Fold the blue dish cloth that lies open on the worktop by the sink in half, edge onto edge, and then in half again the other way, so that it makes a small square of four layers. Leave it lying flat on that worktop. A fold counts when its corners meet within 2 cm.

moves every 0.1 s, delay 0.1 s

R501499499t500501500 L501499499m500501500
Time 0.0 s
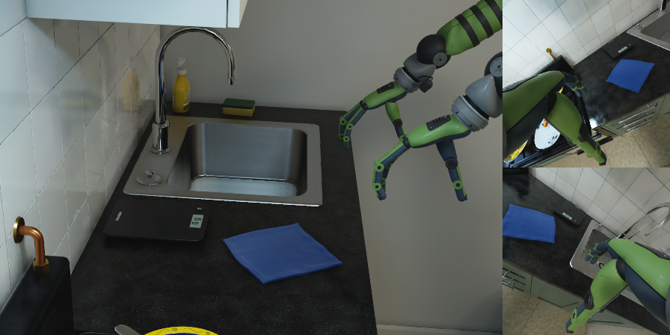C525 R578678666500600500400500507118t515472641i523610644m506610644e686572666 L578651549500600500600500493118t515527641i523390644m506390644e678566492

R497500496500497500500t500506502i500494500m500494500 L498501505t500495502i500506500m500506500
R490501491500493500500t500511502i500488500m500488500 L493504513500499500500t500489502i500512500m500512500
R481504485500489500500t500511504i500488500m500488500 L486510525500498500500t500489501i500512500m500512500
R472506478500485500500t500512501i500488500m500488500 L479516535500497500500t500492503i500512500m500512500
R466509472500483500500t500509499i500488500m500488500 L475522542500496500500t500489500i500512500m500512500
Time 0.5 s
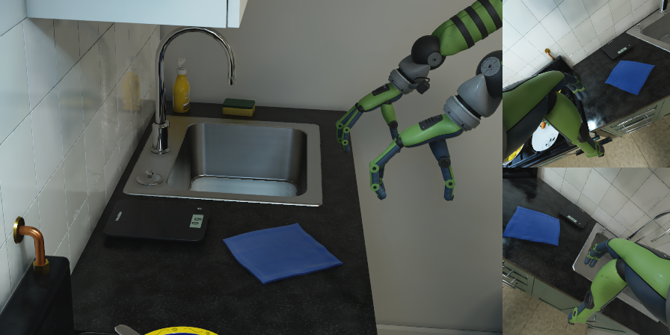C525 R574678663500600500400500499099t515484645i523597644m506598644e683574668 L575653554500600500600500494099t515516643i523403644m506403644e675567495

R461510469500481500500t500505498i500488500m500488500 L472526547500496501500t500486501i500512500m500512500
R459512467500481501500t500505500i500488500m500488500 L472530548500496501500i500512500m500512500
R459513467499481501500t500506501i500488500m500488500 L472534548500496501500t500497500i500512500m500512500
R459515467499481501500i500488500m500488500 L473539546500496501500t500497497i500512500m500512500
R460517467499481501500t500507499i500489500m500489500 L475542543500496501500t500496498i500511500m500511500
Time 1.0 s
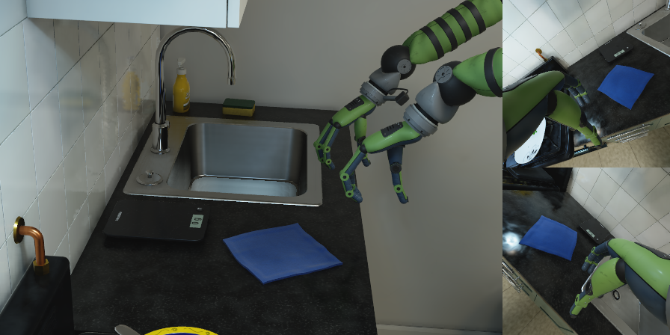C525 R558683650500600500404501473069t515494645i523577644m506578644e668584672 L563665572501600500600499500067t515505645i523423644m506423644e659573511

R460519467500481501500t500507501i500495500m500495500 L476546540501496501500t500495500i500505500m500505500
R461522468500481501500t500510502i500497500m500496500 L478549537501496501500t500490502i500503500m500503500
R462524469500481500500t500512502 L480551534501496500500t500488502
R464526471500481500500t500511501 L482552530500496500500t500492501
R469526474500482501500t500507501i499493498m500496499 L485550525500496501500t500492501i499507498m500504499
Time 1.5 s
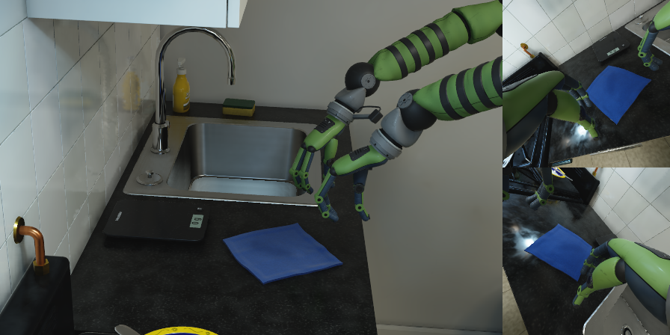C525 R542692637501600500415501448046t515508646i523569644m506569644e651601674 L553685588501600500600499506046t515492646i523431644m506431644e645585530

R474524478500482501500t499500500i500499500m500501500 L489545520500497501500t500499500i500501500m500501500
R480521483500484501500t500503500i500499500m500500499 L492537515500497501500t500497500i500501500m500501500
R486517487500486501500t500501500i501503501m500502501 L495528510i501497501m500498501
R491512491500491500500i500502500m500501500 L497519506500498501500m500499500
Li500498500m500499500
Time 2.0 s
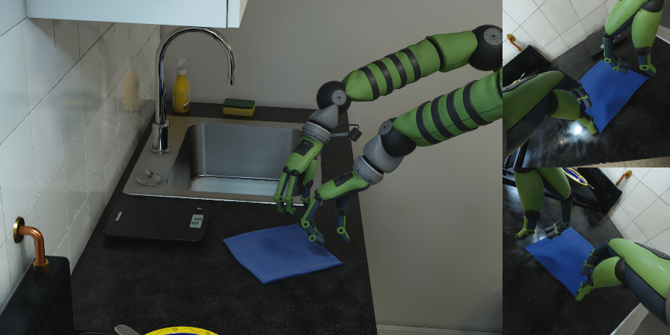C525 R532702629500600500429500430039t515513647i523567644m506568644e638619673 L548701596500600500599500510039t515487647i523433644m506432644e638597542

R499501497500498500500i500501500
hold
L501499499
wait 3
R502498498 L502498498
hold
R502497498
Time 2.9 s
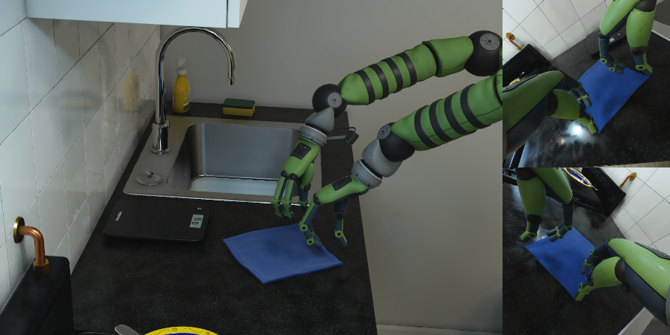C525 R532703628500600500431500428040t515513647i523568644m506569643e636622672 L547703596500600500599500511040t515486647i523432644m506432644e637598544

hold
hold
hold
R498508499 L499508499
R496517500 L498517499
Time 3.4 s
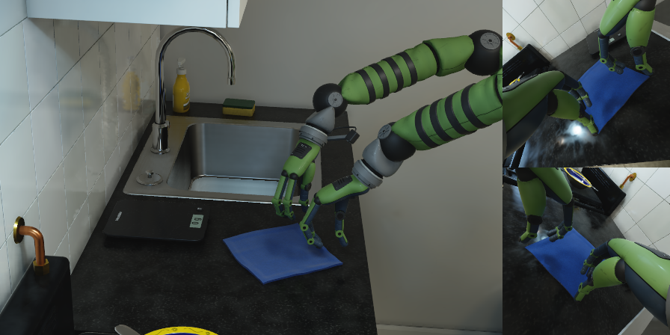C525 R532703628500600500431500428040t515513647i523568644m506569643e636622672 L548703596500600500599500511040t515486647i523432644m506432644e638598544

R496525500 L498525499e490516505
R498525500500499500500 L499526499500499500500e490516506
R500521500 L500521499e492513505
R501516500 L501516499501499500500e495510506
R501509499
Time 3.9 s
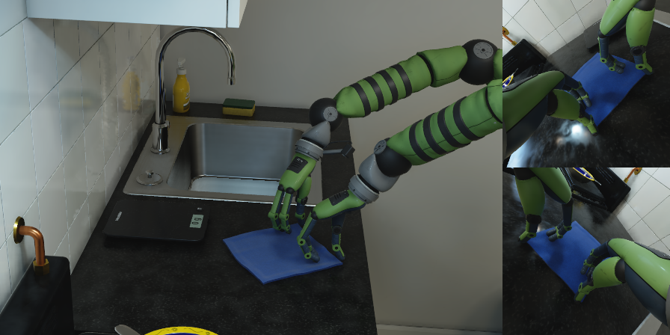C525 R530712628500600500432500427040t515513647i523568644m506569643e634627672 L547712596500600499599500511040t515486647i523432644m506432644e635603546

hold
Rt500504500i500497499m500499500
Rt500508501i499495499m500498500
Rt500511501i499494499m500497499
Rt500509501
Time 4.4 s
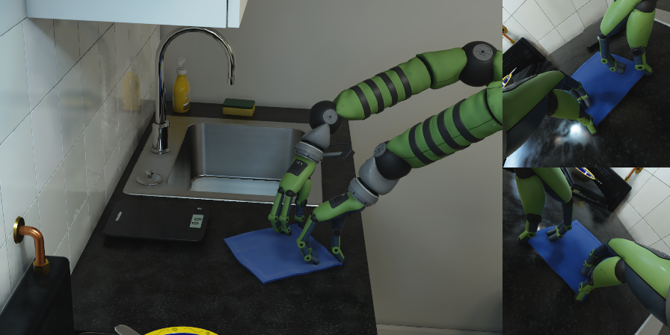C525 R530713628500600500431500427036t515515647i523565643m506567643e633628672 L547713596500600500599500512040t515487646i523432643m506432644e635603547

Rt501505500m500498500 Lt500501500i500500501
Rt501502500i501500501
Rt501511501i500495499m500496500 Lt500495500i500505500m500505500
R502502498t502527500i499486496m500491498 L501502499i500505500
Rt503542496i497478491m500487496 Li500505500m500505500
R502502498t503538494i498481493m500487496 L500501499t500495500i500505500m500505500
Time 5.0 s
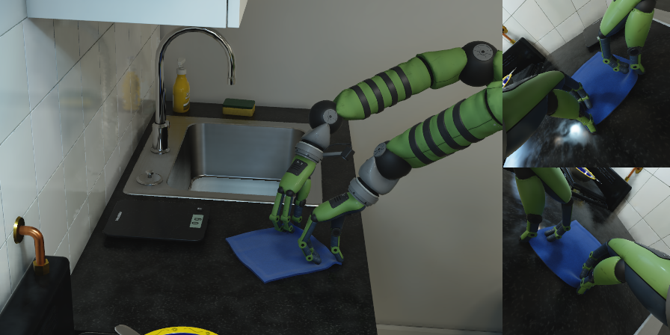C525 R530713628500600501432501427007t515533648i522553640m506559642e633628672 L547713597500600500599500512032t515484646i523436644m506436643e635604547

Rt503533492i498481493m500489497 Lt500495500i500505500m500505500
Rt503533492i497481493m499489497 L501502499t500495500i500505500m500505500
Rt503535492i496481492m499489497 Lt501495500i500505500m500505500
R502501498t503537491i496480491m499488496 Lt501495500i500505500m500505500
Ri496479491 Lt501495500i500505500m500505500
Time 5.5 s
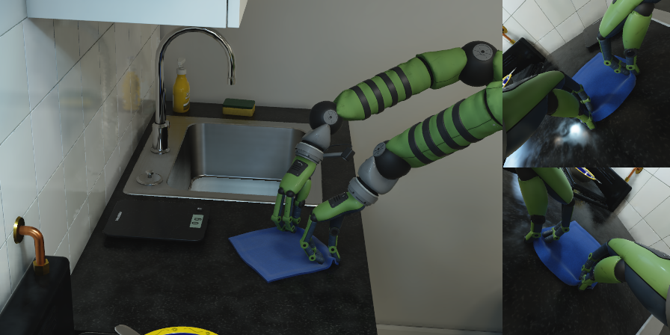C525 R531713628500600500432500427002t515535647i523550641m506553642e633628672 L547713597500600500599500512019t515478647i523444644m506444644e634604547

Rt503538491m500488496 Lt500495500i500505500m500505500
Ri496479491m500488496 L501501499t500495500i500506500m500505500
Rt507539492i500478490 Lt500495500i500506500m500505500
Lt500495500i500506500m500505500
R502500499t507541491 Lt500495500i500506500m500505500
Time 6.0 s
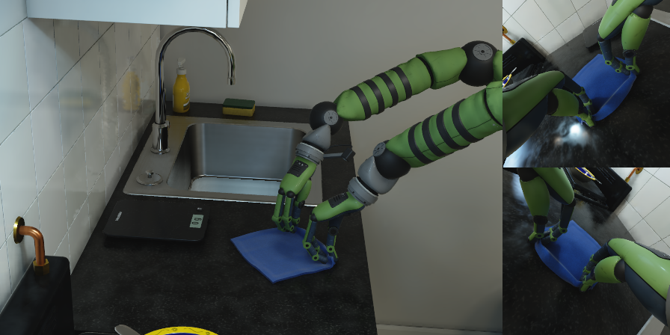C525 R531713628500600500432500427000t513534646i523548642m506551643e633628672 L546713597500600500599500512006t515473646i523452644m506451644e635604547

R503497499t505542490i493480490m500486494 L502498499i500507499m500506499
R504490500 L504492500t500499500i499502499m500506499
R509483503t505542490m499485494 L510485503t500493500i498506497m500503498
R517477506i492481490 L517478506t501476498i495514492m499507495
R525476510 L525476510t503461494i493522487m499511492
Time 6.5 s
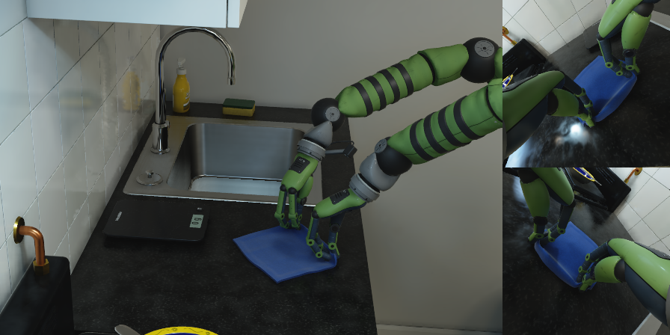C525 R532710628500600500432500427000t513534646i526545642m506550643e634626673 L548710598500600500599500512004t515473646i524455644m506454645e635603547

R531479513i493480490 L531480513t504456492i492525485m499514492
R534484515i494480489 L533484514
R535487515i495479489 L535488515t504457492
R535490515i494480489 L534490514
R533492513 L533493513
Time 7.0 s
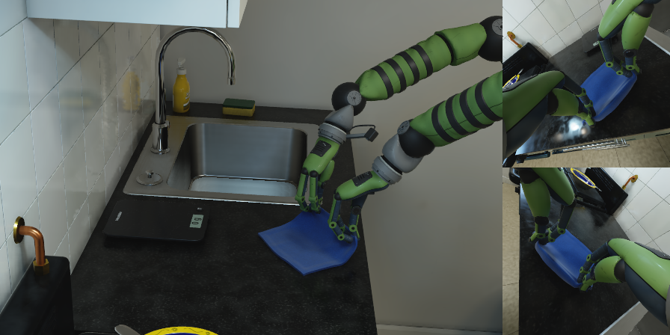C525 R544703634500600500432500427000t511534646i523546642m505550643e644616680 L560703604500600500599500512001t515471646i524456644m505455644e643595548

R528494511 L528494511
R522496509 L522496508
R515497506 L515497505
hold
hold
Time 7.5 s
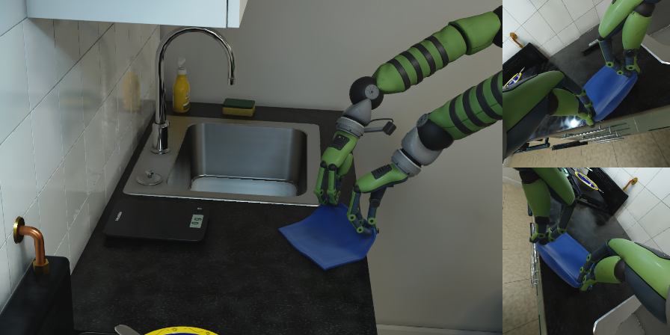C525 R554701639500600500432500427000t511534646i523545642m505550643e653609686 L569701608500600500599500512001t515471646i524456644m505455644e649591551

hold
hold
R498491495500501500500 L496492495500501500500
R493485491 L489486490500502500500
R484489486500502500500e488504490 L479488484500502500500
R477500484500503500500 L472498481500503500500
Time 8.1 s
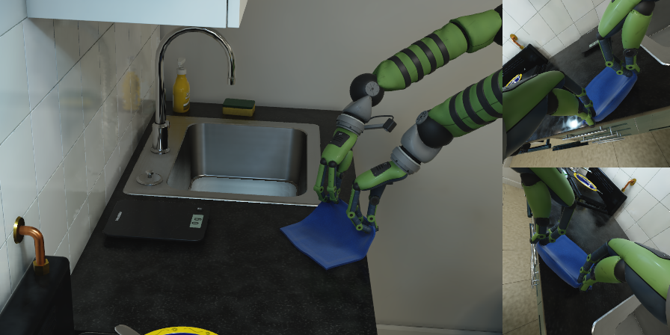C525 R553699638500600500431500428000t511534646i523545642m505550643e653608685 L568699607500600500599500511001t515471646i524456644m505455644e649590550

R473514484500503500500 L469512481
R474521486 L470521484500503500500
R479521489501503501500 L476522487500503500500
R485517492 L483519491e483517497
R491511495 L491511494
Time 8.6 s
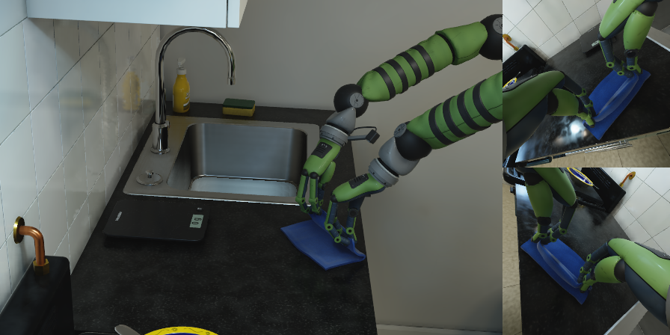C525 R543705632500600500428500430000t511534646i523545642m505550643e645614680 L556704600500600500600500507001t515471646i524456644m505455644e642595546

L496506496
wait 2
L501499499
hold
R501500499 L498499498
R500502499 L492500495
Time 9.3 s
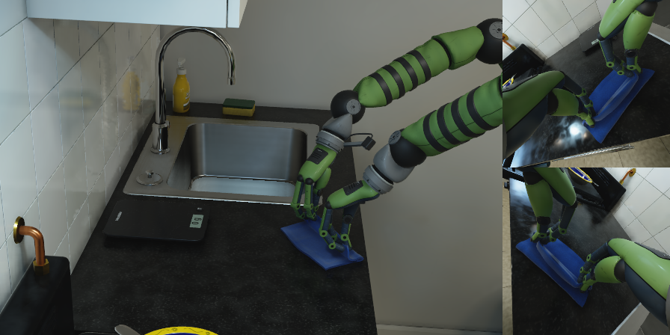C525 R541707631500600500428500431000t511534646i523545642m505550643e642616678 L554707600500600500600500506001t515471646i524456644m505455644e639597546

R500504499 L489502494
R500504499 L489505494
R500503499 L493506495
hold
hold
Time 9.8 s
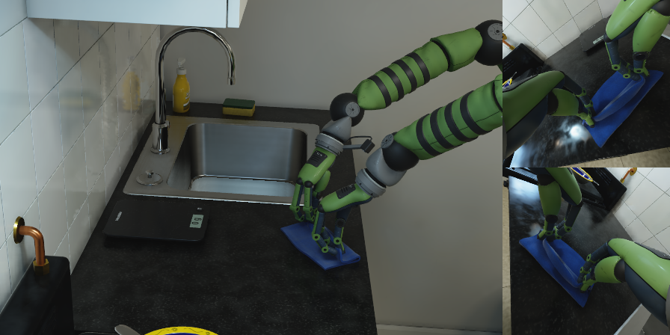C525 R541709631500600500428500431000t511534646i523545642m505550643e642617678 L550709598500600500600500506001t515471646i524456644m505455644e637600545

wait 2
L501499499
Rt506537493i495484491m501488495 Lt503462494i493520488m500510494
Rt505514499i498499497m501500498 Lt501483499i497503495m501497497
Rt504488501i500516501m501513500 Lt500507501i501484499m501484499
Rt504478500i501521501m500516500 Lt500517500i500479500m500484499
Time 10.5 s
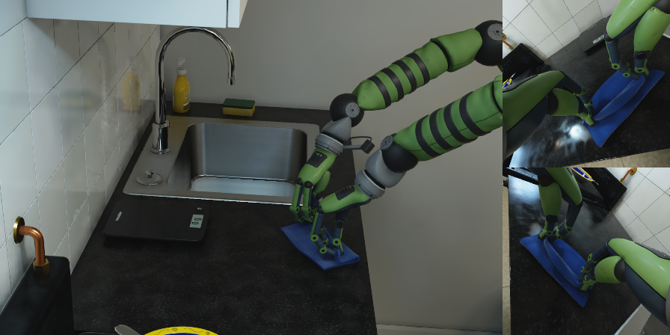C525 R541709631500600500428500431001t511536646i522549642m506554644e642618678 L550709598500600500600500506003t515468646i524451644m506450644e637600545

Rt504474500i500520501m500515500 Lt500522499i499479500m500481500
Rt501486499i500509500m500507500 Lt500512499i499489500m500490501
Rt500497500i500502500 Lt500503500i499497500m500496501
Ri500498500m500499500 Li500501501
L500499499
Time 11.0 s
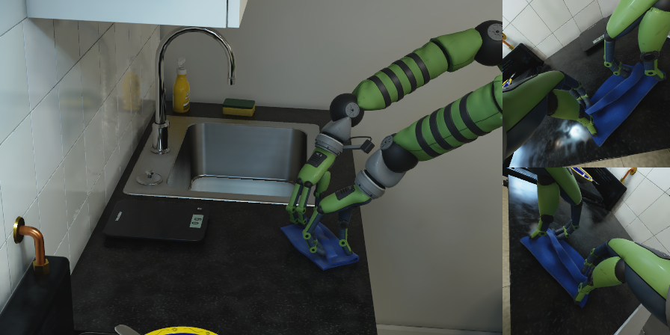C525 R541709631500600500428500431042t515512646i523569643m506569643e642618678 L550709598500600500600500506042t515487646i523430643m506431644e637600545

R499498498 L499498498i500501500
R496498497 L495498497
R491498495 L491498495
R486499493 L486499493
R482499490 L481499490
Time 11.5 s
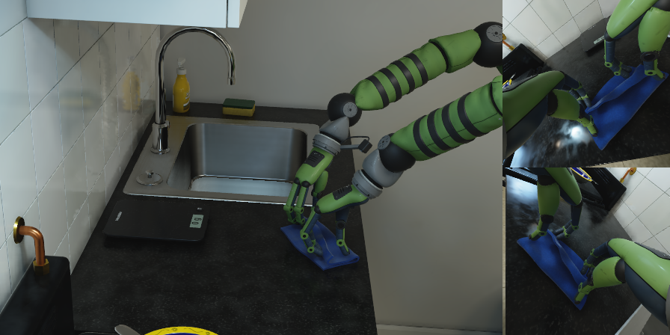C525 R539708631500600500428500431041t515513646i523568643m506569643e641618677 L548709597500600500600500506041t515487647i523432644m506431644e636601545

R478498489 L478498489
R477496489500500500500 L476496489
R478491490 L478492489
R482485492 L483485492
R492477501500501500500 L489481494500504501500
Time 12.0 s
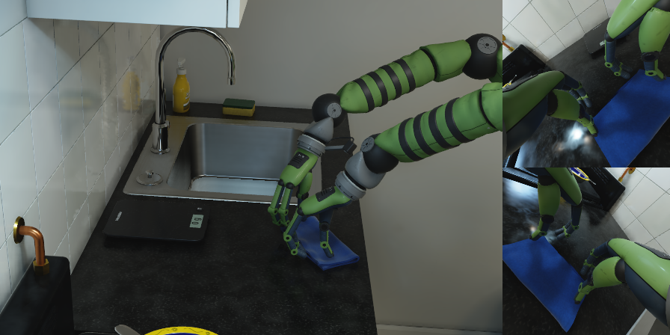C525 R530707627500600500428500431041t515513646i523568643m506569643e635624671 L539707593500600500600500506041t515487647i523432644m506431644e632605542

R506471517500504500500 L497480497500512501500
R518470534500506500500 L503482499500518500500
R525474547500507501500 L509484501501522500500
R529481553500507500500 L512487502501523500500
R530485555500507500500 L514491502501524500500
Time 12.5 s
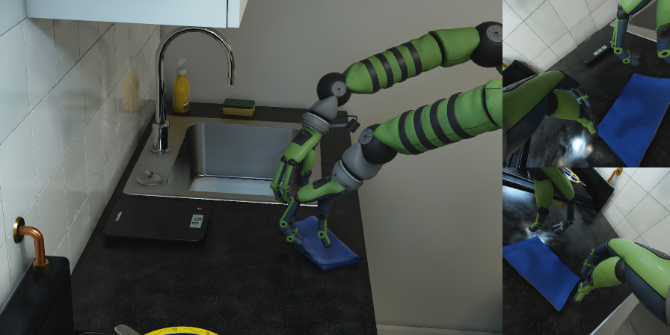C525 R533697637500600500423500436041t515513646i523568643m506569643e639617674 L538700593500600500599500487041t515487647i523432644m506431644e631602534

R531487555500507500500 L515493503500524500500
R531489556500507500500 L516494503500524500500
R531490553500507500500 L517496503500524500500
R528492550500507499500 L517497503501524500500
R524493542500507499500 L517499503501523499500
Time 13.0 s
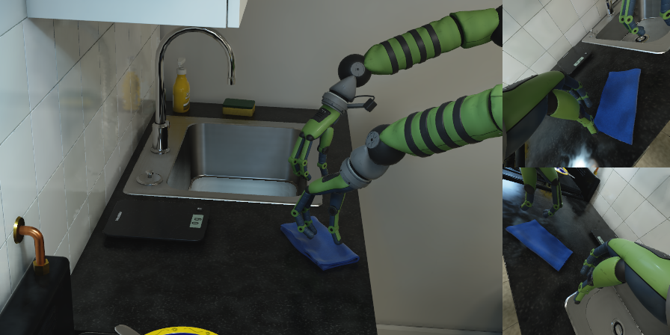C525 R545693660499600500417499444041t515513646i523568643m506569643e653609686 L544698594500600499589500454041t515487647i523432644m506431644e629601523

R519495533500506499500 L517500503501523499500
R513496521500504500500 L516503503500523500500
R508497511 L516505503500524500500
R504498504 L514506502501524500500
L511508501501524499500
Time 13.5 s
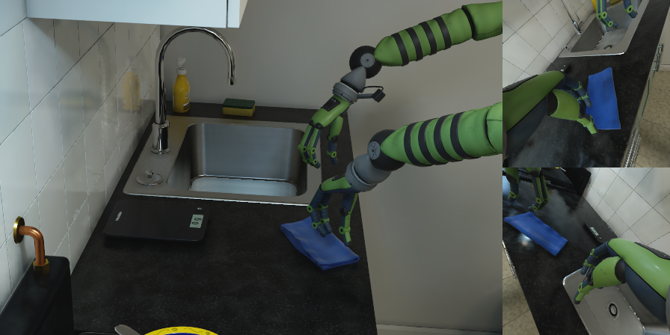C525 R550691672500600500414500449041t515513646i523568643m506569643e661606691 L551699596500600499569500428041t515487647i523432644m506431644e625605511

L507507500501522499500
L505506500501518500500
L503504500501513500500
hold
hold
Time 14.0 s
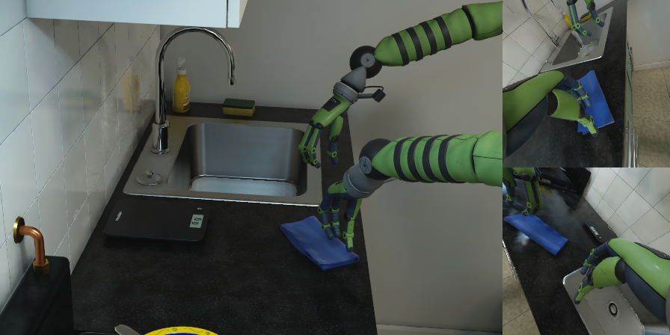C525 R550691672500600500414500449041t515513646i523568643m506569643e662606691 L553702597500600500548500412041t515487647i523432644m506431644e619617502

L501500499500501500500
L501499499
hold
L501500498
L498506496500502500500
L495514493500503500500e491521495
L494521493500505500500e489527495
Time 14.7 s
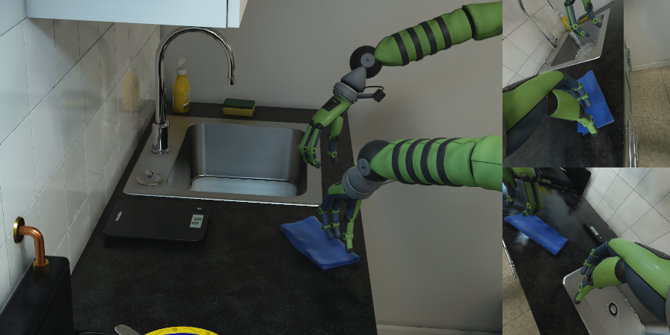C525 R550691672500600500414500449041t515513646i523568643m506569643e662606691 L553703597500600500546500411041t515487647i523432644m506431644e619618501

L496525495500505500500
L499522498500505500500
L501518499500504500500
L501510499
hold
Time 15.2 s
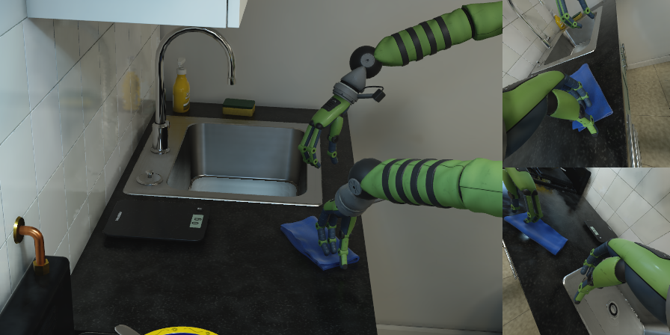C525 R550691672500600500414500449041t515513646i523568643m506569643e662606691 L551712595500600500540500408041t515487647i523432644m506431644e615627500

hold
hold
L501502498t500496500i500504500m500504500
hold
L501501498t500496500m500504501
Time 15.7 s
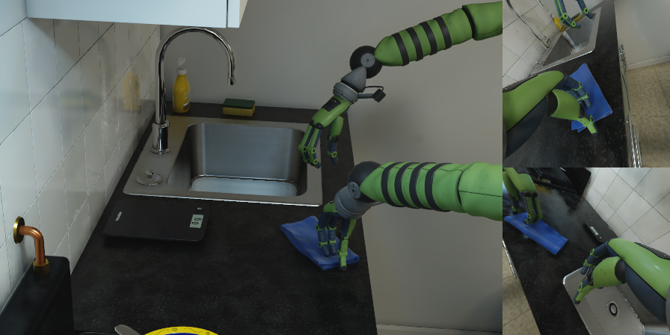C525 R550691672500600500414500449041t515513646i523568643m506569643e661606691 L551712595500600501539501408036t515485647i523434643m506434643e615628499

Lt500495500i500503501m500504501
Lt500495500i500503501m500504501
Lt500495500i500504500m500505500
Lt500495500i500505500m500505500
Lt500495500i500505500m500505500
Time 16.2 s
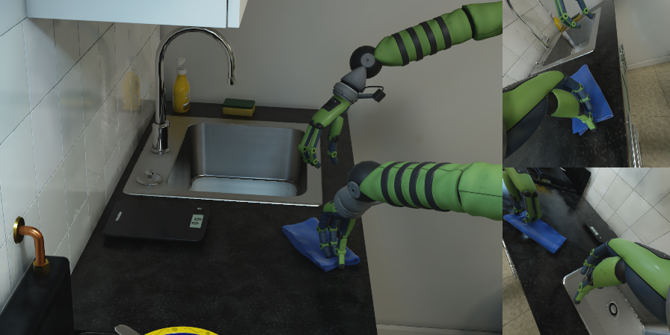C525 R550691672500600500414500449041t515513646i523568643m506569643e661606691 L551712595500600500539500408023t515478647i523440644m506441644e615628499

Lt500495500i500504500m500505500
Lt500495500i500504500m500505500
Li500504500m500505500
Lt500495499i500504500m500505500
Li500504500m500505500
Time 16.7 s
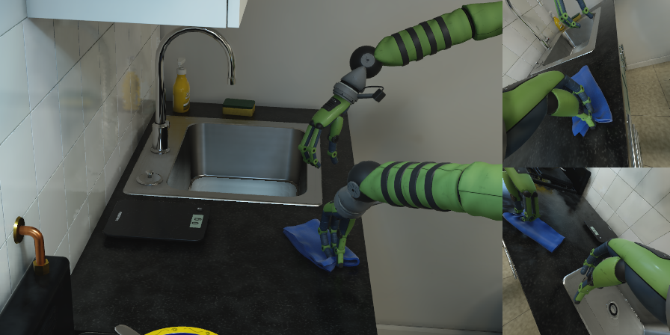C525 R550691672500600500414500449041t515513646i523568643m506569643e661606691 L551712595500600500539500408012t515474646i523447643m506447644e615628499

L502501498t500499500i500504500m500502500
L502495499t500501500i500504500m500500499
L501487500i500505500
L499475504i500505500
L497466509i500506499
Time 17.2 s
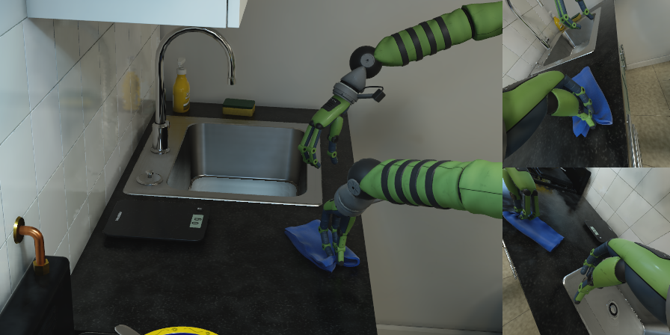C525 R550691672500600500414500449041t515513646i523568643m506569643e661606691 L551710595500600500539500408009t515473646i523451644m506448643e615627499

L495464517i500507499
L492467523i499503499
L489476530t501484499i497509495m500504498
L487485535t502467496i494517490m500509496
L487496537t503456492i493524486m499512494
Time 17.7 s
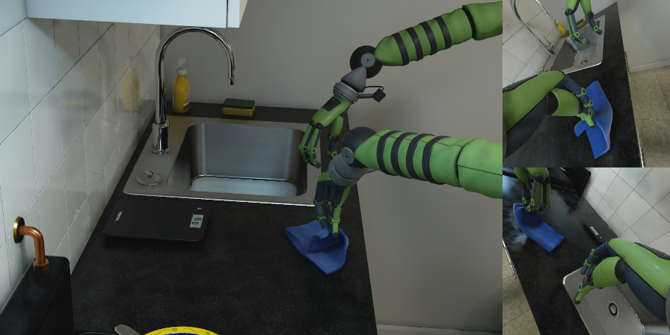C525 R550691672500600500414500449041t515513646i523568643m506569643e662606691 L547698604500600500539500408004t515471646i523454644m506449643e616625507

L487504536t505457492i495525485m499511495
L489510532t506458492i498526485
L490513527t505458491i494526485m500511495
L493513520
L495511514
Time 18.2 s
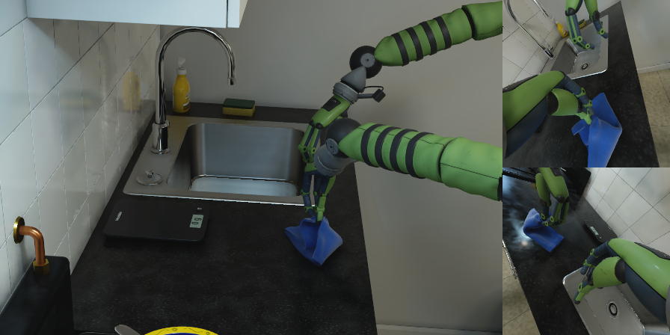C525 R550691672500600500414500449041t515513646i523568643m506569643e662606691 L542701617501600500539499408000t513468646i523455644m506452642e614632523

hold
hold
hold
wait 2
L501499499
L501500500
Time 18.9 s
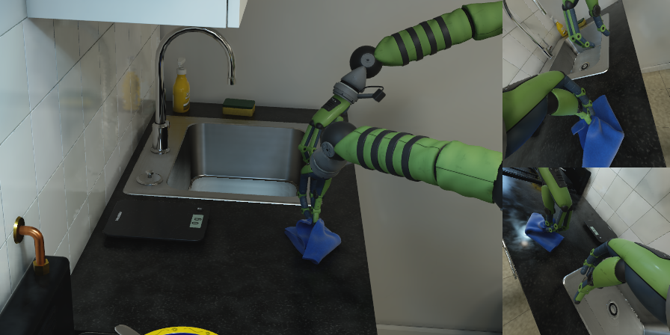C525 R550691672500600500414500449041t515513646i523568643m506569643e662606691 L541703620500600500539500408000t513468646i523455644m506452642e614636528

L499503503
L498507506
L498509506
L499510503
hold
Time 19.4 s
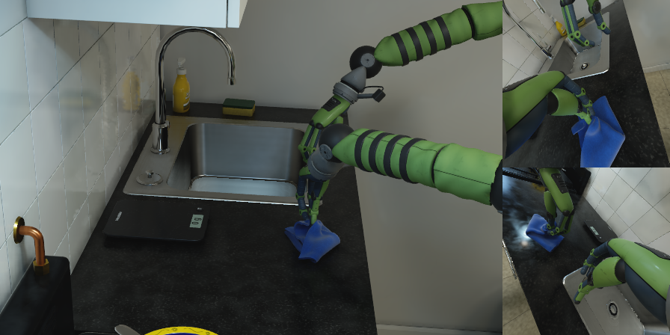C525 R550691672500600500414500449041t515513646i523568643m506569643e662606691 L540706622500600500539500408000t513468646i523455644m506452642e614638531

L501503499
hold
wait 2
Lt505459492i493525486
Lt504473497i497514492m499503498
Lt502500501i500492498m500488501
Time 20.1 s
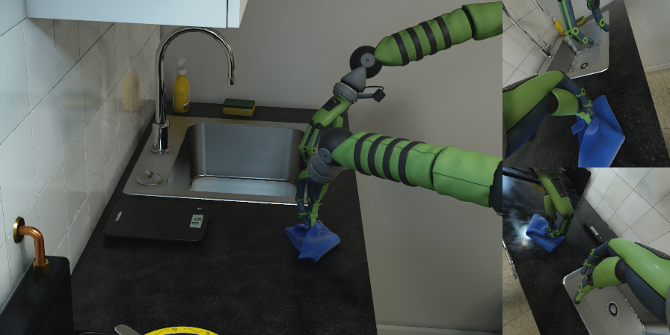C525 R550691672500600500414500449041t515513646i523568643m506569643e662606691 L540707623500600500539500408000t513468646i523455644m506452642e614639531

Lt501519500i500478499m500482501
Lt501524499i499476499m500480501
Lt501521499i499481501
Lt500507500i499493501m500495501
Lt500501500i500500501
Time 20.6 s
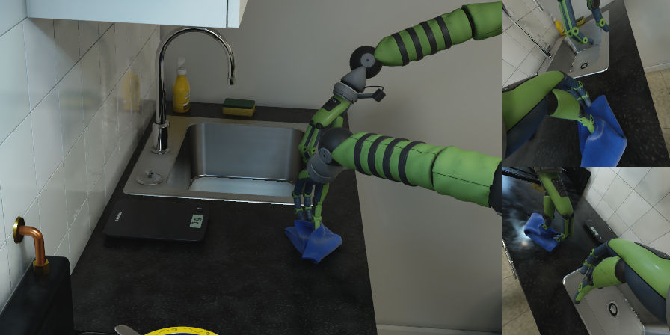C525 R550691672500600500414500449041t515513646i523568643m506569643e662606691 L540707623500600500539500408044t515488646i524429643m506429643e614639531

Lm500501500
L501498499i500501500
L500498501
L499497505
L498497510500500501500
L496496515500500502500
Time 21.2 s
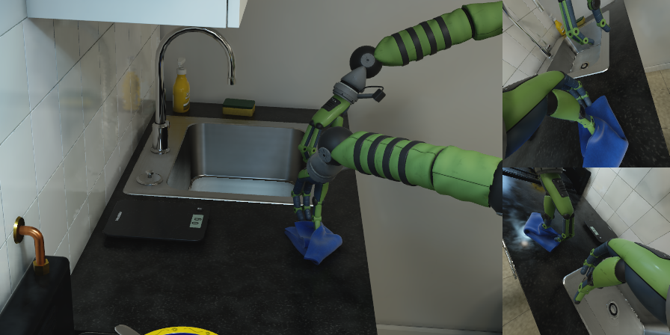C525 R550691672500600500414500449041t515513646i523568643m506569643e662606691 L539707623500600500539500408045t515490646i523429644m506429644e614640532

L495496518499500502500
L494493519499500502500
L495490518499500502500
L497486513
L500482506
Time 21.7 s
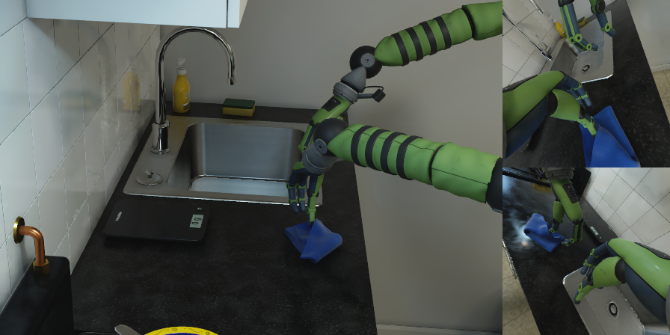C525 R550691672500600500414500449041t515513646i523568643m506569643e662606691 L536705630498600499539500408045t515490646i523429644m506429644e616644544

L508482497
L518486488501500500500e490477465
L524497482
L526508481501500499500
L522518485501500498500
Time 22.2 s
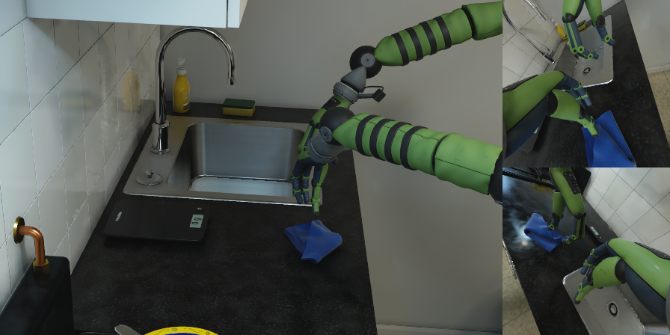C525 R550691672500600500414500449041t515513646i523568643m506569643e661605691 L540700630497600499539500408045t515490646i523429644m506429644e616638539

L516523489
L509523492501500498500
L505518496
L503511497
hold
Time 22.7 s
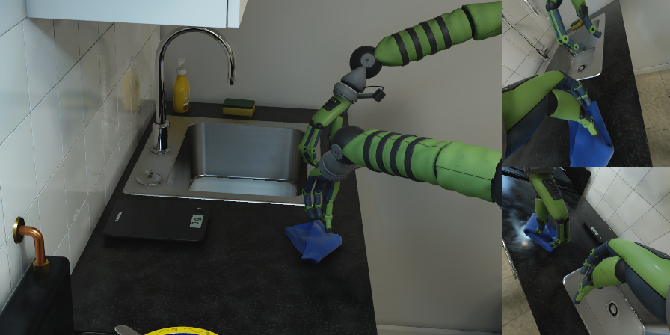C525 R550691672500600500414500449041t515513646i523568643m506569643e662606691 L546708626499600500539500408045t515489646i523429644m506429644e614636529

hold
L501500499
hold
hold
L502487498500494500500
L505473496500487500500
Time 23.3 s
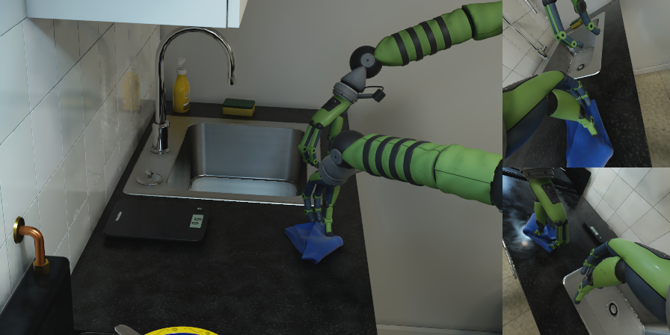C525 R550691672500600500414500449041t515513646i523568643m506569643e662606691 L546710626500600500539500408045t515489646i523429644m506429644e614637529

L512458491500481500500
L520450484500477500500
L529450476500476500500
L536455469500475500500
L543463464500474500500e545425484
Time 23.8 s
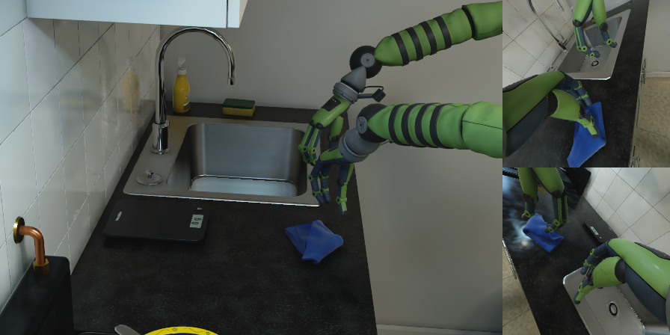C525 R551691672500600500414500449041t515513646i523568643m506569643e662606691 L553693621500600500563500422045t515489646i523429644m506429644e620616526

L547470461500474500500e550430488
L547477461500474499500
L545483462500475499500
L537488468500477499500
L529492475500481500500
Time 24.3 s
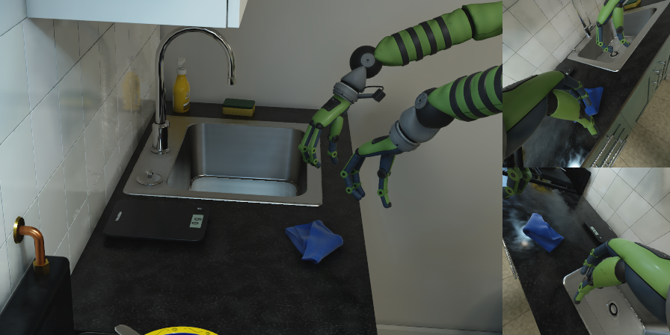C525 R551691672500600500414500449041t515513646i523568643m506569643e661606691 L571683607500600500586500449045t515489646i523429644m506429644e641587521

L517495485500487500500
hold
L503499497
hold
hold
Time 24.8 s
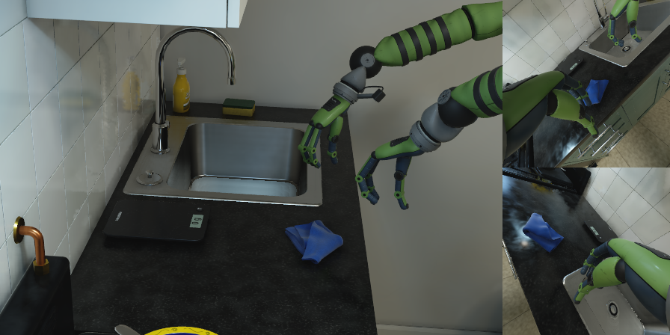C525 R550691672500600500414500449041t515513646i523568643m506569643e661606691 L576681602500600500593500462045t515489646i523429644m506429644e650580522

hold
L494501504499506501500t500495500i500506500m500505500
L484504509499512501500
L472508516498518502500t500495500i500506500m500505500
L463512521498521502500t500495500i500505500m500505500
L458514525498523502500t500495500i500503499m500502499
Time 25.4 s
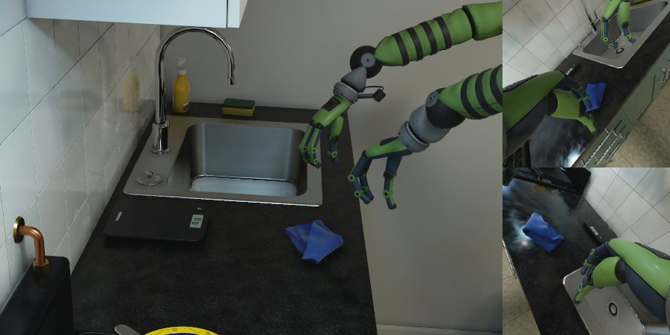C525 R550691672500600500414500449041t515513646i523568643m506569643e661606691 L570683605499600498587500450033t515483647i523436644m506435644e645583522

L456516526499524502500t500484501i499510497m500505498
L455518526499524502500t500496500i500503499m500501500
L455520525499524503500t500503500i500498501m500501501
L456522525499524503500
L458524524499525503500
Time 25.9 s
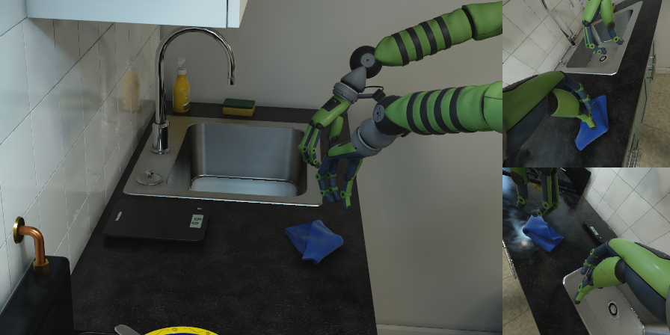C525 R550691672500600500414500449041t515513646i523568643m506569643e662606691 L552690616495600496565500424023t515477647i523440643m506438644e626605524

L462525521499525503500
L467525518499524503500
L474522513499521502500
L482518509499517502500
L490511504
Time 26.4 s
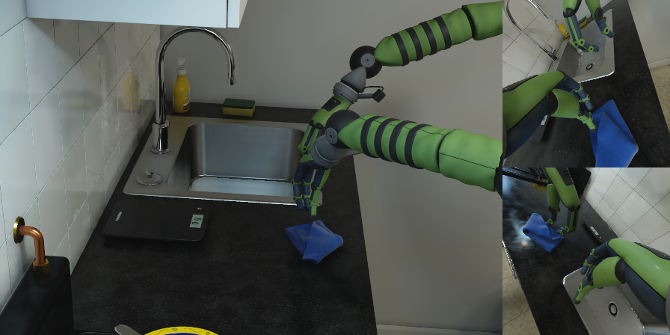C525 R550691672500600500414500449041t515513646i523568643m506569643e662606691 L537700624492600496537500407025t515479647i523439644m506439644e615633533

hold
L500501499500502501500
hold
hold
hold
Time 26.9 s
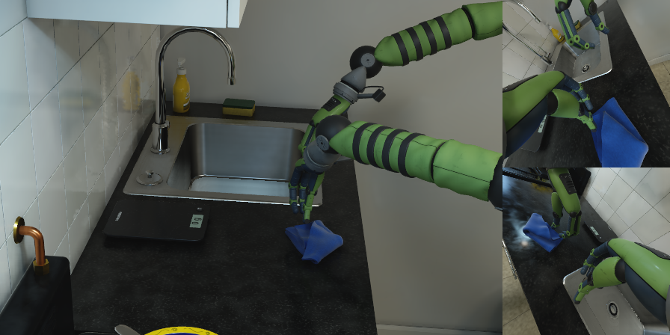C525 R550691672500600500414500449041t515513646i523568643m506569643e662606691 L535702625490599496531500405025t515479647i523439644m506439644e615640537

L500504500501501499500
L499510501502503499500
L499515501503504499500
L499516499503505499500
L500513498503504499500
L501510498503504499500
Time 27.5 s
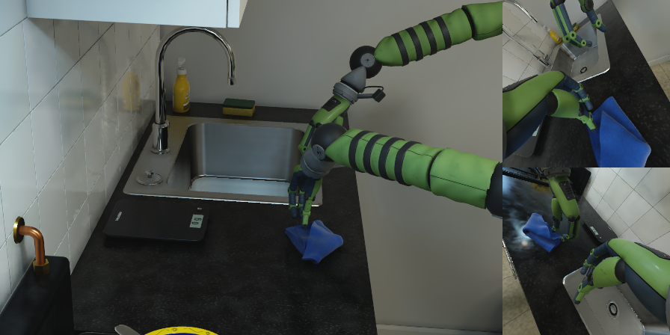C525 R550691672500600500414500449041t515513646i523568643m506569643e662606691 L534707626491600499527502404025t515479647i523439644m506439644e614644538

L501506499
hold
hold
hold
Lt500499499i500502500m500503500
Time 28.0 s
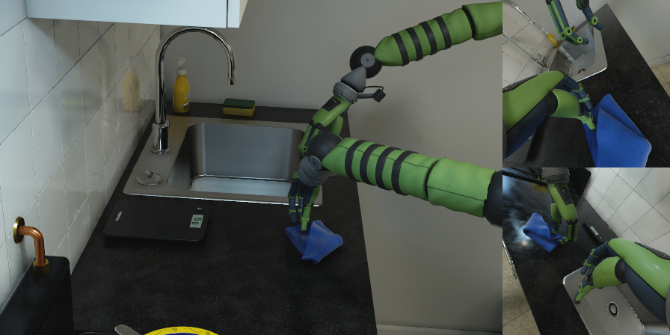C525 R550691672500600500414500449041t515513646i523568643m506569643e662606691 L534710626492600502524504403026t515479647i523439644m506439644e614648538

Lt500496499i500505500m500505500
Lt500495500m500505500
Lt500495500i500505500m500505500
Lt500495500i500505500m500505500
Li500505500m500505500
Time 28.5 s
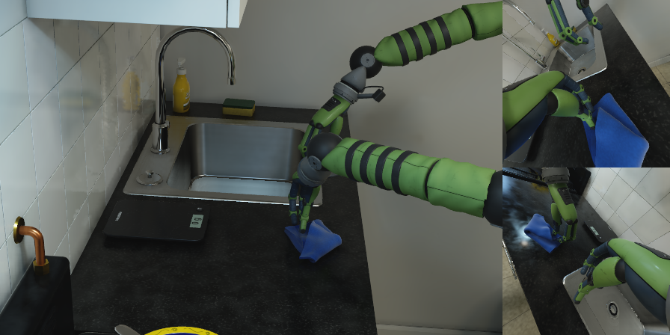C525 R550691672500600500414500449041t515513646i523568643m506569643e662606691 L534710626492600502524504403014t515474647i523445644m506445644e614648538

Lt500496500i500505500m500505500
Lt500496499i500505500m500505500
Lt500496499i500505500m500505500
Lt500495500i500505500m500505500
Lt500495500i500506500m500506500
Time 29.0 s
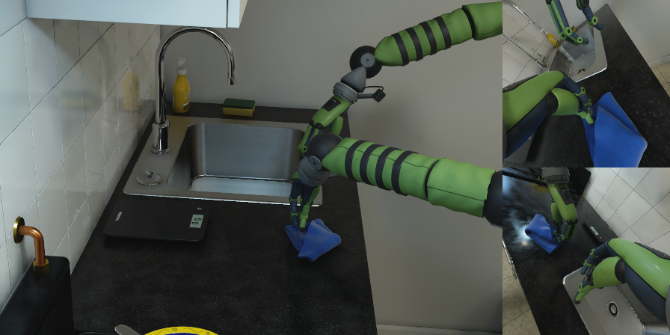C525 R550691672500600500414500449041t515513646i523568643m506569643e662606691 L534710626492600502524504403000t515468646i523452644m506453644e614648538

Lt500495499i500507499m500506499
Lt500492500i498506497m500503498
Lt501475497i495514492m499508495
Lt503460492i493521487m499512492
Lt504456489i493524485m499514491
Lt504457490m499514492
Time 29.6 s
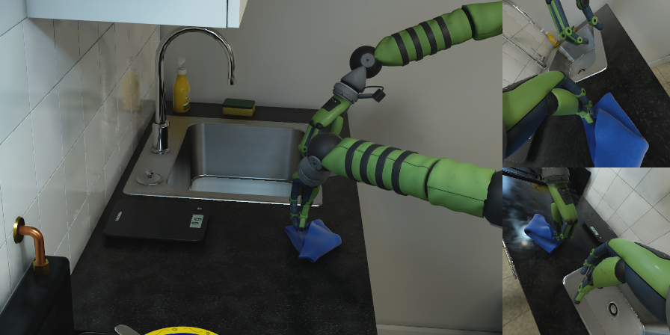C525 R550691672500600500414500449041t515513646i523568643m506569643e662606691 L534710626492600502524504403000t514466646i523456644m506456644e614648538

hold
Lt504458490m501513493
hold
Li492524486
Lm501502499
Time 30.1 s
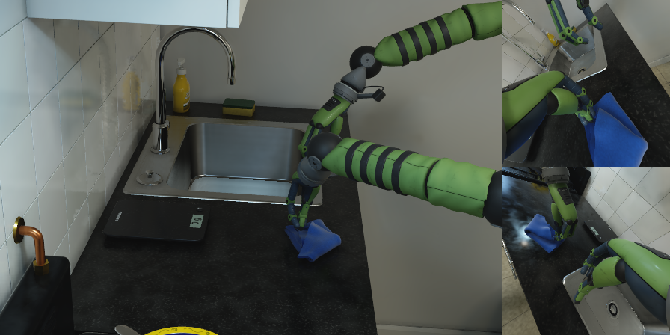C525 R550691672500600500414500449041t515513646i523568643m506569643e662606691 L534710626492600502524504403000t515462646i524456644m504467638e614648538

hold
Lt504460489m501502499
hold
Lt503459489i491525486m500503499
hold
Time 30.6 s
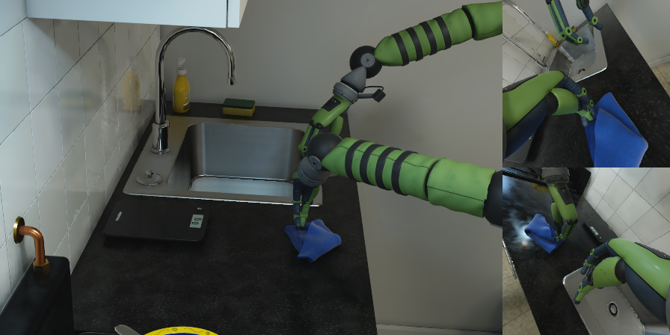C525 R550691672500600500414500449041t515513646i523568643m506569643e662606691 L534710626492600502524504403000t516461646i525455644m505470637e614648538

L502497499
L502493499t503460488
L502489498
L501487498
L501489498
L501492499
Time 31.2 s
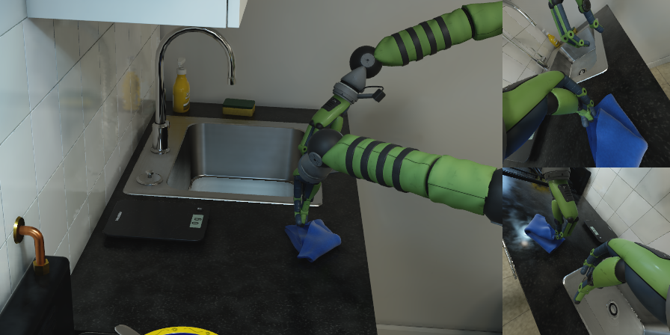C525 R550691672500600500414500449041t515513646i523568643m506569643e662606691 L534707626492600502524504403000t516461646i525456644m505470636e614646538

hold
hold
hold
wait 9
L499497500500497501500
L496496502501495501500
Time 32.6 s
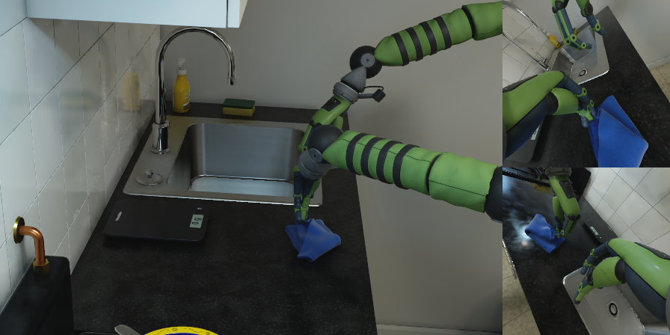C525 R550691672500600500414500449041t515513646i523568643m506569643e662606691 L534706626492600502524504403000t516461646i525456644m505470636e614646538

L493496504501493502500
L491497506502492503500
L491501506502491504500
L492505505502491504500
L495507502502491503500
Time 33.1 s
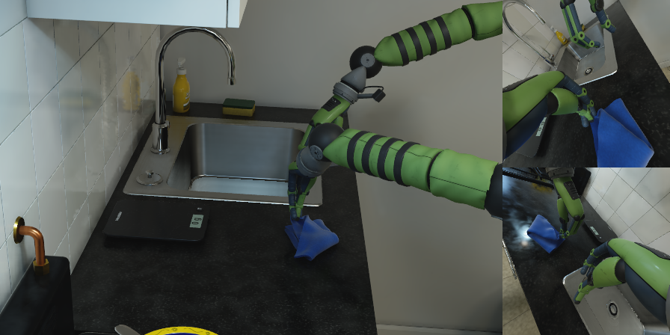C525 R550691672500600500414500449041t515513646i523568643m506569643e662606691 L531705628489599502532506406000t516461646i525456644m505471636e615645541

L498508501501493503500
L500505499501495502500
hold
hold
hold
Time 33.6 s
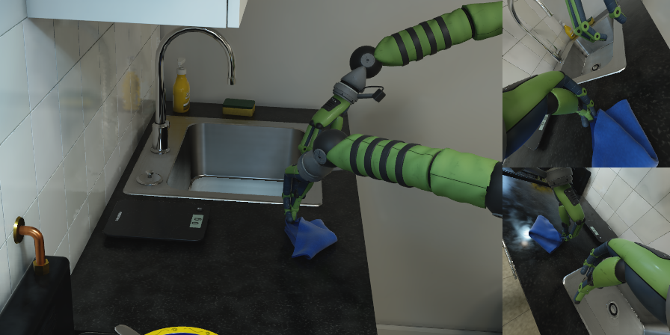C525 R550691672500600500414500449041t515513646i523568643m506569643e662606691 L529708629486599503541508409000t516461646i525455644m505470636e615644539

hold
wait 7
Lt503462490i491524486m500499501
Lt501481497i495511493m501489504
Lt499508501i499493498m502475507
Lt499521501i499484500m501471508
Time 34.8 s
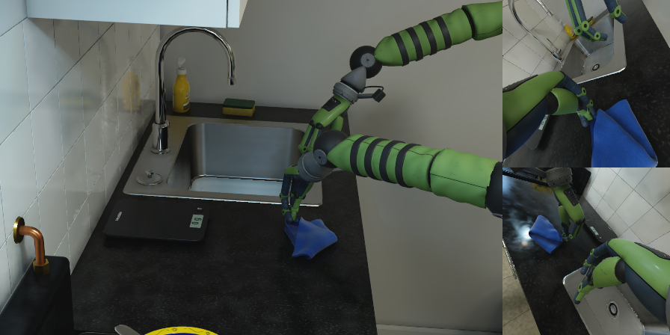C525 R550691672500600500414500449041t515513646i523568643m506569643e662606691 L529708629486599503541509409000t516459646i524453644m505468636e615644539

Lt499528501i499484499m501475507
Lt498526499i498488499
Lt500507500i499496500m500492501
Lt500499500i500501500
L501498499t500497500
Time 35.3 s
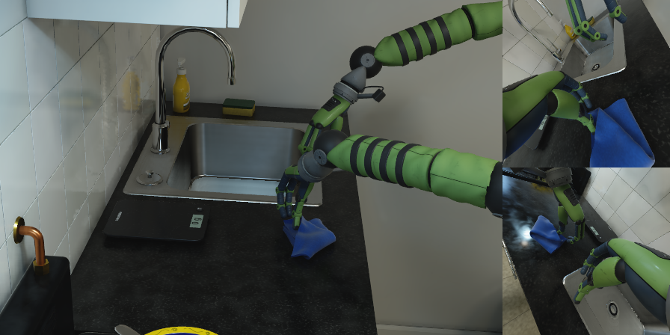C525 R550691672500600500414500449041t515513646i523568643m506569643e662606691 L529708629486599503541509409033t515484647i523435644m506438643e615644539

L500498500500499500500
L500499502501498500500
L499499505501495501500
L498499508502493501500
L496498512502491502500
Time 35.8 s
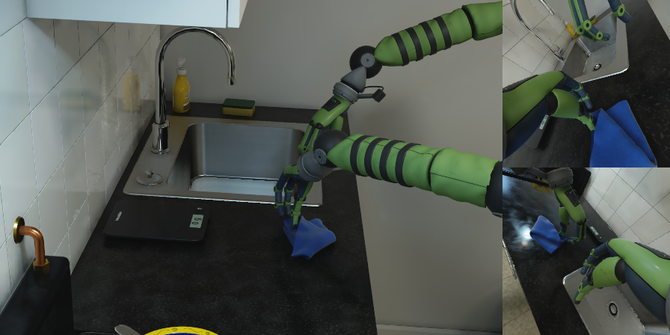C525 R550691672500600500414500449041t515513646i523568643m506569643e662606691 L528708630485599503544509411030t515482647i523436643m506436644e615644540

L495497513502489502500
L494495513502489502500
L497488506502489501500
L501477490501489498500e501482494
L506469473500488496500e499464475
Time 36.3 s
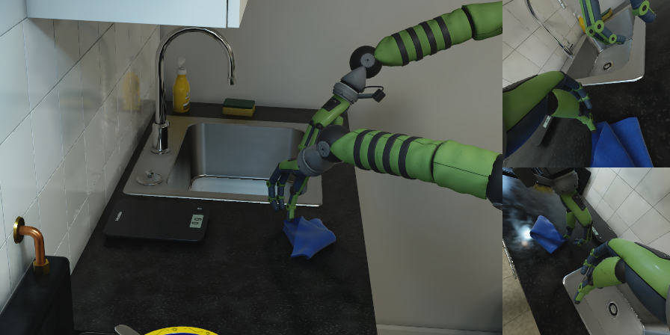C525 R550691672500600500414500449041t515513646i523568643m506569643e662606691 L526706635483599503556512418030t515481647i523436643m506436644e617644547

L510472456500487494500e497455460
L513480447500486493500e500452454
L514489441500486493500e502455453
L515496441500486493500
L514503443499487493500
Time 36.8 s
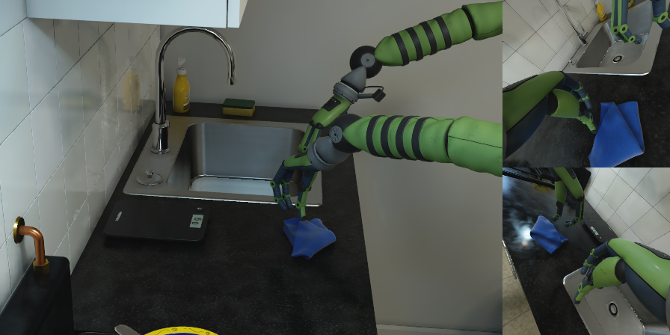C525 R551691672500600500414500449041t515513646i523568643m506569643e662606691 L530698617491600501571507430030t515481647i523436643m506436644e618626532

L513508450499487493500
L509512462499489494500
L507512476500491495500
L504509487
L502504494500497498500
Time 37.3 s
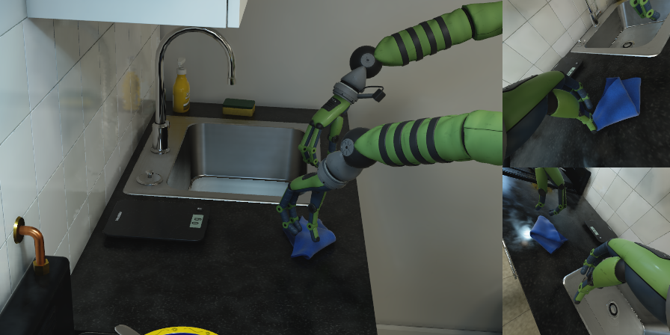C525 R550691672500600500414500449041t515513646i523568643m506569643e662606691 L535701601499600500582501443030t515481647i523436643m506436644e620615521

L501501497
hold
hold
L496499504499493499500t500498500i500501500m500502500
L490501508499487497500t500497500m500501500
L487505512498481496500t501487500i499507498m500504498
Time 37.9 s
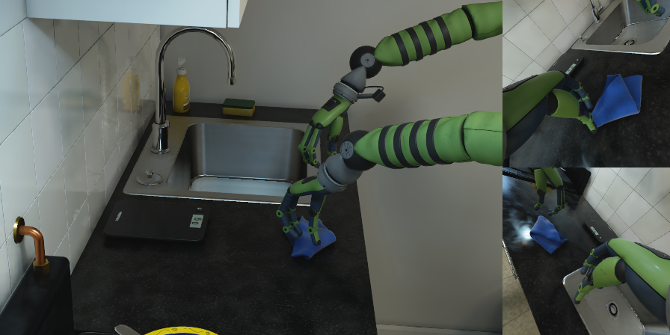C525 R550691672500600500414500449041t515513646i523568643m506569643e662606691 L535702600501600500584499445029t515481647i523437643m506437644e620615522

L488511510498479495500t500499500i500500501m500501500
L492516508498478495500t500491500i499505499m500504499
L495519504498477495500t499505500i500499501m500500501
L497518501498477496500
L499516500498478496500t500506500i501498501
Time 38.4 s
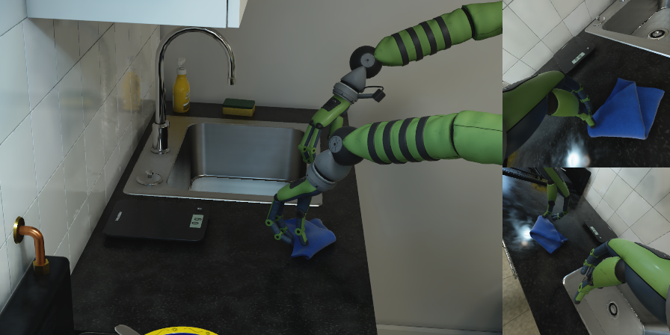C525 R550691672500600500414500449041t515513646i523568643m506569643e662606691 L531707604508600499595492471016t515472647i522441643m506441643e620622535

L500512500498482497500
L501509499499487497500
L501505499499492498500
hold
hold
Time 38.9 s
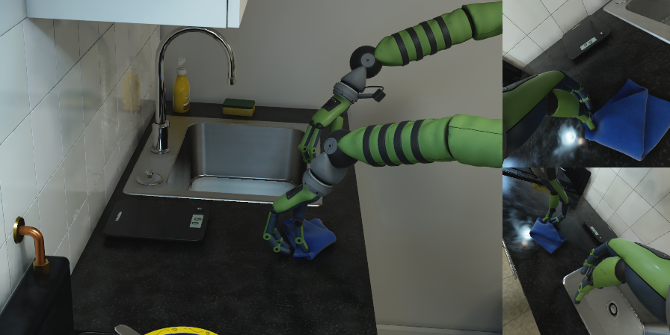C525 R551691672500600500414500449041t515513646i523568643m506569643e662606691 L530712604514599500599486495024t515479647i523440644m506440644e621627543

hold
hold
Lt500495500i500505500m500505500
L502501499
Li500505500m500505500
Lt501495500i500505500m500505500
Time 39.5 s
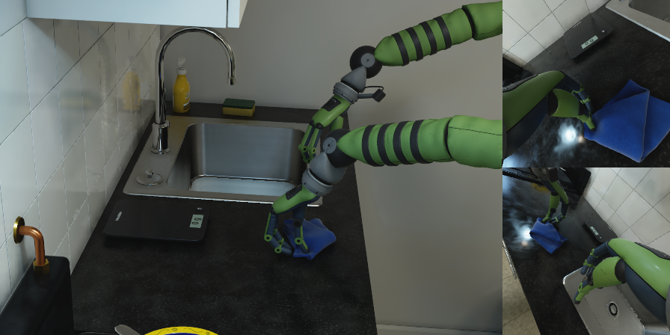C525 R551691672500600500414500449041t515513646i523568643m506569643e661606691 L530712604514599499599486497019t514477646i523443644m506443644e621628544

Lt501495500i500505500m500505500
Lt501495500i500505500m500505500
Lt500495500i500505500m500505500
Lt500495500i500506500m500505500
Lt500495500i500506500m500505500
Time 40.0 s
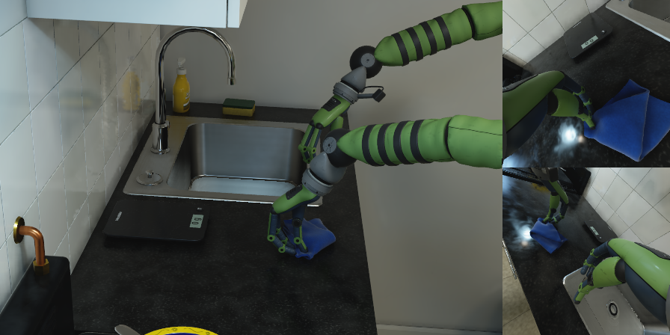C525 R550691672500600500414500449041t515513646i523568643m506569643e661606691 L530712604514599499599486497009t515474646i523451644m506451644e621628544

Lt501500500i500506500m500505500
Li499505499m500505500
Lt501484499i497509495m500504497
Lt502467496i494516490m499508494
Lt504454492i493521487m499511492
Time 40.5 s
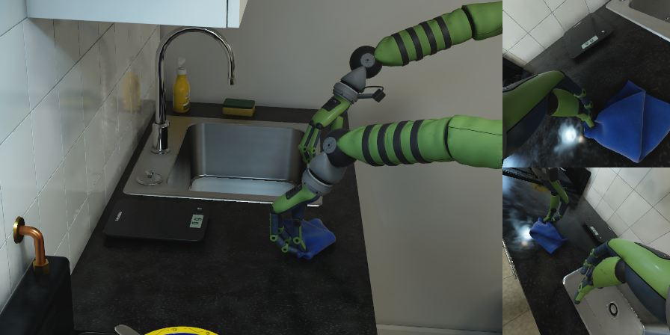C525 R550691672500600500414500449041t515513646i523568643m506569643e661606691 L530712604514599499599486497001t514473646i523458644m506457644e621628544

Lt504456492m499513493
L501502498t505457491i493515491m498515492
L501502498i493517490m497516492
Lt507458490i494517489m495517491
L502499499t508459490m495519490
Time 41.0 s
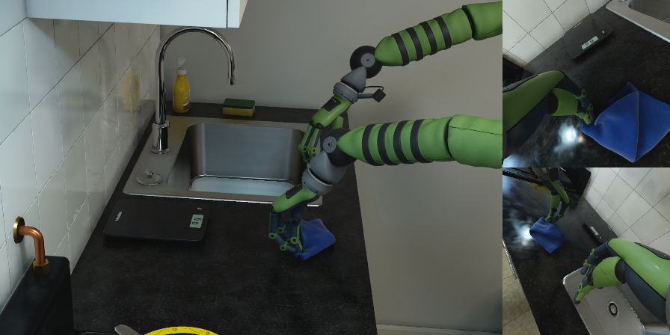C525 R550691672500600500414500449041t515513646i523568643m506569643e661606691 L530712604514599499599486497000t510465645i521466640m510453646e621628544

L502492499t509462490i496511492
L502486500i496511494
L501482501
L501483501
Lt508465490
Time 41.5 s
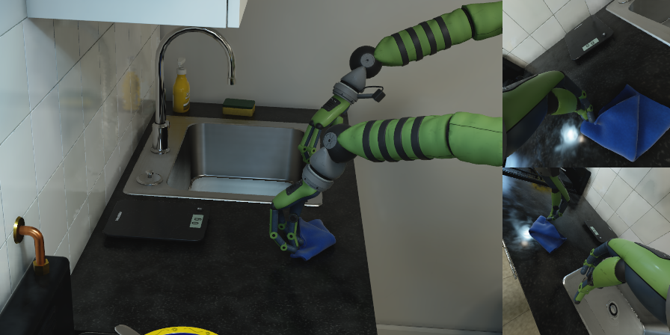C525 R550691672500600500414500449041t515513646i523568643m506569643e661606691 L530709604514599499599486497000t510456644i520468639m502452647e621626544

L501494499i495513491
hold
hold
Li495512492
L501499499
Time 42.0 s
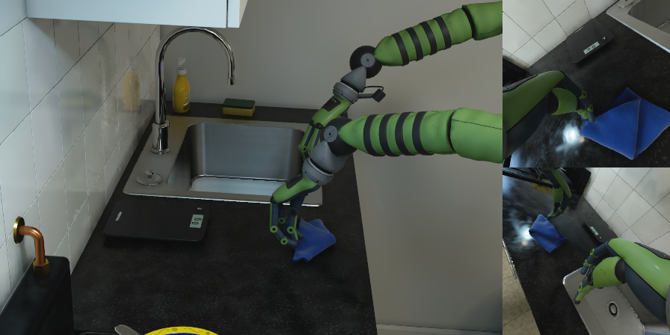C525 R550691672500600500414500449041t515513646i523568643m506569643e662606691 L530706605514599499599486496000t510455644i520468639m502452647e621626544

hold
Lt504511501i503488505m504502497
hold
hold
hold
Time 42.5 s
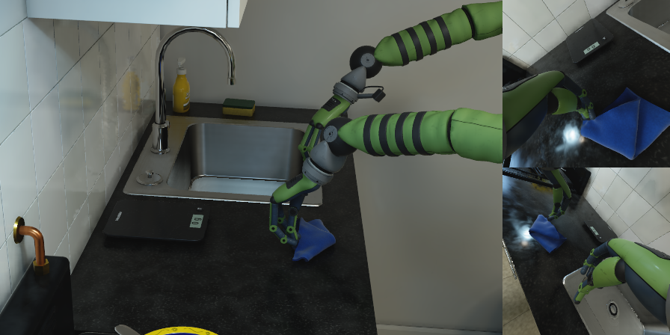C525 R550691672500600500414500449041t515513646i523568643m506569643e662606691 L530706605514599499599486496000t513456644i523461642m505452646e621626544

Lt501509501i501495502m500504498
Li502495502m500503498
Lt500509500m499503498
L505497496501502502500t500513501i503492503m499498499e499493492
L509495493501504503500t499520501i504484504m499489501e501484485
L514493489501506504500t499524501i504482503m499487501
L516492487501507504500t500520500i503485501m500489499
L517496486501507503500i500492500m501495498
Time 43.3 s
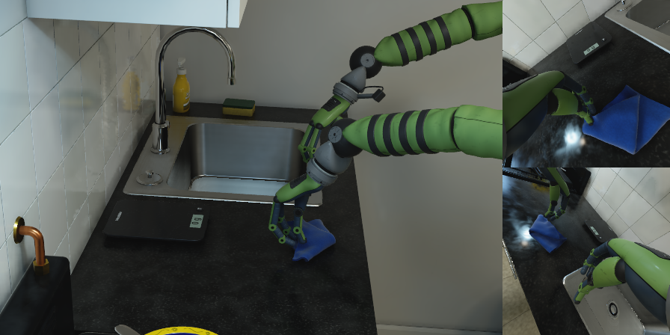C525 R550691672500600500414500449041t515513646i523568643m506569643e662606691 L532706603511599499599488493011t513470646i527446645m504442647e622621540

L516501486501507503500t500506499i499496499
L513507489501507504500i498498499m501500499
L509512493501507504500i498499499
L506514496501507504500t501504500
L504514498500507504500i499500500
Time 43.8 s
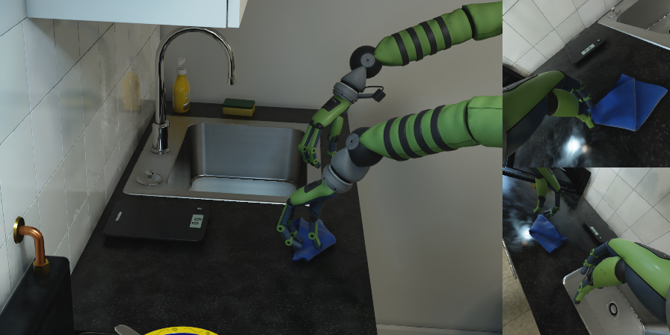C525 R550691672500600500414500449041t515513646i523568643m506569643e662606691 L537707599506600500598494483023t514476646i525438644m505437644e625611534

L503512498501507503500i499500500
L503510499501506503500m501501500
L502508498501504502500i499500500m501501499
L501506498500503502500
Li499500500
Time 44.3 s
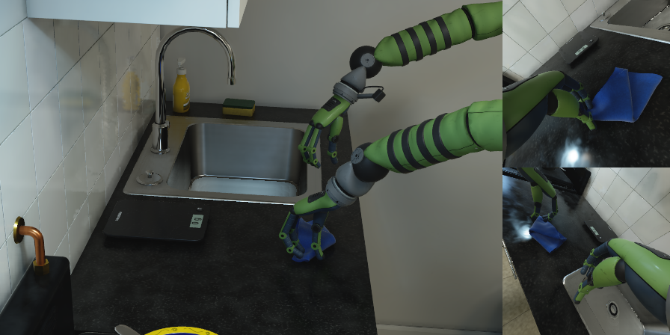C525 R550691672500600500414500449041t515513646i523568643m506569643e661606691 L538712599501600500597499474026t515479647i524438644m506438644e625611534

L501502499500501501500
hold
hold
hold
Lt500497500i500501501m500502501
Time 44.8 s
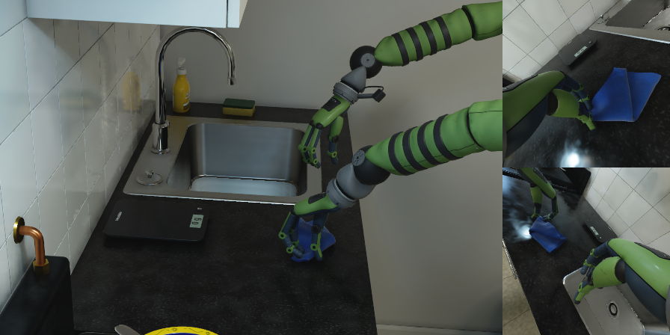C525 R550691672500600500414500449041t515513646i523568643m506569643e661606691 L537712599500600500596501472026t515479647i523439643m506438643e625611534

Lt500495500i500504501m500504501
Lt500495500m500505500
L502502498t500495500i500505500m500506500
Lt500495500i500506500m500506500
Lm500505500
Lt500496500i500505500m500506500
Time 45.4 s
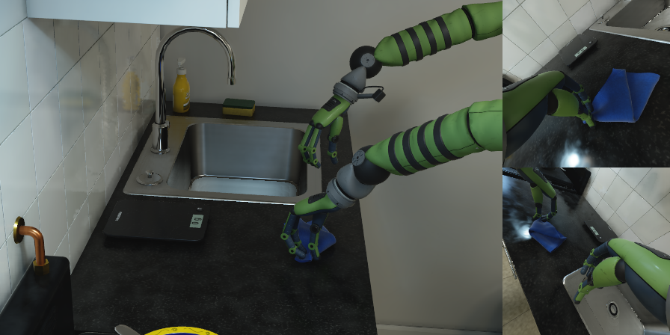C525 R550691672500600500414500449041t515513646i523568643m506569643e661606691 L537712599499600500596501472012t515472647i523446644m506446644e625611534

Lt500496500i500505500m500506500
Lt500496499i500505500m500506499
Li500505500m500507499
Lt500501500i500505500m500507499
Lt501492500i499505498m500504498
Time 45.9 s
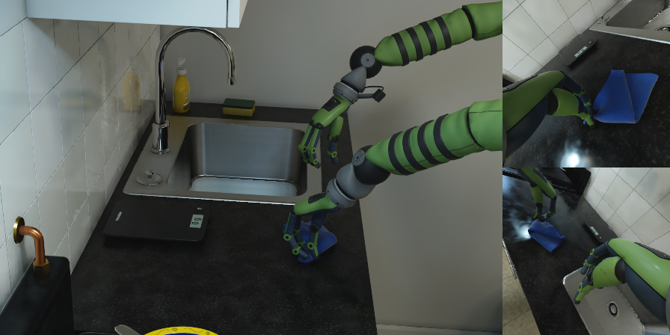C525 R550691672500600500414500449041t515513646i523568643m506569643e661606691 L537712599499600500596501472004t515471646i523452644m506452645e625611534

Lt502475498i497513493m499508495
Lt503458493i495519488m499512492
Lt503454491i494522487m499514492
hold
Lm498513492
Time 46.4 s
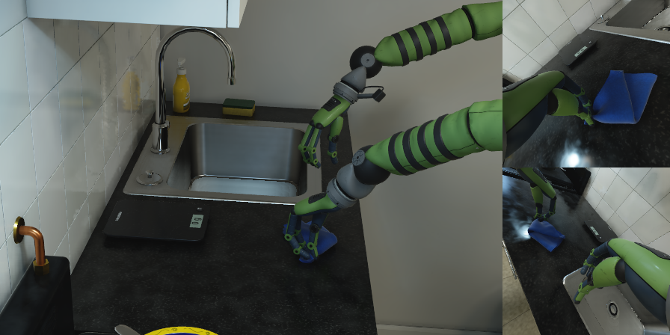C525 R551691672500600500414500449041t515513646i523568643m506569643e662606691 L537712599500600500596500473001t514469647i522454643m507454644e625611534

hold
L502501499
L501495499500503500500
L501489500500505500500
L500485503500507500500
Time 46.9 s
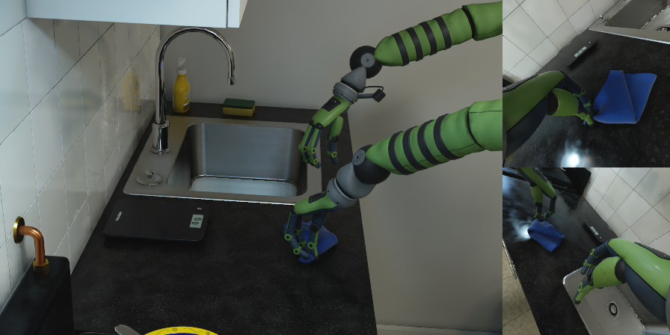C525 R550691672500600500414500449041t515513646i523568643m506569643e661606691 L537712599500600500596500471000t514469647i522454643m506453644e625611534

L500483505500507500500
L500487505
L500492502500503500500
hold
L501499499
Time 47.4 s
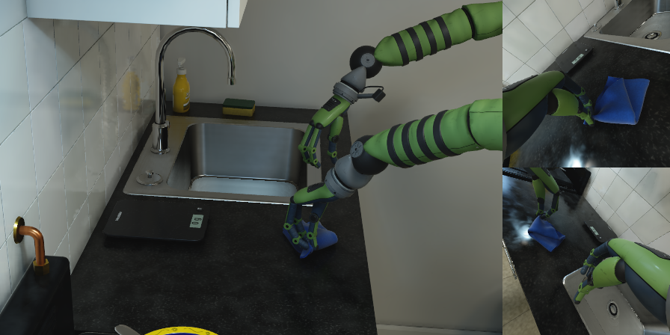C525 R550691672500600500414500449041t515513646i523568643m506569643e662606691 L537707601500600500593500464000t514469647i522454643m506453644e624611531

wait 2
L501497500501502501500
L501495502502505503500
L501492504503508506500
L501490506505510509500
L500489508506512510500
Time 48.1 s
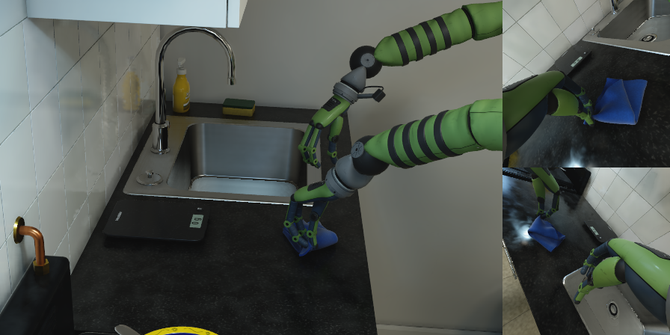C525 R550691672500600500414500449041t515513646i523568643m506569643e662606691 L537706602497600501592503460000t514469647i522454643m506453644e625610529

L501490510507514511500
L501491510507517511500
L501492511508519510500
L501494511509521510500
L500497511510521510500
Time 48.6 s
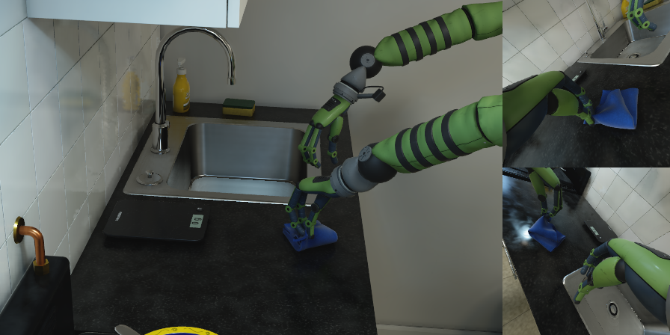C525 R551691672500600500414500449041t515513646i523568643m506569643e662606691 L536702606484598512580520443000t514468647i522454644m506453644e627606528

L499499512510521510500e484520477
Re499504502 L499500512510520509500e482525478
L499502511510520507500e484526483
L500504510510519506500e486525492
L501505509509518505500
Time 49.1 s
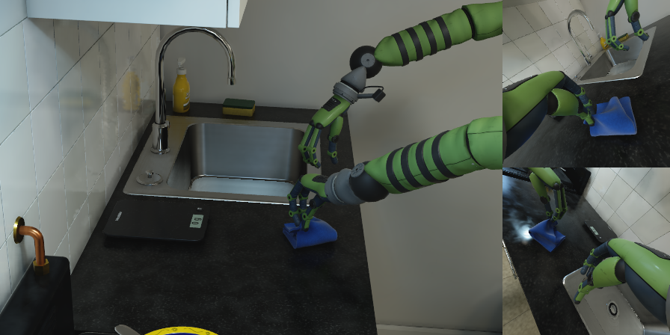C525 R550691672500600500414500449041t515513646i523568643m506569643e662606692 L534701613477592530557538427000t514468647i522454644m506453644e621613520

L501505507508515505500
L500504505506512504500
L500502504505509503500
hold
hold
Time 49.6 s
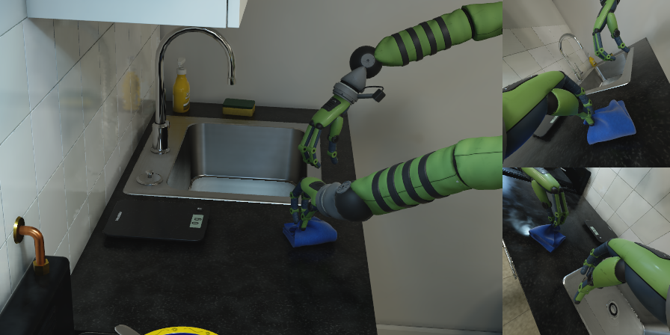C525 R550691672500600500414500449041t515513646i523568643m506569643e662606692 L534703617478587544538549422000t515468647i522454644m506453644e617620519

hold
hold
L500503502499502500500
L499507504497504501500
L499511504495505501500
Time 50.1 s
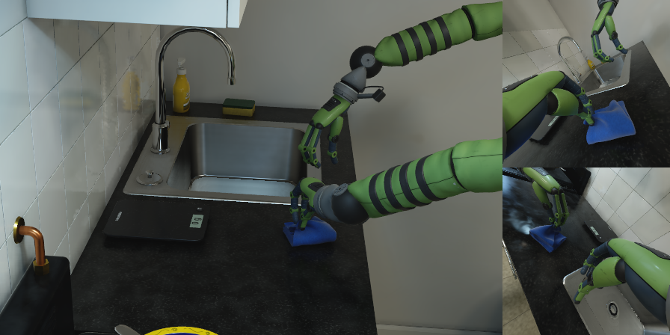C525 R550691672500600500414500449041t515513646i523568643m506569643e662606692 L533704618479587545536549421000t515468647i522454644m506453644e617622520

L500511503494506501500
L500509501490504499500
L501506503485502497500
L500502504481500496500
L499500505479500496500
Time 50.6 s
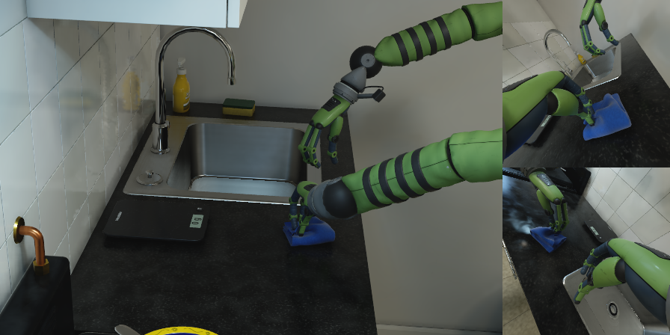C525 R550691672500600500414500449041t515513646i523568643m506569643e662606692 L533708619483592534531538413000t515468647i522454644m506453644e618622530

L499500504478500496500
L499501504478499496500
L500501504479499496500
L500501503481499496500
L501501502487499497500
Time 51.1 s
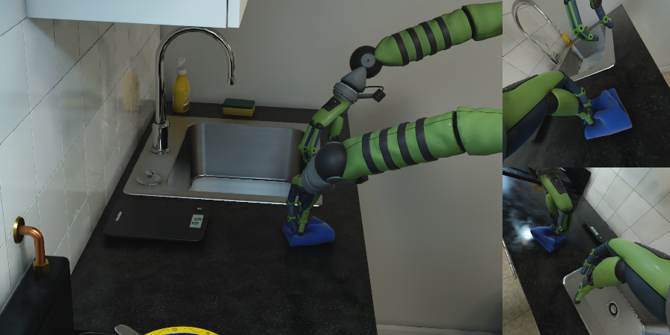C525 R550691672500600500414500449041t515513646i523568643m506569643e662606692 L533708620490599506534509406000t515468647i522454644m506454644e625624552

hold
L501501499497500500500
L501502498
hold
hold
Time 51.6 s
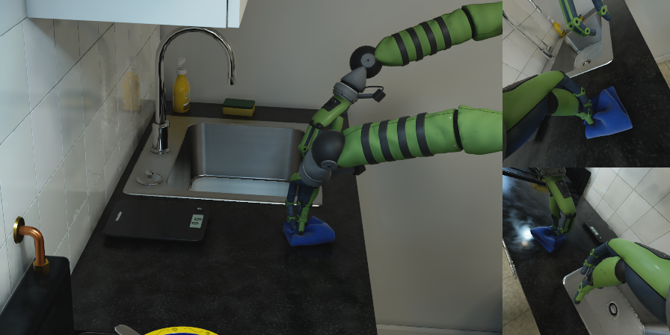C525 R550691672500600500414500449041t515513646i523568643m506569643e662606692 L533708620492600497534500406000t515468647i522454644m506454644e627629558

L501501499502500500500t503462493i496519489m500510494
L502500499504500501500t502483498i499504495m500499497
L501499500505500502500t501507500i502488499m500486499
L501499500506501502500t501517499i503483500m500483500
L501499501506501502500t501520499i501483501m500484501
L501499501506501502500t500516499i500491501m500492501
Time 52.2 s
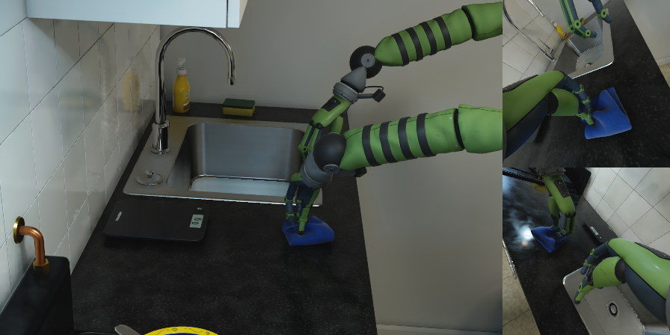C525 R550691672500600500414500449041t515513646i523568643m506569643e662606692 L533708621490599501534505406017t515473647i523442643m506441643e627626557

L500498501506500502500t500510499i500498500m500499500
L500498501506500502500t500507499i500501500
L500498500506500502500m500501500
L501498501506501502500t500502499i500501500
L501498501506501502500
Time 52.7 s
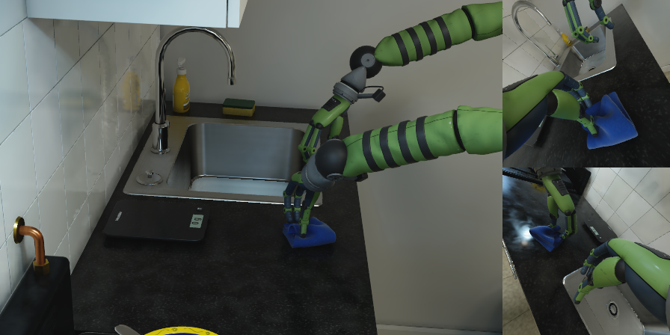C525 R550691672500600500414500449041t515513646i523568643m506569643e662606692 L532708622487599510533514407039t515489646i523434644m506434643e625624552

L501497501506501502500t500500499
Lt500500499
L500498499503500501500t499500499
L501499500t499500499
hold
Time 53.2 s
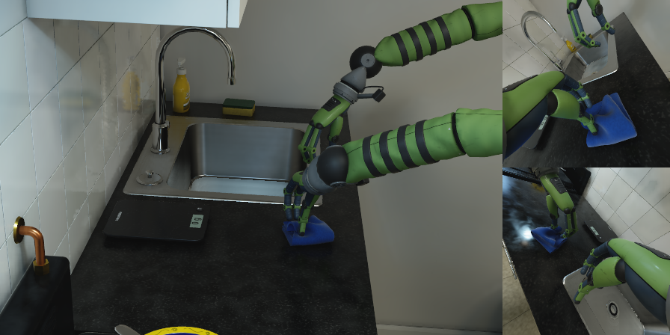C525 R550691672500600500414500449041t515513646i523568643m506569643e662606692 L532707623485598516532520407036t515485646i523434644m506434644e625623549

hold
hold
L503499495508501502500t500495500i500504500m500505500e491498477
L504498491515502505500e484496455
L505498487520502506500t500495500i500505500m500505500e478500438
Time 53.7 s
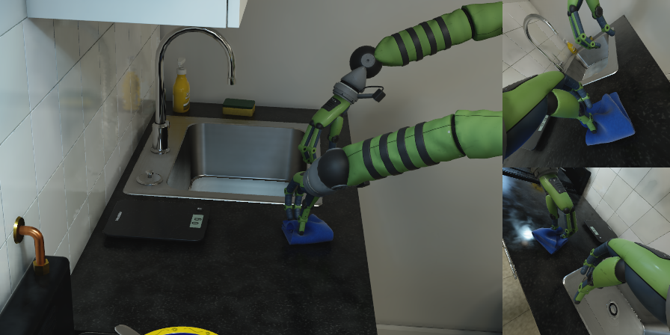C525 R550691672500600500414500449041t515513646i523568643m506569643e662606692 L532708623484597520531524408028t515480647i523437644m506437644e624623548

L505497488520502507500t500495500i500505500m500505500
L505498490517501506500t500495500i500505500m500505500
L504499492513501505500t500495500i500505500m500505500
L503499493t500495500i500505500m500505500
L502500494i500505500m500505500
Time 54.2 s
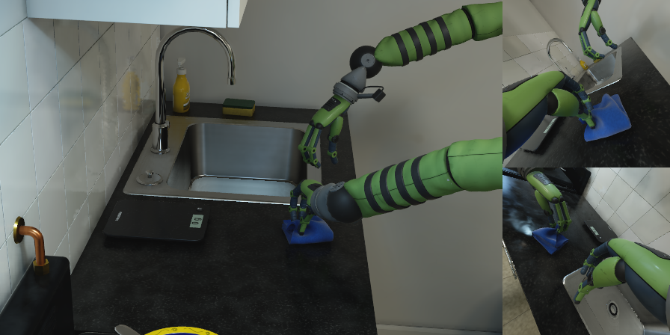C525 R550691672500600500414500449041t515513646i523568643m506569643e662606692 L533707620476587542526548416013t515473647i523444644m506445644e617624525

L502501495t500496499i500505500m500505500
L502501495t500496499i500505500m500505500
L502501495499500499500t500495500i500505500m500506500
L502501496496500498500t500499500i499506500m500506500
L501501499490499496500i499507499m500507499
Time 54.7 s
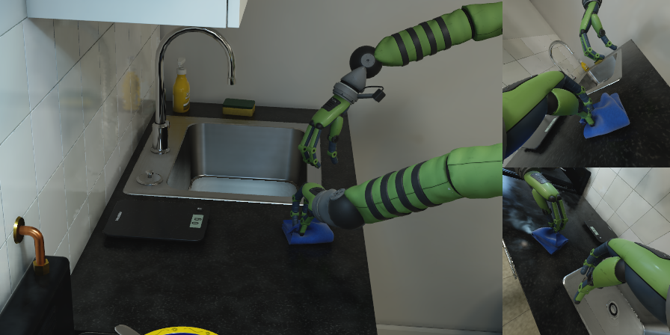C525 R550691672500600500414500449041t515513646i523568643m506569643e662606692 L534707618476587543526549417004t515470646i524450645m506451645e616625521

L501500503485498495500t500499500i499508499m500507499
L500499505480497493500i499503498m500503498
L499498505478496493500t501482499i497511494m500506496
L498498505477495492500t502466495i495518489m499510493
L498498505477495492500t503455491i493524485m499514491
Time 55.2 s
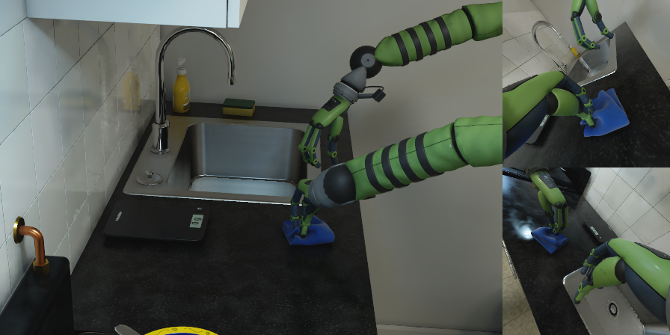C525 R550691672500600500414500449041t515513646i523568643m506569643e662606692 L534709619484596522532526409002t515471646i524454644m506454645e622620538

L498499505477494492500t503455491i491522487m499515491
L499499505478495493500i489521489m499516492
L500499504484496495500i492523487
hold
hold
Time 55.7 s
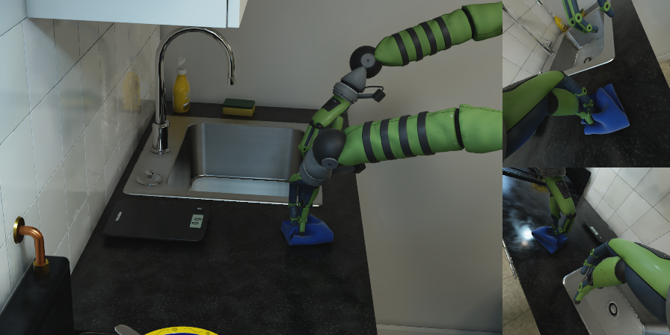C525 R550691672500600500414500449041t515513646i523568643m506569643e662606692 L533709619494600494539496408000t515468646i525455644m510453644e628629559

hold
Li492524487
hold
L501500500497499500500
L501500501492499500500
L501501502490499501500t504456490
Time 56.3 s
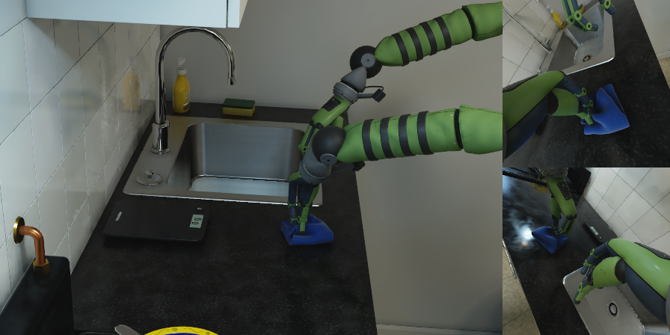C525 R551691672500600500414500449041t515513646i523568643m506569643e662606692 L533708619494599491539494408000t514469646i524456644m509454645e628631561

L502500501
hold
hold
hold
hold
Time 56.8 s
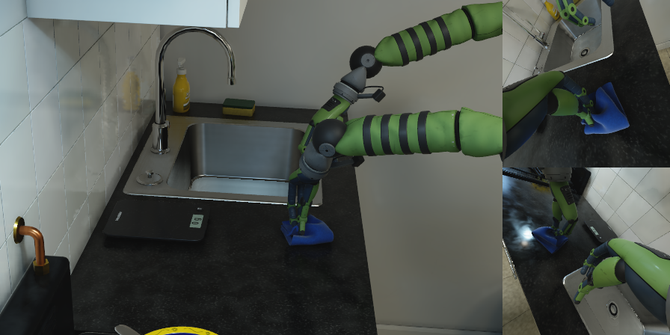C525 R550691672500600500414500449041t515513646i523568643m506569643e662606692 L533709620494598483540487409000t514469646i524456644m509454645e628635564

L501499498t504460493i493520489m496514493
Lt502479498i497507494m497503496
L501499498501500500500t502500500i499492499m498492498
Lt502508500i500487500m500489499
Lt502511500i499488500m500491499
Lt501510500i499490500m500494500
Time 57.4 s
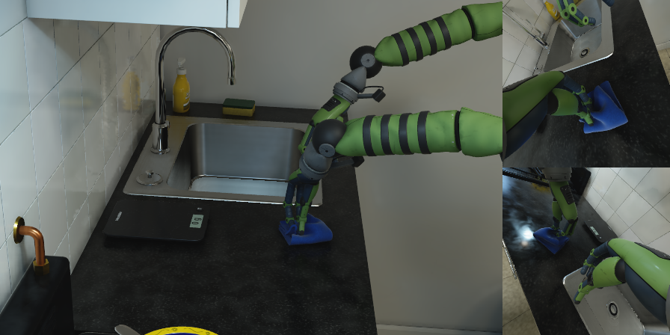C525 R550691672500600500414500449041t515513646i523568643m506569643e662606692 L533709620494598483540487409008t514470646i524448643m506445643e628635564

L502498499501500501500t500504500i499493501m500499500
Lt500501500
Lt500496500i500499500
Lt500489500i500505499m500502499
Lt500484500i500508498m500503499
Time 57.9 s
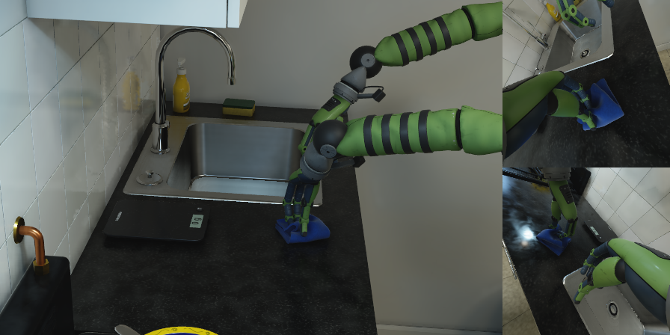C525 R550691672500600500414500449041t515513646i523568643m506569643e662606692 L533708620493598484540488409021t515476647i522439643m506441643e629633564

L501499498m500504499
Lt500495500i500504500
Lt500499499i500503500m500502500
Lt500501499i500502500
L501500497i500501500
Lm500502501
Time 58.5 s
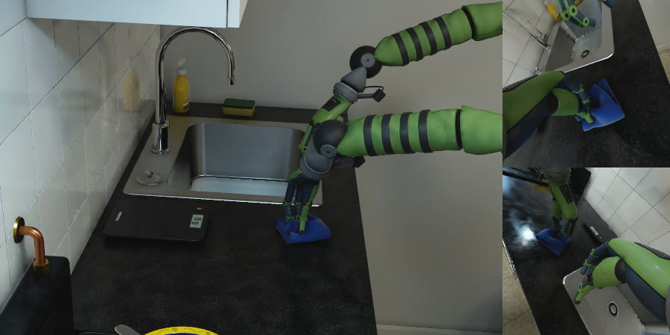C525 R550691672500600500414500449041t515513646i523568643m506569643e662606692 L533708620493599484540488409006t515467646i523445643m506445643e629633564

Lt501500500
hold
L502499499i500501501
hold
L502499498502501500500
L501501497505501501500t500499500i500501500m500501500
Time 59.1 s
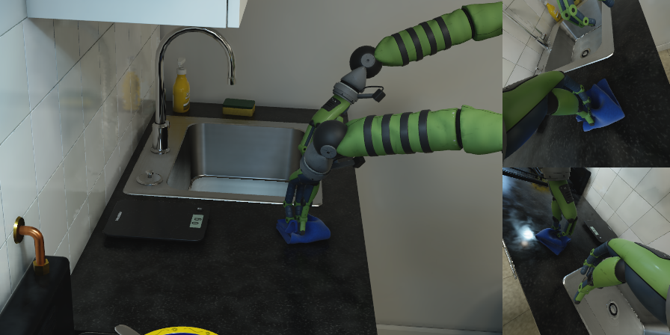C525 R550691672500600500414500449041t515513646i523568643m506569643e662606692 L533709619493599484540488409007t515468646i523446644m506446644e629633564

L502502496506501502500
hold
hold
hold
hold
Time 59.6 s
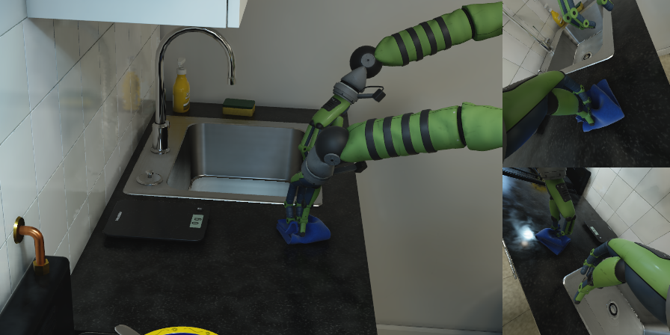C525 R550691672500600500414500449041t515513646i523568643m506569643e662606692 L533709619491599490539494408006t515468646i523446644m506447644e629629562

L501499499
Lt500499500
Lt500503500i500498500m500498500
Lt500509501i500494500m500493500
Lt500513501i500491500m500490500
Lt500511500i500491500
Li500493501
Li500495501
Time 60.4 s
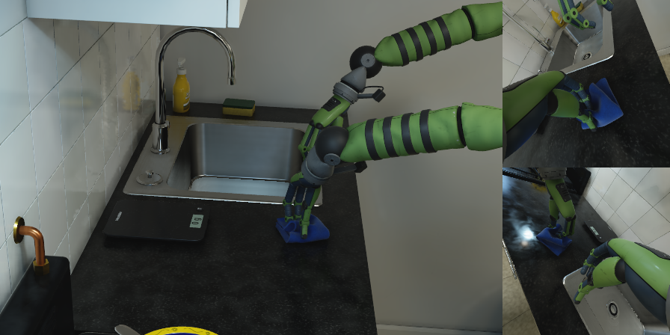C525 R550691672500600500414500449041t515513646i523568643m506569643e662606692 L533709619491599490539494408026t515480647i523439643m506438644e629629562

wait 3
Li501498501
hold
hold
L501494498505499500500
L501489496511499501500i500499500
L499482494516498501500
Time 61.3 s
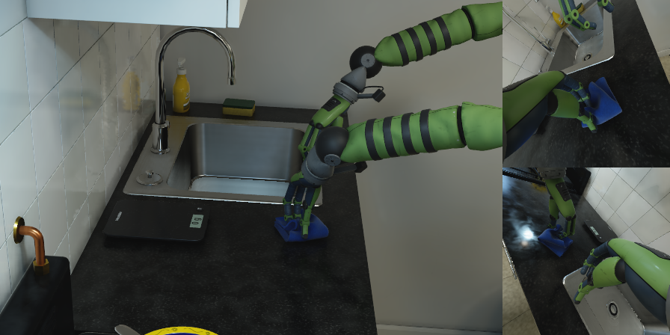C525 R550691672500600500414500449041t515513646i523568643m506569643e662606692 L533709619491599492540496408030t515481647i523435644m506436644e629628562

L497478493519498501500e490476465
L493477492519498501500i500501500e487483461
L489478492520498501500i500502500
L486483491520498501500
L483488490520498501500
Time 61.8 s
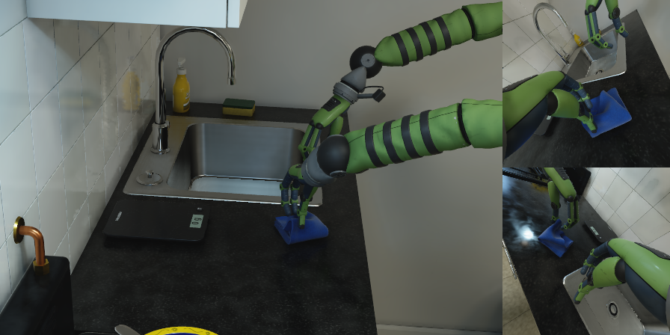C525 R550691672500600500414500449041t515513646i523568643m506569643e662606692 L530701618489598517542520412030t515481647i523436644m506436644e626619549

L484493490519498500500
L487497491516498500500
L492499494511499500500
hold
hold
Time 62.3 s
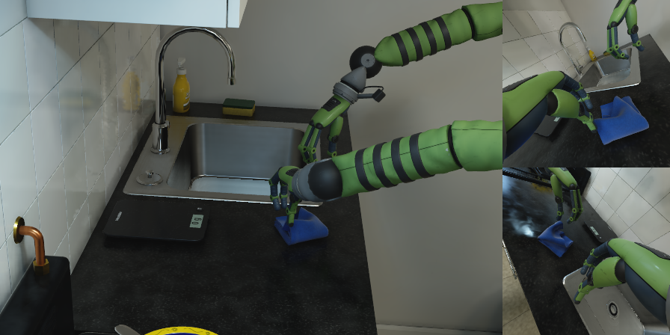C525 R550691672500600500414500449041t515513646i523568643m506569643e662606692 L525698616488592538544539419030t515481647i523437644m506436644e620622535

hold
hold
L496500497503498496500t500498500i500502499m500501499
L491501496505496490500t500490501i499506498m500504499
L486504496508494486500t500497501i500502500m500501500
L485506498509494483500t500490500i499506499m500504499
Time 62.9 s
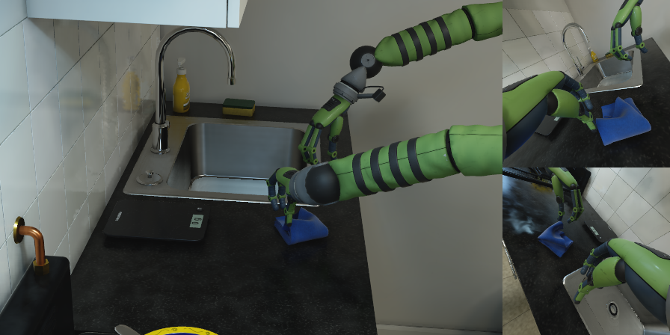C525 R551691672500600500414500449041t515513646i523568643m506569643e662606692 L523699616491591541547540421024t515478647i523439643m506438643e618625535

L488510500509494483500t500504499i500499501m500501500
L491513501509494482500
L495513501509494484500m500499501
L498511500508494486500
L501506500506496491500
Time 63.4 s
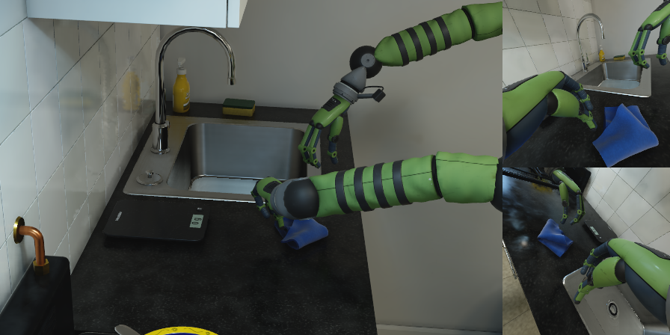C525 R550691672500600500414500449041t515513646i523568643m506569643e662606692 L519703617508585552562536431023t515478647i523440644m506440643e615642537

L502503499503498495500
L502501499
hold
hold
hold
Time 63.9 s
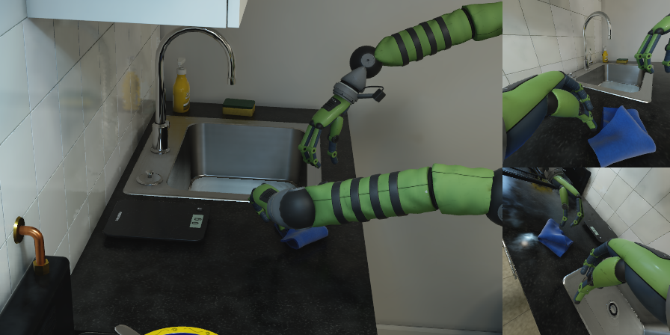C525 R550691672500600500414500449041t515513646i523568643m506569643e662606692 L519704617513581557568534435023t515478647i523440644m506440644e614646537

hold
hold
L502498499
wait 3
L504493503497499504500t500503500i500497500m500497500
L507488508493497507500t500505500i500495500m500495500
L512487516490496510500m500496500
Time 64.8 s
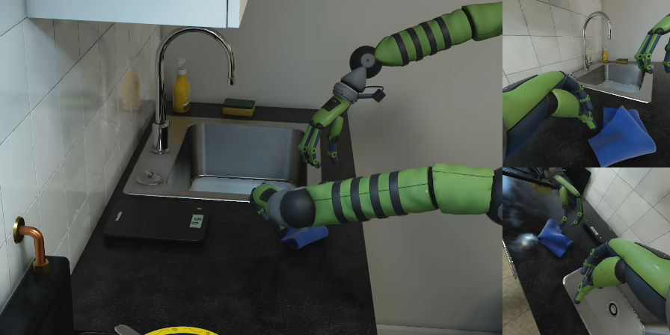C525 R550691672500600500414500449041t515513646i523568643m506569643e662606692 L519704618512582556568534435025t515479647i523439644m506439644e614645537

L515491520488496511500
L515495521487496512500
L514498519488496511500
L511503513491497508500
L507508506
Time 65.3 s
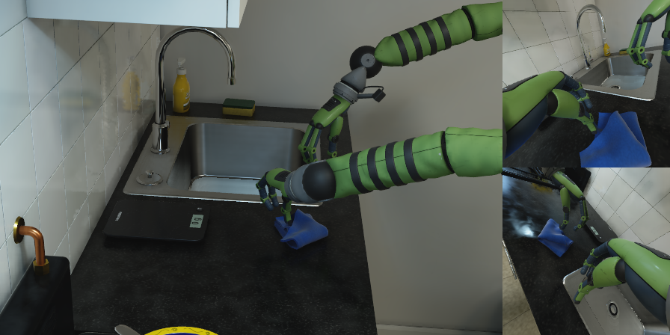C525 R550691672500600500414500449041t515513646i523568643m506569643e662606692 L523702625497590543566534433033t515483647i523435644m506435644e620629544

L503511501
L501511499
L501510499
L502507499
L502504498
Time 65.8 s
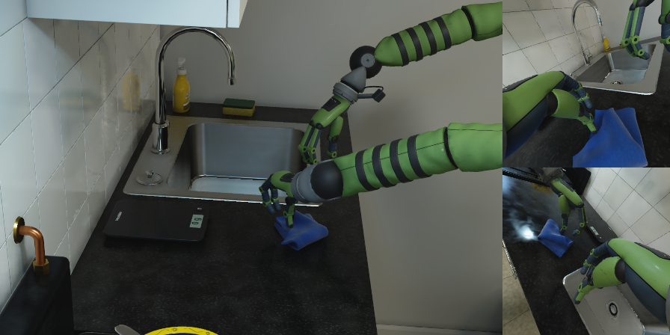C525 R550691672500600500414500449041t515513646i523568643m506569643e662606692 L524706626493592538566533433033t515483647i523435644m506435644e621628546

L501500498
L501494499498499500500
L502487499495497499500
L505480496491495499500
L508477490489494498500e518476517
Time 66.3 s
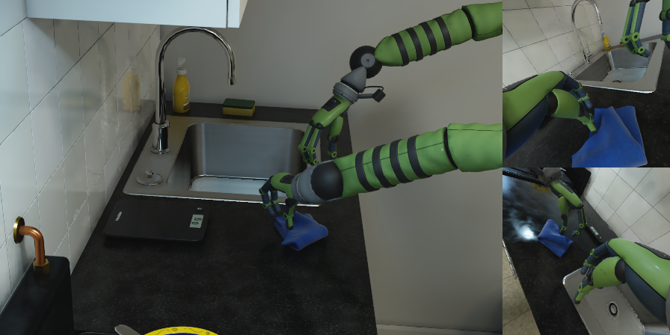C525 R550691672500600500414500449041t515513646i523568643m506569643e662606692 L524706626493593537567531433033t515483647i523435644m506435644e622628547

L511481482488493498500e520472514
L513487476488493498500e520472512
L515495473488493498500
L515499472488493498500
L515503473488493498500
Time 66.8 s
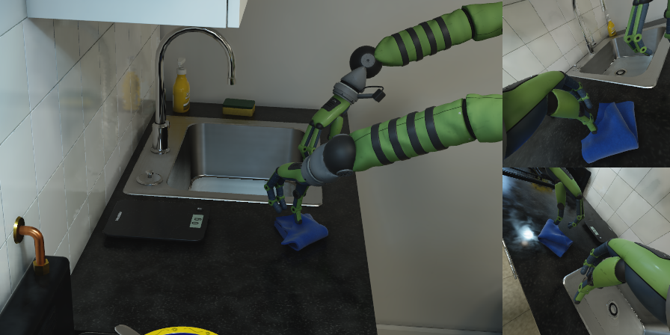C525 R550691672500600500414500449041t515513646i523568643m506569643e662606692 L528700619494598521574519435033t515483647i523435644m506435644e630616553

L513505476489493498500
L511506481490494498500
L508505486491495499500
L505503491494497499500
hold
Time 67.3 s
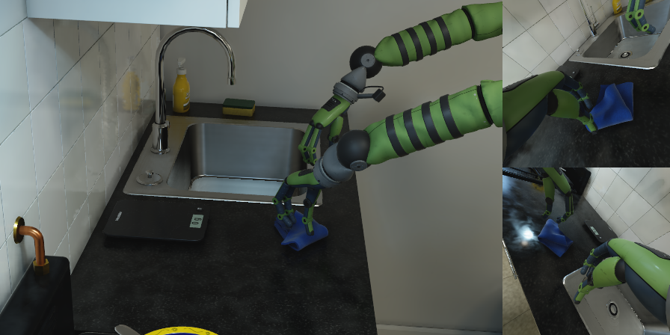C525 R550691672500600500414500449041t515513646i523568643m506569643e662606692 L533702610495600506580507440033t515483647i523435644m506435644e637611560

hold
hold
hold
L500505498499500499500t500499500m500501500
L499511496498500498500t500493501i500504499m500503499
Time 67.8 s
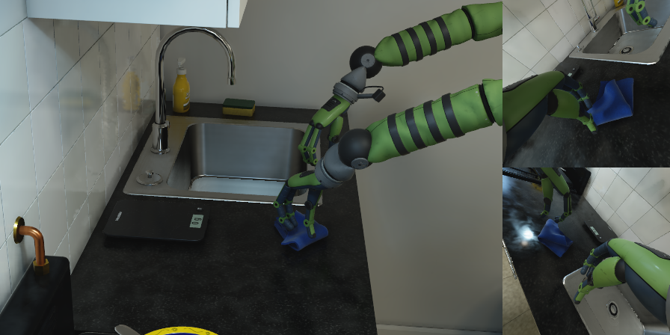C525 R550691672500600500414500449041t515513646i523568643m506569643e662606692 L533703609496600503581505441033t515483647i523435644m506435644e638611561

L499516496498500497500t500498500i500502500m500502500
L499517496498500497500t500495500i500503499m500502499
L500515498498500497500t500487500i499507498m500504499
L500512498498500497500t500502500i500500501m500500501
L501507499m500499501
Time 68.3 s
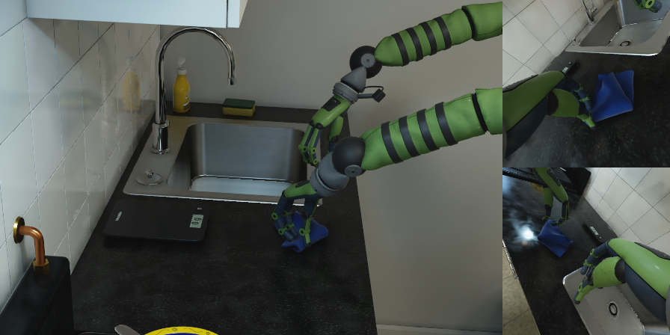C525 R550691672500600500414500449041t515513646i523568643m506569643e662606692 L533709608500600500581500441016t515472647i522441642m506439643e636616563

hold
hold
hold
L501502499502500503500
L502504498503500505500
hold
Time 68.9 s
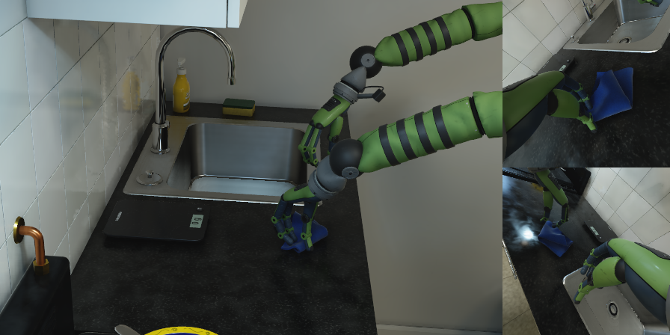C525 R550691672500600500414500449041t515513646i523568643m506569643e662606692 L533711608501600500581499441028t515481647i523438644m506438644e635618564

hold
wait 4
Li501500499
L501500499
hold
Li500499500
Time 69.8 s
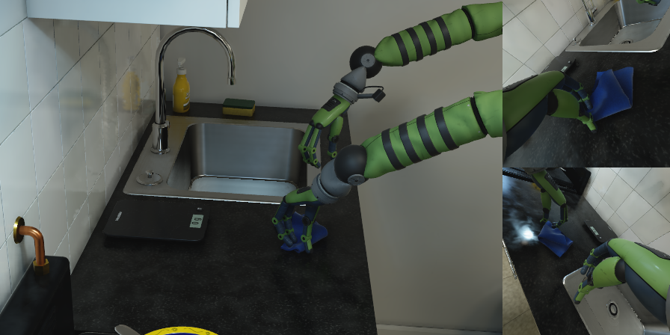C525 R550691672500600500414500449041t515513646i523568643m506569643e662606692 L533712607497600502581503441028t515481647i524438643m506438644e635616562

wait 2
Lt500496500i500503501m500505500
hold
Lt500496500i500504501m500505500
Lt500496500i500505500m500505500
Lt500496500i500506500m500505500
Li500506500m500505500
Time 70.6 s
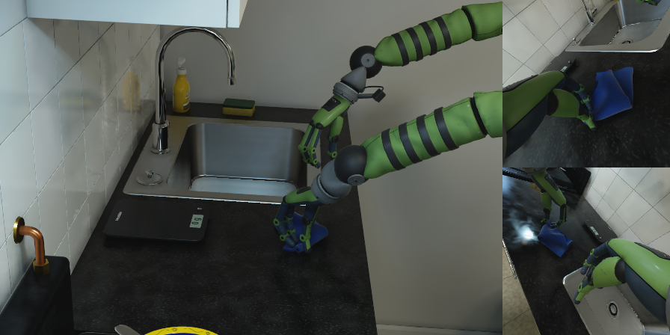C525 R550691672500600500414500449041t515513646i523568643m506569643e662606692 L533712608497600502581503441018t515476647i523442644m506444644e635616562

Lt500496500i500506500m500506500
Li500506500m500506500
Lt500497499i499506499m500506499
Lt500497499i499506499m500506499
Lt500496500i500506500m500506500
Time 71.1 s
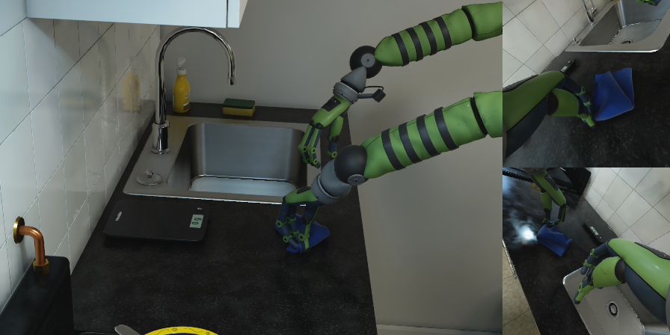C525 R550691672500600500414500449041t515513646i523568643m506569643e662606692 L533712608497600502581503441006t515473647i523451644m506452644e635616562

Lt499500500i500506500m500506500
Lt499498500i499502499m499502499
Lt500482499i497509495m499505496
L501500499t502465496i495516490m499510493
Lt503454492i493523486m499514492
hold
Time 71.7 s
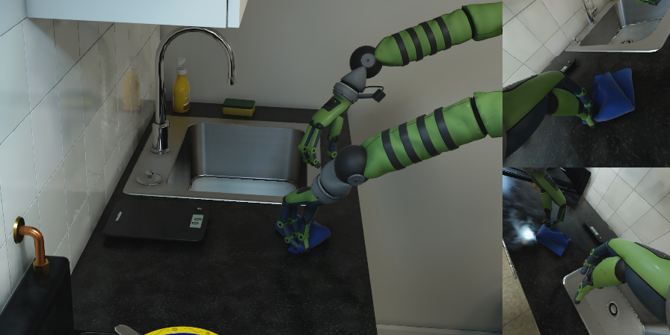C525 R550691672500600500414500449041t515513646i523568643m506569643e662606692 L533712607497600502581503441001t515472646i524456644m506455644e635616562

Li493522487
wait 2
L501498499501500501500
L501494499502501502500
L501490499503502504500
L501486499504503505500
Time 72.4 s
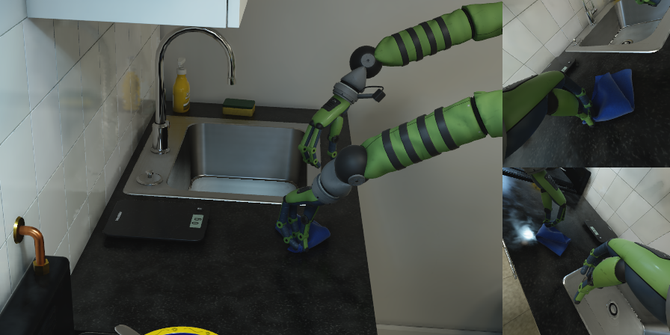C525 R550691672500600500414500449041t515513646i523568643m506569643e662606692 L533711608497600502580504441000t514470647i523456644m504455644e635615562

L502485500505503505500
L502486500504503505500
L501489501503503504500
L501493500
hold
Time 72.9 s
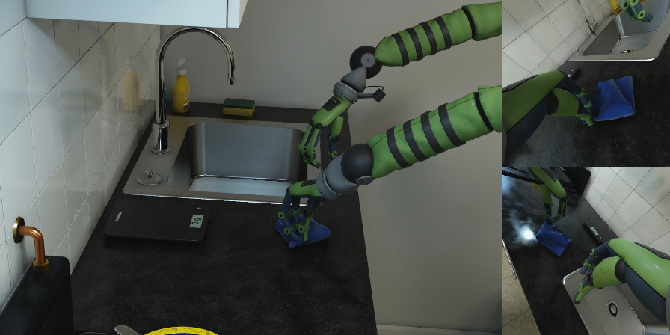C525 R550691672500600500414500449041t515513646i523568643m506569643e662606692 L533707608490599508577513438000t514470647i523456644m504455644e634610555

hold
hold
L502498498504503503500
L503497498508506505500
L503495498511508507500
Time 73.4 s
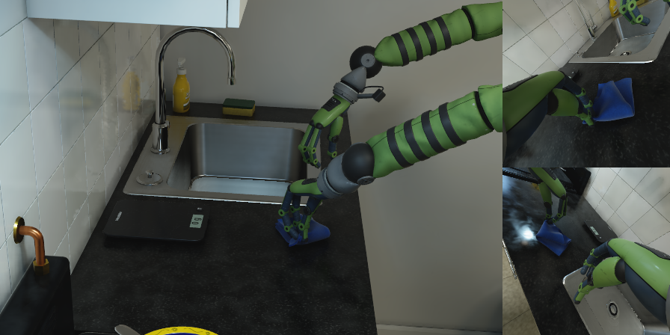C525 R550691672500600500414500449041t515513646i523568643m506569643e662606692 L533706609489599509576514437000t514470647i523456644m504455644e634609553

L504494500511508507500
L504492502511508508500
L504493503510508508500
L503493503511509508500
L502493504511509508500
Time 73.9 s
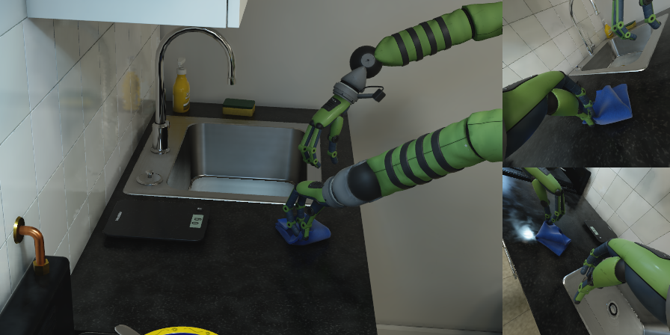C525 R551691672500600500414500449041t515513646i523568643m506569643e662606692 L534705610481595524567531432000t514470647i523456644m504455644e622612523

L501494506513510509500
L500495507515511510500
L499498507517512511500
L498501507517512511500
L498503506517513511500
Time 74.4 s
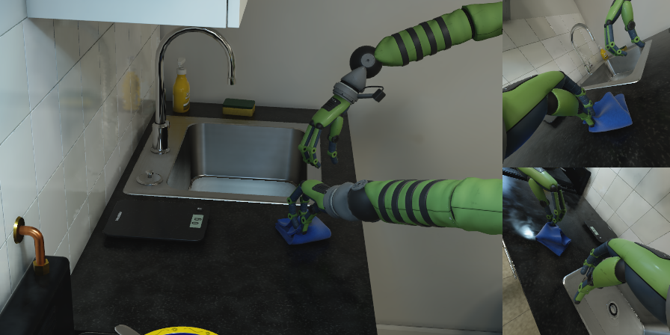C525 R550691672500600500414500449041t515513646i523568643m506569643e662606692 L533703614474587542551550430000t514470647i523455644m504456644e613637499

L499505505517513511500
L500506504515511510500e499552493
L500505503512509508500
L501503502508506506500
hold
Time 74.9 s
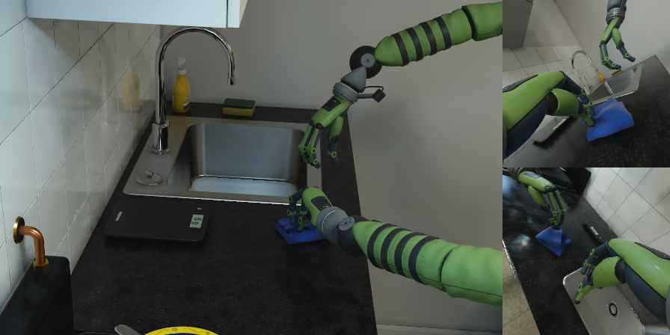C525 R550691672500600500414500449041t515513646i523568643m506569643e662606692 L532704617471572563532570436000t514469647i523455644m504456644e611661491

Lt504458491
hold
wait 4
L501498500
hold
L501498500
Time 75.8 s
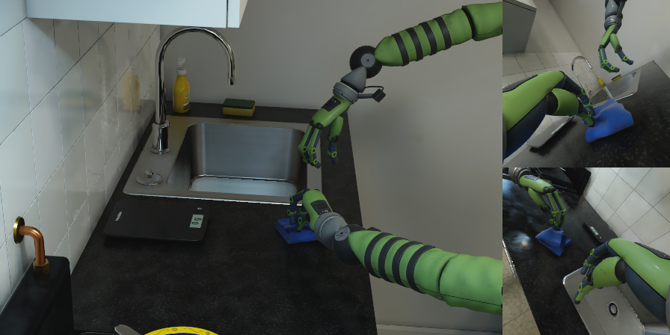C525 R550691672500600500414500449041t515513646i523568643m506569643e662606692 L532705618470568567528573437000t514470647i523455644m504456644e611664492

hold
hold
L502503500500501500500
L502506500
L502508500499501500500
L502507500499501499500
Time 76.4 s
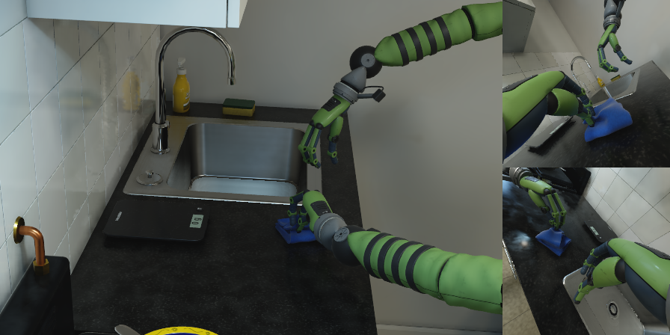C525 R550691672500600500414500449041t515513646i523568643m506569643e662606692 L532706618471569567527573437000t514470647i523455644m504456644e611663492

hold
L501502499
L501500499
hold
hold
L501498501497500499500t504463493i495519488m501510493
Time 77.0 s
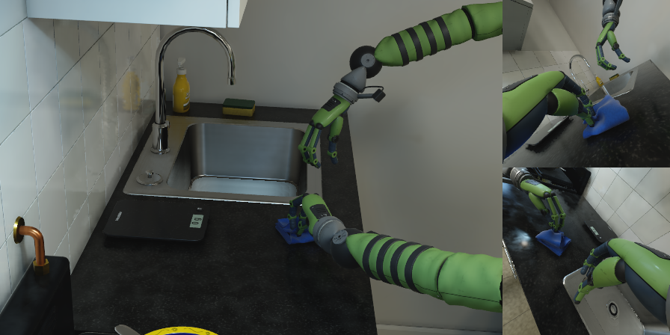C525 R550691672500600500414500449041t515513646i523568643m506569643e662606692 L532708618472569566528572436000t514470647i523455644m504456644e611663493

L501498502494500498500t502483499i498504495m502497497
L500497504491501497500t501507501i500485499m502485499
L499496504490500496500t501517500i501480500m501484499
L499495505489500496500t500521499i500481500m500482500
L498495505489500496500t500515499i500490501m500490501
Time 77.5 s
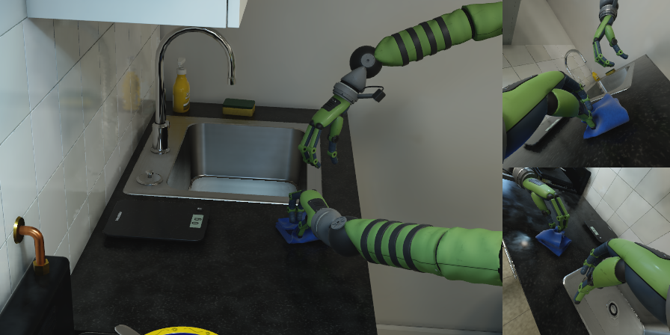C525 R550691672500600500414500449041t515513646i523568643m506569643e662606692 L532708620475576560530565430026t515479647i523437643m506439643e610654498

L498495505489500496500t500509499i500498500
L498495504490500496500i500502500m500501500
L499496504491500497500t500497501i500501500
L498496504491500497500t500489501i500504499m500502499
L499497505491500497500t500482501i499507498m500504499
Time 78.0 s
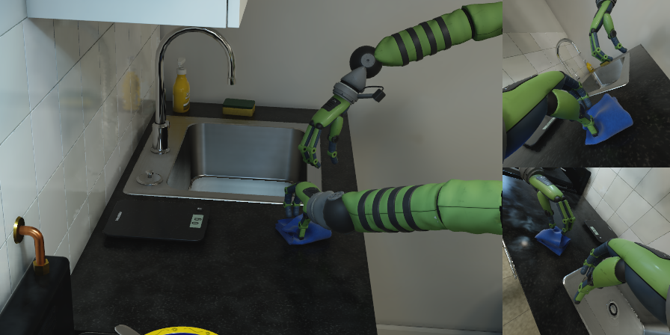C525 R550691672500600500414500449041t515513646i523568643m506569643e662606692 L532707621480585548533552421038t515486647i523433644m506433643e612638511

L498496505491499497500t500482500i499509497m500505498
L499496505492499497500t500491500i500505499m500505499
L499496504494500498500i500503501m500504501
L499496503496500499500t500502500m500503501
L500498501i500501501m500503501
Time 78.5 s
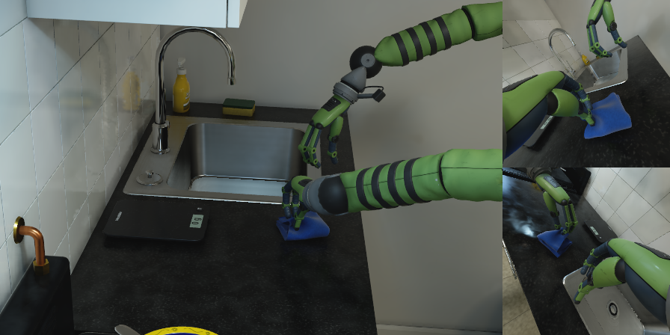C525 R550691672500600500414500449041t515513646i523568643m506569643e662606692 L531706623484591539535542416013t515469647i522442642m506440643e615630524

Lt500503499
hold
Lm500501500
Lm500501500
Li501500501
Lm500501500
L501499498
Li500501500m500501500
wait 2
L501499499499500500500
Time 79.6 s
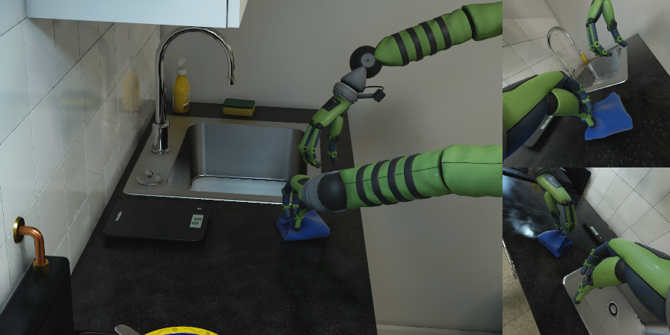C525 R550691672500600500414500449041t515513646i523568643m506569643e662606692 L530706623484591538535541416013t515472646i523443644m506444643e615629526

L501499500t500504500i500497500m500497500
L501498502498501499500t500511500i500492500m500491500
L500499503498501499500t500514500i500489500m500487500
L500498504498502499500t500512499i500491500
L500499504497502499500t500506499
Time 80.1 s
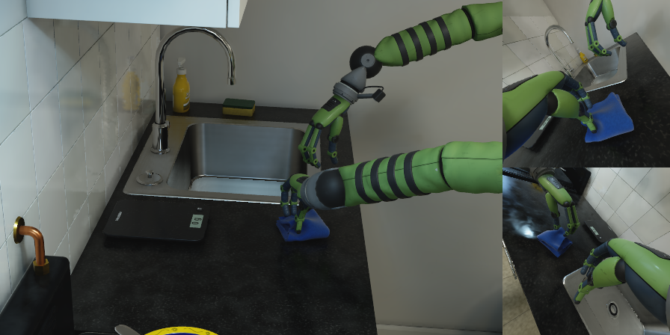C525 R550691672500600500414500449041t515513646i523568643m506569643e662606692 L530706624485592536535539415035t515484647i523434644m506433643e616629528

L500498504t500503500
L500499504497501499500
L500499503
L500499503498501499500e504504515
hold
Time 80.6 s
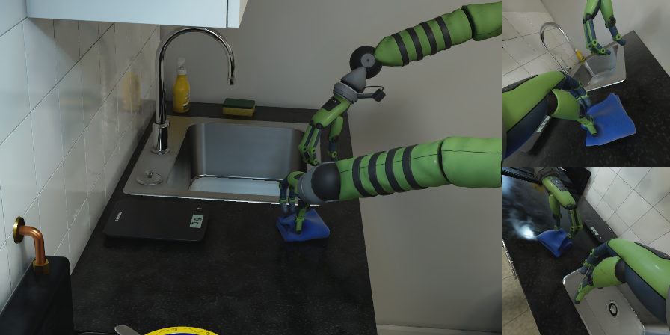C525 R550691672500600500414500449041t515513646i523568643m506569643e662606692 L530706626487594533534535413042t515488646i523431644m506431643e617630534

hold
hold
hold
L503500495507500503500t500497500i500502500m500502500
L506500491514500506500t500495500i500505500m500504500
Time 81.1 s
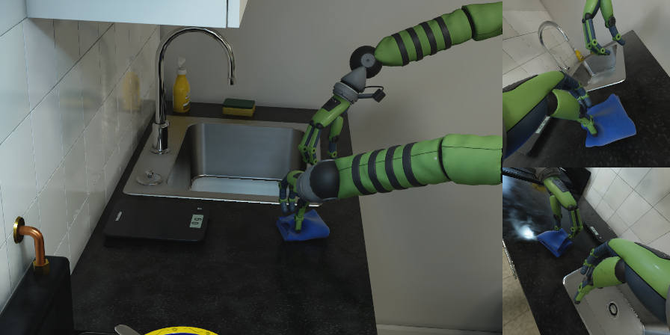C525 R550691672500600500414500449041t515513646i523568643m506569643e662606692 L530706626488594532534534412042t515488646i523431644m506431643e617630536

L507500486520500509500t500495500m500504500
L507498486521500510500t500495500i500505500m500504500
L505498488517500509500t500495500i500505500m500504500
L504498491512500506500t500499500i500501500m500501500
L503498495504500503500t501485501i499508498m500504499
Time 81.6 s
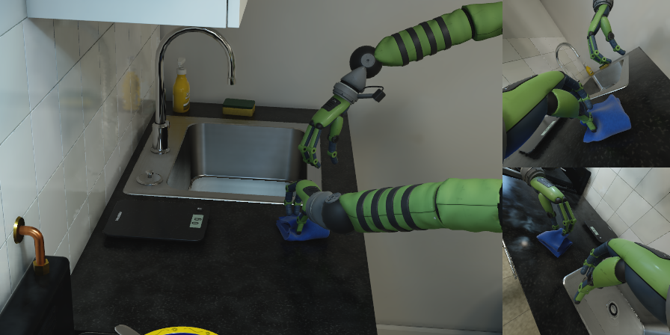C525 R550691672500600500414500449041t515513646i523568643m506569643e662606692 L531706623477582553528558423027t515479647i523439644m506437643e612638513

L502500499497500500500t501472499i498515494m500508497
L501500503489500498500t501472498i498515494m500509497
L500500506483499496500t501486498i499509498m500507499
L499499507479499494500t500494499i499506500m500503501
L497498507477498494500t500497499i500504500
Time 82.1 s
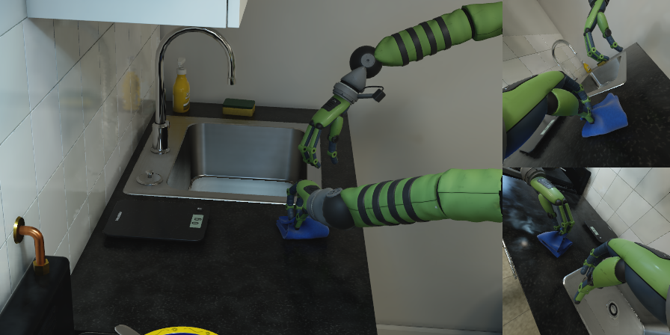C525 R550691672500600500414500449041t515513646i523568643m506569643e662606692 L532708623479587545529549418004t515465647i522446642m506445642e612635516

L497497506476498494500t500498500i500503500
L497497506476497494500t500499499i500502500m500501500
L497498506476497494500t500500499
L498499506478497494500t501500500i500501501m500500501
L499500505481498496500m500501501
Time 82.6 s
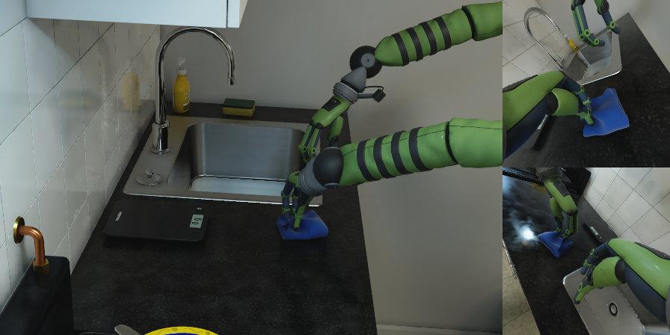C525 R550691672500600500414500449041t515513646i523568643m506569643e662606692 L530708624488598514535518408007t515468646i523448643m506446643e621627545

L501500504486498497500
L502500502491499499500t500499500e505521521
Lt500500499
L502500500i500499500
hold
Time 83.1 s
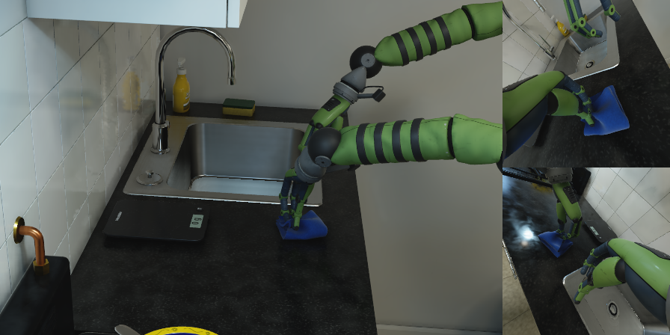C525 R550691672500600500414500449041t515513646i523568643m506569643e662606692 L530708625491600498537502407007t515469646i523449643m506446643e625635558

Lt500499500i501500500
hold
Lt500501500i500499500
Lt500504500i500496500m500497500
Lt500508500i500492500m500494500
Lt500509500i500491501m500493500
Lt500507500i500492501
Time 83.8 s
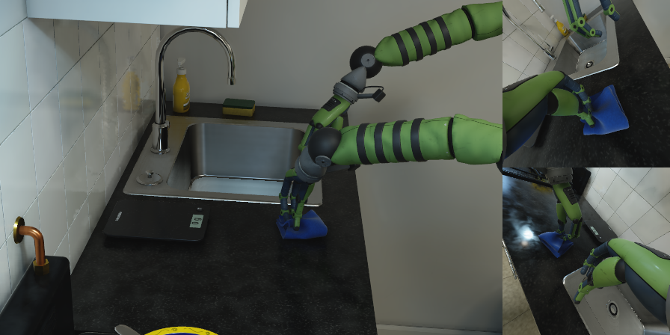C525 R551691672500600500414500449041t515513646i523568643m506569643e662606692 L530709626491600498537502407013t515472646i523446642m506443643e625636559

Li500494501
Li500496501
hold
hold
Li501498501
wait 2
L501499499t500507500i500492501m500494500
L501499500t500512500i500486501m500488500
L500500501i500486501m500490500
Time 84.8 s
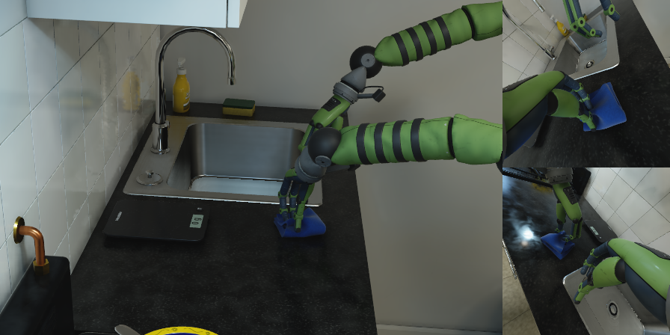C525 R550691672500600500414500449041t515513646i523568643m506569643e662606692 L530708625491600498537502407028t515480647i523437644m506437644e625636559

L500500502i500490500m500496500
L500500502501500500500m500501500
L500499503i500497500
Li500499500m500502500
L501499502i500501500
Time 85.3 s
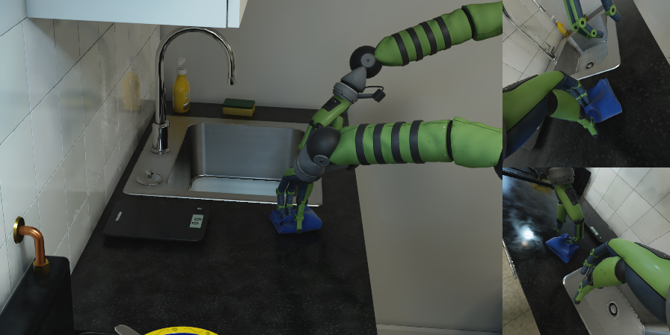C525 R550691672500600500414500449041t515513646i523568643m506569643e662606692 L530708627491600499537502407049t515490647i523424644m506428644e624638559

L501499501i500502500
Li500502501
Li501502501
Lm500499500
Li500501500
Li500501500
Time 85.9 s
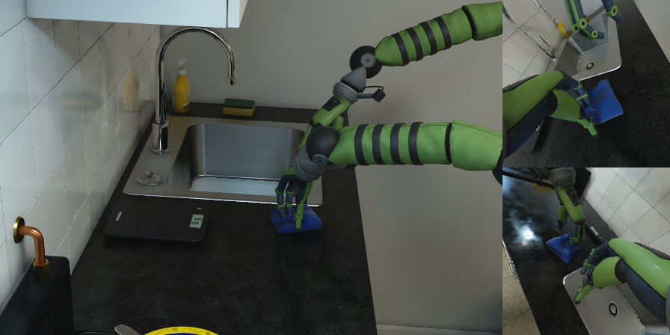C525 R550691672500600500414500449041t515513646i523568643m506569643e662606692 L529708628491600499537503407046t515490647i523428644m506429644e624640559

Li500502499
hold
L503499497
L507499493i500501500e506486503
L512499490e509473501
L516499486
L518499484
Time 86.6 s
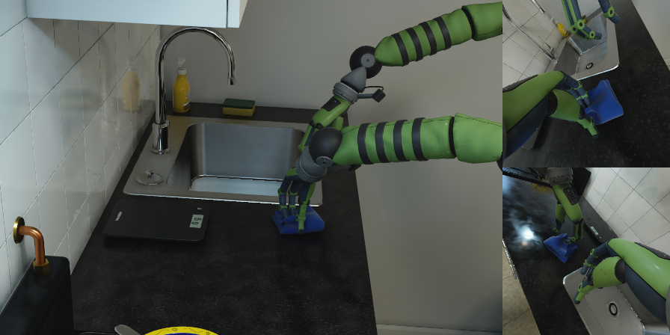C525 R550691672500600500414500449041t515513646i523568643m506569643e662606692 L531709626491600499537503407046t515490647i523429644m506429644e626636560

L519499484
L518499485
L516499488
L512496491502500500500
L507492493506500500500
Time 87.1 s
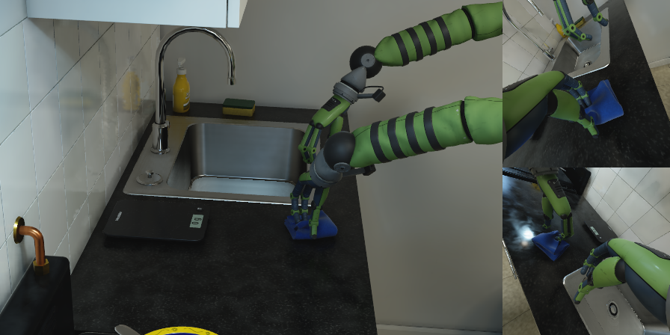C525 R550691672500600500414500449041t515513646i523568643m506569643e662606692 L538708621491600499537503407046t515490647i523429644m506429644e629621557

L503486493510500500500i500500501
L501482492513501500500
L502481492514501500500
L502482492514501500500i500500499
L502486493512500500500
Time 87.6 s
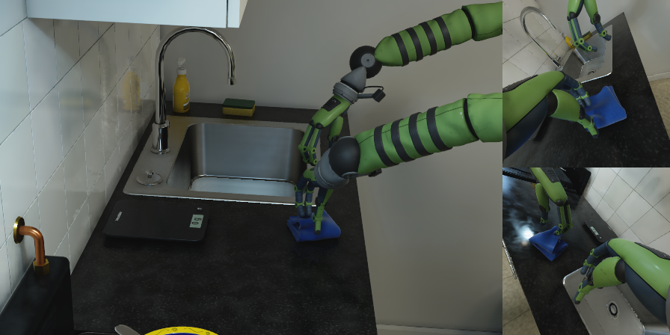C525 R550691672500600500414500449041t515513646i523568643m506569643e662606692 L539703619491599514536517408046t515490647i523429644m506429644e628614548

hold
hold
hold
hold
hold
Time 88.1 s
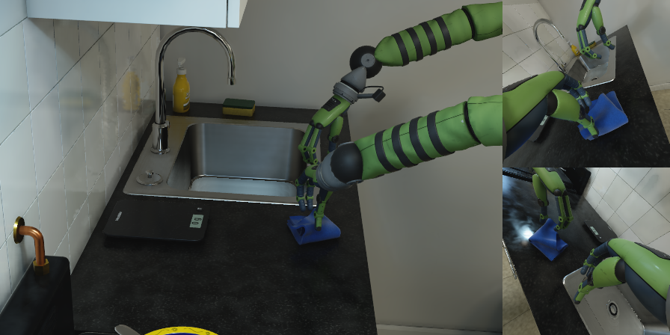C525 R550691672500600500414500449041t515513646i523568643m506569643e662606692 L539700619491597522536524410046t515490647i523429643m506429644e626612541

hold
hold
hold
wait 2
L499491489
L496484478
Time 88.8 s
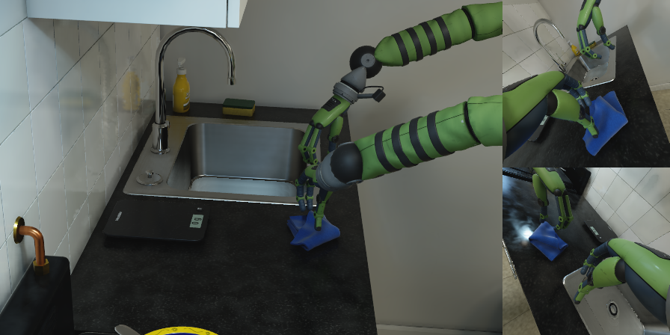C525 R550691672500600500414500449041t515513646i523568643m506569643e662606692 L539700619491597522536524410046t515490647i523429643m506429644e626612540

L492482460
L490487447e496490468
L488494438e493493463
L488499434e492497462
L488502434e492500465
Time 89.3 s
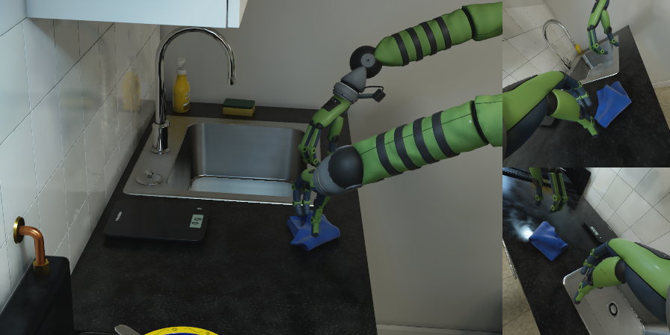C525 R550691672500600500414500449041t515513646i523568643m506569643e662606692 L536696601490597523536525410046t515490647i523429643m506429644e626607531

L488504437e493502467
L490504448e493504474
L493504460
L496502475
hold
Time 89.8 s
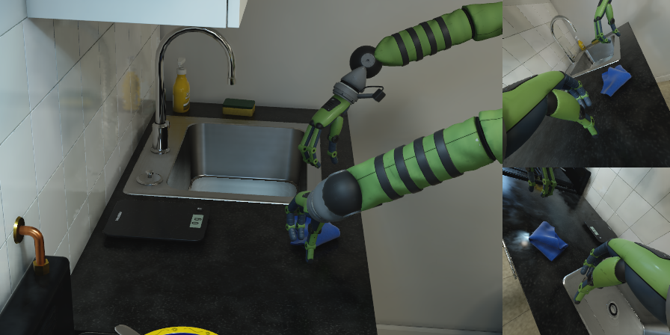C525 R550691672500600500414500449041t515513646i523568643m506569643e662606692 L532697579490597523536525410046t515490647i523429643m506429644e624607518

hold
hold
hold
hold
R498498493500505498500t500495499i500505500m500505500 L502500497501500500500
R495498486500509497500 L503501495
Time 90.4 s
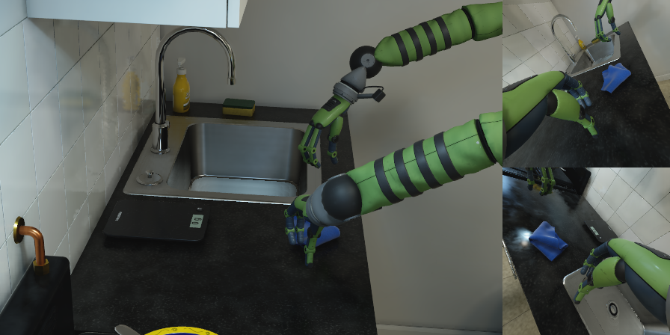C525 R550691672500600500414500449041t515513646i523568643m506569643e662606692 L531698577491597522536524410046t515490647i523429643m506429644e624607516

R491497476500515495500 L503502491502500501500
R489497469499519493500 L503502489503500501500
R487496462499521492500 L503502487504500501500
R485496458499522492500 L504503486504500501500
R484497456500523492500 L504503486503500501500
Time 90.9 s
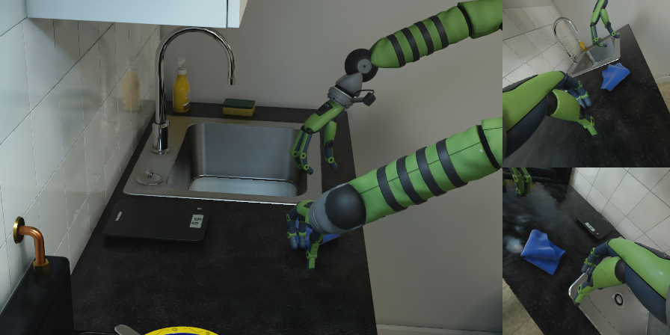C525 R547691661509600497405508470049t515509646i523573643m506574644e656601681 L532699574490596526536528411046t515490647i523429643m506429644e624607513

R483497455500523492500 L504503487503500501500
R483498455499523492500 L504503488503500501500
R483500454499523492500 L504503489503500502500
R484502455499523492500 L503502491503500501500
R484503455500522492500 L503502493503500501500
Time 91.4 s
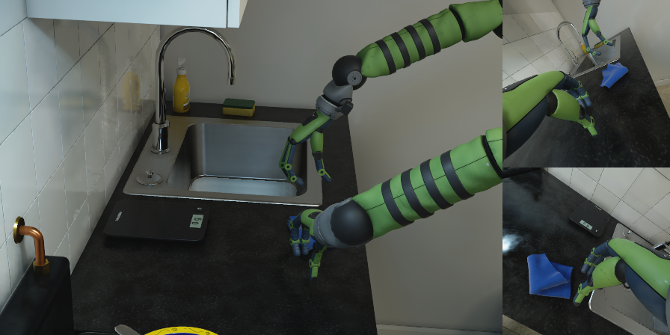C525 R541691642519598491402519502049t515509646i523573643m506574644e646599662 L533700569488595530536532412046t515490647i523429643m506429644e624607507

R484505455500522492500
R484507455499522492500
R484511457499523491500
R485514459499523491500
R487519464499522492500
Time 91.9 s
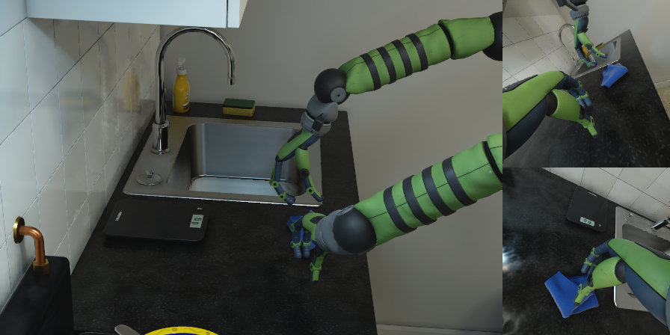C525 R534694624527595483411531532049t515509646i523573643m506574644e635604643 L534701568487594532535534413046t515490647i523429643m506429644e624607504

R490523470499522492500 L501499499
R493525480500522492500
R495524486500520492500
R498521493500517494500
R500517496499513496500
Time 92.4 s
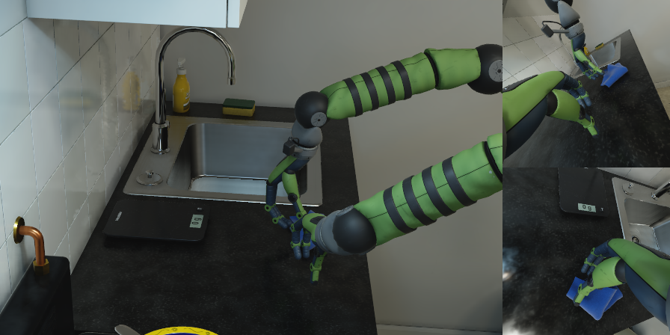C525 R531703613531591473429541556049t515509646i523573643m506574644e626619630 L534701568487594532535534413046t515490647i523429643m506429644e624607504

R502514498
R503512499
R503509499500501499500
R503506498
hold
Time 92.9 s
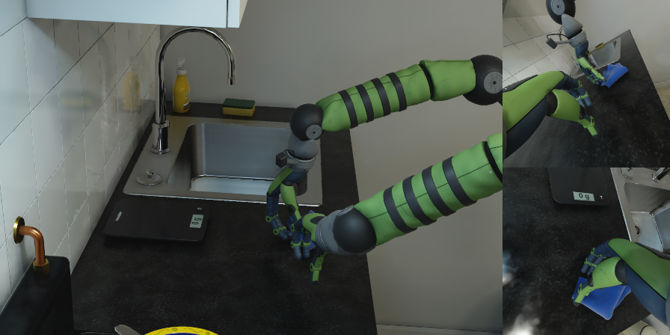C525 R531709612532590469435544562049t515509646i523573643m506574644e624624628 L534701568487594532535534413046t515490647i523429643m506429644e624607504

hold
R502499500
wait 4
R502499501 L501499501
hold
L501499502
hold
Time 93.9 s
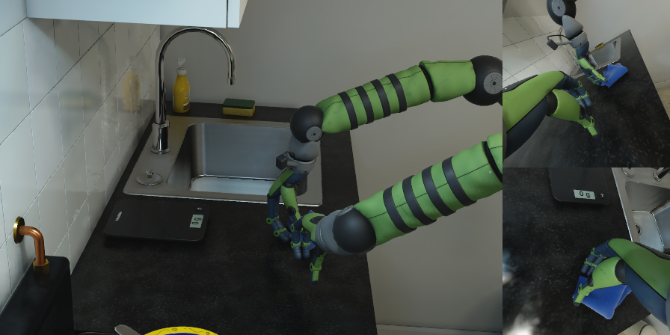C525 R531709612532590470436544562049t515509646i523573643m506574644e624624628 L534701568487594532535534413046t515490647i523429643m506429644e624607504

hold
hold
R503500499
R505502497
R507502494
R509500493
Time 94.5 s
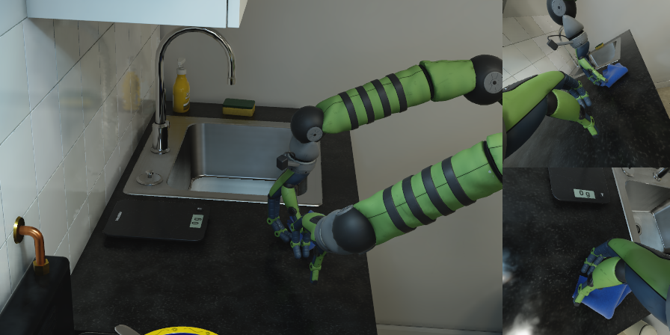C525 R532710612532590470436544562049t515509646i523573643m506574644e624623628 L533701568487594532535534413046t515490647i523429643m506429644e624607505

R509499492e503494501
R509498493
R508497494
R507496495
R506496496
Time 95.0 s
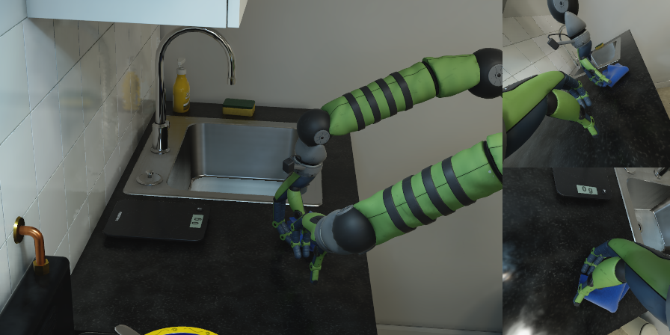C525 R535710609532590470435544562049t515509646i523573643m506574644e626620628 L533701568487594532535534413046t515490647i523429643m506429644e624607505

R504496497
hold
hold
R502498500
hold
hold
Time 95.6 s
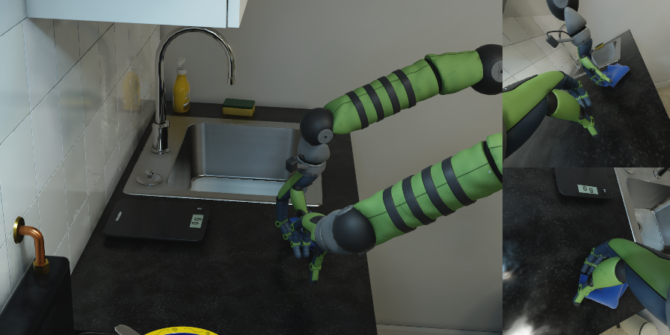C525 R536709608532590470436544562049t515509646i523573643m506574644e627618628 L533701568487594532535534413046t515490647i523429643m506429644e624607505

hold
R500500501t500505500i500496500m500495500
R499500502
R498501503t499505500i500496500m500495500
R498501503499500499500t499505500i500496500m500495500
R498501503t500505500m500495500
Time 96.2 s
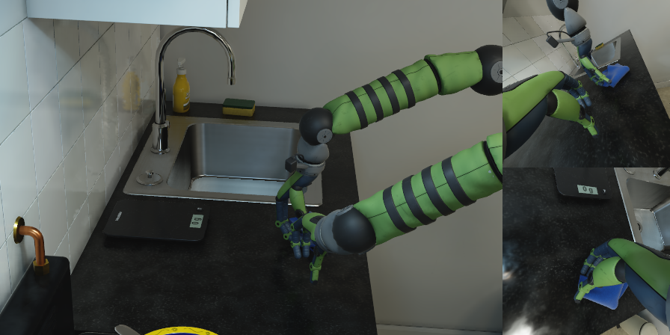C525 R536709608532590470436544562039t515515646i523569643m506569643e626619628 L533701568487594532535534413046t515490647i523429643m506429644e624607505

R499501503t500505500i500496500m500495500
R500502502503500503500t500505500i500496500m500495500
R501501501507500507500t500505500m500495500
R502502499512500512500t500505500i500496501m500495500
R503503498515500515500t500505500i500496501m500495500
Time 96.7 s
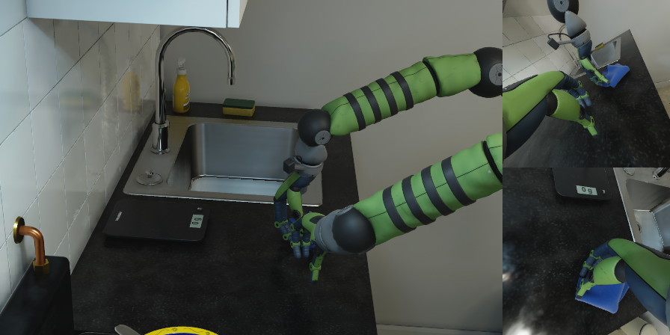C525 R534710609530591471435542563024t515523647i523563643m506560644e626619627 L533701568487594532535534413046t515490647i523429643m506429644e624607505

R504503497516500517500t500505500i500495500m500495500
R504502497516500516500t500504499i500494499m500495500
R504501497513500513500t500504500i500494500m500495500
R502500498509500509500t500504499i500495500m500495500
R502500499505500505500t500505499i500495500m500495500 L501499500
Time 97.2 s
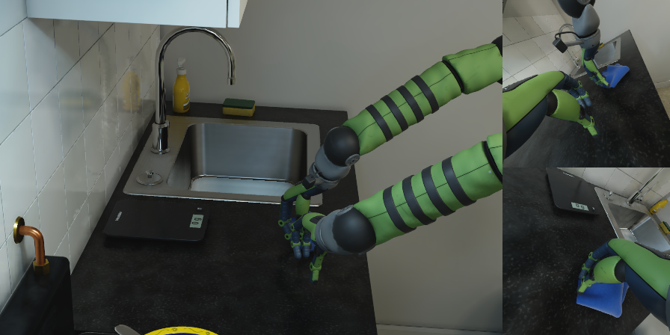C525 R534712609510599491429514569009t515530646i523555644m506552644e633608615 L534701568487594532535534413046t515490647i523429643m506429644e624607505

R501500500t500505499i500495500m500495500
R501500499501500501500t500505499i500495500m500495500
R501500500t499500500i500494499m500494499
Ri500493499m500498499
Ri499493499
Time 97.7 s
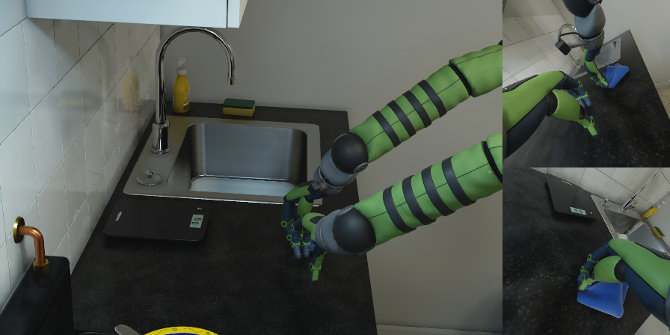C525 R534712609505600495428507569000t515534646i524549645m506548645e634608611 L533701568487594532535534413046t515490647i523429643m506429644e624607505

R501499500t500501500i499493499
Rt500508500i498494497m500495498
Rt502525497i496486492m499491495
Rt503540492i493479487m499486493
Rt504544490i493478487m499485492
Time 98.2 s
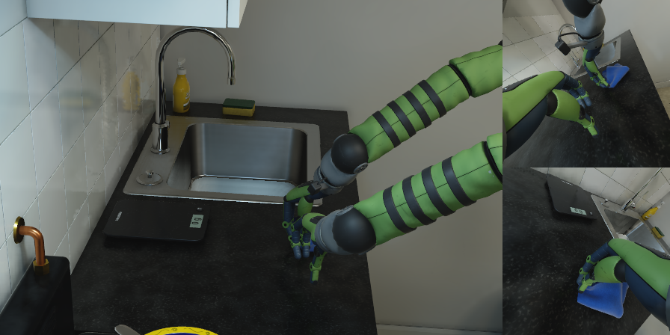C525 R534712609505600495428507569000t514533646i524544643m506547644e634608611 L533701568487594532535534413046t515490647i523429643m506429644e624607505

hold
R501497501
R501494502
R501491502
R501489502
R500488502
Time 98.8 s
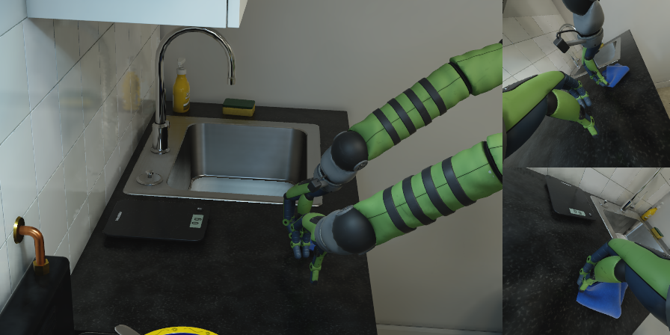C525 R534710609505600495428507569000t513535646i523543643m505547644e634607611 L533701568487594532535534413046t515490647i523429643m506429644e624607505

R500489502
R501491502
hold
hold
hold
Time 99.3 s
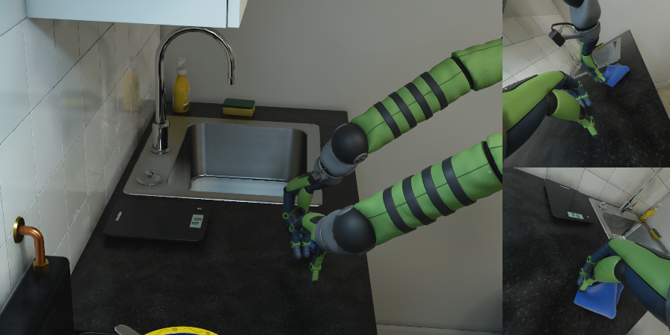C525 R534707610505600495428507569000t513535646i523543643m505547644e635605612 L533701568487594532535534413046t515490647i523429643m506429644e624607505

hold
R499498503500502500500
R498497505500505500500
R496495509499509499500
R495494513499512499500
R494495516498514499500
R494496517498515499500
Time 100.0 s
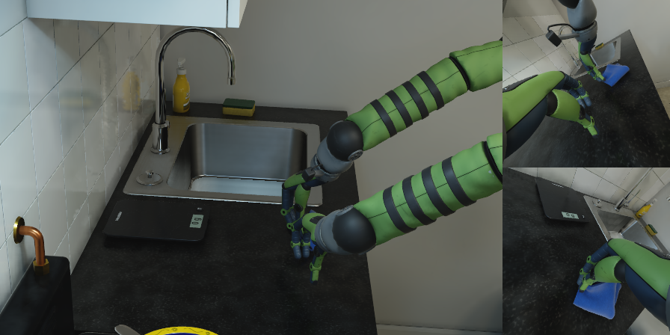C525 R532706612505600494434508575000t513535646i523543643m505547644e634607612 L533701568487594532535534413046t515490647i523429643m506429644e624607505

R495496517498515499500
R496496517498515499500
R497497518498515499500
R498497518499515499500
R499498519498516499500m500484492
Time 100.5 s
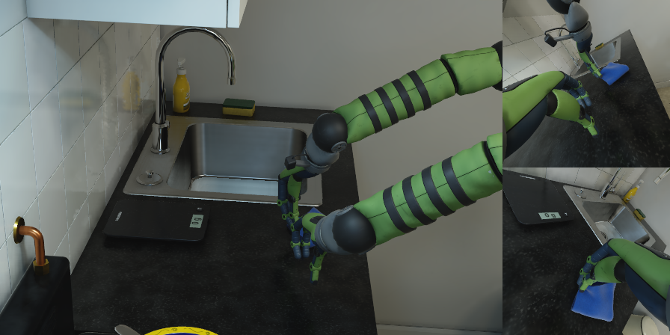C525 R530705619505599490452511587000t513535646i523543643m505547644e631612614 L533701568487594532535534413046t515490647i523429643m506429644e624607505

R500499519498516499500
R501500519498516499500
R502500519498515499500t506542490
R503500519498515499500
R504501518498514500500
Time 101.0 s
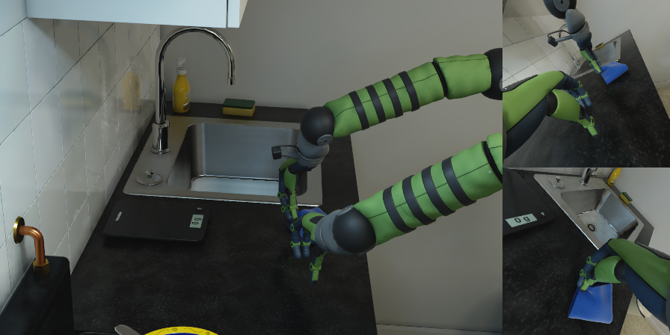C525 R529705626504599486472514595000t511536646i522540642m502547644e628617617 L533701568487594532535534413046t515490647i523429643m506429644e624607504

R505502516499513500500
R505502514499511500500
R505501511499509500500
R505500508499507500500
hold
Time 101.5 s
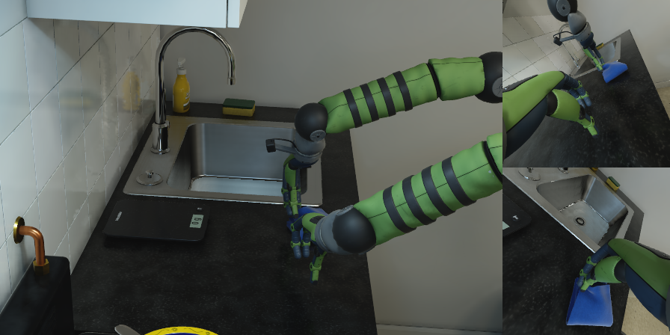C525 R530706632502599484489517598000t511536646i522540642m502547645e626620620 L533701568487594532535534413046t515490647i523429643m506429644e624607504

hold
hold
hold
R499500501
R497501501
R495502501
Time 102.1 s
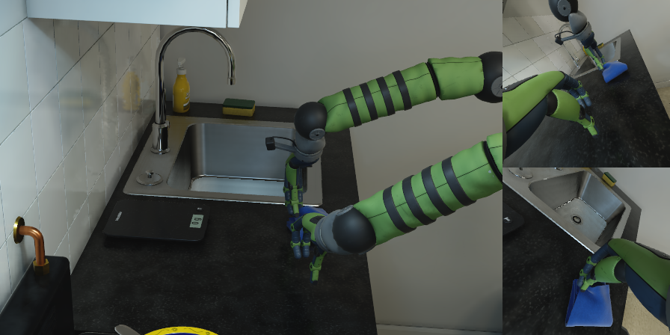C525 R530706633501599483493517598000t511536646i522540642m502547645e626621620 L533701568487594532535534413046t515490647i523429643m506429644e624607505

R495502501
R496503501
R497503501
R499502501
hold
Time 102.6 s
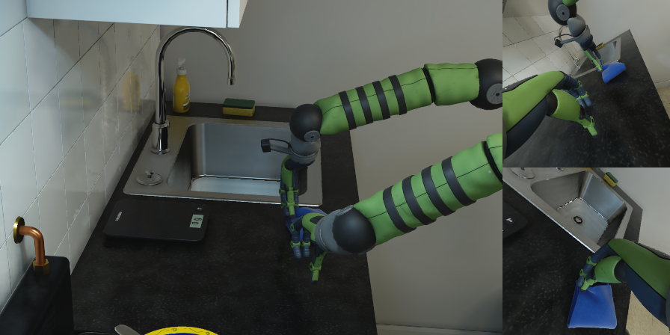C525 R528707634501599483493517598000t511536646i522540642m502547645e624624621 L533701568487594532535534413046t515490647i523429643m506429644e624607505

hold
R503499501t507540490i495483489m503485492
R505499502501500500500t506528495i497491493m504491494
R505499503502500500500t504503500i500507499m504504497
R504499503t503486501i502516501m502512499
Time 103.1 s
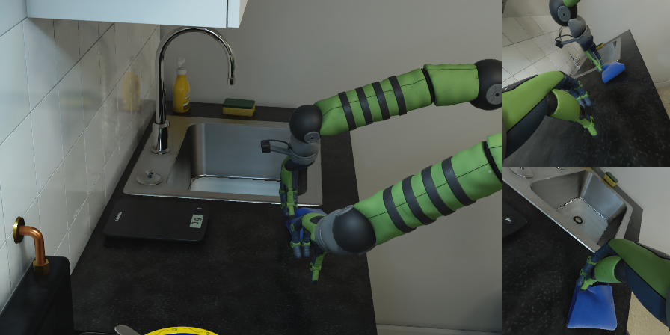C525 R528707634501599483493517598000t512538646i522542642m504549644e624624621 L533701568487594532535534413046t515490647i523429643m506429644e624607504

R502499504503500500500t502481501i502518502m501511499
R501499504503500500500t502480500i500516502m501509500
R501499504503500500500t501493500i499506501m501503501
R501499504503500501500t500499500i499500500
R502499505t500502500m500499500
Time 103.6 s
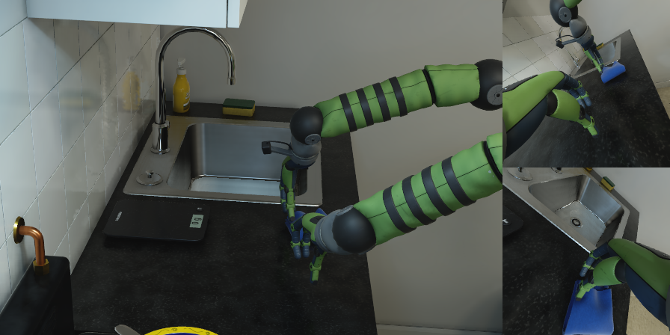C525 R529707636501599487493513599029t515519647i523563644m506562644e625624620 L533701568487594532535534413046t515490647i523429643m506429644e624607505

R502499505502500500500
R501499504i500499500
hold
hold
hold
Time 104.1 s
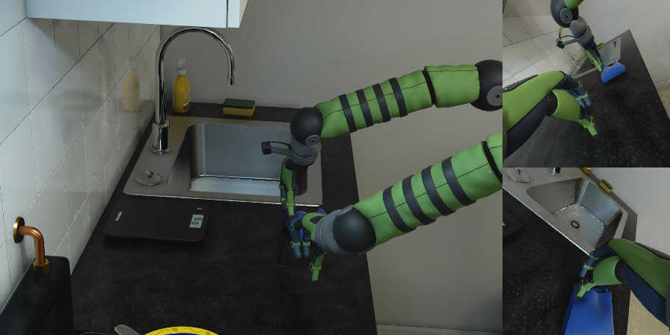C525 R528708637501599489493511599026t515520647i523561644m506561644e625624619 L533701568487594532535534413046t515490647i523429643m506429644e624607505

hold
R502494501
R502488501
R501481502
R500478504
R499477506
R499478507
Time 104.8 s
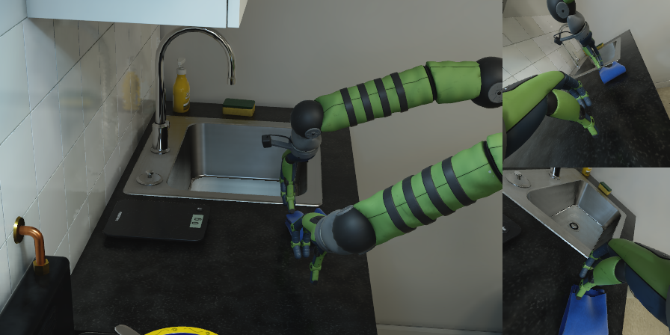C525 R528703638501599489493511599026t515520647i523561644m506561644e625622620 L533701568487594532535534413046t515490647i523429643m506429644e624607504

R499481507
R499485506
R500490504
hold
hold
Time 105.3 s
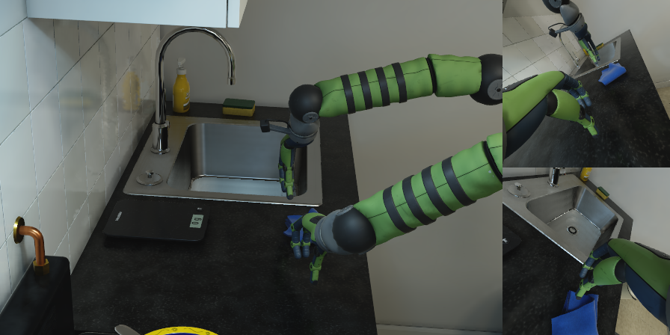C525 R527696641501599489493511599026t515520647i523561644m506561644e625621622 L533701568487594532535534413046t515490647i523429643m506429644e624607504

hold
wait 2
R501499496497496500500t500494500i500506500m500506500
R500500491494491499500t500489499i500512500m500511500
R499501484491486497500t500487499i500513500m500513500
R498503479490483496500
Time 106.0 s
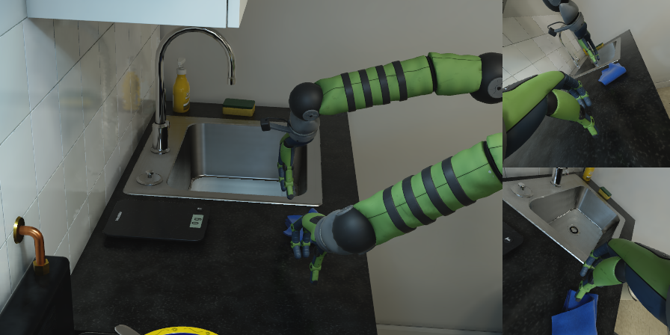C525 R527696639502599487489513599037t515515646i523567644m506567644e626620622 L533701568487594532535534413046t515490647i523429643m506429644e624607505

R498505475489482496500
R498508475489482496500
R498510476488482497500
R498513477488482497500
R498517481488482496500
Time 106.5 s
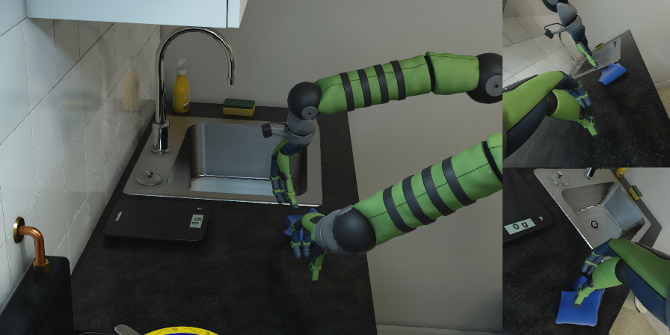C525 R527698629513596474467529590054t515507646i523575644m506576644e625622625 L533701568487594532535534413046t515490647i523429643m506429644e624607504

R498520485488482496500
R499520490489483496500
R500519495490485497500
R501515496493489498500
R503512495
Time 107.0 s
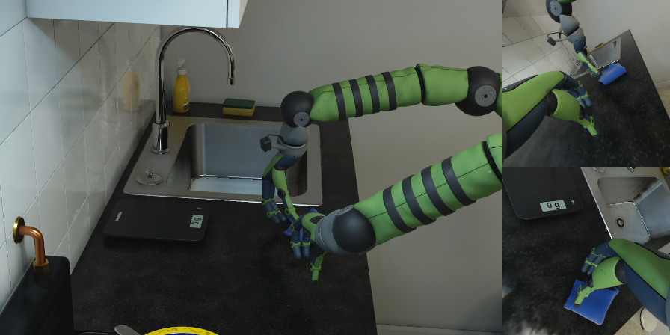C525 R526706623527590465449544574054t515507646i523575644m506576644e622631629 L533701568487594532535534413046t515490647i523429643m506429644e624607504

R505509492
R506505491
R505502492
hold
hold
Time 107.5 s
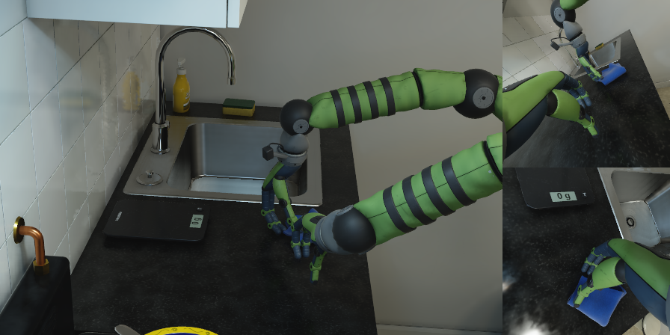C525 R527710620529588463446547569054t515507646i523575644m506576644e622632630 L534701568487594532535534413046t515490647i523429643m506429644e624607504

hold
R503499497
R504499493
R505499490
R506499490
R505498491
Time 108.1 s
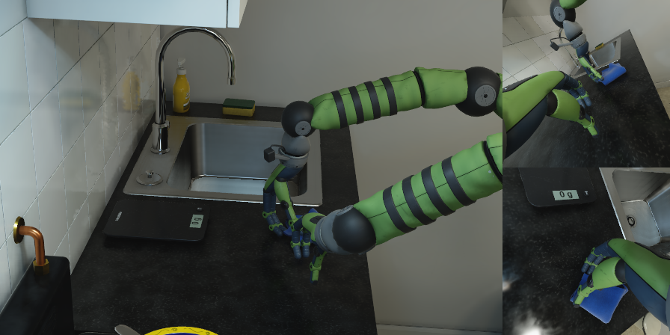C525 R528710618529588463446547570054t515507646i523575644m506575644e622630629 L533701568487594532535534413046t515490647i523429643m506429644e624607504

R505498493
R504496495
R504495497
R505493499
R506493501
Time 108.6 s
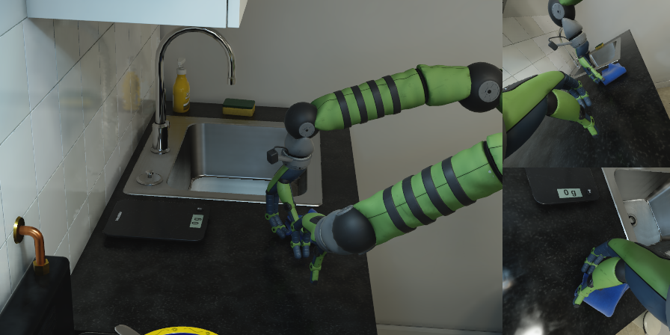C525 R530709615529588463446547570054t515507646i523575644m506575644e623628628 L533701568487594532535534413046t515490647i523429643m506429644e624607504

R507493502
R507494502
hold
R503497501
hold
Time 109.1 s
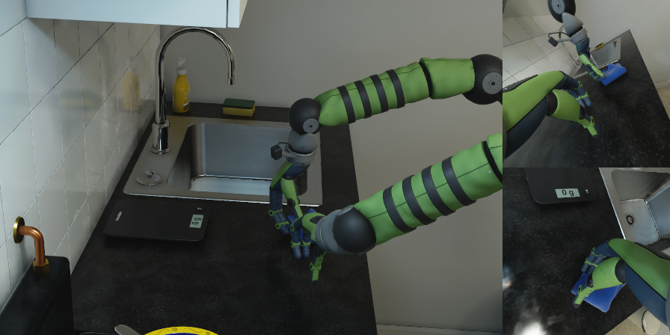C525 R531707616529588463446547570054t515507646i523575644m506575644e624623629 L533701568487594532535534413046t515490647i523429643m506429644e624607504

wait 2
R501499501t500505500i500495500m500495500
R500500502
R499501503t500505500i500495500m500495500
R499502503t500505500i500495500m500495500
R499501503t499505500i500495500m500495500
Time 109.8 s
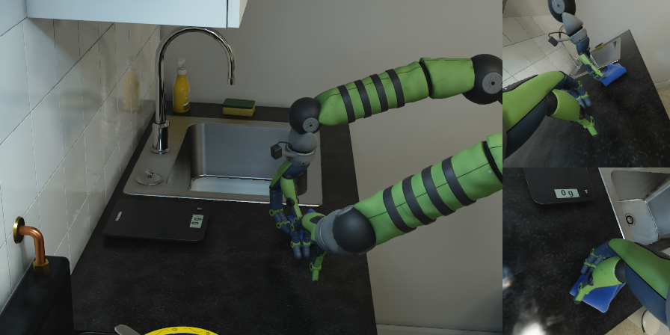C525 R531707616529588463446547570042t515513646i523570644m506570644e624624629 L533701568487594532535534413046t515490647i523429643m506429644e624607505

R499501503t499505500i500495500m500495500
R499500503501500501500t500505500i500495500m500495500
R500501503t500505500i500495500m500495500
R500501503502500502500t500505500i500495500m500495500
R500501502502500502500t500505500i500495500m500495500
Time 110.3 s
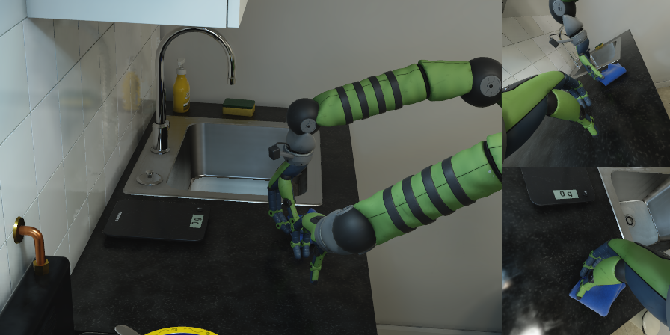C525 R530708617529589464445546570026t515521647i523562644m506562644e624625629 L533701568487594532535534413046t515490647i523429643m506429644e624607504

R500501502503500503500t500505500i500495500m500495500
R501501502504500503500t500505500i500495500m500495500
R501500502506500504500t500504500i500495500m500495500
R501500501507500505500t500504500i500495500m500495500
R500500501507500506500t500504500i500495500m500495500
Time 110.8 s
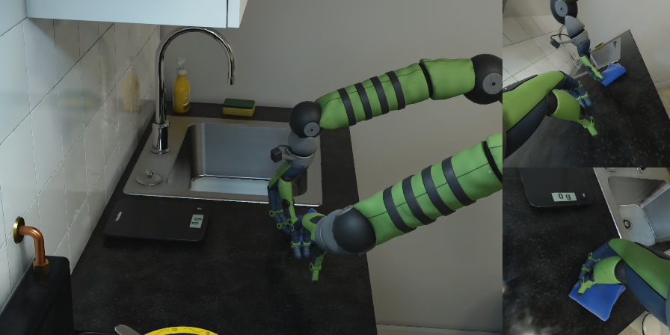C525 R530709618526591468444541572011t515528647i523554644m506554644e625623628 L533701568487594532535534413046t515490647i523429643m506429644e624607504

R500501502507500506500i500494500m500495500
R500500502507500505500t500504499i500494499m500494499e503494494
R500500502506500504500i500493499m500494499
R500499501504500503500t500499500i500493499m500494499
Rt500499500i499498499m500494499
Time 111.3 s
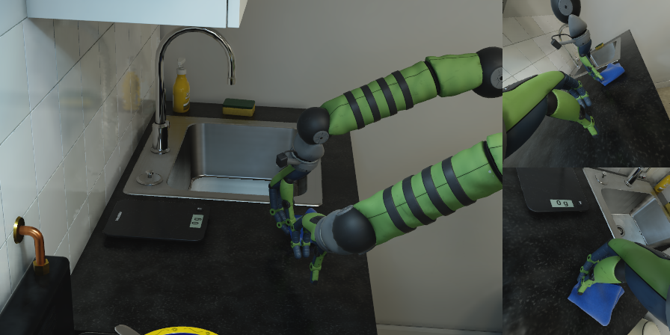C525 R529709620519595477441530575004t515529646i524549645m507548644e626618625 L533701568487594532535534413046t515490647i523429643m506429644e624607505

Rm500493499
Rt501516499i496489495m499495497
Rt502532496i494479490m499492494
Rt503545491i493474485m498488491
Rt504544491i491476486m499486491
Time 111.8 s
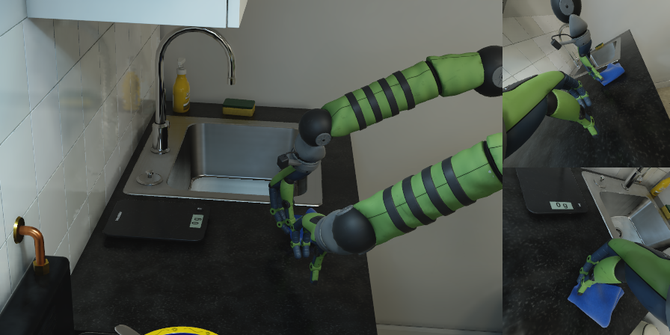C525 R528709620517596478441528576000t514530646i525544644m506545644e627618624 L533701568487594532535534413046t515490647i523429643m506429644e624607505

Rt505543491i490479488m500484492
Ri492477487
Ri491476486m496484492
Rt504543490
hold
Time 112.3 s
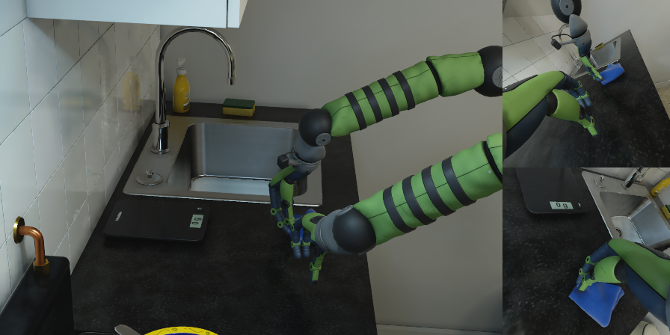C525 R528710620517596478441528576000t514533646i524542644m508547644e627618624 L533701568487594532535534413046t515490647i523429643m506429644e624607504

Rm500483491
hold
R502497500501501501500m503483491
R502494500502504502500t507541491
R503489499504506502500
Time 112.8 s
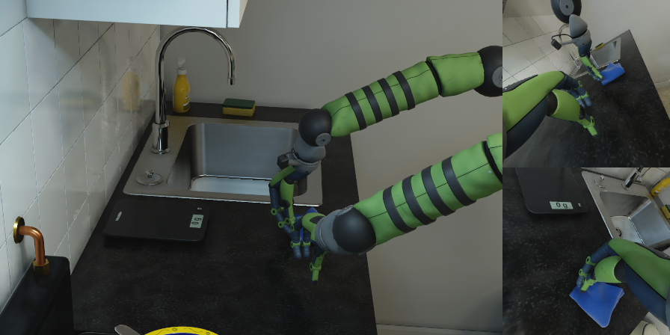C525 R528709620517596479441527576000t511535646i524541644m500546645e627618624 L533701568487594532535534413046t515490647i523429643m506429644e624607504

R503486499505507503500
R503483499506508503500
R503483501506508504500
R503484501505508504500
R503487502505508503500
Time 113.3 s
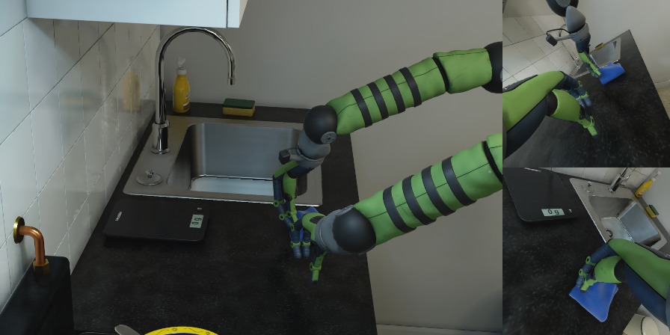C525 R529705620511598483448520583000t511535646i524541644m501546645e629614619 L533701568487594532535534413046t515490647i523429643m506429644e624607505

R503490501504506502500
R502494501503504501500
hold
hold
hold
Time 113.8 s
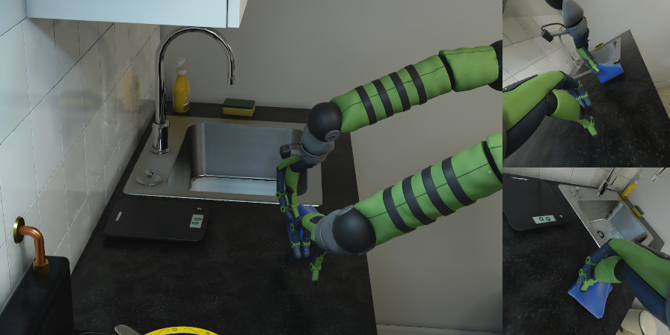C525 R529701620507599488454514587000t511535646i524541644m501546645e630612616 L533701568487594532535534413046t515490647i523429643m506429644e624607505

hold
hold
R502500502499503500500
R503501504498506499500
R502503507497510499500
R502505509496513498500
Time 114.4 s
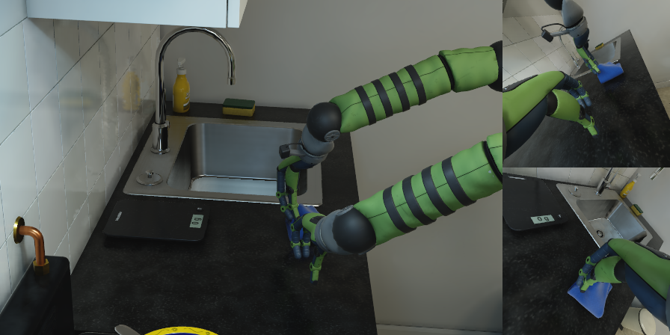C525 R529701621507599487456515589000t511535646i524541644m501546645e630613616 L533701568487594532535534413046t515490647i523429643m506429644e624607504

R501507510495514498500
R501508510494515498500
R502508509494514499500
R502508508495513499500
R502507506496510499500
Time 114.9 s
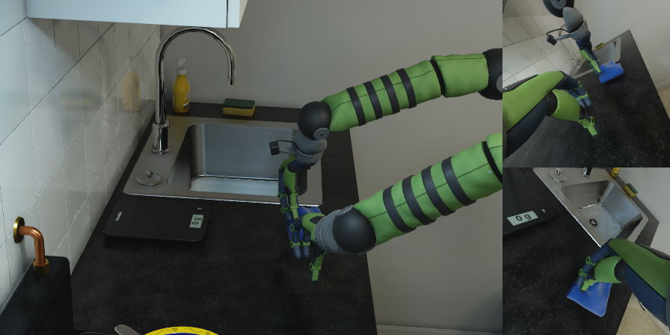C525 R529704624506598479474522594000t511536646i524541644m501546645e627618619 L533701568487594532535534413046t515490647i523429643m506429644e624607504

R502507504
R501504502498503500500
hold
R501500501500501500500
R501499500
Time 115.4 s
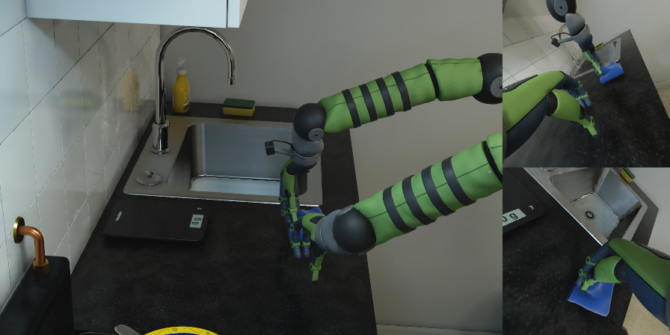C525 R529707625505597474483526595000t511536646i524541644m501546645e626621621 L533701568487594532535534413046t515490647i523429643m506429644e624607504

hold
hold
R504499501502500501500t507534493i493482489m504486492
R505500502504500501500t505508500i499503497m504502497
R505500502507500501500t504478501i502526501m504523500
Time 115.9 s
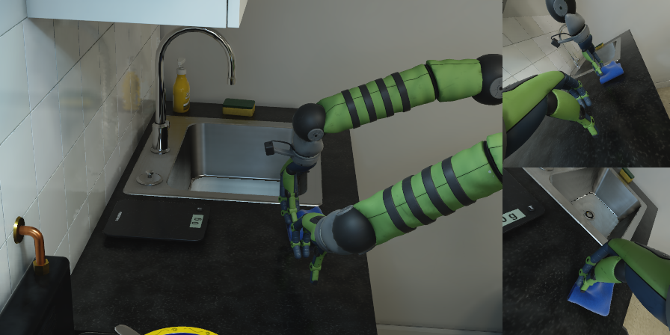C525 R529707625505597475483525595000t511536646i524541644m502546645e626621620 L533701568487594532535534413046t515490647i523429643m506429644e624607505

R503501501509500502500t503466499i500529500m502528499
R501501500510500502500t502464498i499531499m502523499
R500500501510500502500t500484498i498516499m501512499
R500499502509500501500t500496500m501505500
R501499502508500501500t500501500i499501501
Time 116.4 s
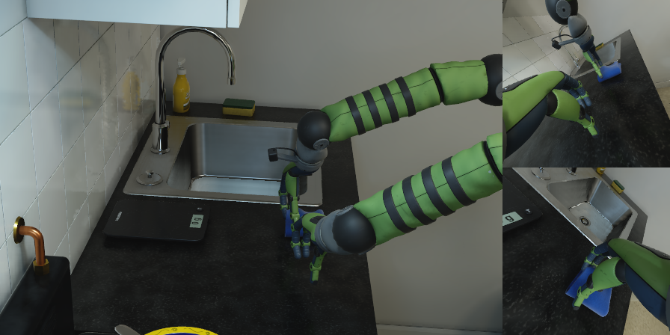C525 R530708627502599486483514598061t515502645i524579643m506578643e627620615 L533701568487594532535534413046t515490647i523429643m506429644e624607505

R501499503506500501500
R501499503504500501500
R501499504503500501500i499499500
R501499504503500500500
R501499504503500500500i499498500
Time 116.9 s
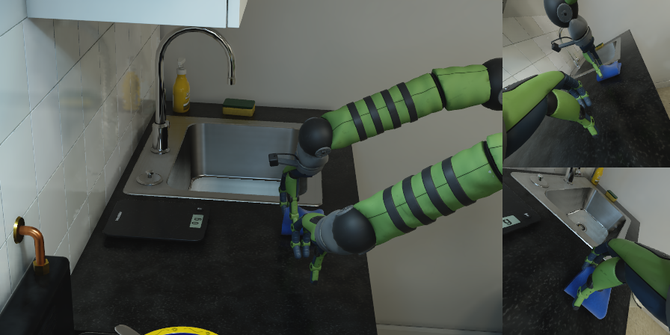C525 R529708628501600495483506598062t515503645i523580644m506579644e627621612 L533701568487594532535534413046t515490647i523429643m506429644e624607505

R501499504503500500500i500498500
R501499504503500501500
R501498504503500501500i500498500
R501498504503500501500
R501498504m501500500
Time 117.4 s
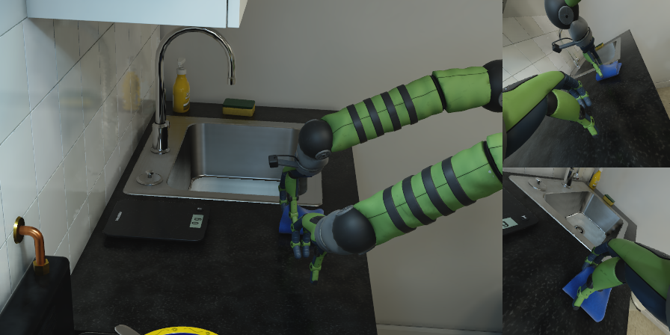C525 R529708630500600499483501599061t515503645i523579644m506579644e627621611 L533701568487594532535534413046t515490647i523429643m506429644e624607504

R501499504502500500500
R500499503m501499499
R500499504501500500500
R501499504
R501499504i500500499
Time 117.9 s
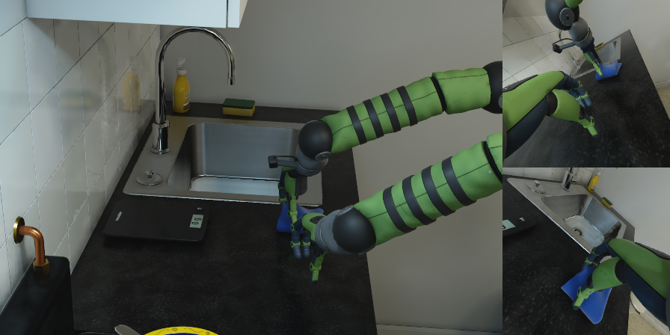C525 R529707631500600501483499599060t515503645i523578644m507578643e627622611 L533701568487594532535534413046t515490647i523429643m506429644e624607505

R501499504m499500500
hold
Ri500501500
Rm500501501
hold
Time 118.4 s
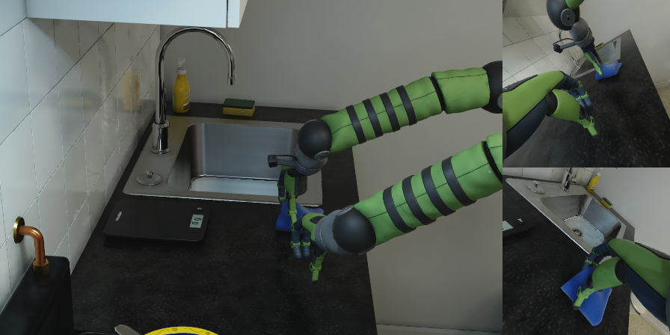C525 R528707633500600502483499599060t515503645i523578643m506578643e626622611 L533701568487594532535534413046t515490647i523429643m506429644e624607504

Ri500501501
hold
R501498501498500500500
R501497502494500499500m501499500
R501496504490500499500
R501496504487500498500i499499500
R501496503489500499500
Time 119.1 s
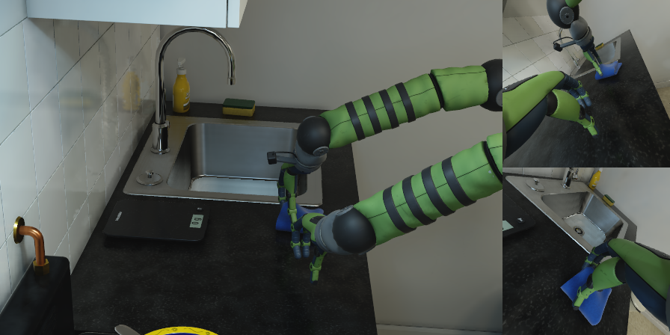C525 R529707633501600497483504598061t515503645i523579644m506579644e626621614 L533701568487594532535534413046t515490647i523429643m506429644e624607505

R501497502493500499500
R501498501
hold
hold
Rm500500499
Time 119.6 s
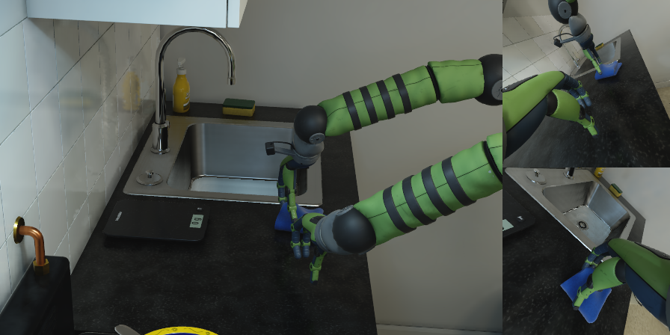C525 R528706633503599487483513598060t515503645i523578644m506578644e626621619 L533701568487594532535534413046t515490647i523429643m506429644e624607504

Rm500510500
Ri500500499m500519501
Rm500519501
Rm500514499
hold
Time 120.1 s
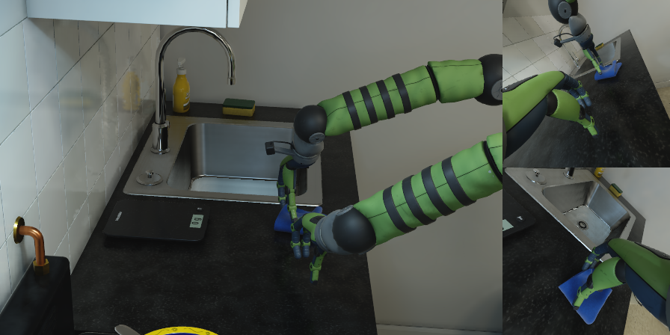C525 R528706633503599487483514598070t515503645i523578643m506598645e626621619 L533701568487594532535534413046t515490647i523429643m506429644e624607504

hold
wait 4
R499498501
R496497502
R492494504
R491491505
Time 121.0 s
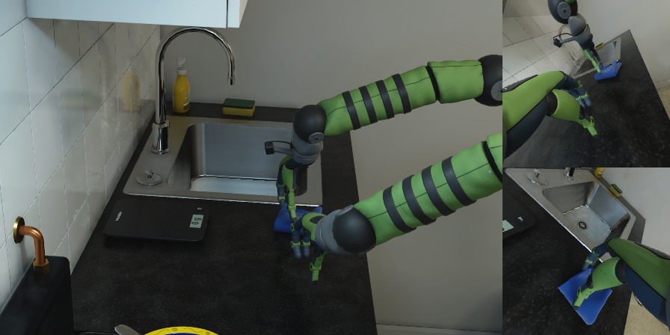C525 R528706633503599487483514598072t515503645i523578643m507603643e626621619 L533701568487594532535534413046t515490647i523429643m506429644e624607504

R492486505
R494482505
R496479504
R498478502
R499478501
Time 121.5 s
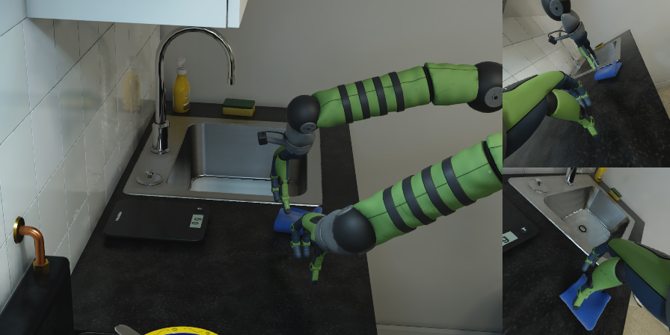C525 R524701635503599487483514598072t515503645i523578643m507603643e624625620 L533701568487594532535534413046t515490647i523429643m506429644e624607504

R501480501
R501483501
R502487500
R502492500
hold
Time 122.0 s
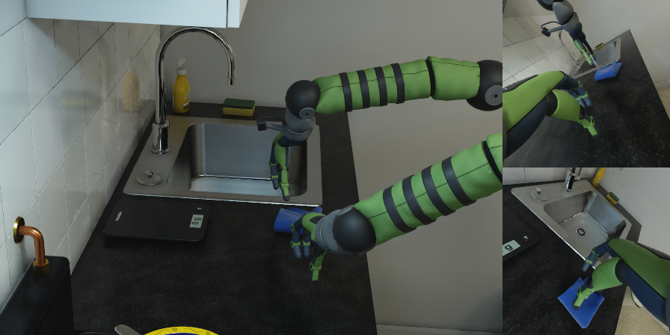C525 R524693636503599487483514598072t515503645i523578643m507603643e624624621 L533701568487594532535534413046t515490647i523429643m506429644e624607504

hold
hold
R502499501500492500500t500503500i500498500m500497500
R502499502500484501500t500509501i500493501m500491500
R503499502501478501500t500512501i500489501m500488500
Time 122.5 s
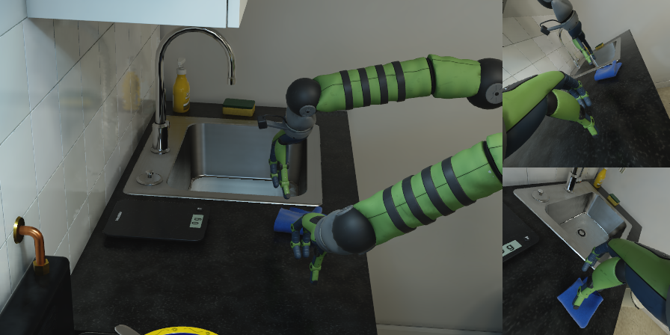C525 R524693636503599487479514597068t515506646i523577643m506601643e625623621 L533701568487594532535534413046t515490647i523429643m506429644e624607505

R504499502501476501500t500512500i500489500m500488500
R503499502501476501500t500505500i500495500m500488500
R503499502501476501500t500504500i500495500m500488500
R503499502501476501500i500496500m500488500
R503499502501476501500m500488500
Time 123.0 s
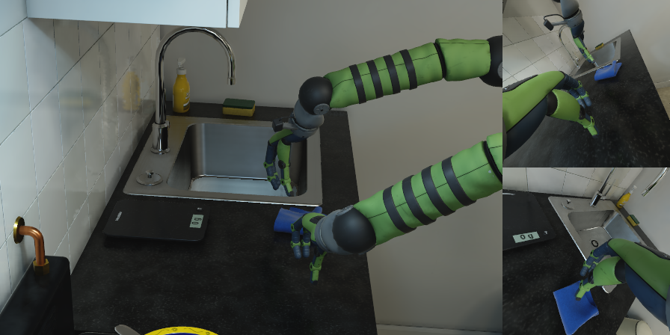C525 R524693637506599490448512585038t515519647i523564644m506580644e629612624 L533701568487594532535534413046t515490647i523429643m506429644e624607504

R503499503501476501500m500488500
R503500503501476501500m500488500
R503500502501475501500t500504500i500497499m500501500
R503500502501475501500t500512500i500493498m500502499
R503500502500475502500t499500500i501500500m500499500
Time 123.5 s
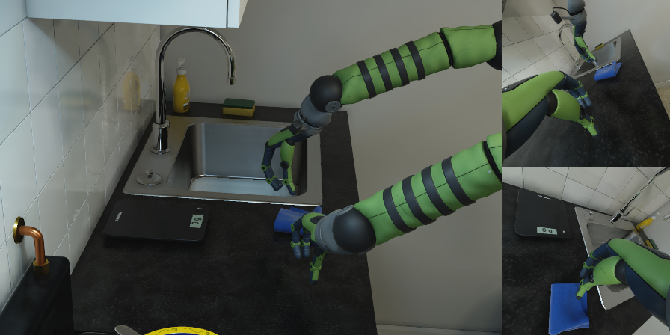C525 R525693638508599494422510562027t515522647i523560643m506568644e633606630 L533701568487594532535534413046t515490647i523429643m506429644e624607505

R503500503500476502500i500503501m500493500
R503500502500476502500t500493500i500504501
R503501502500476501500t500497500
R503501502500476501500
R503502502500476501500
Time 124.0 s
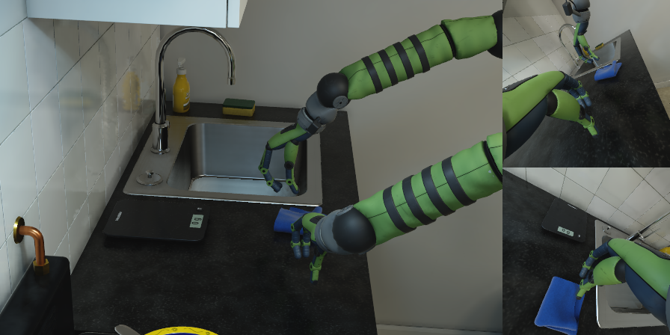C525 R526694639508600498405508528026t515521647i523561644m506562643e636602642 L533701568487594532535534413046t515490647i523429643m506429644e624607505

R503501502500475502500
R503501501500475502500
R503502501499475502500
R502502501499476501500
R502502502499476501500
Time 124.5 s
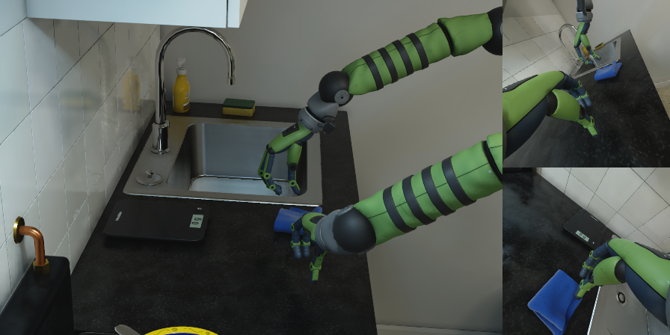C525 R527695640507600501400507497026t515520647i523561644m506562643e638604652 L533701568487594532535534413046t515490647i523429643m506429644e624607505

R502502502499476501500
R503503502499476501500
R503504502499476502500
R502503501499475502500
R502504501499475502500
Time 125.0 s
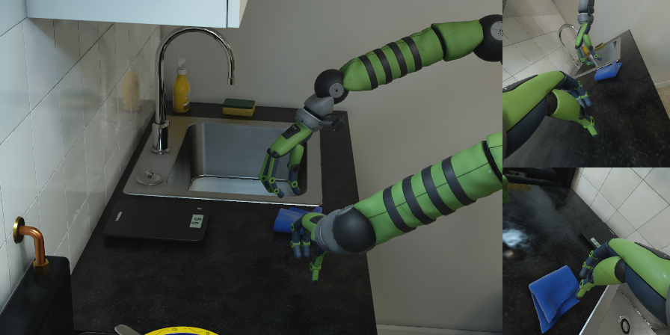C525 R527697641505600502407505464026t515520647i523561644m506562643e638611664 L533701568487594532535534413046t515490647i523429643m506429644e624607505

R502504501499475501500
R503505501499476501500
R503505501499476501500
R502505501499476501500
R502506501499475501500
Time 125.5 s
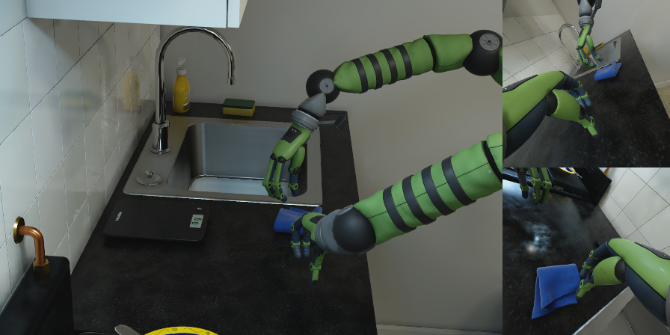C525 R527699641502600502425503434026t515520647i523561644m506562643e636622672 L533701568487594532535534413046t515490647i523429643m506429644e624607505

R502507501499475501500
R502507500499475501500
R501507500499476501500
R501507499499476501500
R501507499499477500500
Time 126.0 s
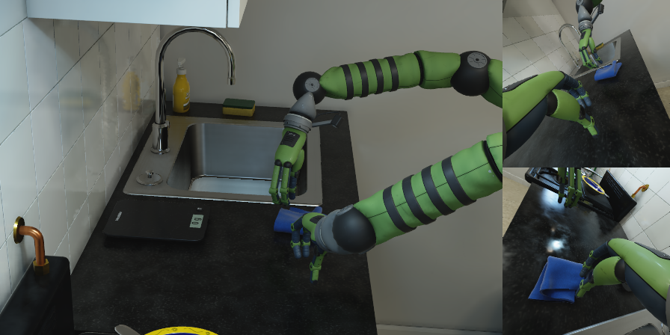C525 R527702642500600501452501412026t515520647i523561644m506562643e631634671 L533701568487594532535534413046t515490647i523429643m506429644e624607505

R502505499499483500500
hold
hold
hold
hold
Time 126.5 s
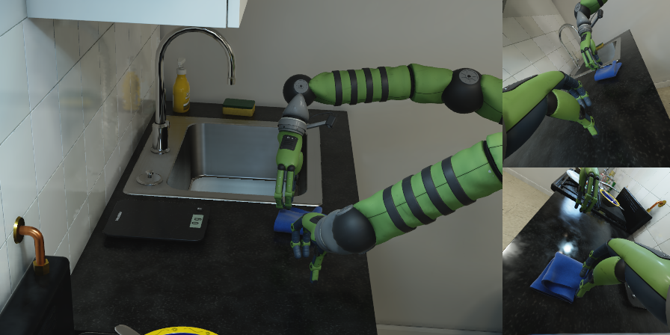C525 R527704642500600500469500405026t515520647i523561644m506562643e626642665 L534701568487594532535534413046t515490647i523429643m506429644e624607505

hold
hold
hold
R502500499
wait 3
R502502499
R502506499
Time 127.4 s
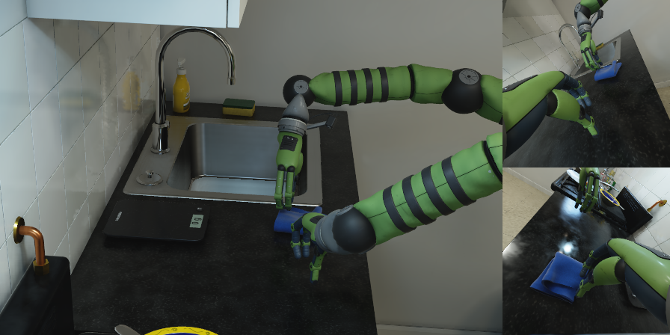C525 R527704641500600500469500405026t515520647i523561644m506562643e626643665 L533701568487594532535534413046t515490647i523429643m506429644e624607504

R502509500
R502510500
R501509499
R501506499
R501503499
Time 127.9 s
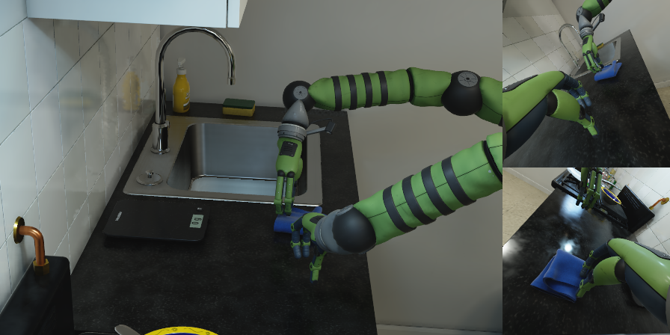C525 R527708641500600500469500405026t515520647i523561644m506562643e626644666 L533701568487594532535534413046t515490647i523429643m506429644e624607505

hold
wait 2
R502499498t500505500i500496500m500496500
R501499497
R501499497i500495500m500496500
R500499496t500504499i500495500m500496500
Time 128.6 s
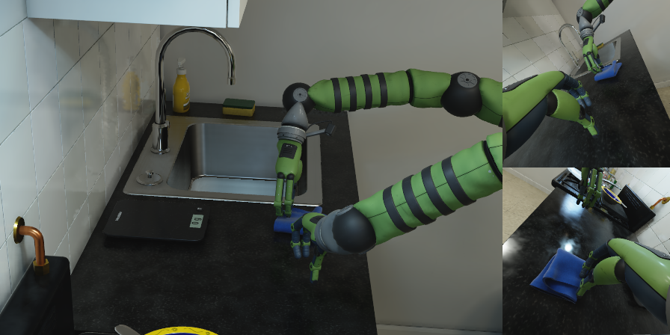C525 R527709641500600500469500405020t515524647i523558644m506559643e626645665 L533701568487594532535534413046t515490647i523429643m506429644e624607504

R500499496t500504499i500495500m500496500
R500499496t500505499i500495500m500495500
R501499496t500505499i500495500m500495500
R501499496t500505499i500495500m500495500
Rt500505499i500495500m500495500
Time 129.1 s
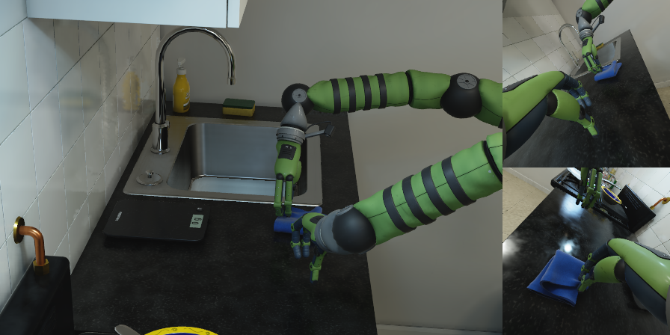C525 R527709640500600500469500405004t515532646i523551644m506552643e626645664 L533701568487594532535534413046t515490647i523429643m506429644e624607505

R501498498t500505499i500494499m500495500
Rt499500500i499493499m500495500
Ri499498499m500494499
Rm499493499
Rt501508500i498493497m499497498
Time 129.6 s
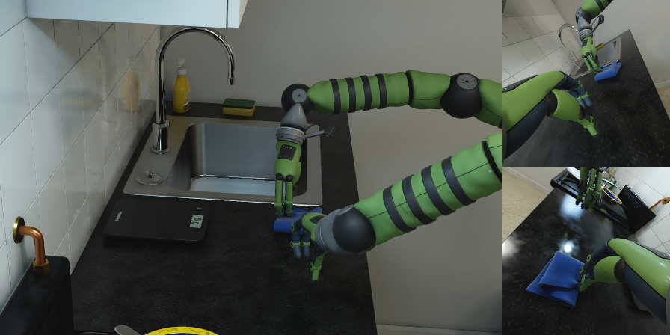C525 R526708639500600500469500405000t515532646i524547645m507547645e625645664 L533701568487594532535534413046t515490647i523429643m506429644e624607504

Rt502524497i496484493m499493495
Rt503540492i494478488m499489492
Rt504544490i494477486m499487492
Rt505543490
Rt505543490
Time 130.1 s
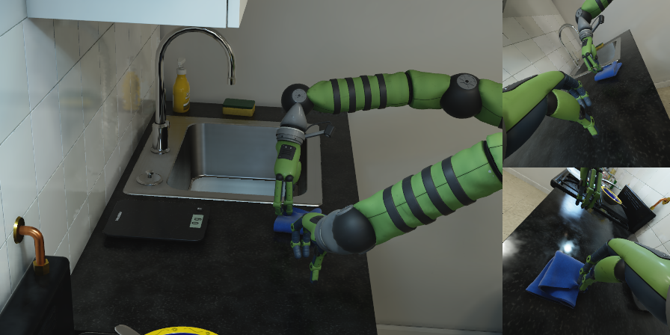C525 R526708639500600500469500405000t513534646i523543643m505546644e625645664 L533701568487594532535534413046t515490647i523429643m506429644e624607504

Ri494478487
hold
hold
Ri494480488
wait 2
R502497499
R503496499500501500500
R503493498500502500500
R504491498500504500500
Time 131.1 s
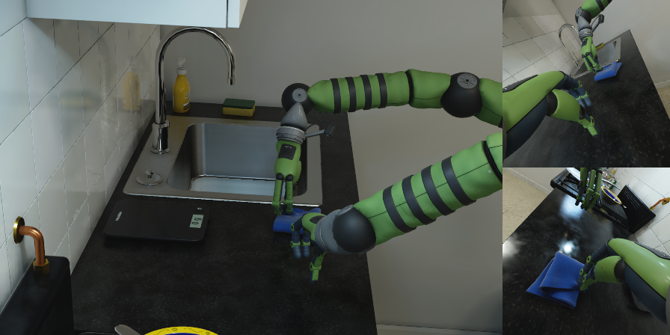C525 R527708639500600500469500405000t513535646i523542643m504546644e625645664 L533701568487594532535534413046t515490647i523429643m506429644e624607505

R504490497500504500500
R504489497500505500500
R504489497500505500500
R504489497500505500500
R504490498e505496506
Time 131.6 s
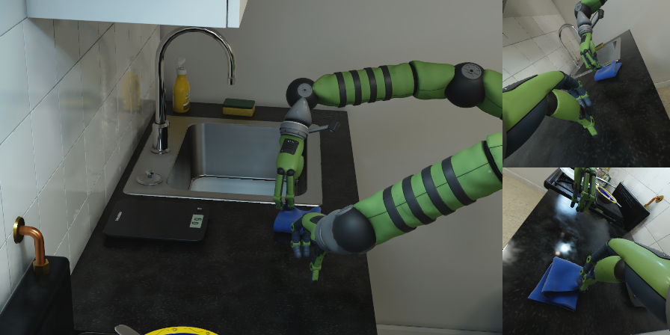C525 R528704638500600500462500407000t513535646i523542643m504546644e628640667 L533701568487594532535534413046t515490647i523429643m506429644e624607504

R503492498500503500500e504498504
R502495499
hold
hold
R502498499
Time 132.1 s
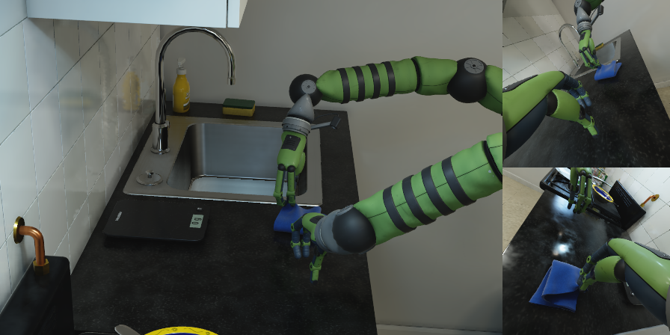C525 R528702638500600500459500409000t513535646i523542643m504546644e629637669 L533701568487594532535534413046t515490647i523429643m506429644e624607505

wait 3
R502497499500501501500
R502495499500502501500
R503492499500504500500
R503491499500504500500
R504491498500504500500
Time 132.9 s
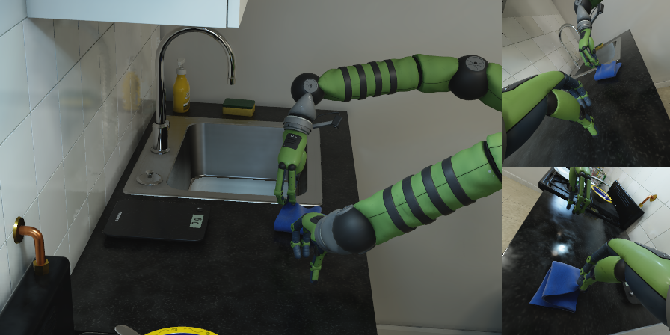C525 R528701638500600500458500409000t513535646i523542643m504546644e630636670 L533701568487594532535534413046t515490647i523429643m506429644e624607505

R504492498500504500500
R503493499
R502496499500502500500
hold
hold
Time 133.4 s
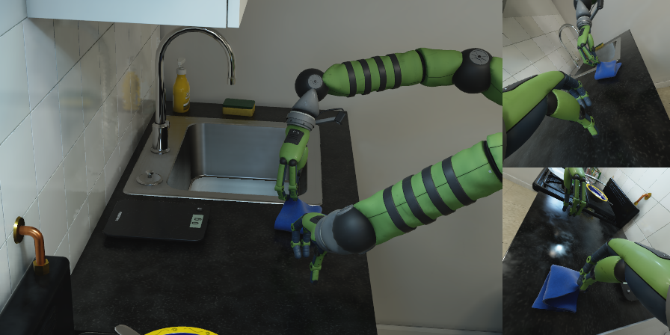C525 R529698637500600500453500412000t513535646i523542643m504546644e632632672 L534701568487594532535534413046t515490647i523429643m506429644e624607505

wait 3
R502499501
R503499503
R504501504
R504503505
R504506505
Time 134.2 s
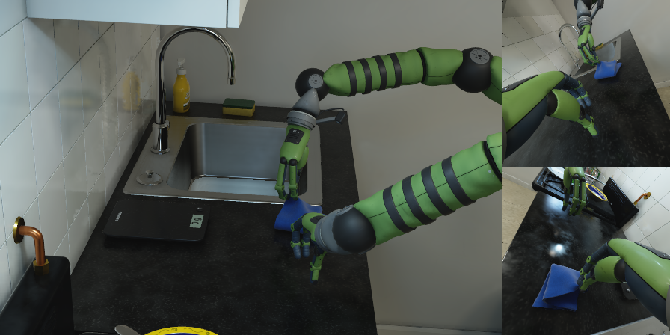C525 R530698638500600500453500412000t513535646i523542643m504546644e632632672 L533701568487594532535534413046t515490647i523429643m506429644e624607505

R503507505
R503508504
R502508503
R502508503
R502507502
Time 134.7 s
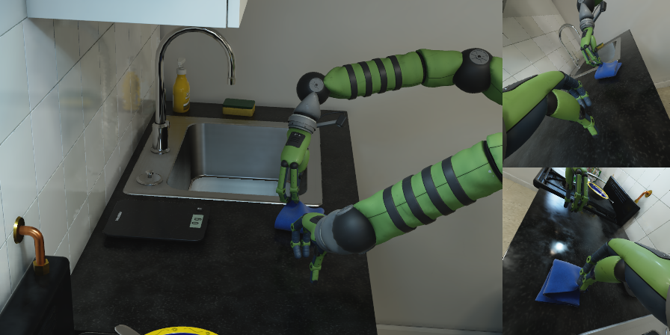C525 R530701640500600500453500412000t513535646i523542643m504546644e633633674 L533701568487594532535534413046t515490647i523429643m506429644e624607505

hold
R502502500
hold
hold
hold
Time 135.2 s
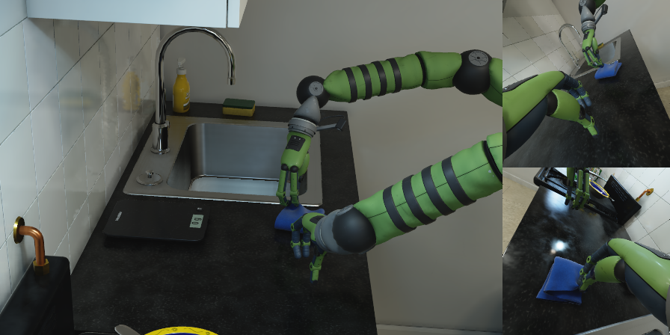C525 R530704641500600500453500412000t513535646i523542642m504546644e633634675 L533701568487594532535534413046t515490647i523429643m506429644e624607505

hold
hold
hold
hold
hold
hold
hold
hold
Rm501486492
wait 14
R501501500502500500500
R501503499505500500500
R501505498508500499500
R501506497509500499500
R501506498509500499500
R501506499509501499500
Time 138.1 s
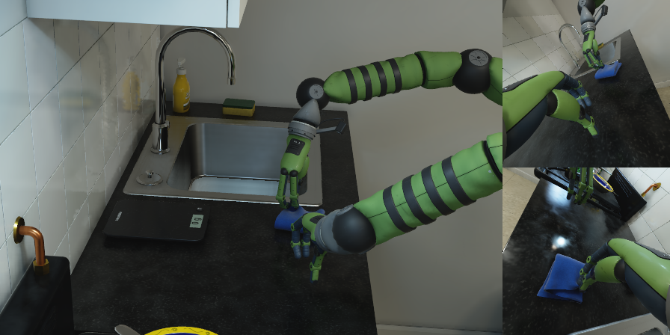C525 R530705641501600507453507412000t513535646i523542642m504546644e632633672 L533701568487594532535534413046t515490647i523429643m506429644e624607505

R501505498508501499500
R501504498507500499500
R501503498505500500500
R501501499503500500500
hold
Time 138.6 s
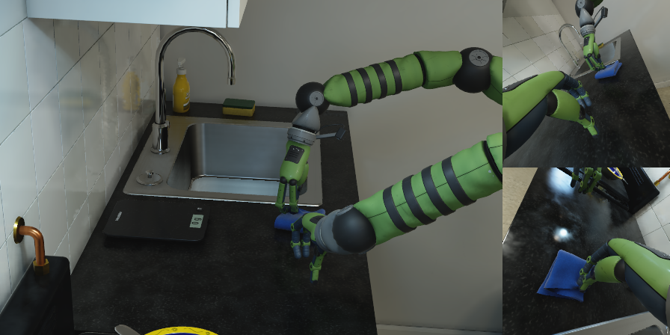C525 R530708641502598518453516413000t513535646i523542642m504546644e631631669 L533701568487594532535534413046t515490647i523429643m506429644e624607505

hold
Rt501511500
Rt496477500
Rt496477500
Rt497481499
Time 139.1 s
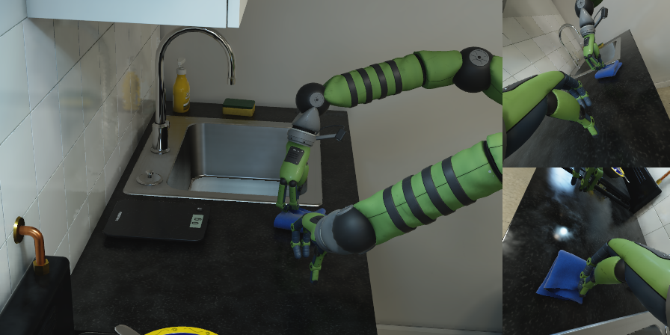C525 R530708641502598519453517414000t509522646i519530636m505535638e631631668 L533701568487594532535534413046t515490647i523429643m506429644e624607505

R502499499
hold
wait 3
R501498500
R501497500
R501496500
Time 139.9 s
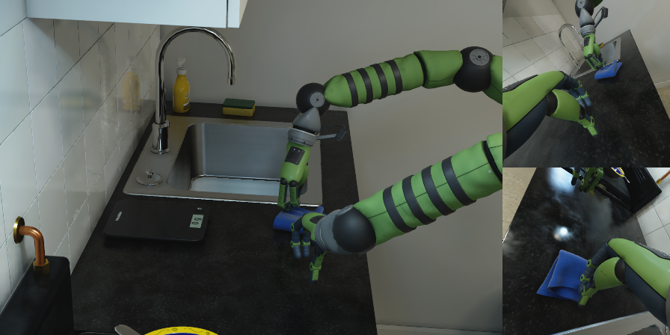C525 R531708641502598519453517414004t505509645i517525633m505532636e631631668 L533701568487594532535534413046t515490647i523429643m506429644e624607505

R501495499
R501494499
R501493499
R501492499
R501492500
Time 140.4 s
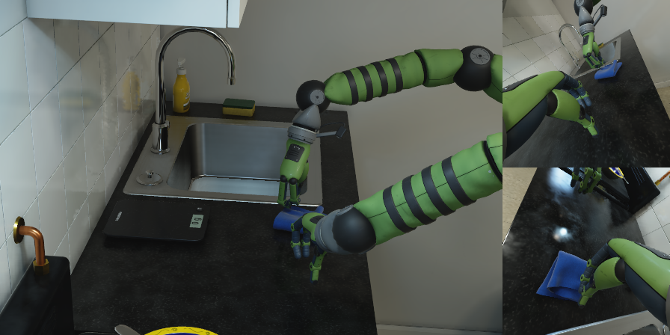C525 R530706641502598519453517414004t505509645i517525633m505532636e631630668 L533701568487594532535534413046t515490647i523429643m506429644e624607505

R502492500
R502492500
hold
R501496499
hold
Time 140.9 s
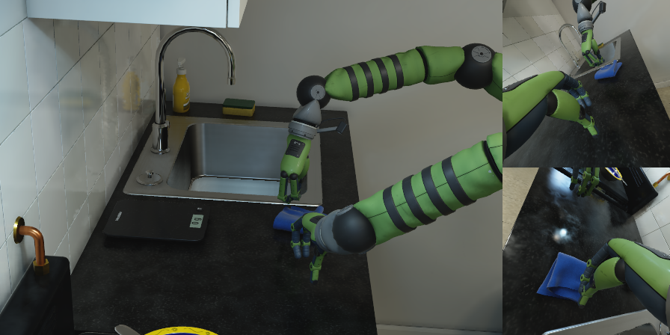C525 R531704641502598519453517414004t505509645i517525633m505532636e631629668 L534701568487594532535534413046t515490647i523429643m506429644e624607505

hold
hold
R502497501498500500500t509509501i506534510m501530507
R503496502497499500500t509504501i506537510m501536508
R504495503495498501500i504534507
R505495504495498501500t502498500i500517502m501511501
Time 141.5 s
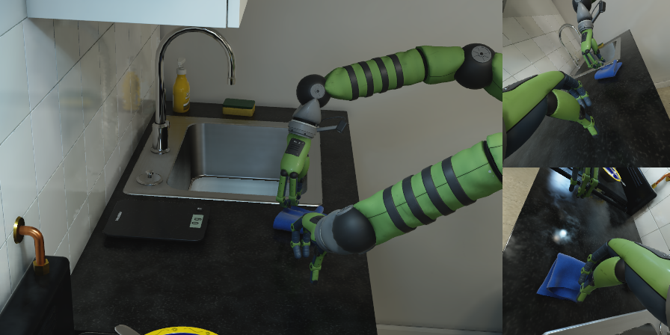C525 R531703641502598517453516413025t513515646i523552642m505557643e631629669 L533701568487594532535534413046t515490647i523429643m506429644e624607505

R505495504494498501500i500508501
R505494504494498501500
R505494504494498501500
R505494504494498501500
R505494504494498500500
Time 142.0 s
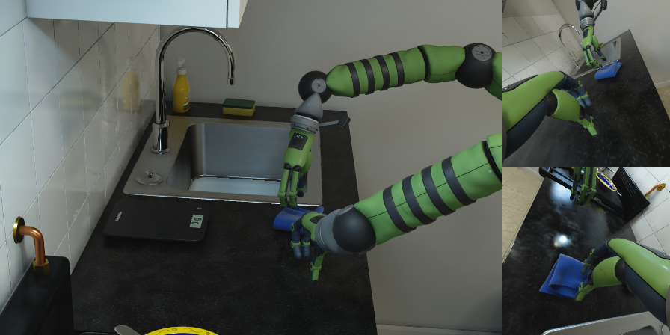C525 R532702642501600509455509411040t515513646i523568644m506568644e633630673 L533701568487594532535534413046t515490647i523429643m506429644e624607505

R505495504494498500500
R504496503494499500500
R504497502495499501500
hold
hold
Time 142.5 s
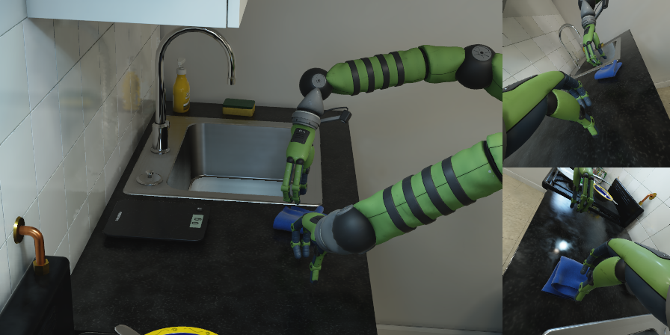C525 R533700644500600501457501410040t515513646i523568644m506568644e635631677 L533701568487594532535534413046t515490647i523429643m506429644e624607505

R501498499
hold
hold
R499501499500499500500t500503500i500497500m500497500
R498503498t500505500i500495500m500495500
R496505498500498500500t500505500i500495500m500495500
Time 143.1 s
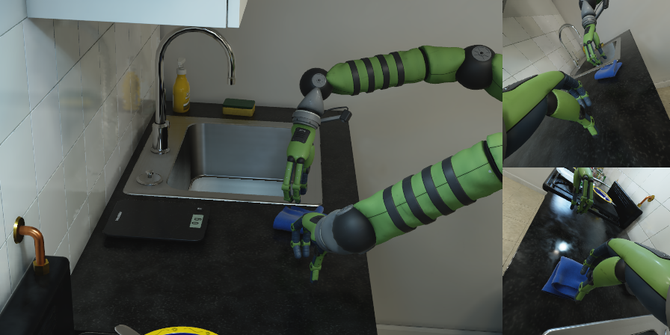C525 R533700644500600500458500409037t515515646i523567644m506567644e635632677 L534701568487594532535534413046t515490647i523429643m506429644e624607505

R494506497500498500500t500505500i500495500m500495500
R493506497500497500500t500509500i499494498m500497499
R494507497t500502500i500498500m500498500
R495506498500498500500
R496504498501498500500
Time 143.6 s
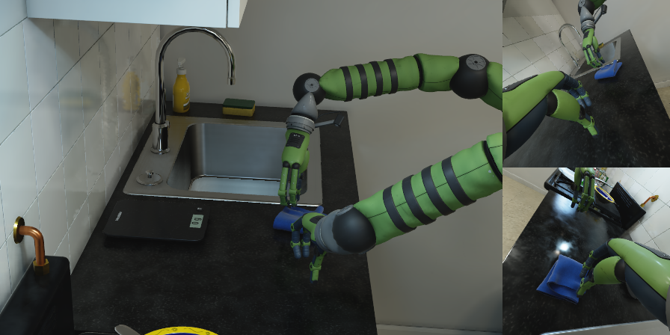C525 R530703643500600500461500408022t515523647i523560643m506561643e632636673 L533701568487594532535534413046t515490647i523429643m506429644e624607505

hold
hold
hold
hold
R501503500
R501506500
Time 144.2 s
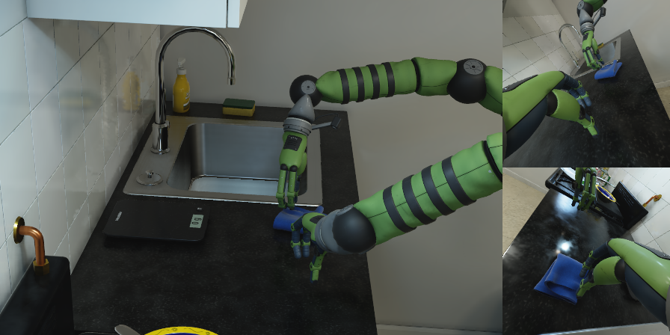C525 R529704642500600500462500407024t515522647i523561644m506560644e630638671 L534701568487594532535534413046t515490647i523429643m506429644e624607505

R501508500
R501508499
R501507499
R502506499
hold
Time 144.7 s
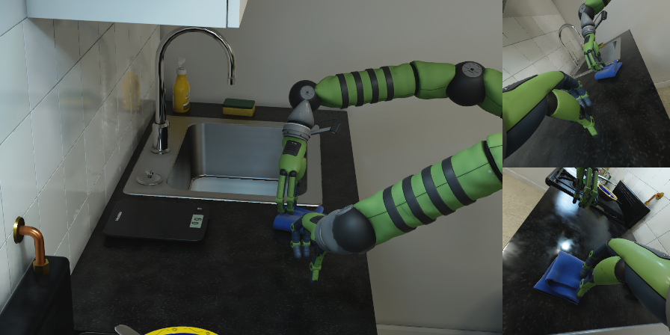C525 R529708642500600500462500407024t515522647i523561644m506560644e629640671 L533701568487594532535534413046t515490647i523429643m506429644e624607505

R502501500
hold
hold
Rt500503500i500497500m500497500
R501499499t500505500i500495500m500495500
Rt500505500i500495500m500495500
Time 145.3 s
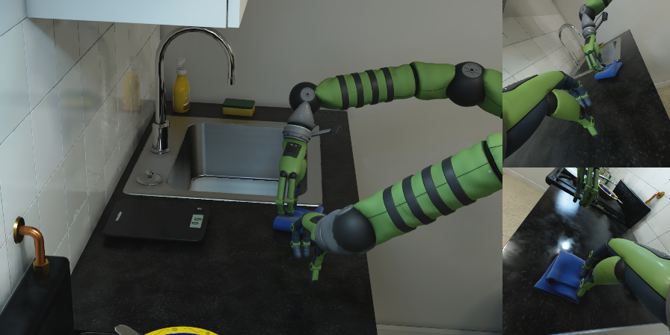C525 R529708642500600500462500407021t515523647i523559644m506559644e630640671 L533701568487594532535534413046t515490647i523429643m506429644e624607505

Rt500505500i500494500m500495500
R501499499t500504500i500494500m500495500
Rt500504500i500494500m500495500
Rt500504500i500494500m500495500
Rt500504499i500494500m500495500
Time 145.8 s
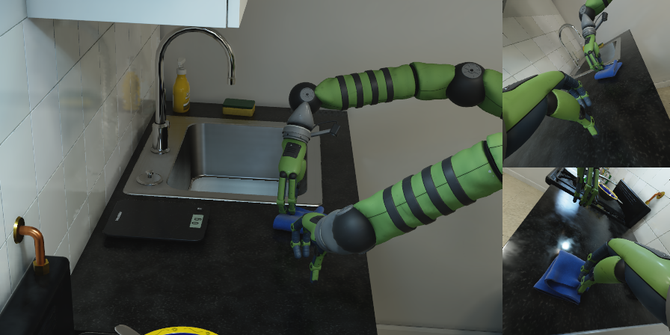C525 R529708642500600500462500407005t515530647i523550644m506551644e629641671 L533701568487594532535534413046t515490647i523429643m506429644e624607505

Ri500494499m500495500
Rt500504499i500493499m500495500
Rt500501500m500494500
Rt500507500i498495498m500497498
Rt501524497i495487493m499493495
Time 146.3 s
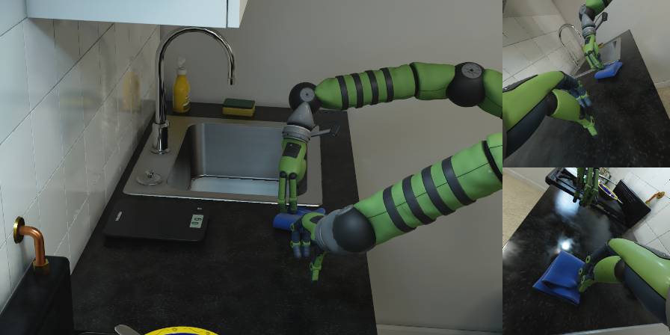C525 R529708642500600500462500407000t515530646i525543645m506545645e629641671 L533701568487594532535534413046t515490647i523429643m506429644e624607505

Rt503540493i493480488m499489493
Rt504545490i492478486m499487492
R501499498
R500499497i493478486
R500499496m499486492
hold
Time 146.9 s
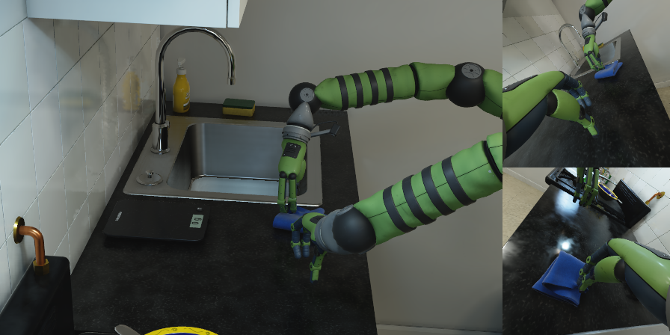C525 R529708642500600500462500407000t514534646i523542643m506545644e629641671 L533701568487594532535534413046t515490647i523429643m506429644e624607505

R500499497
R500499497
R500499496
hold
R501498497
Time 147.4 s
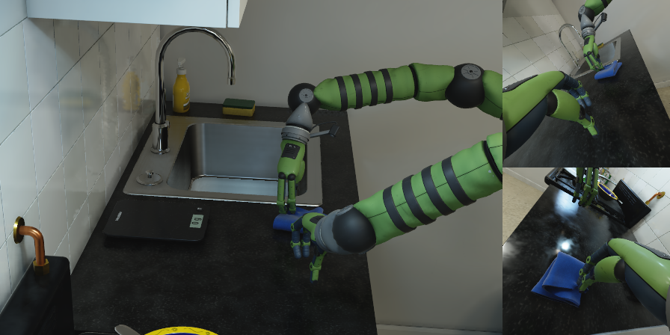C525 R528708641500600500462500407000t514534646i523541643m506545644e629641670 L533701568487594532535534413046t515490647i523429643m506429644e624607505

hold
hold
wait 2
R502497499
R502494499
R502490498500501500500
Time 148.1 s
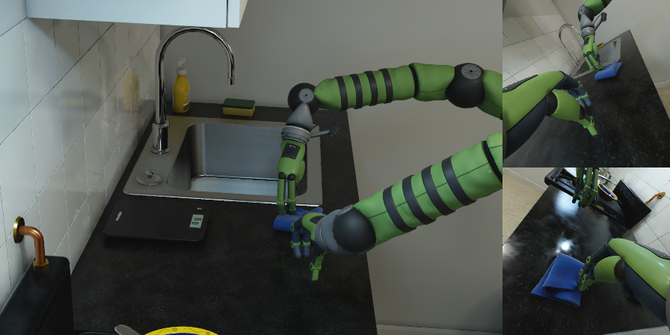C525 R528708640500600500462500407000t514534646i523541643m506545644e629641670 L533701568487594532535534413046t515490647i523429643m506429644e624607505

R502487496500502500500
R502484495500503500500
R502483494500504500500
R502482494499504500500
R503483495499504500500
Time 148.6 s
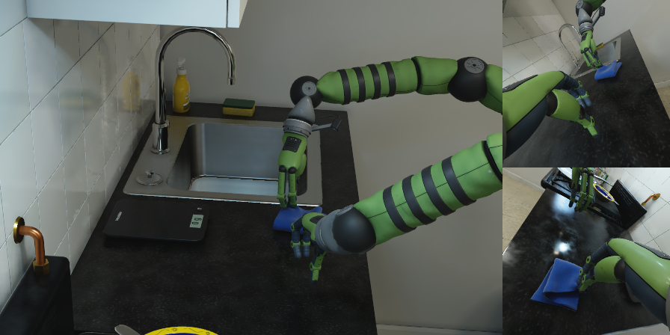C525 R529703639500600500459501409000t514534646i523541643m506545644e630637670 L533701568487594532535534413046t515490647i523429643m506429644e624607505

R503487497500504501500
R504491499500504500500
R504496502
R504501503
R504505505501500500500
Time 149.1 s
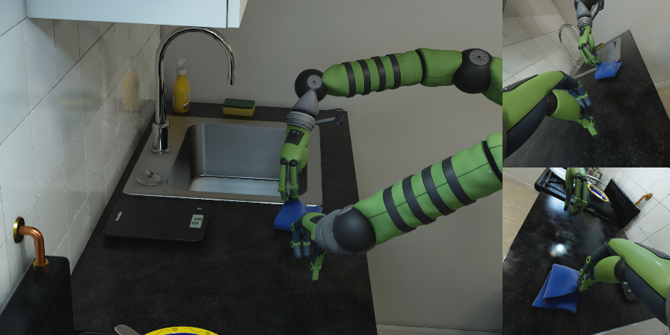C525 R530699638500600500454500411000t514534646i523541643m506545644e632633672 L534701568487594532535534413046t515490647i523429643m506429644e624607505

R504508505502500500500
R504510505503500499500
R503511504
R502511503503500498500
R502510502504500498500
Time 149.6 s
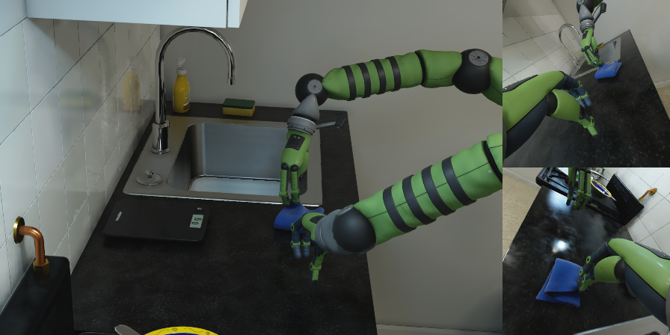C525 R531703640501600502454503411000t514534646i523541643m506545644e632633673 L533701568487594532535534413046t515490647i523429643m506429644e624607505

R502509500505500498500
R501508500504500498500
R501507499503500498500
R501506499503500498500
R501504499
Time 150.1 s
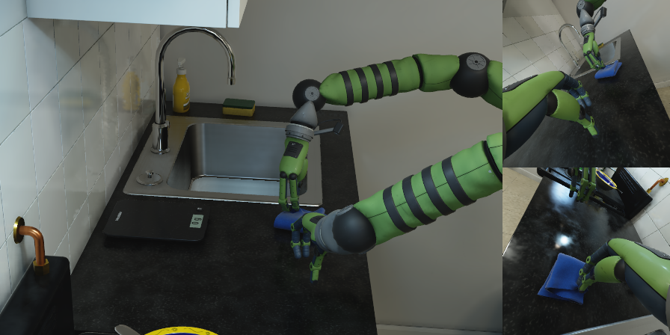C525 R531707641504600508455509411000t514534646i523541643m506545644e630634670 L533701568487594532535534413046t515490647i523429643m506429644e624607505

R501502499
hold
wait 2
R502500500i493479487m499487492
Rt503529495i496489492m499495495
R503500501t502502501i500509499m499509499
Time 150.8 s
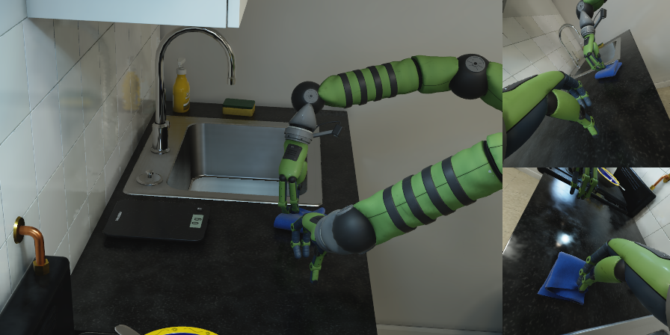C525 R531708641505599509455511411000t514534646i523541643m507545644e630635669 L533701568487594532535534413046t515490647i523429643m506429644e624607505

R503499502t501484501i501521500m499519500
R504498503t501479501i501522501m500518501
R504498504t500481499i499517501
R504497504t500493499i499506500m500504500
R504498505t500499500i499500500
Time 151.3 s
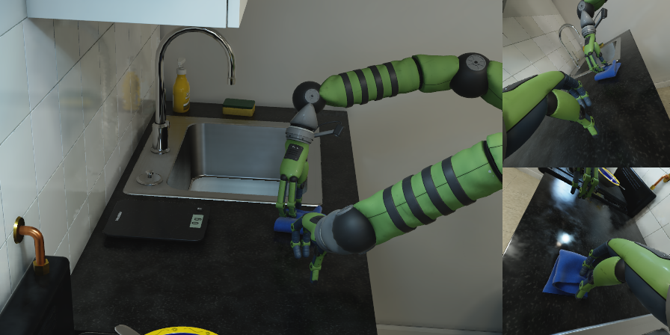C525 R531708642505599509455511411034t515516647i524566644m506566644e630634670 L533701568487594532535534413046t515490647i523429643m506429644e624607505

R504498505
R504498504
R503498504
R503499503
R503499503
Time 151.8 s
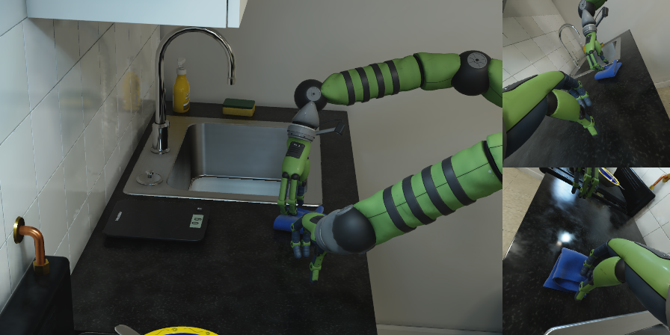C525 R532708644505599509455511411036t515515647i523566643m506566644e631634672 L533701568487594532535534413046t515490647i523429643m506429644e624607505

R504499503
R504498503
R503498503
hold
hold
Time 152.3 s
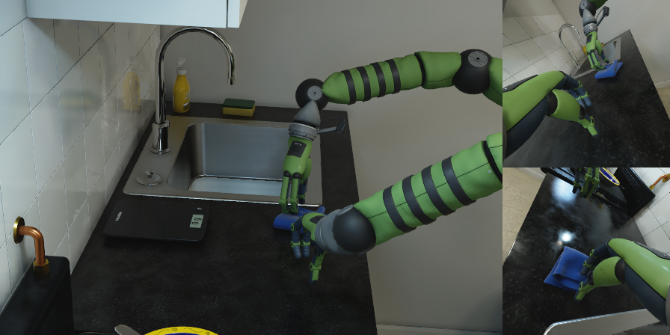C525 R533708646505599509455511411036t515515647i523566643m506566644e632633673 L534701568487594532535534413046t515490647i523429643m506429644e624607505

hold
hold
R502500501497500502500
R503501502493500504500
R504501504490500506500e510512523
R504502504488500507500
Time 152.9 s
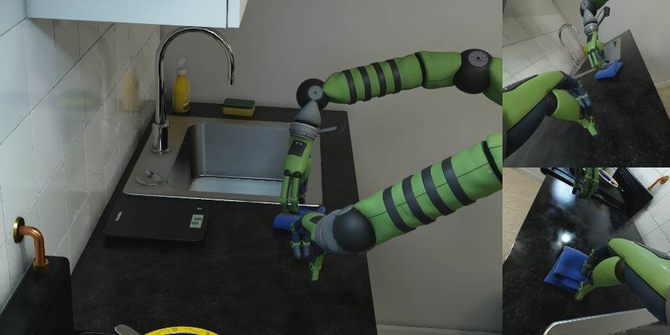C525 R533708646504600507455507411036t515515647i523566643m506566644e633634675 L533701568487594532535534413046t515490647i523429643m506429644e624607505

R503502504488500507500
R503502503488500506500
R502501502490500505500
R502501501492500504500
R502500501
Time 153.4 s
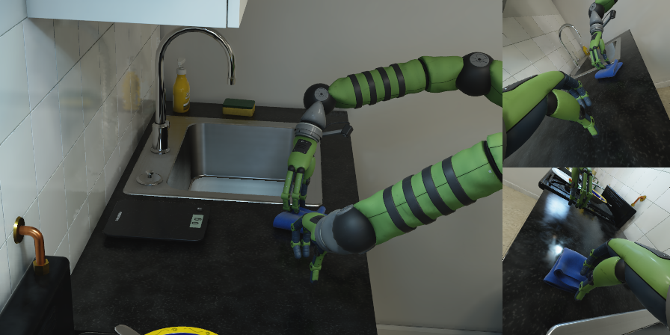C525 R534709647495599490455489411036t515515647i523566643m506566644e638639685 L534701568487594532535534413046t515490647i523429643m506429644e624607505

hold
hold
hold
R501498498501500500500t500502500i500498500m500497500
R500498498t500504500i500496500m500495500
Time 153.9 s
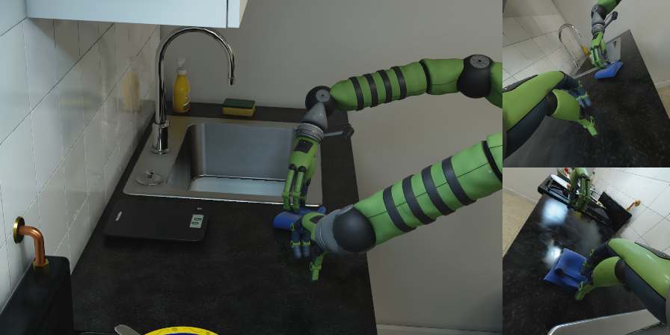C525 R534709647493599486455485412036t515515647i523566643m506566644e639640687 L533701568487594532535534413046t515490647i523429643m506429644e624607505

R500498497t500504500i500496500m500495500
R499498496501500500500t500505500i500496500m500495500
Rt500505500i500496500m500495500
R499498496t500505500i500496500m500495500
R499498496t500504500i500496500m500495500
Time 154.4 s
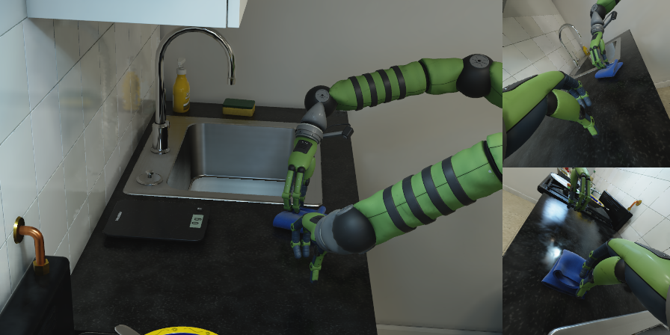C525 R533709646493599487455486412022t515522647i523559644m506558644e638640686 L533701568487594532535534413046t515490647i523429643m506429644e624607505

R499498495t500504500i500496500m500495500
R499498495t500504500i500496500m500495500
R499498495t500504500i500495500m500495500
R499499496t500504499i500495500m500495500
R499499495t500504499i500495500m500495500
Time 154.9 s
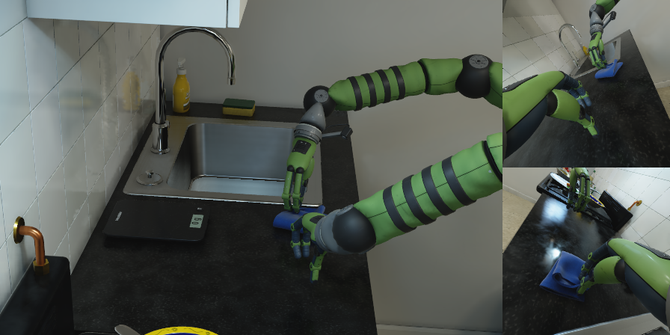C525 R532709644493599487455486412009t515528647i523553644m506550644e638640685 L533701568487594532535534413046t515490647i523429643m506429644e624607505

R499499495t500505500i500495500m500495500
R499499495t500505500i500494500m500494500
R499499495t500505499i500494499m500494499
Rt501500500i500494500m500494499
R500499496t501507500i499495498m500495497
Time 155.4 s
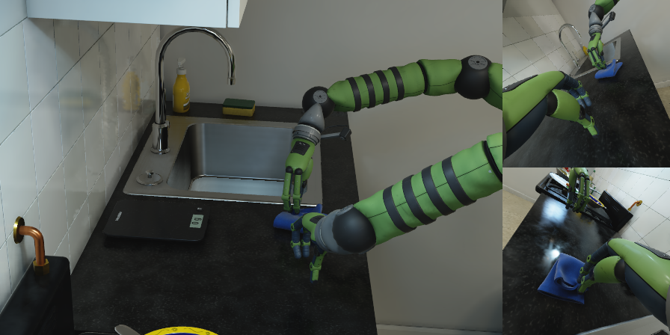C525 R532709643493599488455486412001t515530646i524546644m506546645e637640683 L533701568487594532535534413046t515490647i523429643m506429644e624607505

Rt501523498i496487493m499491495
Rt503540493i494481488m499487492
Rt504545491i493479487m498485491
hold
Rt504544491i494480488
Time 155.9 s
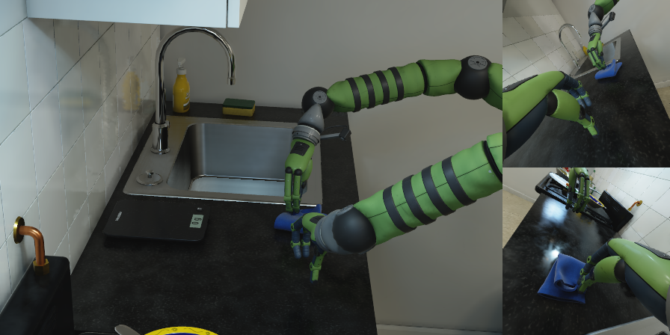C525 R531709642493599488455486412000t515531646i523542643m509544645e636640683 L533701568487594532535534413046t515490647i523429643m506429644e624607505

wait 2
R501497499
R501494499
R501491499501500499500
R501488499502500499500
R500486499503500498500
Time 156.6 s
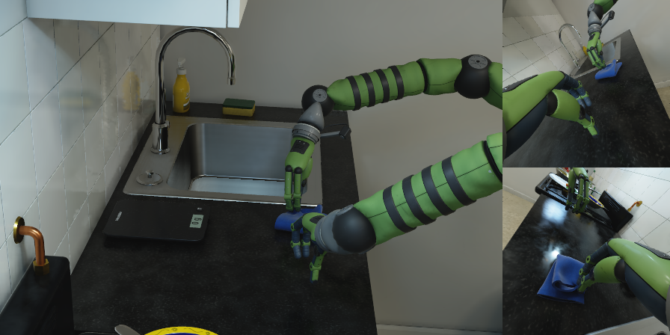C525 R531707642494599488455486412000t515532647i523541643m509545645e636639683 L533701568487594532535534413046t515490647i523429643m506429644e624607505

R500483498504500498500
R500482498505500497500
R501482498506500497500
R501484499506500497500t504544490
R501485500506500497500
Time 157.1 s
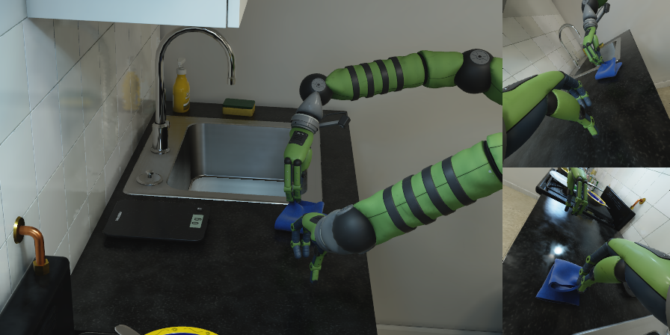C525 R531701642497600494455494411000t515532647i523541642m509545645e635635679 L533701568487594532535534413046t515490647i523429643m506429644e624607505

R502490501506500497500
R502496502505500497500
R503502503505500498500
R503506504504500498500
R503509503
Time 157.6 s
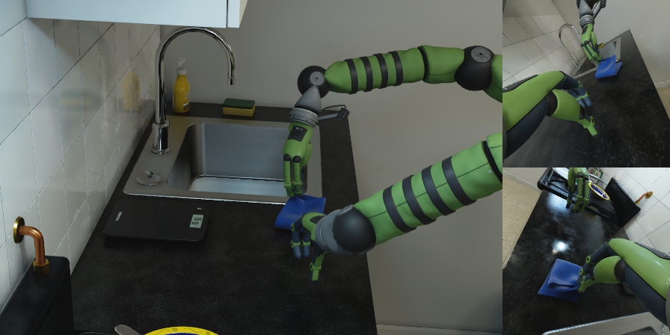C525 R532699643501600502455502411000t515532647i523541642m509545645e634632675 L533701568487594532535534413046t515490647i523429643m506429644e624607505

R502510502503500499500
R502511502503500499500
R502510501503500499500
R502506501502500499500
hold
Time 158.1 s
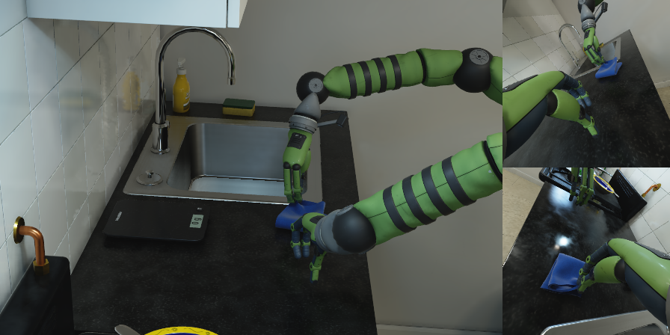C525 R532703645503600506455506411000t515532647i523541642m509545645e633633674 L533701568487594532535534413046t515490647i523429643m506429644e624607505

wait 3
R501499499
hold
R501502499
R501504499501500499500
R501506499
R501507499502500499500
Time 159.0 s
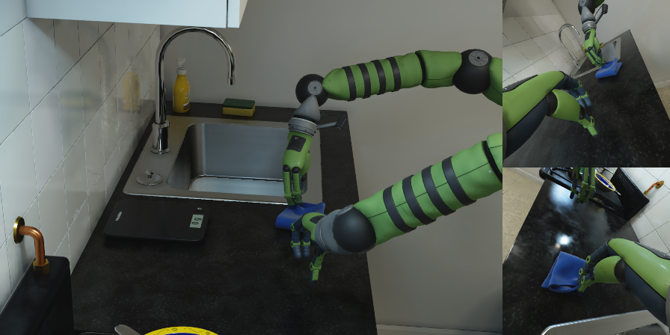C525 R532705645504600507455507411000t515532647i523541642m509545645e632633674 L534701568487594532535534413046t515490647i523429643m506429644e624607505

R501507499
R501506499
R502505499
hold
R502502500
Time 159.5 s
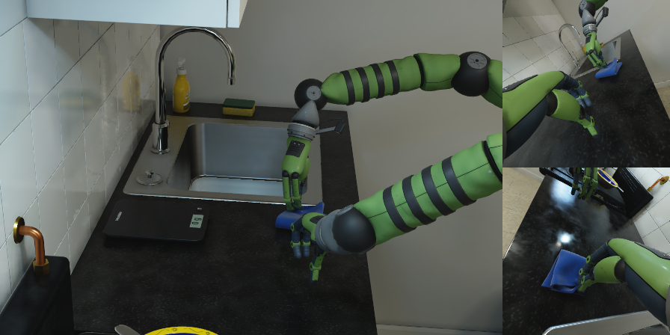C525 R532708645504600508455509411000t515532647i523541642m509545645e632635673 L533701568487594532535534413046t515490647i523429643m506429644e624607505

hold
hold
hold
hold
Rt503538492i494484490m496488492
Rt501516499i498501497m497501496
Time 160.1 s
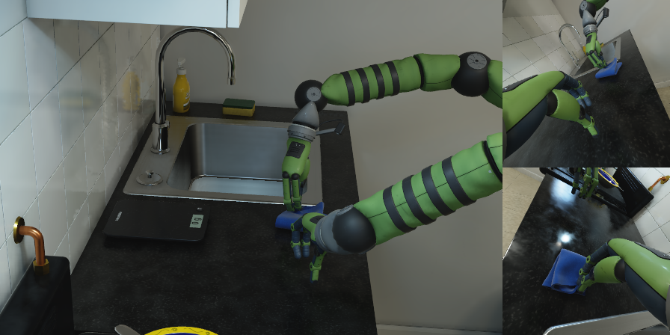C525 R532708645504600508455509411000t515532647i523541642m509545645e632635673 L533701568487594532535534413046t515490647i523429643m506429644e624607505

Rt501491500i500519501m499518499
Rt501480500i502523502m499516499
Rt501475499i500524501m499518499
Rt500487499i499514501m499509500
Rt500497500i499508501
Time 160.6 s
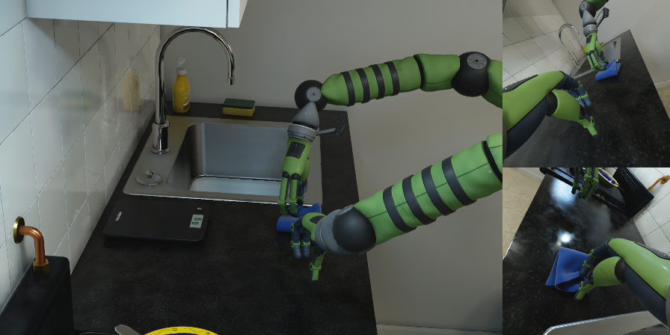C525 R532708645504600508455509411039t515514646i523568643m506567643e632635673 L533701568487594532535534413046t515490647i523429643m506429644e624607505

hold
hold
R502499501i500501500m500499500
R503499502i500499500
R504498503
R504498504i500498500
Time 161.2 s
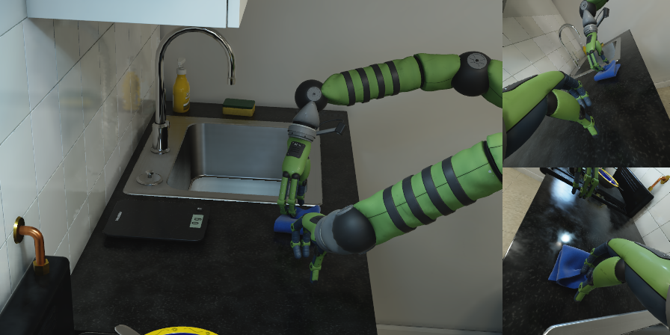C525 R533708645504600508455509411041t515513647i523571644m506568643e632635673 L533701568487594532535534413046t515490647i523429643m506429644e624607505

R504498504i500498500
R504498504i500498500
R504498504
R504498504i500499500
R504499504
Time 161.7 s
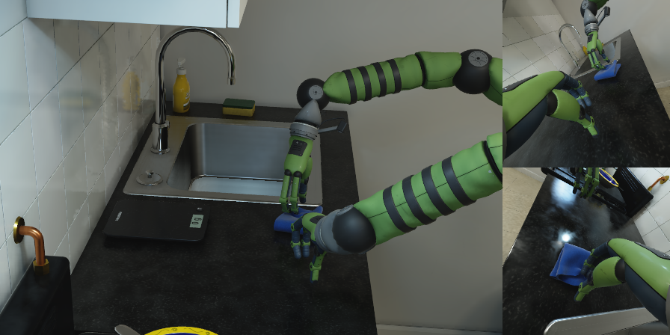C525 R534708647504600508455509411040t515513647i523568644m506568643e633634675 L533701568487594532535534413046t515490647i523429643m506429644e624607505

R504499504
R504499504
R504498503
R504498503
R503498503
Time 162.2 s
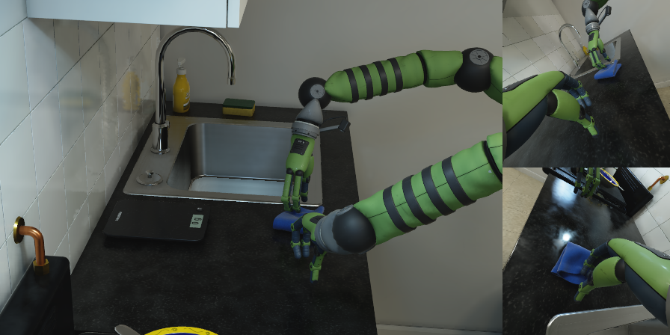C525 R535708649504600508455509411040t515513647i523568644m506568643e634633676 L533701568487594532535534413046t515490647i523429643m506429644e624607505

R503499502
R502499501
R502499501
hold
hold
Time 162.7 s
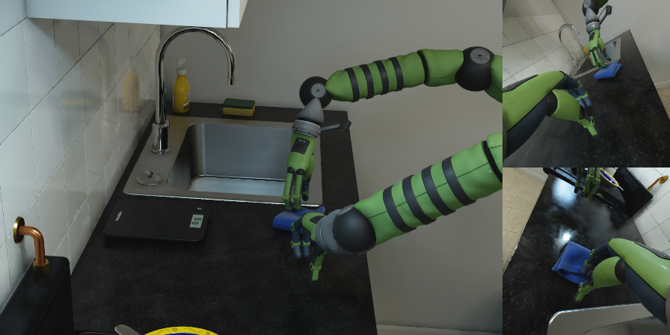C525 R535708650504600508455509411040t515513647i523568644m506568643e635633677 L533701568487594532535534413046t515490647i523429643m506429644e624607505

hold
R502498499
R501497499
R501496499
R501496499
R501496499
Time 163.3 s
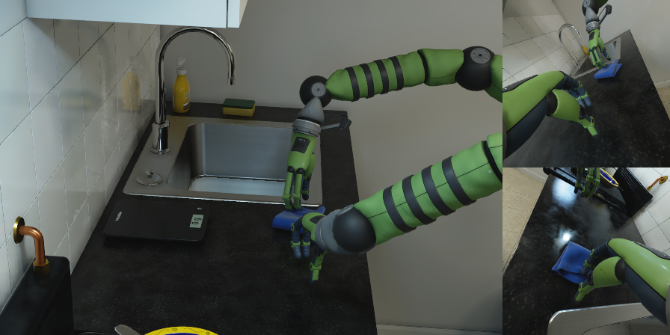C525 R535707650504600508455509411040t515513647i523568644m506568643e635633677 L533701568487594532535534413046t515490647i523429643m506429644e624607505

R502495500
R502494500
R502493499
R501492499
R500489499
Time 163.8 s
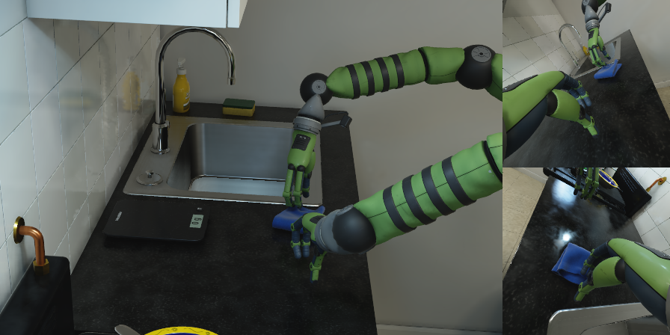C525 R536705650504600508455509411040t515513647i523568644m506568643e635632677 L533701568487594532535534413046t515490647i523429643m506429644e624607505

R497485499
R492481499
R485482498
R480485497
R477490496
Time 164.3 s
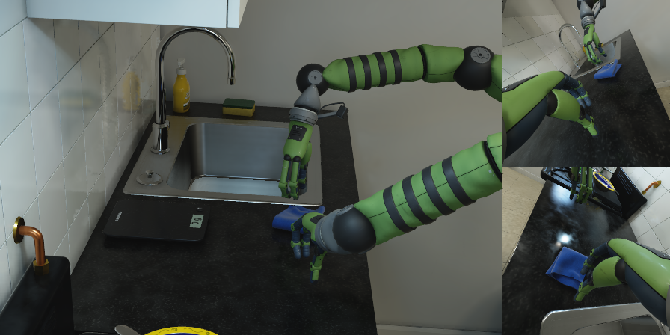C525 R532699650504600508455509411040t515513647i523568644m506568643e633632674 L534701568487594532535534413046t515490647i523429643m506429644e624607505

R476493496
R479496497
R485498497
hold
hold
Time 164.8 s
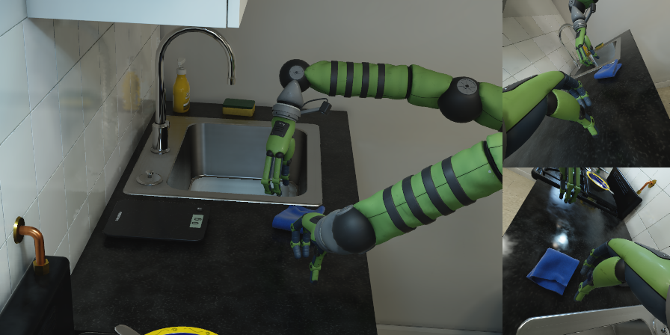C525 R523698648504600507455509411040t515513647i523568644m506568643e623644656 L533701568487594532535534413046t515490647i523429643m506429644e624607505

hold
hold
R503500499500500500500
hold
R503499499
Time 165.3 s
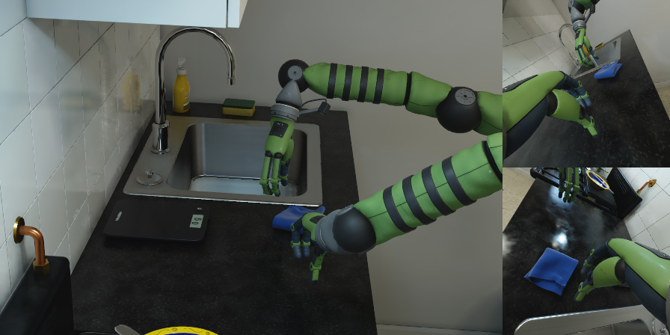C525 R522698648504600508455509411040t515513647i523568644m506568643e621648650 L533701568487594532535534413046t515490647i523429643m506429644e624607505

hold
R504499499e506491513
R508500499e514478533
R513501499501500500500e518471544
R518502499e520471543
R523506498501500500500
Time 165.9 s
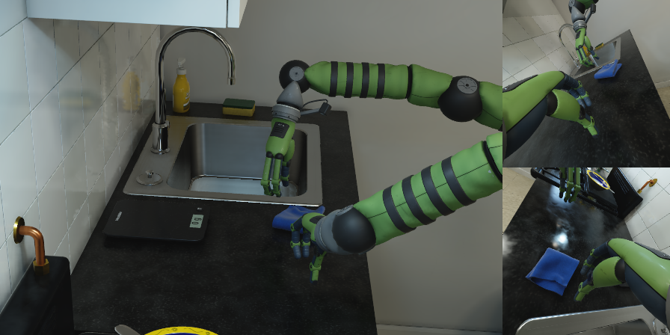C525 R524698648504600508455509411040t515513647i523568644m506568643e624643658 L533701568487594532535534413046t515490647i523429643m506429644e624607505

R526510500501500499500
R524516503501500499500
R519519506501500499500
R513517507
R508513506
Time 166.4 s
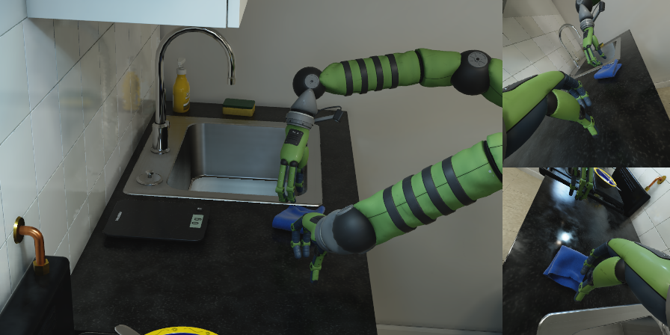C525 R532703649505599510455512412040t515513647i523568644m506568643e632633672 L534701568487594532535534413046t515490647i523429643m506429644e624607505

R505508505
R504506504
R503506503
R503506503
R503505502
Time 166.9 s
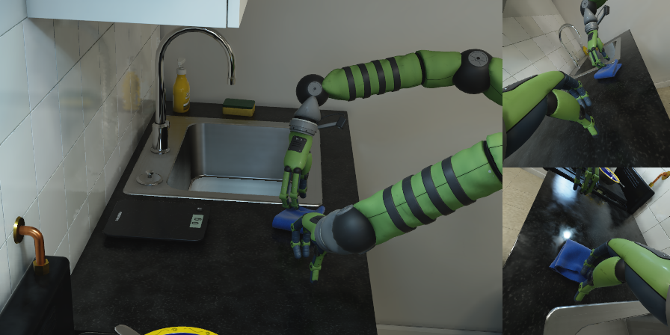C525 R534707652505599511455512412040t515513647i523568644m506568643e633634675 L533701568487594532535534413046t515490647i523429643m506429644e624607505

R502504502
R502503501
hold
Ri501500500
hold
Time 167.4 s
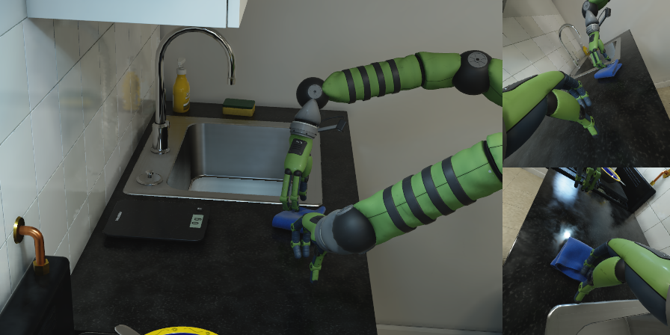C525 R534709652505599510455512412040t515513647i523568644m506568643e633635676 L533701568487594532535534413046t515490647i523429643m506429644e624607505

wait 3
R501500500m501500501
hold
hold
Ri499500500
hold
Rm499501500
R502499499
R502498499
R501496500
R501495500
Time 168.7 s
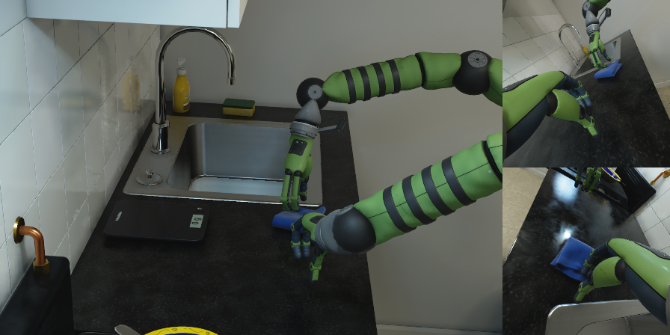C525 R535709652505599510455512411040t515513647i523568644m506568644e633635676 L533701568487594532535534413046t515490647i523429643m506429644e624607505

R501495499m500500499
R501494499
R501494499i501500500
R501493500
R502492500m500500501
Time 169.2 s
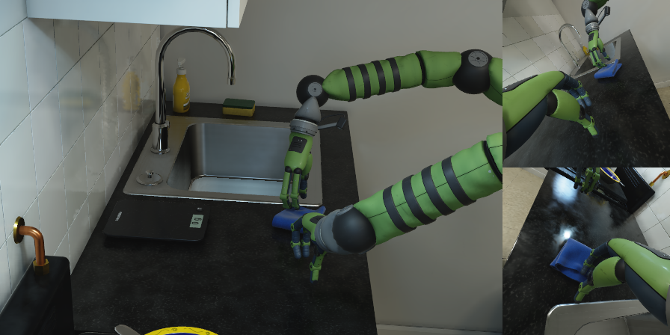C525 R534708652505599510455512411040t515513647i523568644m506568643e633634676 L533701568487594532535534413046t515490647i523429643m506429644e624607505

R502491500
R502490499
R500489499
R497485498
R493481497
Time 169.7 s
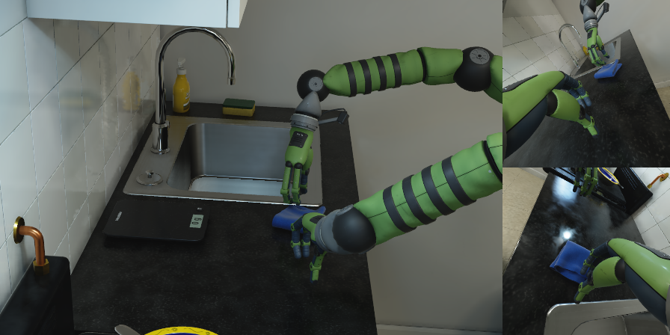C525 R534704653505599510455512411040t515513647i524568644m506568644e634633675 L534701568487594532535534413046t515490647i523429643m506429644e624607505

R487482494499500501500
R482485492
R479489492498500501500
R478492491
R481495493499500501500
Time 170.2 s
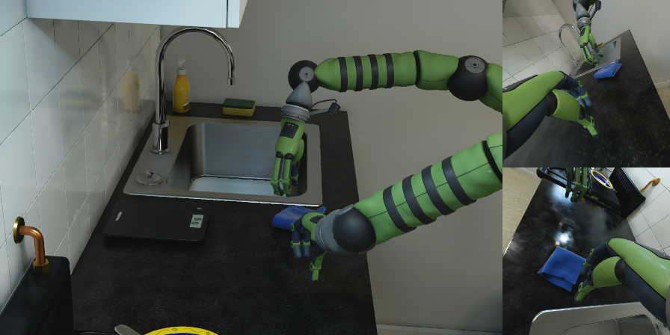C525 R528698650505600509455510411040t515513647i524568644m506568644e629636668 L533701568487594532535534413046t515490647i523429643m506429644e624607505

R487497494
R494499496e483528460
Re490518475
hold
R503499499500500500500
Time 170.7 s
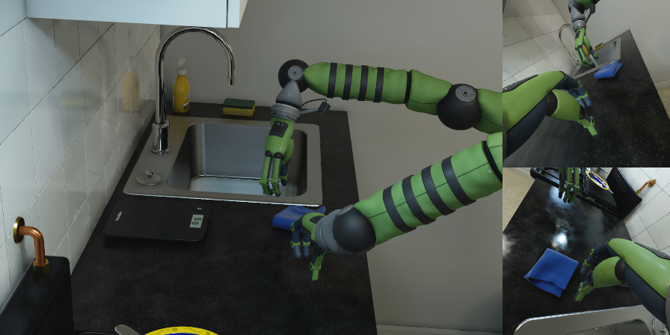C525 R522698648504600508455509411040t515513647i524568644m506568644e621647651 L533701568487594532535534413046t515490647i523429643m506429644e624607505

hold
hold
hold
R505499497t500505500i500495500m500494500e509486521
R510499495499500501500e515474539
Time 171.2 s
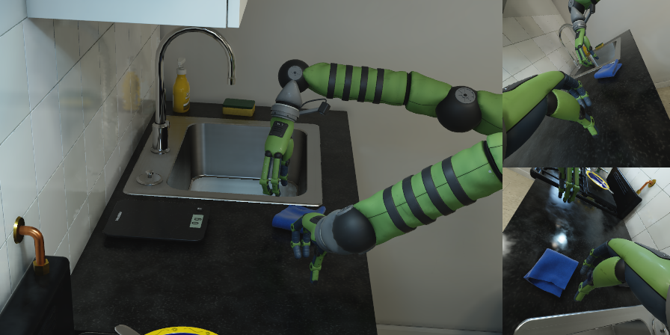C525 R522698648504600508455509411040t515513647i524568644m506568644e621648650 L533701568487594532535534413046t515490647i523429643m506429644e624607504

R514498494t500505500i499495500m500494500e521469547
R521498491498500501500t500501500i499499500m500499500e524469545
R527497486t500508501i499495499m500497499
R531498484497499501500t500502500i500498500m500499500
R533500482497499501500t500505500i500497499m500498499
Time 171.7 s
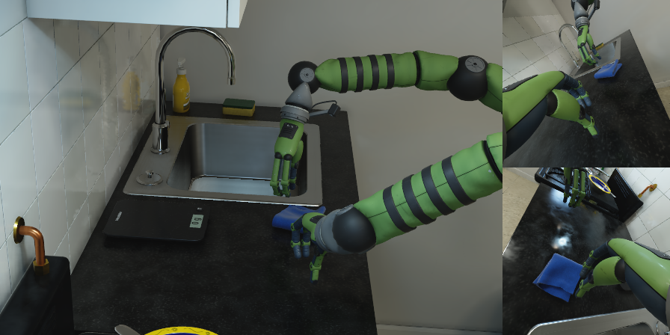C525 R529697645503600506455507411023t515522647i523560643m506561644e629635667 L533701568487594532535534413046t515490647i523429643m506429644e624607505

R534502482497499501500t500499499i501501500m501500500
R533505482497499501500
R530509485497499501500i500501501
R525513487
R517514492498500501500m499500500
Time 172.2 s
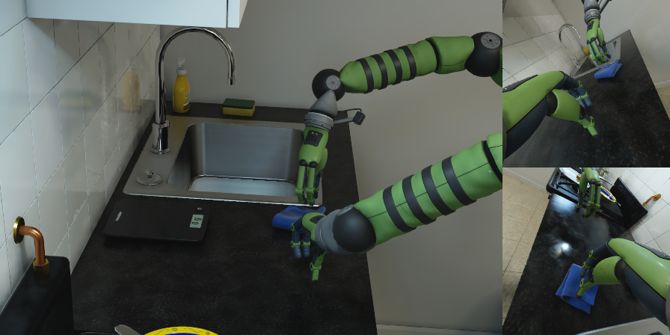C525 R541700638501600503456503410023t515523647i523561644m507560643e639625680 L534701568487594532535534413046t515490647i523429643m506429644e624607505

R510515495
R504513498
R502512498
R502511499
R502510499
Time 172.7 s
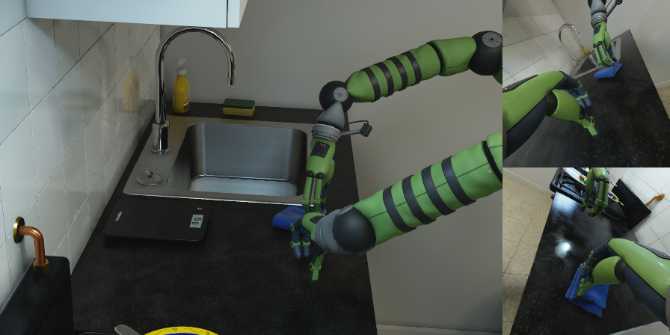C525 R544705636501600501456502410023t515523647i523560644m506560643e641625683 L533701568487594532535534413046t515490647i523429643m506429644e624607505

R502508500
R502506499
R502504500
R501503499
Rt500498500
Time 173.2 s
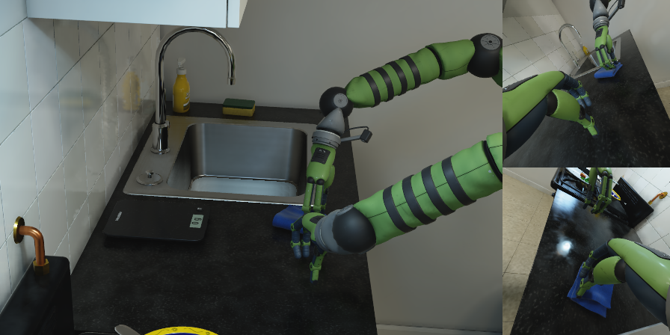C525 R545709636501600501456502410023t515523647i523560644m506560643e641627683 L533701568487594532535534413046t515490647i523429643m506429644e624607505

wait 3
R501499500t499498500
R501498500
R501496500
R501495500t500499500
R501494500
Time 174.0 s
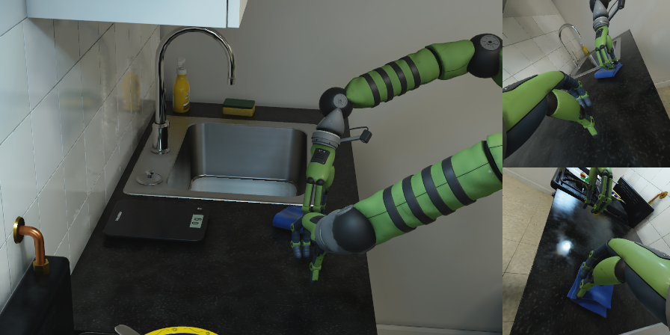C525 R545709636501600501456502410024t514521647i523560644m506560643e641627683 L533701568487594532535534413046t515490647i523429643m506429644e624607505

R501493499
R501492499
R501490499t500501500
R501489499
R501486500
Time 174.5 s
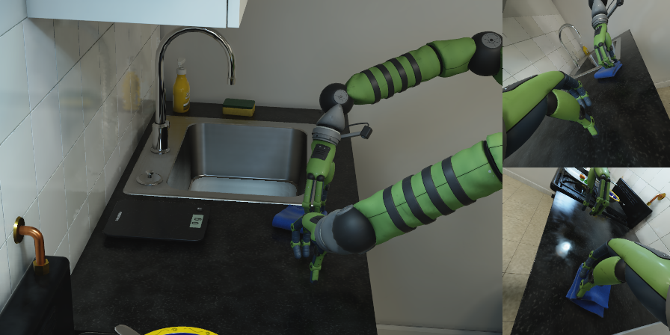C525 R545706636501600501456502410024t515521647i523560644m506560643e641625683 L533701568487594532535534413046t515490647i523429643m506429644e624607505

R497478501501500500500
R492470504502500499500
R483467508
R476470511502501499500
R469477515502501499500
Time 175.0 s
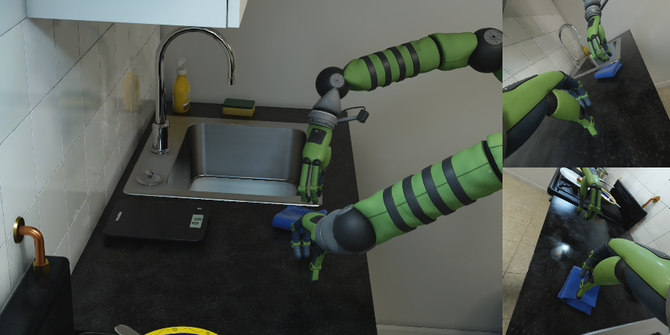C525 R541696638501600503456503410024t515521647i523560644m506560643e641623680 L534701568487594532535534413046t515490647i523429643m506429644e624607505

R466482516503501499500
R468488515
R471491513503500499500
R476493511
R481495508
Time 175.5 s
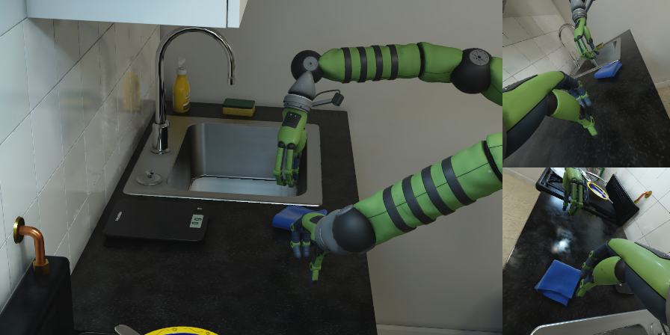C525 R527690644503600506455506411024t515521647i523560644m506560643e630631667 L533701568487594532535534413046t515490647i523429643m506429644e624607505

R489497505502501500500e474536448
Re483526462
hold
R503498500
hold
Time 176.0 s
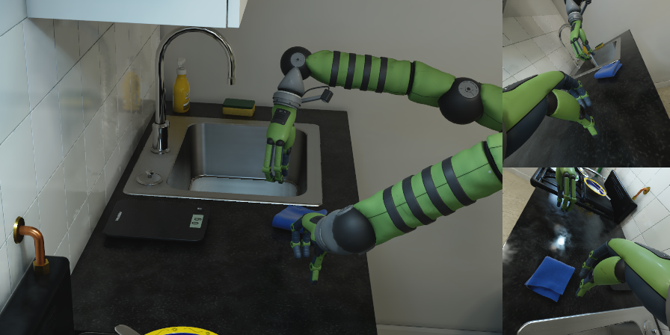C525 R523689646504600507455508411024t515521647i523560644m506560643e622643650 L534701568487594532535534413046t515490647i523429643m506429644e624607505

R504499500500500500500
Re498505496
R505503502e504494511
R509509506501500499500e512483525
R513513510502500499500e515478535
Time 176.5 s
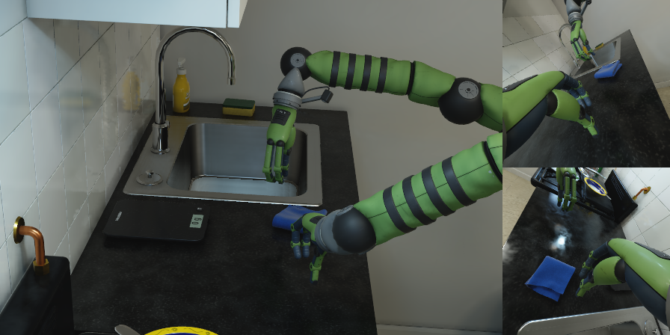C525 R523690647504600508455508411024t515521647i523560644m506560643e622643650 L533701568487594532535534413046t515490647i523429643m506429644e624608505

R517520513502500499500
R517526515503500499500
R515530514503500499500
R512531511503500498500
R507526506
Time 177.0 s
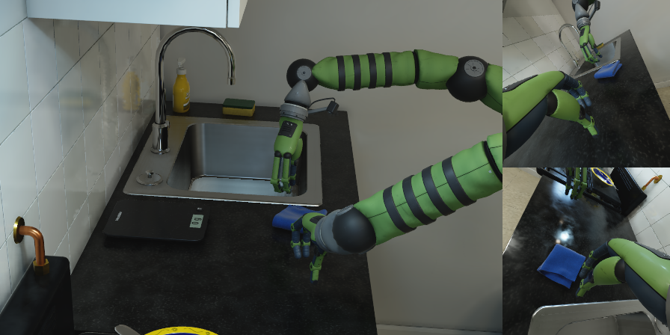C525 R529700653506599511455513412024t515521647i523560644m506560643e628635664 L534701568487594532535534413046t515490647i523429643m506429644e624608505

R504520503
R502514501
R502510500
R502508500
R501507500
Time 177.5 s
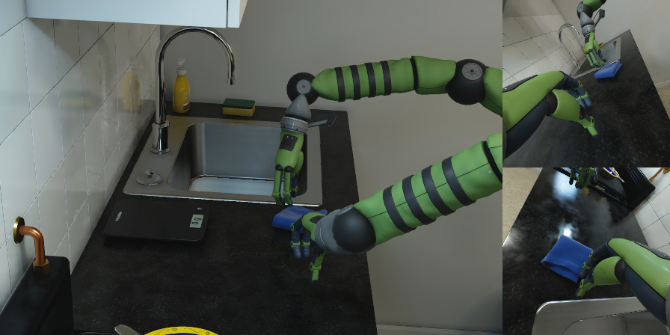C525 R530707654507599513455514412024t515521647i523560644m506560643e628638667 L533701568487594532535534413046t515490647i523429643m506429644e624608505

R501506501
R501505501
R501504500
R502503500
R502502499
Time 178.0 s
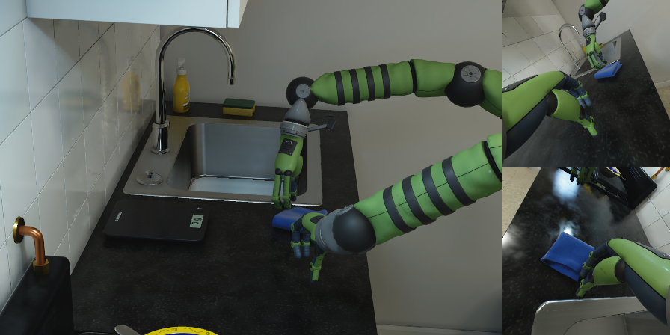C525 R529710655507599512455514412024t515521647i523560644m506560643e628639667 L533701568487594532535534413046t515490647i523429643m506429644e624608505

hold
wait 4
R501498500i501501500
hold
R501496499
R502495499
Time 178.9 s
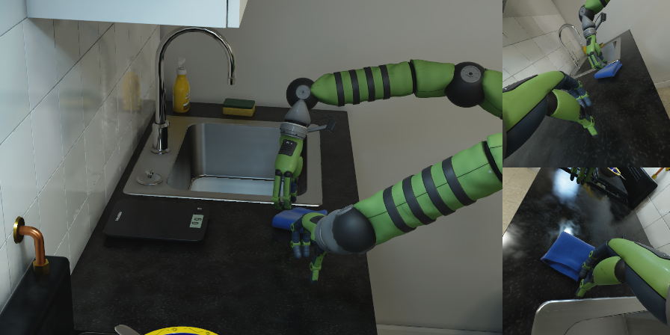C525 R529710655507599512455514412024t515521647i524560644m506560643e628639667 L533701568487594532535534413046t515490647i523429643m506429644e624608505

R502494499
R502493499
R501492499i499500500
R501491499
R502490500
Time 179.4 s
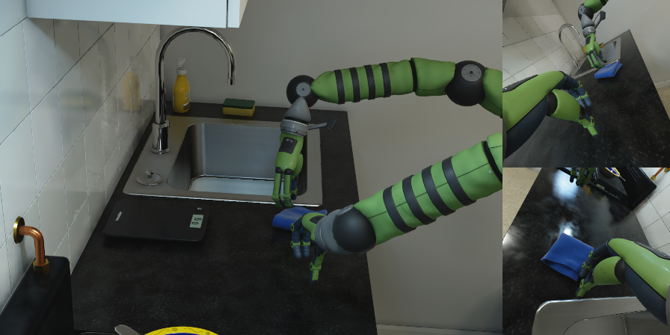C525 R529709654507599513455514412024t515521647i523561644m506560643e628638667 L533701568487594532535534413046t515490647i523429643m506429644e624608505

R502489500
R501484499499500501500
R500478498
R498474496498500501500
R497474494498500501500
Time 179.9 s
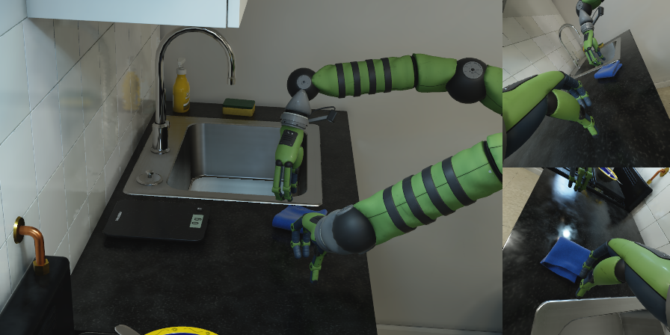C525 R529704654506599512455513412024t515521647i523561644m506560643e628636666 L533701568487594532535534413046t515490647i523429643m506429644e624608505

R494476491498500501500
R493479489498500501500
R493483489498500501500
R494487491498500501500
hold
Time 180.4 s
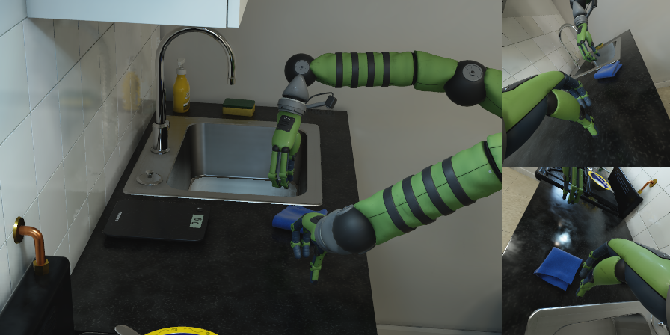C525 R526694651505599509455510411024t515521647i523561644m506560643e626637661 L533701568487594532535534413046t515490647i523429643m506429644e624608505

R500496496
hold
hold
hold
R504492500500503501500t500497500i500503500m500504500
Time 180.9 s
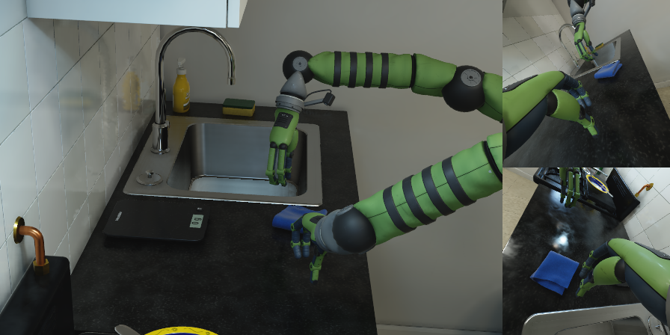C525 R525693650505600508455509411024t515521647i523561644m506560643e625639658 L534701568487594532535534413046t515490647i523429643m506429644e624608505

R506485501499505501500t500491500i500508500m500509500
R513477504498507502500t500486499i500513500m500514500
R520474507498508502500t500485499i500514500m500514500
R527475509498509502500
R531478510498510502500
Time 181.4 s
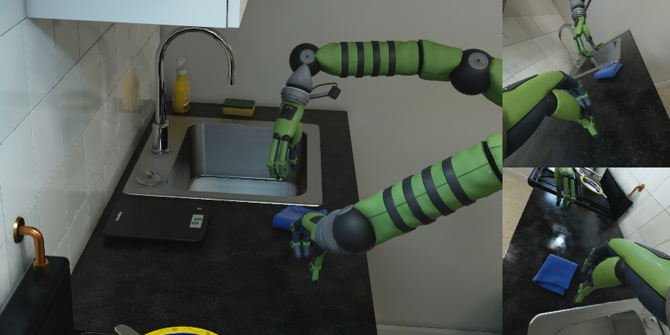C525 R528687651504600506449507414051t515508646i523574644m506574644e630629666 L533701568487594532535534413046t515490647i523429643m506429644e624608505

R534482511497510502500
R536485512497510502500
R535487512497510501500
R533489511497509501500
R527492509498508501500
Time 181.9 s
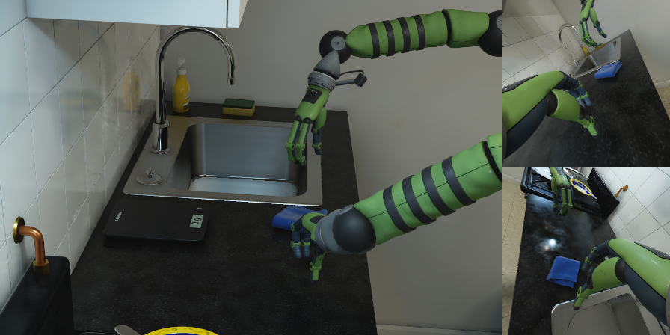C525 R540680655501600503437503422061t514503646i523578644m506578644e647611679 L534701568487594532535534413046t515490647i523429643m506429644e624608505

R521494506498507501500
R514496503
hold
hold
hold
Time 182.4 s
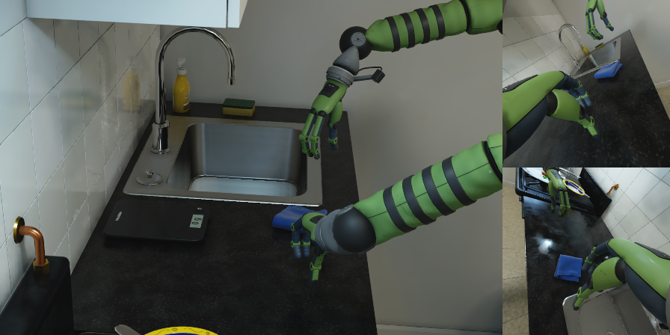C525 R548678658500600500431500428061t514503646i523578644m506578644e656603683 L534701568487594532535534413046t515490647i523429643m506429644e624608505

hold
hold
hold
R500498500
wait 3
R501499499
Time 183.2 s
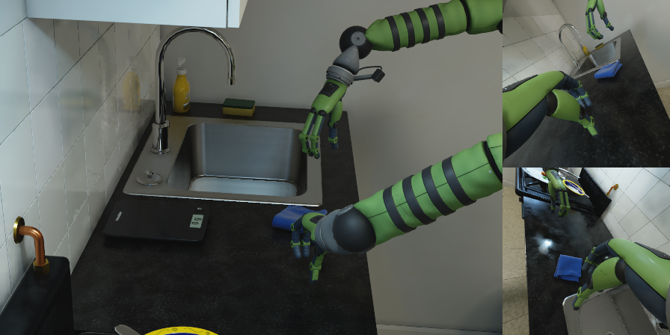C525 R548678658501600500431500428061t514503646i523578644m506578644e656603683 L533701568487594532535534413046t515490647i523429643m506429644e624608505

hold
hold
hold
hold
hold
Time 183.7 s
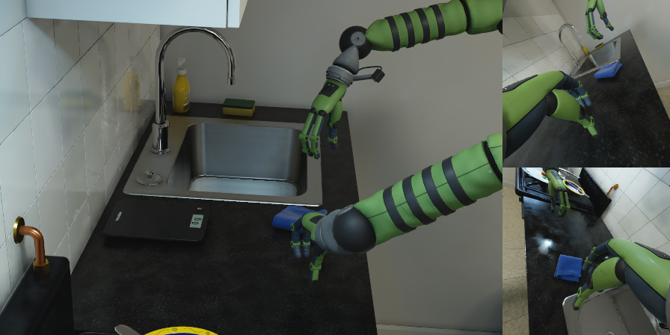C525 R548678658501600500431500428061t514503646i523578644m506578644e656603683 L533701568487594532535534413046t515490647i523429643m506429644e624608505

hold
hold
hold
hold
hold
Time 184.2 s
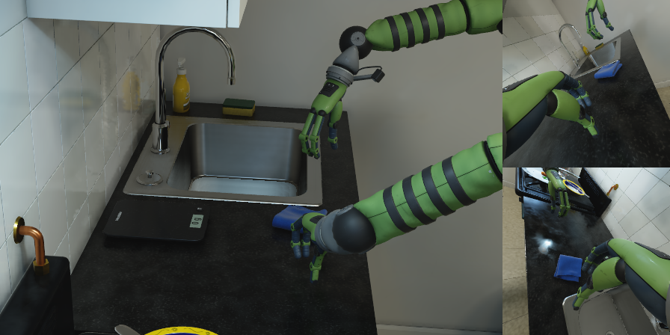C525 R548678658501600500431500428061t514503646i523578644m506578644e656603683 L533701568487594532535534413046t515490647i523429643m506429644e624608505

done
